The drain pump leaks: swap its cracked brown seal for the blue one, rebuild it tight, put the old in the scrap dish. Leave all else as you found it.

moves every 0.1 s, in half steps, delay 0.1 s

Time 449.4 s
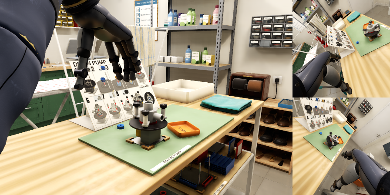C514 R480519357500600500553500585096t515488623i521606624m504606625r487607622l472604602e467521274 L402515414500600500447500415096t515512623i521394624m504394625r487393622l472396602e321484434

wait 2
Ri501500500r500489501l500498501
Ri502500500m501500500r500458494l502476507
Rm502500500r502436467l506446496
Rr503448447l507438468
Ri501500500r502475456l504461454
Rl502488462
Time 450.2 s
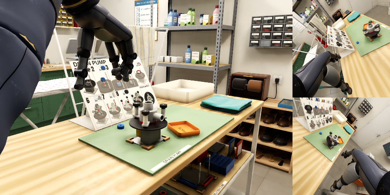C514 R480519357500600500553500585096t515488623i523606624m506606625r489543592l477551599e467521274 L402515414500600500447500415096t515512623i521394624m504394625r487393622l472396602e321484434

hold
Rr500501495l501501494
Rr500500498l500500498 B502500505
Rr500500498 B507500519
R499500504r500500498 B514500537
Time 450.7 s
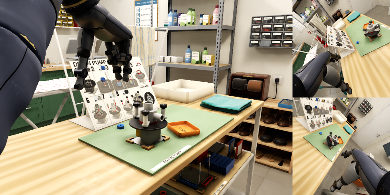C514 R480519357500600500553500585096t515488623i524605624m506606625r490540568l479539560e468521275 L402515415500600500448500415096t515512623i521394624m504394625r487393622l472396602e321484435

Rr500500498 L499502509 B520501553
Rr500501499 B524501561
L496502507 B524501562
R497498500 B522501556
B517501545
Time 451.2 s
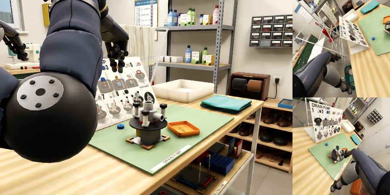C514 R474519394500600500536500593096t515488623i524605624m506606625r490540567l478539560e477521310 L387515436500600500464500407096t515512623i521394624m504394625r487393622l472396602e303484439

Rr500500499 B511500528
R502498493 L500498494
L504498492
hold
R500500497
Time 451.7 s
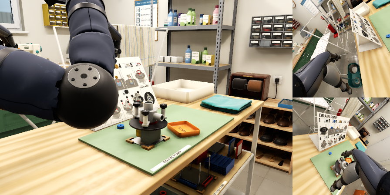C514 R469519411500600500527500596096t515488623i524605624m506606625r490540566l478539560e480520328 L377515444500600500473500404096t515512623i521394624m504394625r487393622l472396602e294484440

L498500504
hold
hold
hold
hold
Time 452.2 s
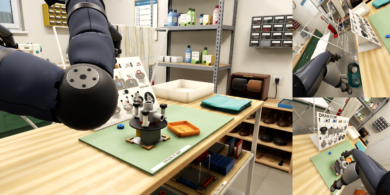C514 R469519410500600500527500596096t515488623i524605624m506606625r490540566l478539560e480521327 L378515444500600500473500404096t515512623i521394624m504394625r487393622l472396602e294484440

R500506500e500506500 L500506500e500506500
R498520501e500520500 L498520501e500520500
R498536501e500536500 L498538501e500536500
R500548500e500544497 L500548500e500546500
R502554499e499548496 L500552500e500550500
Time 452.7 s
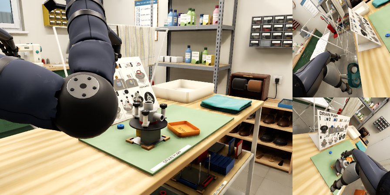C514 R469523410500600500527500596096t515488623i524605624m506606625r490540566l478539560e480525327 L378519444500600500473500404096t515512623i521394624m504394625r487393622l472396602e294488441

R500550500e499548496 L500550500e500548500
R500542500e500544500 L500544500e500544500
R499530498e501538507 L500530500e502536499
L499512498
hold
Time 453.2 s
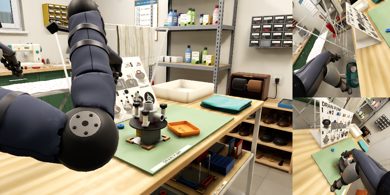C514 R469535410500600500527500596096t515488623i524605624m506606625r490540566l478539560e479537327 L378532444500600500473500404096t515512623i521394624m504394625r487393622l472396602e294501441

hold
hold
hold
R500502503 L501502502
hold
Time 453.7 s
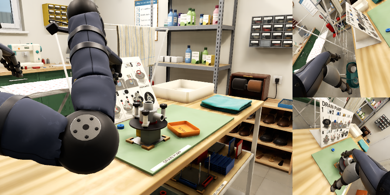C514 R469535410500600500527500596096t515488623i524605624m506606625r490540566l478539560e480537327 L378532444500600500473500404096t515512623i521394624m504394625r487393622l472396602e294501440

R498500504
R498500507498498501500
R497502513500498503500e502494506
R497504518500498503500e502490509
R497502521500496503500e502492512
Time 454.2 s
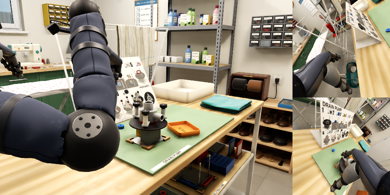C514 R468536412499600500526501597096t515488623i524605624m506606625r490540566l478539560e480537328 L378532444500600500473500404096t515512623i521394624m504394625r487393622l472396602e294501440

R496502524500496503500e502488514
R497504528498496504500e503484516
R497504531499496506500e503484516
R498504533e503482513
R500504534500498503500e503480516
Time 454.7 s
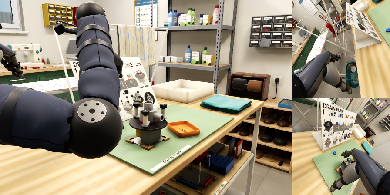C514 R468537419495600498523503597096t515488623i524605624m506606625r490540566l478539560e480534332 L378532444500600500473500404096t515512623i521394624m504394625r487393622l472396602e295501440

R504504533498498504500e503474519
R507506533e503472513
R510506534498500501500e503470510
R514504533498502501500e502472512
R519502529498504501500e502466512
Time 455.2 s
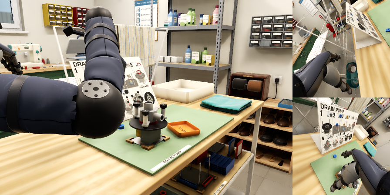C514 R469538429493600496521506598096t515488623i524605624m506606625r490540566l478539560e481525338 L378532444500600500473500404096t515512623i521394624m504394625r487393622l472396602e295501440

R525502526500506500500e502464506
R530500524502506499500e502466506
R534500522500508497500e499468506 Le500498500
R540500516500510497500e497468503
R544498513500510497500e499468498 Le500500500
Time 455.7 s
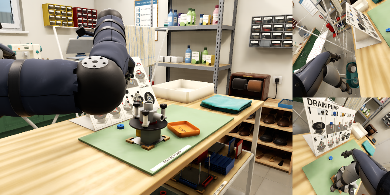C514 R476539435493600495526506596096t515488623i524605624m506606625r490540566l478539560e481518340 L378532444500600500473500404096t515512623i521394624m504394625r487393622l472396602e295501440

R546496508500510497500e498466494
R548494504502512496500e498470491
R552492501502512496500e498472491
R553494498502512496500e498472491
R550492495502512496500e498478491
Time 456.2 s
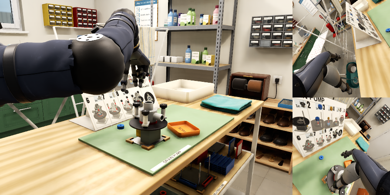C514 R489538437495600497536505593096t515488623i524605624m506606625r490540566l478539560e481509339 L378532444500600500473500404096t515512623i521394624m504394625r487393622l472396602e295501440

R548492492502512496500e498480491
R545492491502510496500e498482491
R539490491503510495500e498484488
R534492490502510496500e498486491
R529494491502508499500e498490491
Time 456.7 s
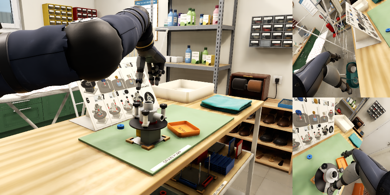C514 R502535435498600499546502589096t515488623i524605624m506606625r490540566l478539560e480504337 L378532444500600500473500404096t515512623i521394624m504394625r487393622l472396602e294501440

R520496493502504499500e499492496
R515496496500502497500
hold
hold
hold
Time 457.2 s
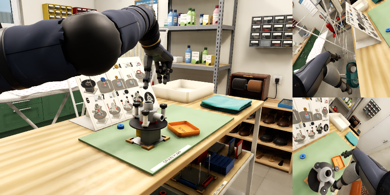C514 R507534434500600500549500587096t515488623i524605624m506606625r490540566l478539560e480502336 L378532444500600500473500404096t515512623i521394624m504394625r487393622l472396602e294501440

R500500500
R500500500500502500500t500502501i500496501m500498500
R500500500500516500500t500510501i500486501m500489500
R503500500500532500500t500511501i500486501m500488500
R507504502500558500500t500513501i500489500m500488500
R511510504500582500500t500512500i500490500m500488500
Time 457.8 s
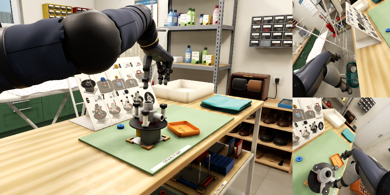C514 R508534434500600500564500577081t515498624i524592626m506596625r490540566l478539560e480502336 L378532444500600500473500404096t515512623i521394624m504394625r487393622l472396602e294501440

R514518507500596500500t500512500i500489500m500488500e485472560
R515522508499600498500t500512500i500489500m500488500e477470576
R516524507499600498500t500512500i500489500m500488500e471476590
R515526506499600498500t500511500i500489500m500488500e464488600
R515526506499600498500t500509500i500494500m500495500e456502607
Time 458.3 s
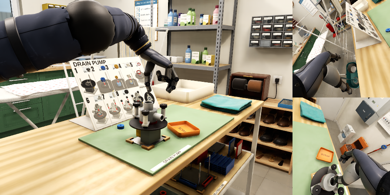C514 R512540436500600501600500499046t515516625i524576626m506577625r490540566l478539560e475496353 L378532444500600500473500404096t515512623i521394624m504394625r487393622l472396602e294501440

R512528505498598501500t500502500i500496500m500495500e447516612
R509524505498578501500t500503500e447522599
R508516504499552498500t500501499i500497499
R504508499499526498500t500509499i500495499m500496499r500500498l501500499
R499502498500508500500t500501500i500499500m500499500r500501500l501500500
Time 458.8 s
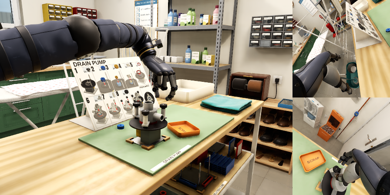C514 R515546437500600500576500435032t515522624i524569625m506571625r490540566l478539560e463499378 L378532444500600500473500404096t515512623i521394624m504394625r487393622l472396602e294501440

Rt500508499i500497500m500496499r500500499l500500499
R500500500t500498500i500503500m501501500r500500501l500500501
hold
R500512500t500496501
R502528499
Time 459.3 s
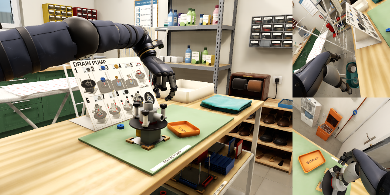C514 R515546437500600500575500434029t515525624i524569625m507569625r490540566l479539560e462500380 L378532444500600500473500404096t515512623i521394624m504394625r487393622l472396602e294501440

R502534499
R500530500
R500518500
hold
hold
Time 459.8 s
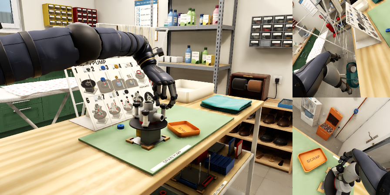C514 R515553437500600500575500434031t515524625i524570625m507570625r490540566l479539560e463503379 L378532444500600500473500404096t515512623i521394624m504394625r487393622l472396602e294501440

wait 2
Rt500506500i500496501m500496501
hold
Rt500506500i500496500m500495500
Rt500505500i500493500m500494500
Rt500500499i500493500m500498500
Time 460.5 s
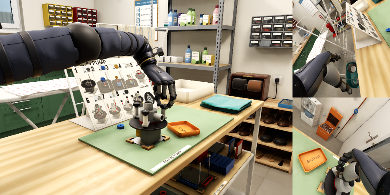C514 R515553437500600500575500434022t515529625i524566626m507566626r490540566l479539560e463503379 L378532444500600500473500404096t515512623i521394624m504394625r487393622l472396602e294501440

hold
Rt501512497i499495498m499494497r500500499l500500499
Rt502524492i498491496m499488495r500500497l501500497
R497498500500496500500t503528490i498490495m499487494
R497498500500486500500t503526491i498489496r500500497
R499498498500472500500t502524492i498488496r500500497l501500497
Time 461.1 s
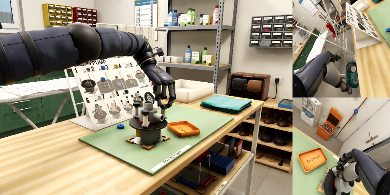C514 R515553437500600500576500435017t515531624i524563625m506564625r490540564l479539558e464503379 L378532444500600500473500404096t515512623i521394624m504394625r487393622l472396602e294501440

R499498498500454500500
R497498500500438500500r500500497
R499496498500422500500r500500497l500500498e540486414
R499496498500410500500
R500496497501404502500t501525490i498486495m500487494r500501497l500501498
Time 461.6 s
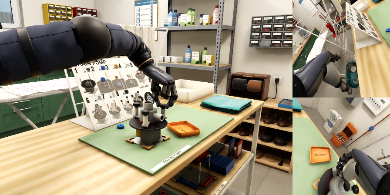C514 R515553437500600500597500477016t516532624i524563625m506564625r490540560l479539554e472500363 L378532444500600500473500404096t515512623i521394624m504394625r487393622l472396602e294501440

R503496497501400502500t501528488i497485494m500485493l500501498e531516409
R503496497503398500500t502531486i497483494m500484493
R503496500503400500500t502533485i497483494m499483493r500501499l500501499
R503496500502406499500
R503496500502412499500m499483492r499501499l500501499
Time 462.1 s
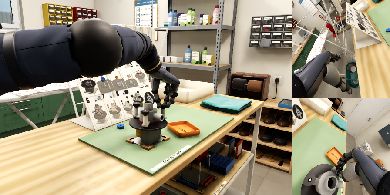C514 R515553436500600499571501571016t516532624i524562625m506563625r490541557l479541552e480506339 L378532444500600500473500404096t515512623i521394624m504394625r487393622l472396602e294501440

R501496502501416502500
R501498502501418502500e499506514
R500498503501420502500i497483493r500502499
R498498501501426502500
R501498502501434502500
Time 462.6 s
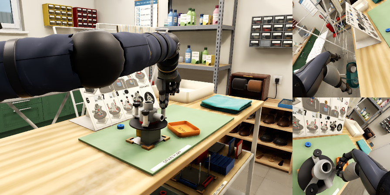C514 R515553436501600499508501600016t516532624i524562625m507563625r490542556l478541551e480508341 L378532444500600500473500404096t515512623i521394624m504394625r487393622l472396602e294501440

R503498500501448502500
R500498500500472500500
R500498500500492500500
hold
hold
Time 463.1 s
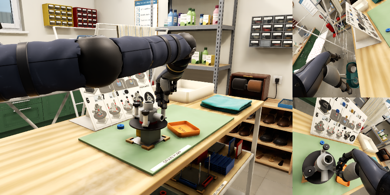C514 R515553436500600500471500596016t516532624i525562625m507563625r490543555l478541551e479510351 L378532444500600500473500404096t515512623i521394624m504394625r487393622l472396602e294501440

Rt501523491i497489496m499489495
R500498500500502500500t500506498i499497499m500497499
Rt500499500i500501500m500501500
R500498500500502500500t500498500i501502500m500502500
Rt500497500i500503500m500503500
R500500500500502500500t500495500i500505500m500505500r500499501l500500501
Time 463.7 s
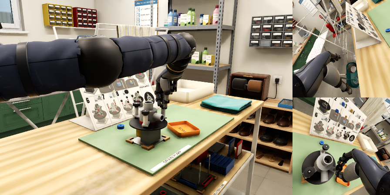C514 R515553436500600500472500596021t516529625i525564625m507565626r490543555l478541551e479510351 L378532444500600500473500404096t515512623i521394624m504394625r487393622l472396602e294501440

Rt499494500i499505500m500505500r500498504l500499503
R500500500500506500500t499497500i499503500m500502500r500497505l501497504
R499500498500522500500r500499506l501498505
R497500500500542500500l500499503
R497496500500560500500r500500502l500500502e510488453
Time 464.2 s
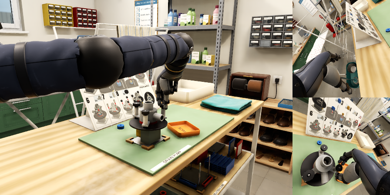C514 R515553436500600500489500599030t515524625i524569625m507569626r490541562l479539556e480510345 L378532444500600500473500404096t515512623i521394624m504394625r487393622l472396602e294501440

R498494501500572500500r500500502l500500502
R498492501500580500500r500500502
R500492500500584500500r500500502l501500502
R500494500500586500500r500500502l501500502e497478503
R500496500500588500500
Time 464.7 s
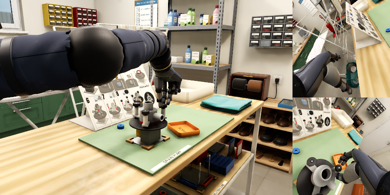C514 R515551436500600500552500586030t515524625i524569625m507569626r490541564l479539558e481507338 L378532444500600500473500404096t515512623i521394624m504394625r487393622l472396602e294501440

R498498501500596500500
R496500501500604500500e483470564
R497500503499606498500
R497500503499606498500
R496506501497604500500e458488605
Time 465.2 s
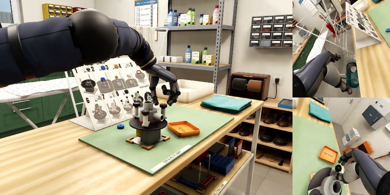C514 R515551436500600501600500501030t515524625i524569625m507569626r490541566l479539560e475499356 L378532444500600500473500404096t515512623i521394624m504394625r487393622l472396602e294501440

R497508500498600501500
R498506501498588501500
R501508502498574501500
R501506502498546501500
hold
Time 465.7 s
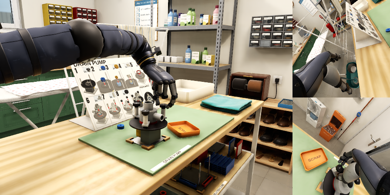C514 R515553437500600500577500436030t515524625i524569625m507569626r490541566l479539560e465501376 L378532444500600500473500404096t515512623i521394624m504394625r487393622l472396602e294501440

hold
hold
hold
hold
Rt500506500i500495500m499494500
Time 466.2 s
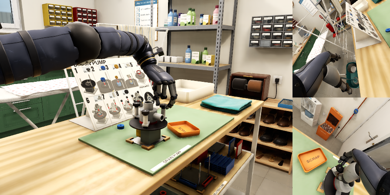C514 R515553437500600500575500434030t515524625i524569625m507569626r490541566l479539560e463503379 L378532444500600500473500404096t515512623i521394624m504394625r487393622l472396602e294501440

hold
Ri500495500m500494500
Rt500505500i500495500m500499499
Rt500507498i499497499m500496498
Rt501514496i499494498m500492497r500500497l500500498
Rt502519493i498492497m500489496l501500497
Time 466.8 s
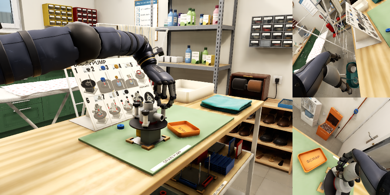C514 R515553437500600500575500434020t515529625i524564626m506565626r490541566l479539560e463503379 L378532444500600500473500404096t515512623i521394624m504394625r487393622l472396602e294501440

Rr500500497
R497498500500492500500t502519493i499490497m499488495r500500497l501501497
R497498500500466500500t502519494r500500497
R496498498500440500500l500500498e542476429
R496498498500420500500t501518494m500489496r500500497l500500498
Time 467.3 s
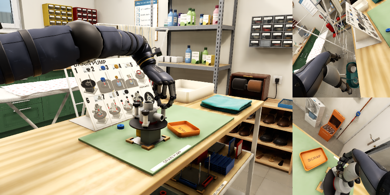C514 R515553437500600500582500443017t516532624i524563625m506564625r490541561l479540555e466502375 L378532444500600500473500404096t515512623i521394624m504394625r487393622l472396602e294501440

R499498498500406500500
R500496500501398502500t500521492i498489496m500488495r500501497l500501498e542502397
R502496499501396502500l500501498
R502496499501396502500
R503496500501398502500t500524491i498488496m500487494r499501499l500501499
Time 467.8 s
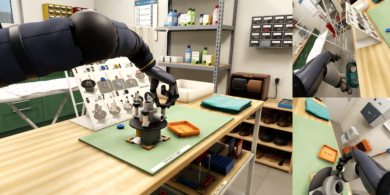C514 R515553436500600499594500535017t517531624i524563625m506563625r490541557l479540552e479502346 L378532444500600500473500404096t515512623i521394624m504394625r487393622l472396602e294501440

R503496500503404500500t501527490i497487496m499486494e513520450
R501496502503410500500t501527489l500501499
R500496500501414502500r500501499
R500498500501418502500
R498498501501420502500
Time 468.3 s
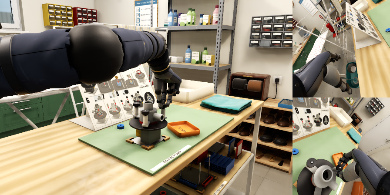C514 R515553436500600499541501591016t517531624i523562625m505562625r490542556l478542551e481506339 L378532444500600500473500404096t515512623i521394624m504394625r487393622l472396602e294501440

R498498501500422500500
R500498500501430502500t499527489m501488494
R500498500501442502500
R500498500501466502500
R500498500500488500500
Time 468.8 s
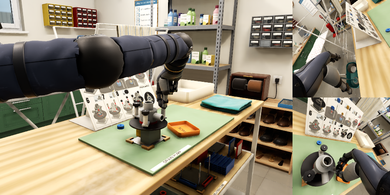C514 R515553436500600500477500597016t517531624i523563625m506562625r490543556l478542551e479510349 L378532444500600500473500404096t515512623i521394624m504394625r487393622l472396602e294501440

Rt498526490m499488495
R500498500498500501500
hold
Rt499525491i499488496
Rt499519494i499491497m500491496
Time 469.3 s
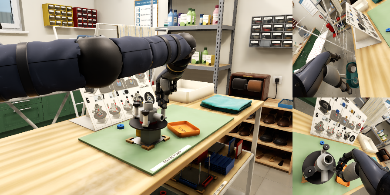C514 R515553436500600500471500596016t516531624i523563625m505562625r490543556l478542551e479510351 L378532444500600500473500404096t515512623i521394624m504394625r487393622l472396602e294501440

Rt499507498i499497499m500497499
R501498502500502500500t500499500i499501500m500501500
Rt500498500i499502500m500502500
R500500500498506501500t500498500i500503500m500503500
R497500500498524501500t499497500i500504500m500504500e506488476
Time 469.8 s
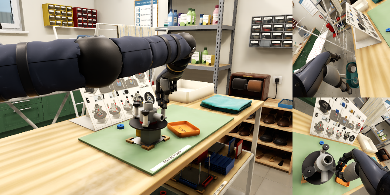C514 R515552436501600501471500596021t517529625i523565626m505564626r490543556l478542551e479510351 L378532444500600500473500404096t515512623i521394624m504394625r487393622l472396602e294501440

R497500500498544501500t499495500i500505500m500505500r500500503l500499504
R497498500500562500500i500503500m501504500r500499504l500499503
R497496500500574500500t499498500m501502500r500498507l501498506
R500494500500578500500r500499504l500499503
R501494502500580500500r500501504l500500503
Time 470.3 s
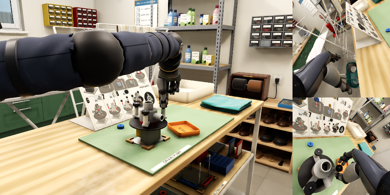C514 R515552436500600500515500599031t515524625i523569626m506569626r490541560l478540554e480507341 L378532444500600500473500404096t515512623i521394624m504394625r487393622l472396602e294501440

R501494502500584500500r500500502l500500502
R498494501500588500500r500500502
R497496500500594500500
R497500500499602498500r500499501l501500501
R496502501497606500500r500499501
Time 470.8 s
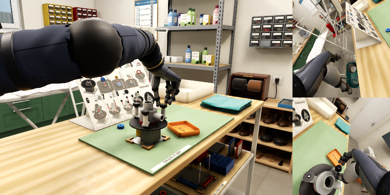C514 R515551436500600500581500558031t515524625i523569626m506569626r490541564l478540558e480503342 L378532444500600500473500404096t515512623i521394624m504394625r487393622l472396602e294501440

R495502504497608500500
R497504503499606498500r500500501l500499501e459484604
R497508500499602498500
R500508500498590501500
R501508502498574501500
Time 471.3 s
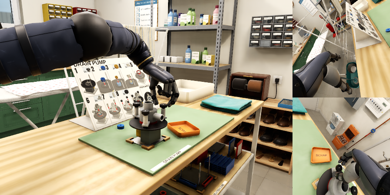C514 R515551437501600501594499466031t515524625i523569626m506569626r490540566l479539560e471500366 L378532444500600500473500404096t515512623i521394624m504394625r487393622l472396602e294501440

R500506500498546501500
R497502500498520501500
R499500498
hold
Rt500503500i500498500m500498500
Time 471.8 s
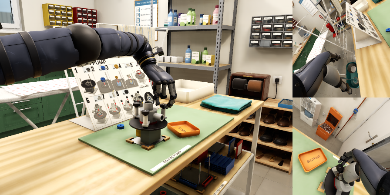C514 R515553437500600500575500433031t515524625i523569626m506569626r490540566l479539560e463504380 L378532444500600500473500404096t515512623i521394624m504394625r487393622l472396602e294501440

Rt500506500i500495500m500494500
hold
Rt500505500i500495500m500494500
Rt500501499i500499499m500498499
Rt501509498i500496499m500495498r500500499l500501499
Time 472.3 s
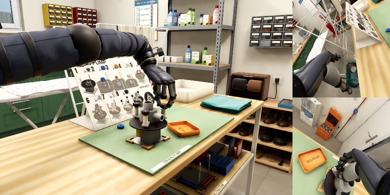C514 R515553437500600500575500434021t515529625i523565626m506565626r490540566l479539560e463504380 L378532444500600500473500404096t515512623i521394624m504394625r487393622l472396602e294501440

Rt502518494i499492497m500492496r500500497l501500497
Rt502524491i499488496m500488494
Rt502523491i498488496m499487494r500500497l501501497
R499498498500480500500t502523491i498488496m499487494r500500497l501501497
R496498498500454500500e537478441
R497496497500430500500m500487495r500500497l500500498
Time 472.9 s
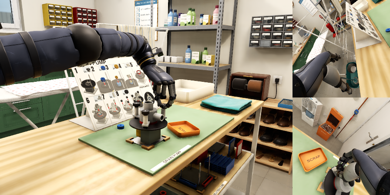C514 R515553437500600499581500442016t516532624i524564625m505564625r490540562l479540555e467502374 L378532444500600500473500404096t515512623i521394624m504394625r487393622l472396602e294501440

R499496496500414500500t501522492r500500497l500500498
R500496497501404502500t501521493m500488496l500500498
R502496499501398502500t500524491i498487496m500488495r500501497l500501498e538506396
R502496499501394502500t500525490i498486496m500487494
R502496499501394502500i498487496l500501499
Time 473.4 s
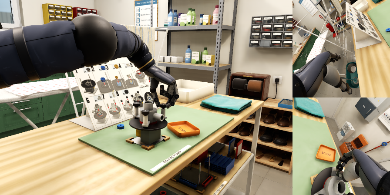C514 R515553436500600499599500513016t517532624i524563625m505563625r490540558l479540553e477501353 L378532444500600500473500404096t515512623i521394624m504394625r487393622l472396602e294501440

R503496500503398500500r499501499l500501499
R503496500503406500500e510520455
R503496500502412499500
R501496502502414499500r500502499
R501496502501418502500
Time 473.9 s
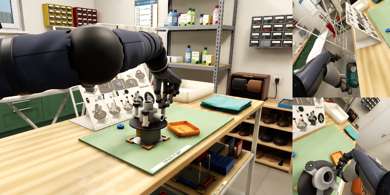C514 R515553436500600499550501586016t516531624i524563625m505563625r490542556l478542551e481507339 L378532444500600500473500404096t515512623i521394624m504394625r487393622l472396602e294501440

R500498500501420502500
R500498500503424500500
R501498502501434502500
R502498499500452500500
R500498500500476500500e493494532
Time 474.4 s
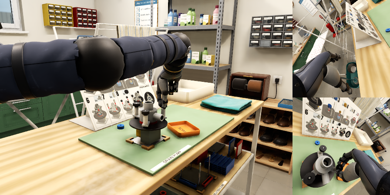C514 R515553436500600500482500598016t516531624i524563625m505563625r490543556l478542551e479510348 L378532444500600500473500404096t515512623i521394624m504394625r487393622l472396602e294501440

R500498500500492500500
hold
Rt499523491i498488496m500489496
Rt499513496i499494498m500494498
R500498500500502500500t500501500i500499500m500499500
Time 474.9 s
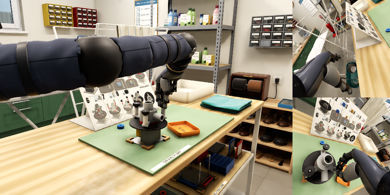C514 R515553436500600500471500596017t516531624i524563625m505563625r490543556l478542551e478510351 L378532444500600500473500404096t515512623i521394624m504394625r487393622l472396602e294501440

Rt500499500i500501500m500501500
R502498499500502500500t500498500i500503500m500502500
R500498500500512500500t500497499i500504499m500504499
R498500501500532500500t500495500i500505500m500505500r500499502l500499501
R497500500500552500500t499495500i500503500r500498504l500499504
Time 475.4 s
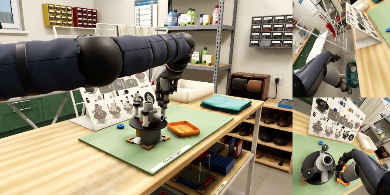C514 R515553436500600500482500598026t516527624i524568625m505567625r490543556l478541551e479509348 L378532444500600500473500404096t515512623i521394624m504394625r487393622l472396602e294501440

R497496500500566500500t499497500m501502500r500496505l500499503
R500492500500576500500t499499500r500498506l501499505
R501492502500582500500r500500504l500500503e501482473
R500494503500584500500r500501503l500500503e498478491
R498494501500586500500r500500502l500500502
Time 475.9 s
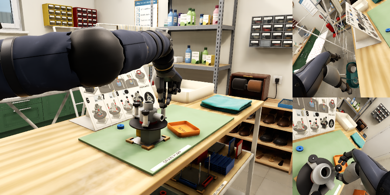C514 R515551436500600500543500590030t515524624i524569625m506569625r490540563l478540557e481507339 L378532444500600500473500404096t515512623i521394624m504394625r487393622l472396602e294501440

R497496500500592500500r500500502
R497500500499600498500r500500502e486470548
R498500501499604498500l501500501
R497500503499606498500
R497502503498606501500l500499501
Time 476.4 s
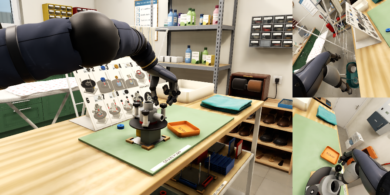C514 R515551436500600501597500523030t515524624i524569625m506569625r490541566l479540559e478501348 L378532444500600500473500404096t515512623i521394624m504394625r487393622l472396602e294501440

R496506501498604501500l500499501e456494607
R497508500497596500500
R500508500497582500500
R501508502498564501500
R501504502500534500500
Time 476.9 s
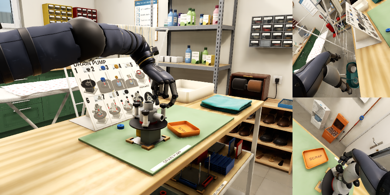C514 R515552437500600500578500437030t515524624i524569625m506569625r490541566l479539560e464502378 L378532444500600500473500404096t515512623i521394624m504394625r487393622l472396602e294501440

hold
hold
R499500498
hold
Rt500501500i500499500m500499500
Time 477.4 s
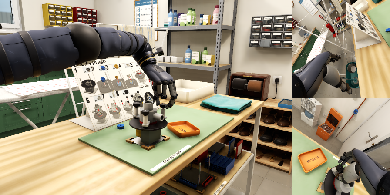C514 R515553437500600500575500434030t515524624i524569625m506569625r490541566l479539560e463503379 L378532444500600500473500404096t515512623i521394624m504394625r487393622l472396602e294501440

Rt500505500i500496500m500495500
R499498498
Rt500504500i500496500m500495500
Rt500504500i500496500m499500500
Rt500504500i500496500m500501500
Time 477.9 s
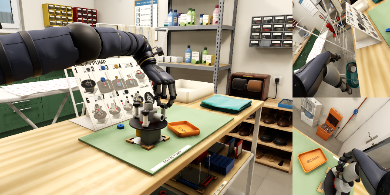C514 R515552437500600500575500434022t515528624i524565625m506565626r490541566l479539560e463503379 L378532444500600500473500404096t515512623i521394624m504394625r487393622l472396602e294501440

Rt500501500i499500500m500498500
Rt501511496i499495498m500493497r500500498l500500498
Rt502521492i498490496m500488495r500500497l501500497
Rt502522492i498489496
Rt502517495i499491498m500491497r500500497l501501497
R497498500500482500500r500500497
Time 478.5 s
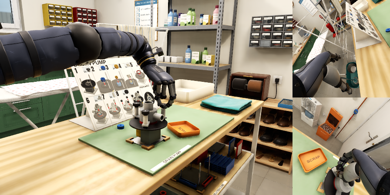C514 R515553437500600500575500434017t515531624i523563625m506564625r490540563l479539557e463503379 L378532444500600500473500404096t515512623i521394624m504394625r487393622l472396602e294501440

R494498499500456500500l500500498e533478446
R496498498500430500500i498491497r500500497l500500498
R499498498500412503500
R499498498500402503500t500517494i498490496m499490496r500501497l500501498e545496400
R499498498501398502500t500520493i498488496m499489496l500501498
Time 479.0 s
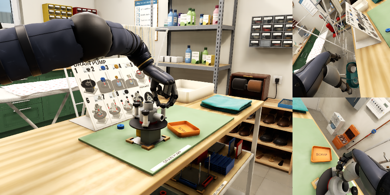C514 R515552437500600499600500495017t517532624i524564625m506564625r490541559l479540553e474499358 L378532444500600500473500404096t515512623i521394624m504394625r487393622l472396602e294501440

R502498499501396502500t500523491i498487496m499488495r500501498
R502498499501396502500t501524490i498486495m500487494l500501498
R503496500503400500500r499501499e516522435
R501498502503406500500r499501499l500501499
R501498502502412499500i498488496m500488495
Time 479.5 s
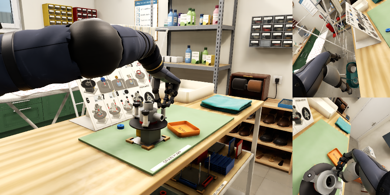C514 R515552436500600499569501572016t516531624i524562625m506563625r490542557l478541551e480504341 L378532444500600500473500404096t515512623i521394624m504394625r487393622l472396602e294501440

R498498501500416500500
R498498501501418502500
R498498501501420502500
R498498501502424499500
R500498500502432499500
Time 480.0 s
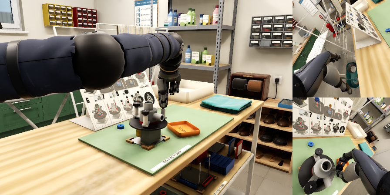C514 R515552436500600500500500600016t516531624i524562625m506563625r490542556l478542551e480509342 L378532444500600500473500404096t515512623i521394624m504394625r487393622l472396602e294501440

R500498500500450500500e487496553
R498498501500476500500
hold
hold
Rt500521493i498490497m500491497
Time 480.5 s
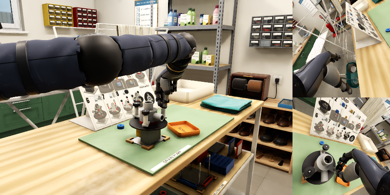C514 R515552436500600501471500596016t516531624i524562625m506563625r490542556l478542551e478509351 L378532444500600500473500404096t515512623i521394624m504394625r487393622l472396602e294501440

Rt500508498i499496499m500496499
Rt500499500i500501500m500501500
R499500498500506500500t500498500i500502500m500502500
R499500498500524500500t500498500i500503500m500503500
R497500500498544501500t500497500i500504500m500504500
R497496500498560501500
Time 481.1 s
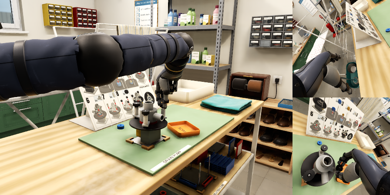C514 R515552436500600500488500599024t516527624i524566625m506566625r490542556l478542551e480509346 L378532444500600500473500404096t515512623i521394624m504394625r487393622l472396602e294501440

R500494500499572498500
R500494500500580497500t500499500i500501500m500501500r500499502l500499501
R500494500500584500500i500501500m500501500r500499504l501498505
R500494500501586502500t499499500m500501500l500499504e497476503
R501496502500588500500i500501500r500499506l501498504
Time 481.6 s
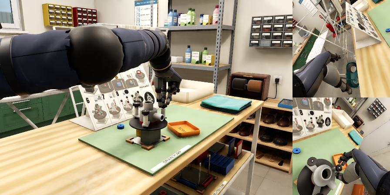C514 R515551436500600499551501586028t516525624i524568625m506568625r490541559l478540554e480506339 L378532444500600500473500404096t515512623i521394624m504394625r487393622l472396602e294501440

R498498501499596498500l501499505
R496500501499604498500r500499505l501499504
R496500501499606498500r500500502l500500502e474472581
R498502501500606500500r500500502l500500501
R498504501500606500500
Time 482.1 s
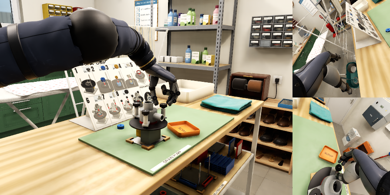C514 R515551436500600500599500512029t515525624i524569625m506569625r490540565l479539559e477499351 L378532444500600500473500404096t515512623i521394624m504394625r487393622l472396602e295501440

R497508500497602500500e450500609
R498508501497588500500e448510603
R500506503498572501500e449522592
R500506500498546501500
hold
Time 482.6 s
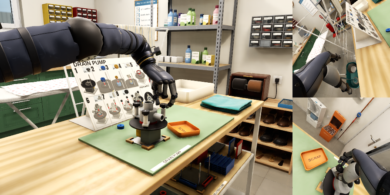C514 R515552437500600500576500435029t515525624i524569625m506569625r490540566l479539559e463502379 L378532444500600500473500404096t515512623i521394624m504394625r487393622l472396602e294501440

hold
hold
R500500500500500500500t500502500i500499500m500497500
Rt500504500i500496500m500495500
Rm500495500
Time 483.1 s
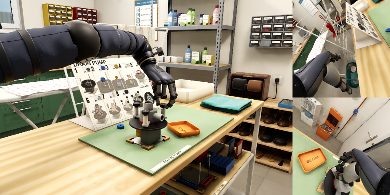C514 R515553437500600500575500434027t515525624i524568625m506568625r490540566l479539559e463502379 L378532444500600500473500404096t515512623i521394624m504394625r487393622l472396602e294501440

Rt500504500i500496500m500495500
R499498498t500503500i499496500m500500499
Rt500504500i499496500
Rt500506498i499498499m500495498r500500499
Rt501515495i499494498m500490497r500500497l501501498
R500500500500498500500t501518494i499491497m500489497
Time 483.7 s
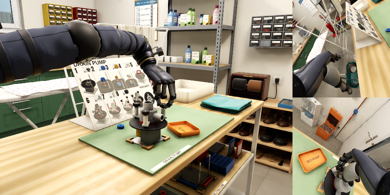C514 R515552437500600500575500434020t515530624i524564625m506565625r490540566l479539559e463502379 L378532444500600500473500404096t515512623i521394624m504394625r487393622l472396602e294501440

R497498500500478500500r500500497l501500497
R494498499500452500500t501518494r500500497l501500498
R497498500501428502500m499490496l500500498
R499496498501412502500t501518494i498490497m499489496r500500497l500500498e547484403
R499496498501402502500l500500498
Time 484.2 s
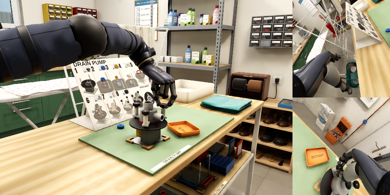C514 R515553437500600500592500461017t516531624i524564625m506563625r490540562l479540556e470499368 L378532444500600500473500404096t515512623i521394624m504394625r487393622l472396602e294501440

R500496497501398502500t501520493r500501497l500501498
R502496499501396502500t501522492i498488496m500488495r500501497l500501498e531518406
R502496499501394502500t501525490i498487495m500487494l500501498
R502496499503400500500r500501498l500501498
R501496502503408500500i498488496
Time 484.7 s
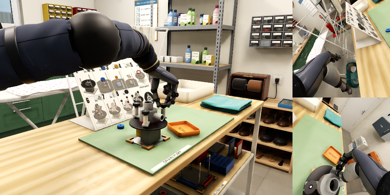C514 R515552436500600499580501561016t516531624i524563625m506562625r490541557l478541552e480504341 L378532444500600500473500404096t515512623i521394624m504394625r487393622l472396602e294501440

R500496500500412500500r500501499l500501499
R498496501501416502500
R498498501503418500500e500508516
R497498500502420499500r499501499
R497498500502426499500
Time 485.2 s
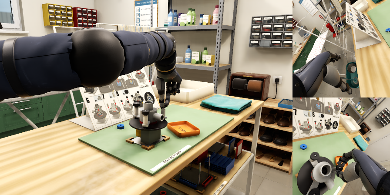C514 R515552436500600499520501598016t516531624i524563625m506562625r490542556l478542551e480507340 L378532444500600500473500404096t515512623i521394624m504394625r487393622l472396602e294501440

R500498500501434502500
R499498498500452500500
R497498500500478500500
hold
hold
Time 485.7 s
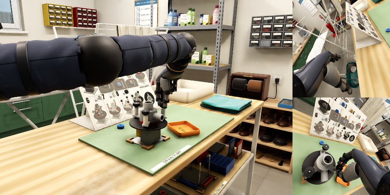C514 R515552436500600500471500596016t516531624i524563625m506562625r489543556l478542551e478509351 L378532444500600500473500404096t515512623i521394624m504394625r487393622l472396602e294501440

hold
Rt500513496i499494498m500493497
R499498498t500501500i500500501m500499500
R499498498499502498500t500499500i500502500m500501500
R499498498499506498500t500498500i500503500m500503500
R497498500500522500500t500497499i500504499m500504499
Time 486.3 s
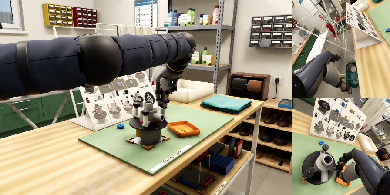C514 R515552436500600500473501596021t516529624i524565625m506564625r489543556l478542551e479509351 L378532444500600500473500404096t515512623i521394624m504394625r487393622l472396602e294501440

R497498500500544500500t500496500i500504500m500505500r500499502l500499501
R497498500500562500500t499496500r500498506l501498505e509486445
R500496500500572500500r500499505l500499503
R500494500500580500500t499499500i499501500r500499503l501499506
R501494502500584500500r500500502l501499504
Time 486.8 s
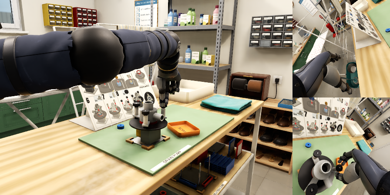C514 R515552436500600499522501598030t515524624i524569625m506569625r490541561l478540555e480507341 L378532444500600500473500404096t515512623i521394624m504394625r487393622l472396602e294501440

R501494502502586499500
R500494500500588500500r500500502
R497496500500596500500r500500502l500500501
R496498501499604498500l500500501
R496502501499606498500r500500502
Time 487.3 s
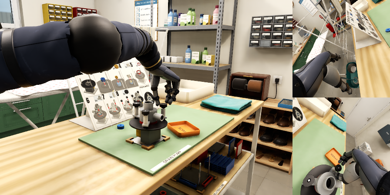C514 R515550436500600500592500539030t515524624i523569625m506569625r490540564l478539559e478501346 L378532444500600500473500404096t515512623i521394624m504394625r487393622l472396602e294501440

R497504503499606498500r500500502
R497506503498604501500e459490604
R497508503498602501500
R498506501497590500500
R500508500498572501500
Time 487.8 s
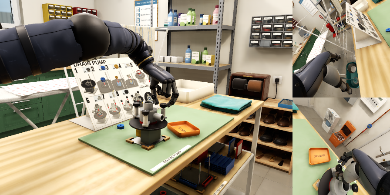C514 R515551437501600501590500457030t515524624i523569625m506569625r490540566l478539559e471500367 L378532444500600500473500404096t515512623i521394624m504394625r487393622l472396602e295501440

R500506500498544501500
R500502500498518501500
hold
hold
Rt500502500i500499500m500498500
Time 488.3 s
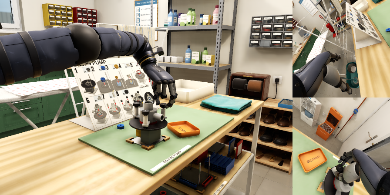C514 R515552437500600500575500434030t515524624i523569625m506569625r490540566l478539559e463503380 L378532444500600500473500404096t515512623i521394624m504394625r487393622l472396602e294501440

Rt500504500i500496500m500495500
R499500498
Rt500503500i500496500m500495500
Rt500503500i500496500m500495500
Rt500503500i500501500m500499500
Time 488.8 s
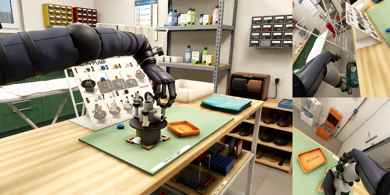C514 R515552437500600500575500434022t515528624i524566625m506564626r490540566l478539559e463503379 L378532444500600500473500404096t515512623i521394624m504394625r487393622l472396602e294501440

R498500501500498500500t500499500i501500500m500499499
R497500500500478500500t501508498i499496499m500495498r500500499e518486472
R496500498500452500500t501516495i499490498m500490496r500500497l501500497
R496498498501428502500i499492498
R497498500501412502500t500516495i499490497m500490496r500500497e547486406
R500498500501402502500t500519493i498489496m499489495r500500497l501501498
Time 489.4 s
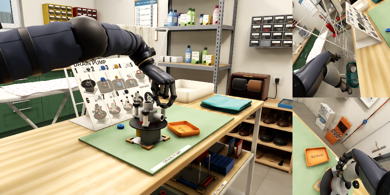C514 R515552436500600499592500461017t516531624i524565625m506563625r490540563l479539557e470500368 L378532444500600500473500404096t515512623i521394624m504394625r487393622l472396602e294501440

R500496500501398502500l501501498
R500496500501396502500t501522492i498489496m499488495r500500497l500500498
R502496499503396500500t501524491i498487496m500487494r500501497l500500498e524522423
R500496500503400500500i498488496l500500498
R500496500502406499500r500501497l500501498
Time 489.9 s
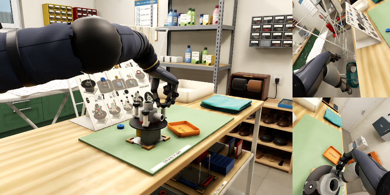C514 R515552436500600499580501560016t516531624i524564625m506562625r490541559l479540554e480504341 L378532444500600500473500404096t515512623i521394624m504394625r487393622l472396602e294501440

R498496501500412500500r500501498l500501498
R498498501501416502500
R498498501503418500500
R496498501502418499500m500488495r500501499l500501499
R497498500500424500500e491502549
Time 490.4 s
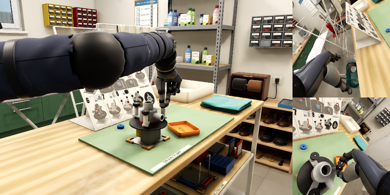C514 R515552436500600500520500598016t515531624i524563625m506562625r490542557l478541552e481509340 L378532444500600500473500404096t515512623i521394624m504394625r487393622l472396602e294501440

R499498498500434500500
R499498498502454499500
R497498500500478500500
hold
hold
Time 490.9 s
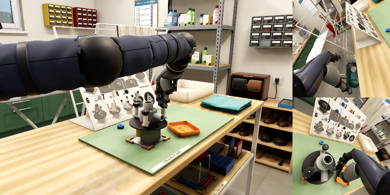C514 R515552436500600500471500596017t515531624i524563625m506562625r490542556l478542551e478510351 L378532444500600500473500404096t515512623i521394624m504394625r487393622l472396602e294501440

hold
Rt501513496i499494498m500494497
R499498498500502500500t500501500i500500501m500499500
Rt500499500i500502500m500501500
R499498498500506500500t500497500i500503500m500503500
R497500500500522500500t500497499i500503499m500504499
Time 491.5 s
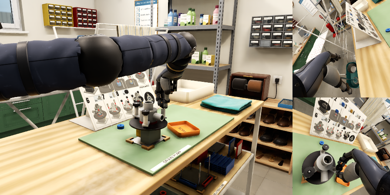C514 R515552436500600500472500596020t515529624i524565625m506564625r490542556l478542551e478509351 L378532444500600500473500404096t515512623i521394624m504394625r487393622l472396602e294501440

R497500500500542500500t500497500i500503500
R497496500500562500500i500501500
R500494500500574500500t500498500m500502500r500499502l500499501e506484451
R500494500502580499500t500499500i500501500r500497503l501497503
R500494500500584500500t500499500r500498506l500499504
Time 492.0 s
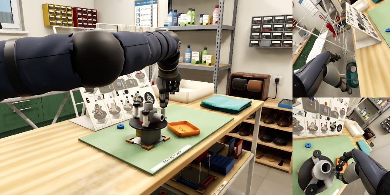C514 R515552436500600500522500597027t515525624i524568625m506568625r490542557l478541551e480508341 L378532444500600500473500404096t515512623i521394624m504394625r487393622l472396602e294501440

R500494500500586500500m500501501r500499504l501499503
R500494503500590500500r500500503l500501504
R498498501500596500500r500500502l501499504e489472543
R496500501499602498500r500500502l500499504
R496500501497606500500r500500502
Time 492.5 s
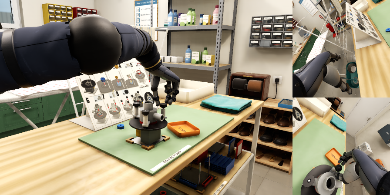C514 R515551436500600501587500548029t515525624i524569625m506569626r490540563l479540558e479503342 L378532444500600500473500404096t515512623i521394624m504394625r487393622l472396602e294501440

R497502503497608500500r500500502e464476598
R498504501497604500500r500500502
R498506501497600500500
R498508501498588501500r500500501
R501508502500574500500
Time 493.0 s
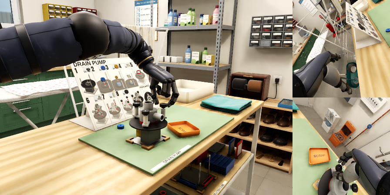C514 R515551437500600500590500457029t515525624i524569625m506569626r490540565l478539559e470499367 L378532444500600500473500404096t515512623i521394624m504394625r487393622l472396602e295501440

R500504500500546500500
hold
R499500498498502501500
hold
hold
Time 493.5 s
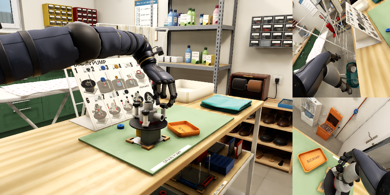C514 R515552437500600500575500434029t515525624i524569625m506569626r490540566l478539559e463503379 L378532444500600500473500404096t515512623i521394624m504394625r487393622l472396602e294501440

Rt500501501i500499501m500497500
Rt500504501i500496501m500494500
Rt500504500
Rt500506500i500493500m500494500
Rt500502499i500497499m500498499
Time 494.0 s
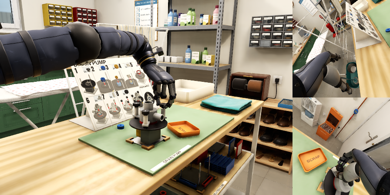C514 R515552437500600500575500434022t515528625i524566626m506565626r490540566l478539559e463503379 L378532444500600500473500404096t515512623i521394624m504394625r487393622l472396602e294501440

Rt501509498i499494498m500495498r500501499l501500499
Rt502518494i498491497m500492496r500500497l501500497
Rt503524491i498488496m500488495
Rr500500497
R497498500500480500500t502523492i498487496m499488495r500500497l501501497e514482473
R497498500500452500500m499487495
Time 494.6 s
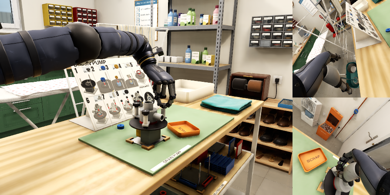C514 R515552437500600500575500434017t515532624i524563625m506563625r490540563l479539557e463503379 L378532444500600500473500404096t515512623i521394624m504394625r487393622l472396602e294501440

R497498500500428500500t503524491i498486495m499486494r500500497
R497496500500412500500t502525490r500500497l500500498
R499496498501402502500l500500498e546498396
R500496500501396502500i497486495r499501498
R502496499501396502500
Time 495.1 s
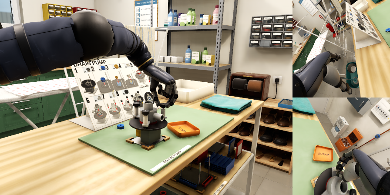C514 R515552437500600499600500496016t515532624i525563625m505563625r491540558l479540553e474499358 L378532444500600500473500404096t515512623i521394624m504394625r487393622l472396602e294501440

R502496499501396502500l500501499e523520421
R503496500503400500500
R501496502503406500500r500501499l500501499
R501496502502412499500
R501496502500416500500
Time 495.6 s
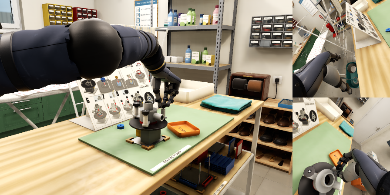C514 R515552436500600499562501579016t515531624i524562625m505562625r490541557l479541552e480505339 L378532444500600500473500404096t515512623i521394624m504394625r487393622l472396602e294501440

R498498501501420502500t502527489r500501499l500501499
R498498501501420502500
R498498501501426502500
R500498500500434500500e489500561
R500498500500452500500
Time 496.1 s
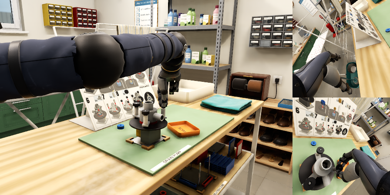C514 R515552436500600500492500600016t516531624i524563625m505562625r490542556l478542551e480509345 L378532444500600500473500404096t515512623i521394624m504394625r487393622l472396602e294501440

hold
Rt500526490m501489495r500501500
hold
R500498500498500501500
hold
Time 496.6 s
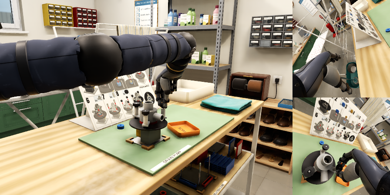C514 R515552436501600500471500596016t516531624i524563625m506562625r490543556l478542550e478509351 L378532444500600500473500404096t515512623i521394624m504394625r487393622l472396602e294501440

hold
Rt499514496i499493498m500494498
Rt501500500i500500501m500499500
R497498500500502500500t500499500i500502500m500501500
R497498500500506500500t500498500i500503500m500503500
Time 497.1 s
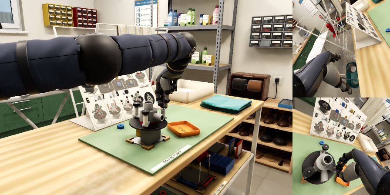C514 R515552436500600500471500596018t516530624i524563626m507563626r490543556l478542550e478509352 L378532444500600500473500404096t515512623i521394624m504394625r487393622l472396602e294501440

R497500500500522500500t500497499i500504499m500504499
R497500500500542500500t500496500i500505500m500505500r500499502l500499501
R497498500500562500500t500496500i499503500m500504500r500497503l501498505
R500496500500574500500r500498506l500498504
R500494500500580500500t499499500r500499504l501498506e502480465
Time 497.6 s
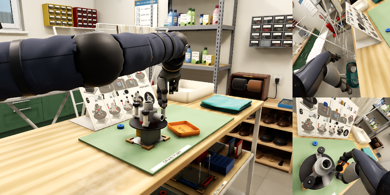C514 R515552436500600500508500600029t516524624i524569625m507569625r490541558l478540553e480508341 L378532444500600500473500404096t515512623i521394624m504394625r487393622l472396602e294501440

R500494500500582500500
R498492501500586500500r500500502l501499504
R500494500500590500500r500500502l500500502e495488519
R498496501500596500500r500500502
R496500501500602500500r500500502l500500501
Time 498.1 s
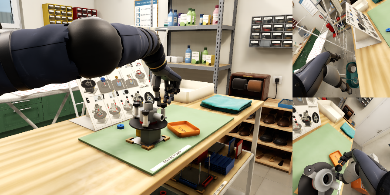C514 R515550436500600500577500564030t515524624i523569625m507569625r490541563l479539559e479503343 L378532444500600500473500404096t515512623i521394624m504394625r487393622l472396602e294501440

R494502502499606498500r500500502
R497504503497608500500
R497504503497604500500r500500501e458486605
R496508501497600500500
R498508501497590500500
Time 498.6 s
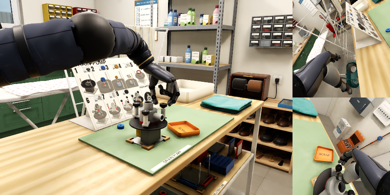C514 R515551437500600500596500474030t515524624i523569625m507569625r490540565l479539560e471500367 L378532444500600500473500404096t515512623i521394624m504394625r487393622l472396602e295501440

R501508502498574501500
R500504500500544500500
R499502498500516500500
hold
hold
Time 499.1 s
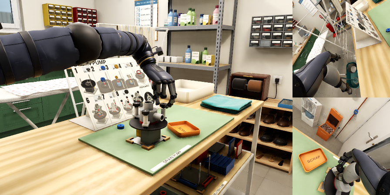C514 R515552437500600500575500434030t515524624i523569625m507569625r490540566l479539560e464503379 L378532444500600500473500404096t515512623i521394624m504394625r487393622l472396602e294501440

Rt500502500i500497500m500497500
Rt500505500i500495500m500495500
Ri500495500m500495500
Rt500504500i500495500m500494500
Rt500504500i500500499m500500499
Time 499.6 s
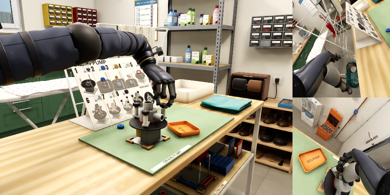C514 R515552437500600500575500434023t515528624i523566626m507566626r490540566l479539560e464503379 L378532444500600500473500404096t515512623i521394624m504394625r487393622l472396602e294501440

Rt500504500
Rt501507498i499495499m499495498
R500498500t502517494i499488497m499488496r500500497l501501498
Rt503525490i498483495m499484494
Rl501500497
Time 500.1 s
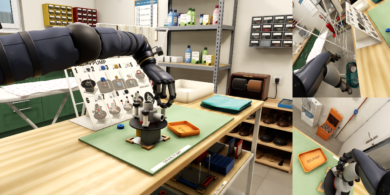C514 R515552437500600500575500434017t515531624i524563625m506563625r490541564l479539559e464503379 L378532444500600500473500404096t515512623i521394624m504394625r487393622l472396602e294501440

Rt503526490r500500497l500500497
R497498500500480500500
R496498498500452500500r500500497l500500498e536476444
R496498498501428502500r500500497l500501498
R496496498501412502500
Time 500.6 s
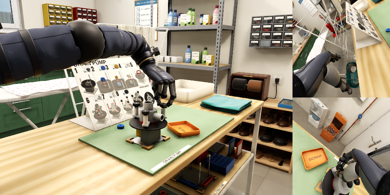C514 R515552437500600500589499454016t516531624i524563625m506563625r491540560l479539555e470500368 L378532444500600500473500404096t515512623i521394624m504394625r487393622l472396602e294501440

R499496498501402502500t501525490r500501497l500501498
R499496498500398500500e539512403
R502496499500396500500m500487495r499501498l500501498
R502496499501394502500
R502496499501398502500e516520438
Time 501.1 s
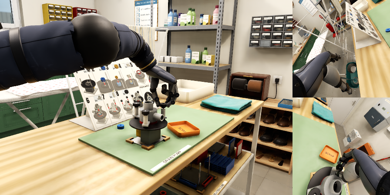C514 R515552436500600499590501543016t516531624i524563625m506563625r490541557l478541552e479504344 L378532444500600500473500404096t515512623i521394624m504394625r487393622l472396602e294501440

R501496502503406500500r500502499
R501498502503412500500
R500500500501416502500
R500500500501418502500
R500500500500420500500
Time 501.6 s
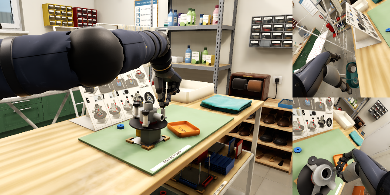C514 R515552436500600499535501594016t515531624i524562625m506563625r490543556l478541551e481507339 L378532444500600500473500404096t515512623i521394624m504394625r487393622l472396602e294501440

R499500498502426499500
R500500500502434499500
R502498499500452500500
R500494500500478500500
R500494500
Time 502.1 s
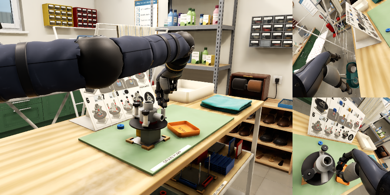C514 R515552436500600500473500596016t515531624i524562625m506563625r490543556l478541551e479510351 L378532444500600500473500404096t515512623i521394624m504394625r487393622l472396602e294501440

hold
hold
hold
R500482500e497488500
R499464496500504500500e498480491
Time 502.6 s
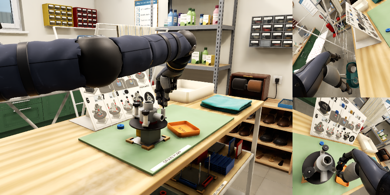C514 R515551436500600500471500596016t515531624i524562625m506563625r490543556l478541551e478510352 L378532444500600500473500404096t515512623i521394624m504394625r487393622l472396602e294501440

R491454486500526500500e509478458
R485456473500548500500
R482466453500566500500
R479478437500576500500
R475496430500580500500
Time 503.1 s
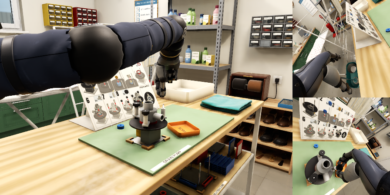C514 R513541431500600500502500600016t515531624i524562625m506563625r490543556l478541551e481506337 L378532444500600500473500404096t515512623i521394624m504394625r487393622l472396602e294501440

R471518425500584500500
R470542421498584501500
R472572422498584501500
R472600429498582501500t504525490m499486494
R479618447498570501500
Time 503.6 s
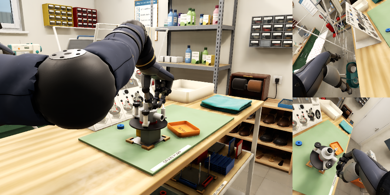C514 R505551408500600500577499564016t515531624i524562625m506563625r490543556l478541551e480518311 L378532444500600500473500404096t515512623i521394624m504394625r487393622l472396602e294501440

R487622466498554501500
R494604484498532501500
R496578495498514501500
R499550498
R499530498
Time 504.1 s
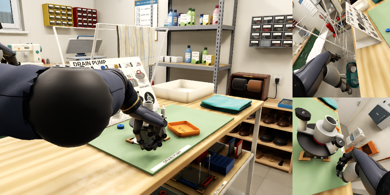C514 R503578402499600500594501534016t516531624i524562625m505562625r490543556l478541551e480519313 L378532444500600500473500404096t515512623i521394624m504394625r487393622l472396602e294501440

R500514500
hold
hold
Rt501524490m500488494
Rt500512496i499493498m500494497
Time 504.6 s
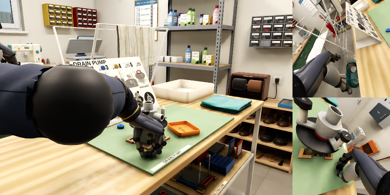C514 R503581402500600500594501535016t516531624i524562625m505562625r490543556l478541551e480519313 L378532444500600500473500404096t515512623i521394624m504394625r487393622l472396602e294501440

Rt500499500i500501500m500500501
Rt500499500i500502500m500502500
Rt501498500i500503500m500503500
Rt500497500i500504500m500504500
Rt500495500i500505500m500506500r500498502l500499502
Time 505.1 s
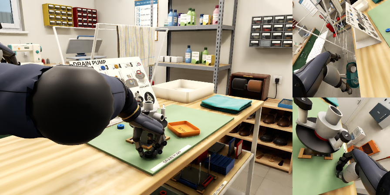C514 R503581402499600500594501535022t516528624i524565625m506565625r490543556l478541551e480519313 L378532444500600500473500404096t515512623i521394624m504394625r487393622l472396602e294501440

Rr500499504l501497503
Rr500497505l501498505
Rm501500500r500499506
Rt499500501i499500500
R500490500r500500504l500500502
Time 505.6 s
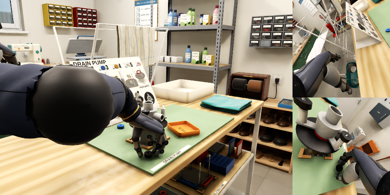C514 R503581402499600500594501535031t516524624i524570625m506570626r490540562l479539556e480519313 L378532444500600500473500404096t515512623i521394624m504394625r487393622l472396602e294501440

R499474498
R498450501r500500502l500500502
R498426504502502499500
R495406512499504498500r500500501l500500502
R492392522499506498500
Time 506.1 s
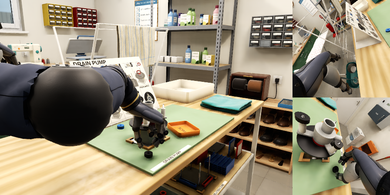C514 R503568402500600500594500533030t515524625i523570625m507569626r490540565l478539559e480518313 L378532444500600500473500404096t515512623i521394624m504394625r487393622l472396602e294501440

R488388539500510500500e507458552 Le500500500
R482394554500514500500e505442574
R478408573500516500500e499432592
R472432591498518501500
R469458601499518498500
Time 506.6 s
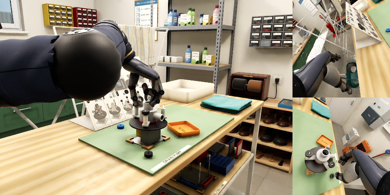C514 R499543414500600500597500524030t515524625i523570625m507569626r490540566l478539560e481507328 L378532444500600500473500404096t515512623i521394624m504394625r487393622l472396602e295501440

R469490601499520498500
R475520586500518500500
R481546565500516500500
R489556537502512499500e486504546
R496554517
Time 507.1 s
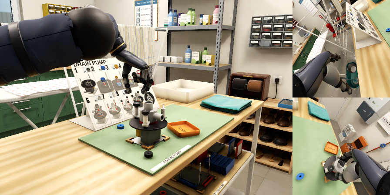C514 R491544439500600499600500506030t515524625i523570625m507569626r490540566l478539560e474498358 L378532444500600500473500404096t515512623i521394624m504394625r487393622l472396602e295501440

R500542503
R500530500
R499518498
hold
hold
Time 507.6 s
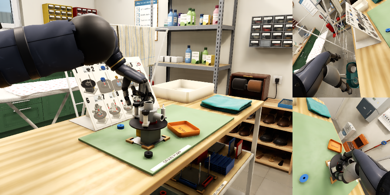C514 R491553440500600500600500505030t515524625i523570625m507569626r490540566l478539560e475501358 L378532444500600500473500404096t515512623i521394624m504394625r487393622l472396602e295501440

Rt500502500m500499500
Rt500507500i500496500m500494500
R503500500
Rt500506500i500496500m500494500
R500500500i500495500m500500499
Rt500501499
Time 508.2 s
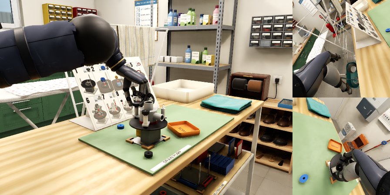C514 R491553440500600500600500505021t515529625i523565625m507565626r490540566l478539560e475501358 L378532444500600500473500404096t515512623i521394624m504394625r487393622l472396602e295501440

Rt500504499i500499500m500497499
Rt502517495i499494498m499490497r500500499l501500498
Rt503527490i498489496m499486495r500500497
R500498500500494500500t503527490l501501497
R500498500500482500500i498489496r500500497
R501498502500466500500t502526490i499488496m500487495r500500497l501500497
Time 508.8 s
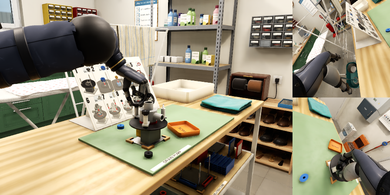C514 R491553440500600500600500508017t515532624i523564625m506563625r490540563l479539557e475501358 L378532444500600500473500404096t515512623i521394624m504394625r487393622l472396602e295501440

R501496502500450500500t502527490r500500497l500500498
R502496499501432502500t502528489r500500497l500500498
R503496500501416502500t503531487i498487496m499485494r500500497l500500498e519514432
R503496500501406502500t503534485i497485495m499484493l500501498
R503496500501404502500t504535483i497485494m499484492r500501498l500501498
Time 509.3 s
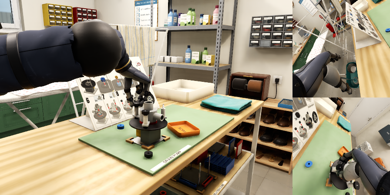C514 R492553440500600499578501563016t515532625i524563625m506563625r491540559l479540554e479504345 L378532444500600500473500404096t515512623i521394624m504394625r487393622l472396602e295501440

R501496502503408500500t503535484i497484494l500501498
R501496502503412500500r499501498
R500496503503414500500
R498496501501414502500e499504514
R498496501501412502500m501485493r500502499l500501499
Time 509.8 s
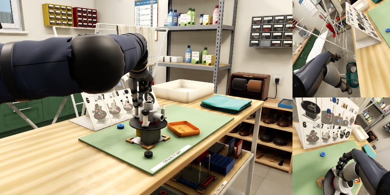C514 R492553440500600499497501600016t515532624i524564625m505562625r490541557l478541551e481509338 L378532444500600500473500404096t515512623i521394624m504394625r487393622l472396602e295501440

R498496501501410502500
R498496501501414502500
R499498498500424500500
R499498498502446499500
R499498498500474500500
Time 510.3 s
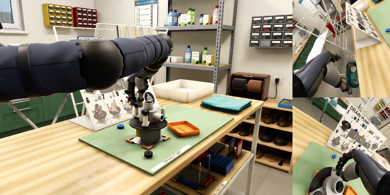C514 R492553440500600500435500576016t515532624i524563625m507563625r490543556l478542551e479511351 L378532444500600500473500404096t515512623i521394624m504394625r487393622l472396602e294501440

hold
hold
R499498498500500500500
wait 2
Rt502520493i498491497m499491496
Rt500502500i500499500m500499500
R499498498500502500500t500499500i500501500m500501500
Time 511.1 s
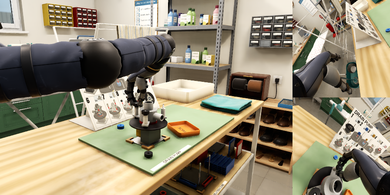C514 R492553440500600500431500572017t515532624i524564625m507564625r490543556l478542551e477511355 L378532444500600500473500404096t515512623i521394624m504394625r487393622l472396602e295501440

Rt500497500i500502500m500502500
Rt500497500i500504500m500503500
R499498498499502498500t500493500i500506500m500506500r500499502l500499501
Rt501495500r500498504l500498504
R500498500500506500500i499501500r500499503l500499503e501494492
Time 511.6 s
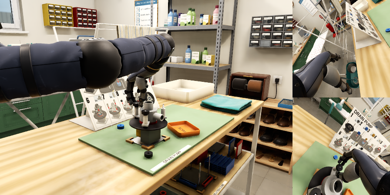C514 R492553440500600500432500573029t514526625i525569625m507569626r490542557l478541551e478511355 L378532444500600500473500404096t515512623i521394624m504394625r487393622l472396602e295501440

R498494501500526500500m500499500r500499506l501499505e507490471
R496490501500548500500r500499505
R497492500500570500500r500500504l500500503
R499498498500586500500r500500502l500500502
R500502500502590499500r500500502l500500502
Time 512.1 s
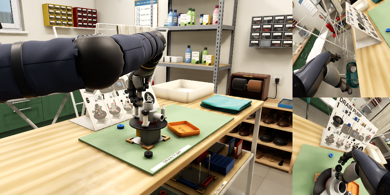C514 R492551440500600499476501597030t515524625i524569625m507569626r490541564l478540557e480509342 L378532444500600500473500404096t515512623i521394624m504394625r487393622l472396602e295501440

R498502501503586500500e503486463
R498502501501586502500
R500504500500586500500r500500501
R500504500500590500500l501499501
R500500500500594500500
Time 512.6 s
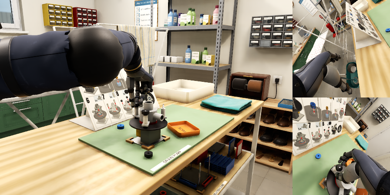C514 R492552440500600500546500589030t515524625i524569625m507569626r490540566l478540559e481507337 L378532444500600500473500404096t515512623i521394624m504394625r487393622l472396602e295501440

R498500501499598498500
R498502501499600498500e479468575
R497502503499594498500
R498500501499580498500
R500502500498556501500
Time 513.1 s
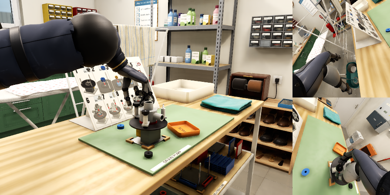C514 R491552441500600501598499522030t515524625i524569625m507569626r490540566l479539560e477501352 L378532444500600500473500404096t515512623i521394624m504394625r487393622l472396602e295501440

R502500499498526501500
hold
hold
hold
R498500501t500506500i500495500m499494500
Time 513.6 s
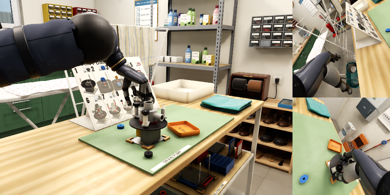C514 R492553440500600500600500504030t515524625i524569625m507569626r490540566l479539560e474500358 L378532444500600500473500404096t515512623i521394624m504394625r487393622l472396602e295501440

hold
Rt500506500i500495500m500494500
Rt500505500i500495500m500499500
Rt500510497i500496499m500494498r500500499l500500499
Rt502520493i499491497m499489495r500500497l500500497
Rt503528488i498488495m499485493
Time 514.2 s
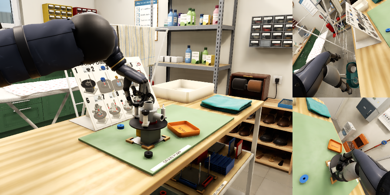C514 R491553441500600500600500504019t515530625i524564626m506564626r490540566l479539559e474500359 L378532444500600500473500404096t515512623i521394624m504394625r487393622l472396602e295501440

Rr500500497l501500497
R499498498500486500500t502528489i498487495m500485493r500500497l501501497
R499498498500460500500t501527490m500485494r500500497
R500496500500432500500i498486496r500500497l500500498e521508441
R502496499501412502500r500500497l500500498
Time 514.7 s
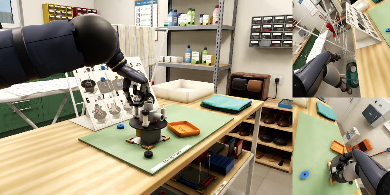C514 R491553441500600500597500524017t516531624i524563625m506563625r490540561l479540555e476501355 L378532444500600500473500404096t515512623i521394624m504394625r487393622l472396602e295501440

R502496499501404502500
R503496500500404500500t502528489r500501497l500501498
R501496502502406499500t502527490i498488496m500486494
R500496500503410500500e506512469
R500496500501414502500t501526490i498489496m500487494r499501499l500501499
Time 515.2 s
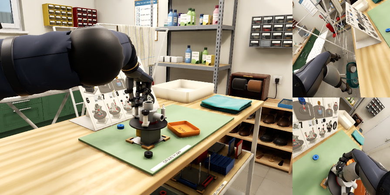C514 R492553440501600499544501590017t516531624i524562625m506563626r491541557l479540552e481507339 L378532444500600500473500404096t515512623i521394624m504394625r487393622l472396602e294501440

R498496501501414502500t501525491
R498496501501414502500t501523492i498490497m499488495r499501499l500501499
R497498500501412502500i498491497r500502499
R497498500501412502500t501523492
R500498500501418502500t501522492
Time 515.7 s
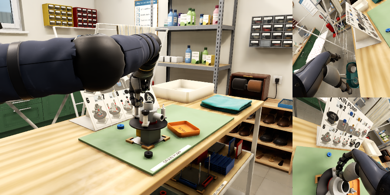C514 R492553440500600500466500594017t516530624i524562625m507563626r490543556l478542551e480509342 L378532444500600500473500404096t515512623i521394624m504394625r487393622l472396602e295501440

R502498499500430500500e481498571
R500498500500458500500t501523492
R500498500500484500500t502525490i498489496m499487494
Rt502527490i498488496m499486494
hold
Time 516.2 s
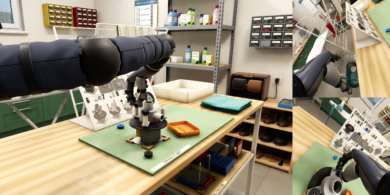C514 R492553440499600500430499572017t516531624i524563625m506563626r490543556l478542551e477510355 L378532444500600500473500404096t515512623i521394624m504394625r487393622l472396602e295501440

Rt502527489i497487495m500486493
R499498498
Rt501515495i498493498m500492497
Rt500502500i501499500m499499500
R500498500499502498500t500499500i501501500m499501500
Rt500498500i501503500m500502500
R499496498500514500500t500497500i500504500m500503500
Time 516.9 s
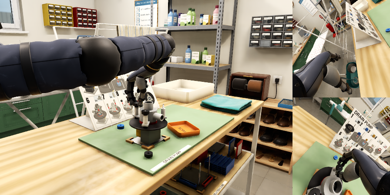C514 R492553441500600500431500572020t516529625i525564625m506564626r490543556l478542551e477510355 L378532444500600500473500404096t515512623i521394624m504394625r487393622l472396602e295501440

R497492500500538500500t500495500i500506500m500505500r500499502l500499501
R497490500500562500500i499503500r500498504l500499503
R497494500500580500500t500498500r500496505l501498506
R497498500502588499500i499500500m501501499r500498506e510488434
R500502500502586499500r500500504l500499502
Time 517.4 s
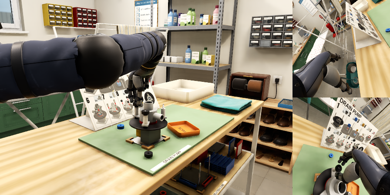C514 R492551440500600499467501594030t516524625i524569625m506570626r490541559l478540554e480509344 L378532444500600500473500404096t515512623i521394624m504394625r487393622l472396602e295501440

R500504500500584500500t499500500r500501503l500500502
R500506500500586500500r500500502
R501504502500588500500r500500502l501499502
R500502500500590500500r500500502l500500502
R497500500500596500500l500500502
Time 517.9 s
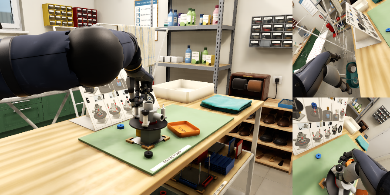C514 R492552440500600500552500586030t515524625i524569625m507570625r490540565l479539558e480506340 L378532444500600500473500404096t515512623i521394624m504394625r487393622l472396602e295501440

R497500500500600500500
R498502501499600498500
R498502501497588500500
R498502501497572500500
R500500500497544500500
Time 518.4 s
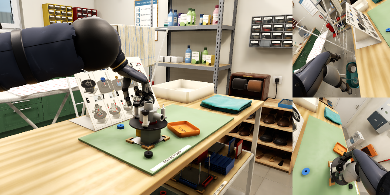C514 R491552441500600501597500524030t515524625i524569625m507570625r490541566l478539560e477502353 L378532444500600500473500404096t515512623i521394624m504394625r487393622l472396602e295501440

hold
R499500498
hold
Rt500504500i500497500m500497500
Rt500506500i500495500m500496500
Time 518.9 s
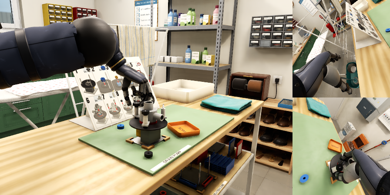C514 R491553440500600500600500504030t515524625i524569625m507570625r490541566l478539560e475502359 L378532444500600500473500404096t515512623i521394624m504394625r487393622l472396602e295501440

Rt500506500m500496500
Rt500505500i500495500m500496500
Rt500504500i499500500m500495500
Rt500500499m500498500
R500500500t501511496i499494498m499497498r500500499l501500499
Rt502521493i499488497m499492496r500500497l501500497
R500500500500498500500t502521493i499488497
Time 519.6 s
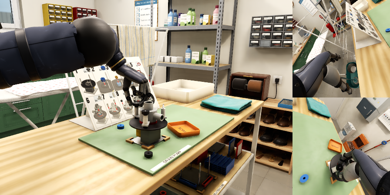C514 R491553441500600500600500505020t515530624i523566626m507565625r490541566l478539560e475502359 L378532444500600500473500404096t515512623i521394624m504394625r487393622l472396602e295501440

R499498498500476500500m500492497r500500497e506494479
R500496497500450500500r500500497l501500498
R502496499501426502500l501501498
R502496499501408502500t502521492i498488496m500491496r500500497l501501498
R502496499503402500500t502524491i498487496m500490496r500500497l500500498
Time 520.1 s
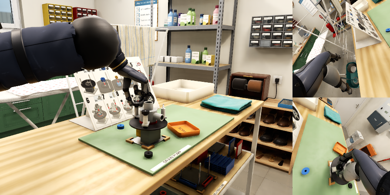C514 R491553440500600499593501537017t515531624i524564626m506564624r490540561l479539555e478503350 L378532444500600500473500404096t515512623i521394624m504394625r487393622l472396602e295501440

R503496500503402500500t502527489i497486495m500489495l500500498e512516443
R501496502501406502500r500501497l500500498
R501496502503412500500l500501498
R500496503503414500500
R498496501501414502500
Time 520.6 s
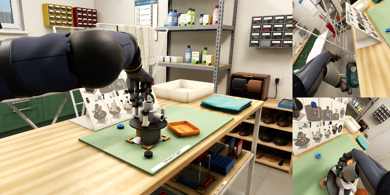C514 R492553440500600499530501595017t516532624i523564625m506563624r491541557l479540552e481508337 L378532444500600500473500404096t515512623i521394624m504394625r487393622l472396602e295501440

R498496501501414502500t501527489m499490496r499501499l500501499
R498496501501412502500
R498498501500414500500
R498498501500422500500e482500569
R500498500501440502500
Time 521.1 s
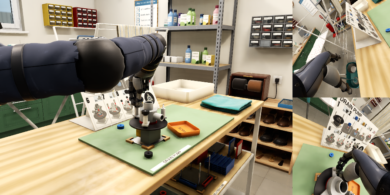C514 R492553440500600499453501588017t516532624i523564625m505563624r490542556l478542551e480511347 L378532444500600500473500404096t515512623i521394624m504394625r487393622l472396602e295501440

R498498501501468502500t500526490r500501499
hold
hold
hold
hold
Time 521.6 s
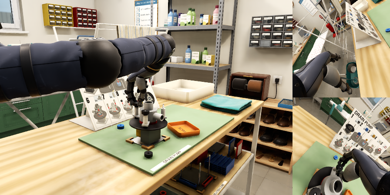C514 R492553440500600500430499572017t516532624i523564625m505563624r490543556l478542551e477511355 L378532444500600500473500404096t515512623i521394624m504394625r487393622l472396602e295501440

Rt499522492i499487496m500491497
R500498500499502498500t499510498i500495499m500496499
Rt500499500i500501500m500501500
R500498500500506500500t501498500i499502500m500502500
R498494501500526500500t500498500i499503500m500503500
R497488500500552500500t500497500i499504500m500504500
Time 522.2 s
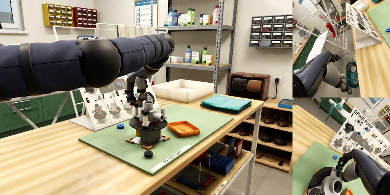C514 R492553440500600500432500573021t516529625i524566626m505565625r490543556l478542551e478511355 L378532444500600500473500404096t515512623i521394624m504394625r487393622l472396602e294501440

R497490500500574500500t500496500r500499504l500499503e515488430
R497498500500586500500t500496499i500502500r500499503
R497502500500588500500r500498507l501498506
R500506500500586500500t500499500i501500500m501501500r500499504
R501506502500586500500l500500503
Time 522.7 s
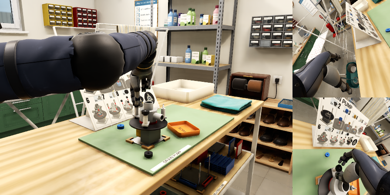C514 R492551440500600499492501600030t515524624i523569626m505569625r490541560l478540554e481509340 L378532444500600500473500404096t515512623i521394624m504394625r487393622l472396602e294501440

R501504502502586499500r500500502l500500502
R500500500502590499500r500500502l500500502e496482517
R499500498500594500500r500500502
R497500500500598500500r500500502e486472556
R497504500497600500500l500500501
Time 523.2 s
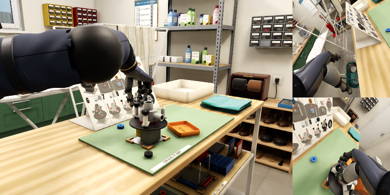C514 R492552440500600500567500574030t515524624i524569626m506569625r490541564l478539559e480505341 L378532444500600500473500404096t515512623i521394624m504394625r487393622l472396602e295501440

R498502501499594498500
R498502501499580498500e474478571
R500500500497556500500
R500498500497526500500
hold
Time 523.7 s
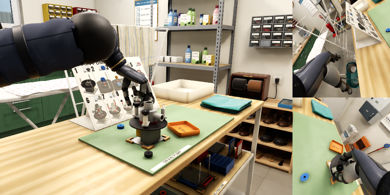C514 R491552441500600500600500505030t515524624i524569626m506569625r490541565l478539560e474500359 L378532444500600500473500404096t515512623i521394624m504394625r487393622l472396602e295501440

hold
hold
Rt500505500i500494500m500496500
R500500500
Rt500505500i500494500m500496500
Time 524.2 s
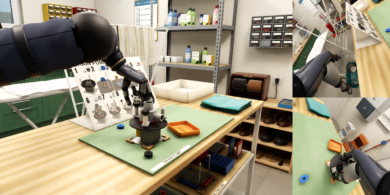C514 R491553441500600500600500504029t515525624i524568626m506569625r490541565l478539560e474500359 L378532444500600500473500404096t515512623i521394624m504394625r487393622l472396602e295501440

Rt500505500i500496499m500496500
Rt500502500i500498499m500495500
Rt500504499i499496499m500499500
Rt501515495i498491497m500494497r500500498l501500498
Rt501521493i498488497m499492496r500500497
R499500498500486500500t501519493l501500497
R499498498500460500500t501519494i498488497m499491497r500500497
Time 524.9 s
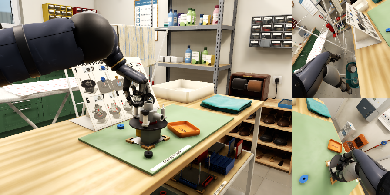C514 R491553441500600500600500504018t516530624i524563625m506564625r490541564l479539558e474500359 L378532444500600500473500404096t515512623i521394624m504394625r487393622l472396602e295501440

R500496497501434502500i498488496r500500497l501500498
R503496497501414502500t502520494i498487496l501500498
R503496497501404502500t502523492i498486495m500490496r500500497l500500498
R502496499501402502500t502526490i498485495m500489495l500500498e516522435
R502496499501404502500t502527489i497485494r500501497l500500498
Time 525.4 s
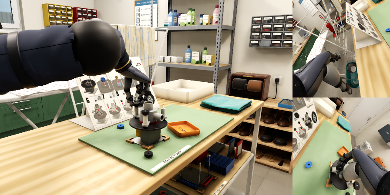C514 R492553441500600499578501562017t516531624i524562626m505563625r490540560l479539555e479505344 L378532444500600500473500404096t515512623i521394624m504394625r487393622l472396602e294501440

R502496499503410500500l500501498
R500496500503414500500l500501498
R500496500503414500500
R500496500501414502500i497484494r499501499l500501499e498506523
R500498500500412500500
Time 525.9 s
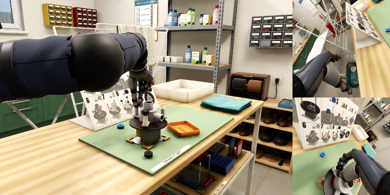C514 R492553440500600499498501600016t516531624i524563626m505563625r490541557l479540552e481509339 L378532444500600500473500404096t515512623i521394624m504394625r487393622l472396602e294501440

R500498500501412502500
R500498500501418502500t501526490r500501499l500501499
R503498500501430502500e481498571
R502498499500458500500
R500498500500484500500
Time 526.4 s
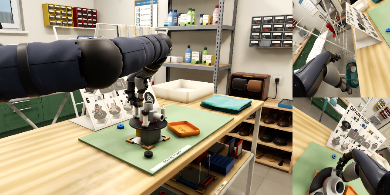C514 R492553440500600500433500574016t516531624i524563626m505563625r490543556l478542551e478510354 L378532444500600500473500404096t515512623i521394624m504394625r487393622l472396602e295501440

hold
Rt500519493i498487496m501492497
Rt500514495i499490497m501494497
Rt500505499i500496499m500498499
R502498499499502498500t501500500i500501500m499500500
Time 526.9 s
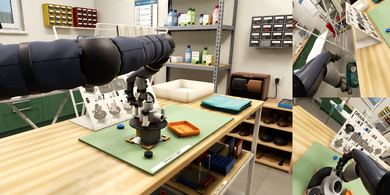C514 R492553440500600500430500572017t515531624i524563626m506564625r490543556l478542551e477510355 L378532444500600500473500404096t515512623i521394624m504394625r487393622l472396602e295501440

Rt500499500i499502500m499501500
R502498499500504500500t500498500i499503500m500503500
R498494501500524500500t500496500i499504500m500504500
R496490501500550500500t500495500i500505499m500505500r500498503l500499501
R496492498500572500500m501502500r500498506l501498505
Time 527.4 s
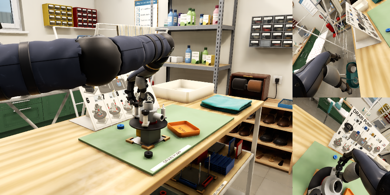C514 R492552441500600500436500577024t515528624i524567626m505567625r490543556l478542551e478510353 L378532444500600500473500404096t515512623i521394624m504394625r487393622l472396602e295501440

R499498498500586500500i500501500r500499505l500498504
R498502501500588500500r500500503l501498506e506490445
R498504501501586502500r500500502
R500504500501586502500r500500502l501499504
R500502500500586500500r500500502
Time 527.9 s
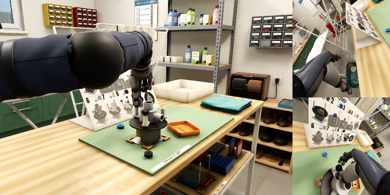C514 R492552440500600499506501600030t515524624i524569626m506569625r490541562l478539557e481508338 L378532444500600500473500404096t515512623i521394624m504394625r487393622l472396602e295501440

R500500500499588498500r500500502
R498500501499594498500r500500502
R498502501499598498500r500500502
R497504500499600498500
R497502500499594498500r500499501
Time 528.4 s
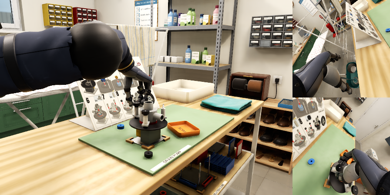C514 R492552440500600500579500562030t515524624i524569626m506569625r490541565l479539559e479504344 L378532444500600500473500404096t515512623i521394624m504394625r487393622l472396602e295501440

R498500501499582498500
R500500500497560500500
R500502500498530501500
hold
hold
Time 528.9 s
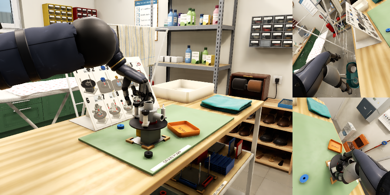C514 R491553441500600500600500504030t515524624i524569626m506569625r490540566l479539559e475502358 L378532444500600500473500404096t515512623i521394624m504394625r487393622l472396602e295501440

hold
Rt500504500i500494500m500495500
hold
Rt500504500i500494499m500495500
Rt500504500i500498499m500495500
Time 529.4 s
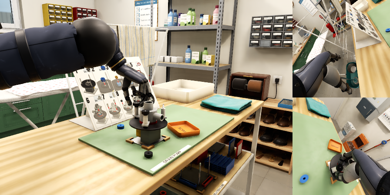C514 R491553441500600500600500504024t515527624i524565626m506566625r490540566l479539559e475502358 L378532444500600500473500404096t515512623i521394624m504394625r487393622l472396602e295501440

Rt500504500m500501500
Rt500508498i499494499m500496498r500500499
Rt501518494i498489497m499491496r500500497l500501498
Rt502526490i498484495m499486494l501500497
R499498498500488500500r500500497l501501497
R499496498500462500500t502526490i498484495m500487495r500500497l501501497e512498467
R499494498500436500500r500500497
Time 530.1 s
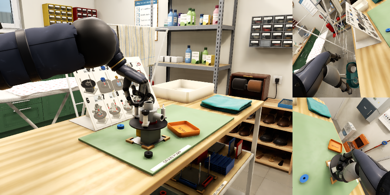C514 R491553441500600500599500511017t516531624i524563625m506563625r490540563l479539556e476502355 L378532444500600500473500404096t515512623i521394624m504394625r487393622l472396602e295501440

R500494497500416500500i497485495m500486494r500500497l500500498
R500494497501404502500r500501497l500500498
R502494499501400502500e516520432
R502494499503400500500r500501498l500501498
R502494499503406500500
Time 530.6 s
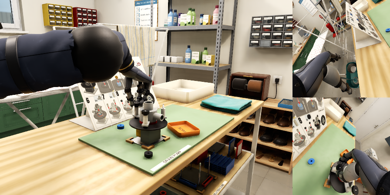C514 R492552440500600499559501581017t516530624i524562626m507563625r490541558l479540553e481507339 L378532444500600500473500404096t515512623i521394624m504394625r487393622l472396602e294501440

R500496500501412502500
R498496501501416502500r500501498l500501499
R500496500501414502500
R499496498501412502500e495502541
R499496498501412502500r499502499
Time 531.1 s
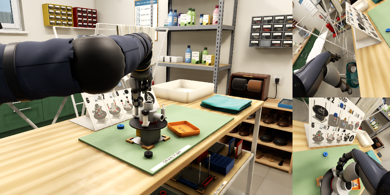C514 R492552440500600499489501599017t516530624i524562626m507563625r490542556l478542551e481510340 L378532444500600500473500404096t515512623i521394624m504394625r487393622l472396602e294501440

R502496499501418502500
R502498499501430502500
R502498499500458500500
R500498500500484500500
hold
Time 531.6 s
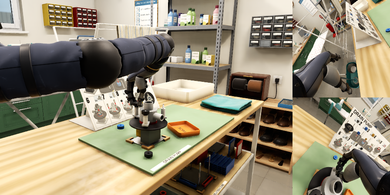C514 R492553440500600500431500572017t516530624i524562626m507563625r490543556l478542551e478511355 L378532444500600500473500404096t515512623i521394624m504394625r487393622l472396602e294501440

hold
R502496499499502498500t502521492i498488496m499489495
Rt501508498i499496499m499496499
R502498499500502500500t500499500i500501500m500501500
R502498499500506500500t500498500i500502500m500502500
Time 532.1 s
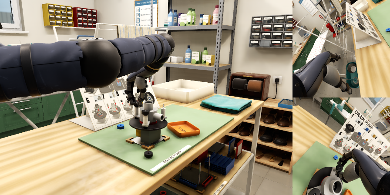C514 R492552440500600500430500572018t516530624i524562626m507563625r490543556l478542551e477511355 L378532444500600500473500404096t515512623i521394624m504394625r487393622l472396602e295501440

R499492498500528500500t500497500i500503500m501503500
R497488500500552500500t500496500i500503500m500503500e514490442
R496492498500574500500t500496500i500505500m500504500r500499502l500500502e516490432
R497498500500586500500r500498506l500499503e512492433
R498502501500588500500i499502499r500498504
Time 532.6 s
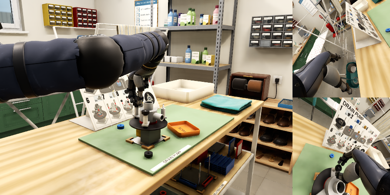C514 R492551440500600499460501592027t516525624i524568626m507568626r490543556l478542551e480510345 L378532444500600500473500404096t515512623i521394624m504394625r487393622l472396602e295501440

R500504500500586500500t499500500r500498507l501498505
R500506500500586500500m499500500l501499503
R500504500502586499500r500499505l500500503
R500500500502590499500l500500502e496480517
R498500501500594500500r500500501
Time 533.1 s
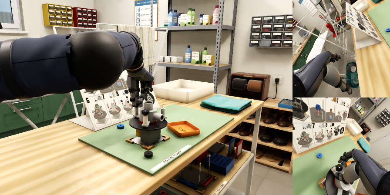C514 R492552440500600500539500592030t515524624i523569625m506570626r490540565l478540557e481508337 L378532444500600500473500404096t515512623i521394624m504394625r487393622l472396602e295501440

R497500503500598500500
R497504500497600500500l501500501e481476573
R498502501497592500500
R498500501499580498500
R499500498499556498500l500499501
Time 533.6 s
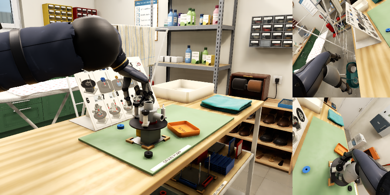C514 R491552441500600501596500529030t515524624i523569625m506570626r490540566l479540559e477502352 L378532444500600500473500404096t515512623i521394624m504394625r487393622l472396602e295501440

R499500498497526500500e488490526
hold
hold
R500500500
Rt500504500i500493500m500494499
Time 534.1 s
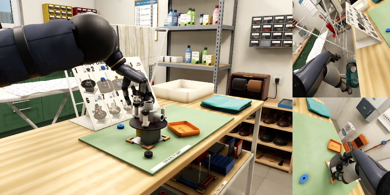C514 R491552440500600500600500504030t515524624i523569625m506570626r490540566l479539560e474500358 L378532444500600500473500404096t515512623i521394624m504394625r487393622l472396602e295501440

Ri500491500
R500500500t500504500i500496500m500495500
Rt500504500i500502500m500496500
Rt500504500m500496500
Rt501507499i499494499m500497499l500500499
R500500500t501514496i499490498m500494497r500500497l501500497
Rt502518494i499487497m500491496
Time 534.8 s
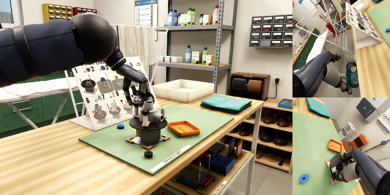C514 R491552440500600499600500505020t515530624i523565625m506564626r490540566l478539560e474500359 L378532444500600500473500404096t515512623i521394624m504394625r487393622l472396602e295501440

R500500500501486502500i499490497r500500497l501501497
R500498500501460502500t502519494i499489497m500490496r500500497l501501497
R502498499500434500500i498489497
R502496499500414500500r500500497l500500498e524518428
R503496500501404502500r500501497l500500498
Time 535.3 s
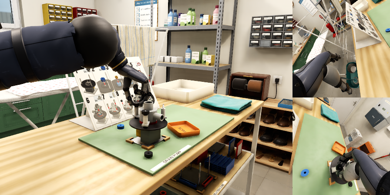C514 R492552440500600499595500532017t515530624i524563625m506562625r490540561l479540555e477502352 L378532444500600500473500404096t515512623i521394624m504394625r487393622l472396602e295501440

R501496502501402502500t501522492i498488496m499490496l500500498
R501496502503406500500t502526489i498486495m499489495r500501497l500501498e510520453
R500498500503410500500t502528489m499488495r500501498l500501498
R500496500503414500500
R498496501501414502500t501527489i497486495r500501499l500501499
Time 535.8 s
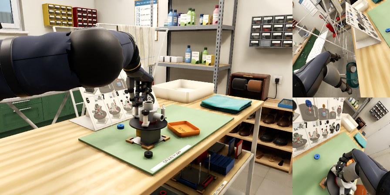C514 R492552440500600499536501593016t516531624i525563625m506561625r490541557l478541552e481508338 L378532444500600500473500404096t515512623i521394624m504394625r487393622l472396602e294501440

R498498501501414502500
R498498501500412500500e493502542
R497498500500412500500t501526490r499501499
R500498500500418500500
R502498499501430502500
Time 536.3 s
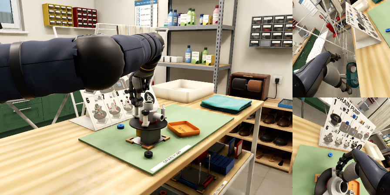C514 R492552440500600499458501591016t516531624i524563625m505561625r490542556l478541551e480510346 L378532444500600500473500404096t515512623i521394624m504394625r487393622l472396602e294501440

R502498499503458500500
R500498500500484500500
Rt500525490m501489495r500501500
Rt500522492i498487496m501491496
Rt499517494i498490497m500493497
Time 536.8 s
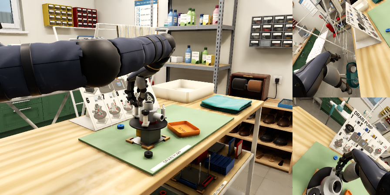C514 R492552441499600500430499571016t516531624i524563625m505561625r490542556l478542551e477511356 L378532444500600500473500404096t515512623i521394624m504394625r487393622l472396602e295501440

hold
R500498497t499516495m500493497
Rt500517495m500492497
Rt500518494
Ri498489497
hold
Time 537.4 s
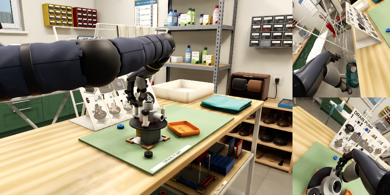C514 R492552440499600500430500572017t515531624i524563626m506562625r490543556l478542551e477511356 L378532444500600500473500404096t515512623i521394624m504394625r487393622l472396602e295501440

R502498499m500491496
Rt500510497i499493498m500495498
Rt500501500i500499500m500499500
R502498499502502499500t500499500i500501500m500501500
Rt500497500i500503500m500503500
R499496498499514498500t500496500i499503500m500504500
R497490500497536500500t500495500i499504499m500505499r500499502l500499501e509488461
R497490500500560500500r500497503e515486440
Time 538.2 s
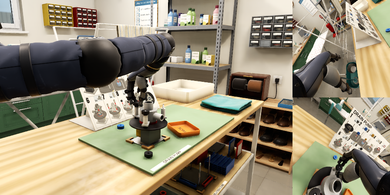C514 R492552440500600500434500575024t515528624i524567626m506566626r490543556l478542551e478511354 L378532444500600500473500404096t515512623i521394624m504394625r487393622l472396602e295501440

R497496500500580500500r500498506l501498505
R497502500500588500500r500500505l501499503
R498504501502588499500i500499500r500500504l501498504
R500504500502586499500i500499500m501500500l501499503
R500502500501586502500r500500502
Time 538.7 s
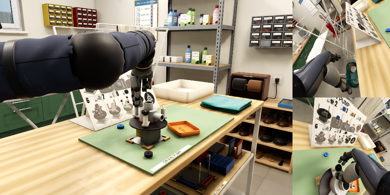C514 R492551440501600499498501600030t515524624i524570625m506570625r490541562l479539555e481508339 L378532444500600500473500404096t515512623i521394624m504394625r487393622l472396602e295501440

R500502500501588502500r500500502e496480508
R500502500500592500500r500500502l500500501
R498500501499596498500l500500501
R496500501499598498500r500500501
R496502501499598498500l500501501
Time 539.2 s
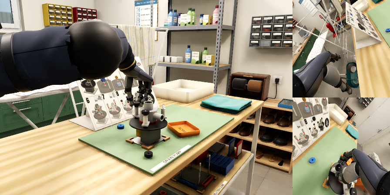C514 R492552440500600500579500562030t515524624i524569625m507570625r490541565l479538559e479503345 L378532444500600500473500404096t515512623i521394624m504394625r487393622l472396602e295501440

R498502501497588500500e475476576
R500502500497572500500
R500500500500544500500
hold
hold
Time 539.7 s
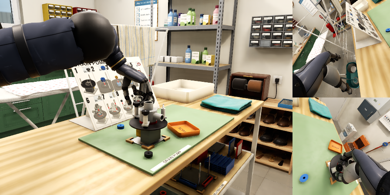C514 R491552441500600501600500506030t515524624i524569625m507570625r490541566l478539559e475500358 L378532444500600500473500404096t515512623i521394624m504394625r487393622l472396602e295501440

hold
hold
hold
hold
R498500501
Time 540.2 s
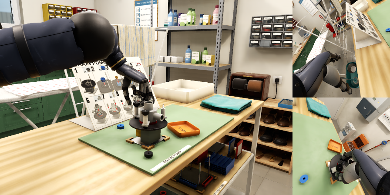C514 R491552441500600500600500505030t515524624i524569625m507570625r490541566l478539559e474500358 L378532444500600500473500404096t515512623i521394624m504394625r487393622l472396602e295501440

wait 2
R500500500
hold
Rt500504500i500495500m500496500
hold
Rt500504500i500495500m500496500
Rt499504500i500495500m500496500
Rm500496500
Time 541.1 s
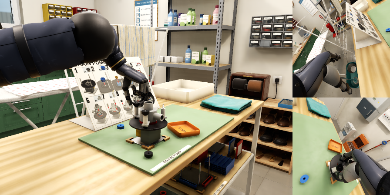C514 R491552441500600500600500505021t515528624i524564626m507566625r490541566l478539559e474500358 L378532444500600500473500404096t515512623i521394624m504394625r487393622l472396602e294501440

Rt499500500i500499500m499500500
Rt501509497i499495498m499496498r500500499l500500499
Rt502520493i498490496m499491496r500500497l501500497
Rt503527490i498486495m500487495
Rm500488495r500500497
R499498498500488500500i498486495m500488495r500500497l501500498
R499498498500462500500l501500498
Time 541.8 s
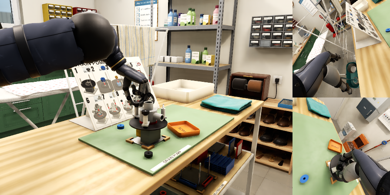C514 R491552441500600500600500506017t516531624i524562625m506564625r490541562l479539556e474500358 L378532444500600500473500404096t515512623i521394624m504394625r487393622l472396602e295501440

R500498497500436500500r500500497l500500498e519506445
R502496499500416500500t502525490l500500498
R502496499500404500500r500501497l500500498
R503496500501402502500
R503496500501404502500r500501498l500501498
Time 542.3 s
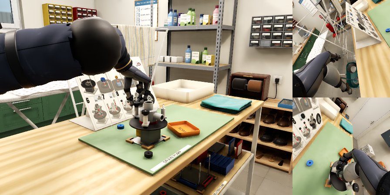C514 R492552440500600499573501568017t516531624i524562625m506564625r490541559l479539553e479503344 L378532444500600500473500404096t515512623i521394624m504394625r487393622l472396602e294501440

R503496500503410500500
R501496502503414500500e503508485
R500496500501414502500r500501499l500501499
R500496500501414502500
R498498501501412502500
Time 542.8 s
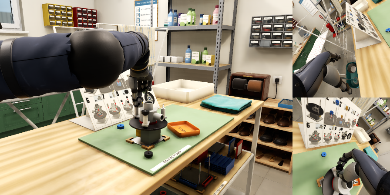C514 R492552440500600499499501600017t516531624i524562625m506563625r490542557l478541551e481508338 L378532444500600500473500404096t515512623i521394624m504394625r487393622l472396602e295501440

R500498500501412502500
R500498500501418502500
R501498502501428502500
R500498500500454500500
R500498500500482500500
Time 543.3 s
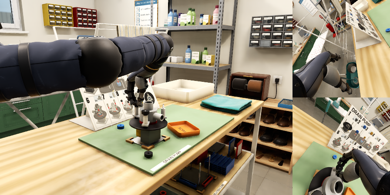C514 R492552440500600500433500574017t516531624i524562625m506563624r490542556l478541551e478510353 L378532444500600500473500404096t515512623i521394624m504394625r487393622l472396602e295501440

hold
hold
Rt500516495i498491497m500493497
R502498499500502500500t500503500i500498500m500499500e500494497
Rt500499500i500501500m500501500e500492497
R500498500500506500500t500498500i500502500m500502500
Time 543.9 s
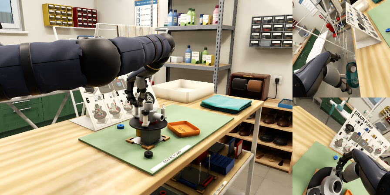C514 R492552440500600500431500572018t516531624i524563625m506564625r490542556l478541551e477510355 L378532444500600500473500404096t515512623i521394624m504394625r487393622l472396602e295501440

R498494501500528500500t500497499i500503499m500503499
R497488500500552500500t500497500i500504500m500503500
R496492498500572500500t500497500i500503500m500502500
R497500500500586500500i500502500r500499502l500499501
R498504501500590500500m500501500r500499504l500498505e506486448
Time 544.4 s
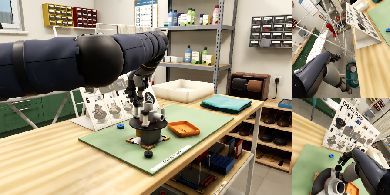C514 R492551440500600500460500591027t516526624i524568625m506568625r490542556l478541551e480509345 L378532444500600500473500404096t515512623i521394624m504394625r487393622l472396602e294501441

R500504500500588500500t499499500i499501500l500499504
R500502500500586500500r500499507
R500502500500584500500r500499505l501500502
R500502500500588500500r500499505
R498500501500594500500
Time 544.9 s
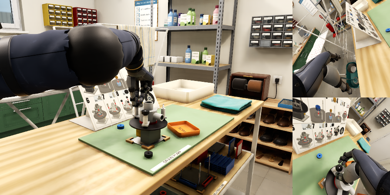C514 R492552440500600499538501592029t515525624i523569625m506569625r490540564l478540555e481506338 L378532444500600500473500404096t515512623i521394624m504394625r487393622l472396602e295501440

R498500501499598498500l500500502
R496502501499600498500
R498502501499594498500l500500502
R500500500499580498500l500500502
R500500500497556500500
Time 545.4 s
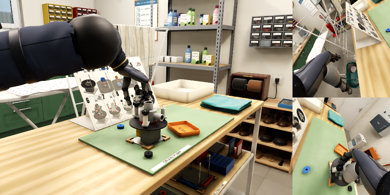C514 R491552441500600501597500522029t515525624i523569625m506569625r490540566l479539558e476501355 L378532444500600500473500404096t515512623i521394624m504394625r487393622l472396602e295501440

R499502498497526500500
hold
hold
R500500500
Rt500504500i500496500m500496500
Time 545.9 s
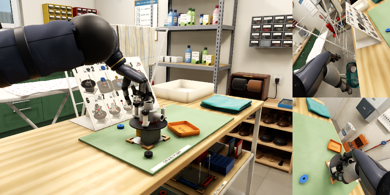C514 R491552440501600500600499504029t515525624i523569625m506569625r490540566l478539560e475501358 L378532444500600500473500404096t515512623i521394624m504394625r487393622l472396602e295501440

hold
Ri500496500m500496500
Rt500503500i500496500m500496500
Rt500503500i500495500m500496500
Rt500504499i500498499m500499499
Rt501515496i499494498m499494498r500500498l500500498
Rt502525491i498489496m499490495r500500497l501500497
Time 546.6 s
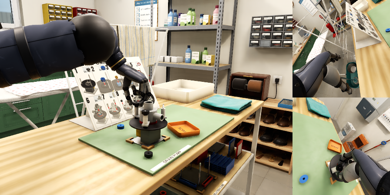C514 R492552441500600500600500505021t515529624i524564625m506564625r490540566l478539560e474501359 L378532444500600500473500404096t515512623i521394624m504394625r487393622l472396602e295501440

R500498500501486502500t503526490i498487496m499488495
R500498500501460502500t503526490i498485495m500487494r500500497l501501497
R502496499500434500500m500487495r500500497
R502496499500414500500l500500498e522514430
R502496499501404502500m500489495r500500497l500500498
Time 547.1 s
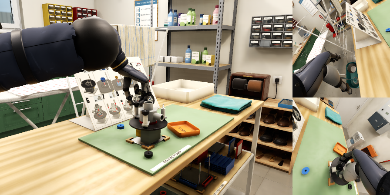C514 R492552440500600499592500539017t516531624i524563625m506562624r491540561l479540555e477503352 L378532444500600500473500404096t515512623i521394624m504394625r487393622l472396602e295501440

R503496500501402502500
R501496502501406502500r499500497l500501498
R500496500503410500500
R498496501503414500500e503506487
R498496501501414502500t501526490m499490496r500501499l500501498
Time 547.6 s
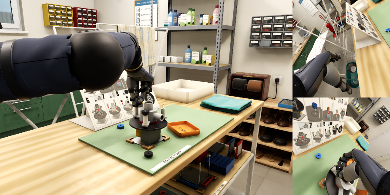C514 R492552440500600499529501596017t517531624i524563625m506562624r490540558l478541553e481508338 L378532444500600500473500404096t515512623i521394624m504394625r487393622l472396602e294501440

R498496501501414502500
R497498500502412499500
R497498500502412499500t500526490r500501499
R500498500501418502500
R500498500501430502500
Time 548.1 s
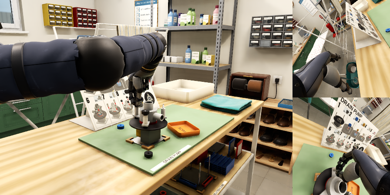C514 R492552440500600500451500587017t516531624i524563625m505562625r490541557l478542551e480510345 L378532444500600500473500404096t515512623i521394624m504394625r487393622l472396602e295501440

R500498500500458500500r500502499
R500498500499484498500
hold
hold
R500498500500500500500
Rt499525490
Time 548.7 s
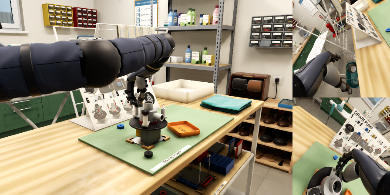C514 R492552440500600500430500572016t517531624i524563625m505562625r490543556l478542551e477511356 L378532444500600500473500404096t515512623i521394624m504394625r487393622l472396602e295501440

Rt499515496i499492498m501494498
Rt500501500i500499500m500499500
R500498500499502498500t500499500i500501500m500501500
Rt500498500i500502500m499502500
R499500498500514500500t500497499i500503499m500504499
R497500500500536500500t500497500i500504500m500504500e511494454
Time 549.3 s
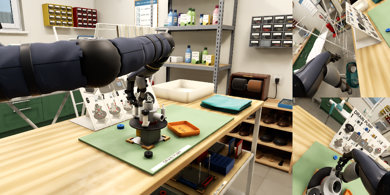C514 R492552441500600500431500572021t517528624i524565626m505564625r490543556l478542551e477511356 L378532444500600500473500404096t515512623i521394624m504394625r487393622l472396602e295501440

R496498498500560500500t500497500i500503500m500503500
R499498498500580500500t500498500
R499498498500588500500t499499500m500501500r500499502l500499501
R498498501500588500500t499499500i499500500m501501500r500498506l501498505e504488452
R498498501500586500500m501501500r500499505l500498504
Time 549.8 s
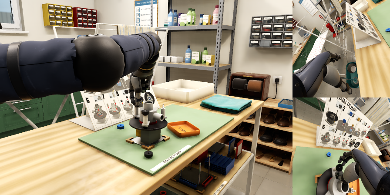C514 R492552440500600499482501598028t516525624i524569625m505568625r490543556l478542551e481510341 L378532444500600500473500404096t515512623i521394624m504394625r487393622l472396602e295501440

R500498500500586500500m501501500r500499503
R500500500500588500500t499500500r500498503l501498503
R500500500502592499500r500498504e494476524
R498500501500596500500
R498500501499598498500l500500501
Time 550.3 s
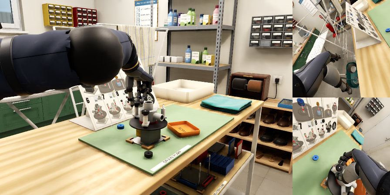C514 R492552440500600500559501580029t515524624i523569625m506569625r490539563l479538557e480505340 L378532444500600500473500404096t515512623i521394624m504394625r487393622l472396602e295501440

R497502500499598498500r500501501l500501501
R498502501499588498500r500501501
R498502501497572500500l500501501e474480566
R498502501497544500500l500500501
Rl500500501
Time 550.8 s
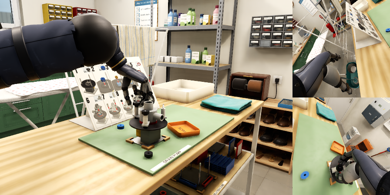C514 R491552441500600500599500512030t515524624i523569625m506569625r490540565l479539558e475500356 L378532444500600500473500404096t515512623i521394624m504394625r487393622l472396602e295501440

R500500497
Rr500500501
hold
hold
Rt500504500i500495500m500496500
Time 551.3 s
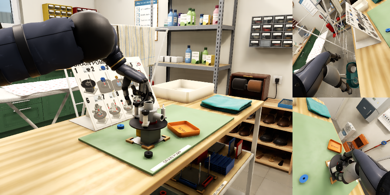C514 R491552440500600500600500505030t515524624i523569625m506569625r490540566l479539559e474499359 L378532444500600500473500404096t515512623i521394624m504394625r487393622l472396602e295501440

hold
Rt500504500i500495500m500496500
Rt500504500i500495500m500496500
Rt500504500i501500500m500495500
R498498501t500502499i500498499m500499499
Rt501513496i499493497m500495497r500500498l500501499
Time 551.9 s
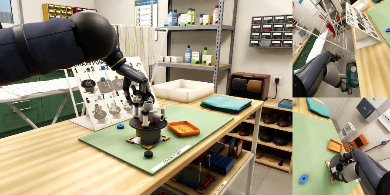C514 R492552440500600500600500505020t515529625i524565626m506564626r490540566l479539559e474499359 L378532444500600500473500404096t515512623i521394624m504394625r487393622l472396602e295501440

Rt502519494i498489497m500492496r500500497l501500497
hold
Rm500491497r500500497l501500497
R500498500500488500500i498490497r500500497l500500497
R500498500501464502500
R500498500501436502500r499500497l500500498
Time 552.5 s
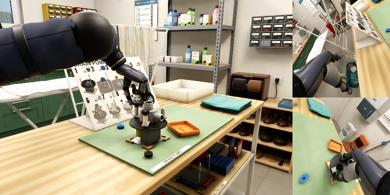C514 R491552441500600499600500508017t515531624i524563625m506563625r491540562l479539555e474499358 L378532444500600500473500404096t515512623i521394624m504394625r487393622l472396602e295501440

R500496500501414502500r499500497l500501498
R502496499500404500500e521520428
R503496500500404500500t502519493r500501498l500501498
R501496502501406502500t502523492i498488496m499490496r500501498
R500500500501410502500t502526490i498487495m499489495l500501499
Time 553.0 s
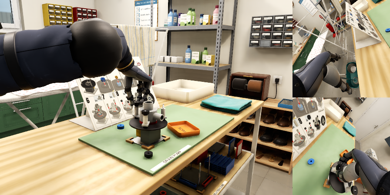C514 R492552441500600499567501575017t516530624i524563625m507563625r490540558l479540552e480505342 L378532444500600500473500404096t515512623i521394624m504394625r487393622l472396602e295501440

R500502500503414500500r500501499l500501499
R500502500501414502500
R500500500501414502500r500501499e498504520
R498500501500414500500
R498500501500412500500
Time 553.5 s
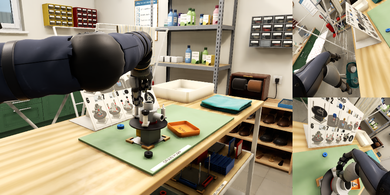C514 R492552441500600500491500600016t515531624i524562625m506563625r490542557l478541551e481509339 L378532444500600500473500404096t515512623i521394624m504394625r487393622l472396602e294501440

R500502500500418503500t504526490r500502499l500501500
R503502500500428503500
R502500499500454500500
R500496500500482500500
R500494500
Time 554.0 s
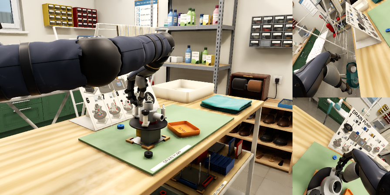C514 R492552441500600500432499573017t516531624i524563625m506563624r490543556l478542551e477510355 L378532444500600500473500404096t515512623i521394624m504394625r487393622l472396602e295501440

hold
hold
hold
R499486498
R497474500499504498500
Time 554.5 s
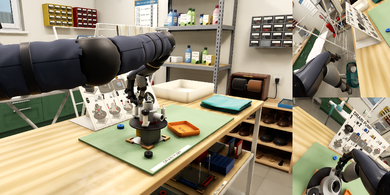C514 R492551441500600500431500572017t516531624i524563625m506563624r490544556l478542551e477510356 L378532444500600500473500404096t515512623i521394624m504394625r487393622l472396602e295501440

R489478499499526498500t502525490i498486495e509484467
R479490497500550500500e518490438
R469502494500566500500e517494421
R462510495500576500500e514502426
R458520496500578500500e508500438
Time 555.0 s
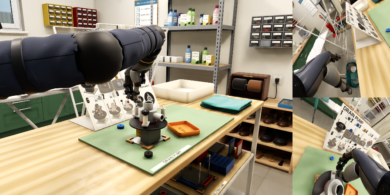C514 R488547440500600499457501590016t515531624i524563625m506563625r490544556l478542551e480507345 L378532444500600500473500404096t515512623i521394624m504394625r487393622l472396602e295501440

R459528495501576502500
R459534495501574502500
R461544494500576500500
R461552494500576500500e500510513
R462564492500574500500e500524528
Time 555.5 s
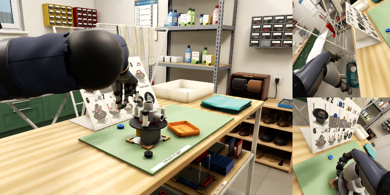C514 R477556439500600500526500596016t515532624i524563625m506563625r490544556l478542551e481508335 L378532444500600500473500404096t515512623i521394624m504394625r487393622l472396602e295501440

R466580494500576500500
R475582495500564500500
R486568499500538500500
R496552498500518500500
R500536497
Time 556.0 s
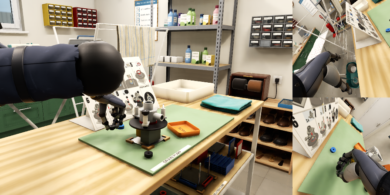C514 R470575437500600500575500567016t515532624i524563625m506563625r490544556l478542551e480513345 L378532444500600500473500404096t515512623i521394624m504394625r487393622l472396602e295501440

R502522499
hold
R498502501
hold
hold
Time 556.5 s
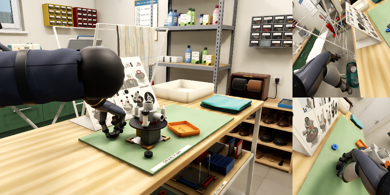C514 R470580437500600500577500564016t515532624i524563625m506563625r490544556l478542551e480515347 L378532444500600500473500404096t515512623i521394624m504394625r487393622l472396602e295501440

Rt502514496i498492498m500493498
Rt500501500i500499500m500499500
Rt500499500i500501500m500501500
Rt500498500i500503500m500502500
Rt500497499i500504499m500504499
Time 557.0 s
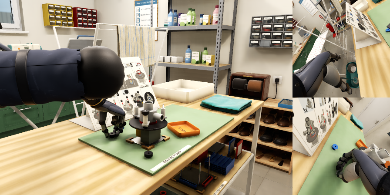C514 R470580437500600500576500564020t515529624i525564625m506565625r490544556l478542551e480515347 L378532444500600500473500404096t515512623i521394624m504394625r487393622l472396602e295501440

Rt500495500i500505500m500505500r500499502l500499501
Rr500498504l500499502
Rr500496505l501498505
R500492500i499501500r500498506l501499503
R500476500r500499503l501498505
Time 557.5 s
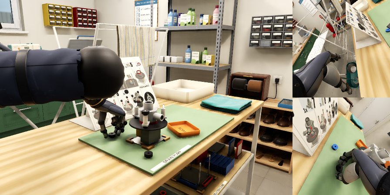C514 R470580437500600500576500564030t514524624i525569625m506570625r490541559l478541553e480515347 L378532444500600500473500404096t515512623i521394624m504394625r487393622l472396602e295501440

R502452496500506500500r500499503l500499504
R505426493499518498500r500500502l500499504e499474498
R517406489499536498500r500500502e495466509
R535394479500560500500r500500502e493464514
R554400465500580500500r500500502e491466518
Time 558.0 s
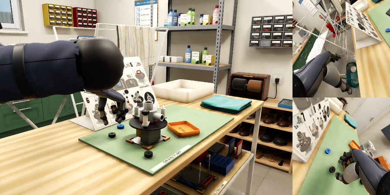C514 R472565436500600500585500553031t514524624i524570625m506570625r490540564l478539559e480510347 L378532444500600500473500404096t515512623i521394624m504394625r487393622l472396602e295501440

R572418455497592500500e491472518
R582438452497596500500e491478520
R584460451499598498500e491482523
R577482454499596498500e486470527
R559502464497586500500e482464531
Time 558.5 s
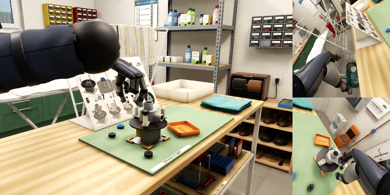C514 R490545424499600501596501474031t514524624i524570625m506570625r490540566l478539559e478503351 L378532444500600500473500404096t515512623i521394624m504394625r487393622l472396602e295501440

R539514478499566498500e483472530
R519526489499538498500
R506530495499514498500
R500530497
R500522500500500500500
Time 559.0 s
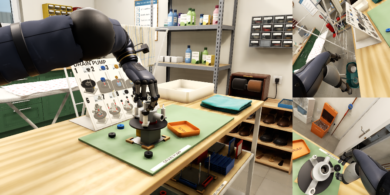C514 R499551419500600500572500430031t514524624i524570625m506570625r490540566l478539559e475499357 L378532444500600500473500404096t515512623i521394624m504394625r487393622l472396602e295501440

hold
hold
hold
hold
Rt501504500i500496500m501495500
hold
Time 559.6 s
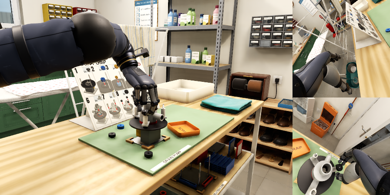C514 R500553419500600500572500430031t515524624i524570625m506570625r490540566l478539559e475500357 L378532444500600500473500404096t515512623i521394624m504394625r487393622l472396602e295501440

R500500500t500504500i500496500
Rt500503500i500496500m500498500
Rt500503500i500501500m499500500
Rt500503500i500501500
Rt500504500
Rt501509498i499493499m500494498r500501499l501500499
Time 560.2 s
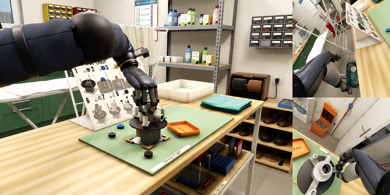C514 R500553419500600500572500430022t515529624i524567625m506566625r490540566l478539559e475500357 L378532444500600500473500404096t515512623i521394624m504394625r487393622l472396602e295501440

Rt502521492i498487496m500488495r500500497l501500498
Rt504532485i498481493m500482492l501500497
R500500500500496500500t504531486i498483494r500500497
R500498500500484500500t504531486r500500497l501500497
R502498499500468500500r500500497
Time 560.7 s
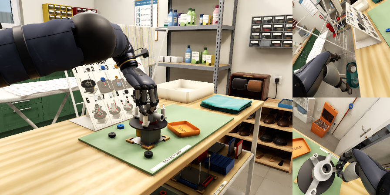C514 R500553419500600500573500431016t515533624i524564625m507564625r490540563l479539557e475500356 L378532444500600500473500404096t515512623i521394624m504394625r487393622l472396602e295501440

R500498497502450499500r500500497l500500498
R499498498502430499500r500500497l500500498
R502498499501410502500e518508422
R502498499501398502500r499501498l500501498
R502498499500392500500
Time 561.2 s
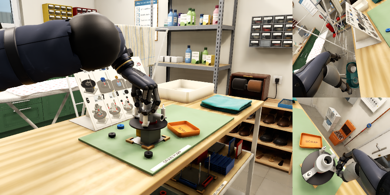C514 R500553418500600500598500479016t515532624i524564625m507564625r491540559l479539553e479502343 L378532444500600500473500404096t515512623i521394624m504394625r487393622l472396602e295501440

R503496500500392500500
R503496500501392502500r500501499l500501499
R503496500503396500500
R501496502503402500500
R500496503503406500500r500501499l500501499
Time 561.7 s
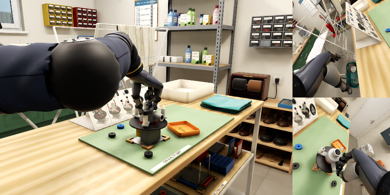C514 R500553418500600499571501571016t516532624i524564625m507563624r490541557l478541552e481512320 L378532444500600500473500404096t515512623i521394624m504394625r487393622l472396602e295501440

R500496503501408502500
R500496503501408502500
R498496504501408502500m499485494r500502499e502482530
R497496503501408502500
R496498501500414500500
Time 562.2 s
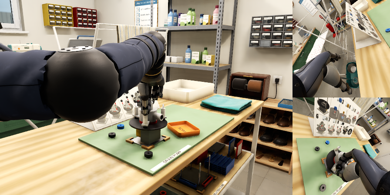C514 R501552418500600500492500600016t518533624i524564625m506562625r490542556l478542551e481513319 L378532444500600500473500404096t515512623i521394624m504394625r487393622l472396602e295501440

R498500501500426500500
R497498500501452502500
hold
R497498500498496501500t499531485i497483494
hold
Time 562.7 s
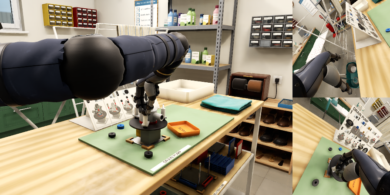C514 R501553418500600501443499582016t519533624i524564625m507562625r490543556l478542551e481510330 L378532444500600500473500404096t515512623i521394624m504394625r487393622l472396602e295501440

hold
hold
R497498500
Rt500520493i498490497m499491496
Rt500504499i500498499m500498499
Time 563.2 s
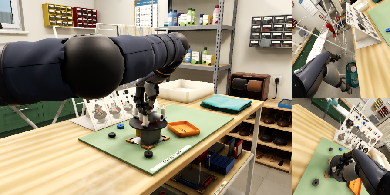C514 R501553418500600500442499582016t517532624i524564625m507563625r490543556l478542551e481510331 L378532444500600500473500404096t515512623i521394624m504394625r487393622l472396602e295501440

R497498500499502498500t500499500i500501500m500501500
Rt500498500i500503500m501502500
R499500498500502500500t500498500i500504500m500504500
Rt500495500i500505500m500505500r500499501l500499501
Rt499495500i500502500m500505500r500499502
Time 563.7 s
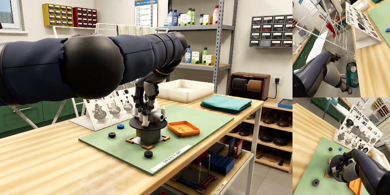C514 R500553418500600500444500583022t517529624i524567625m507565625r490543556l478542551e481510330 L378532444500600500473500404096t515512623i521394624m504394625r487393622l472396602e295501440

R500500500500502500500m500503500r500498506l501498505
R500496500500512500500t499499500m500501500r500499504l501499504
R498484501500536500500t499500500r500498507l501498504
R497474500500560500500l501498503e498500454
R497476500499580498500r500499504
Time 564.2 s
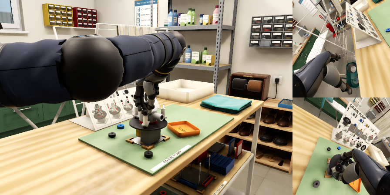C514 R500551418500600500454500589030t516524624i524569625m507570625r490541561l479539555e482511327 L378532444500600500473500404096t515512623i521394624m504394625r487393622l472396602e295501440

R497484500500590500500i499500500l500500502
R498492501500592500500r500500501
R501498502500592500500
R501502502500594500500l500501501
R500506500500594500500
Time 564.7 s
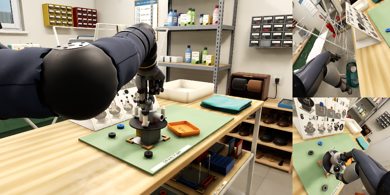C514 R500548418500600499532501595030t515524624i523569625m507570625r491540566l479538558e481513317 L378532444500600500473500404096t515512623i521394624m504394625r487393622l472396602e295501440

R497508500499600498500
R497512500499606498500e500458560
R497514503499610498500
R497516503497614500500
R497516500497614500500
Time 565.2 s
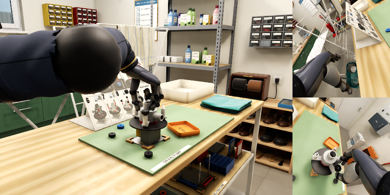C514 R500551418500600501598500519030t515524624i523569625m507570625r491540566l479539559e480504335 L378532444500600500473500404096t515512623i521394624m504394625r487393622l472396602e295501440

R500510500497612500500e478468604
R501504502497602500500e474476594
R501502502497586500500
R498502501498556501500
R499500498498524501500
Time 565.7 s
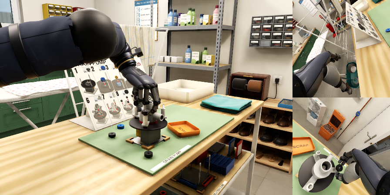C514 R500552419500600500579500438030t515524624i523569625m507570625r491540566l479539559e476499354 L378532444500600500473500404096t515512623i521394624m504394625r487393622l472396602e295501440

R500500497
hold
Rm500499500
Rt500504500i500496500m500495500
hold
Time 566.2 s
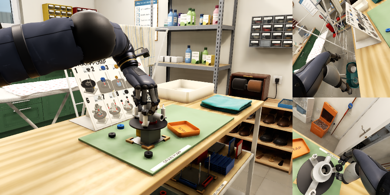C514 R500553418500600500572500430030t515524624i523569625m507569625r491540566l479539559e475500357 L378532444500600500473500404096t515512623i521394624m504394625r487393622l472396602e295501440

Rt500504500i500496500m500495500
Rt500504500i500496500m500495500
Ri500496500m499500500
Rt499500500i501500500m500499499
R498500501t500511497i499496498m500494497r500500499l500500499
Rt502520493i499491497m500488495r500500497l501500497
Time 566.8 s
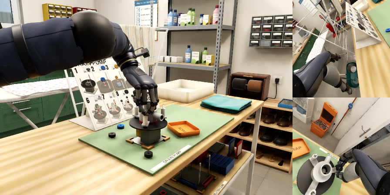C514 R500553418500600500572500430020t515529624i524564625m506565625r491540566l479539559e475500357 L378532444500600500473500404096t515512623i521394624m504394625r487393622l472396602e295501440

Rt502518494m499489496
Rt501518494m499489496r500500497
R498498501500482500500r500500497l501500498
R497498500500452500500i498491497l500500498
R497498500501424502500t501519494i498490497m500488496r499500497l500500498e519500435
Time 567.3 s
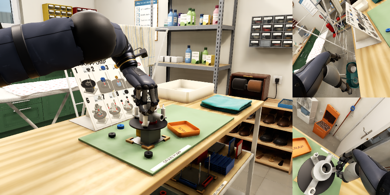C514 R500553419500600499578500438018t516531624i524563625m506564625r491540561l479539556e475500356 L378532444500600500473500404096t515512623i521394624m504394625r487393622l472396602e295501440

R497496500501404502500t502520493i498489497m500488495r499500497l500500498
R499496498501394502500t502522492i498488496m500487495l500501498
R499496498503388500500t502524491m499486494r500501498l500501498
R500496500503388500500t502525490i498487495
R502496499502390499500m499486494r500501499l500501499
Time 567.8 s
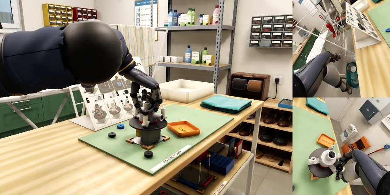C514 R500553418499600500593501536017t516531624i523563625m506563625r490540558l479540552e481508328 L378532444500600500473500404096t515512623i521394624m504394625r487393622l472396602e295501440

R502496499502394499500i498488496r500501499l500501499
R501496502501398502500
R501496502501404502500
R501496502503408500500t501526490r500501499l500501499
R500496503501408502500
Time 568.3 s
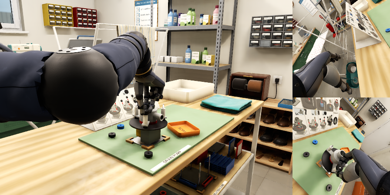C514 R500552418500600499535501594017t517531624i523563625m505563625r490541557l478541551e481514317 L378532444500600500473500404096t515512623i521394624m504394625r487393622l472396602e294501440

R498496501501408502500e502480527
R498496501501410502500
R498498501500416500500
R498500501500424500500t499525490i498486495m501489495r499501500
R498498501500450500500
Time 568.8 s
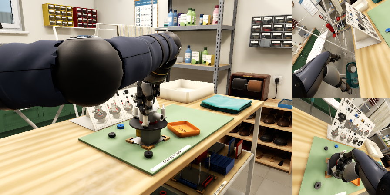C514 R500552418500600500456500590016t517531624i523563625m505562625r490542556l478542551e482511325 L378532444500600500473500404096t515512623i521394624m504394625r487393622l472396602e294501441

R497498500498478501500
Re499490511
hold
hold
R498498501500502500500t500522492i498489496m500490495
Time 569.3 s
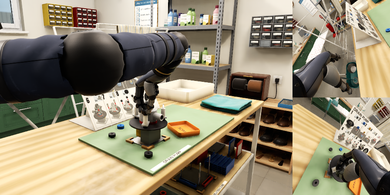C514 R500553418500600500442500582017t516531624i524563625m506562625r489543556l478542551e481509331 L378532444500600500473500404096t515512623i521394624m504394625r487393622l472396602e294501440

Rt500509497i499496498m500496498
R500498500500502500500t500499500i500501500m500501500
R500496500499506498500t500498500i500502500m500502500
R498486501499530498500t500498500i500503500m500503500
R496476501500556500500t500497500i500504500m500504500
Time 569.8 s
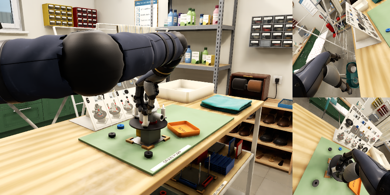C514 R500552418500600500447500585022t516528624i524565625m506564625r489543556l478542551e481509330 L378532444500600500473500404096t515512623i521394624m504394625r487393622l472396602e294501440

R497476500500576500500t500496500i500504500m500505500r500500503l501498503
R499484498500588500500t500497500r500499504l500499503
R500492500500592500500r501497505l501498506
R500496500500592500500r500498505l500499503
R500500500500592500500r500500504
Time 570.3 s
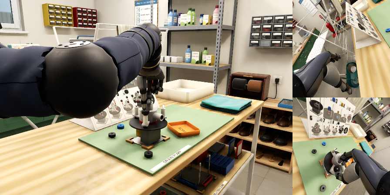C514 R500548418500600499519501598030t515524624i524569625m506570625r490541561l478540555e481513318 L378532444500600500473500404096t515512623i521394624m504394625r487393622l472396602e295501440

R500504500500594500500r500500504l500500502
R498508501500600500500r500500502
R498512501499608498500r500500502
R497516500497614500500r500500501l501500502e498458579
R496518501497616500500e492448593
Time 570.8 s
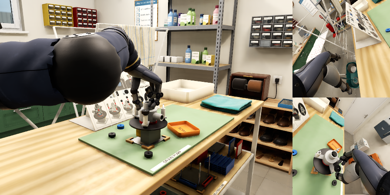C514 R500550418499600500594501533030t515524624i524569625m506570625r490540566l478540558e481508329 L378532444500600500473500404096t515512623i521394624m504394625r487393622l472396602e295501440

R498514501499614498500
R498510501497612500500l500499501e479466606
R500508500497604500500e474470600
R501504502497590500500
R500500500498564501500
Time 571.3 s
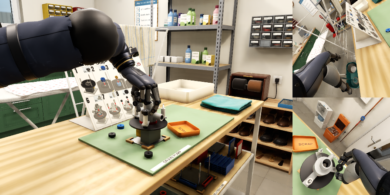C514 R500553419501600501585500447030t515524624i524569625m506570625r490540566l478539560e477500349 L378532444500600500473500404096t515512623i521394624m504394625r487393622l472396602e295501440

R500500500498530501500
hold
hold
hold
Rt500504500i500497500m500495500
hold
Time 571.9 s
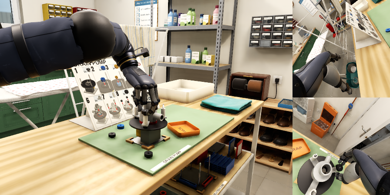C514 R500553419500600500572500430030t515524624i524569625m506570625r490540566l478539560e475499357 L378532444500600500473500404096t515512623i521394624m504394625r487393622l472396602e295501440

R500498497i500497500m500495500
Rt499503500i500497500m500499500
Rt499503501i500497501m500501500
R498500501t499499501i500497501m500501500
R498500501500488500500t500503499i500499500m500497499
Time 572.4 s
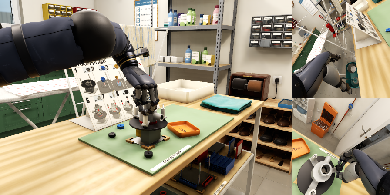C514 R500552419500600500572500431022t515528625i524565626m506566625r490540566l478539560e475499356 L378532444500600500473500404096t515512623i521394624m504394625r487393622l472396602e295501440

R497500500500460500500t501513496i499494498m500492498r500500498l501501498
R497500497500430500500t501516495i499493497m500491497r500500497
R497498497501408502500t501512496m500493497l501501497e523512418
R499498498501394502500t500514495i499492497m499493497r500500497l501500497
R502498499500388500500t500517494i498491497m499492496r500500497
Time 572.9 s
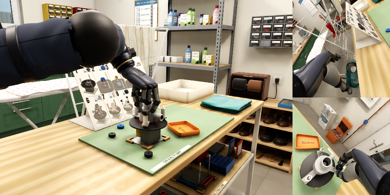C514 R500552418499600500598500480018t516531624i524565625m506564625r490540563l479540557e480502340 L378532444500600500473500404096t515512623i521394624m504394625r487393622l472396602e295501440

R502496499500388500500t500519493i498490497m500491496l500500498
R502496499501390502500t500522492i498489497m500490496r500500497l500500498
R503496500503392500500t501524491i498488496m500489496l500500498
R501496502503398500500t501525491i498487496m500488496r500501497l500501498
R501496502503404500500t500526490m500488495l500501498
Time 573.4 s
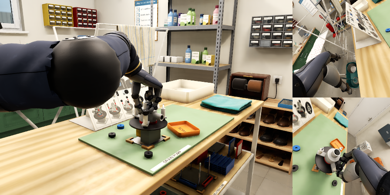C514 R500552418500600499574501567017t516531624i524564625m506563624r490540559l479540554e481512321 L378532444500600500473500404096t515512623i521394624m504394625r487393622l472396602e294501440

R501496502501406502500r500501498l500501498
R500496503501408502500
R498496501501410502500e501484523
R498496501501410502500r499501499l500501499
R498498501501414502500t499521492i498489496m500491496
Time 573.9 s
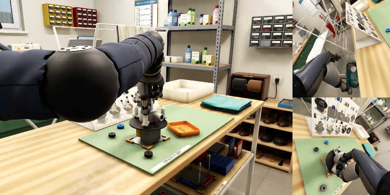C514 R500552418500600499488501599016t516532624i524564625m506562625r490541557l478541552e481512321 L378532444500600500473500404096t515512623i521394624m504394625r487393622l472396602e294501441

R500500500500420500500t499524491i498487496m500489495
R500498500500444500500t499525490m500488495r500502499e497480547
R499498498500474500500
R499498498
Rt499521492i498490496m499490495
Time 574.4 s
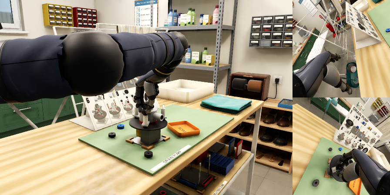C514 R500552418500600500443500582017t516531624i524563625m506563625r490543556l478542551e481509330 L378532444500600500473500404096t515512623i521394624m504394625r487393622l472396602e294501440

Rt499517494i499492497m499491496
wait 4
Rt499512497i499494499m500494498
R499498498500502500500t500504499i500498499m500498499
Rt500499500i500501500m500501500
R500496500500506500500t500498500i500503500m500502500
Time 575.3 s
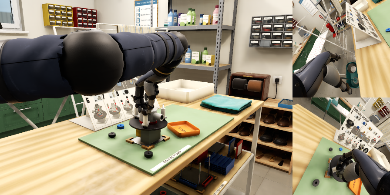C514 R500552418500600500443500582018t515530624i525564625m505564625r490543556l478542551e481509330 L378532444500600500473500404096t515512623i521394624m504394625r487393622l472396602e295501440

R498486501500528500500t500497500i500504500m500503500
R497476500500556500500t500497500i500504500m500503500
R497476500500576500500i500502500m500503500
R500482500500588500500t500498500r500498504l500498504
R500490500500594500500t500498500i499501500m501502500l500499503
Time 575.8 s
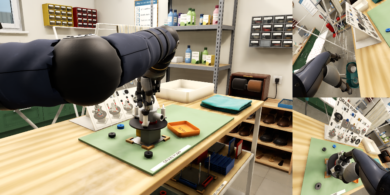C514 R500549418500600500476500597026t515527624i525568625m505567625r490543556l478542551e481511322 L378532444500600500473500404096t515512623i521394624m504394625r487393622l472396602e295501440

R498496501500596500500r500498507l501498506
R498502501500596500500
R500506500499596498500r500500502l500500503
R499510498499600498500r500500502l500500502
R497514500500608500500r500500502l500500502
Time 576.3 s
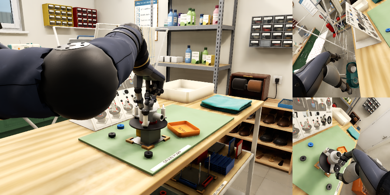C514 R500548418500600500560500580029t515525624i524569625m506569625r490541563l478540557e481513319 L378532444500600500473500404096t515512623i521394624m504394625r487393622l472396602e295501440

R498516501498614501500e498456582
R497516503497616500500r500500502e492452600
R497512503496614498500e485454607
R498512501497612500500r500499501e477462607
R500506500497604500500e474474594
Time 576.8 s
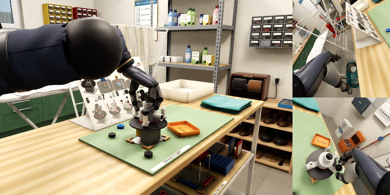C514 R499551418500600501599500490029t515525624i524569625m506569625r490541565l478540559e480503339 L378532444500600500473500404096t515512623i521394624m504394625r487393622l472396602e295501440

R502502499497588500500
R502500499497560500500
R500500500498526501500
R499500498498506501500
hold
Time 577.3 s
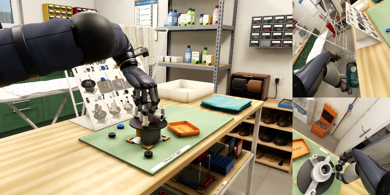C514 R500552418500600500572500431029t515525624i524569625m506569625r490540566l478540559e475500356 L378532444500600500473500404096t515512623i521394624m504394625r487393622l472396602e295501440

R500500500500500500500
Rt500504500i500496500m500495500
hold
Ri500496500m500495500
Rt500503500i500496500m500495500
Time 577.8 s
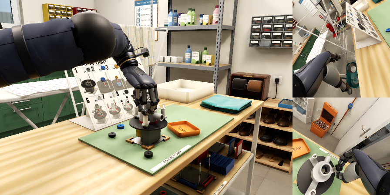C514 R500552418500600500572500430023t515528624i524566625m506565625r490540566l478540559e475500356 L378532444500600500473500404096t515512623i521394624m504394625r487393622l472396602e295501440

Rt500503500i500496500m500498500
Rt500499500i499500500
Rt501510497i499496498m500495497r500500499l501500499
Rt502520493i499491497m499490495r500500497l501500497
Rt502523492i499489497m499489495
Rm499489496r500500497
R500498500500484500500t501517495i498492498m500491497r500500497l500500498
R500498500500456500500l501501498
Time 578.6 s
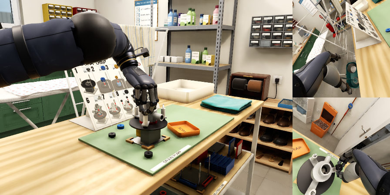C514 R500552418500600500572500430017t515531623i524563625m505563625r490540563l479540556e475500356 L378532444500600500473500404096t515512623i521394624m504394625r487393622l472396602e295501440

R499498498500428500500r500500497l501501498e518502438
R499498498501406502500i499491497r500501497l500501498
R499498498501394502500
R500498497501388502500r500501497l500500498e518534397
R502498499500388500500t501520493i498490497m500490496l500501498
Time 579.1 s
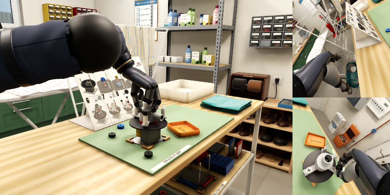C514 R500552418499600500600500493017t515531624i524563625m506563625r490541559l479541553e480503339 L378532444500600500473500404096t515512623i521394624m504394625r487393622l472396602e295501440

R500498500502390499500t502523491i498489496m500489495r500501498
R501498502503392500500t502525490i498488496m500488494
R501498502501398502500r499502499
R501496502501404502500
R500496503501408502500
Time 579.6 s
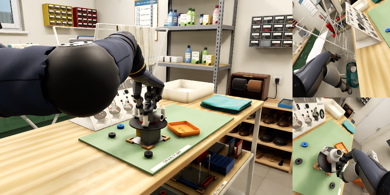C514 R500552418500600499559501581017t515531624i524563625m506562625r490542556l478542551e481513319 L378532443500600500473500404096t515512623i521394624m504394625r487393622l472396602e294501440

R498496501503408500500
R498496501503408500500
R498498501500408500500e502478543
R497498500500414500500
R499500498500422500500
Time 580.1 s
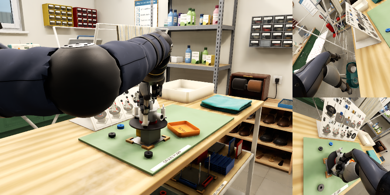C514 R500552418500600500478500598017t516531624i524563625m506562625r490543556l478542551e481512322 L378532443500600500473500404096t515512623i521394624m504394625r487393622l472396602e295501440

R499500498500448500500
R499500498500478500500t500520493i498490496m500491496
Rt500517494i499491497m500492497
hold
Rt500515495i499492498m500492497
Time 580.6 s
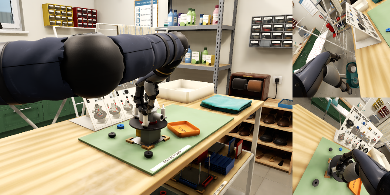C514 R500552418500600500442500582017t515531624i524563625m506563625r490543556l478542551e481510331 L378532444500600500473500404096t515512623i521394624m504394625r487393622l472396602e294501440

Rt500507498i499497499m500496499
Rt501500500i499500500m500500499
R499500498500502500500t500499500i499502500m500502500
Rt500498500i500503500m500503500
R500490500500522500500t500497500i500504500m500504500
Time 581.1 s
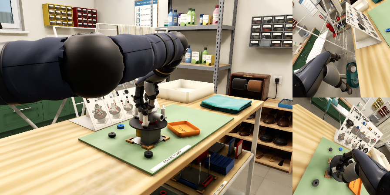C514 R500552418500600500443500582020t515529624i524565625m506564625r490543556l478542551e481510330 L378532444500600500473500404096t515512623i521394624m504394625r487393622l472396602e295501440

R498478501499548498500
R497474500499572498500t501497500i500501500r500500501l500500501
R497478500500586500500m500501500r500500503l501498503
R498488501500592500500i500501500m500501500r500499503l500499503
R501496502500592500500r500498506l501498505
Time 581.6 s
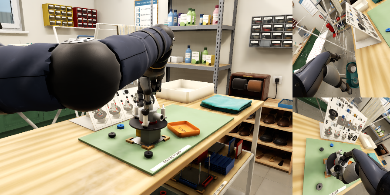C514 R500548418500600499488501599027t515526624i524568625m506568625r490543557l478541552e481512321 L378532444500600500473500404096t515512623i521394624m504394625r487393622l472396602e295501440

R501500502502592499500r500499504l500499503
R498502501502594499500r500500504l500500503e499486506 Le500500500
R497506500500598500500r500500502l500500502
R499508498500604500500r500500502
R499518498497612500500r500500502
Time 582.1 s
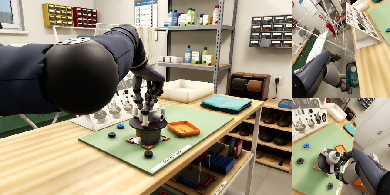C514 R500548418500600500569500573029t515525624i524569625m506569625r490541563l478540557e481511320 L378532444500600500473500404096t515512623i521394624m504394625r487393622l472396602e295501440

R497518503497616500500r500500502l501500501
R497516503497616500500
R498512501497614500500r500499501e480464608
R500506500497608500500e475470601
R501502502497592500500
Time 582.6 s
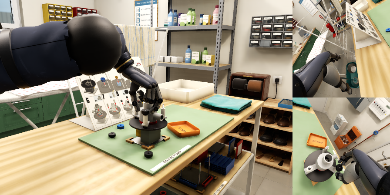C514 R500552418500600501597500477029t515525624i524569625m506569625r490541566l479540559e479502343 L378532444500600500473500404096t515512623i521394624m504394625r487393622l472396602e295501440

R500502500497572500500
R500502500498540501500
Rl500499501
R499500498500502500500
hold
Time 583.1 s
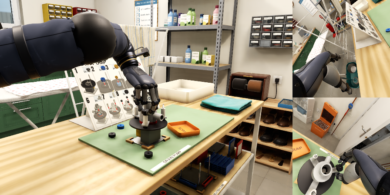C514 R500552419500600500572500430029t515525624i524569625m506569625r490540566l479539559e475500356 L378532444500600500473500404096t515512623i521394624m504394625r487393622l472396602e295501440

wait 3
R500500500
hold
hold
Rt500503500i500496500m500496500
hold
Rm500496500
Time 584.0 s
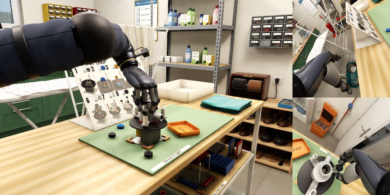C514 R500552419500600500572500430028t515525624i524569625m506568625r490540566l479539560e475500357 L378532444500600500473500404096t515512623i521394624m504394625r487393622l472396602e295501440

Rt500502500i500496500m500496500
Rt500502500i500496500m500501500
Rt500502501i500496500m500501500
R498498501500492500500t500503500i499498500m500497499
R498498501500468500500t501513497i499494498m499491498r500500497l500501498
R497500500500438500500t501514495i499493497m499491497l501500497e514496452
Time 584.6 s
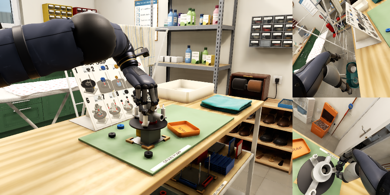C514 R500552419500600500575500434021t516529624i524564626m507565625r490540566l479539560e476500354 L378532444500600500473500404096t515512623i521394624m504394625r487393622l472396602e295501440

R497498500501414502500t501515495i499491497m499491497r500500497l501501497
R499498498501398502500t500516494i499491497m500491496r500500497l501501497
R500498497500390500500t500518494i498489497m500490496r500500497
R500496497500388500500t500521492i498488496m500489495r500500497l500500498
R502496499501388502500t501524491i498487496m500488495r500500497l500500498
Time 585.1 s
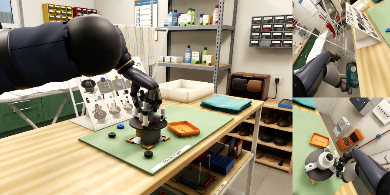C514 R500552418500600499600500505018t516531624i524563625m506564625r490540562l479540556e480504336 L378532444500600500473500404096t515512623i521394624m504394625r487393622l472396602e295501440

R502496499503390500500l500500498
R503496500503396500500t501525490i498486495m500487495r500501497l500501498
R503496500503402500500l500501498
R503496500503406500500
R501496502501408502500
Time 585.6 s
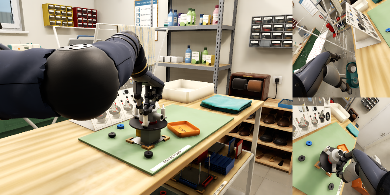C514 R500552418500600499550501587017t516530624i524562625m507563625r490541558l478541552e481514318 L378532444500600500473500404096t515512623i521394624m504394625r487393622l472396602e294501440

R501496502501410502500t501526490i498487496r500501499l500501499e500486518
R501496502501410502500
R500498500501412502500
R501500502500418503500t499526490r500502499
R503500500500436503500
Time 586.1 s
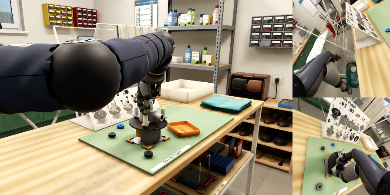C514 R500552418501600500469500595017t517530624i524562625m507563625r490542556l478542551e481511323 L378532444500600500473500404096t515512623i521394624m504394625r487393622l472396602e295501440

R501498502501466502500
hold
hold
hold
R501500502t499516495i498492497m499492497
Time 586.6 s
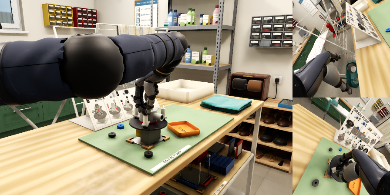C514 R500552418500600501442499582017t517530624i525562625m507563625r490543556l478542551e481510330 L378532444500600500473500404096t515512623i521394624m504394625r487393622l472396602e295501440

R501500502498502501500t500503500i500499500m500499500
Rt500499500i500501500m500501500
R501498502498508501500t500498500i500503500m500503500
R500488500498530501500t500497500i500504500m500504500e498496473
R498476501500556500500t499496500i500506500m500505500r500499501l500499501
R497474500499576498500t498496500r500499502l500500503
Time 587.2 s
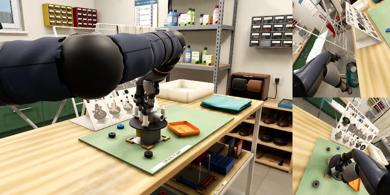C514 R500551418500600500456500590025t517526624i525566626m507566626r490543556l478542551e481509328 L378532444500600500473500404096t515512623i521394624m504394625r487393622l472396602e295501440

R497482500499588498500t498498500i499502500r500498506l500499504
R498492501500592500500r500499504l501497504
R500500500501592502500t499501500r500498506l501498505
R500502500500594500500r500499505l500500503
R500502500500596500500l500500503
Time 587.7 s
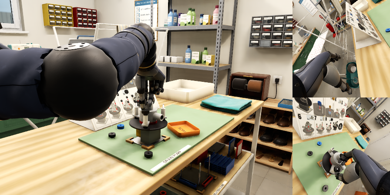C514 R500548418500600499543501590030t515524624i524569626m507569626r491540564l478539558e481513318 L378532444500600500473500404096t515512623i521394624m504394625r487393622l472396602e295501440

R500504500499600498500
R497512500499606498500
R496516501499612498500r500500501
R497518503497616500500e493454597
R498516501497616500500e485452607
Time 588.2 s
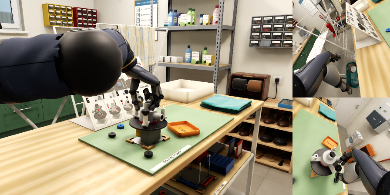C514 R500550418500600501597500523030t515524624i524569626m507569626r490540566l478539559e481508328 L378532444500600500473500404096t515512623i521394624m504394625r487393622l472396602e295501440

R500508500497614500500e478460604
R500504500497604500500e476476596
R501502502497588500500
R500502500498562501500
R500502500498530501500
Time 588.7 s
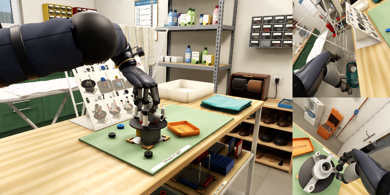C514 R500552419500600500577500436030t515524624i524569626m507569626r490540566l478539559e476500353 L378532444500600500473500404096t515512623i521394624m504394625r487393622l472396602e295501440

hold
hold
R499498498500500500500
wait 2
Rt500505500i500494500m500494500
R500500500
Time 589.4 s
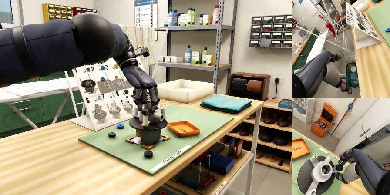C514 R500552419500600500572500430030t515524624i524569626m507569626r490540566l478539559e475500356 L378532444500600500473500404096t515512623i521394624m504394625r487393622l472396602e295501440

Rt500505500i500494500m500494500
Rt500504500i500499500m499499500
Rt500503499i500497499m499497499
Rt501514496i499492498m499492497r500500498l501500499
Rt502523491i498486495m500487494r500500497l501500497
Rt503526490i497485495m500485494
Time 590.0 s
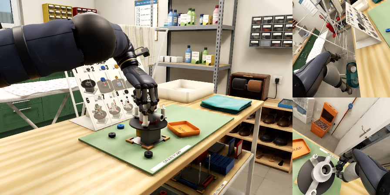C514 R500552419500600500572500430019t515530624i524564626m506564626r490540566l478539559e475500357 L378532444500600500473500404096t515512623i521394624m504394625r487393622l472396602e295501440

R497500500500486500500t503526490i497485495m499485494r500500497
R497498500500460500500m499485494r500500497l501501498e509494467
R497498500500430500500l501501498
R497498500500408500500r500500497l500500498
R499498498501396502500l500500498
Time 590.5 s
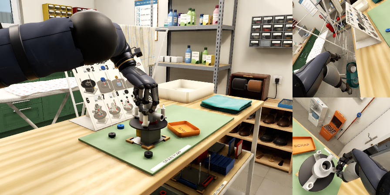C514 R500552419500600499592500462016t516532624i524563626m506563625r491540561l480540555e478501345 L378532444500600500473500404096t515512623i521394624m504394625r487393622l472396602e295501440

R500498497501388502500r499500497l500500498e519534395
R500498497501386502500
R502498499501388502500t501526490m500487494r499501498l500501498
R503496500503394500500
R501496502503400500500t500525490i498486495l500501499
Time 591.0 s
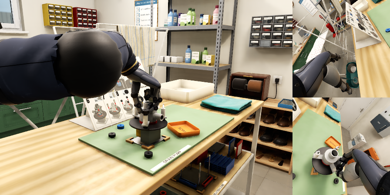C514 R500552418499600499586501551016t516531624i524562626m506562625r490540558l479540552e481510325 L378532444500600500473500404096t515512623i521394624m504394625r487393622l472396602e294501440

R501496502503404500500t500524491i498487495m499488495r500501499l500501499
R501496502501406502500t500523492m499489495 L498500501
R500496503501408502500i498488496r500502499
R500496503501408502500
R498498501503408500500t500524491e502478540
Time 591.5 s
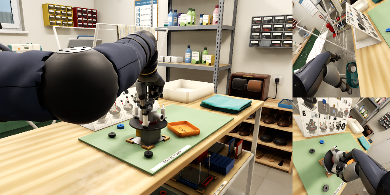C514 R500552418500600499513501599017t516530624i524562625m505562625r490542556l478542551e481514318 L378532444500600500473500404096t515512623i521394624m504394625r487393622l472396602e294501440

R500498500501414502500
R502498499500422500500t499523492
R500500500500444500500t499524491i498487495
hold
R500498500500494503500
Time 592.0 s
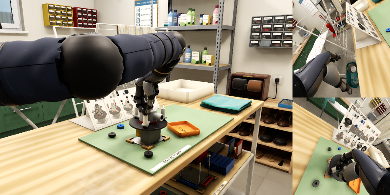C514 R500552418501600500444500583016t516531624i524562625m505562625r490543556l478542551e481510329 L378532444500600500473500404096t515512623i521394624m504394625r487393622l472396602e294501440

Rt499525490i497487495m500489495
hold
Rm500488495
Rt500512496i499493498m500494498
R501500502499502498500t501500500i501500500m500499500
Rt500498500i501501500m500502500
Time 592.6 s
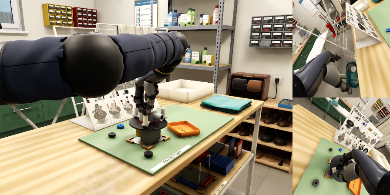C514 R500552418500600501442499582017t515531624i523562625m505562625r490543556l478542551e481509330 L378532444500600500473500404096t515512623i521394624m504394625r487393622l472396602e294501440

R502500499498502501500t500498500i500503500m500503500
R500492500498520501500t499497500i500504500m500504500
R498480501500546500500t499496500i499505500m500505500r500499502l500499502
R497474500500570500500r500499504l500499503
R497478500500584500500m501502500l501497504
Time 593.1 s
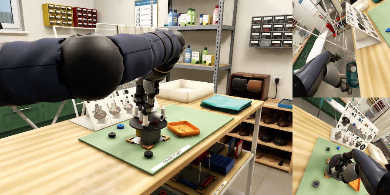C514 R500550418500600500457500590026t515526624i524567626m505567626r490542556l478541551e481510327 L378532444500600500473500404096t515512623i521394624m504394625r487393622l472396602e294501440

R498488501500592500500r500499507l501499505
R498500501500592500500r500499505
R500504500500592500500r500499505l500500503
R500506500500594500500r500500502e498490507
R500506500500596500500l500500502
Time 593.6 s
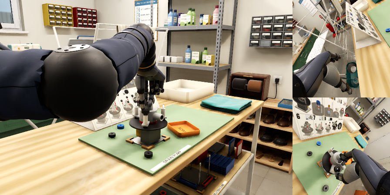C514 R500548418500600500537501593030t515524624i524569626m506569626r490541564l479540557e481514318 L378532444500600500473500404096t515512623i521394624m504394625r487393622l472396602e294501440

R498508501499602498500r500500501
R497512500497608500500
R497514500497612500500e495452588
R498514501497614500500e487446600
R498510501499614498500
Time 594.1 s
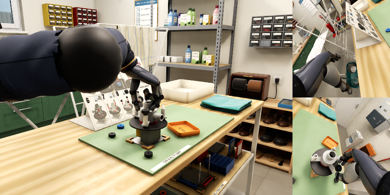C514 R500551418499600500597501523030t515524624i524569626m506569626r490540566l478539559e481505331 L378532444500600500473500404096t515512623i521394624m504394625r487393622l472396602e294501440

R498506501497610500500
R498504501497596500500
R501502502497578500500
R502500499498546501500
R499500498498518501500
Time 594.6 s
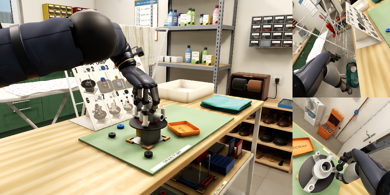C514 R500552419500600500574500433030t515524624i524569626m506569626r490540566l478539559e475500356 L378532444500600500473500404096t515512623i521394624m504394625r487393622l472396602e294501440

R499500498e497492505
hold
hold
Rt500503500i500496500m500496500
Rt500504500i500494500m500494500
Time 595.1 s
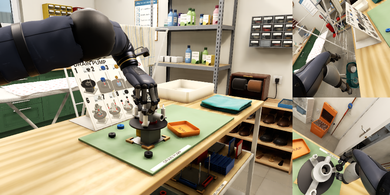C514 R500552419500600500571500430030t515524624i524569626m506569626r490540566l478539559e475499357 L378532444500600500473500404096t515512623i521394624m504394625r487393622l472396602e294501440

Rt500504500
Rt500504500i500494499m500499499
Rt500504500i500499500
Rt500501500
Rt501508498i499495499m500493498r500500499
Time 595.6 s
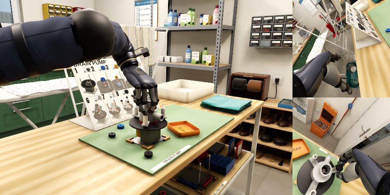C514 R500552419500600500572500430021t515529624i524565626m506566625r490540566l478539559e475499357 L378532444500600500473500404096t515512623i521394624m504394625r487393622l472396602e294501440

Rt502518494i498488496m499488496r500500497l501500498
Rt503526490i498484494m499484494
Rt502523491i498486495m499487495r500500497l501500497
R498498501500496500500t501517495i498490497m500491497r500500497
R498498501500472500500l500500498
R497498500500444500500t501518494m500490496r500500497l500500498
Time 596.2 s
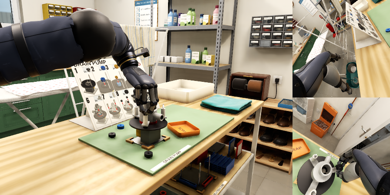C514 R500552419500600500572500431017t516531624i524563625m505563625r490540562l479540556e475499357 L378532444500600500473500404096t515512623i521394624m504394625r487393622l472396602e294501440

R497498500501418502500t501517494m500490496l500500498
R499498498501400502500t501519493i498488496m500489496r500500497l500501498e523514408
R499498498501390502500t502522492i498487495m500488495r500501497l500501498
R499498498501388502500t501519493i499488496m500490496l500501498
R502496499503388500500t501522492i498487496m500488495l500501498
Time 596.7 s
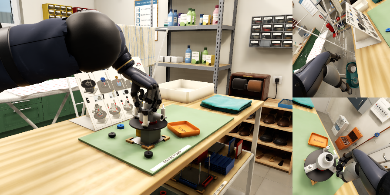C514 R500552418499600499600501501017t515531624i523563625m506563625r490540558l479540553e480503337 L378532444500600500473500404096t515512623i521394624m504394625r487393622l472396602e294501440

R502496499503390500500t502525490i498486495m500487494r500501499
R502496499502396499500l500501499
R501496502503402500500r499501499
R501498502501406502500m500488495r499501499
R501500502501408502500
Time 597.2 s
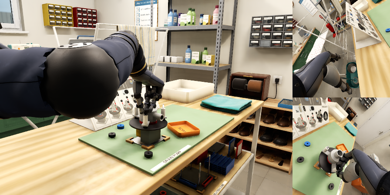C514 R500552418500600499546500589016t515531624i524562625m506563625r490542556l478542551e481514317 L378532444500600500473500404096t515512623i521394624m504394625r487393622l472396602e294501440

R501500502501408502500
R500500500501408502500e500480528
R500500500501410502500
R501502502500418500500
R500504500500432500500
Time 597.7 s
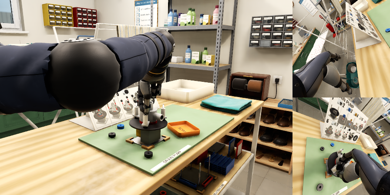C514 R500552418500600500464500593016t515531624i524562625m506563625r490542556l478542551e481510326 L378532444500600500473500404096t515512623i521394624m504394625r487393622l472396602e294501440

R502496499500460500500
R502492499
hold
Rt502517494i498491497m499492496r500501499
hold
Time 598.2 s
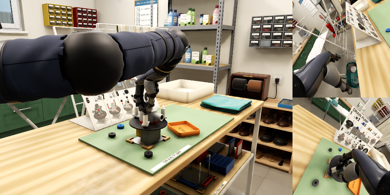C514 R500551418500600500442500582016t515531624i524562625m506563625r490542556l478542551e481509331 L378532444500600500473500404096t515512623i521394624m504394625r487393622l472396602e294501440

hold
R500484500m500492497
R494472499
R469480500500496500500
R442504499500494500500
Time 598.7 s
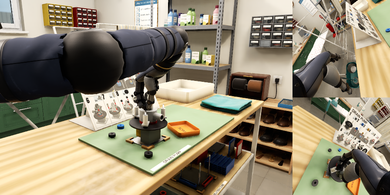C514 R499548418500600500442500582017t515531623i524562625m506563625r490543555l478542551e481508330 L378532444500600500473500404096t515512623i521394624m504394625r487393622l472396602e294501440

R418538498500492500500e500514466
R404570497500492500500e500516466
R413596499500492500500t503519494i498490497m500491497
R433610501501494502500t503521493i498488496m500489496
R462602501501496502500t503524491i498487495m500488495
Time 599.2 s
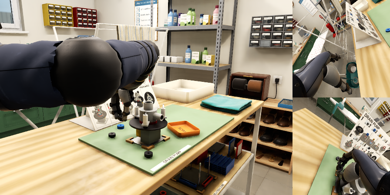C514 R479561418501600500437501578017t515531623i524562625m506563625r490543555l478542551e481512324 L378532444500600500473500404096t515512623i521394624m504394625r487393622l472396602e294501440

R484582500t503525491i497486495
R494556499
R499536498t503522493i497488496m500489496
R500516500t503517495i499490497m500492497
R500506500500500500500
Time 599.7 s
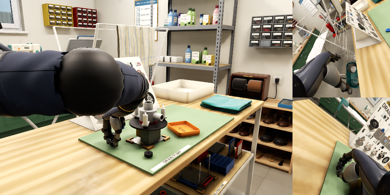C514 R474581418500600500436500577017t515531624i523562625m506563625r490543555l478542551e482515326 L378532444500600500473500404096t515512623i521394624m504394625r487393622l472396602e294501440

hold
Rt502518494
Rt501514496i498493498m500494498
Rt500505499i499498499m500498499
R500500500t500499500i500501500m500501500
Rt500498500i500502500m500502500
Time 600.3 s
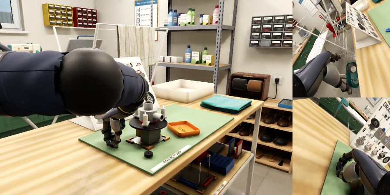C514 R474581418500600500436500576018t515530624i524562625m506563625r490543555l478542551e482515326 L378532444500600500473500404096t515512623i521394624m504394625r487393622l472396602e294501440

Rt500497500i500503500m500503500
hold
Rm500502500
Ri500502500r500498504l501498502
R500496500r500499503l500499503
R500484500r500498507l501498506
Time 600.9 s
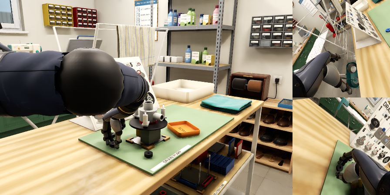C514 R474581418500600500436500576025t515527624i524566625m506567626r490542557l478541552e482515326 L378532444500600500473500404096t515512623i521394624m504394625r487393622l472396602e294501440

R500466500r500499504l500500504
R503440500500504500500l500500502
R508416504500508500500r500500502l500500502
R520398509500514500500r500500502e497478497
R538392518500522500500r500500502
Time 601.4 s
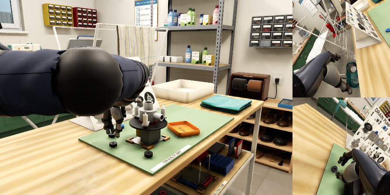C514 R476566419500600500439500579026t515526624i524567625m506567626r490541563l478540557e482512324 L378532444500600500473500404096t515512623i521394624m504394625r487393622l472396602e294501440

R557400528500530500500r500500502l500500501
R575418534497534500500r500500502
R591436544498538501500
R602458548500542500500l501499501
R605488548499544498500
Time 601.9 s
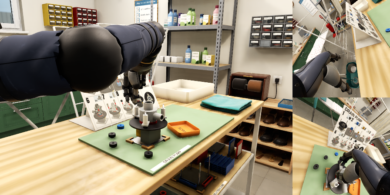C514 R492544426499600500462500593026t515526624i524567625m506567626r490540566l478540559e481506331 L378532444500600500473500404096t515512623i521394624m504394625r487393622l472396602e294501440

R600512545500544497500e492484559
R576534535500538497500e493494545
R548550523500530497500e498506525
R522554511500516497500
R507550502
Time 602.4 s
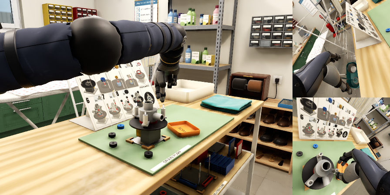C514 R514548436499600499497501600026t515526624i524567625m506567626r490540566l479539559e479503344 L378532444500600500473500404096t515512623i521394624m504394625r487393622l472396602e294501440

R502540499
R500528500
R499514498
hold
R500500500
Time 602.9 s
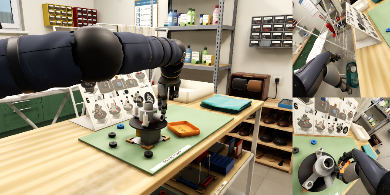C514 R515557437500600500499500600026t515526624i524567625m506567626r490540566l479539559e480507344 L378532444500600500473500404096t515512623i521394624m504394625r487393622l472396602e294501440

hold
Rt500503500i500496500m500495500
Rt500504500i500495500
Rt500504500m500494500
Rt500504500i500495500m500494500
Rt500503500i500495500m500494500
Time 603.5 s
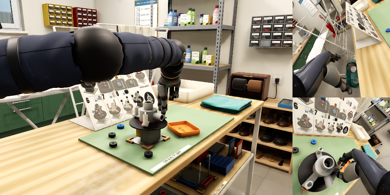C514 R515557437500600500499500600018t515530624i524563625m506562626r490540566l479539559e480507344 L378532444500600500473500404096t515512623i521394624m504394625r487393622l472396602e294501440

Rt500503500i500495500m500494500
Rt500504500i499495500m500494500
Rt500499500i499495500m500497499
R499498498i500494500m500500499
R499484498t500505499i500498499m500497498
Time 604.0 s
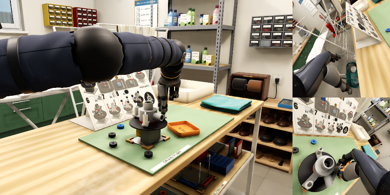C514 R515557437500600500499500600009t515532625i524557626m506555626r490540566l479539559e480507344 L378532444500600500473500404096t515512623i521394624m504394625r487393622l472396602e294501440

R500468500t501510498i499497498m500495498r500500498l500500498
R500456500m500494498r500500497l501500497
R499448498i499496498
R496446495r500500497l501501497e496476498
R492444491r500500497
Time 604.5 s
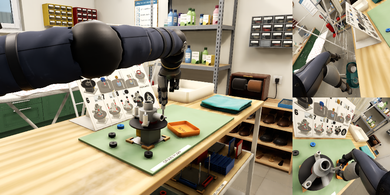C514 R515549437500600500499500600006t515534624i524555625m507555626r490540563l479539557e479504344 L378532444500600500473500404096t515512623i521394624m504394625r487393622l472396602e294501440

R477448470i499497499l500500498
R460458445m499495498r500500497l500500498
R445480421
R438506406t500510497i499496499m499494497r500501497l500501498
R436534405t500511496m500494497l500501498
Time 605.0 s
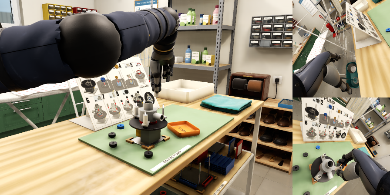C514 R507537426501600500499500600006t515534624i524555625m506555626r490540559l479540554e481504330 L378532444500600500473500404096t515512623i521394624m504394625r487393622l472396602e294501440

R440558415i499495498m500493497r500501498
R448582429r500501498l500501499
R460598442l500501499e479570431
R471608459t500511497r499501499e481556449
R482608476t500509497i499497499m500494497r499501499e484534462
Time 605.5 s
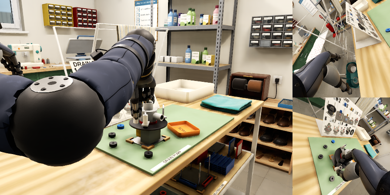C514 R493555404501600500500500600005t515534624i524554625m506554626r490542556l478541551e478524305 L378532444500600500473500404096t515512623i521394624m504394625r487393622l472396602e294501440

R491592486t500507498i499498499m500495497e491508476
R496566495t500508498r500501500
R500542500
R500526500
R500514500
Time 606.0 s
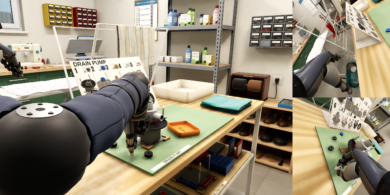C514 R490577401500600500499500600006t515534624i524555625m506554625r490543556l478542551e476527300 L378532444500600500473500404096t515512623i521394624m504394625r487393622l472396602e294501440

hold
hold
hold
Rt500504499i500499500m500497499
Rt500499500i500499500m500499500
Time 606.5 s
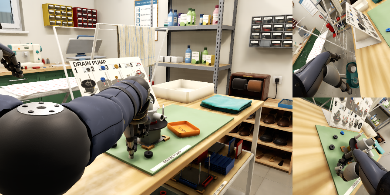C514 R490578401500600500499500600006t515534624i524555625m506554625r490543556l478542551e476527300 L378532444500600500473500404096t515512623i521394624m504394625r487393622l472396602e294501440

Rt500498500i500502500m500502500
Rt500497500i500503500m500503500
Rt500497500i500505500m500504500
Rt500494500i500508500m500510500r500499502l500499501
Rt500497500i500507500r500498504l501497503
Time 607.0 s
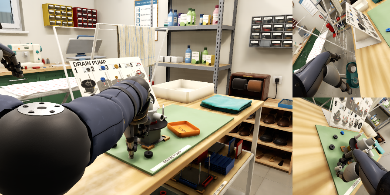C514 R491578401500600500499500600016t515529624i524560625m507560625r490543557l478542551e476527300 L378532444500600500473500404096t515512623i521394624m504394625r487393622l472396602e294501440

Ri500506500r500499503l501498505
Rr500499506l500499503
Rl500500502
R500490500r500499505l500500502
R499476498r500500502
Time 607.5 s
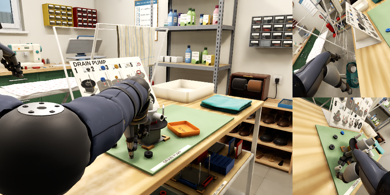C514 R491578401500600500499500600024t515527624i524566625m507566625r490541563l478539556e476527300 L378532444500600500473500404096t515512623i521394624m504394625r487393622l472396602e294501440

R497450503r500500502
R499424508500502500500l501500502
R501406526
R500398547500504500500
R500404575500504500500l500500501
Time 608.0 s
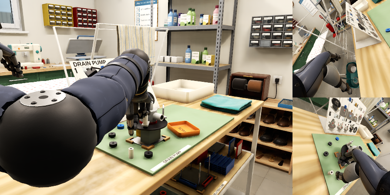C514 R491559405500600500501500600024t515527624i524566625m507566625r490540566l479539558e477525302 L378532444500600500473500404096t515512623i521394624m504394625r487393622l472396602e294501440

R500424597500506500500l500500501
R501452611500506500500
R504478617500506500500e503432607
R505504606500506500500e495448598
R504524577502506499500e494472570
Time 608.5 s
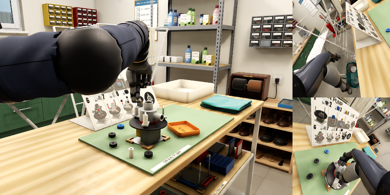C514 R491545435499600499506501600024t515527624i524566625m507566625r490540566l479539559e481505332 L378532444500600500473500404096t515512623i521394624m504394625r487393622l472396602e294501440

R503542544
R503548516502502499500
R503546500
R500534497
R500520500
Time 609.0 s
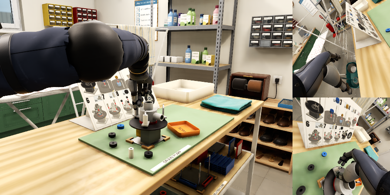C514 R491556441500600499508501600024t515527624i524566625m507566625r490540566l479539559e480505338 L378532444500600500473500404096t515512623i521394624m504394625r487393622l472396602e294501440

R500510500
hold
hold
R500498497t500504500i500497500m500496500
R502496499t500505500i500496500m500495500
R500496500m500495500
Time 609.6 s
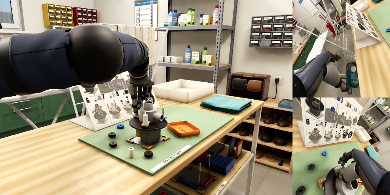C514 R492558441500600500508500600023t515528624i524566625m506565625r490540566l479539559e481506338 L378532444500600500473500404096t515512623i521394624m504394625r487393622l472396602e294501440

Rt500504500i500496500m500495500
Rt500504500i500496500m500495500
Rt500504500i500496500m500495500
Rt500499500i500496500m500497500
Ri500496500m500500499
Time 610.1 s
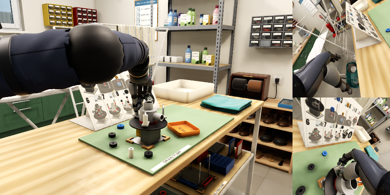C514 R492557441500600500508500600010t515534625i524559625m507558626r490540566l479539559e481506338 L378532444500600500473500404096t515512623i521394624m504394625r487393622l472396602e294501440

Ri500496500
R500496500i500495500
R499482498
R499464498t500505499i499499499m500498499
R500452497t500508498i499499498m500497499r500500497l500500498
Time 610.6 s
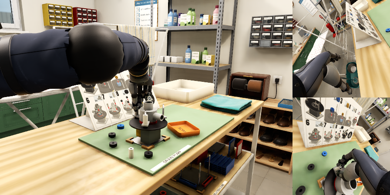C514 R492556441500600500508500600009t515532624i524555626m507558625r490540566l479539559e481506338 L378532444500600500473500404096t515512623i521394624m504394625r487393622l472396602e294501440

R499448498t500506499i499499499
R492454499500502500500i499497499r500500497l501500497
R477466501t501506499m499496499r500500497
R442494496500504500500t501507498i499496499r500500497l501501498e498486488
R408522493500508500500l500500498e500492487
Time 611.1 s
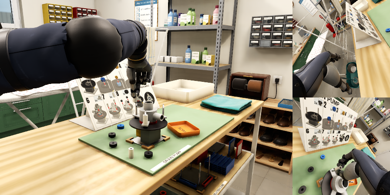C514 R489544440500600500509500600007t515534624i523555625m507558625r490540562l479539556e480503337 L378532444500600500473500404096t515512623i521394624m504394625r487393622l472396602e294501440

R394550492500508500500t500508497i499495498m500496498r500500497l500500498
R397572492500506500500t500509497m500495498l500500498
R412594495498506501500t500510497i499494498r500501497l500501498
R432604497m500495498l500501498
R462594498501504502500t500509498i499496499
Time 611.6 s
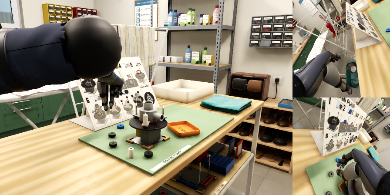C514 R464559439501600500515500599006t515535624i523555625m506557625r490540559l479540553e480504337 L378532444500600500473500404096t515512623i521394624m504394625r487393622l472396602e294501440

R483576498t500507498m500496498r500501499l500501499
R496552498l500501499
R499532498
R500514500r499501499
hold
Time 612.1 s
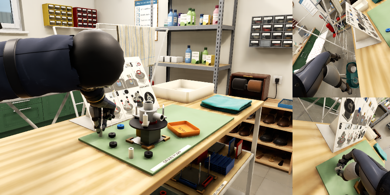C514 R459577438500600500517500599006t515534624i523554625m506557625r490542557l478541551e481509340 L378532444500600500473500404096t515512623i521394624m504394625r487393622l472396602e294501440

Rt500509498
Rt500510497
Rt500508498
Rt500503499i500499499m500499499
Rt500499500i500501500m500501500
Rt500497500i500502500m500502500
Rt500497500i500504500m500503500
Rt500496500i500505500m500505500
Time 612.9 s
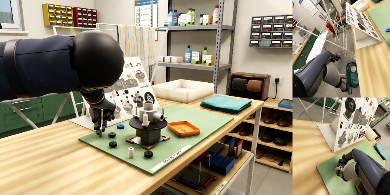C514 R459578438500600500517500599010t515532624i523556625m506558625r490542556l478541551e481509340 L378532444500600500473500404096t515512623i521394624m504394625r487393622l472396602e294501440

Rt500495500i500510500m500507500r500499502l500499501
Rm500506501r500498506l501498505
Rt500498500r500500505l500499504
Rr500499503l500499503
R500496500r500500502l500500502
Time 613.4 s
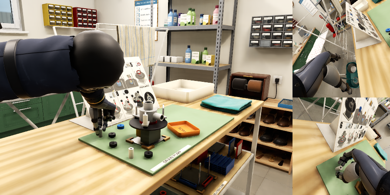C514 R459578438500600500517500599024t515527624i523566625m506566625r490541561l478540555e481509340 L378532444500600500473500404096t515512623i521394624m504394625r487393622l472396602e294501440

R500484500r500500502
R500466500r500501503l501500502
R503442497500508500500r500500502
R512422493500518500500r500500502l501500502
R530406486500536500500
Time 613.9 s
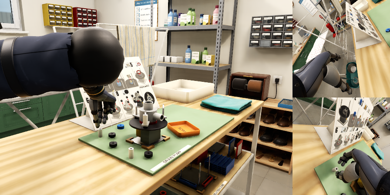C514 R460566438500600501523499597024t515527624i523567625m506566625r490541565l479540558e481507338 L378532444500600500473500404096t515512623i521394624m504394625r487393622l472396602e294501440

R548404476497552500500r500499501
R570414465497564500500
R586432457500570500500r500499501
R598454452500576500500e499490483
R604474450499582498500e498488491
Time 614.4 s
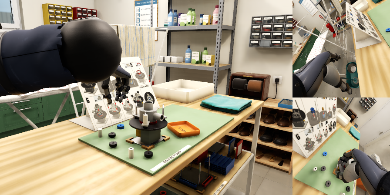C514 R477546429499600501568500573024t515527624i523567625m506566625r490540566l479540559e481504333 L378532444500600500473500404096t515512623i521394624m504394625r487393622l472396602e294501440

R601496452497582500500
R590514459497578500500
R564526470497562497500
R537534482497544497500
R515540493499524498500
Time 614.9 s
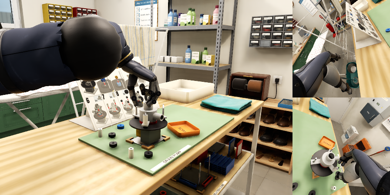C514 R499548419499600500599500516024t515527624i523567625m506566625r490540566l479540559e480504333 L378532444500600500473500404096t515512623i521394624m504394625r487393622l472396602e294501440

R504544499
R500538500
R500526500
R500514500
hold
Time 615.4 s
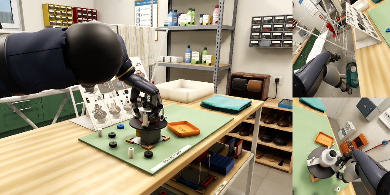C514 R500557418500600500600500509024t515527624i523567625m506566625r490540566l479540559e481506335 L378532444500600500473500404096t515512623i521394624m504394625r487393622l472396602e294501440

hold
hold
Rt500505500i500496500m500495500
hold
Rt500505500i500496500m500495500
Rt500505500i500495500m500495500
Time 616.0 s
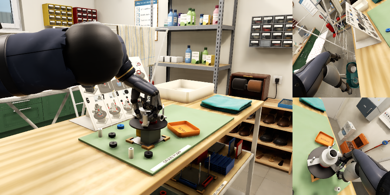C514 R500557418500600500600500509015t515532624i523563625m506561625r490540566l479540559e481506335 L378532444500600500473500404096t515512623i521394624m504394625r487393622l472396602e294501440

Rt500504500m500495500
Rt500504500i500495500m500495500
Rt500499500i500495500m500500499
Ri500495500m500500499
R500490500t500504499i500499500m500497499
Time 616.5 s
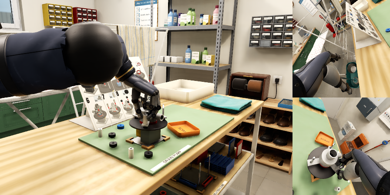C514 R500557418500600500600500509010t515533625i524557626m506558626r490540566l479540559e481506335 L378532444500600500473500404096t515512623i521394624m504394625r487393622l472396602e294501440

R500476500t501509498i499498499m500495499r500500499e499488498
R499460498t501509498m500495499r500500497l500500497e497482500
R499452498t501509498i499497498m500495498
R496452498500498500500i499496498r500500497
R493456498500494500500m499494497r500500497l501501498
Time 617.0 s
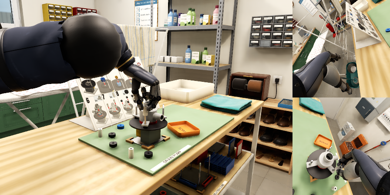C514 R500548418500600500600500509007t515535625i523557625m507557626r490540563l479540557e480503335 L378532444500600500473500404096t515512623i521394624m504394625r487393622l472396602e294501440

R476474486500490500500l501501498
R449500473500482500500r500500497l501501498
R431532464500476500500m500495498r500501497l500500498
R430566462500476500500t500509497l500500498
R442594471498480501500t500510497m500495498r500501497l500500498
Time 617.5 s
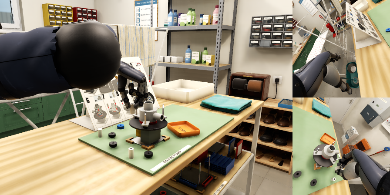C514 R488549412501600501597499524006t515535625i523557625m506557625r490540559l479541554e481506328 L378532444500600500473500404096t515512623i521394624m504394625r487393622l472396602e294501440

R461612481498484501500t500511497m500494498l500501498
R480604491498488501500t500511496i499495498m500494497r500501498
R492582496m500493497
R499556498r500501499
R499536498
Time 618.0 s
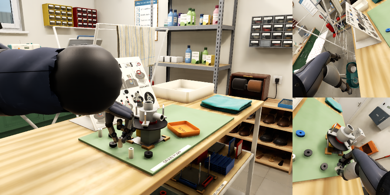C514 R481574409500600499594500535006t514535624i523556625m506557625r490542557l478542551e482513323 L378532444500600500473500404096t515512623i521394624m504394625r487393622l472396602e294501440

R499520498
Ri500496499r499501499
hold
hold
Rt501509498i499497499m499495498
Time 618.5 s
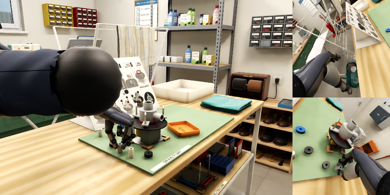C514 R481578408500600499594500534006t514536624i524556625m506557625r490543556l478542551e482514324 L378532444500600500473500404096t515512623i521394624m504394625r487393622l472396602e294501440

Rt500503499i499499499m500498499
Rt500499500i500501500m500501500
Rt500498500i500502500m500502500
Rt500497500i500504500m500504500
Rt500496500i500505500m500505500
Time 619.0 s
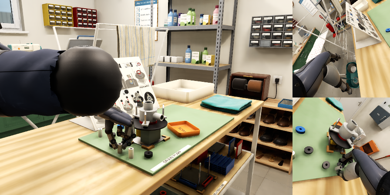C514 R481578408500600499594500534010t514533624i524558625m506558625r489543556l478542551e482514324 L378532444500600500473500404096t515512623i521394624m504394625r487393622l472396602e294501440

Rt500489500i500512500m500513500r500498504l501498502
Rt501486500i500515501m500515500r500499504l501497503
Rr500498507l500499504
Ri500507500l500499503
Rr500500504
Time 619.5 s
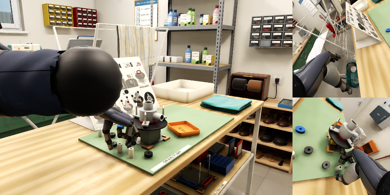C514 R481578408500600499594500534040t515519624i524574626m506575625r490540561l478539555e482514324 L378532444500600500473500404096t515512623i521394624m504394625r487393622l472396602e294501440

Ri500501500r500500502l500500502
R500496500r500500502l501500502
R500482500r500500502
R500464500l501500502
R503434503
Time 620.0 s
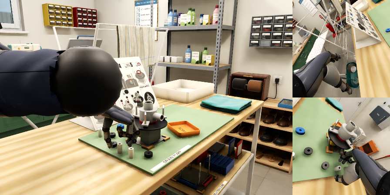C514 R481575408500600499594500534043t515518624i524576625m506575625r490540565l479539558e482514323 L378532444500600500473500404096t515512623i521394624m504394625r487393622l472396602e294501440

R508408509l500500502
R520392525l500500501
R536390543e498462533
R555408563e496452548
R568432576
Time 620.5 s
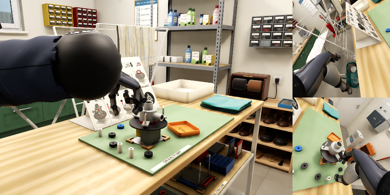C514 R487549415500600500594500534043t515518624i524576626m506575625r490540566l479539559e481509326 L378532444500600500473500404096t515512623i521394624m504394625r487393622l472396602e294501440

R572466578
R565498571502498499500
R543522545
R518536519
R503536503
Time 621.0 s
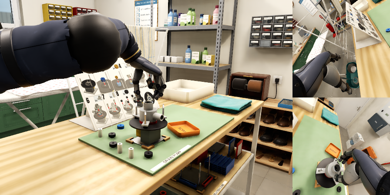C514 R502546432499600499594501535043t515518624i524576626m506576625r490540566l479539559e479502341 L378532444500600500473500404096t515512623i521394624m504394625r487393622l472396602e294501440

R500528500
R500516500
hold
hold
hold
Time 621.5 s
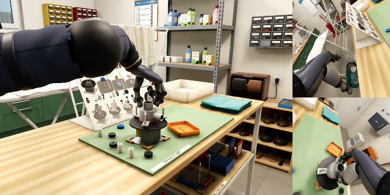C514 R502551432500600500594500535043t515518624i524576626m506576625r490540566l479539559e480504342 L378532444500600500473500404096t515512623i521394624m504394625r487393622l472396602e294501440

Rt500504500i500495500m500496500
Rt500505500m500495500
Rt500505500i500494500m500495500
Rt500504500i500494500m500495500
Rt500504500i500494500m500495500
Rt500504500i500494500m500495500
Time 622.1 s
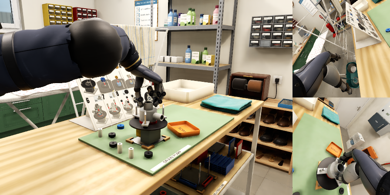C514 R502551432500600500594500535029t515524624i524567626m506568625r490540566l479539559e480504342 L378532444500600500473500404096t515512623i521394624m504394625r487393622l472396602e294501440

Rt500501500i500499500m500495500
Rt500502499i500498499m500499499
Rt501512497i499493498m500495498r500500499l500500499
Rt502523494i498488497m500491496r500500497l501500497
R499498498t503529490i498485495m499487494
R499482498m499488495r500500497l501501497
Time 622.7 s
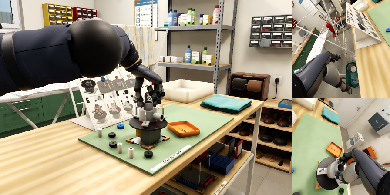C514 R502551432500600500594500535024t515526624i524565626m506565625r490540563l479539557e480504341 L378532444500600500473500404096t515512623i521394624m504394625r487393622l472396602e294501440

R500464500t503528490i498484495m499487495r500500497l501501497
R498450501e495478504
R499446498t502524492i497486496m500488496r500500497l500500498
R496444495t501519495i498489497m500490497r500501497l500500498
R491448486t501522493i498487496m500489496l500500498
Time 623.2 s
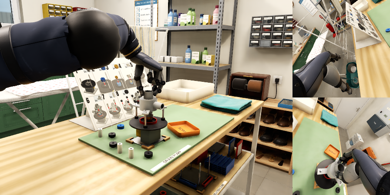C514 R502540432500600500594500535024t516526624i524565626m506566625r490540560l479540554e479500342 L378532444500600500473500404096t515512623i521394624m504394625r487393622l472396602e294501440

R470458460t502525492i498485495m500487495r500501497l500501498
R445470428t503528490i497485495m500486494
R429488408r500501498
R421506399l500501499
R421528399r500501499
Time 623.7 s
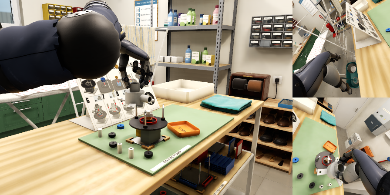C514 R490532416501600501594499535024t515526624i524565626m507566625r490542557l478541551e480503331 L378532444500600500473500404096t515512623i521394624m504394625r487393622l472396602e294501440

R423548405
R430570413
R438586422498502501500
R452604439
R468614459
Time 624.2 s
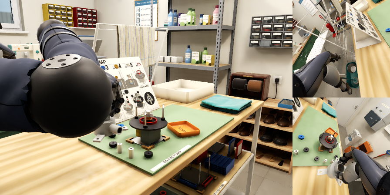C514 R471549392501600501594499534024t515526624i523565626m507566625r490542556l478542551e480516312 L378532444500600500473500404096t515512623i521394624m504394625r487393622l472396602e294501440

R482602478
R492578491e494516487
R497552497
R500530500
R500514500t503525492i498487496m499487495r500501500
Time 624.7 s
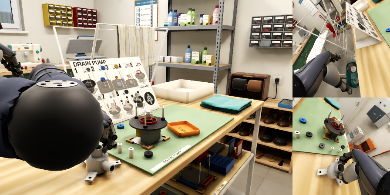C514 R468571388500600500594500534024t515526624i523565626m507566625r490542556l478542551e478522305 L378532444500600500473500404096t515512623i521394624m504394625r487393622l472396602e294502440

Rt503521494i499488497m499489496
Rt503524493i499487496m499488495
Rt503527491i498485495m499487494
Rt502522494i498489497m500489496
Rt501508498i499496499m500497499
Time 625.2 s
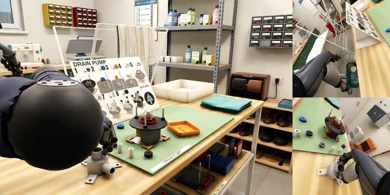C514 R468572388500600500594500534024t515526624i524564626m506565625r490543556l478542551e478522306 L378532444500600500473500404096t515512623i521394624m504394625r487393622l472396602e295501440

Rt500499500i500501500m500501500
Rt500498500i500502500m500502500
Rt500497500i500504500m500503500
Rt500496500i500504500m500504500
Rt500493500i500509500m500508500r500498503l500498504
Rt500496500i500507500m500506500r500497504l500499503
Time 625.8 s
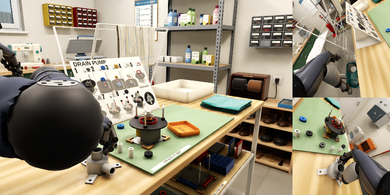C514 R468572388500600500594500534032t515522624i524569626m506569626r490543556l478542551e478522305 L378532444500600500473500404096t515512623i521394624m504394625r487393622l472396602e295501440

Ri500504500r500498506l501498506
hold
R498498501t500501500r500500503l500500503
R500482500r500500502l500500502
R500466500r500500502l500500502
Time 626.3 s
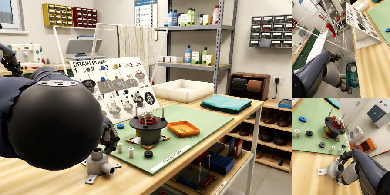C514 R468572388500600500594500534041t515518624i524575626m506575626r490540563l478540557e478522306 L378532444500600500473500404096t515512623i521394624m504394625r487393622l472396602e295501440

R500458500r500500502
R500460500r500500502
R500474500
hold
hold
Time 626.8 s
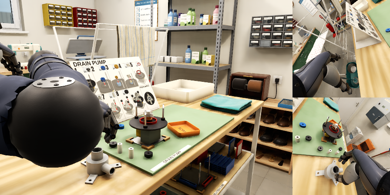C514 R468563388500600500594500534041t515519624i524575626m506575626r490540565l478539559e478522306 L378532444500600500473500404096t515512623i521394624m504394625r487393622l472396602e295501440

hold
Rt500499500i499502500m500499499
Rt500493501i498509501m499490495
Rt500482501i495520501m499478480
Rt500474499i493526498m500471461
Rt501476498i494521497m501480456
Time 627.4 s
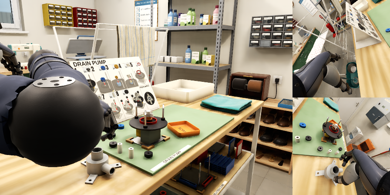C514 R468563388500600500594500534055t515503626i520594627m505552605r490540566l478539559e479522306 L378532444500600500473500404096t515512623i521394624m504394625r487393622l472396602e295501440

Ri495512497m501492471
Ri498504499
Rm500500496
Rt500499500
R504494505500494500500t500512501i500492501
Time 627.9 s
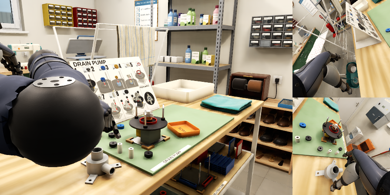C514 R468563388500600500594500534071t516488623i515605624m506544574r490540566l478539559e479522306 L378532444500600500473500404096t515512623i521394624m504394625r487393622l472396602e295501440

R510486512500482500500t500516501i500489502
R524478532500462500500t500514501i500487501
R546470558498444501500i500487492
R565464581501432502500i500489490
R575466596503428500500i501489483
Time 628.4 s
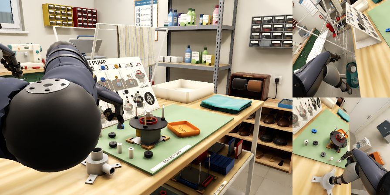C514 R477557400499600499573501568045t516504625i515584619m506544574r490540566l478539559e478522305 L378532444500600500473500404096t515512623i521394624m504394625r487393622l472396602e295501440

R579468601502428499500t500504494i501490488
R580468602502428499500t500510487i501490493e512456568
R573472598503430500500t500511483i501490498e510446578
R567480587503432500500t500510487i500495500e506450589
R556486570504438499500t501509493i501495500e501462585
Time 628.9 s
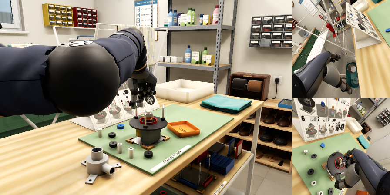C514 R496550424499600498522502597027t516515611i517570608m506544574r490540566l478539559e481513320 L378532444500600500473500404096t515512623i521394624m504394625r487393622l472396602e294501441

R540492548504452499500t501510498i500496500
R522498526502468499500i500499500
R508500509502486499500t500501499i501496499m500500499
R500500500t500500499i500498500m500500501
Rt500502500m500500501
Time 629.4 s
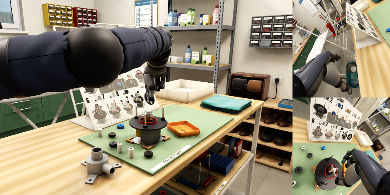C514 R503549433500600500491500600015t517524606i518566607m506544573r490540566l478539559e481507335 L378532444500600500473500404096t515512623i521394624m504394625r487393622l472396602e294501440

R500500500500500500500m500500501
Rt501504500
Rt501503499i501496499m500500499
R499506498t500500499i500499500m500499500
R497522497t500501500i500501500m500500501
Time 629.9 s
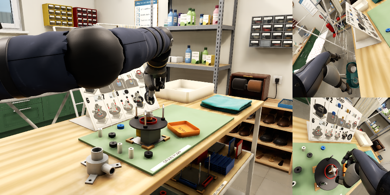C514 R503549433500600500491500600010t518528606i518564607m506544574r490540566l478539559e481507335 L378532444500600500473500404096t515512623i521394624m504394625r487393622l472396602e294501440

R497538497m500500501
R499548498i500501500
R500546500
R500536500
R499524498
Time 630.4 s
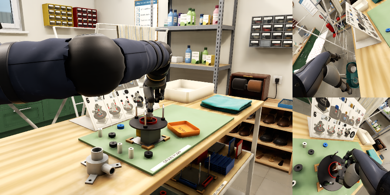C514 R503559432500600500491500600010t517529606i518565608m506543575r490540566l478539559e481510334 L378532444500600500473500404096t515512623i521394624m504394625r487393622l472396602e294501440

hold
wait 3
Rt500502500i500498500
Rt500505500i500495500
hold
Ri500495500
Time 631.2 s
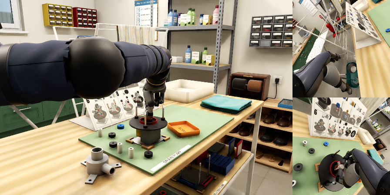C514 R503562432500600500491500600008t517531606i518563608m506543575r490540566l478539559e481511334 L378532444500600500473500404096t515512623i521394624m504394625r487393622l472396602e294501440

Rt500497500i501495500
Rt500499499i500498499
Rt501506497i501493496m500500497r500500498l501500499
Rt501513494i502489493r500500497l501500497
R500500500t502514493i503487492m500500497
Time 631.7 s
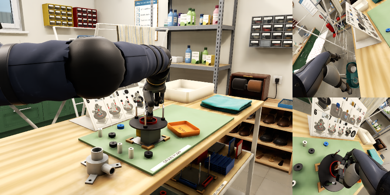C514 R503562432500600500491500600004t518532606i518559607m506543573r490540565l479539559e481511334 L378532444500600500473500404096t515512623i521394624m504394625r487393622l472396602e294501440

R500498500t501514493i503485492m500500497r500500497
R498496501t501512495i502488494m500500497r500500497l500500498
R497494500m500500497l500500498
R498490501t500508496i501491495m500500497r500500497l500501498
R500484500t501507496i502492495m500500497l500501498
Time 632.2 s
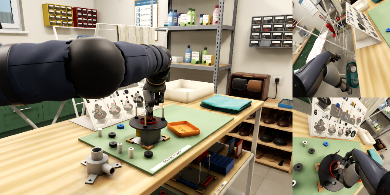C514 R503561432500600500491500600003t517533607i518559609m506543569r491540560l479539555e481511334 L378532444500600500473500404096t515512623i521394624m504394625r487393622l472396602e294501440

R500476500t501509495i502491494m500500497r500501497l500501498
R499478498i502490494m500500497l500501498
R498480501l500501498
R500486500m500501498r499501499
hold
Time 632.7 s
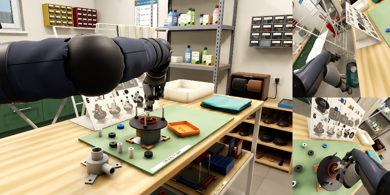C514 R503556432500600500491500600003t518533606i518559608m506544564r490541557l478541551e481510334 L378532444500600500473500404096t515512623i521394624m504394625r487393622l472396602e294501440

hold
Rm500501499r500501499
R500498500
R498490501
R494478499500498500500e497486497
R470478486
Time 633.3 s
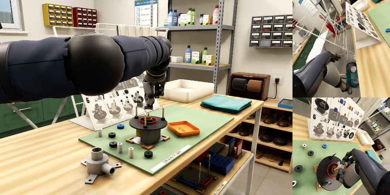C514 R503554432500600500491500600004t518533606i518559608m506545563r490542556l478541551e481509334 L378532444500600500473500404096t515512623i521394624m504394625r487393622l472396602e294501440

R440486472500496500500
R411504459500496500500
R394516451500496500500t501511495i503488493
R387530448500496500500t501512494i503487492
R388538450498496501500t501514493i502485491
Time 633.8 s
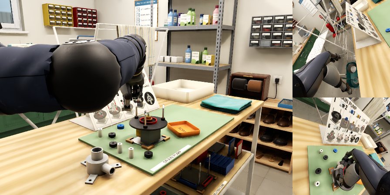C514 R482555423501600500487500599004t518533606i520559608m506545563r490542556l478541551e481512322 L378532444500600500473500404096t515512623i521394624m504394625r487393622l472396602e294501440

R391550450498496501500t501514492
R395558452500494503500t502516491i497485490
R407574457t503516492i499484490
R422586463498496501500
R450584477
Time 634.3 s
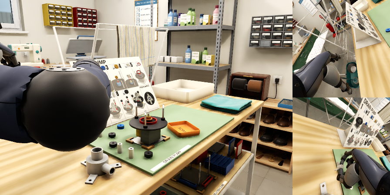C514 R455571410500600500484500599003t517533606i521559609m506545563r490542556l478541551e480519310 L378532444500600500473500404096t515512623i521394624m504394625r487393622l472396602e294501440

R477572491
R492552496
R499534498
R500516500
R500506500
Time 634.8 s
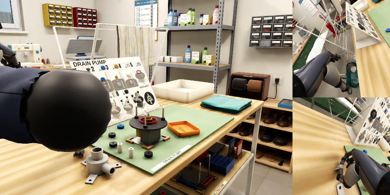C514 R450586408500600500483500598004t517533607i520559609m506545563r490542556l478541551e480520311 L378532444500600500473500404096t515512623i521394624m504394625r487393622l472396602e294501440

hold
R502502499500500500500
R502502499
Rt502513493i501486491
Rt501506498i500494497
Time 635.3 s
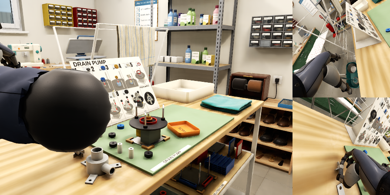C514 R450586408500600500482500598003t517533606i520559609m506545563r490542556l478541551e480520310 L378532444500600500473500404096t515512623i521394624m504394625r487393622l472396602e294501440

Rt500499500i499500500
Rt500498500i499502500
Rt500496501i500503500
R501500502t500495501i500504500
Rt500496500i499506500m500499504r500500503l500500502
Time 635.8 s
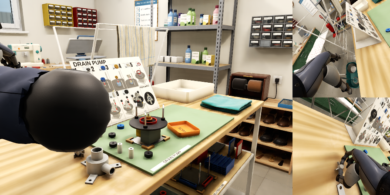C514 R450586408500600500483500598008t517530607i520561609m506545563r490542556l478541551e480520311 L378532444500600500473500404096t515512623i521394624m504394625r487393622l472396602e294501440

Rt500499499i498504499m500498507r500499504l500499503
Rt500501499i498502499m500499508r500497504
R500486500m500500507r500499505l501498505
R500470500m500500505l500499503
R504448502500504500500r500500504l500500503
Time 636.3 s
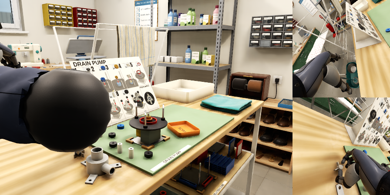C514 R450583408500600500483500598011t517529606i518566608m506544573r490541563l479539557e480520310 L378532444500600500473500404096t515512623i521394624m504394625r487393622l472396602e294501440

R512432505500510500500r500500502l500500502
R537422516500522500500r500500502
R563420528500536500500r500500502
R586430540500542500500l501500501
R601446546500542500500
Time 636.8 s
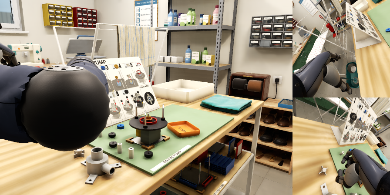C514 R460565413500600500503500600011t517529606i518566608m506543574r490540566l478539559e480519310 L378532444500600500473500404096t515512623i521394624m504394625r487393622l472396602e294501440

R608460548499544498500
R611472548499544498500
R612482550499546498500e504470554
R613492552500548497500
R595502543500544497500
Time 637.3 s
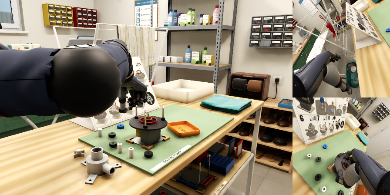C514 R490556426499600500543501590011t517529606i518566608m506543574r490540566l479539559e481513322 L378532444500600500473500404096t515512623i521394624m504394625r487393622l472396602e294501440

R570516530502540499500
R541524518502526499500
R516534507500510497500
R503536500
R499530498
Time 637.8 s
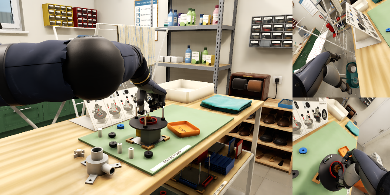C514 R503562432500600500564500577011t517529606i518566608m506543574r490540566l479539559e482511332 L378532444500600500473500404096t515512623i521394624m504394625r487393622l472396602e294501440

R500516500
R500506500
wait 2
R500498500t500502500i500497500
Rt500505500i500495500
Ri500495500
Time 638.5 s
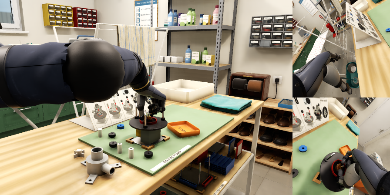C514 R503565432500600500564500577009t517530606i518564608m506543574r490540566l479539559e482512332 L378532444500600500473500404096t515512623i521394624m504394625r487393622l472396602e294501440

R498498501i500495500
Rt500498500i500499500
Rt500500498i500497498m500500499r500500499
Rt501502498i501497498m500500497r500500497l500500498
Ri501496498
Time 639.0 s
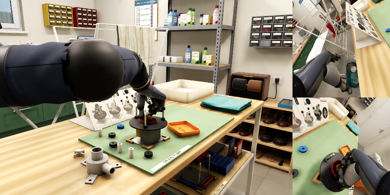C514 R503565432500600500564500577006t517531606i518561608m506543574r490540566l479539559e482512332 L378532444500600500473500404096t515512623i521394624m504394625r487393622l472396602e294501440

R500496500m500500497r500500497l500500497
R500494500i500497499m500500497r500500497
R500488500t499502499m500500497r500500497l500500498
R499480498500502500500l500501498
R499470498m500501498r500501498
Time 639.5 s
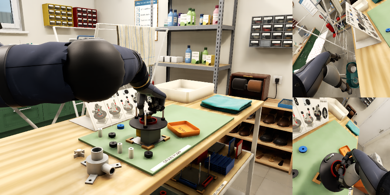C514 R503564432500600500564500577005t518532606i518561608m506543569r490540562l479540556e482511332 L378532444500600500473500404096t515512623i521394624m504394625r487393622l472396602e294501440

R494466499500504500500
R475470498498520501500
R449478495500540500500e497480515
R416496489499554498500i501496498e496478529
R388512487499562498500r499501499l500500499e493478550
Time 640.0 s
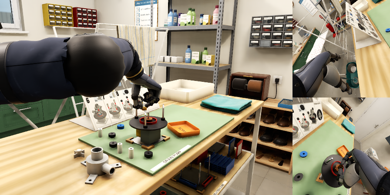C514 R497556431500600500575500566005t517532606i518561608m506544567r490541560l478541554e481509333 L378532444500600500473500404096t515512623i521394624m504394625r487393622l472396602e294501440

R379536486498564501500t500503499i501495498m500500498r499501498e488482573
R385556489498562501500t500504498l500501498e482486588
R403580493497556500500i501494497m500500497r500501498e479500593
R424594493497548500500t500505497r500501498l500501498e478516586
R456588495498532501500e482522562
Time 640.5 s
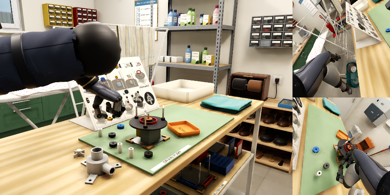C514 R468567428500600501599500516005t517532607i518560608m506544565r490542558l478541552e478505352 L378532444500600500473500404096t515512623i521394624m504394625r487393622l472396602e294501440

R482570497500516500500t500506497i501492497
R496546498500506500500m500501499
R499530498t500504498i501494498
R500514500t500503499i501496498m500500501
Rm500499502r500500501l501499501
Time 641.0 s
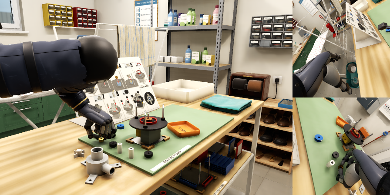C514 R462584428500600500600500500005t517532607i518560609m506545563r490543556l478542551e475510361 L378532444500600500473500404096t515512623i521394624m504394625r487393622l472396602e295501440

R500502500m500499503r500499502l501499502
hold
Rt500502499i500497499
Rt500501500i500499500m500500499r500501499l500500499
Rt500499500i500501500
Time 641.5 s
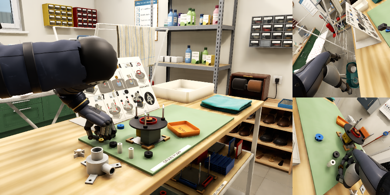C514 R462585428500600500600500501005t517532607i518560609m506544566r490542558l478541553e475511361 L378532444500600500473500404096t515512623i521394624m504394625r487393622l472396602e294501440

Rt500497500i500502500
Rt500496501i500504500
Rt500495500i500505500
Rt500494500i499508499m500499504r500498503l500500502
Rt500496499m500500506r500499504l500499503
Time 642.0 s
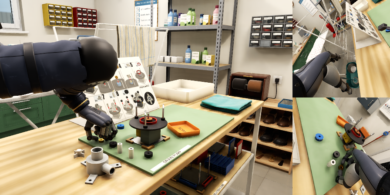C514 R462585428500600500600500501012t517527607i518565609m506544565r490543557l478541552e475511361 L378532444500600500473500404096t515512623i521394624m504394625r487393622l472396602e294501440

Rm500500506r500500504
Rm500500505r500500504l501498503
R500496500m500500504r500500503l501499503
R500484500l501499503
R500466500r500500502
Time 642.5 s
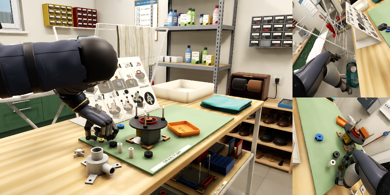C514 R462584428500600500600500501018t517524606i517570608m506544573r490541563l479539557e475511361 L378532444500600500473500404096t515512623i521394624m504394625r487393622l472396602e294501440

R507440499500494500500l500500502
R518418500500484500500r500499501
R544410503500470500500r500499501e515472443
R572412505500460500500e518476425
R597428507500452500500
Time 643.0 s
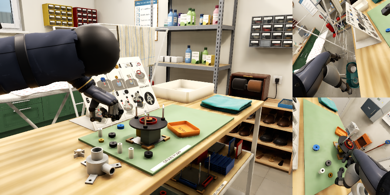C514 R472563429500600500598500521018t517524606i517570608m506544574r490540566l479539559e478504349 L378532444500600500473500404096t515512623i521394624m504394625r487393622l472396602e294501440

R611450512500446500500
R618474514500444500500
R612494513500444500500
R583512509502452499500
R549524506502464499500
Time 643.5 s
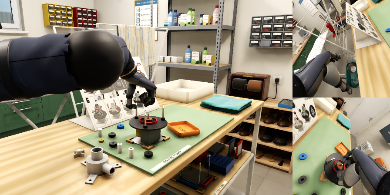C514 R498556431499600499579501561018t517524606i517570608m506544574r490540566l479539559e481508336 L378532444500600500473500404096t515512623i521394624m504394625r487393622l472396602e294501440

R521536503502480499500
R506542501
R500538500
R498528501e500498503
R498514501
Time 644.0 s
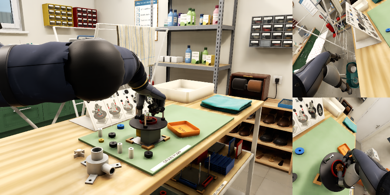C514 R503566432500600500570500571018t517524606i517570608m506544574r490540566l479539559e482511333 L378532444500600500473500404096t515512623i521394624m504394625r487393622l472396602e294501440

hold
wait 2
Rt500505500i500495500
hold
Ri500495500
Rt500498500i501495500
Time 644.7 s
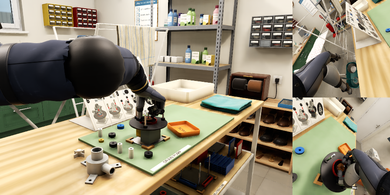C514 R503567432500600500570500571013t517527606i517567608m506544574r490540566l479539559e481511334 L378532444500600500473500404096t515512623i521394624m504394625r487393622l472396602e294501440

Rt500499499i500498499
Rt500503498i501496498m500500498r500500498l500501498
Rt500503499m500500497r500500497l501500497
R499500498t501505499i501496499m500500497
Ri501494498m500500497r500500497l501501498
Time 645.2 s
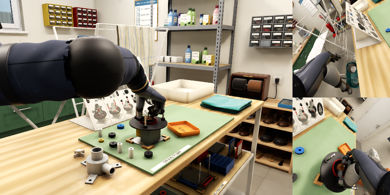C514 R503567432500600500570500571013t517527606i518565607m506544572r490540564l478539558e481511334 L378532444500600500473500404096t515512623i521394624m504394625r487393622l472396602e294501440

R500498500t501505498m500500497r500500497l500501498
R500492500t501506497i501493497m500500497l500500498
R500486500t500507497i501492497m500500497r500500497l500500498
R500476500
R500464500t500508496i501491496m500500497r500501497l500501498
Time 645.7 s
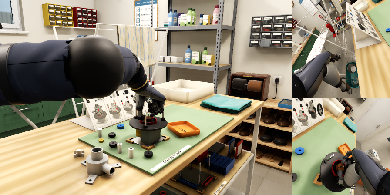C514 R503565432500600500570500571012t517527607i518565608m507544568r490540560l479540554e481510333 L378532444500600500473500404096t515512623i521394624m504394625r487393622l472396602e294501440

R501450502
R505440503503498497500
R524436514506498495500m500501498r500501499l500501499
R552440525508496494500
R580458540508494491500
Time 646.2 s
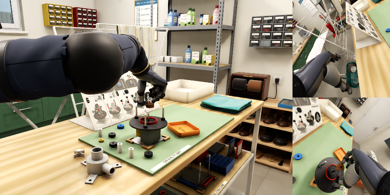C514 R505552433502600502570497571012t517527607i517565608m507544564r490541557l478541552e481508333 L378532444500600500473500404096t515512623i521394624m504394625r487393622l472396602e294501440

R601486549508494491500r499501499l500501499e491484552
R606518552509494492500
R602546550511496491500
R584576542511496491500
R562598531509496492500
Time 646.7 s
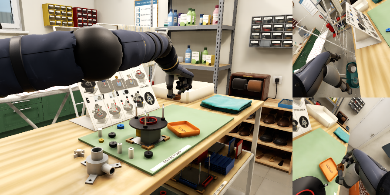C514 R530551446508599510565487575013t517527607i517565608m507545563r490543556l478542551e479507349 L378532444500600500473500404096t515512623i521394624m504394625r487393622l472396602e294501440

R539596519506498492500
R519574510505498493500
R505544503505500496500
R500520500503500497500
R499504498
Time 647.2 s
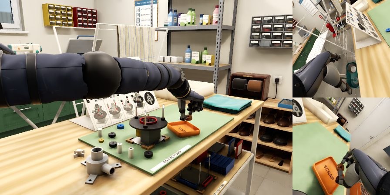C514 R540571451513598515563480575013t517527607i517565608m507545563r490543556l478542551e477518358 L378532444500600500473500404096t515512623i521394624m504394625r487393622l472396602e294501440

hold
hold
R500516500
R499530498
R497538500
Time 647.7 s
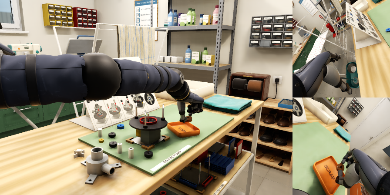C514 R540573451513598516563479575013t517527607i517565608m507545563r490543556l478542551e477519358 L378532444500600500473500404096t515512623i521394624m504394625r487393622l472396602e294501440

R498536501
R500530500
R500522500
R500510500
hold
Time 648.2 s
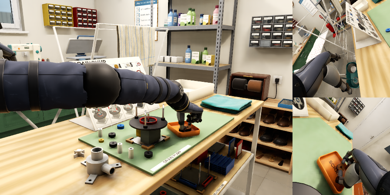C514 R540582451513598516562479575013t517527607i517565608m507545563r490543556l478542551e476523359 L378532444500600500473500404096t515512623i521394624m504394625r487393622l472396602e294501440

hold
Rt501504498i501495498
Rt500499500i500499500
Rt500498500i500501500
Rt500497500i500503500
Rt499497500i499504500
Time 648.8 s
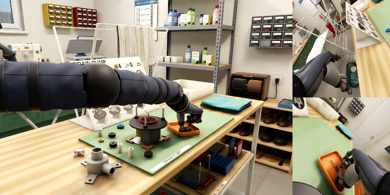C514 R540582451513598516563479575014t517526607i517565608m507545563r490543556l478542551e476523359 L378532444500600500473500404096t515512623i521394624m504394625r487393622l472396602e294501440

Rt500498500i500504500m500499504r500499502l501498502
Ri500502500m500498507r500498506l500499502
Rm500498508l500499504
R500490500t500501500m500500506l500499503e500488500
R499474498m500501504r500500502l501497504
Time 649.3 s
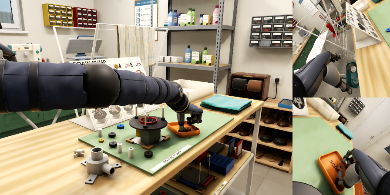C514 R540582451513598516563479575017t517524607i517569608m507543571r490541561l478541554e476522359 L378532444500600500473500404096t515512623i521394624m504394625r487393622l472396602e294501440

R497456500r500500502l501498503
R496444498498500501500m500500502l501499504
R474438503495500504500r500500502
R441436507492500506500r500500502
R411444512492500506500
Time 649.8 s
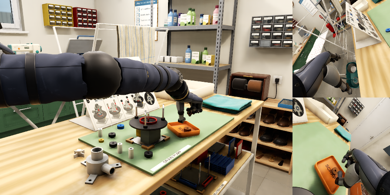C514 R538570451512598515563481575017t517525607i517569608m507543574r490540564l479538559e477516357 L378532444500600500473500404096t515512623i521394624m504394625r487393622l472396602e294501440

R388458515492500506500e503464479
R376476517492500506500e499468490
R372490518492500506500e497478500
R369502518492500506500e495484509
R372512518492500506500e491486520
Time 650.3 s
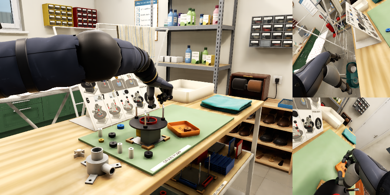C514 R508561455507599508564489576017t517525607i517569608m507543574r490540565l479539560e478508352 L378532444500600500473500404096t515512623i521394624m504394625r487393622l472396602e294501440

R379528517492500506500e489494530
R388544518492500506500e487502537
R415552514492500506500e487506537
R451548507492498506500e491508526
R481534503e494508518
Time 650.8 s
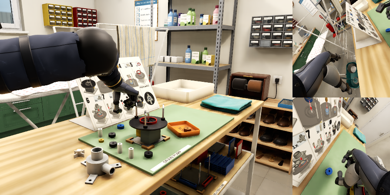C514 R478569459502600502564497576017t517525607i517569608m507543574r490540565l479539560e475507360 L378532444500600500473500404096t515512623i521394624m504394625r487393622l472396602e294501440

R494516499
hold
hold
hold
hold
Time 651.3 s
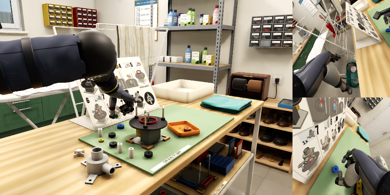C514 R475574459500600500564500577017t517525607i517569608m507543574r490540565l479539560e474508362 L378532444500600500473500404096t515512623i521394624m504394625r487393622l472396602e294501440

R501514502
R503528500
R500536500
R500536500
R500530500
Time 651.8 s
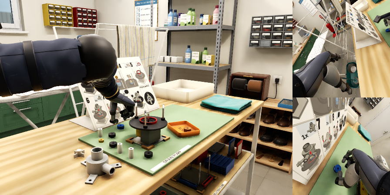C514 R475580459500600500564500577017t517525607i517569608m507543574r490540565l479539560e474510363 L378532444500600500473500404096t515512623i521394624m504394625r487393622l472396602e294501440

R500522500
R500510500
hold
hold
Rt500505500i500495500
hold
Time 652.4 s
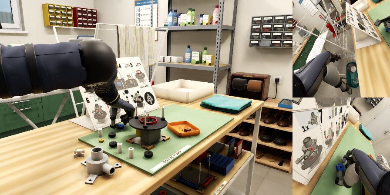C514 R476584459500600500564500577017t517525607i517569608m507543574r490540565l479539560e474512364 L378532444500600500473500404096t515512623i521394624m504394625r487393622l472396602e294501440

Rt501504500i501495500
Rt500498499i500499499
Rt501501498i501496498m500500499l500501499
Rt500502498m500500497r500500498l500501498
Rt500504499i500496499r500500497l501500497
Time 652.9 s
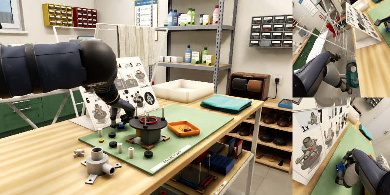C514 R476584459500600500564500577013t517527606i518565607m507543574r490540565l479539559e474512364 L378532444500600500473500404096t515512623i521394624m504394625r487393622l472396602e294501440

R498496501t500505499i501495499m500500497l501500497
R498490501t500505498i501494498m500500497r500500497
R500484500t500506497i501493497m500500497r500500497l500500498
R500466497500502500500t500507497i501492497m500500497l500500498
R502440496t500508497i501491496m500500497r500501497l500501498e503472485
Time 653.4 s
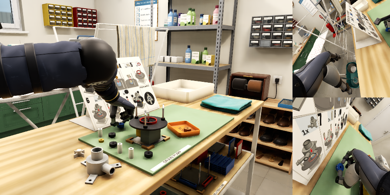C514 R476580459500600500564500577012t517527607i517565608m507543568r490540561l479539555e474511363 L378532444500600500473500404096t515512623i521394624m504394625r487393622l472396602e294501440

R509414490e505464478
R520394478500502500500i502491496m500500497r500501497l501501498e509464464
R536392462498504501500e513472450
R552402447498504501500t501509496m500501497r500501498l500501498e515478440
R567426431500506500500e518490431
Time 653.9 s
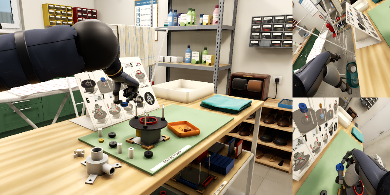C514 R481556453500600500566500575012t517527607i518565608m507544565r490541558l479540552e476503356 L378532444500600500473500404096t515512623i521394624m504394625r487393622l472396602e294501440

R578454422500506500500e518506422
R578486422498506501500m500501499r500501499l500501499e517520426
R569516432498506501500e513526437
R548538452e508526457
R526544475499502498500e504518476
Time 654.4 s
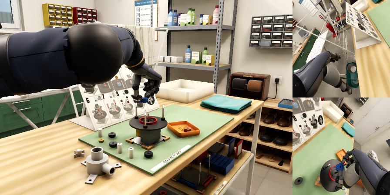C514 R501551434499600500570500572013t517527607i518565608m507545563r490543556l478542551e481506336 L378532444500600500473500404096t515512623i521394624m504394625r487393622l472396602e294501440

R509532492e501508489
R502514499
R497504500500502500500
R499500498
hold
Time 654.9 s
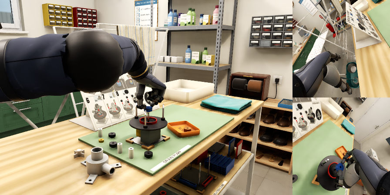C514 R503556432500600500571500571013t517527607i518565608m507545563r490543556l478542551e481508333 L378532444500600500473500404096t515512623i521394624m504394625r487393622l472396602e294501440

R500502500
R502508499
R500516497
R500520497
R500524500
R498530501
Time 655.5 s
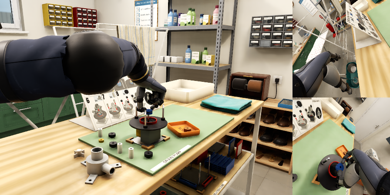C514 R503559431500600500571500571013t517528607i518565608m507545563r490543556l478542551e481509333 L378532444500600500473500404096t515512623i521394624m504394625r487393622l472396602e294501440

R498532501
R499526498
R499514498
R500506500
R500502500
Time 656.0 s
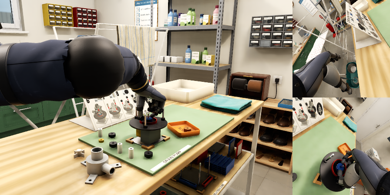C514 R503566431500600500571500571013t517528607i518565608m507545563r490543556l478542551e481511333 L378532444500600500473500404096t515512623i521394624m504394625r487393622l472396602e294501440

hold
hold
Rt500504498i500495498
Rt500501500i500499500
Rt500498500i500502500
Rt500497500i500503500
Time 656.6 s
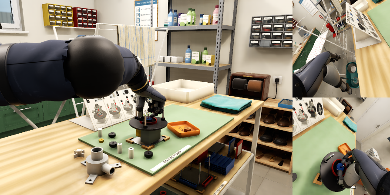C514 R503566431500600500571500571013t517527607i517565608m507545563r490543556l478542551e481511333 L378532444500600500473500404096t515512623i521394624m504394625r487393622l472396602e294501440

hold
Rt500499500i500502500m500499502r500499502l500499501
R500490500m500498506r500499504l500498504
R500474500m500498507l501497504
R497460500t500501499m500499507r500499506l501498505
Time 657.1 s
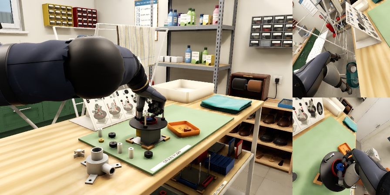C514 R503566431500600500571500571016t517525607i518568608m507544565r490542558l478541552e481511333 L378532444500600500473500404096t515512623i521394624m504394625r487393622l472396602e294501440

R497454500m500500506l500500503
R486456499500508500500r500499505l500500503
R462466495500522500500r500499503l500500503
R431480492500534500500r500500502e497482515
R399494491500540500500m500500501e495476528
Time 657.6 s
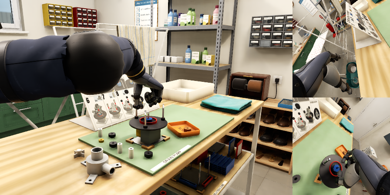C514 R499556431500600500576500565015t517526606i518568608m507543573r490540565l478539558e481508333 L378532444500600500473500404096t515512623i521394624m504394625r487393622l472396602e294501440

R382514489499544498500e493480545
R379532489499544498500e489480561
R393554490498540501500
R414576491498536501500
R441580495498528501500
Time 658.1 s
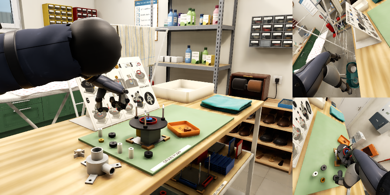C514 R470561428500600501595499532015t517526606i518568608m507543574r490541566l478539559e479504346 L378532444500600500473500404096t515512623i521394624m504394625r487393622l472396602e294501440

R469564497498518501500
R490540498
R499516498
hold
R500498500500500500500
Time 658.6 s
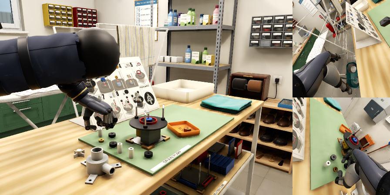C514 R462575427500600500598500518015t517526606i518568608m507543574r490541566l478539559e477507355 L378532444500600500473500404096t515512623i521394624m504394625r487393622l472396602e295501440

hold
R500508500t500501500i500498499
R499522498t500505499i500494498m500500498r500500499l501500499
R499534498t500501500i500498499m499500500r500499500l501500500e496504511
R500538500t500506499i500495498m500500498r500500498l500500499
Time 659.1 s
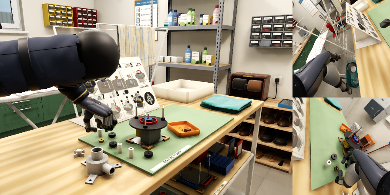C514 R462578427500600500598500518011t517528606i518565607m507543573r490541565l479539559e477508355 L378532444500600500473500404096t515512623i521394624m504394625r487393622l472396602e294501440

R500532500t500499500i500499500m500500501r500500501l500500501
R500526500t501504499i501495499m500500499r500500499l500500499
R500518500t500498501i499502501m500500501r500500501l500500501
Rt500499501
Ri499503501
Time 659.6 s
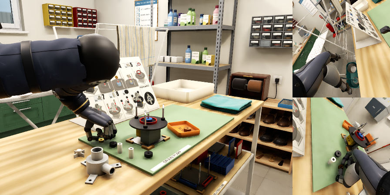C514 R462585427500600500598500518008t518530606i518563607m506543573r490540565l479539559e476510357 L378532444500600500473500404096t515512623i521394624m504394625r487393622l472396602e294501440

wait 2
R500498500t500505500i500496500
hold
R500498500i501495500
Ri501495500
Rt500498499i500499499
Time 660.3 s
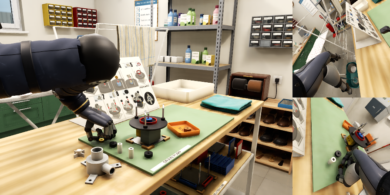C514 R462585428500600500598500518005t517533607i518562608m506543574r490540566l478539559e477510357 L378532444500600500473500404096t515512623i521394624m504394625r487393622l472396602e294501440

R500500500t500501498i500497498m500500499r500500499l501500499
Rm500500497r500500497l501500497
Rt501504499i501496499
R500496500m500500497r500500497
R500494500t500505498i501494498m500500497r500500497l500500498
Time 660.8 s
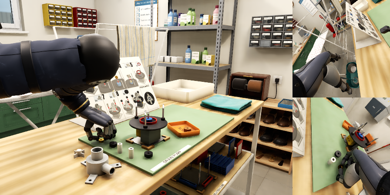C514 R462585427500600500598500518004t518532606i518560608m506543571r490540563l479539557e477510357 L378532444500600500473500404096t515512623i521394624m504394625r487393622l472396602e294501440

R500490500t500506497i501493497m500500497l500500498
R500482500m500500497r500500497l500501498
R502462499500498500500m500500497r500500497l501501498
R508444501500494500500
R528422503500484500500m500500497r500501498l500501498
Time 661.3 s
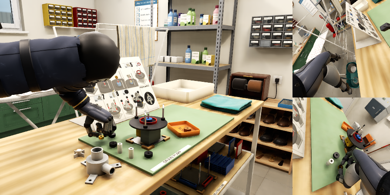C514 R463578428500600500598500519004t518532606i518560608m506543566r491540559l479540554e477507354 L378532444500600500473500404096t515512623i521394624m504394625r487393622l472396602e294501440

R549408503500474500500e513476440
R573414507500468500500
R591430510500464500500m500501499r499501498l500501499
R605450511500462500500
R608466511500460500500
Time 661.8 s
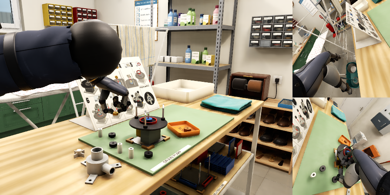C514 R481557429499600500590501544004t518532606i518560608m506544564r490541557l479541552e480506338 L378532444500600500473500404096t515512623i521394624m504394625r487393622l472396602e294501440

R600486511502458499500m500501499r500502499l500500499
R586502509502462499500
R555514506502474499500e501504489
R524520504502486499500
R504514502502494499500
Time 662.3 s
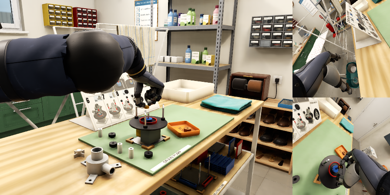C514 R502556431499600500573501569005t518532606i518560608m506545563r490543556l478542551e481508333 L378532444500600500473500404096t515512623i521394624m504394625r487393622l472396602e294501440

hold
hold
hold
R500508500
R500516500
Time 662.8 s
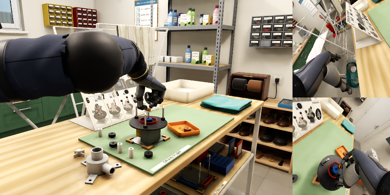C514 R503557432500600500571500571005t518532606i518560608m506545563r490543556l478542551e481508333 L378532444500600500473500404096t515512623i521394624m504394625r487393622l472396602e294501440

R500522500
R500524500
R500522500
R500520500
R500512500
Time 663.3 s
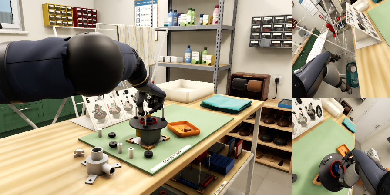C514 R503563432500600500571500571005t518532606i518560608m506545563r490543556l478542551e481510333 L378532444500600500473500404096t515512623i521394624m504394625r487393622l472396602e294501440

hold
hold
Rt500503499i501496498
Rt500500501i500499500
Rt500498500i500502500
Rt500497500i499503500
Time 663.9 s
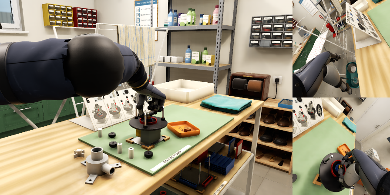C514 R503564432500600500571500571005t518532607i518560608m506545563r490543556l478542551e481510333 L378532444500600500473500404096t515512623i521394624m504394625r487393622l472396602e294501440

Rt500496500i499504500
Rt500498500i500504500m500499505r500498504l500498504
Ri500502500m500499506l500499503
Rm500500506r500498507l501498506
R500492500m500500506r500500504
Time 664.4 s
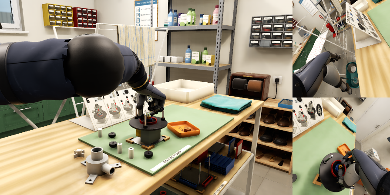C514 R503565432500600500571500571010t518529607i518565608m506544566r490542559l478540553e481510333 L378532444500600500473500404096t515512623i521394624m504394625r487393622l472396602e294501440

R499478498m500500505r500500502l500500503
R496466498m500499504r500500502l500500502
R492462496500504500500l500500502
R474470488500512500500m500500501r500500502
R445478475500520500500r500500502
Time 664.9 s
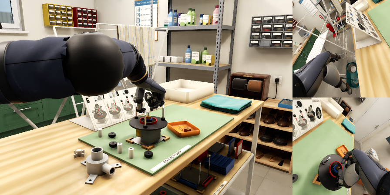C514 R502559431500600500572500570010t518529607i518565608m506543573r490541564l478539558e481509333 L378532444500600500473500404096t515512623i521394624m504394625r487393622l472396602e294501440

R418490461497526500500
R401500453497528500500r500499501
R392508452500528500500r500499501e499492498
R392514452500528500500
R394524451498528501500
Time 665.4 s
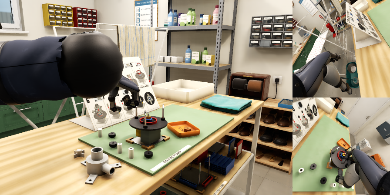C514 R480556421500600501586499552010t518529607i518565608m506544574r490540566l478539559e481509330 L378532444500600500473500404096t515512623i521394624m504394625r487393622l472396602e294501440

R395534452497528503500
R402546457497528503500
R411558462498528501500e489490569
R433560473497522500500e490494566
R464552485498514501500e493502542
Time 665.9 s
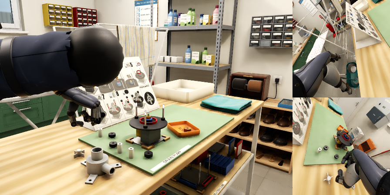C514 R454566409500600501596499528010t518529607i518565608m506544574r490540566l478539559e480507340 L378532444500600500473500404096t515512623i521394624m504394625r487393622l472396602e294501440

R486536493
R497514497498502501500
R499502498
hold
hold
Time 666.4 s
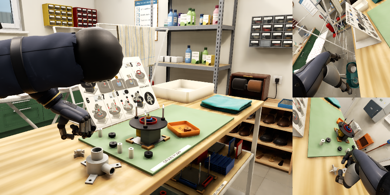C514 R449574407500600500598500521010t518529607i518565608m506544574r490540566l478539559e479507347 L378532444500600500473500404096t515512623i521394624m504394625r487393622l472396602e294501440

R501516502500496500500
R501530502500494500500
R500538500500494500500
R500536500
R500530500
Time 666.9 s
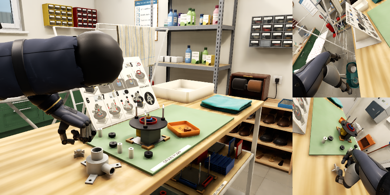C514 R449580408500600500597500524010t518529607i518565608m506544574r490540566l478539559e479509347 L378532444500600500473500404096t515512623i521394624m504394625r487393622l472396602e294501440

R500522500
R500512500
hold
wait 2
Rt500505500i501495500
R500498497
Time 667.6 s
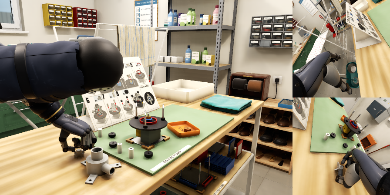C514 R449585408500600500597500525010t518529607i518565608m506544574r490540566l478539559e479511348 L378532444500600500473500404096t515512623i521394624m504394625r487393622l472396602e294501440

Ri501495500
R500498500t500502500i500495500
Ri500497500
Rt500500498i500497498r500500499
Rt501503496i501495496m500500497r500500497l501500498
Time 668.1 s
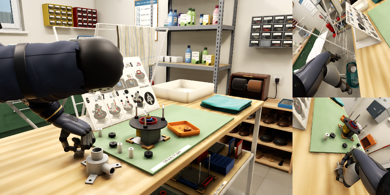C514 R449584408500600500597500525003t518533607i518559609m506544574r490540566l478539559e479511348 L378532444500600500473500404096t515512623i521394624m504394625r487393622l472396602e294501440

Rt501506496i501493496
R500498500m500500497r500500497l501501497
R500494500t499505498i501494497m500500497r500500497
R500486500t499504498i501495498m500500497r500500497l500500498
R500478500500498500500m500500497r500500497l500500498
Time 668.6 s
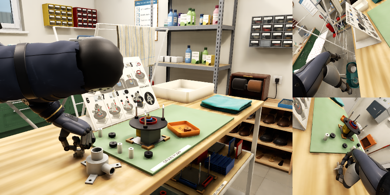C514 R449583408500600500597500525003t518533606i518559608m507544570r490540562l479540556e480511347 L378532444500600500473500404096t515512623i521394624m504394625r487393622l472396602e294501440

R506460501500490500500t500503498i501496498m500500497r500500497l500500498
R518442506500478500500m500500497r500501498l500501498e506484454
R544426518500460500500m500501498e510490419
R570420531500444500500e509508399
R587426539500436500500r499501499e504520405
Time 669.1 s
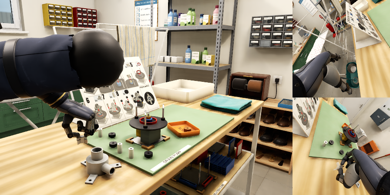C514 R456569411500600500589500546004t518533606i518559608m507544565r491541559l479541553e481509331 L378532444500600500473500404096t515512623i521394624m504394625r487393622l472396602e294501440

R598438546500432500500t500504498i501494497m500500499l500500499
R603450549501432502500t500505498m500500498r500501499
R606458552503432500500t500506497i501493496r500501498l500501498
R601468549502434499500i501492496
R594478547502436499500t500507496r500501499
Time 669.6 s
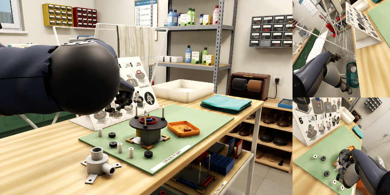C514 R480555422499600499551501586004t518533607i518559608m507545564r490542557l478541552e481512321 L378532444500600500473500404096t515512623i521394624m504394625r487393622l472396602e294501440

R586488543502438499500r500501499
R578500537502438499500
R555510525503448500500
R527514514503468500500
R509512505502486499500e498496510
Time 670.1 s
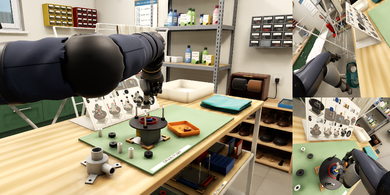C514 R501553432499600500497500600004t517533607i518559608m507545563r490543556l478542551e481510332 L378532444500600500473500404096t515512623i521394624m504394625r487393622l472396602e294501440

hold
R499500498t500505497i501494496m500501499
Rt500503498i501496497
Rm500500501r500500501l500499501
R500506500i501496498
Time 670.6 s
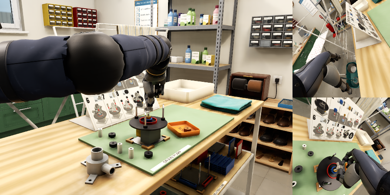C514 R503554432500600500491500600004t517533607i518559608m507545563r490543556l478542551e481509334 L378532444500600500473500404096t515512623i521394624m504394625r487393622l472396602e294501440

R500512500m500499502r500500502
R502516499
R500520497
R499522498
R500520500
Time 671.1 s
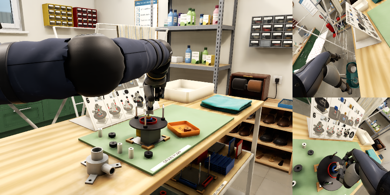C514 R503559432500600500491500600004t517533606i518559608m507544565r490543558l478541552e481510333 L378532444500600500473500404096t515512623i521394624m504394625r487393622l472396602e294501440

R500514500
Ri500495498l501500501
Rt501504498i501494498r500500499l501500500
Rm500500499
Rt501505497i501493497l500501499
Rt501506497i501492496r499500499
Rt501507497m500501499
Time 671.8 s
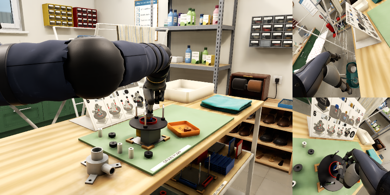C514 R503560432500600501491499600004t517533606i518559608m507544564r490543557l478542551e481511333 L378532444500600500473500404096t515512623i521394624m504394625r487393622l472396602e294501440

R500506500i502491496
R500502500
R500500500r500501499
R500498500
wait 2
Rt500505497i500494497
Rt500502499i500498499
Rt500499500i500501500
Rt501497500i501503500
Rt500495501i500504500
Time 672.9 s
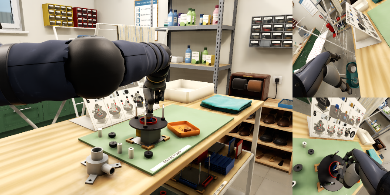C514 R503560432500600500491500600004t517533607i519559608m507545563r490544556l478542551e481511334 L378532444500600500473500404096t515512623i521394624m504394625r487393622l472396602e294501440

Rt500498500i499505500m500499503r500498502l500499502
Rm500498507r500499503l501498503
Rm500498507r500498506l501498506
R499494498m500499507l500500504
R499474498m500500505r500500504l500500503
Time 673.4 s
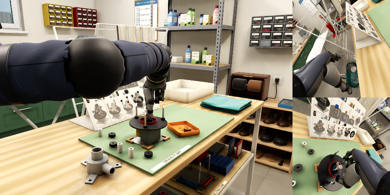C514 R503560432500600500491500600009t518530607i518564608m507543569r490542560l478540554e481511334 L378532444500600500473500404096t515512623i521394624m504394625r487393622l472396602e294501440

R500452500r500500502l500500502
R498440501r500500502
R498446501
R500468500r500500502l501500501
Rr500499501
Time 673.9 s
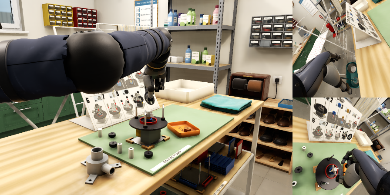C514 R503547432500600501491499600009t518530607i518564608m507543574r490541564l478540558e481508334 L378532444500600500473500404096t515512623i521394624m504394625r487393622l472396602e294501440

Rr500499501
R500500500r500499501l500499501
hold
Rt500496505i499505507m499500506
Rt500485514i500518515m498507525
Rt500471518i501533516m498532546
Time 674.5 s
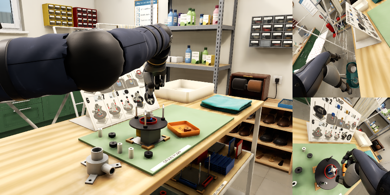C514 R503547432500600500491500600012t518528609i517568613m506543577r490540566l478539560e481508334 L378532444500600500473500404096t515512623i521394624m504394625r487393622l472396602e294501440

Rt500465511i506534508m497557543
Rt498472503m499549526
Rt497485498i505509498m503535505
Rm503515500
Ri501501500
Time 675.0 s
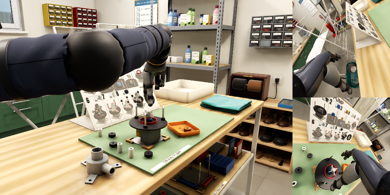C514 R503547432500600500491500600096t516489623i523605624m504601626r490540566l478539560e481508334 L378532444500600500473500404096t515512623i521394624m504394625r487393622l472396602e294501440

hold
hold
hold
R494492492500512500500t500510501i500495501m500495499
R482484478500528500500t500517501i500488501m500488499
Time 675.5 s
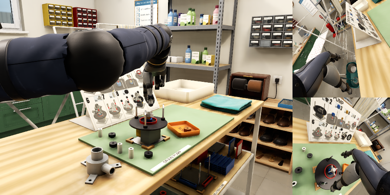C514 R503547432500600500492500600096t515488623i524606624m506606626r490540566l478539560e481508334 L378532444500600500473500404096t515512623i521394624m504394625r487393622l472396602e294501440

R463484453500546500500i500487501m500488500
R443488428498560501500t500512500i500489500m500487500
R430498410500568500500t500514500i500489500m500487500
R421510399500572500500t500508500i500489500m500488500
R417524394498574501500t500508500i500489500m500488500
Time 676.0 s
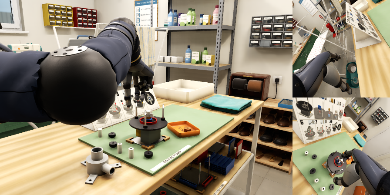C514 R489545415500600501542499591060t515511624i524587626m506587625r490540566l478539560e481514316 L378532444500600500473500404096t515512623i521394624m504394625r487393622l472396602e294501440

R419534396498574501500t500504500i500496500m500495500e486538452
R425552407497572500500i500495500m500495500e488528471
R435568419496568501500t500499500i500499500m501500500e495514488
R455566446497552503500t500505500i500495500m500496500r500500499l501500499
R477558472497532503500t500501500i500499500m500499500r501500500l501500500
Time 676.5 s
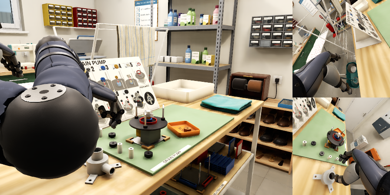C514 R470557390501600501588499547047t515516624i524578626m506578625r490540566l478539560e478523304 L378532444500600500473500404096t515512623i521394624m504394625r487393622l472396602e295501440

R492536491496514501500t501509499i500495499m500496499r500500499l500501499
Rt500499500i500500499m500499500r500500501l500500501
hold
R499500498i500502501m500501501l500500501
R499502498
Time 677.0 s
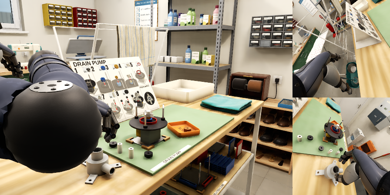C514 R468564388500600500592500538042t515519624i524576625m506575625r490540566l479539560e478523305 L378532444500600500473500404096t515512623i521394624m504394625r487393622l472396602e294501440

R500512500
R500522500500502500500
R499530498
R499532498
R499528498
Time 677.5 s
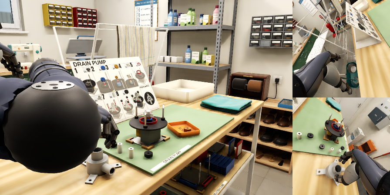C514 R468570388500600500593500537043t515518624i524576626m506576625r490540567l478539560e478523304 L378532444500600500473500404096t515512623i521394624m504394625r487393622l472396602e294501440

R500520500
R500512500
hold
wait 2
R501498502t500505500i500494500m500495500
R501496502
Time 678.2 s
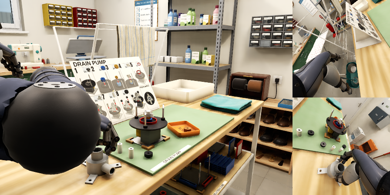C514 R468573388500600500593500537043t515518624i524576626m506576625r490540567l478539560e478523304 L378532444500600500473500404096t515512623i521394624m504394625r487393622l472396602e294501440

Rt500505500i500493500m500495500
Rt500504500i500493500m500495500
Rt500504500i500493500m500495500
Rt500504500i500493499m500495500
Rt500499500i500498499m500495500
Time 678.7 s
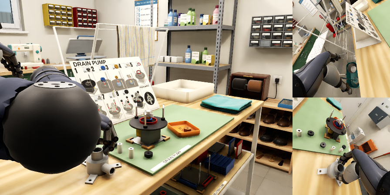C514 R468572388500600500593500537029t515524624i524566626m506568626r490540567l478539560e478523304 L378532444500600500473500404096t515512623i521394624m504394625r487393622l472396602e294501440

R498498501m500494500
R500486500t501507499i499495499m500498499r500500499l500500499
R500466500t502520495i499490498m500494497r500500497l501500497
R503438503t502525493i499489497m500493496
R506412511t502522494r500500497
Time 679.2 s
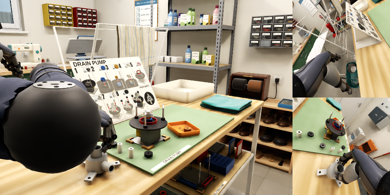C514 R468569388500600500593500537026t515524625i524564626m506565626r490540565l478539559e478522304 L378532444500600500473500404096t515512623i521394624m504394625r487393622l472396602e294501440

R519400526t502523493i498487495m499490495r500500497l501500497
R531400544t503525492i497486495m499488495r500500497
R544410559t503529491i497485495m499487495r500500497
R555422572500502500500t504529490r500500497l500500498
R564440580l500500498e504448561
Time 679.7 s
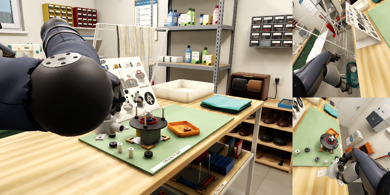C514 R475544397500600500593500537024t514525624i524563625m506565625r490540561l479539555e480515314 L378532444500600500473500404096t515512623i521394624m504394625r487393622l472396602e294501440

R567454587r500501497l500500498e500446562
R571468589e495450566
R571482592502502499500m499487494l500501499
R569496586
R561510577r499501499l500501499
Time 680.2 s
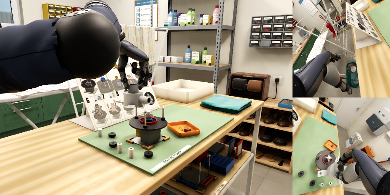C514 R493532420499600499593501536023t515526624i524564626m506565625r490541558l479539552e480501332 L378532444500600500473500404096t515512623i521394624m504394625r487393622l472396602e294501440

R539520550
R519522523
R507514505i497484494r500502499l500501499
hold
hold
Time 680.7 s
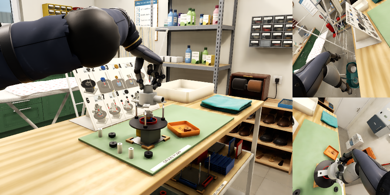C514 R502536432499600500593501536023t515526624i524564626m506565625r490542557l478541551e479500342 L378532444500600500473500404096t515512623i521394624m504394625r487393622l472396602e294501440

R500502500
hold
hold
R501502502502506499500
R503506503504510499500
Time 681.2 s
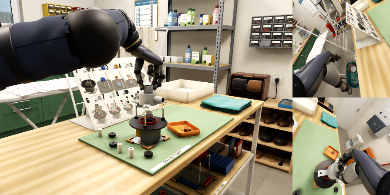C514 R502536432500600500593500536023t515526624i523564625m506565625r490543556l478541551e479500342 L378532444500600500473500404096t515512623i521394624m504394625r487393622l472396602e294501440

R500510503504510499500
R500514503503506500500
R500524500
R500534500
R499544498
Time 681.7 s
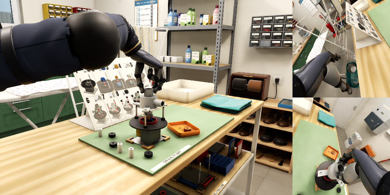C514 R503540433500600503595499530023t515526624i523564625m506565625r490543556l478541551e479501343 L378532444500600500473500404096t515512623i521394624m504394625r487393622l472396602e294501440

R499546498e502508496
R500536500
R498522501
R499512498
hold
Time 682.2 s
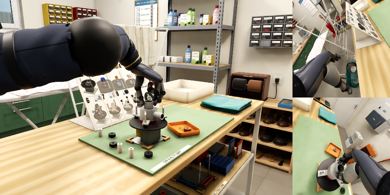C514 R503550433500600503595499530023t515526624i523563625m506565625r490543556l478541551e480504342 L378532444500600500473500404096t515512623i521394624m504394625r487393622l472396602e294501440

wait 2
Rt502514497i499492498m500494498
Rt500501500i500500501m500499500
Rt500499500i500502500m500501500
Rt500498500i500503500m500503500
Rt500497499i500503499m500504499
Rt500493500i500509500m500508500r500499502l500499501
Rt500495500r500500504l501498505
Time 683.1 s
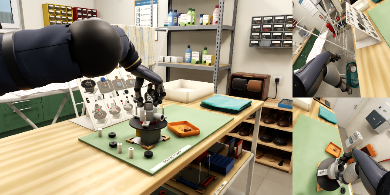C514 R503551432500600503595499530031t514522624i523567626m506569625r490543556l478541551e480504342 L378532444500600500473500404096t515512623i521394624m504394625r487393622l472396602e294501440

Rt501498500r500499503l500499504
Rr500498506l500499503
Rm501500500r500498505l500499504
R498490501t500501500r500500504l501499504
R498474501r500500502l501500504
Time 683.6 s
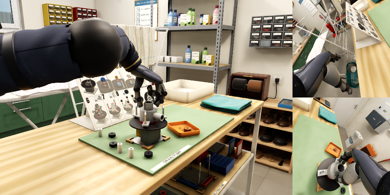C514 R503551432500600503595499530041t515519624i523575626m506574625r490540563l478539557e480504342 L378532444500600500473500404096t515512623i521394624m504394625r487393622l472396602e294501440

R496462495r500500502
R491460489
R473474471498502501500
R446494441497504500500
R429520421497504500500
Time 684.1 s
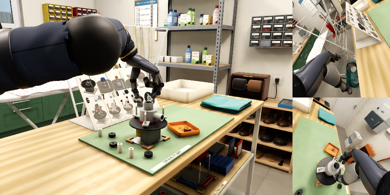C514 R498543428500600502596499529040t515519624i523575626m507574625r490541566l479539560e480503340 L378532444500600500473500404096t515512623i521394624m504394625r487393622l472396602e294501440

R425548416e507528440
R434578427497502503500
R450600446497504503500
R469598466
R486576483
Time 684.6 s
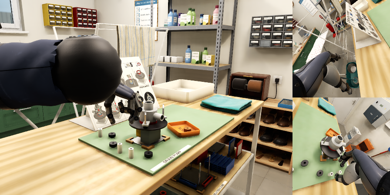C514 R482561410500600501597500526040t515519624i523575626m507574625r490541566l479539560e481511326 L378532444500600500473500404096t515512623i521394624m504394625r487393622l472396602e294501440

R495546494
hold
hold
R500500500
hold
R500510500t500504500i500494499m500495500
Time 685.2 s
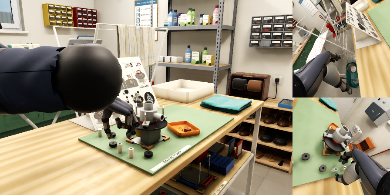C514 R481569408500600501597500526040t515519624i523575626m507574625r490541566l479539560e482513325 L378532444500600500473500404096t515512623i521394624m504394625r487393622l472396602e294501440

R498528501499500498500
R498538501t500504500i500494500m500495500
R500536500t500504500i500496500m500496500
R500526500
Rt500504500
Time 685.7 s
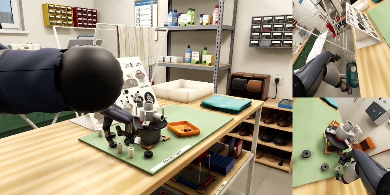C514 R481576409500600500597500526029t515524624i523568625m507568625r490541566l479539560e482514326 L378532444500600500473500404096t515512623i521394624m504394625r487393622l472396602e294501440

Rt500504499i500497499m500497499l500500499
Rt500502500i501500500m500499500l501500500
Rt500505499i500498500m500497499l500500499
Rt500502501i500498501m500496501l500500501
R500498500t500503500i500496500
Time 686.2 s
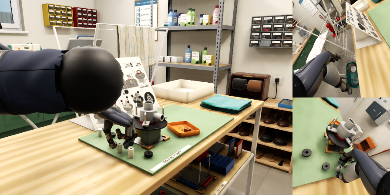C514 R481578409500600500597500526020t515530624i524565625m507565625r490541566l479539559e482514326 L378532444500600500473500404096t515512623i521394624m504394625r487393622l472396602e294501440

Rt500502500i500496500m500496500
R500498500t500504500i500495500m500494500
Ri500496500
Ri500495500m500495500
Rt499499500i500495500
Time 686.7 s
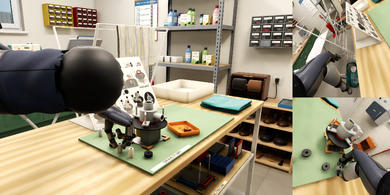C514 R481577409500600500597500526010t516533624i524559625m507557626r490541566l479539560e482514326 L378532444500600500473500404096t515512623i521394624m504394625r487393622l472396602e294501440

Ri500495500m500499499
Ri500494500
Rt500504499i500499499m500498499l500500499
R500488500t501509498i499499499m499496499r500500499l500500498
R500470500t502513497i499498498m499495498r500500497l501500497
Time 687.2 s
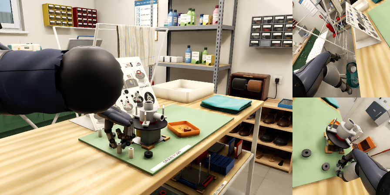C514 R481577409500600500597500526008t515532624i524554626m507556625r490541566l478539560e482514326 L378532444500600500473500404096t515512623i521394624m504394625r487393622l472396602e294501440

R501438502500502500500t501509498e499486493
R508402504500504500500i499496498r500500497l501501497e497476500
R523380512500508500500i499495498m500495498r500500497
R542378522500510500500l500500498
R561400533498514501500t500509497r500500497l500500498
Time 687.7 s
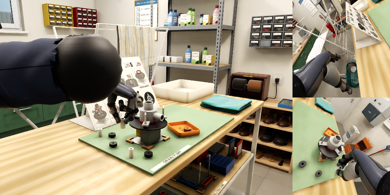C514 R484554410500600500598500522006t516534624i524555625m506555625r490541561l479540556e481510326 L378532444500600500473500404096t515512623i521394624m504394625r487393622l472396602e294501440

R577432540498518501500t501510497m500494498l500500498
R569468536500516500500i498495498m500494497r500501497l500501498
R544502521500512497500r500501497l500501498
R519514507t500510497l500501498
R507510502t500509498i499495499m500495498r500501498
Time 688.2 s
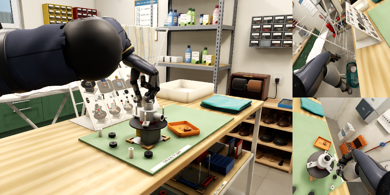C514 R500543418500600500600500509006t516534624i523555625m506555625r490541557l478541552e480504335 L378532444500600500473500404096t515512623i521394624m504394625r487393622l472396602e294501440

Rt499507498i500496499m500496498l500501499
Rr499502499
Rm499496498
R499504498
R499512498
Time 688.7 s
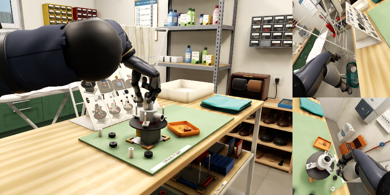C514 R500544418500600500600500509006t515534624i524554625m506555625r490543556l478542551e481504335 L378532444500600500473500404096t515512623i521394624m504394625r487393622l472396602e294501440

R499520498497500500500e498494501
R500526500e500500503
R500532500e502508499
R500544500e502508499
R500542500e502510499
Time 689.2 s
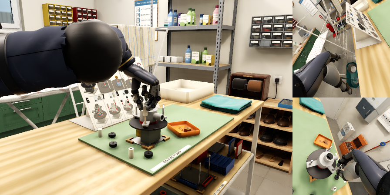C514 R500551418500600499600500509006t515534624i524554625m506555625r490543556l478542551e481505335 L378532444500600500473500404096t515512623i521394624m504394625r487393622l472396602e294501440

R500532500
R500520500
hold
hold
R499500498
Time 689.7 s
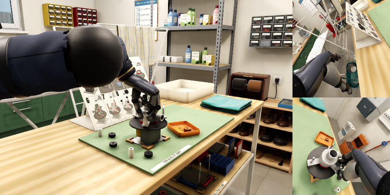C514 R500557418500600499600500509006t515534624i524555625m506555625r490543556l478542551e481507335 L378532444500600500473500404096t515512623i521394624m504394625r487393622l472396602e294501440

hold
Rt500504499i499498499m500498499
Rt500499500i500499500m500499500
Rt500498500i500501500m500501500
Rt500497500i500503500m500503500
Rt500496500i500504500m500504500
Rt500493500i501511500m500510500r500499502l500499501
Rt500496500i500509500r500500504l501498505
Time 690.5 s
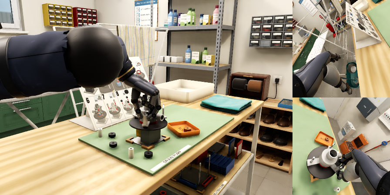C514 R500557418500600499600500509012t515531624i524558625m506558625r490543556l478542551e481507335 L378532444500600500473500404096t515512623i521394624m504394625r487393622l472396602e294501440

Rr500499505l500499503
Ri499502500r501497505l501499505
Rt500501500r500497504l501499504
R500490500r500498503
R500472500r500500502l500499502
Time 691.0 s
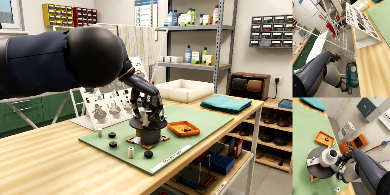C514 R500557418500600499600500509024t515527624i524566625m506566625r490540563l479539558e481507335 L378532444500600500473500404096t515512623i521394624m504394625r487393622l472396602e294501440

R498458501r500500502l500500502
R496454501500498500500l500500501
R481460508500486500500r500501501
R455472521501466502500
R424490534501452502500e498492501
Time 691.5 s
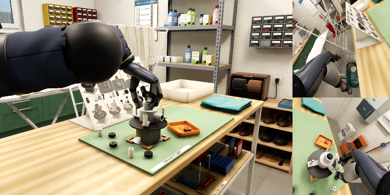C514 R499548419500600499599500514024t515527624i524566625m506566625r490540565l478539559e481505335 L378532444500600500473500404096t515512623i521394624m504394625r487393622l472396602e294501440

R398506546500444500500r500500501e497488513
R386524553500440500500e496492527
R386542556501442502500e496496532
R396560550501444502500
R414578540501448502500
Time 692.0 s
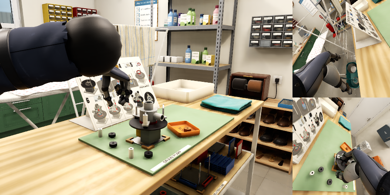C514 R472551432501600499580500560024t515527624i524566625m506566625r490540566l479539559e480503340 L378532444500600500473500404096t515512623i521394624m504394625r487393622l472396602e294501440

R441582529501460502500
R470570514501476502500
R489544506501488502500
R498520501
hold
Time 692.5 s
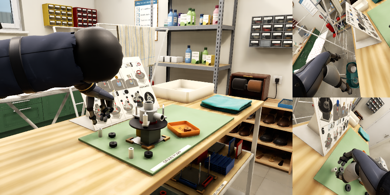C514 R459569438500600500557500582024t515527624i524566625m506566625r490540566l479539559e480507346 L378532444500600500473500404096t515512623i521394624m504394625r487393622l472396602e294501440

hold
hold
R500518500
R503536500
R503540500
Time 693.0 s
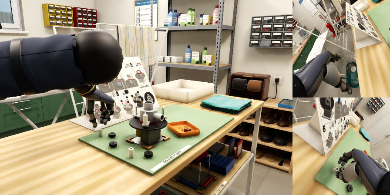C514 R459572438500600500557500582024t515527624i524566625m506566625r490540566l479539559e480508346 L378532444500600500473500404096t515512623i521394624m504394625r487393622l472396602e294501440

R500530500e499502506
R499516498
R500504500
hold
R500500500
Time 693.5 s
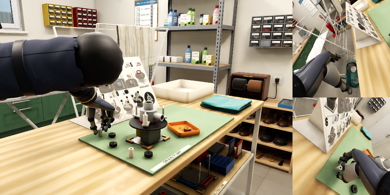C514 R459577438500600500557500582024t515527624i524566625m506566625r490540566l479539559e480509347 L378532444500600500473500404096t515512623i521394624m504394625r487393622l472396602e294501440

Rt500504500i500496500m500496500
Rt500505500i500495500m500495500
Rt500505500i500495500m500495500
Rt500504500i500495500m500495500
Rt500504500i500495500m500495500
Rt500504500i500495500m500495500
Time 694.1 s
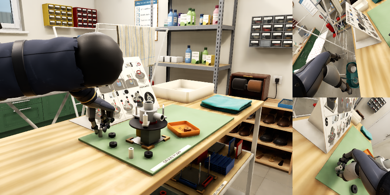C514 R459577438500600500557500582012t515533624i524560626m506560625r490540566l479539559e480509347 L378532444500600500473500404096t515512623i521394624m504394625r487393622l472396602e294501440

Rt499500500i500495500m500497500
Ri500494500m500500499
Rt500505499i499498500m500498499
Rt502511497i499499499m500496498r500500498l500500499
R500498500t502512497r500500497l501500497
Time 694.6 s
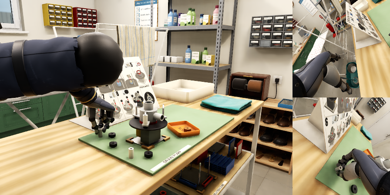C514 R459577438500600500557500582008t514533625i524555626m506558625r490540566l479539559e480509347 L378532444500600500473500404096t515512623i521394624m504394625r487393622l472396602e294501440

R500484500t502508497i499498498
R502462499500498500500t501508498i499495498m500495498r500500497
R510432499500492500500r500500497l501500498
R524408501500484500500l500500498
R547398503500476500500r500500497l500500498
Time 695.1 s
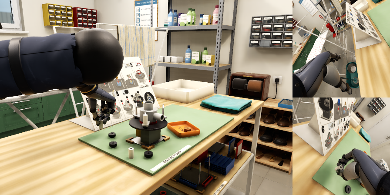C514 R461567438500600500554500584006t515535624i524556625m506557625r490540562l479539556e480508344 L378532444500600500473500404096t515512623i521394624m504394625r487393622l472396602e294501440

R566402505500470500500t501509497r500500497l500500498
R585414508500466500500l500501498e501488473
R596428509500462500500t502511497m500494498r500501497l500501498e500490484
R596450509500460500500t502511496i499495498m499494497l500501498e499494498
R585474505500462500500
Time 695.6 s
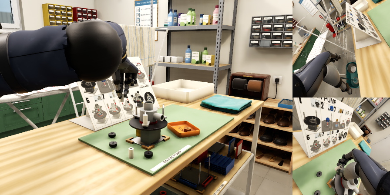C514 R481544440500600500526500597006t515536624i524556625m507557625r490540558l479540553e480505337 L378532444500600500473500404096t515512623i521394624m504394625r487393622l472396602e294501440

R555498504502472499500r499501499l500501499
R525512502502484499500
R507512499
Rt501510497i498493497r500502499
hold
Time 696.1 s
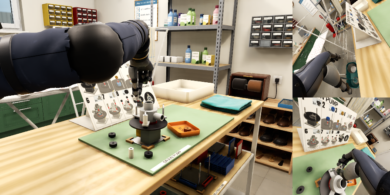C514 R492544441500600500509500600005t515537624i524557625m505556624r490542557l478541551e480505338 L378532444500600500473500404096t515512623i521394624m504394625r487393622l472396602e294501440

hold
R499508498503500500500
R499516498506500501500
R499526498
R499532498
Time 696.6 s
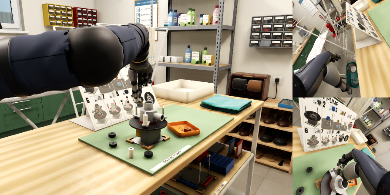C514 R492546441500600503509497600005t515536624i524556625m505556624r490543556l478541551e481507337 L378532444500600500473500404096t515512623i521394624m504394625r487393622l472396602e294501440

R500540497
R499544498
R500538500
R500526500
R500512500
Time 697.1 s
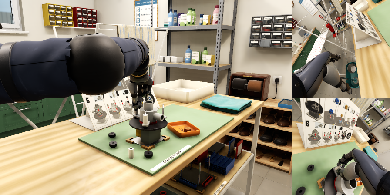C514 R492556440500600503509498600005t515536624i524556625m505556624r490543556l478541551e481510336 L378532444500600500473500404096t515512623i521394624m504394625r487393622l472396602e294501440

R499504498
hold
R500500500
Rt501508498i499496499m500497499
Rt500503500i500499500m500499500
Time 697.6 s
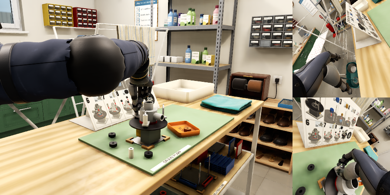C514 R492558440500600503509497600005t515536624i524556625m505556624r490543556l478541551e481510336 L378532444500600500473500404096t515512623i521394624m504394625r487393622l472396602e294501440

Rt500499500i500501500m500501500
Rt500498500i500502500m500502500
Rt500497500i500503500m500503500
Rt500496500i500504500m500504500
Rt500494500i500507500m500507500r500498504l500499502
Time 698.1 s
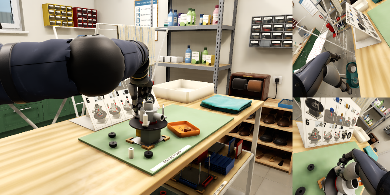C514 R492558440500600503509497600011t515533624i524559625m505559625r490543556l478541551e481510336 L378532444500600500473500404096t515512623i521394624m504394625r487393622l472396602e294501440

Rr500499503l501498505
Rm501505500r500498507l500499504
Ri500502500r500500504
R500496500r500500504l500500502
R500484500r500500502
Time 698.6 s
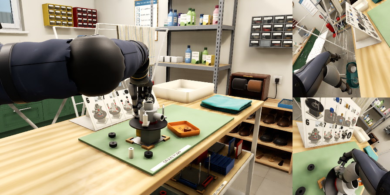C514 R492558440500600503509497600023t515528624i524566625m506566625r490541562l478540556e481510336 L378532444500600500473500404096t515512623i521394624m504394625r487393622l472396602e294501440

R500468500r500500502
R499456498r500500502l500500502
R498454494r500500502
R497462471r500499501
R497474443r500499501l501500501
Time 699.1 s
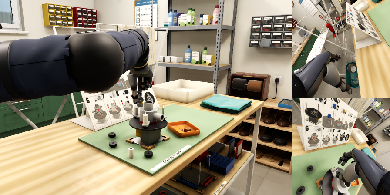C514 R491548439500600503509497600024t515528624i524566625m506566625r490541565l478540558e481509336 L378532444500600500473500404096t515512623i521394624m504394625r487393622l472396602e294501440

R497490409497500500500
R495508387
R496532383
R496552392497498500500
R498576413e475546417
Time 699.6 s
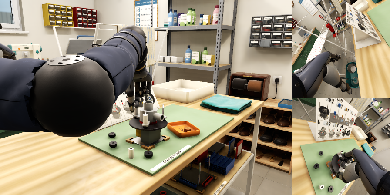C514 R491550413500600502509498600024t515528624i524566625m506566625r490540566l479539559e480517313 L378532444500600500473500404096t515512623i521394624m504394625r487393622l472396602e294501440

R497590437e477538435
R497578466498500501500e485524463
R498556486
R500528497
hold
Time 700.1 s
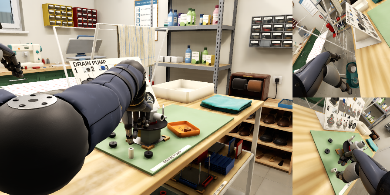C514 R490569401500600500508500600024t515528624i524566625m506566625r490540566l479539559e476525299 L378532444500600500473500404096t515512623i521394624m504394625r487393622l472396602e294501440

hold
hold
R500518500
R497536500
R497538500
R500530500
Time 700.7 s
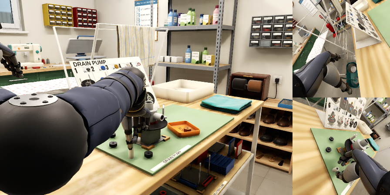C514 R490574401500600500508500600024t515528624i524566625m506566625r490540566l479539559e476525298 L378532444500600500473500404096t515512623i521394624m504394625r487393622l472396602e294501440

R500518500
hold
hold
hold
Rt500505500i500495500m500496500
hold
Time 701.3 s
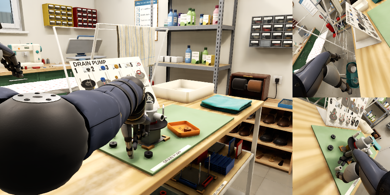C514 R490577401500600500508500600024t515528624i524566625m506566625r490540566l479539559e476524299 L378532444500600500473500404096t515512623i521394624m504394625r487393622l472396602e294501440

Rt500505500i500495500
Rt500504500i500495500m500496500
Rt500504500i500495500m500496500
Rt500504500i500495500m500496500
Rt500505500i500495500m500496500
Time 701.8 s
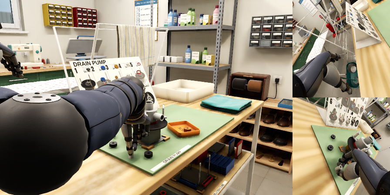C514 R490577401500600500508500600009t515535625i524558626m506560625r490540566l479539559e476524299 L378532444500600500473500404096t515512623i521394624m504394625r487393622l472396602e294501440

Rt501500500i500499500m500496501
R499490498t501504499i499498499m500499500
R499474498t501509497i499497498m500498498r500500498l500500499
R503446503t501514495i498495498m500497497r500500497l500500497
R505414509i499494498
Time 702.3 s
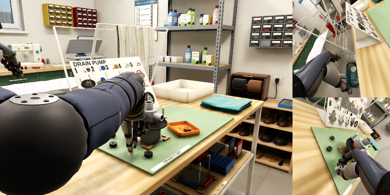C514 R490574401500600500508500600007t515536625i524556625m506558625r490540565l479539559e476525298 L378532444500600500473500404096t515512623i521394624m504394625r487393622l472396602e294501440

R512394521t501511496m499495498r500500497
R522390536t501510497i499493498r500500497l501501498
R535398554497500500500l501501498
R548412570r500500497l501501498
R556432583l500500498
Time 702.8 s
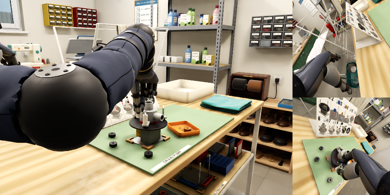C514 R496546410500600500508500600005t515537624i524556626m506558625r490540561l479540555e479519309 L378532444500600500473500404096t515512623i521394624m504394625r487393622l472396602e294501440

R564454592r500500497l500500498e506442604
R564480592e498448603
R565502587r500501498l500501498e491466601
R549526566e490486581
R528534537
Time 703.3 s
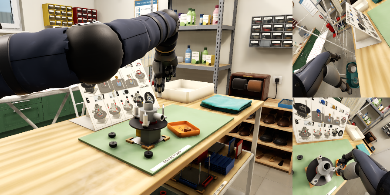C514 R513539434499600499508501600005t515537624i524556626m506558625r490541558l479541552e481506337 L378532444500600500473500404096t515512623i521394624m504394625r487393622l472396602e294501440

R513528513r499501499
R504514502
hold
Rr500502499
hold
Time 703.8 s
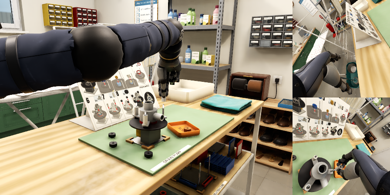C514 R515544437500600500508500600005t515537624i524556626m506558625r490542557l478541551e480506343 L378532444500600500473500404096t515512623i521394624m504394625r487393622l472396602e294501440

R500504497504500499500
R501508494508500501500
R499510493510500502500
R499512496510500502500
R500518497
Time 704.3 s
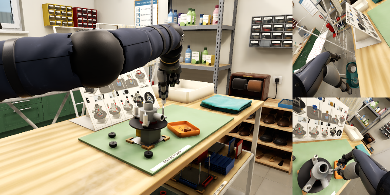C514 R515546436499600506508494599005t515537624i524556626m506558625r490543556l478541551e481508339 L378532444500600500473500404096t515512623i521394624m504394625r487393622l472396602e294501440

R499528498
R500536500
R500540500
R500538500
R499530498
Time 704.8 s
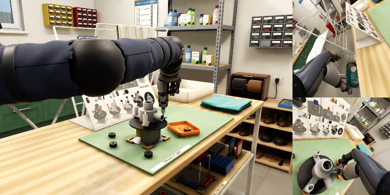C514 R515554436499600507508494599005t515537624i524556625m506558625r490543556l478541551e481511338 L378532444500600500473500404096t515512623i521394624m504394625r487393622l472396602e294501440

R500518500
R500508500
hold
hold
hold
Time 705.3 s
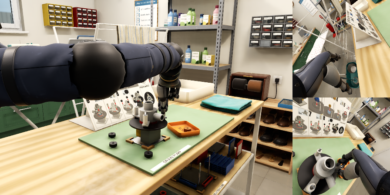C514 R515557436499600507508493599005t514537624i524556625m506558625r490543556l478541551e481512338 L378532444500600500473500404096t515512623i521394624m504394625r487393622l472396602e294501440

Rt501505499i499497499m500498499
Rt501500500i500500501m500499500
Rt500499500i500502500m500502500
Rt500497500i500503500m500503500
Rt500496500i500504499m500504500
Rt500492499i500510499m500508500r500499502l500499502
Rt500490500i500511500m500509501r500500504l501497503
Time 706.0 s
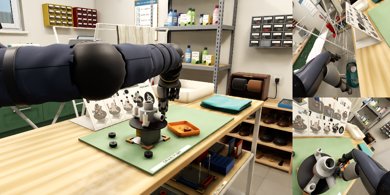C514 R515558436499600507508494599013t514533624i524560625m506562625r490543556l478541551e481512338 L378532444500600500473500404096t515512623i521394624m504394625r487393622l472396602e294501440

Rr500499504l500498505
Ri499504500m501503500r500498506l500499503
Rt501499500r500498505l500500502
Rr500499504l501500502
hold
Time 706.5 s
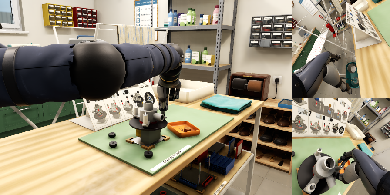C514 R515558436499600507508494599030t515524624i524570625m506569625r490540564l478539556e481512338 L378532444500600500473500404096t515512623i521394624m504394625r487393622l472396602e294501440

R500490500r500500502l500500502
R500474500l500500502
R499460498
R497450500
R485446494499492498500l500500501e499480498
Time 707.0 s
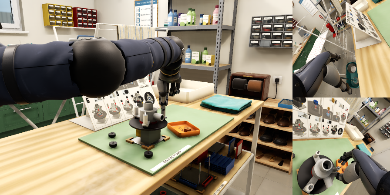C514 R515552436499600507508493599030t515524624i523570625m507569625r490540566l479539559e481511338 L378532444500600500473500404096t515512623i521394624m504394625r487393622l472396602e294501440

R467446486497480500500
R440456472497470500500
R411476459496464498500
R393500453496460498500
R391524453496460501500
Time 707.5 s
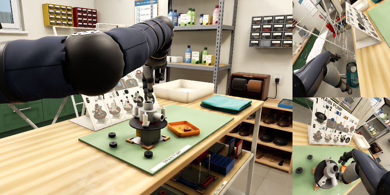C514 R497542428500600504481496598030t515524624i523570625m507569625r490540566l478539560e482510329 L378532444500600500473500404096t515512623i521394624m504394625r487393622l472396602e294501440

R399552457496464501500
R411578462497466500500
R430596470497470500500
R452608480496476501500
R471598487497484500500
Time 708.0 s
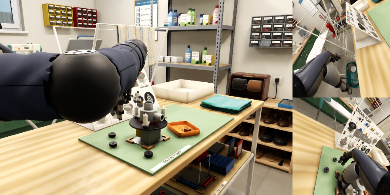C514 R477559419500600501455499589030t515524624i523570625m507569625r490540566l478539560e481515321 L378532444500600500473500404096t515512623i521394624m504394625r487393622l472396602e294501440

R485574494498492501500
R496542498
R497516500500498500500
R499504498
hold
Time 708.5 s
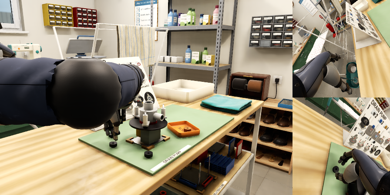C514 R474573418500600500449500586030t515524624i523570625m507569625r490540566l478539560e481517321 L378532444500600500473500404096t515512623i521394624m504394625r487393622l472396602e294501440

hold
R502516499
R502532499
R500534500
R500528500
R500516500
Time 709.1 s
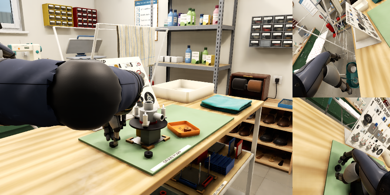C514 R474579418500600500449500586030t515524624i523570625m507569625r490540566l478539560e482518321 L378532444500600500473500404096t515512623i521394624m504394625r487393622l472396602e294501440

hold
hold
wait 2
R498498501t500504500i500497500m500496500
Rt500505500i500496500
Rm500496500
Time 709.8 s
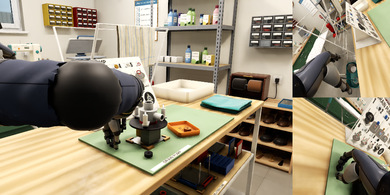C514 R474581418500600500450500586029t515525624i523569625m507569625r490540566l478539560e482518321 L378532444500600500473500404096t515512623i521394624m504394625r487393622l472396602e294501440

R500498500t500504500i500496500m500496500
Rt500504500i500496500m500495500
Rt500499500i500496500m499500500
Rt500501500i501500500m500499500
R500496500t501512497i499496499m500495498r500500499l501500499
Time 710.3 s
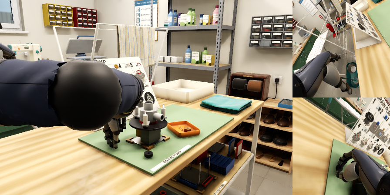C514 R474580418500600500449500586021t515528625i524564625m506564626r490540566l478539560e482518322 L378532444500600500473500404096t515512623i521394624m504394625r487393622l472396602e294501440

R500480500t502523492i499492497m500490496r500500497l501500497
R502456499t502521493
R513420497500498500500i499490497m499489496r500500497l501500497e499484496 Le500502500
R530392498500496500500t501518494i498490497r500500497l501500497
R555386501500494500500t501519494i498489497
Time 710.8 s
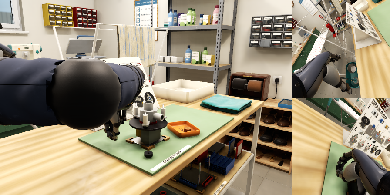C514 R475571418500600500449500586017t516532624i524564625m506564625r490540563l479539557e481517321 L378532444500600500473500404096t515512623i521394624m504394625r487393622l472396602e294501440

R577398501500492500500t501522492i498488496m500487494r500500497l500500498
R591418503500490500500t502525491i498487496m500486494r500500497l500500498
R592442501498490501500t502527490
R567478502498492501500r500501497l500501498
R535506502499496498500
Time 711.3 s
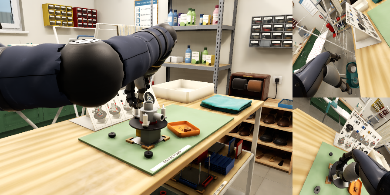C514 R497545418499600500442499582016t516531624i524563625m506563625r491540559l479539553e482511331 L378532444500600500473500404096t515512623i521394624m504394625r487393622l472396602e295501440

R513512500
hold
Ri497486495r499501499l500501499
R500500500
hold
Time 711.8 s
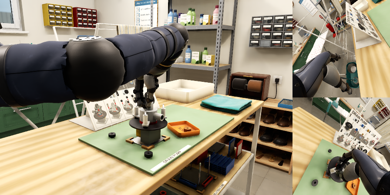C514 R500547418500600500441500581016t516532624i524563625m506563625r490541557l479540552e482511332 L378532444500600500473500404096t515512623i521394624m504394625r487393622l472396602e295501440

R500506500
R501512502r500502499l500501500
R502516499
R500518500e499498496
R500518500
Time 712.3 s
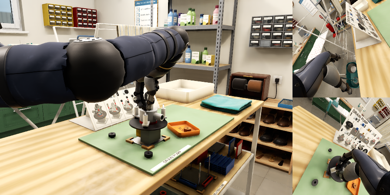C514 R500549418500600500441500581016t516532624i524563625m506563625r490543556l478542551e482512332 L378532444500600500473500404096t515512623i521394624m504394625r487393622l472396602e295501440

R500514500
R500510500t501519494i498490497m499490496
Rt501521492i498489496m499489495
Rt501524491i498488496m499488495
Rt502527489i498487495m500487494
R501504502500504500500
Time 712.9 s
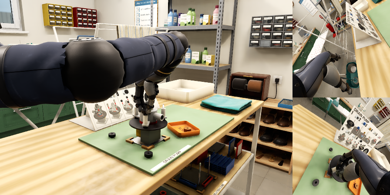C514 R500552418500600500441500581016t516531624i524563625m505562625r490543556l478542551e482511331 L378532444500600500473500404096t515512623i521394624m504394625r487393622l472396602e295501440

R501502502500524500500
R500500503500550500500
R500500503500572500500
R501500502500584500500
R501500502500588500500
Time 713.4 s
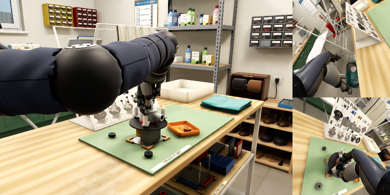C514 R500552418500600499479500598016t516531624i524562625m506562625r490543556l478542551e482513324 L378532443500600500473500404096t515512623i521394624m504394625r487393622l472396602e295501440

R501500502500590500500
R501500502500590500500
R501500502500592500500
R501502502500596500500
R500502500499600498500e503478547
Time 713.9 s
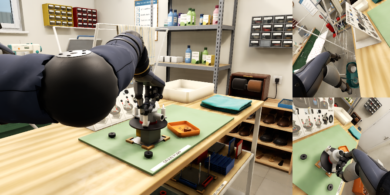C514 R500552418499600500558500581016t516531624i524562625m506562625r490543556l478542551e481515318 L378532444500600500473500404096t515512623i521394624m504394625r487393622l472396602e295501440

R500502500497604500500
R500502500497604500500e500466581
R498502501497604500500
R498502501497604500500e488468596
R500502500497602500500
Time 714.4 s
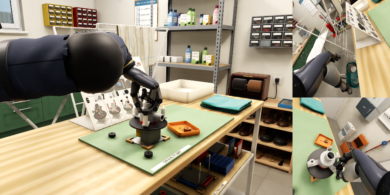C514 R500552418500600501600500500016t515531624i524562625m506563625r490543556l478542551e481509334 L378532444500600500473500404096t515512623i521394624m504394625r487393622l472396602e295501441

R503500500497596500500
R501502502496584501500e477482576
R500504500498568501500e477474560
R500502500498542501500
hold
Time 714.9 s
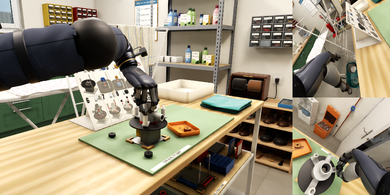C514 R500552419501600501572500430016t514531624i524562624m506563625r490543556l478542551e476502356 L378532444500600500473500404096t515512623i521394624m504394625r487393622l472396602e295501440

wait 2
Rt503522492i498490497m500489496
Rt501509498i499496499m500496499
Rt500499500i500501500m500501500
R500502500500498500500t500498500i500502500m500502500
Rt500497500i500503500m500503500
R500502500500498500500t500496500i500504500m500504500
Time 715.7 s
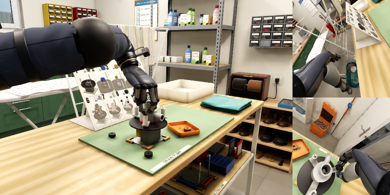C514 R500552419500600500571500430020t514529624i524564625m506565625r490543556l478542551e476502357 L378532444500600500473500404096t515512623i521394624m504394625r487393622l472396602e295501440

Rt500495500i500505500m500505500r500499502l500499501
R499500498500494500500i500503500m500503500r500498506l501498505
R497498500500476500500t501498500m500501500r500498504l500498504
R497496500500454500500t501500500r500498506l501498506e511494463
R497496497500430500500r500499505
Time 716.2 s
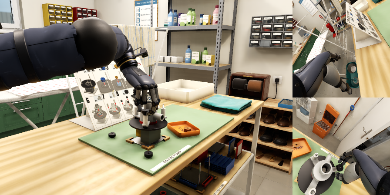C514 R500553419500600500577500436030t514524624i524569625m506570625r490541560l478540555e476502355 L378532444500600500473500404096t515512623i521394624m504394625r487393622l472396602e295501440

R497494497500414500500r500499505l501500504
R500492497501404502500r500500502l500500502
R502488499501400502500r500500501
R502486499500398500500r500500501e510528411
R502486499500398500500e503526417
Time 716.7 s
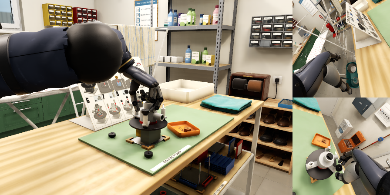C514 R500551418500600500599500510030t515524624i524569625m506569625r490540565l478539559e481506335 L378532444500600500473500404096t515512623i521394624m504394625r487393622l472396602e295501440

R500490500501398502500
R500494500501398502500
R503494500501402502500
R503490500501406502500
R501492502501408502500
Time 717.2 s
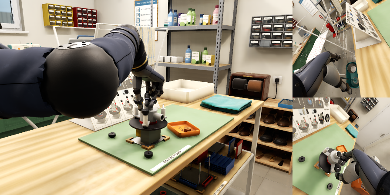C514 R500548418500600499550501587030t515524624i524569625m506569625r490540566l478539559e481513318 L378532444500600500473500404096t515512623i521394624m504394625r487393622l472396602e295501440

R500498500501408502500
R500506500501410502500
R500516500501412502500
R500522500503422500500e502478553
R502522499503436500500e500484547
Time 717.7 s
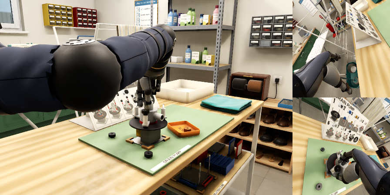C514 R500549418500600499468501595030t515524624i524569625m506569625r490540566l478539559e481512324 L378532444500600500473500404096t515512623i521394624m504394625r487393622l472396602e295501440

R502512499502462499500
R500506500500486500500
hold
hold
Rt500504500i500497501m500496500
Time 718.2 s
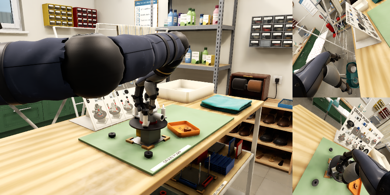C514 R500552418500600500441500581030t515524624i524569625m506569625r490540566l478539559e481510331 L378532444500600500473500404096t515512623i521394624m504394625r487393622l472396602e295501440

R499500498t500505500m500495500
Ri500496500m500495500
Rt500504500i500494500m500495500
Rt500504500m500499500
Rt501507498i499496499m500496498r500500499
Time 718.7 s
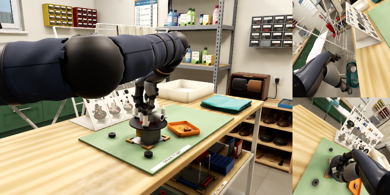C514 R500552418500600500441500581021t515529625i524564626m506564626r490540566l478539559e481510331 L378532444500600500473500404096t515512623i521394624m504394625r487393622l472396602e295501440

Rt501514496i498494498m500493497r500500497l501501498
Rt502520493i498491497m499490496
Rm499491496r500500497l501501497
Rt503520493i499489496m499489496r500500497
R499498498500504500500t502520493i498488496l500500498
R497496500500526500500t502521493r500500497l500500498
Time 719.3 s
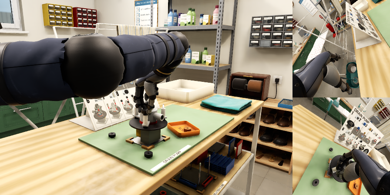C514 R500552418500600500441500581018t515531624i524564626m506563625r490540562l479540556e481510331 L378532444500600500473500404096t515512623i521394624m504394625r487393622l472396602e295501440

R497496500499552498500l500500498
R497496500500572500500t503522492r500501497l500501498
R497496500500582500500t503524491i498488496m500488495r500501497l500501498
R499496498500588500500t504527489i498486495m500487494l500501498
R500496500500590500500r500501498l500501498
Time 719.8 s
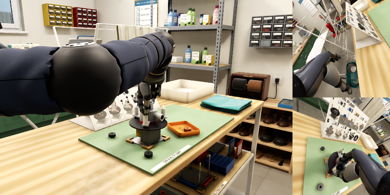C514 R500552418500600499486501599017t514531624i524563625m506563625r490541558l478541553e481513320 L378532444500600500473500404096t515512623i521394624m504394625r487393622l472396602e295501440

R500496500500590500500t503526490m500486494
R500496500500592500500
R497496500500596500500r499501499
R497498500499600498500e502468543
R497498500499602498500
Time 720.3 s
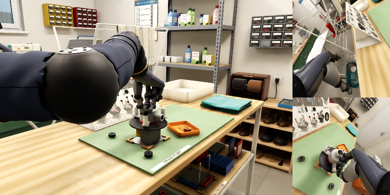C514 R500552418499600500572500569017t515531624i524563625m506563625r490542556l478542551e481512321 L378532444500600500473500404096t515512623i521394624m504394625r487393622l472396602e295501440

R497498500499604498500
R497498500498604501500
R497498500498604501500
R497498500497602500500e482468593
R497498500497596500500
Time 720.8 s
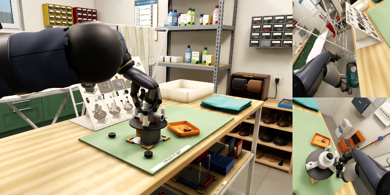C514 R500552418500600501598500480017t515531624i525563625m506563625r490542556l478542551e479503344 L378532444500600500473500404096t515512623i521394624m504394625r487393622l472396602e295501440

R499498498499582498500
R499498498500566500500
R499498498500540500500
hold
R499498498500502500500
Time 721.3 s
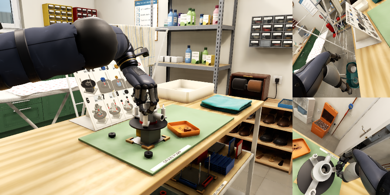C514 R500552418500600500571500430017t515531624i525563625m506563625r490542556l478542551e476502356 L378532444500600500473500404096t515512623i521394624m504394625r487393622l472396602e295501440

hold
Rt502521492i497489496m500489495r500501500
Rt501508498i499496499m500496499
Rt500499500i500501500m500501500r500499500
R499498498500498500500t500498500i501502500m500502500r500499500
R500500500500494500500t499497500i500503500m500503500
R500500500500476500500t499497500i500503500m500504500e505494481
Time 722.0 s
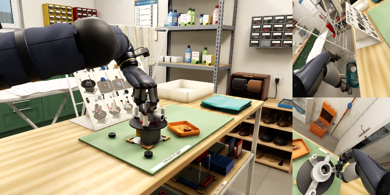C514 R500552418500600500571500430021t516529624i525566625m506565625r490542556l478542551e476502356 L378532444500600500473500404096t515512623i521394624m504394625r487393622l472396602e295501440

R497500500500454500500t499496500i499504500m500505500r500499502l500500502
R497498497500432500500t500497500i499502500m500503500r500499506l501498505
R500498497501414502500r500500505l500499503
R500494497501404502500r500499503l501498505e519518414
R500488497500400500500r500500502l500499504
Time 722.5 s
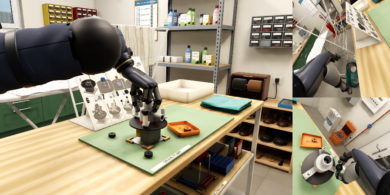C514 R500552418500600500598500480029t515525624i524569625m506569625r490541561l478540555e479503345 L378532444500600500473500404096t515512623i521394624m504394625r487393622l472396602e295501440

R500486500500398500500r500500502l501499503
R502486499501398502500r500500502l500500502
R502488499501398502500r500500502
R502490499503398500500r500500502
R503492500503402500500r500500502
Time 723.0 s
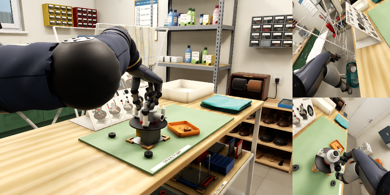C514 R500549418500600499566501575030t515524624i524569625m506569625r490540564l478539559e481513320 L378532444500600500473500404096t515512623i521394624m504394625r487393622l472396602e295501440

R501492502501404502500
R500494503501408502500
R500498500501410502500e500490516
R500506500501410502500
R500512500501410502500
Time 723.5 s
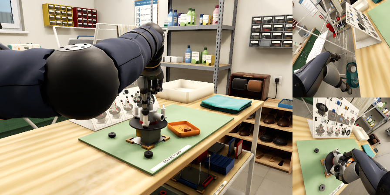C514 R500548418500600499494501600030t515524624i524569625m506569625r490540566l478539559e481513319 L378532444500600500473500404096t515512623i521394624m504394625r487393622l472396602e295501440

R502522499500420500500
R503524500500434500500e499484552
R500516500500460500500
hold
R500500497500498500500
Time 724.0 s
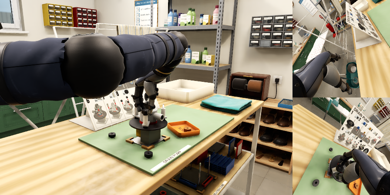C514 R500552418500600500441500581030t515524624i524569625m506569625r490540566l478539559e481510331 L378532444500600500473500404096t515512623i521394624m504394625r487393622l472396602e295501440

hold
R500500500
Rt500503500i500496500m500496500
Rt500504500i500495500m500495500
Rt500504500i500495500m500494500
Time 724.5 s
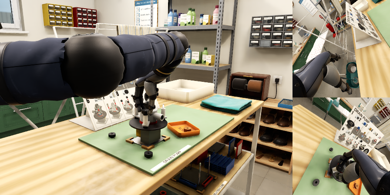C514 R500552418500600500441500581027t515526624i524567626m506567626r490540566l478539559e481510331 L378532444500600500473500404096t515512623i521394624m504394625r487393622l472396602e295501440

Rt500504500i500495500m500495500
R500500500t500504500i500499499m500500499
Rt500503499i500497499m500497498
Rt501513496i499493498m500492497r500500498l501500498
Rt502523492i498487496m499487495r500500497
Rt502526490i497485495m499485494l501500497
Rt502524492i498487496m499487495r500500497
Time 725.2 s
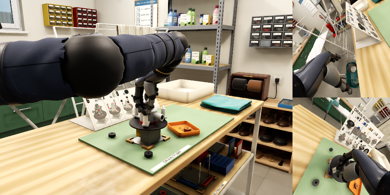C514 R500552418500600500441500581018t516530624i524563625m506564625r490540564l479539558e481510331 L378532444500600500473500404096t515512623i521394624m504394625r487393622l472396602e295501440

R501498502500502500500t501518494i498490497m500490496r500500497l501500498
R500498503500524500500l501501498
R498498501500548500500t501519494m500489496r500500497l500500498
R498496501502570499500t501523492i498489496m499488495l500500498
R500498500502582499500t501520493i499490497m499489496r500501497l500500498
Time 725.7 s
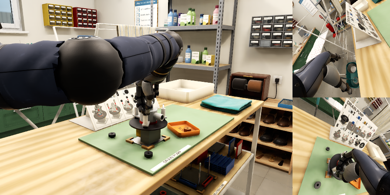C514 R500552418500600499462501593018t515530624i523562625m507563625r490540560l479540554e482511327 L378532444500600500473500404096t515512623i521394624m504394625r487393622l472396602e295501440

R500498500500588500500t502523492i499489496m499488495l500501498
R501498502500590500500t502525491i498488496m499487494r500501498l500501498
R503500500500590500500t504526490i498487495m499485493r500501498
R503498500500590500500l500501499
R500498500498596501500i498488496r499501499
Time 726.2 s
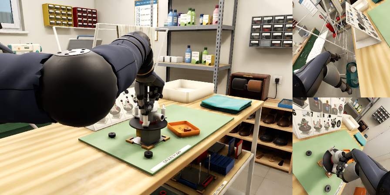C514 R500552418500600500541500591017t514530624i524561625m506563625r490541557l478541552e481515317 L378532444500600500473500404096t515512623i521394624m504394625r487393622l472396602e295501440

R499498498498600501500e502470543
R499500498499604498500
R497500500499604498500
R497500500499604498500t503523491i497489496m499487494r500501500
R496500498498604501500t504526490i497487495m499485493e487462594
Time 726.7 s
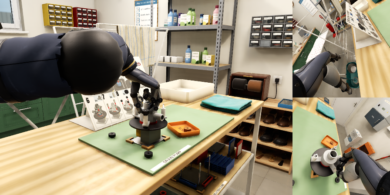C514 R500552419500600501598500520017t515531624i524562625m507564626r490542556l478542551e481508329 L378532444500600500473500404096t515512623i521394624m504394625r487393622l472396602e295501441

R497500500498602501500
R497498500498596501500t503525490
R497500500498584501500e479488578
R497500500498570501500
R497500500498544501500
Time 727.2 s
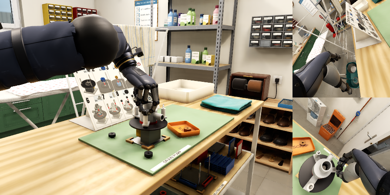C514 R500552419500600500579500439017t515531624i524562625m506564625r490543556l478542551e477502352 L378532444500600500473500404096t515512623i521394624m504394625r487393622l472396602e295501441

hold
hold
Rt502522492i498489496m499487495
Rt501509497i499495498m500495498
Rt500499500i500501500m500501500
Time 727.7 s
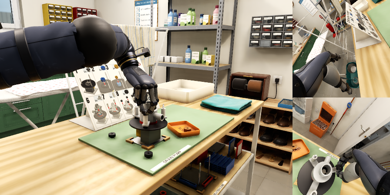C514 R500552419500600500570500429017t515531624i524562625m506564625r490543556l478542551e475501357 L378532444500600500473500404096t515512623i521394624m504394625r487393622l472396602e295501440

R497500500500492500500t500498500i500502500m500502500
R497500500501472502500t500497500i500503500m500503500
R496500498501450502500t500496500i500503500m500503500
R497498497500428500500i500503500m500504500r500499502l500499501e517500439
R499498498500412500500i500503500m500502500r500498506l501498505
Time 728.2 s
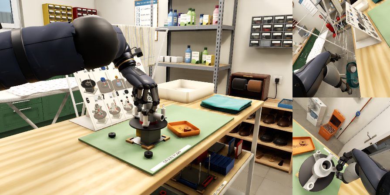C514 R499552419500600500587500450026t515527624i524567625m506568626r490543556l478542551e477502352 L378532444500600500473500404096t515512623i521394624m504394625r487393622l472396602e294501440

R499494498501404502500t500498501r500499505l500499504
R500488497501400502500i500501500r500499503l500499503
R503484497500398500500r500500502l500500502
R502486499500398500500r500500502
R503488500501398502500r500500502l501500502
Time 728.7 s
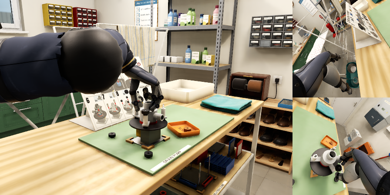C514 R500550418500600499592500538031t515524625i524570625m506570626r490541562l478540556e481508330 L378532444500600500473500404096t515512623i521394624m504394625r487393622l472396602e295501440

R503490500501398502500r500500502
R502492499501402502500r500500502l500500502
R500494500501406502500r500500502l500500502
R501496502503408503500
R501498502503410503500r500499501e500488516
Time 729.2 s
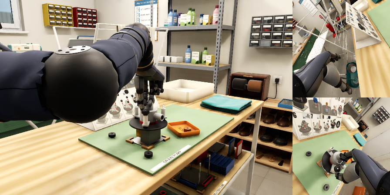C514 R500548418500600499525501597031t515524625i524570625m506570626r490541565l478540559e481514318 L378532444500600500473500404096t515512623i521394624m504394625r487393622l472396602e295501440

R500506500501410502500
R500514500503412500500
R502522499501422502500
R503522500500436500500e498482551
R500514500502462499500e500486534
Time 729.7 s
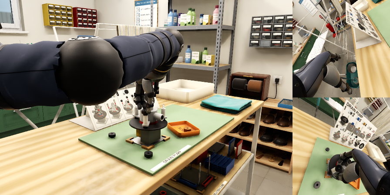C514 R500551418499600500450500587031t515524625i524570625m506570626r490540566l478540559e482511327 L378532444500600500473500404096t515512623i521394624m504394625r487393622l472396602e295501441

Re501498510
R500500497500498500500
R500500497
hold
Rt500506500i500496500m500495500
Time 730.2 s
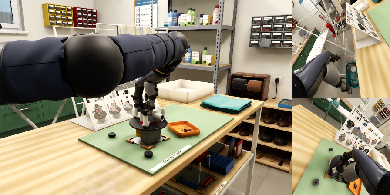C514 R500552418500600500441500581031t515524625i524570625m506570626r490540566l478540559e481510331 L378532444500600500473500404096t515512623i521394624m504394625r487393622l472396602e295501441

Ri500495500m500494500
Rt500506500i500495500m500494500
Rt500505500i500495500m500495500
Rt500506498i500498499m500496498
Rt501516495i499494498m500491496r500501498l501500498
Rt502526490i498490496m499487494r500500497
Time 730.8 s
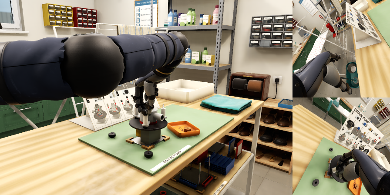C514 R500552418500600500441500581020t515529625i524564625m506564626r490540566l478540559e481510331 L378532444500600500473500404096t515512623i521394624m504394625r487393622l472396602e294501441

Rt502520493i498492498m499490496l501500497
R499498498500504500500r500500497
R498498501500526500500t501518494r500500497l501500498
R497498503500552500500l500500498
R498496501500572500500t502520493i499492497r500500497l500500498
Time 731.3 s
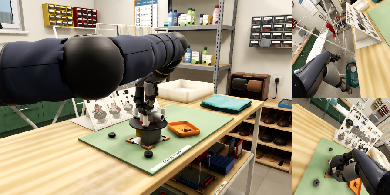C514 R500553418500600500448500585017t515531624i523563625m506563625r490540562l479540556e482510329 L378532444500600500473500404096t515512623i521394624m504394625r487393622l472396602e295501441

R498496501500582500500t502519494i499493498l500500498
R498498501500588500500t502521492i499491497m500489495r500501497l500501498
R500498500500590500500t503524491i499490497m500488494l500501498
R501500502498590501500t506526490i498489496m499486493r500501498l500501498
R501498502498592501500t505526490r500501498
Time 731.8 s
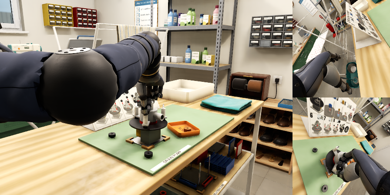C514 R500552418500600500519500598017t514531624i524563625m506564625r490541558l478540553e481515317 L378532444500600500473500404096t515512623i521394624m504394625r487393622l472396602e294501441

R498498501499596498500l500501499
R498498501499600498500r500501499l500501499e502468546
R498498501499604498500
R499498498499604498500
R497500500497604500500r499501500
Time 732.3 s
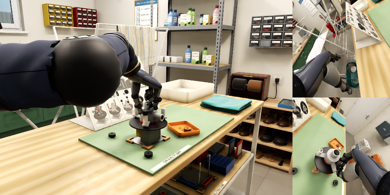C514 R500552418500600500589500546017t515532624i523563625m505563625r490542556l478542551e481510325 L378532444500600500473500404096t515512623i521394624m504394625r487393622l472396602e295501440

R497500500498604501500e487462597
R498500501498602501500t503523492m500488495
R500498500497596500500t503525490i498488496m500486494
R500498500497582500500t502523491i499489496m500488494e478486573
R500500500499568498500t502520493i499490497m500489496r500501499
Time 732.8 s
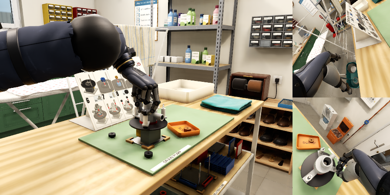C514 R500553419500600500589500455017t515532624i523563625m505563625r490543556l478542551e478502349 L378532444500600500473500404096t515512623i521394624m504394625r487393622l472396602e295501441

R499500498500540500500t502517494i499492498m500490496
R499500498500514500500
Rt502518493i498491497m500489495
Rt502517494i498492497m500490496
Rt502514496i498494498m500492497
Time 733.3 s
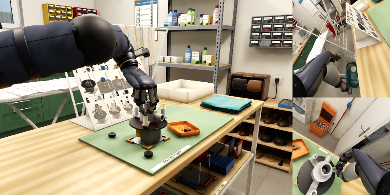C514 R500553419500600500570500429017t515531624i524563625m506563625r490543556l478542551e475501357 L378532444500600500473500404096t515512623i521394624m504394625r487393622l472396602e295501440

Rt501506499i500498500m500497499
Rt500499500i500501500m500501500
R499500498500498500500t500498500i501502500m500502500
R499500498500494500500t500497500i500503500m500503500
R497500500500476500500t500496500i500504500m500504500
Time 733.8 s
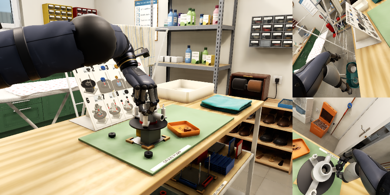C514 R500553418500600500571500430021t515529624i524565625m506566625r490543556l478542551e475501357 L378532444500600500473500404096t515512623i521394624m504394625r487393622l472396602e295501440

R497498500501454502500
R499498498501432502500r500499501l500499501
R500498497500414500500r500499502e519508427
R500494497500404500500t500499500r500498506l501498505
R500488497501400502500r500499504l501499504
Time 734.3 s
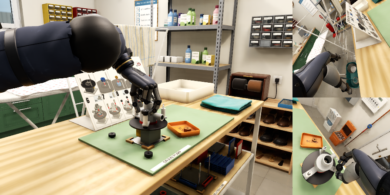C514 R499552418500600499599500490028t515525624i524569625m506569625r490542558l478541552e480503340 L378532444500600500473500404096t515512623i521394624m504394625r487393622l472396602e295501440

R502484499501398502500r500499507l500500504
R503482500501398502500r500499505l500499504
R503486500503398500500l501499504
R502492499503398500500r500500502
R502494499500402500500r500500501
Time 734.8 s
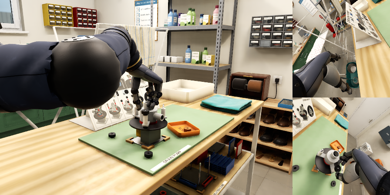C514 R500549418500600499573501569029t515525624i524569625m506569625r490540565l479539559e481511323 L378532444500600500473500404096t515512623i521394624m504394625r487393622l472396602e294501441

R500494500501404502500
R500496503501408502500
R501498502501410502500e500490516
R500504500501410502500
R500512500501412502500
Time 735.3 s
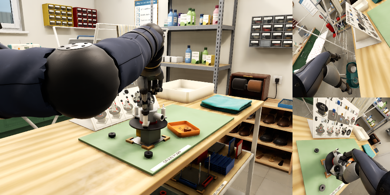C514 R500548418500600499494501600029t515525624i524569625m506569625r490540566l479539559e481513319 L378532444500600500473500404096t515512623i521394624m504394625r487393622l472396602e294501441

R502522499501420502500e501484551
R503524500503434500500e500484550
R502514499502460499500
R499506498
R499500498500498500500
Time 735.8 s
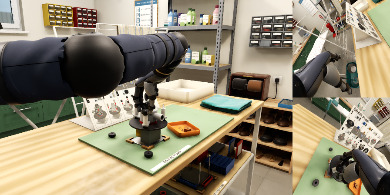C514 R500553418500600500441500581029t515525624i524569625m506569625r490540566l479539559e481509331 L378532444500600500473500404096t515512623i521394624m504394625r487393622l472396602e295501440

hold
Rt500503500i499498500m501496500
Rt500504500i499496500m501495500
Rt500504500m500495500
Rt500504500i500496500m500495499
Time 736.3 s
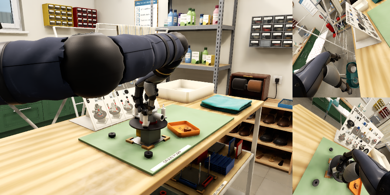C514 R500553418500600500441500581022t515528624i523566625m507565626r490540566l479539559e481509331 L378532444500600500473500404096t515512623i521394624m504394625r487393622l472396602e295501440

Rt500504500i500496500m500499499
Rt500499500i500496500
Rt501508498i500497499m500495498r500500499
Rt502518494i499493497m499490496r500500497l500500498
Rt502520493i499492497
Rm499490497r500500497l501500497
R500496500500502500500t502518494r500500497
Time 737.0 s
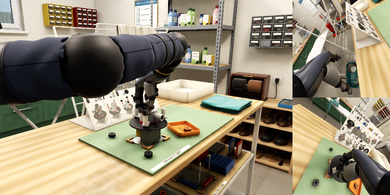C514 R500553418500600500441500581018t515531624i524563625m506563625r490540564l479539558e481510331 L378532444500600500473500404096t515512623i521394624m504394625r487393622l472396602e295501440

R498496501500522500500i498492498l501501498
R498496501500548500500r500500497l500500498
R497494500500570500500
R497496500500582500500r500501497l500500498
R498496501500588500500t501521493i499490497m500490496l500501498
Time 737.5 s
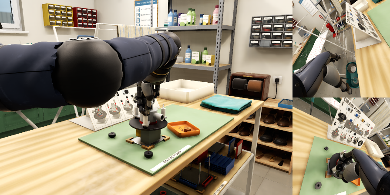C514 R500553418500600500477500597017t516531624i523563625m506563625r490540560l479539554e481513320 L378532444500600500473500404096t515512623i521394624m504394625r487393622l472396602e295501441

R500496500500590500500t502523491i499489496m500488494r500501498l500501498
R500500500498590501500t504526490i498487495m499486493r500501498l500501498
R500496500498592501500
R498496501499596498500l500501499
R497498500499600498500i498488496r499501499l500501499e502470543
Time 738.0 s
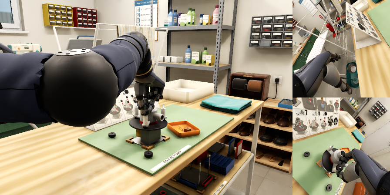C514 R500553418499600500549501587017t515531624i524563625m506562625r490542557l478541552e481515317 L378532444500600500473500404096t515512623i521394624m504394625r487393622l472396602e295501440

R497498500500602500500
R497496500500604500500
R497498500497606500500
R497498500497604500500e487460597
R497498500497600500500
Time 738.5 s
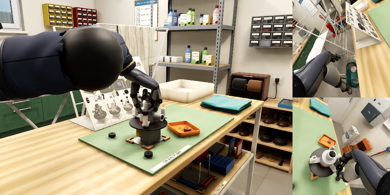C514 R500553418500600501599500511016t515531624i524563625m505563625r490542556l478542551e481506334 L378532444500600500473500404096t515512623i521394624m504394625r487393622l472396602e295501440

R500498500497598500500e478476589
R500498500498586501500
R500498500500570500500
R499498498500542500500
R499498498500516500500
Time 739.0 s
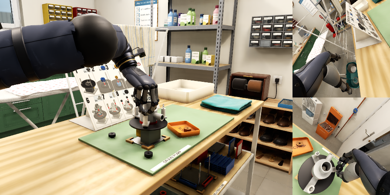C514 R500553418500600500575500434016t515531624i524563625m505563625r490542556l478542551e476501355 L378532444500600500473500404096t515512623i521394624m504394625r487393622l472396602e295501440

Rt503524491m500488495r500501500
Rt502521492i498490496m500489495
Rt502517494i498492497m500491496
Rt500507498i499496499m500496499
Rt500499500i500500501m500501500r500499500
R498498501500498500500t500498500i500502500m500502500
R498498501500496500500t500498500i500503500m500503500
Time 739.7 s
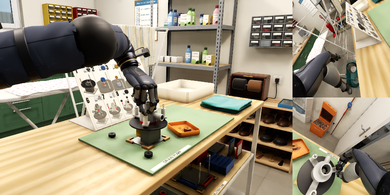C514 R500553418500600500570500429019t515530624i524564625m506563625r490543556l478542551e475501356 L378532444500600500473500404096t515512623i521394624m504394625r487393622l472396602e295501440

R497500500500480500500t500497500i500504500m500504500
R499500498500456500500t500496500i500504500m500504500r500499503l500499503e510494465
R499500498500432500500m500504500r500499504
R497498497500416500500i500501500m501502500r500497505l501498506
R499494496500406500500m501500500r500499506l501499503
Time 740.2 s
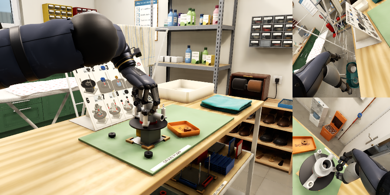C514 R499553419500600500589500454029t515525624i524569625m506569625r490541558l478541553e478501350 L378532444500600500473500404096t515512623i521394624m504394625r487393622l472396602e295501440

R500488497501400502500
R502484499501398502500r500501503l500500502e511530407
R502484499500398500500r500500502e505528415
R502488499500398500500r500500502
R502492499501398502500l501500502
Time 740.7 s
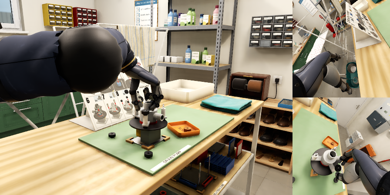C514 R500549418500600499586500552029t515525624i524569625m507569625r490540565l478540558e481510323 L378532444500600500473500404096t515512623i521394624m504394625r487393622l472396602e294501441

R503494500501400502500
R503494500501404502500
R501494502501408502500
R498498501501410502500
R498504501501410502500
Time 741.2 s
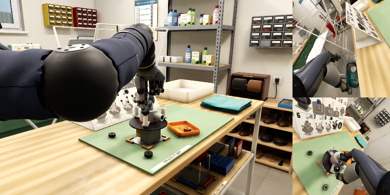C514 R500548418500600499512501599029t515525624i524569625m507569625r490540566l479540559e481513319 L378532444500600500473500404096t515512623i521394624m504394625r487393622l472396602e295501440

R500514500501410502500
R502520499501420502500e502480553
R502524499501432502500e501482554
R502514499503456500500
hold
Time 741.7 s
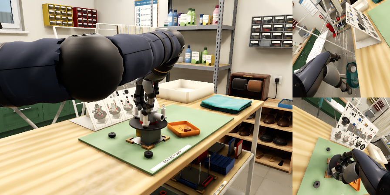C514 R500552418500600500447500585029t515525624i524569625m507569625r490540566l479540559e481510329 L378532444500600500473500404096t515512623i521394624m504394625r487393622l472396602e295501440

hold
hold
Rt500501501i500497500m500497500
R498500501499500498500t500504501i500495500m500495500
R500500500t500504500i500495500m500495500
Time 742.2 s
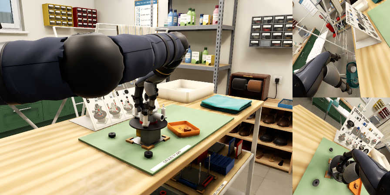C514 R500552418500600500441500581028t515525624i524568625m507568625r490540566l479540559e481509331 L378532444500600500473500404096t515512623i521394624m504394625r487393622l472396602e295501440

R500500500t500506500i500495500m500494500
Rt500503499i500499499m500499499
Rt501511497i499495498m499495497r500500498l500500499
Rt502522492i498490496m499490495r500500497l500500497
Rt503527489i498487496m499487494
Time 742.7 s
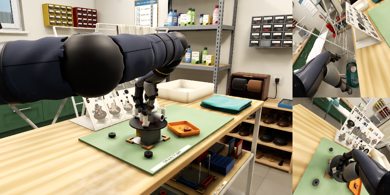C514 R500553418500600500441500581019t515530624i524564625m506564625r490540565l479540559e481509331 L378532444500600500473500404096t515512623i521394624m504394625r487393622l472396602e295501440

Rt503526490i498487496r500500497
Ri498487496m500487495r500500497l501501498
R500498500500502500500l501501498
R498498501500520500500r500500497l501501498
R497498503500546500500l500500498
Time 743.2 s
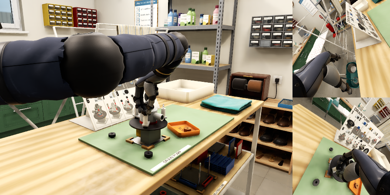C514 R500553418500600500443500582017t515531624i524563625m506563625r490540561l479540555e481509331 L378532444500600500473500404096t515512623i521394624m504394625r487393622l472396602e295501440

R497496500500568500500r500501497l500500498
R497496500500582500500
R498498501500588500500t502525490r500501498l500501498
R500498500500590500500
R500500500498590501500t505525490r500501498
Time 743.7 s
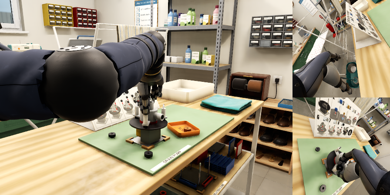C514 R500552418500600500508500600017t513532624i524563625m507564626r490541558l479541552e481514318 L378532444500600500473500404096t515512623i521394624m504394625r487393622l472396602e295501440

R501498502498590501500
R500498500499594498500
R498498501499600498500r499502499e502468543
R498498501500604500500
R498498501500606500500
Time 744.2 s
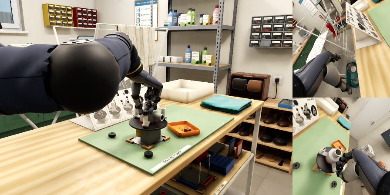C514 R500553418500600500587500549017t515531624i524563625m506563625r490543556l478542551e481510324 L378532444500600500473500404096t515512623i521394624m504394625r487393622l472396602e295501440

R498500501497604500500
R497500500497604500500e487458597
R498500501497602500500
R500498500498598501500
R500498500498586501500
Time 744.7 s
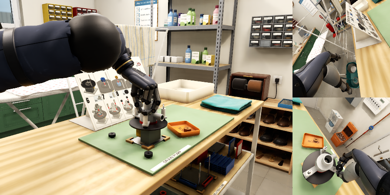C514 R500553418500600500594500467017t515532624i524563625m506563625r490543556l478542551e479502343 L378532444500600500473500404096t515512623i521394624m504394625r487393622l472396602e295501440

R500500500498572501500e480492564
R500500500500546500500
R499500498499518498500
R499500498500504500500
hold
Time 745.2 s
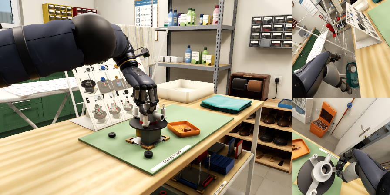C514 R500553419501600500570499429017t515532624i524563625m506563625r490543556l478542551e475501357 L378532444500600500473500404096t515512623i521394624m504394625r487393622l472396602e295501440

Rt503522492i497488496m499488495
Rt501510497i499495499m500495498
Rt500499500i500501500m500501500
R500500500498498501500t499498500i501502500m501502500
R500500500500496500500t499497500i500503500m500503500
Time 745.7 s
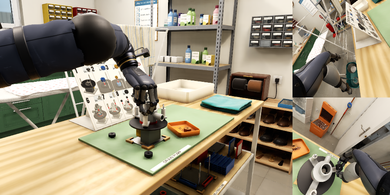C514 R500553418500600500570500429020t516530624i524565625m506564625r490543556l478542551e475501357 L378532444500600500473500404096t515512623i521394624m504394625r487393622l472396602e295501440

R499500498500478500500t499497500i500503500m500504500
R497498500500454500500t500497500i500503500m500504500
R499498498500428500500t500497500r500499501l500499501
R499496498501406502500r500499502l500499504e522510417
R500492497501396502500i499501500r500498506l500499503
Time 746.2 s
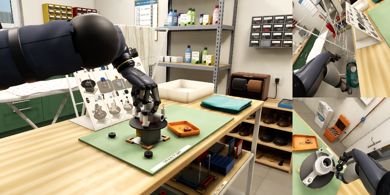C514 R499553418500600499593500464028t515526624i525569625m506569625r490543556l478541552e478501349 L378532444500600500473500404096t515512623i521394624m504394625r487393622l472396602e294501441

R500486497501392502500r500499504l501499506
R503484497501388502500r500499507l501499504
R502482499503388500500r500499505l501499504
R502486499503392500500r500499503
R503490500503396500500r500500502
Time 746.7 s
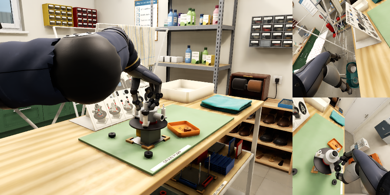C514 R500549418500600499579501561029t515525624i524569625m506569625r490540565l479539559e481510324 L378532444500600500473500404096t515512623i521394624m504394625r487393622l472396602e294501441

R501494502501402502500l500500501
R501498502501406502500
R500502500501406502500
R500508500501408502500e501486523
R500514500501412502500e501478536
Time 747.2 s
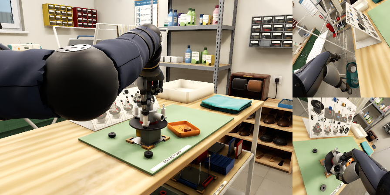C514 R500549418500600499501501600029t515525624i524569625m506569625r490540566l478539560e481514318 L378532444500600500473500404096t515512623i521394624m504394625r487393622l472396602e294501441

R503520500503422500500
R502522499503438500500
R500512500501468502500
R500502500500490500500
hold
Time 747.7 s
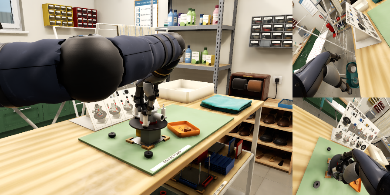C514 R500553418499600500450500587029t515525624i524569625m506569625r490540566l478539560e482510328 L378532444500600500473500404096t515512623i521394624m504394625r487393622l472396602e294501441

R499500498
Rt500503500i500496500m500495500
hold
R502500499i500496500m500495500
Rt500503500i500495500m500495500
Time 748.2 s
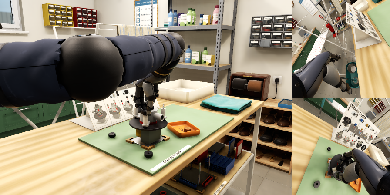C514 R500553418500600500450500587023t515527624i524566625m506565625r490540566l478539560e482510328 L378532444500600500473500404096t515512623i521394624m504394625r487393622l472396602e295501440

Rm500499500
Rt500503500i500499500
Rt500506499i499497499m500495498r500500499l501500499
Rt501516495i499492497m499490496r500500497l501500497
R499500498500510500500t501518494i499490496m499488495
R498498501500534500500t501518494i499489497r500500497
R498496501500560500500r500500497l501500497
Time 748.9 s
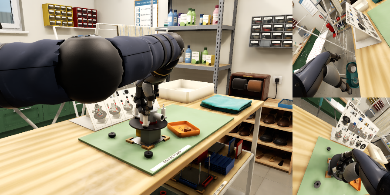C514 R500553418500600500460500592018t515530624i524562625m506564625r490540563l479539557e482511325 L378532444500600500473500404096t515512623i521394624m504394625r487393622l472396602e295501440

R500496500500576500500i498491498m500489496
R500498500500584500500t503519494i498491497m500488496r500500497
R502500499500590500500t506521492i498490496m499486494r500501497l500500498
R504502499498592501500t508524491i498489496m498483492l500500498
R503502500498592501500i498488496m498481491r500501497l500501498
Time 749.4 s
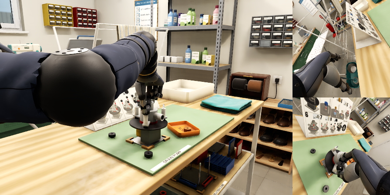C514 R500553418500600500535500594017t515531623i524562625m507565626r490541559l479539553e481515316 L378532444500600500473500404096t515512623i521394624m504394625r487393622l472396602e294501440

R500500500497594500500t504524491
R499500498497600500500m498484493r500501498l500501499e502464546
R499500498498606501500
R497500497499608498500
R496502498499608498500r499501499l500501499
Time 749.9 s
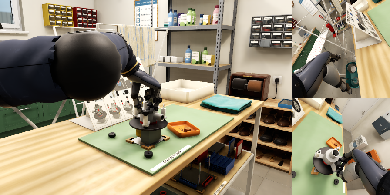C514 R500553418499600500593500537016t516532624i525562625m505563626r490542557l478540552e481509325 L378532444500600500473500404096t515512623i521394624m504394625r487393622l472396602e295501440

R497502500497604500500
R497502500498598501500e482468593
R499502498498586501500
R497502497498570501500
R497502497498540501500
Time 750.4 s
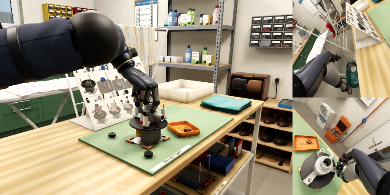C514 R500553419501600501588500452015t513532623i525561625m505564626r490543556l478541551e478501348 L378532444500600500473500404096t515512623i521394624m504394625r487393622l472396602e295501441

R497502497498514501500
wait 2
Rt506518494i497491497m501487495
Rt502506498i499497499m500496498
Rt500499500i500501500m500501500
Rt500498500i500502500m499502500
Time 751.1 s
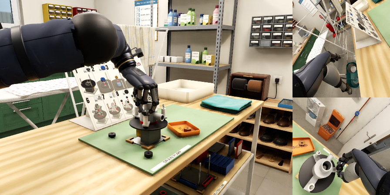C514 R500553419501600500582499443017t512531623i525562625m505565626r490543556l478541551e477500353 L378532444500600500473500404096t515512623i521394624m504394625r487393622l472396602e295501441

Rt500497500i500503500m499503500
Rt500496500i500504500m499504500
Rt502494501i499506500m501504500r500500503l500500503
Rt502496501i498506500r500499504l500499503
Rt502497501i498504500m502501499r500498507l501498506
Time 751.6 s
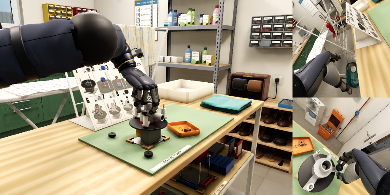C514 R500553418500600500582499443028t513526624i525568625m505570626r490542557l478541552e477501353 L378532444500600500473500404096t515512623i521394624m504394625r487393622l472396602e295501441

Ri499501500m501500499r500499504l501499503
R500496500t501500500i500499500r500501504l500500503
R500482500t501500500r500500502l500500502
R500470500r500500502
R496468501500488500500
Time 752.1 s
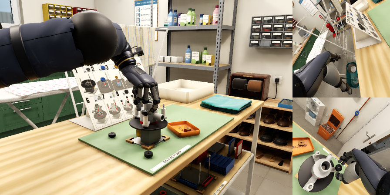C514 R500551418500600500582500442031t514524624i524570625m506570625r490541564l478540558e477500353 L378532444500600500473500404096t515512623i521394624m504394625r487393622l472396602e295501440

R488472505500472500500r500500501l501500501
R475478513500448500500r500499501e505492472
R459486526500426500500e506492466
R447496534500414500500r500499501l500499501
R438506538501410502500
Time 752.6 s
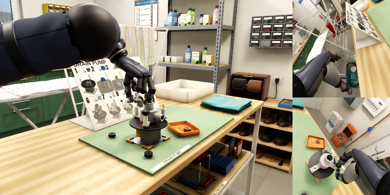C514 R491545423500600499600500492031t515524624i524570625m506570625r490540566l479539559e478498345 L378532444500600500473500404096t515512623i521394624m504394625r487393622l472396602e295501440

R434518539501408502500
R434534539501406502500e508518472
R437554540501406502500e508522475
R443570537501408502500e507528481
R455588527501420502500
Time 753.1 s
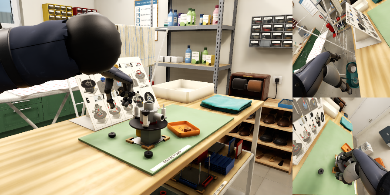C514 R476554433500600499576500565031t515524624i524570625m506570625r490540566l478539560e480502340 L378532444500600500473500404096t515512623i521394624m504394625r487393622l472396602e295501440

R467594520501434502500
R483578511501458502500
R495554504501480502500
R500528500
R499510498
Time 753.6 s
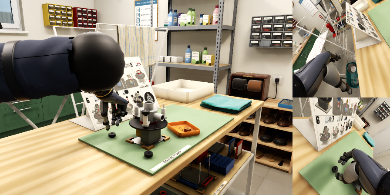C514 R470573437500600499542501591031t515524624i524570625m506570625r490540566l478539560e481509338 L378532444500600500473500404096t515512623i521394624m504394625r487393622l472396602e295501440

hold
hold
R500516500
R498532501
R498536501
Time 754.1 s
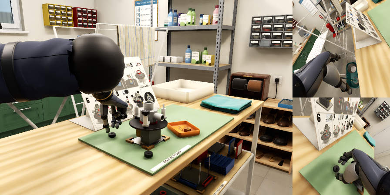C514 R470576437500600500542500591031t515524624i524570625m506570625r490540566l478539560e481510338 L378532444500600500473500404096t515512623i521394624m504394625r487393622l472396602e295501440

R500528500
R499516498
hold
R500500500
hold
Rt500504500i500496500m500496500
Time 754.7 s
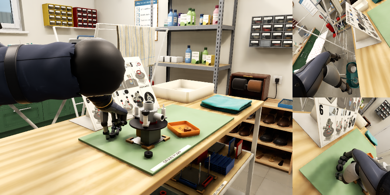C514 R470581437500600500542500591031t515524624i524570625m506570625r490540566l478539560e481512339 L378532444500600500473500404096t515512623i521394624m504394625r487393622l472396602e295501440

Rt500505500i500495500m500495500
Rt500505500i500495500
Rt500504500i500495500m500495500
Rt500504500i500494500m500495500
Rt500499500i500499500m500495500
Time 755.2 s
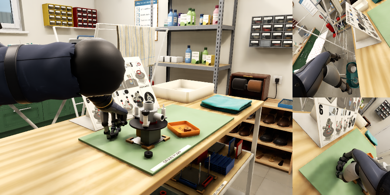C514 R470581437500600500542500591021t515528625i524564626m506564625r490540566l478539560e481512339 L378532444500600500473500404096t515512623i521394624m504394625r487393622l472396602e295501440

Rt501507498i499497499m500498499
Rt502518494i498493497m500494497r500501498l501501498
Rt503527491i498488496m499491495r500500497
Rt502520493i499490496m499492496l501501497
R500496500t501520494i499489497m500491496r500500497
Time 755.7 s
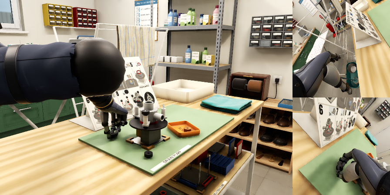C514 R470581437500600500542500591017t515531624i524563625m506563625r490540564l479540558e481512339 L378532444500600500473500404096t515512623i521394624m504394625r487393622l472396602e295501440

R500482500r500500497l501500498
R500462500500496500500t501520493i498488496m500490496l500500498e499484493
R507434502500480500500t502521493r500500497l500500498
R515410503500462500500t502522492l500500498
R528408505500448500500r500501497l500501498
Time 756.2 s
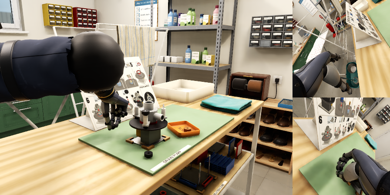C514 R471570437500600500533500595017t515531624i525562625m506563625r490540560l479540555e481509337 L378532444500600500473500404096t515512623i521394624m504394625r487393622l472396602e295501440

R538416508500440500500t502523492m500489496r500501497l500501498
R546426508500436500500t503527489i497486495m500487494l500501498
R548440507500432500500r500501498l500501498
R548450507500430500500e496506545
R549462506501428502500r500501499e493512563
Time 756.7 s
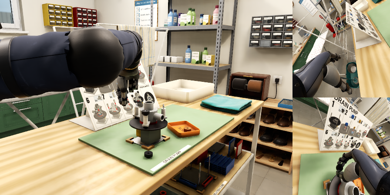C514 R482550439500600499476501597016t515531624i525562625m507563625r490541557l478541551e481507337 L378532444500600500473500404096t515512623i521394624m504394625r487393622l472396602e295501440

R549480506500426500500e484502581
R541494505500438500500
R523504502500460500500
R510510499502480499500
R504506499502492499500
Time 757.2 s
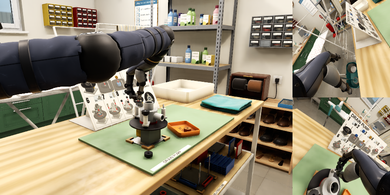C514 R492547440499600500431500572016t515531624i525562625m507563625r490542556l478542551e477508355 L378532444500600500473500404096t515512623i521394624m504394625r487393622l472396602e295501440

hold
hold
hold
R500506500
R501512502
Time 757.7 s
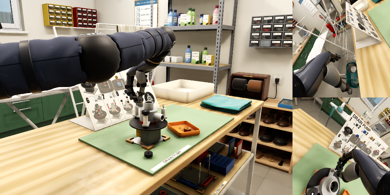C514 R492548440500600500429500571016t515531624i525562625m507563625r490542556l478542551e477509356 L378532444500600500473500404096t515512623i521394624m504394625r487393622l472396602e295501440

R503516500
R500516500
R499518498
R500516500
R500510500
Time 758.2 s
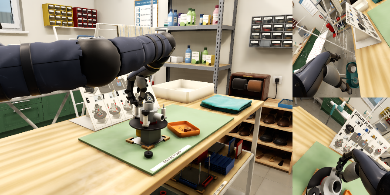C514 R492552440500600500430500571016t515531624i525562625m507563625r490542556l478542551e477511356 L378532444500600500473500404096t515512623i521394624m504394625r487393622l472396602e295501440

hold
hold
hold
R498500501499528498500
R497500500499556498500
R497500500500576500500
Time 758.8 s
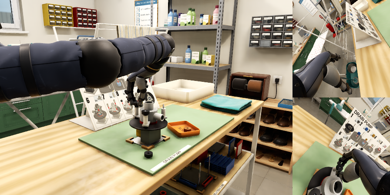C514 R492553440500600500440501580016t515531624i525562625m507562625r490542556l478542551e479511349 L378532444500600500473500404096t515512623i521394624m504394625r487393622l472396602e295501440

R498500501500586500500e512488433
R500498500500588500500
R500498500500586500500
R501500502500586500500
R503498500500588500500
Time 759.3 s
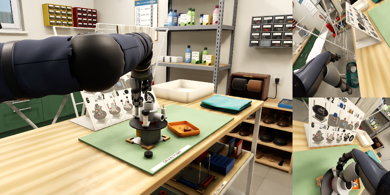C514 R492552440500600499506501600016t515531624i525562625m507563625r490542556l478542551e481509338 L378532444500600500473500404096t515512623i521394624m504394625r487393622l472396602e295501440

R503498500500590500500
R500500500500596500500e493478535
R500500500502600499500
R497502500499600498500t504527490r500501500
R497502500499596498500e476474577
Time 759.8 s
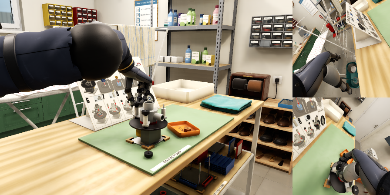C514 R492552440500600500579500561017t515531624i525562625m507563625r490542556l478542551e480505344 L378532444500600500473500404096t515512623i521394624m504394625r487393622l472396602e295501440

R500502500499582498500
R500502500498558501500
R500502500498530501500
hold
hold
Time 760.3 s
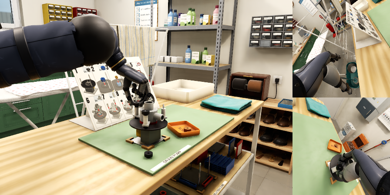C514 R492553440500600500600500503017t515531624i525562625m507563625r490543556l478542551e475501358 L378532444500600500473500404096t515512623i521394624m504394625r487393622l472396602e295501440

hold
Rt502516495i498492497m499493497
R500502500498498501500t500501500i500499500m500499500
Rt500499500i500501500m500501500
R499502498500498500500t500498500i500503500m500503500
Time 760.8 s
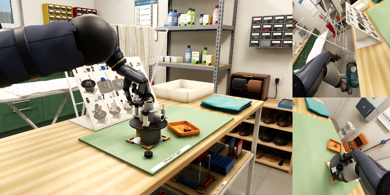C514 R492553440500600500600500503019t515529624i525563625m507563625r490543556l478542551e475501359 L378532444500600500473500404096t515512623i521394624m504394625r487393622l472396602e295501440

Rt500497500i500504500m500504500
R500502500500498500500t500495500i500505500m500505500r500499502l500499501
Rt500496500i499504500m500504500r500500504l501498503
R500498500500494500500r500499504l501498505
R497494500500474500500r500498507l500499503
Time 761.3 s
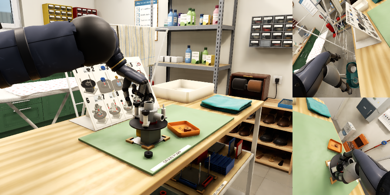C514 R492553440500600500600500505030t515524624i524569625m507569625r490542559l478540553e475501358 L378532444500600500473500404096t515512623i521394624m504394625r487393622l472396602e295501440

R497492500500450500500l500500502
R499494498501426502500r500499505l500500502e522510435
R503496497501408502500
R503498497501402502500
R503500500501402502500l500500502
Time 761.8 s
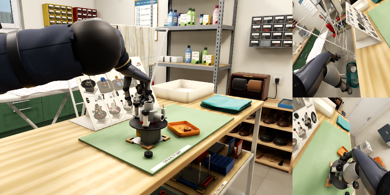C514 R492552440500600499578501562031t515524624i524570625m507570625r490540566l478539557e479504346 L378532444500600500473500404096t515512623i521394624m504394625r487393622l472396602e294501441

R501498502503406500500e508516462
R498498501503410500500
R498496501503414500500l501500501
R498494501501414502500
R500494500500412500500
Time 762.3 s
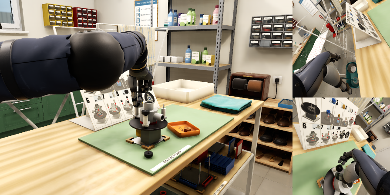C514 R492551440500600500506500600031t515524624i524570625m507570625r490540566l479539559e481508337 L378532444500600500473500404096t515512623i521394624m504394625r487393622l472396602e294501441

R500496500500410500500
R500500500501414502500e487502563
R500506500501422502500
R502508499500442500500
R500508500500472500500
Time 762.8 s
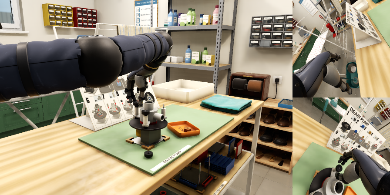C514 R492552440500600500435500576031t515524624i524570625m507570625r490540566l479539559e479510351 L378532444500600500473500404096t515512623i521394624m504394625r487393622l472396602e295501440

hold
hold
hold
R500498500t500505500i500495500m499496500
hold
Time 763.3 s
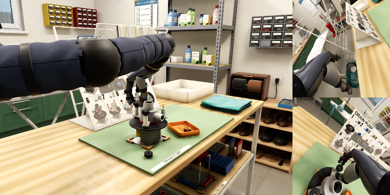C514 R492552440500600500430500571030t515524624i524569625m507570625r490540566l479539559e477511355 L378532444500600500473500404096t515512623i521394624m504394625r487393622l472396602e295501440

Ri500495500m500496500
Rt500504500i500495500m500496500
Rt500499500m500496500
Rt500501500i500499500m500501500
Rt501510497i499495498m500497498r500500499l500500499
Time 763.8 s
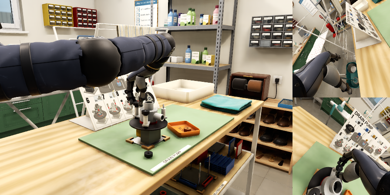C514 R492552440500600500430500571022t515527625i524564626m506564625r490540566l479539559e477510355 L378532444500600500473500404096t515512623i521394624m504394625r487393622l472396602e295501440

R502500499t502522493i498491497m500492497r500500497l500500497
Rt503529489i498487495m499488495
Rt503526490i498486495r500500497
Rt502526490i498485495m499487495r500500497l501501498
Ri497486495l501501498
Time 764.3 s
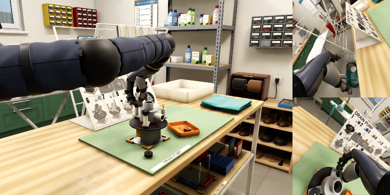C514 R492552440500600500430500571017t516531624i525563625m505564624r491540563l479539556e477511355 L378532444500600500473500404096t515512623i521394624m504394625r487393622l472396602e295501440

R500498500500512500500r500500497l500501498
R498496501500538500500r500500497l500500498
R498496501499562498500e515494433
R500496500499578498500t502524491i498488496m500489495r499501497l500500498
R500496500502586499500t502526490i498486496m500488495
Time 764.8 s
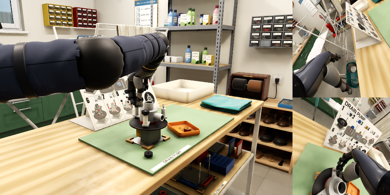C514 R492552440500600499457501590017t515531624i524562625m505564625r491540559l479540553e479510348 L378532444500600500473500404096t515512623i521394624m504394625r487393622l472396602e295501440

R500496500503588500500l500501498e506488451
R502496499501588502500i497486495r500501499
R502496499500588500500l500501499
R503498500500588500500
R502498499500592500500r500502499
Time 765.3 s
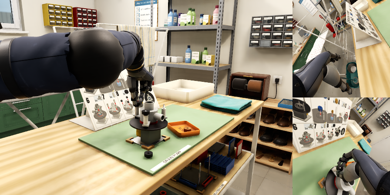C514 R492552440500600500536500593017t515531624i524562625m506564625r490542557l478542551e481507337 L378532444500600500473500404096t515512623i521394624m504394625r487393622l472396602e295501440

R500498497499596498500
R499500498499600498500e484470562
R496502498499602498500
R497500497500590500500
R499502498500574500500e476482565
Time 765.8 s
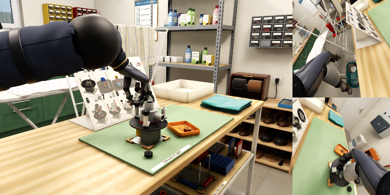C514 R491552440500600500595500530017t514531624i524562625m506564625r490543556l478542551e478502349 L378532444500600500473500404096t515512623i521394624m504394625r487393622l472396602e295501440

R500500497498546501500
R500500497497518500500t503525491i498488496
hold
Rt503526490i498487495m500487494
Rt502523492i498489496m500489495
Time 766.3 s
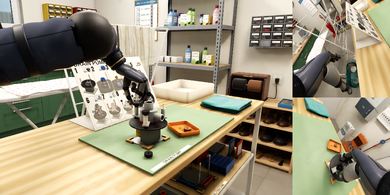C514 R491552441501600500600499502017t515531624i524562625m506564625r490543556l478542551e474499359 L378532444500600500473500404096t515512623i521394624m504394625r487393622l472396602e295501440

Rt501510497i499495498m500495498
Rt500499500i500501500m499501500
R500500497501496502500t500498500i500502500m499502500
R500500497501494502500t500498500i500503500m500503500
R500498497500476500500t499497500i499504500m500504500
R499498498500452500500t499496500i499505500r500498504l500499503
R499500498501428502500m500502500r500499503
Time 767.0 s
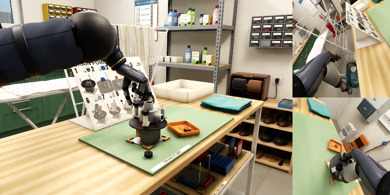C514 R492552440500600500600500510024t515527624i524566625m506567625r490543556l478542551e475500357 L378532444500600500473500404096t515512623i521394624m504394625r487393622l472396602e295501440

R502498499501410502500t500498500i500502500r500498507l501498506
R503496500500402500500r500500504e519522429
R501498502500400500500r500500504l500500503
R500498500501404502500r500500502l500500502
R500498500501410502500r500500502l500500502
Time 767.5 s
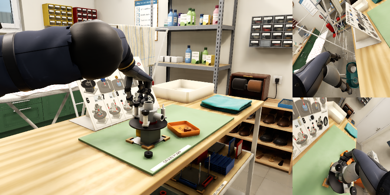C514 R492552440500600499554501584030t515524624i524569625m506569625r490542563l478540557e481507338 L378532444500600500473500404096t515512623i521394624m504394625r487393622l472396602e295501441

R498496501503412500500
R498496501504414502500t500501500r500499501e499504506
R500494500501414502500r500499501
R500492500501410502500
R498498501501410502500r500500501l500499501
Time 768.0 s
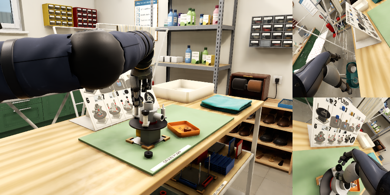C514 R492551440500600499485501599030t515524624i524569625m506569625r490541565l478540559e481508340 L378532444500600500473500404096t515512623i521394624m504394625r487393622l472396602e295501440

R501506502500420500500
R503510500500438500500
R502508499500466500500
hold
hold
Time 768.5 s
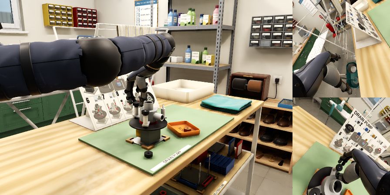C514 R492552440500600500430500571029t515525624i524569625m506569625r490541566l478539560e477510355 L378532444500600500473500404096t515512623i521394624m504394625r487393622l472396602e295501440

hold
Rt500505500i500495500m501496500
R498500501
Ri500495500m500496500
Rt500504500i500495500m500501500
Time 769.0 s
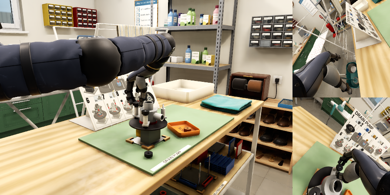C514 R492552440500600500429500571023t515528624i524566625m507567625r490541566l478539560e477510355 L378532444500600500473500404096t515512623i521394624m504394625r487393622l472396602e295501440

Rt500501500i500499500m500499500
Rt501511497i499494498m500494498r500500498l501501498
Rt502521492i498490496m499489496r500500497
Rt503523492i498488496m499489496l501501497
Rt502523492i498487496m499489496r500500497l501500497
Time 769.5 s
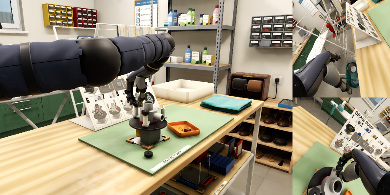C514 R492552440500600500430500571017t515532624i524564625m506565625r490541564l479540558e477510355 L378532444500600500473500404096t515512623i521394624m504394625r487393622l472396602e295501440

Rm500489496r500500497
R498498501500508500500t502523492l500500498
R496498501500532500500t502524491i498486496m500488496r500500497l500500498
R496496501500558500500t503525490l500500498e516492438
R497496500502578499500m500489495r500500497l500501498
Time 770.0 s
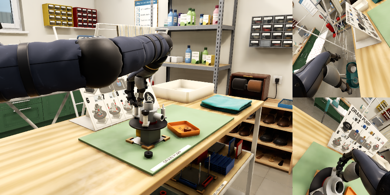C514 R492552440500600499442501582016t514532624i524562625m506564625r491540560l479540554e478510352 L378532444500600500473500404096t515512623i521394624m504394625r487393622l472396602e295501440

R498498501502586499500l500501498
R498496501500588500500t505526489i497487495m500488494r499501498l500501498
R501496502500586500500e502486467
R501496502500586500500
R500496500500588500500m499488495r500501499l500501499
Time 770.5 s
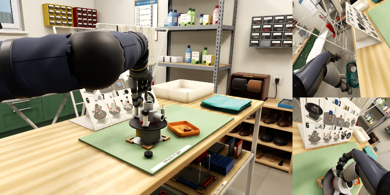C514 R491552440500600499517501599016t514532624i524562625m506564625r490541557l479541552e481508337 L378532444500600500473500404096t515512623i521394624m504394625r487393622l472396602e295501440

R500496500502592499500
R500498500502596499500
R499498498500600500500t504526490r500502499
R497500500500602500500
R497500500499592498500
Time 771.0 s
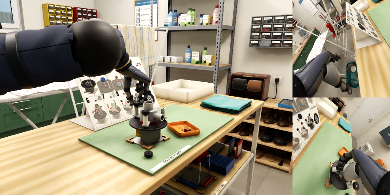C514 R491552440500600500587500550016t515532624i524563625m505564625r490543556l478542551e479504344 L378532444500600500473500404096t515512623i521394624m504394625r487393622l472396602e295501440

R500500500499578498500
R500500500500552500500
R500498497498524501500
R500498497
hold
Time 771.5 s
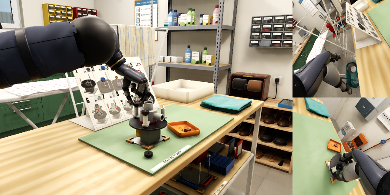C514 R491552440500600500600500502016t515532624i524563625m505563625r490543556l478542551e475501359 L378532444500600500473500404096t515512623i521394624m504394625r487393622l472396602e295501440

Rt503524491m500489496
R500500497500498500500t501512496i499493498m500495498
Rt500499500i500501500m500500499
R500498497500498500500t500498500i500502500m500502500
R499498498500496500500t500497500i500503500m500503500
R499500498500482500500t500497500i500503500m500504500
R500500497500458500500t500495500i499504500m500505500r500498502l500499502e513500463
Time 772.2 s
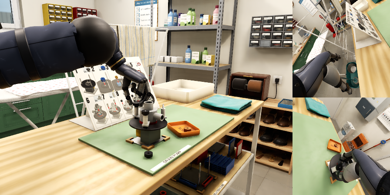C514 R491552440500600500600500504021t515529624i524566626m505565625r490543556l478542551e475501358 L378532444500600500473500404096t515512623i521394624m504394625r487393622l472396602e295501440

R502498499501432502500r500499504l500499503
R502498499501412502500m501501501r500498507l501498506
R502498499500402500500
R502500499500402500500r500499503l500500503
R501498502501404502500r500500502l500500502e509514451
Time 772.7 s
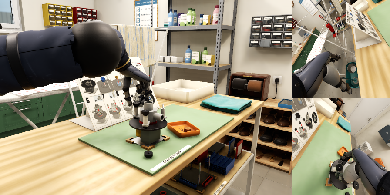C514 R491552440500600499577500563030t515524624i524570626m506570625r490541562l479540556e480505343 L378532444500600500473500404096t515512623i521394624m504394625r487393622l472396602e295501441

R501496502501408502500r500500502l500500502
R498494501503412500500l501499502
R498496501501414502500r500500502
R500496500501414502500
R500496500501410502500r500499501
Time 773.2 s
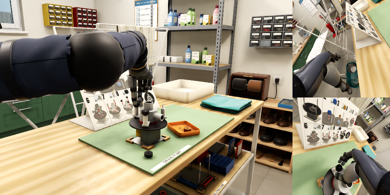C514 R492551440501600499504501600030t515524624i523570626m506569626r490541565l479539559e481509338 L378532444500600500473500404096t515512623i521394624m504394625r487393622l472396602e294501441

R500498500501410502500
R500504500501418502500
R500510500500432500500e482500569
R500508500500460500500
hold
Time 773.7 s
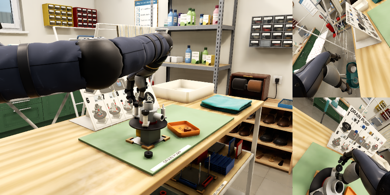C514 R492552440500600500434500575030t515524624i523570626m506569626r490540566l479539559e478510353 L378532444500600500473500404096t515512623i521394624m504394625r487393622l472396602e295501440

hold
R502498499502500499500
hold
hold
Rt500503501i500495500m500495500
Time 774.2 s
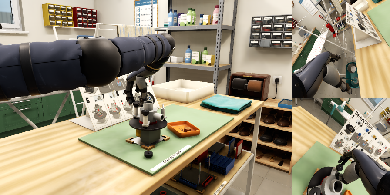C514 R492552440500600500429500571030t515524624i523570626m506569626r490540566l479539559e477510355 L378532444500600500473500404096t515512623i521394624m504394625r487393622l472396602e295501441

Rt500504501m500494500
R500500500t500504500i500494500m500494500
Rt500506500m500499500
R500500500t500504499i500498499m500497499
Rt501512497i499494498m500494497r500500499l500500499
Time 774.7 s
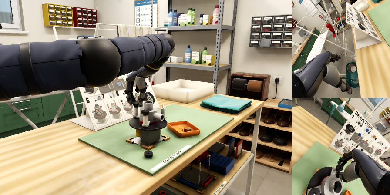C514 R492552440500600500429500571021t515529625i524565626m506565626r490540566l479539559e477510355 L378532444500600500473500404096t515512623i521394624m504394625r487393622l472396602e294501441

Rt502521492i498489496m499488495r500500497l500500497
Rt503527489i498486495m499486493
Rm499486494r500500497
Rt502525490i498485495m500486494r500500497l501501498
R498498501500504500500l501501498
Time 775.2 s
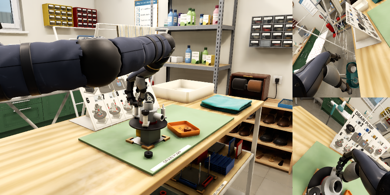C514 R492552440500600500429500571016t516532624i524563625m506563625r490540562l479539556e477510355 L378532444500600500473500404096t515512623i521394624m504394625r487393622l472396602e295501441

R497498503500528500500r500500497l501501498
R496498501499554498500t502526490i498487496r500500497l500500498
R497498500500574500500
R498498501500586500500r500501498l500500498e512490436
R498498501500588500500
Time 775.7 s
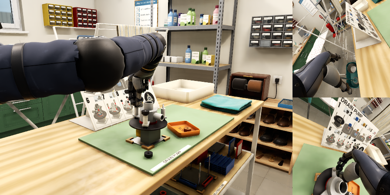C514 R492552440500600499466501594017t515531624i525562625m506563625r491540558l479540553e480510345 L378532444500600500473500404096t515512623i521394624m504394625r487393622l472396602e295501441

R498496501501586502500
R500498500501586502500r499501499l500501499
R500498500500588500500
R500498500499592498500e495480519
R498498501499596498500t504527490m499487495r500501499l500501499
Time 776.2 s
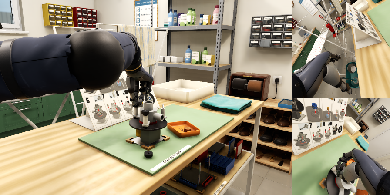C514 R492552440500600500552500585017t515531624i525562625m507563625r490541557l478541551e481507339 L378532444500600500473500404096t515512623i521394624m504394625r487393622l472396602e295501440

R498498501500598500500
R497500500500600500500e481472571
R497500500499596498500
R498500501499584498500
R498500501497560500500
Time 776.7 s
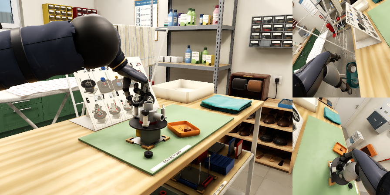C514 R491552440500600501597499522016t515531624i525562625m506563625r490542556l478542551e477501352 L378532444500600500473500404096t515512623i521394624m504394625r487393622l472396602e295501440

R500500500498530501500
hold
R499500498t504525490m500487494r500501500
hold
Rt502514496i498493498m500493497
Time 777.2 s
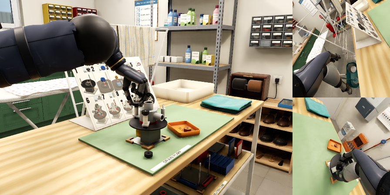C514 R491552440500600501600500503016t515531624i525562625m507563625r490543556l478542551e475501359 L378532444500600500473500404096t515512623i521394624m504394625r487393622l472396602e295501440

Rt500501500i500499500m499499500r500499500
R498500501498498501500t500499500i500501500m499501500
Rt500498500i500502500m500502500
R499500498500486500500t500497500i500503500m500503500
R497500497500462500500t500495500i500505500m500505500r500500502l500499501e513502463
R500498497500438500500i499505500m500505500r500500504l500499503
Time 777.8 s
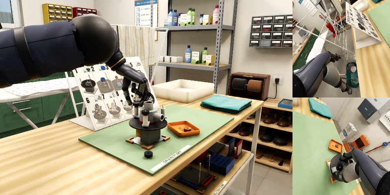C514 R491552440500600500599500511023t515528624i525566626m506567626r490542556l478542551e475501358 L378532444500600500473500404096t515512623i521394624m504394625r487393622l472396602e295501440

R503498497500416500500i499502500r500499503l501498506
R503498497500404500500t500499500m501500500r500499506e521520425
R502498499501402502500l500499502
R501498502501404502500r500499504l500500502
R501498502501408502500l500499502
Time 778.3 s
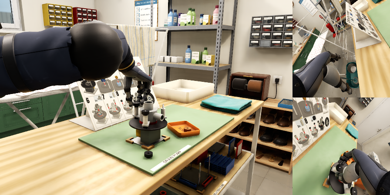C514 R491552440500600499553501585030t515524624i524569626m507569626r490540564l478539556e480506339 L378532444500600500473500404096t515512623i521394624m504394625r487393622l472396602e295501440

R500496500503412500500r500500502
R500496500501414502500l500500502
R500496500501414502500e498502520
R498496501501412502500
R500496500500410500500
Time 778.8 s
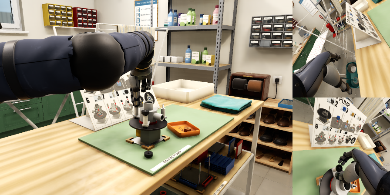C514 R491551440500600499483501598030t515524624i524569626m507569626r490540566l478539559e481509339 L378532444500600500473500404096t515512623i521394624m504394625r487393622l472396602e295501440

R502504499500416500500
R502510499501428502500
R502508499501454502500
R500502500
hold
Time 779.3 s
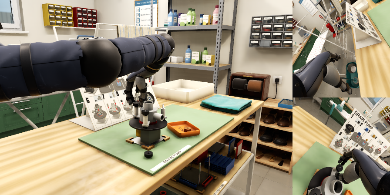C514 R492552440499600500430500571030t515524624i524569626m507569626r490540566l478539559e477511355 L378532444500600500473500404096t515512623i521394624m504394625r487393622l472396602e294501441

hold
R500500500t500503500i500497500m500496500
Rt500505500i500494500m500494500
Rt500505500m500494500
R502500499t500505500i500494500m500495500
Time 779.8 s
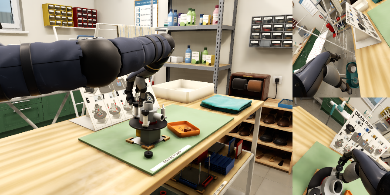C514 R492552440500600500430500571022t515528624i524564626m507565626r490540566l478539559e477511355 L378532444500600500473500404096t515512623i521394624m504394625r487393622l472396602e295501440

Rt500502499i500498499m499497499
Rt501512497i499493498m499493497r500500499l501500499
Rt502522492i498488496m499488494r500500497l501500497
Rt503527489i498486495m499486493
Rt502526490r500500497
Rt502526490i497485495m499485494r500500497l501500498
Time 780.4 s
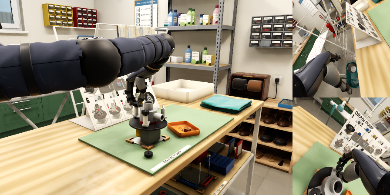C514 R492553440500600500430500571017t516531624i524563625m506563625r490540563l479539557e477511355 L378532444500600500473500404096t515512623i521394624m504394625r487393622l472396602e294501441

R501498502l501501498
R501496502500522500500i497486495r500500497l500501498
R498496501499550498500r499500497l500500498e514490444
R498496501500572497500
R500496500502584499500t501526490r500501498l500501498
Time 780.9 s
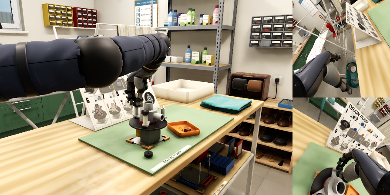C514 R491553440500600499449501586017t516531624i524562625m505563626r490540559l479540554e479510350 L378532444500600500473500404096t515512623i521394624m504394625r487393622l472396602e295501441

R500496500503588500500
R503498500503588500500
R503498500500586500500r499501499l500501499e501486479
R503496500500586500500
R502498499500590500500
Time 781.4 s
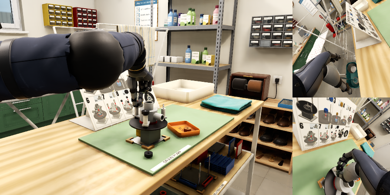C514 R491552440500600500526500597017t515531624i524562625m505563626r490542557l478541552e481508337 L378532444500600500473500404096t515512623i521394624m504394625r487393622l472396602e295501440

R500498500500594500500t501526490r500501499
R499500498499598498500
R499500498499600498500
R496500498500598500500t501523492i497488496m501487494r500501499
R497502497500584500500t501525490i497487495m501485493
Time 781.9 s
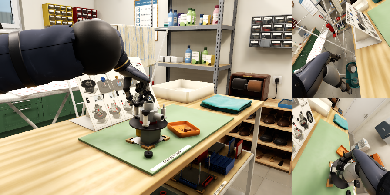C514 R491552441500600500595500532017t515531624i524562625m505563626r490543556l478542551e478503351 L378532444500600500473500404096t515512623i521394624m504394625r487393622l472396602e295501441

R499500498499564498500t501526490
R499500498497534500500t501523492i498488496m499487494
R500500497498510501500t502526490i498487495m498486493
R499500496m499485493
hold
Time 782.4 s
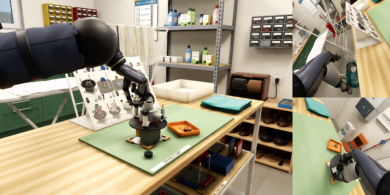C514 R491552441500600500600500503017t514530624i524562625m506563626r490543556l478542551e475502359 L378532444500600500473500404096t515512623i521394624m504394625r487393622l472396602e295501441

Rt502518494i498491497m500490496
Rt500504499i500498499m499498499
Rt500499500i500501500m499501500
Rt500498500i500502500m499502500
R500500497500490500500t500497500i499503500m499503500
R499498498500466500500t500495500i499504500m499504500r500499501l500500501e512500467
R499498498501440502500i500505500m500504500r500498504l501498503
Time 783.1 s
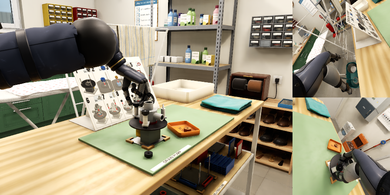C514 R491553440501600500600499505023t514528624i524565625m506566626r490543556l478542551e475502358 L378532444500600500473500404096t515512623i521394624m504394625r487393622l472396602e295501440

R500498497501418502500i500503500m500502499l501497504
R503498497501406502500t501499500r500499507l501498505e521516425
R503498500500402500500t501500500r500499505l500499504
R501498502501402502500r500499504l500500503
R500498500501406502500r500500502
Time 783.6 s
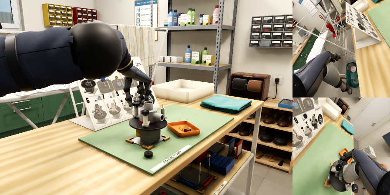C514 R492552440500600499570501571030t515524624i524569625m506570625r490541563l479539557e480505342 L378532444500600500473500404096t515512623i521394624m504394625r487393622l472396602e295501440

R500496500503410500500r500500502l500500502
R498494501503412500500
R498494501501414502500
R498494501501412502500
R500496500501410502500e492500556
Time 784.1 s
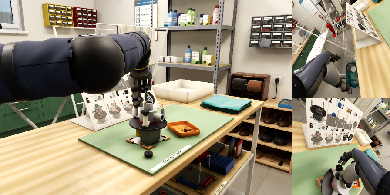C514 R491551440500600499494501600030t515524624i524569625m506570625r490540566l478539559e481510339 L378532444500600500473500404096t515512623i521394624m504394625r487393622l472396602e295501440

R501502502501414502500
R503508500500424500500
R502510499502448499500
R500504500502478499500
hold
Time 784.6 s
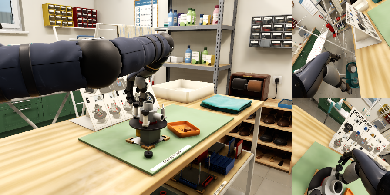C514 R492552440500600500431500572030t515524624i524569625m506570625r490540566l478539560e478511354 L378532444500600500473500404096t515512623i521394624m504394625r487393622l472396602e295501440

hold
hold
Rt500504500i500496500m500496500
R500500500
Rt500504500i500496500m500496500
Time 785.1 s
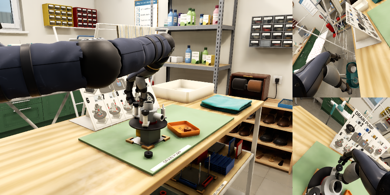C514 R492552440500600500430500571029t515525624i524568625m506569625r490540566l478539560e477511355 L378532444500600500473500404096t515512623i521394624m504394625r487393622l472396602e295501440

Rt500504500i500496500m501496500
Ri500495500m501496500
Rt500503500i500501500m500501500
Rt500504499i500497499m500498499
Rt501515495i499492497m499493497r500500498l501501498
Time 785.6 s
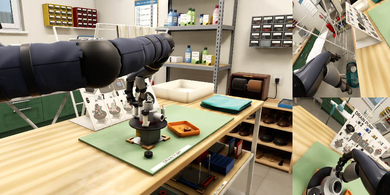C514 R492552440500600500430500571021t515529624i524565626m506565625r490540566l478539560e477511355 L378532444500600500473500404096t515512623i521394624m504394625r487393622l472396602e295501440

Rt502524491i498486496m499487495r500500497
Rt503525490i498486495m499486494l501500497
Ri497485495r500500497l501500498
Rt502525490r500500497l500500498
R499500498500516500500l500500498
R497498500500544500500t502521493i498488496m500489496r500500497l500500498
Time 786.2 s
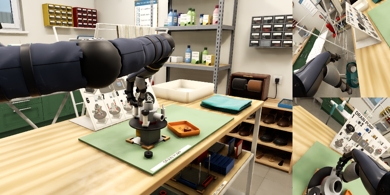C514 R492553440500600500430500571016t515532624i524563625m505563625r490540562l479540556e478511355 L378532444500600500473500404096t515512623i521394624m504394625r487393622l472396602e295501441

R497498500500568500500t502517494i499490497m500492497l500501498e517490436
R498498501500582500500r500501497l500501498
R498498501500586500500l500501498
R500498500500588500500t502519494m500491497r500501498l500501498
R500498500500588500500t503523492i497488496m500489496
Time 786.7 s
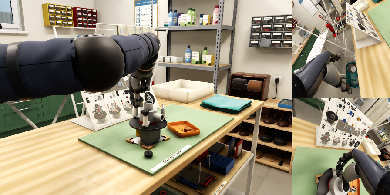C514 R492552440501600499483501599017t515531624i524563625m505563625r490541558l479541553e481510340 L378532444500600500473500404096t515512623i521394624m504394625r487393622l472396602e295501440

R500498500500588500500t503526490i497486495m500487494r499501499l500501499
R502498499500588500500e496482508
R500498500502592499500r499501499
R500500500502598499500m500488495r500502499
R499500498500600500500e484474565
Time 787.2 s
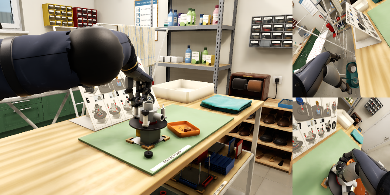C514 R491552440500600500561500579016t515532624i524563625m506563625r490542556l478542551e480506340 L378532444500600500473500404096t515512623i521394624m504394625r487393622l472396602e295501440

R499500498500600500500
R500500500499588498500
R500500500499570498500
R499500498500540500500
hold
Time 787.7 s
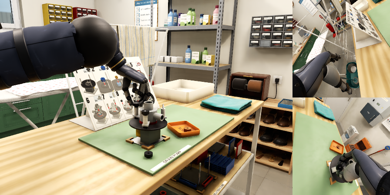C514 R491552440501600500600499509016t515532624i524563625m506563625r490543556l478542551e475502357 L378532444500600500473500404096t515512623i521394624m504394625r487393622l472396602e295501440

hold
hold
Rt503519493i498489496m500491496
R500500497498498501500t501507498i499496499m500497499
Rt500499500i500501500m500501500
R500500497500494500500t500498500i500502500m500502500e502496493
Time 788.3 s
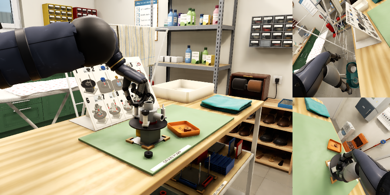C514 R491552440500600500600500503017t515531624i524563625m506563625r490543556l478542551e475501359 L378532444500600500473500404096t515512623i521394624m504394625r487393622l472396602e295501440

R499502498500472500500t500497500i500503500m500503500e508494475
R499500498500446500500t500496500i500504500m500504500
R500498497501422502500t500495500i500504500m500505500r500498504l501498502
R502498499501408502500r500499503l500499503
R503498500500402500500i499501500m500501500r500498507l501498505
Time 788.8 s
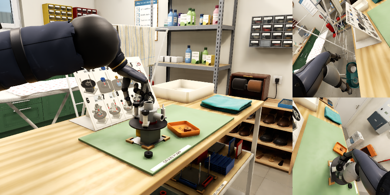C514 R491553440500600500592500539027t515526624i524568625m506568625r490543556l478542552e478502349 L378532444500600500473500404096t515512623i521394624m504394625r487393622l472396602e295501440

R501498502500402500500r500499504l500499503
R501498502501406502500l500500502e507512458
R501496502501410502500r500500502l500500502
R498492501503412500500r500500502
R498492501501414502500r500500502
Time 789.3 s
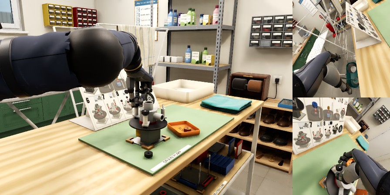C514 R492552440500600498529501596030t515524624i523569625m506570625r490541563l478540556e481507337 L378532444500600500473500404096t515512623i521394624m504394625r487393622l472396602e295501440

R500494500501414502500r500500502l500500502
R498496501501410502500
R500502500501412502500
R501508502501422502500r500499501l501499501
R503510500500444500500e482498557
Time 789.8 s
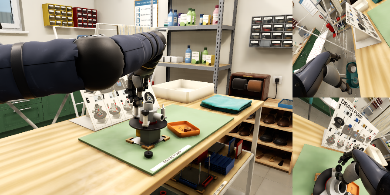C514 R491551440500600499450500587030t515524624i523569625m506569625r490541565l478540559e479510347 L378532444500600500473500404096t515512623i521394624m504394625r487393622l472396602e295501440

R502506499500472500500
hold
R500500497t500500501
hold
hold
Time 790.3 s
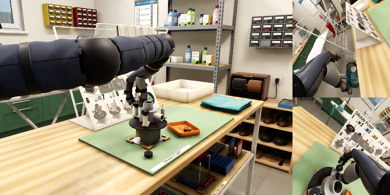C514 R492553440500600500429500571030t515524624i523569625m506569625r490540566l479539560e477510355 L378532444500600500473500404096t515512623i521394624m504394625r487393622l472396602e295501440

Rt500503500i500497500m500497500
Rt500506500i500495500m500496500
Rm500496500
Rt500505500i500495500m500496500
Rt500501500i501500500m500495500
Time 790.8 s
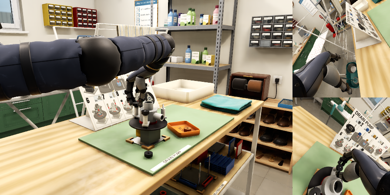C514 R492553440500600500430500571021t515529625i524565626m506565626r490540566l479539560e477510355 L378532444500600500473500404096t515512623i521394624m504394625r487393622l472396602e295501440

Rt500505498i500498499m500499499
R500500500t501516495i499493498m500495498r500501498l500501498
Rt502522493i498489497m500492496r500500497l501500497
Rt502520493r500500497
Rt502519494m500491497r500500497l501500497
R500498503500502500500r500500497
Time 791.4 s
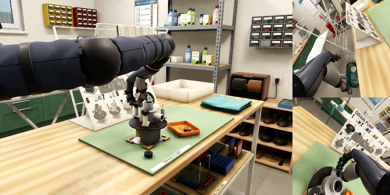C514 R492553440500600500430500571018t515532624i524564625m506565625r490540563l479539557e477510355 L378532444500600500473500404096t515512623i521394624m504394625r487393622l472396602e295501440

R497498503500524500500r500500497l500500497
R496498501502552499500t502520493i498489497m500491496r500500497l500500498
R496498501502574499500t502522492l500500498
R498498501500584500500t502520493i498491497m500492497r500501497l500501498
R498496501500588500500t502523492i498489497
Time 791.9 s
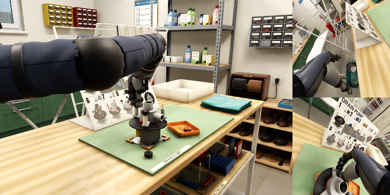C514 R492553440500600500465501594017t516531624i524564625m506564625r490540559l479539553e480510345 L378532444500600500473500404096t515512623i521394624m504394625r487393622l472396602e295501440

R500496503500588500500t503525490i498488496m499490496e503486463
R501498502502586499500t503528489i498486495m499488495r499501499l500501499
R501498502502586499500
R501498502500590500500m500489495l500501499
R501498502500594500500r500501499l500501499e491474536
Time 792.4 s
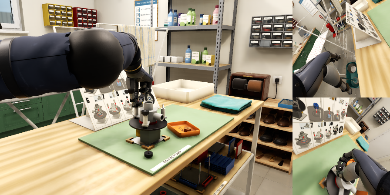C514 R491553440500600500543500590017t516531624i524563625m505563625r490541557l478541552e481508337 L378532444500600500473500404096t515512623i521394624m504394625r487393622l472396602e295501440

R500498500500598500500
R500498500500602500500
R498500501499598498500
R500500500499584498500e475480576
R500500500497562500500
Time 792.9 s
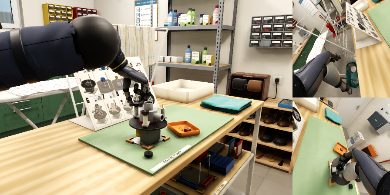C514 R491553440500600501598500517017t516532624i524563625m505563625r490542556l478542551e476501355 L378532444500600500473500404096t515512623i521394624m504394625r487393622l472396602e295501440

R500500500497534500500
hold
Rt502521492i498490496m500491496r500501499
Rt502519493i498491497m500493497
Rt501512496i499494498m500496498
Rt500502500i500499500m500499500r500499500
R502500499500498500500t500499500i500501500m500501500
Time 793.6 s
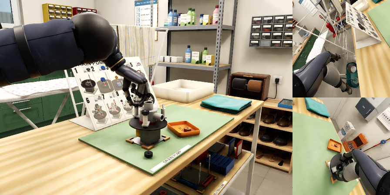C514 R491553441500600500600500503017t516531624i524564625m505564625r490543556l478542551e474500359 L378532444500600500473500404096t515512623i521394624m504394625r487393622l472396602e295501440

Rt500498500i500502500m500502500
R499500498500488500500t500497500i500503500m500504500
R499500498500466500500t500495500i500505500m500505500r500500502l500499501
R500498497500440500500r500499502
R503498497501418502500i500501500m501501500r500499506l501498505e524516428
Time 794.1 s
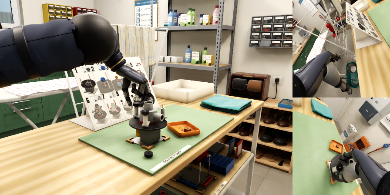C514 R491553441500600500599500515026t516527625i524568625m505568625r490542556l478542551e476501356 L378532444500600500473500404096t515512623i521394624m504394625r487393622l472396602e295501440

R503498497500404503500t499499500r500499504l501499504
R502498499500400500500i500499500
R501500502500402500500r500500502l501498503
R500498503501408502500r500500502l501499503e506514466
R498496501501412502500
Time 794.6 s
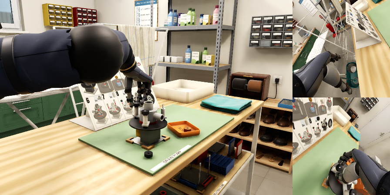C514 R492553440501600499554501584030t515524625i524569625m506569625r490541562l479539556e480506339 L378532444500600500473500404096t515512623i521394624m504394625r487393622l472396602e295501440

R497494500501414502500r500500502
R499494498501414502500r500500502l500500501
R500496500501412502500r500500502l500500501
R500498500501410502500r500500502l500500501
R500504500501416502500e487502566
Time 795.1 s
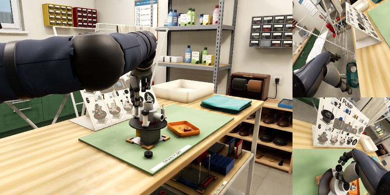C514 R491551440500600499476501597030t515524625i524569625m506569625r490540565l479539559e480509341 L378532444500600500473500404096t515512623i521394624m504394625r487393622l472396602e295501440

R503508500500426500500
R503508500502450499500
hold
R499500498500496500500
hold
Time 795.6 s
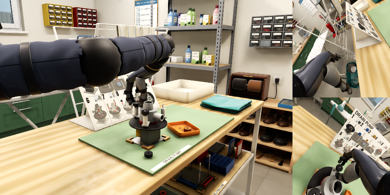C514 R492553440500600500429500571029t515525625i524569625m506569625r490540566l479539559e477510355 L378532444500600500473500404096t515512623i521394624m504394625r487393622l472396602e295501441

Rt500502500i500499500m500499500
Rt500506500i500495500m500496500
hold
Rt500505500i500495500m500496500
R502498499t500500499i500495500m500496500
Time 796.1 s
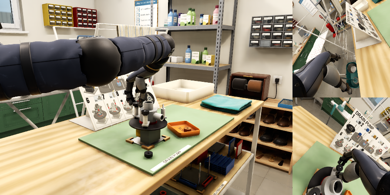C514 R492553440500600500429500571022t515528625i524565625m506566625r490540566l479539559e477510355 L378532444500600500473500404096t515512623i521394624m504394625r487393622l472396602e295501441

Rt500503499i499499500m500499500
R500500500t501514496i498494498m500494498r500500498l500501499
Rt503525492i498489496m499490495r500500497l500500497
Rt503528489i498486495m499488494l501500497
Rm499488494r500500497l501500497
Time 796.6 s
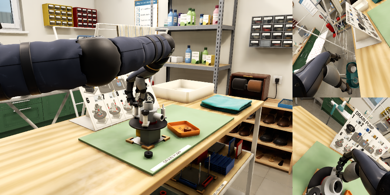C514 R492553440500600500429500571019t515531624i524564625m506565625r490541564l479539558e477510355 L378532444500600500473500404096t515512623i521394624m504394625r487393622l472396602e294501441

R500498500500502500500t503527490i498485495m500487495r500500497l501501497
R498498501500520500500t502526490
R497496503500546500500t501521492i498488496m500489496r500500497l500500498
R497496500500570500500t501519494i498491497m499491497l500500498e516490432
R498496501500584500500m499491496r499500497l500500498
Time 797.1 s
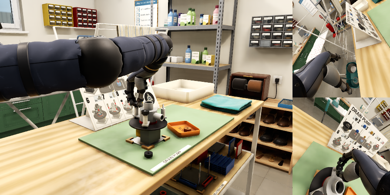C514 R492553440500600499442500581017t515531624i525563625m507564625r491540560l479540554e479510350 L378532444500600500473500404096t515512623i521394624m504394625r487393622l472396602e295501441

R498496501500588500500t502520493i498490497m499490496l500501498
R501498502502586499500t503523491i498489496m500488495r500501498
R501498502502586499500t504528489i497487495m500487494l500501499
R503496500500586500500l500501499
R503496500500588500500t504527489r499501499
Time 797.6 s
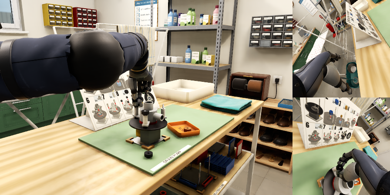C514 R491553440500600499517500599017t514531624i524562625m507564625r490541557l479541551e481508337 L378532444500600500473500404096t515512623i521394624m504394625r487393622l472396602e295501440

R502498499500594500500
R500498500500598500500
R499500498499602498500r500502499
R497500500499600498500t503523492i499489497m499488495
R497500500499586498500t503520494i499490497m499489496l500501500
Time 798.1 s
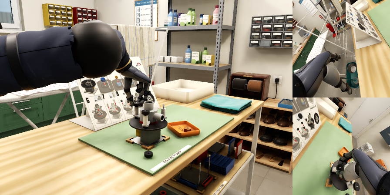C514 R491553440500600500586500550017t515532624i524563625m507565625r490542556l478541551e479504347 L378532444500600500473500404096t515512623i521394624m504394625r487393622l472396602e295501440

R500500500499566498500t502518494m499490496e478486558
R500500497500538500500i498491497
hold
hold
Rt503521493i498490497m499489496
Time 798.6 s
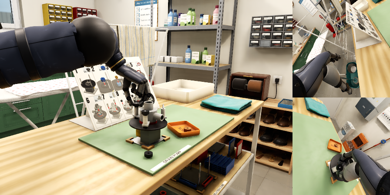C514 R491553441500600500600500502018t515531624i524563625m507565625r490544556l478542551e475501359 L378532444500600500473500404096t515512623i521394624m504394625r487393622l472396602e295501440

Rt501510497i499495498m500495498
R500500497500498500500t500499500i500501500m500501500
Rt500498500i500502500m500502500
R500498497500492500500t500497500i500503500m500503500
R500498497500472500500t500497500i500504500m500504500
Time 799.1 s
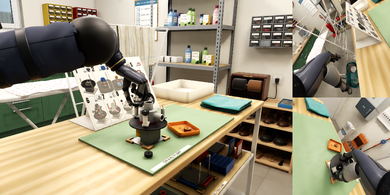C514 R491553440500600500600500503022t515529624i524565625m507566625r490544556l478542551e475501358 L378532444500600500473500404096t515512623i521394624m504394625r487393622l472396602e295501440

R499500498500448500500t500495500i500504500r500498502l500498502
R499500498498422501500t500497500m500501500r500499504l500499503e522512435
R502498499500406500500i499501500r500498507l500499503
R503498500501402502500r500500504l501499505
R503498500501402502500r500499502
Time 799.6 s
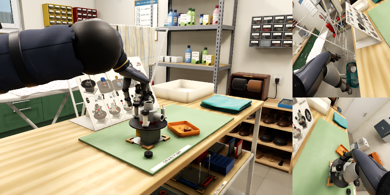C514 R491553440500600499584500554030t515525624i524569625m507569625r490542560l478541553e479504346 L378532444500600500473500404096t515512623i521394624m504394625r487393622l472396602e295501440

R501496502501406502500r500500502l500500503e507512458
R498496501501410502500l500500502
R498494501503412500500r500500502
R498494501501414502500r500500502
R500496500501412502500l501500501
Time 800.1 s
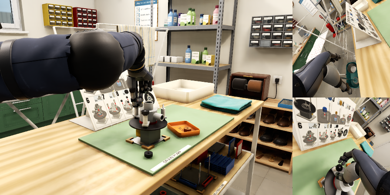C514 R491552440501600499513501599030t515525624i524569625m507569625r490541564l478540558e481509337 L378532444500600500473500404096t515512623i521394624m504394625r487393622l472396602e295501440

R500498500501410502500
R500500500501414502500r500499501l500499501
R500506500501422502500l500499501e482498569
R500510500500442500500r500499501
R501504502502472499500
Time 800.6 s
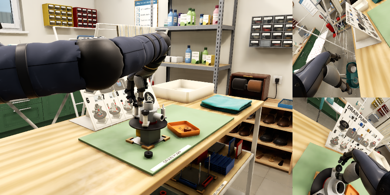C514 R492552440499600500439500579030t515525624i524569625m507569625r490541566l478539559e479510351 L378532444500600500473500404096t515512623i521394624m504394625r487393622l472396602e295501440

hold
R500500497
R500500497
Rt500505500i500495500m500495500
hold
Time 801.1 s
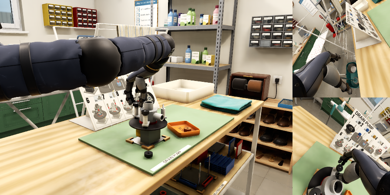C514 R492553440500600500430500571029t515525624i524569625m507569625r490540566l478539560e477510355 L378532444500600500473500404096t515512623i521394624m504394625r487393622l472396602e295501440

Rt500505500i500495500m500495500
Rt500504500i500495500m499500500
Rt500503499i500498499m500498499
Rt501513496i499494498m500493497r500500498l501500498
R502500499t502519493i499491497m500489496r500500497
Rt502518494l501500497
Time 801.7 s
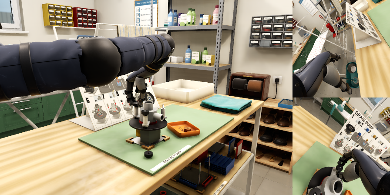C514 R492553440500600500430500571019t515530624i524564625m506565625r490540566l479539559e477510355 L378532444500600500473500404096t515512623i521394624m504394625r487393622l472396602e295501440

Ri498490497r500500497l501500497
Rr500500497
R499498498499512498500r500500497l501500498
R497498500499536498500r500500497l500500498
R497498500500560500500
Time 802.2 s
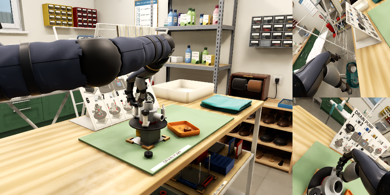C514 R492553440501600500435501576017t515531624i523563625m506564625r490540561l480539555e479510351 L378532444500600500473500404096t515512623i521394624m504394625r487393622l472396602e295501440

R497496500500580500500r500501497l500500498
R499498498500588500500t502519494m499490496l500501498
R500498500502586499500t503522492i499489496m499488495
R500496500502584499500t503525490i498487495m499486494r499501499e502484467
R502496499500586500500t503524491i498488496m500488495r499501499l500501499
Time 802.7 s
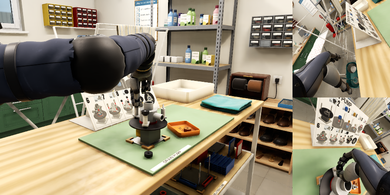C514 R491553440500600499495501600017t514532624i524563625m506564625r490541558l479540552e481510339 L378532444500600500473500404096t515512623i521394624m504394625r487393622l472396602e295501440

R503496500500588500500t503523491
R500498500500590500500t503517495i498492498m500491497r500501499l500501499
R500500500502594499500t504517494r500501499l500501499
R499500498500596500500
R499500498500596500500r500501499e481472568
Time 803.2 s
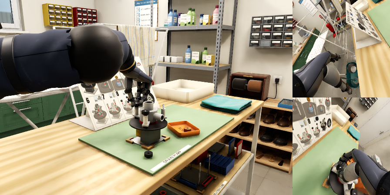C514 R491553440500600500570500571017t513531624i524563625m506564625r490542556l478541551e480506341 L378532444500600500473500404096t515512623i521394624m504394625r487393622l472396602e295501440

R499502498499584498500t505518494i498490497m499489496
R500500497499568498500t506521493i498489496m499488495
R502500496498540501500t507524491i498488496m499486494
Rt508525490i498487495
R501500494500504500500
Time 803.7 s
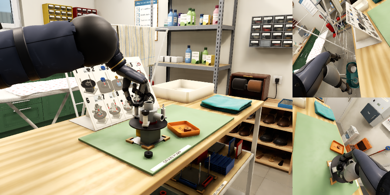C514 R491553441500600500599500513016t511532623i524562625m506564625r490543556l478542551e476501356 L378532444500600500473500404096t515512623i521394624m504394625r487393622l472396602e295501440

Rm500486494
hold
R500500497498500501500t508519494i497491497m500489496
Rt503507498i499497499m500496498
Rt500499500i500501500m499501500
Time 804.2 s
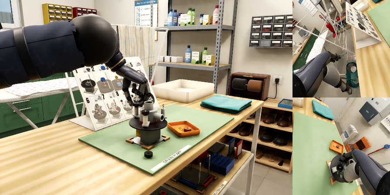C514 R491553441501600500599499512016t511532623i525562625m506565625r490543556l478542551e475501357 L378532444500600500473500404096t515512623i521394624m504394625r487393622l472396602e295501440

Rt500498500i500502500m499502500
Rt500497500i500503500m499503500
R500500497t500497500i500503500m500505500
Rt502495500i499505500m501503500r500499504l500499504
Rt503496500i499504500l500499503
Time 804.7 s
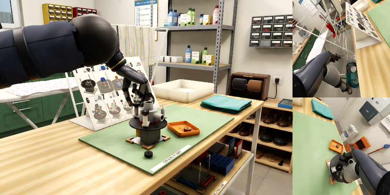C514 R491553440500600500599500511024t511528624i525566625m505568625r490543556l478542551e475501356 L378532444500600500473500404096t515512623i521394624m504394625r487393622l472396602e295501440

Rt503497501r500498507l501498506
Rr500499504l500500503
R500496500r500500502l500501503
R500484500t501500500r500500502l500500502
R499464498500498500500r500500502
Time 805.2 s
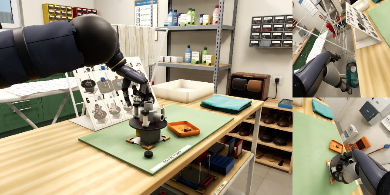C514 R491553440500600500599500512031t514524624i524570625m506570625r490541562l478540556e475501356 L378532444500600500473500404096t515512623i521394624m504394625r487393622l472396602e295501440

R501440492500492500500
R505424481500484500500r500500502l501500501e504476468
R512424459500472500500l501500501e513484440
R517436436500462500500e521504412
R525466414500456500500l500499501e526532390
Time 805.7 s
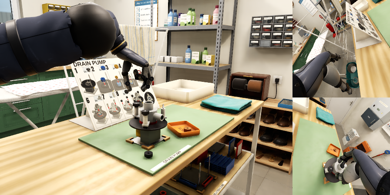C514 R493537436500600500597500524031t515524624i524570625m506570625r490541565l479540559e477497349 L378532444500600500473500404096t515512623i521394624m504394625r487393622l472396602e295501440

R529498400500454500500e523556377
R529538400498454501500
R527570410498456501500
R522596427500462500500
R516610445500468500500
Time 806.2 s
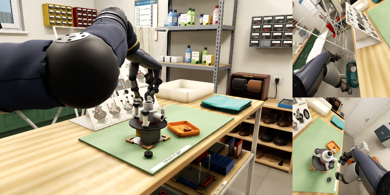C514 R500540411500600500579500561031t515524624i524570625m506570625r490541566l478539560e481513317 L378532444500600500473500404096t515512623i521394624m504394625r487393622l472396602e295501440

R511618463498476501500
R508614478501482502500
R504590489501488502500
R502560496e495512491
R500530500
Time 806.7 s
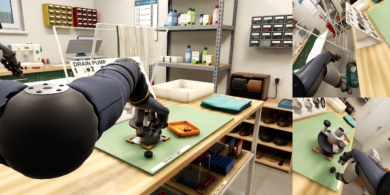C514 R503569402500600500564500577031t515524624i524570625m506570625r490541566l478539560e477523302 L378532444500600500473500404096t515512623i521394624m504394625r487393622l472396602e295501440

hold
hold
hold
R497516500
R496532501
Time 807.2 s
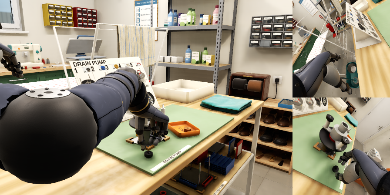C514 R503573402500600500564500577031t515524624i524570625m506570625r490541566l478539560e477524302 L378532444500600500473500404096t515512623i521394624m504394625r487393622l472396602e295501440

R498536501
R500528500
R499516498
hold
hold
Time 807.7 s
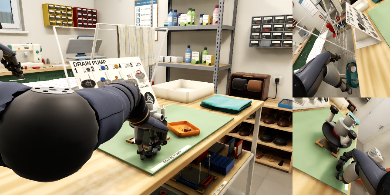C514 R502581402500600500564500577031t515524624i524570625m506570625r490541566l478539560e477524303 L378532444500600500473500404096t515512623i521394624m504394625r487393622l472396602e295501440

R501498502t500504500i500497500m500496500
Rt500505500i500496500m500495500
R500498503m500495500
Rt500504500i500496500m500495500
Rt500504500i500496500m500495500
Rt500499500m500499500
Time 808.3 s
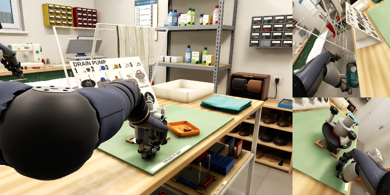C514 R502580402500600500564500577022t515528624i524566625m506565626r490541566l478539560e477524303 L378532444500600500473500404096t515512623i521394624m504394625r487393622l472396602e295501440

Ri500496500
R500498500t501511497i499496499m500494497l500500499
R500482500t502523493i498493498m499489496r500500497l501500497
R500462500t502523493
R498432501500494500500i498492497m500490496r500500497
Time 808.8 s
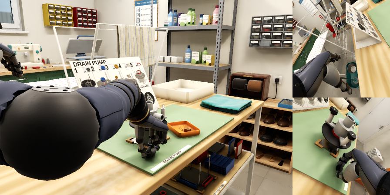C514 R503579402500600500564500577018t515530624i524563625m506562625r490541565l478539559e477524303 L378532444500600500473500404096t515512623i521394624m504394625r487393622l472396602e295501440

R499406506500488500500t501519494i499491497r500500497l501501497
R504388515500482500500i499490497m500489495
R509382526499474498500t501522492i499489496m499488494r500500497
R513386541499464498500t501520493i498491497m499489495r500500497l500500498
R518394556500458500500t501519494l500500498
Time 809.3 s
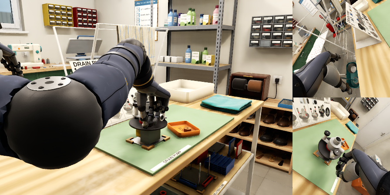C514 R504554405500600500553500585017t515531624i524563625m506562625r490541560l479540555e479521306 L378532444500600500473500404096t515512623i521394624m504394625r487393622l472396602e295501440

R526412572498450501500t501521493r500501497l500500498e511436585
R531434584500442500500t501523492i498490497m500488495l500501498
R533468587502438499500t502526490i498488496m500487494
R529506582500438500500t502527489m500486494r499501499
R528538568500444500500i498487496l500501499
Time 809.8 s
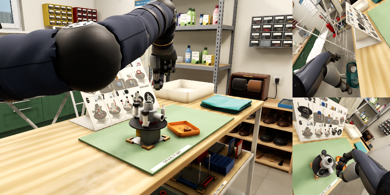C514 R510534424500600499507501600017t515531624i523563625m506562625r490541557l479541551e481505330 L378532444500600500473500404096t515512623i521394624m504394625r487393622l472396602e295501440

R524558550502452499500r499501499
R515560527502468499500
R508546509502484499500
R504524499
R500506497t500518494i499490497m499489496r500501500
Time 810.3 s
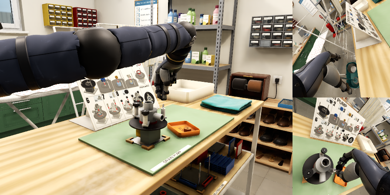C514 R515546436500600499470501595016t516532624i523563625m506563625r490542556l478542551e478507353 L378532444500600500473500404096t515512623i521394624m504394625r487393622l472396602e295501440

hold
Rm500489495
R500500500t500518494i498491497
R501506502
R503512500
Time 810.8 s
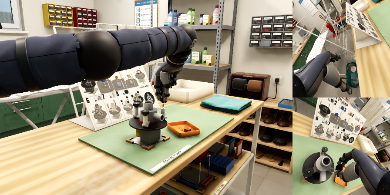C514 R515547436500600499470501595017t515531624i524563625m506562626r490543556l478542551e478507352 L378532444500600500473500404096t515512623i521394624m504394625r487393622l472396602e295501440

R501516502
R500518500
R499518498
R502516499
R500510500
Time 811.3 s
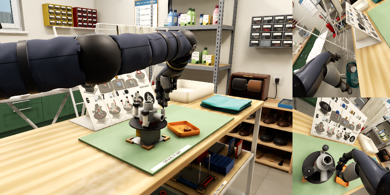C514 R515551436500600499470501595017t515531624i524563625m507562625r490543556l478542551e478509352 L378532444500600500473500404096t515512623i521394624m504394625r487393622l472396602e295501440

Rt501520493i499491497
R502504499500500500500t501523492i498490497m499488495
Rt502526490i498488496m499486494
R500504500500504500500t502527490e503494497
R500502500500524500500e508490472
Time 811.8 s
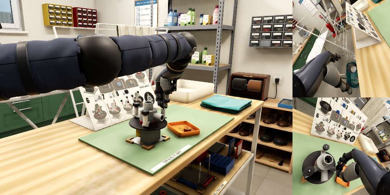C514 R515552436500600500470500595017t515531624i524563625m506562625r490543556l478542551e478510352 L378532444500600500473500404096t515512623i521394624m504394625r487393622l472396602e295501440

R498502501500546500500
R500502500500564500500
R501500502500574500500
R503500500500580500500
R503500500500582500500e500480484
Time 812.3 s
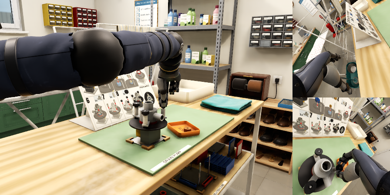C514 R515552436500600500521500598016t514531624i524562625m506562625r490543556l478542551e481507339 L378532444500600500473500404096t515512623i521394624m504394625r487393622l472396602e295501440

R503500500500584500500
R503500500500586500500e496486517
R502502499500592500500
R499502498500600500500
R499502498499606498500
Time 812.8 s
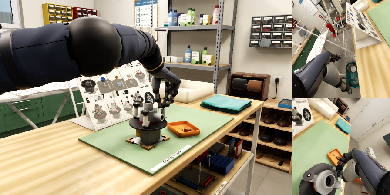C514 R515552436500600500580500559016t514531624i524562625m506562625r490543556l478542551e480503342 L378532444500600500473500404096t515512623i521394624m504394625r487393622l472396602e295501440

R497502500497608500500e467476595
R497502500498606501500t502519494i498492498m500490496
R497504500500604500500t502520493i498491497m500489496
R497504500499592498500t502523492i498490497m499488495
R500502500497576500500t502526490i498488496m499486494
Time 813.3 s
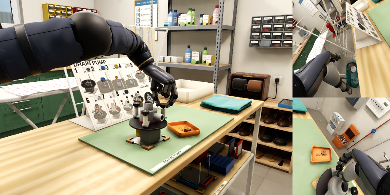C514 R515552436500600501594500466017t515531624i524563625m507562625r490543556l478542551e471499366 L378532444500600500473500404096t515512623i521394624m504394625r487393622l472396602e295501440

R502502499498550501500t502527489i498487495
R502502499501522502500
hold
hold
Rt503526490i497489496
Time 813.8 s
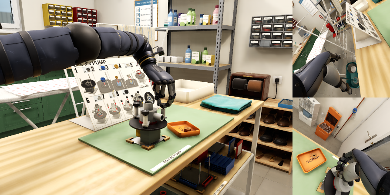C514 R515552436500600500574500432016t514531624i525562625m506562625r490543556l478542551e463503379 L378532444500600500473500404096t515512623i521394624m504394625r487393622l472396602e295501440

Rt501513496i499495498m500493497
R500502500500498500500t500499500i501500500m500500501
Rt500498500i500501500m500502500
R500502500500498500500t500498500i500503500m500503500
R500502500t500497500i500504500m500504499
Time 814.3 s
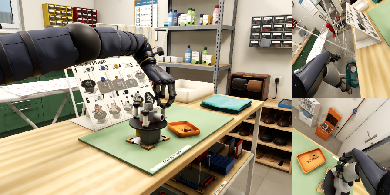C514 R515552436500600500574500433020t515528624i525563625m506563626r490543556l478542551e463503379 L378532444500600500473500404096t515512623i521394624m504394625r487393622l472396602e295501440

R500500500500498500500t500496500i500506500m500506500r500499502l500499502
Ri499504501r500497504l500499503
R500498500500494500500r500498506l501498506e502492493
R496496501500474500500r500499504l500499504e518480469
R494492502500450500500
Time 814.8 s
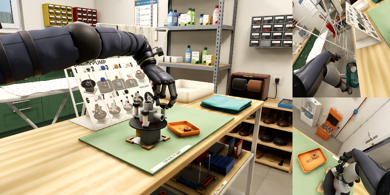C514 R515553436500600500576499435030t514524624i524569625m506570626r490540560l478540554e464502378 L378532444500600500473500404096t515512623i521394624m504394625r487393622l472396602e295501440

R497490500501426502500r500500502l500500502
R500492497501410502500
R500494497501400502500r500500502e544496396
R502496499501396502500r500500502l501500502
R502496499500394500500r500500502
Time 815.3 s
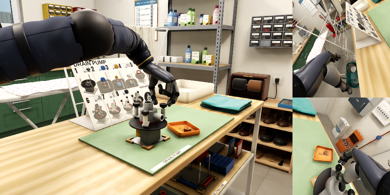C514 R514551436500600500600500499030t514524624i524569626m506570626r490541564l478540558e475498357 L378532444500600500473500404096t515512623i521394624m504394625r487393622l472396602e294501441

R503498500500394500500r500500502
R503500500501400502500e515524443
R503504500501408502500
R501504502503412500500
R500506500503416500500
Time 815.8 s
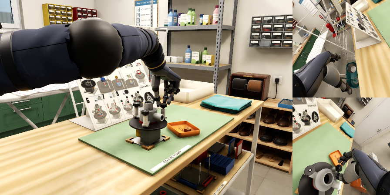C514 R515551436500600499559501581031t514524624i524569626m506570626r490540566l479540559e480505339 L378532444500600500473500404096t515512623i521394624m504394625r487393622l472396602e294501441

R502506499501418502500
R500504500501420502500
R500502500501426502500
R502502499500436500500
R502500499500458500500e488496549
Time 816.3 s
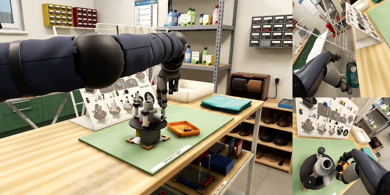C514 R515552436500600500488500599031t514524624i524569626m506570626r490541566l479540559e480509345 L378532444500600500473500404096t515512623i521394624m504394625r487393622l472396602e295501440

R500500500500482500500
hold
R499500498500500500500
Rt501502500i500497500m500497500
R500500500t501505500i500494500m500494500
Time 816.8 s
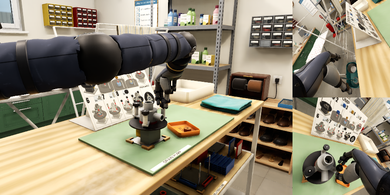C514 R515552436500600500470500595031t514524624i524569626m506570626r490541566l479540559e478509352 L378532444500600500473500404096t515512623i521394624m504394625r487393622l472396602e295501440

Ri500494500
Rt500504500i500494500m500494500
Rt500504500m500499499
Rt500502500m500498499
Rt501512497i499493498m500493497r500500498l500500499
Rt502520493i498490496m499489496r500500497l500500497
Ri498490496
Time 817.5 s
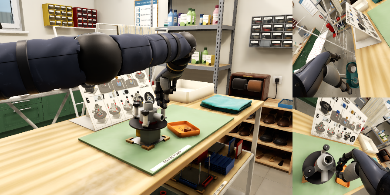C514 R515552436500600500470500595019t515529625i524562626m506564625r490541566l479540559e478509352 L378532444500600500473500404096t515512623i521394624m504394625r487393622l472396602e295501440

Rt502520493i498489496m499489496r500500497
R502498499m500489496r500500497l501501498
R500498500500516500500l501501498
R497498500500540500500r500500497l501501498
R499498498500560500500m500490496l500500498
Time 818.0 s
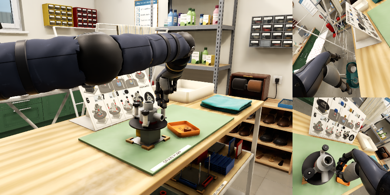C514 R515552436500600500478500598017t515530624i525561625m506563625r490540561l479540555e479509350 L378532444500600500473500404096t515512623i521394624m504394625r487393622l472396602e295501440

R500498500500572500500m500489496r500501497l500500498
R500496500500578500500t503523492i497487496m500488495l500500498
R500496500502582499500t503526490i497486495m499486494r500501498l500501498
R500498500500584500500t503527489i497485494r500501498
R502498499500584500500t503527490i497486495
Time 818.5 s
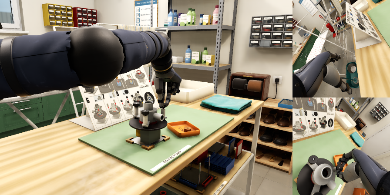C514 R515552436500600500552500585016t515531624i524561625m506562626r490542557l478541552e481506338 L378532444500600500473500404096t515512623i521394624m504394625r487393622l472396602e295501440

R499498498499590498500t503525491r500501499
R499498498499598498500i497487495m500487494r499501499
R497498500500606500500t503522492i497487495m500488495
R494500499500608500500t503520493i498488496m500489495e472476588
R494500499499606498500t502516495i498490497m500491496
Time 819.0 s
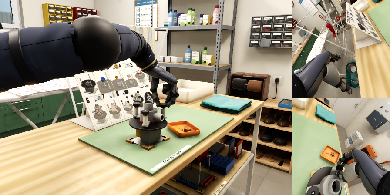C514 R515552436500600501599500510016t515531624i524562626m505563626r489543556l478542551e477501353 L378532444500600500473500404096t515512623i521394624m504394625r487393622l472396602e295501440

R494500499497604500500t502518494i498489496m500490496r500501500
R494500499498596501500e449502608
R497500500500582500500
R498500501500560500500t501521493i497487495m500489495
R497500500500532503500
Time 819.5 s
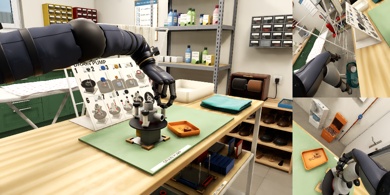C514 R515552437501600500579499439016t516531624i524562625m506563626r490543556l478542551e467501374 L378532444500600500473500404096t515512623i521394624m504394625r487393622l472396602e295501441

Rt501518494i498489496m500490496
R497500500500500500500t502522493i498487496m500488495
Rt503525490i497485495m500487494
Rt503526490m500486494
Rt501516495i498491497m500491497
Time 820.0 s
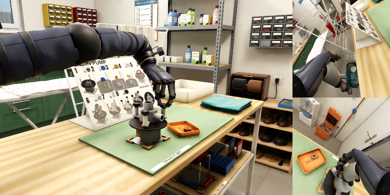C514 R515552436501600500574499432016t515531624i524562626m507563626r490543556l478542551e463503380 L378532444500600500473500404096t515512623i521394624m504394625r487393622l472396602e295501440

Rt500503499i500498499m500498499
Rt500499500i501501500m499501500
R497500500501496502500t500497500i500502500m499502500
R497498500500488500500t500496500i500503500m500503500
R497496500500466500500t500494500i499506499m500505499r500499501l500499501
R496494498500442500500t500496500i499506499m500505499r500500503l500498504
R497492497501420502500t500498500m500504499r500499504l500499503e548482408
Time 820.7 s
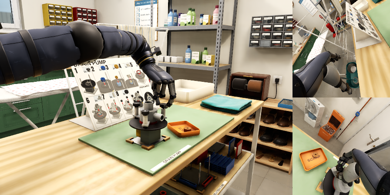C514 R515552437501600500581499442026t515526624i525567626m506567626r490543556l478541551e466502375 L378532444500600500473500404096t515512623i521394624m504394625r487393622l472396602e295501440

R500492497500406503500i500501500m500501500r500497505l501499505e545488400
R500496497498398501500m500499500r500498506l501499504e541502399
R502498499500394500500l501499504
R504498499501394502500i500499500
R504498499501398502500r500500502
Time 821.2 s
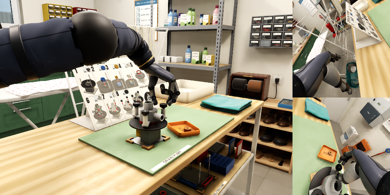C514 R514551436500600499594500535031t515524624i524570625m506570625r490540564l479539558e479503346 L378532444500600500473500404096t515512623i521394624m504394625r487393622l472396602e295501440

R503502500503402500500l500500501e513522450
R503504500503408500500
R503504500501414502500
R500506500501416502500
R500506500501418502500
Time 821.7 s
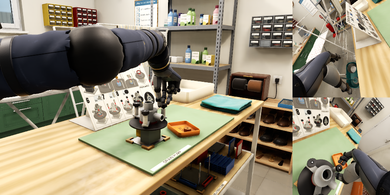C514 R515551436500600499541501591030t515524624i524569625m506569625r490540566l478539560e481507338 L378532444500600500473500404096t515512623i521394624m504394625r487393622l472396602e295501440

R500504500501420502500
R502502499501428502500
R502502499502442499500
R500500500502466499500
hold
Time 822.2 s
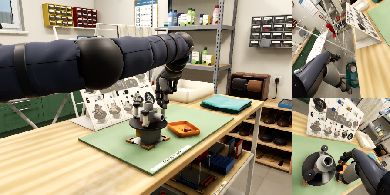C514 R515552436500600500475500597030t515524624i524569625m506569625r490540566l478539560e479510349 L378532444500600500473500404096t515512623i521394624m504394625r487393622l472396602e295501440

hold
hold
hold
Rt500503500i500497500m500496500
R502500499t500504500i500496500
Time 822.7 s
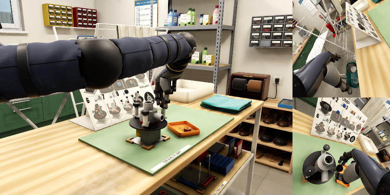C514 R515552436500600500470500595030t515524624i524569625m506569625r490540566l478539560e479511351 L378532444500600500473500404096t515512623i521394624m504394625r487393622l472396602e295501440

Rm500495500
Rt500504500i500496500m500495500
Rt500503500i500496500m501500500
R500500500t500503500i500496500
Rt500504499i499499500m500497499
Rt501514496i498495498m499491497r500500498l501501498
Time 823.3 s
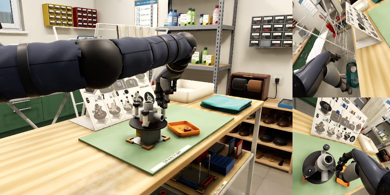C514 R515552436500600500470500595021t515529624i524563625m507566625r490540566l478539560e479511351 L378532444500600500473500404096t515512623i521394624m504394625r487393622l472396602e295501440

Rt501514496i498494498m499490497r500500497
Rt501516494i499492497m500490496l501501497
R500500500500504500500t501517494r500500497e501492494
R500498500500522500500t501518494i499491497m500490496r500500497l501500498
R500498500500546500500l500500498
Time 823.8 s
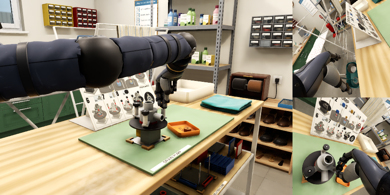C514 R515552436500600500473500596017t516530624i524562625m506563625r490540562l479540556e479510351 L378532444500600500473500404096t515512623i521394624m504394625r487393622l472396602e295501440

R500498500500564500500r500500497l500500498
R500498500500574500500
R500498500500580500500t502519494m499489496r500501497l500501498
R503498500500584500500t503523492i498489497m499488495l500501498e500482484
R503498500500586500500t503526490i498488496m499486494r500501498l500501498
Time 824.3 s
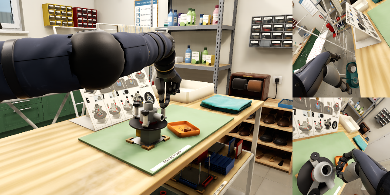C514 R515552436500600500536500593017t515531624i524562625m506563625r490541558l478541553e481508339 L378532444500600500473500404096t515512623i521394624m504394625r487393622l472396602e294501441

R500496500500586500500m500487495r500501498l500501498
R500498500500592500500e491476536
R499498498500602500500r500501499
R497500500499606498500e476468580
R496500501499608498500
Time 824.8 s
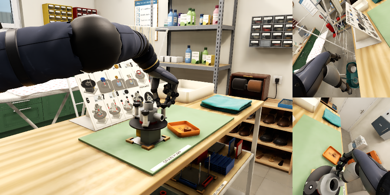C514 R515552436500600500594500533016t516531624i524562625m506563625r490542556l478542551e479502345 L378532444500600500473500404096t515512623i521394624m504394625r487393622l472396602e295501440

R496500501500606500500t501523492i498489497m500488495r499501499
R497500500500602500500t502525490i497488496m500487494
R497500500498590501500
R500500500498576501500t502522492i498490496m499489495
R500500500500550500500t501519494i498491497m499490496
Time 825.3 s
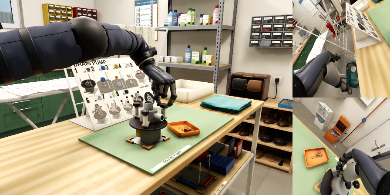C514 R515552436500600500584500445017t515531624i524562625m507563625r489543555l478542551e468501371 L378532444500600500473500404096t515512623i521394624m504394625r487393622l472396602e295501440

R500500500500522500500t501518494i499492497m499491496
Rt502519494i498491497m500490496
hold
Rt502517495i498492498m500491497
R499500498500498500500t501508498i499496499m500496499
Rt500500499i501500500m499500500
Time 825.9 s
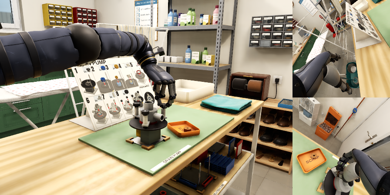C514 R515552436500600500574500432017t515531624i524562625m506563625r489543555l478542551e463503380 L378532444500600500473500404096t515512623i521394624m504394625r487393622l472396602e295501440

R500500500500498500500t500498500i500501500m500501500
Rt500497500i500503500m500503500
R497498500500484500500t500497500i500504500m500504500e512484480
R494496499500458500500t500497500i500504500m500504500
R496492498500434500500
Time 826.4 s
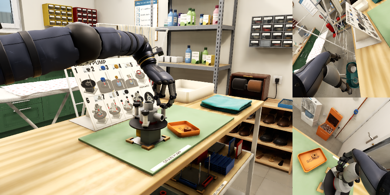C514 R515552437500600500577500437024t515527624i524566625m506566626r489543555l478542551e464502378 L378532444500600500473500404096t515512623i521394624m504394625r487393622l472396602e295501440

R499492496501416502500
R500492497501402502500r500500501l500500501e546492396
R502496499501396502500r500499502e541504399
R502498499501394502500t500499500r500498506l501498505
R503498500501394502500i500501500r500499504l501499503
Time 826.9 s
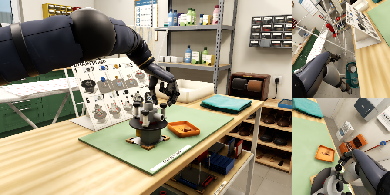C514 R515551436500600499599500511028t515525624i524568625m506569626r490542556l478542552e476499353 L378532444500600500473500404096t515512623i521394624m504394625r487393622l472396602e295501440

R504500499503398500500r501497504l501498505
R503502500503404500500r501498503l501499504e511522454
R503504500501410502500r500498503
R501502502501416502500r500500502l500500502
R500506500503418500500r500500502
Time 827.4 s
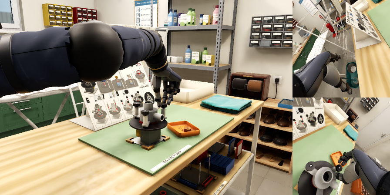C514 R515551436500600499544501590029t515525624i524569625m506569626r490539563l479539558e481507339 L378532444500600500473500404096t515512623i521394624m504394625r487393622l472396602e294501441

R500506500503418500500r500501501l500500501
R502504499500422500500r500501501
R502502499500432500500r500501501
R500500500500448500500
R500500500500472500500
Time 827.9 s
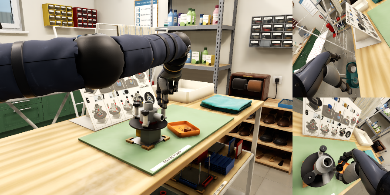C514 R515552436500600500481500598029t515525624i524569625m506569626r490540565l479539560e480510347 L378532444500600500473500404096t515512623i521394624m504394625r487393622l472396602e295501441

Rr500500501
hold
hold
Rt500504500i499495500m501494499
hold
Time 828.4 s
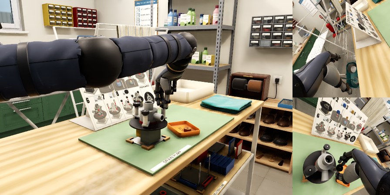C514 R515552436500600500469500595029t515525624i524569625m506569626r490540566l479539560e478510352 L378532444500600500473500404096t515512623i521394624m504394625r487393622l472396602e295501441

Ri500495500m500494500
R502498499t500503500i500495500m500501500
Rt501500500i500499500m500499499
Rt501511497i499495498m500493497r500500498l500500499
Rt502518494i498491496m499488495r500500497l501500497
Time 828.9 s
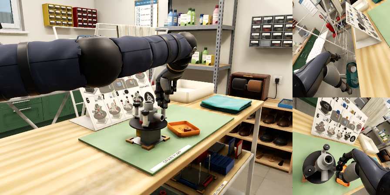C514 R515552436500600500469500595021t515528624i524564626m506565625r490540566l479539560e478510352 L378532444500600500473500404096t515512623i521394624m504394625r487393622l472396602e295501440

Rm499490496
Rt501517495i499491498m499490497r500500497
Ri499491498r500500497l500500498
R499498498500510500500l500500498
R499498498500530500500r500500497l500500498e509490464
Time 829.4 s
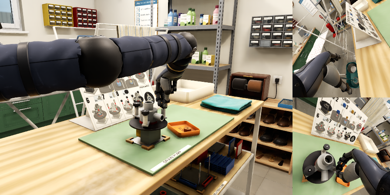C514 R515552436500600500470500595017t516531624i524563625m505563625r490540562l479539556e478510352 L378532444500600500473500404096t515512623i521394624m504394625r487393622l472396602e295501440

R499498498500552500500r500500497l501501498
R500498500500568500500t502519493i498490496m500490495l500501498
R500498500502576499500t502522492i498488496m500488494r500501498l500501498
R500498500502580499500t503524491i498487495m500487494l500501498
R502496499500584500500r499501498e498480486
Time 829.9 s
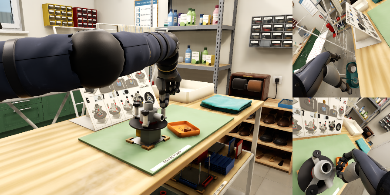C514 R515552436500600500525500597017t515531623i524562625m505563625r491540558l479541553e481508340 L378532444500600500473500404096t515512623i521394624m504394625r487393622l472396602e295501440

R502496499500586500500r499501499
R500498500500588500500l500501499
R499498498500594500500
R497498500499602498500r500502499
R497500500499608498500
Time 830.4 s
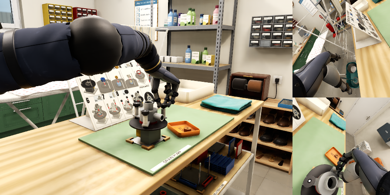C514 R515552436500600500589500546016t515531623i525562625m506563625r490541557l478542551e479503342 L378532444500600500473500404096t515512623i521394624m504394625r487393622l472396602e295501440

R497500500500608500500t502522492i497489496m500489495
R497500500500604500500t502519494i497490497m500490496
R497500500499600498500t501516495i498491498m500491497
R497500500499586498500
R500500500500570500500t502519493i498489496m500490495
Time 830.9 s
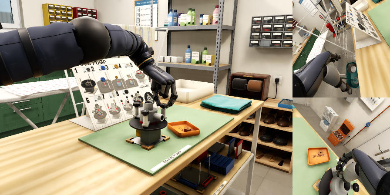C514 R515552436501600500588500453017t515531624i524563625m506563625r490543556l478542551e471501367 L378532444500600500473500404096t515512623i521394624m504394625r487393622l472396602e295501440

R502500499498542501500t502522492i497488495m500488494
Rt503521493i498489496m500489495
Rt503522492i498489496
R499498498t503525491i498487496m500487495
Rt502520493i498490497m500490496
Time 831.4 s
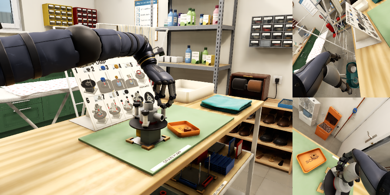C514 R515552436500600500574500433017t515531624i524562625m506563625r490543556l478542551e463504380 L378532444500600500473500404096t515512623i521394624m504394625r487393622l472396602e295501440

Rt501508498i499496499m500496499
Rt500499500i500501500m499500500
R500500500502498499500t500498500i500502500m499502500
R500500500500494500500t500497500i500503500m500503500
R497498500500476500500t500496500i500503500m500504500e518482469
R494494499500452500500i500503500m500503500
R497492497501428502500t500498500m500502499
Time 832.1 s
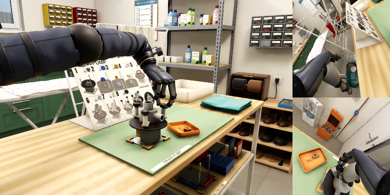C514 R515552437500600499579499439024t515527624i524566625m506567626r490543556l478542551e465502377 L378532444500600500473500404096t515512623i521394624m504394625r487393622l472396602e295501440

R500492497501410502500
R500494497501400502500m500500499e545498398
R502496499500396500500i500501500m500501500r500500503l501498502
R502498499501394502500i499501500r500499504l500499503
R504498499501396502500t500499501m500501501r500498507l501498506
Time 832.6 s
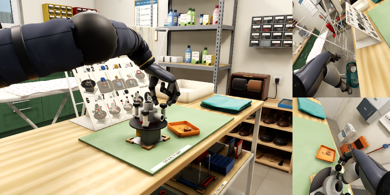C514 R515551436500600499599500517028t515525624i524568625m506568624r490543557l478542551e477501352 L378532444500600500473500404096t515512623i521394624m504394625r487393622l472396602e295501440

R504500499501400502500l500499504e514522442
R503502500503406500500i500501500r500500503
R501502502503412500500r500500502l500500502
R500504500501416502500r500500502
R500506500501418502500r500499503l500500502
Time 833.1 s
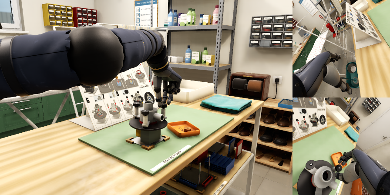C514 R515551436500600499540501592030t515524625i524569625m506569625r490541564l479540557e481508339 L378532444500600500473500404096t515512623i521394624m504394625r487393622l472396602e295501440

R500506500501418502500
R500504500500424500500
R503502500502434499500e489500561
R502502499502456499500l501499501
R500498500500480500500
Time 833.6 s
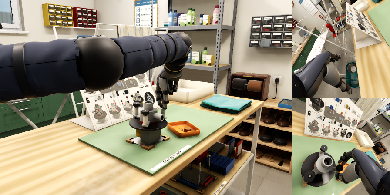C514 R515552436500600500474500597030t515524625i524569625m506569625r490540566l478540559e479510350 L378532444500600500473500404096t515512623i521394624m504394625r487393622l472396602e295501440

hold
R499500498500500500500
hold
hold
Rt500502500i500499500m500499500
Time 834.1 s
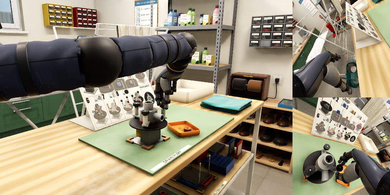C514 R515553436500600500469500595030t515524625i524569625m506569625r490540566l479539560e478510351 L378532444500600500473500404096t515512623i521394624m504394625r487393622l472396602e295501440

Rt500506500i500495500m500495500
R501498502t500506500
Rt500506500i500495500m500495500
R500500500t500502500
Rt501512497i499495499m500495498r500500498l500501499
Rt502522492i498491497m500491496r500500497l500500497
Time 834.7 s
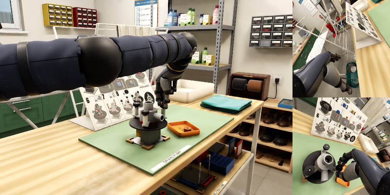C514 R515552436500600500470500595021t515529625i524564626m506565626r490540566l479539560e478510352 L378532444500600500473500404096t515512623i521394624m504394625r487393622l472396602e295501440

Rt503529488i498487495m500487494
Rt503527489r500500497l501500497
Rt502527489i498485495m499486494r500500497l501501497
Rr500500497
R498498501500514500500r500500497l500500498
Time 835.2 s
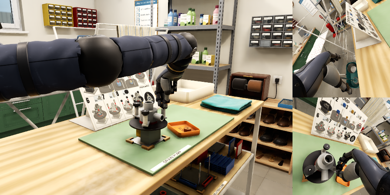C514 R515553436500600500470500595017t515532624i524563625m506564625r490540562l479540555e478510352 L378532444500600500473500404096t515512623i521394624m504394625r487393622l472396602e295501440

R497498503500538500500r500500497l500500498
R498498501500558500500
R498496501500572500500
R501496502500578500500t504528489i498487496r500501498l500501498
R501496502502580499500e501482473
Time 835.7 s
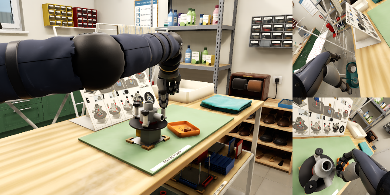C514 R515552436500600499523501597016t514531624i524562625m505563625r490540558l479540553e481509340 L378532444500600500473500404096t515512623i521394624m504394625r487393622l472396602e295501440

R501496502502584499500
R501496502500586500500t504527489m501488495r499501499l500501499
R501498502500590500500t504525491i498488496m501489496
R498498501500598500500t504524491i498489496m500490496r499502499
R498498501499604498500t504523491e479468572
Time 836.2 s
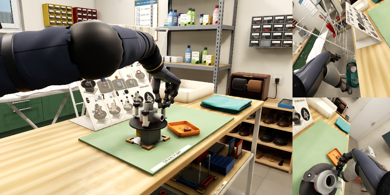C514 R515552436500600501587500550016t513531624i525562625m506563625r490542556l478542551e479504343 L378532444500600500473500404096t515512623i521394624m504394625r487393622l472396602e295501440

R498500501497608500500t505521493i497490497
R497498500497608500500m500490496
R497500500497606500500t505523492
R497500500497598500500i498489496e448502606
R500500500498584501500
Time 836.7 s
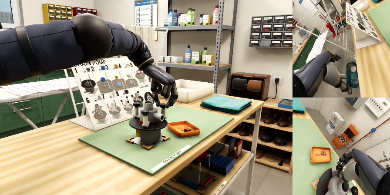C514 R515552436500600500594500465017t514531624i524563626m506563625r490543556l478542551e472500363 L378532444500600500473500404096t515512623i521394624m504394625r487393622l472396602e295501440

R501500502498564501500
R500500500500534500500
Rt505524491i498489496m500489495
Rt506525491i498488496m500488495
R500500500498500501500t506526490
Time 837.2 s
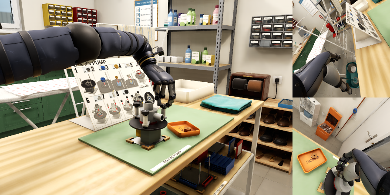C514 R515552437501600500574500433016t513531624i524562625m506563625r490543556l478542551e463503379 L378532444500600500473500404096t515512623i521394624m504394625r487393622l472396602e295501440

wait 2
Rt504517494i498492497m500492497
Rt501504499i500498499m500498499
R500498500500498500500t500499500i500501500m500501500
R500498500500494500500t500498500i500502500m500502500
R497496500500474500500t500497500i500503500m500503500
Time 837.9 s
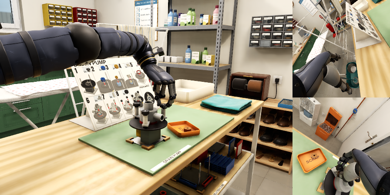C514 R515552437500600500574500433019t514530624i524563625m506564625r490543556l478542551e463503380 L378532444500600500473500404096t515512623i521394624m504394625r487393622l472396602e295501440

R496494498500448500500t501494500i500505500m500505500r500500501l500500501
R497492497501424502500t501495500i500505500m500505500r500500503l500499504e548476411
R497492497501410502500t501497500r500499503l500499503e547484403
R500496497500400500500i499501500m501500500r500498507l501498505e543498399
R502498499500396500500l500500503
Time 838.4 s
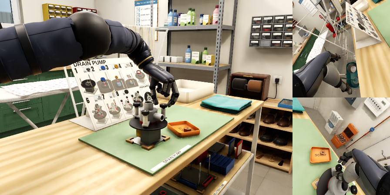C514 R515551436500600500598500480031t514524624i524570625m506571625r490542559l478541554e473499362 L378532444500600500473500404096t515512623i521394624m504394625r487393622l472396602e295501440

R503498497501394502500r500500504l500500503
R504498499501394502500r500500502l500500502
R504500499501400502500r500500502
R503504500501408502500e507516465
R501504502501414502500l501500501
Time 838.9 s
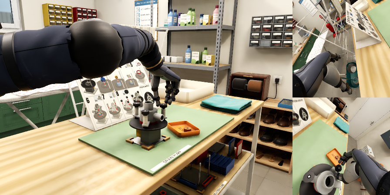C514 R515551436500600499572501570031t514524624i523570625m507569625r490541565l478540558e480505340 L378532444500600500473500404096t515512623i521394624m504394625r487393622l472396602e295501440

R500504500503416500500
R500506500501418502500
R500506500500420500500l500499501
R500506500500426500500
R502502499501436502500
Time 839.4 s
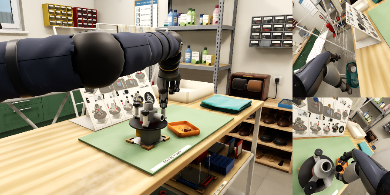C514 R515552436500600499502501600031t514524624i523570625m507569625r490541566l479540559e480509343 L378532444500600500473500404096t515512623i521394624m504394625r487393622l472396602e295501440

R502500499501458502500
R500500500502482499500
hold
R500498497500500500500
hold
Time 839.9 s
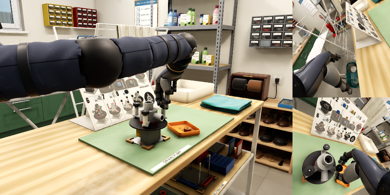C514 R515553436500600500469500595031t514524624i523570625m507569625r490541566l478539559e478510352 L378532444500600500473500404096t515512623i521394624m504394625r487393622l472396602e295501440

Rt501502500i500499500m500498500
Rt501505500i500496500m500495500
Rm500495500
Rt500505500i500496500m500495500
Rt500504500i500496500m500499500
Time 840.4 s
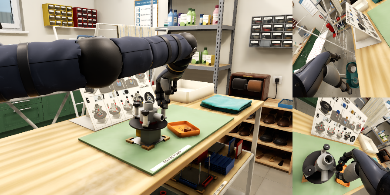C514 R515552436500600500470500595023t515528624i523567625m507566626r490541566l478539559e478510352 L378532444500600500473500404096t515512623i521394624m504394625r487393622l472396602e295501440

Rt500499500i500496500
Rt500502499i500499500m500497499
Rt501514496i499495498m499492497r500500498l501501498
Rt502522493i499492497m499488495r500500497
Ri499492497l501501497
Ri499491497r500500497
Rt501520493m500489496r500500497l501500498
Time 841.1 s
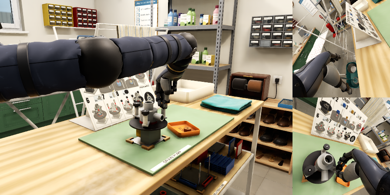C514 R515553436500600500470500595017t516531624i524563625m506564625r490541563l479540557e478510352 L378532444500600500473500404096t515512623i521394624m504394625r487393622l472396602e295501440

Rl500500498
R497498500500516500500t501521493i498490497r500500497l500500498
R497498500500540500500t501522492l500500498e510488453
R497498500500560500500m499488495r500501497l500501498
R498498501500572500500t503523492r500501497l500501498
R500498500500578500500t503524491i498489496l500501498
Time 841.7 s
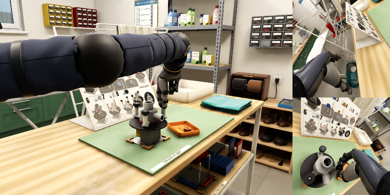C514 R515552436500600500495500600017t514531624i523563625m506564625r490541559l478540553e480508344 L378532444500600500473500404096t515512623i521394624m504394625r487393622l472396602e295501440

R501498502500582500500t504526490i498488496m500486494r500501498
R501498502500584500500l500501499
R500498500500586500500r500501499e496478514
R500498500500590500500r500501499
R499498498500598500500
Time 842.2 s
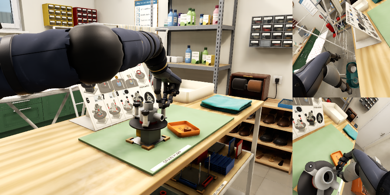C514 R515552436500600500565500576017t515531624i523563625m506563625r490542556l478542551e480505339 L378532444500600500473500404096t515512623i521394624m504394625r487393622l472396602e295501440

R497500500499606498500e478468573
R496500501499608498500
R496500501499606498500
R497500500500604500500
R497500500498596501500
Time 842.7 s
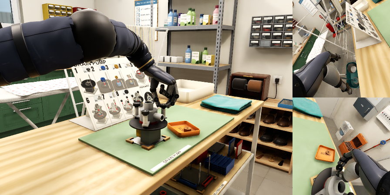C514 R515552436501600500600499490017t515531624i523563625m506563625r490543556l478542551e474499359 L378532444500600500473500404096t515512623i521394624m504394625r487393622l472396602e295501440

R500500500498582501500e446514597
R500500500500560500500
R500500500500530500500
hold
hold
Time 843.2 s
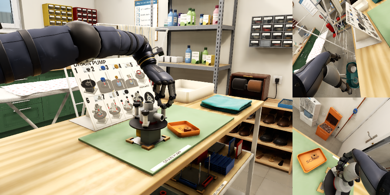C514 R515553437500600500574500432017t515531624i523563625m506563625r490543556l478542551e463502380 L378532444500600500473500404096t515512623i521394624m504394625r487393622l472396602e295501440

hold
Rt501516495i499492498m500492497
R499500498500498500500t500503500i500499500m500498500
Rt500499500i500501500m500501500
R500500500500494500500t500498500i500502500m500502500
R497498500500474500500t500497499i500503499m500503499
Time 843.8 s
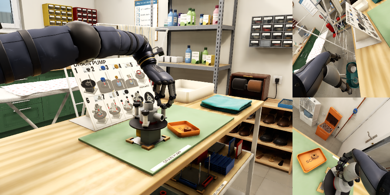C514 R515552436500600500574500433020t515530625i524564625m506564626r490543556l478542551e463502379 L378532444500600500473500404096t515512623i521394624m504394625r487393622l472396602e295501440

R494494499500448500500t500495500i500505500m500504500r500499502l500499501
R496492498500424500500i500505500m500504499r500497503l500500503
R500492497501410502500i500504500r500498506l500499504e546484402
R502494499501400502500i500501500m500501500r500499504l501498506e542494397
R502496499501396502500i500499500r500500503
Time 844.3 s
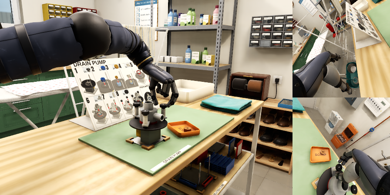C514 R515551436500600499598500480030t515525624i524571625m506570625r490540559l478541554e473498362 L378532444500600500473500404096t515512623i521394624m504394625r487393622l472396602e295501440

R503498497501394502500r500501504l500500502
R504500499501394502500m500499500r500500504l500500502
R504500499503400500500e516526445
R503502500503408500500r500500502
R501502502503414500500
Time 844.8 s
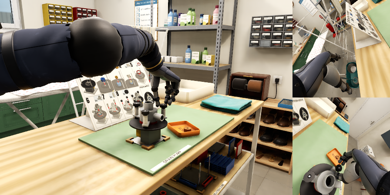C514 R515551436500600499571501570030t515524624i524570625m506569625r490540565l478540559e480504340 L378532444500600500473500404096t515512623i521394624m504394625r487393622l472396602e295501440

R500506500500416500500l501499501
R500506500500418500500
R500506500501420502500
R502504499501426502500e492506553
R502502499500436500500
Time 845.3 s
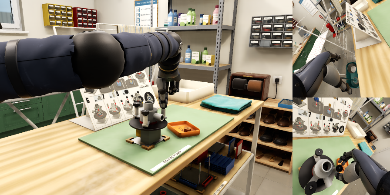C514 R515552436500600499502501600030t515524624i524570625m506569625r490540566l479539560e480509342 L378532444500600500473500404096t515512623i521394624m504394625r487393622l472396602e295501440

R500500500502458499500
R500500500500482500500
R502500499500496500500
hold
R499500498t500502500m500498500
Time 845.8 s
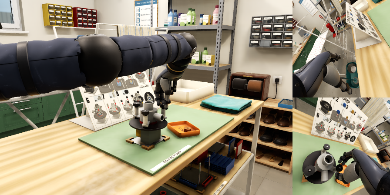C514 R515553436500600500469500595030t515524624i524570625m506569625r490540566l479539560e478509352 L378532444500600500473500404096t515512623i521394624m504394625r487393622l472396602e295501440

Rt500505500i500496500m500495500
R500498500m500495500
Rt500505500i500496500m500495500
Rt500504500i500496500m500499500
Rt500499500
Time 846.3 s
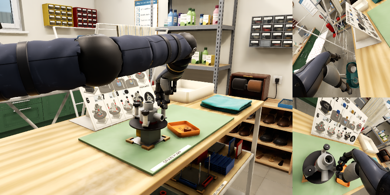C514 R515553436500600500470500595022t515529625i524565625m506565626r490540566l479539560e478509351 L378532444500600500473500404096t515512623i521394624m504394625r487393622l472396602e295501440

Ri500496500m500500499
Rt500509498i499498499m500494498r500500499l500500499
R500500497t501520494i499493498m500489496r500500497l500500498
R499500498500516500500t502526491i498490496m499487495l501500497
R497498500500540500500i498489496r500500497
R498498501500560500500t502524491m499487494r500500497l501501497
R500498500500572500500t503524491e507482450
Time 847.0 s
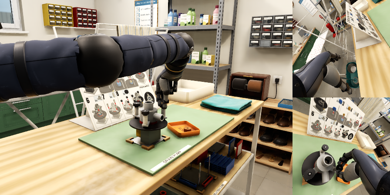C514 R515553436500600500483500599017t514531624i523563625m506564625r490540563l479539557e480509347 L378532444500600500473500404096t515512623i521394624m504394625r487393622l472396602e295501440

R500498500500580500500t504526490i498489496m500486494r500500497l500500498
R501498502500582500500t504527489i498488496r499500497l500500498
R503498500500582500500l500500498
R502498499500584500500m500486494r500501497l500501498
R500498500500590500500r500501498l500501498e495490528
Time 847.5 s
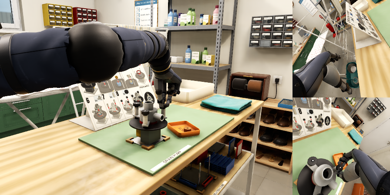C514 R515553436500600499558501581017t515532624i523563625m506564625r490540559l479540554e480504339 L378532444500600500473500404096t515512623i521394624m504394625r487393622l472396602e295501440

R500498500500600500500
R497500500499606498500
R497500500499608498500t503526490r500501499l500501499
R496500501499606498500e463482599
R497500500499604498500
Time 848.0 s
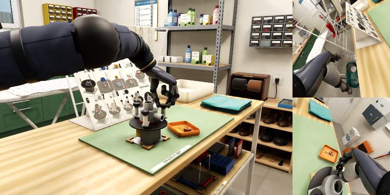C514 R515553436500600500600500510017t515532624i523563625m506564625r490541557l479541552e477502353 L378532444500600500473500404096t515512623i521394624m504394625r487393622l472396602e295501440

R497500500500596500500t502526490r499501499
R499500498500582500500
R502500499500560500500
R500500500498530501500
hold
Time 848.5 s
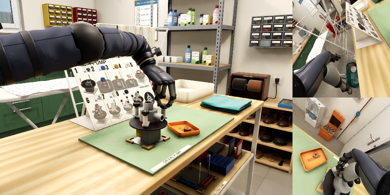C514 R515553437500600500576500435017t515532624i523563625m506564625r490542556l478541551e465503378 L378532444500600500473500404096t515512623i521394624m504394625r487393622l472396602e295501440

hold
hold
Rt502516495i499492498m500491497
R499500498500498500500t500503500i500499500m500498500
R499500498500496500500t500499500i500501500m500501500
R499500498500492500500t500498500i500502500m500502500
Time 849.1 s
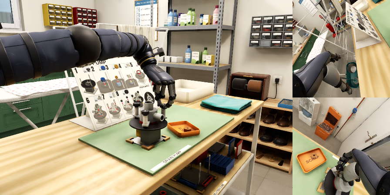C514 R515553436500600499574500432018t515531624i524564625m506564626r490542556l478541551e463504380 L378532444500600500473500404096t515512623i521394624m504394625r487393622l472396602e295501440

R497498500500472500500t500497499i499504499m500503499e522482464
R496494498500448500500t500495500i499505500m500504500r500499501l500499501
R497492497501424502500t500495500i500505500m500504500r501497503l500499504
R500492497501408502500t500497500m500502500r500498506l500499503e549486399
R500494497501400502500i501500500r500499505l501499506e544496396
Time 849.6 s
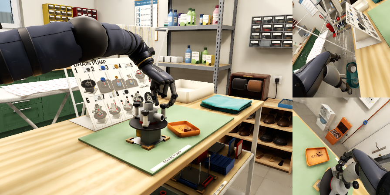C514 R514552436500600499593500463029t515525624i523570625m506569625r490541557l478541552e470500367 L378532444500600500473500404096t515512623i521394624m504394625r487393622l472396602e295501440

R502496499501396502500l501499504
R503498500501394502500r500500502l501499504
R503498500501394502500r500500502
R503500500503400500500r500500502e514522439
R503502500503406500500r500500502l500500501
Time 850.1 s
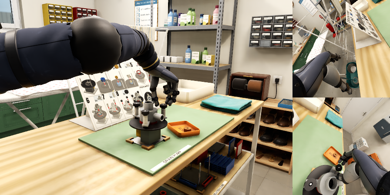C514 R515551436500600499583501555030t515525624i524570625m506570625r490540563l479539559e480504343 L378532444500600500473500404096t515512623i521394624m504394625r487393622l472396602e295501440

R503502500503412500500r500500502
R500504500501416502500
R500506500501418502500
R500506500501420502500
R502504499502426499500
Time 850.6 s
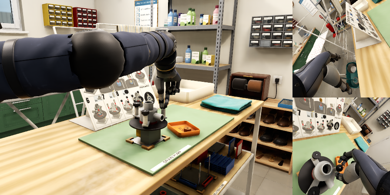C514 R515552436500600499516501599030t515525624i524570625m506570625r490540566l478539559e481509340 L378532444500600500473500404096t515512623i521394624m504394625r487393622l472396602e295501440

R502502499502436499500
R500500500500458500500
R500500500500482500500
hold
hold
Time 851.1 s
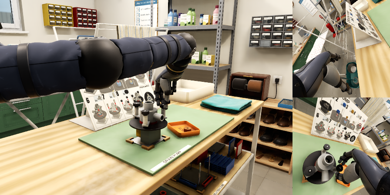C514 R515553436500600500470500595030t515525624i524570625m506570625r490540566l478539560e479511351 L378532444500600500473500404096t515512623i521394624m504394625r487393622l472396602e295501440

hold
R500500500500500500500
Rt500504500i500495500m500495500
Ri500491500
R500498500i500496500m500495500
Rt500503500i499496500
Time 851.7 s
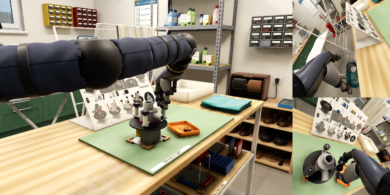C514 R515553436500600500470500595022t515528624i524564625m506566625r490540566l478539559e479511351 L378532444500600500473500404096t515512623i521394624m504394625r487393622l472396602e295501440

Rt500503500i499501500m500501500
Rt500499500i499500500m500499500
Rt501510497i499495498m500494497r500501499l501500499
Rt502520493i499488496m500488495r500500497l501500497
Rt503526490i498486495m499486494
R500498500t502525491i498487496r500500497
R500498500500508500500r500500497l501500497e502492493
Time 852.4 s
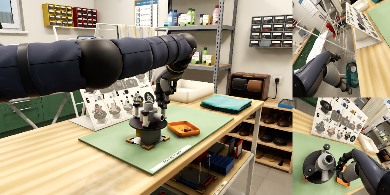C514 R515553436500600500470500595017t516531623i524563625m506564625r490540563l479539557e479511351 L378532444500600500473500404096t515512623i521394624m504394625r487393622l472396602e295501440

R498498501500528500500e507488468
R498498501500550500500r500500497
R498498501500566500500r500501497l500500498
R501498502500576500500
R501496502500580500500
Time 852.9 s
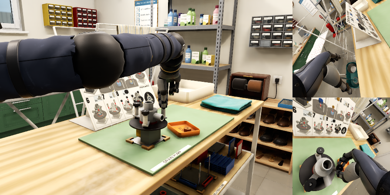C514 R515553436500600499517501599017t515531624i524562625m505563625r490540558l479539553e481508340 L378532444500600500473500404096t515512623i521394624m504394625r487393622l472396602e295501440

R501496502502582499500t503525490r500501498l500501498
R503498500502586499500e497478503
R502496499500588500500
R500498500500594500500r499501499l500501499
R498498501499602498500t503523492m501489496
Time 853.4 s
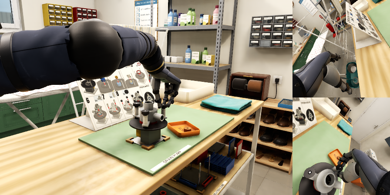C514 R515553436500600500577500564016t515531624i524562625m505563625r490541557l479540551e480505340 L378532444500600500473500404096t515512623i521394624m504394625r487393622l472396602e295501440

R497498500499608498500t502518494i498491497m501491497r499502499e474470584
R497500500499608498500t503520493i498489497m501490496l500501500
R497500500498606501500
R497500500498602501500t504517494i498491497m500490496
R497500500499588498500t505519493i498490496e448508598
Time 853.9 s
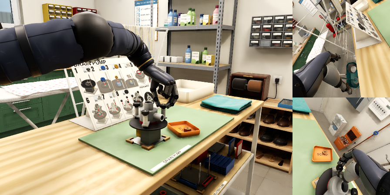C514 R515553437500600500596500471017t513531623i524562625m507564625r489543556l478542551e473500362 L378532444500600500473500404096t515512623i521394624m504394625r487393622l472396602e295501440

R499500498499572498500t506522492i498489496m499488495
R499500498500544500500t507524491i498488496m499486494
R499500498498518501500
Rt508524491i497488496
hold
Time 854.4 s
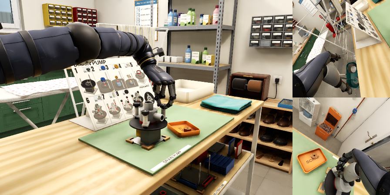C514 R515553437500600499574499432016t512532623i525561625m507564625r489543556l478542551e463503380 L378532444500600500473500404096t515512623i521394624m504394625r487393622l472396602e295501440

Rt508521492i497490496m499488495
Rt503509498i499496499m499495499
Rt500499500i501500500m500501500
Rt500498500i500502500m500502500
Rt500497500i500503500m500503500
R499500498t501496500i499504500m500504500
Rt502490501i500512500m500509500r500498504l501498502
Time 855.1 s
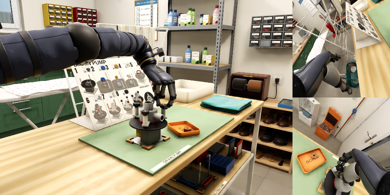C514 R515553437500600499574499432022t511529623i525565625m507567626r489543556l478542551e463503380 L378532444500600500473500404096t515512623i521394624m504394625r487393622l472396602e295501441

Rt502489501i500515500m500509500r500499504l500499502
Rt502491501i499510500r500498507l501498506
Rt502496500i499503500r500500504l500500504
Rr500500504l500499502
Rt501499500r500500502l500500502
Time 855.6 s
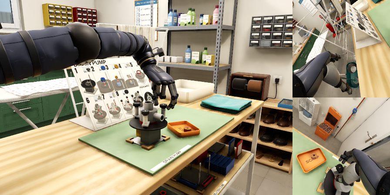C514 R515553436500600499574499433045t514517624i524578625m507577626r490541562l478540556e463503380 L378532444500600500473500404096t515512623i521394624m504394625r487393622l472396602e295501441

R500498500r500500502
R500486500
R500468500r500500501l501500502
R489452496502490499500r500499501
R474440491500478500500
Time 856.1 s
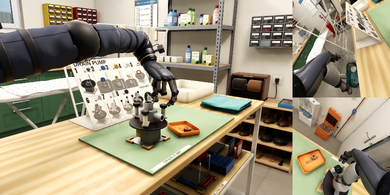C514 R515548437500600499574499433045t515516624i524577625m507577626r490541565l478540559e462502380 L378532444500600500473500404096t515512623i521394624m504394625r487393622l472396602e295501441

R455442480501468502500r500499501e532450432
R436450473501462502500
R420458470500456500500
R402462467498450501500
R388468463498446501500
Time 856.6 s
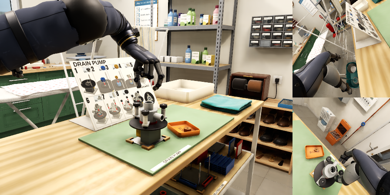C514 R496534430501600500594499467045t515516624i524577625m507577626r490540566l479540559e472490357 L378532444500600500473500404096t515512623i521394624m504394625r487393622l472396602e295501440

R381474461498444501500e519492432
R380480459500444503500e514496442
R383488459500442503500e512502451
R395494465498442501500e509504461
R427498478497454503500
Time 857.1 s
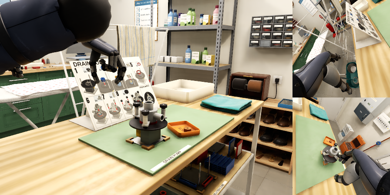C514 R468529420501600501599499515045t515516624i524577625m507577626r490540566l479540559e475490344 L378532444500600500473500404096t515512623i521394624m504394625r487393622l472396602e295501440

R457502489497468503500
R482504497500482503500
R494502499
hold
hold
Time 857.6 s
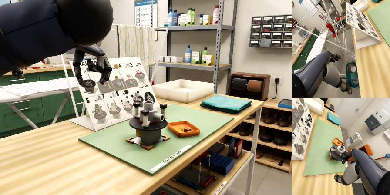C514 R459529418500600500594500535045t515516624i524577625m507577626r490540566l479540559e477491339 L378532444500600500473500404096t515512623i521394624m504394625r487393622l472396602e295501440

hold
hold
hold
hold
hold
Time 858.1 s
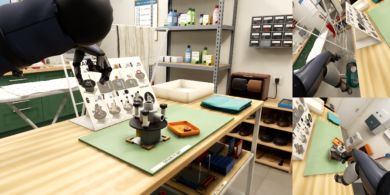C514 R459529418500600500594500535045t515516624i524577625m507577626r490540566l479540559e477491339 L378532444500600500473500404096t515512623i521394624m504394625r487393622l472396602e295501440

hold
hold
hold
hold
hold
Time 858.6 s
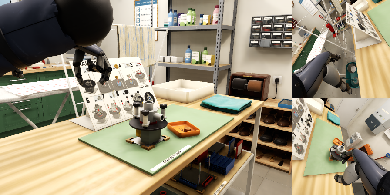C514 R459529418500600500594500534045t515516624i524577625m507577626r490540566l479540559e477491339 L378532444500600500473500404096t515512623i521394624m504394625r487393622l472396602e295501440

done
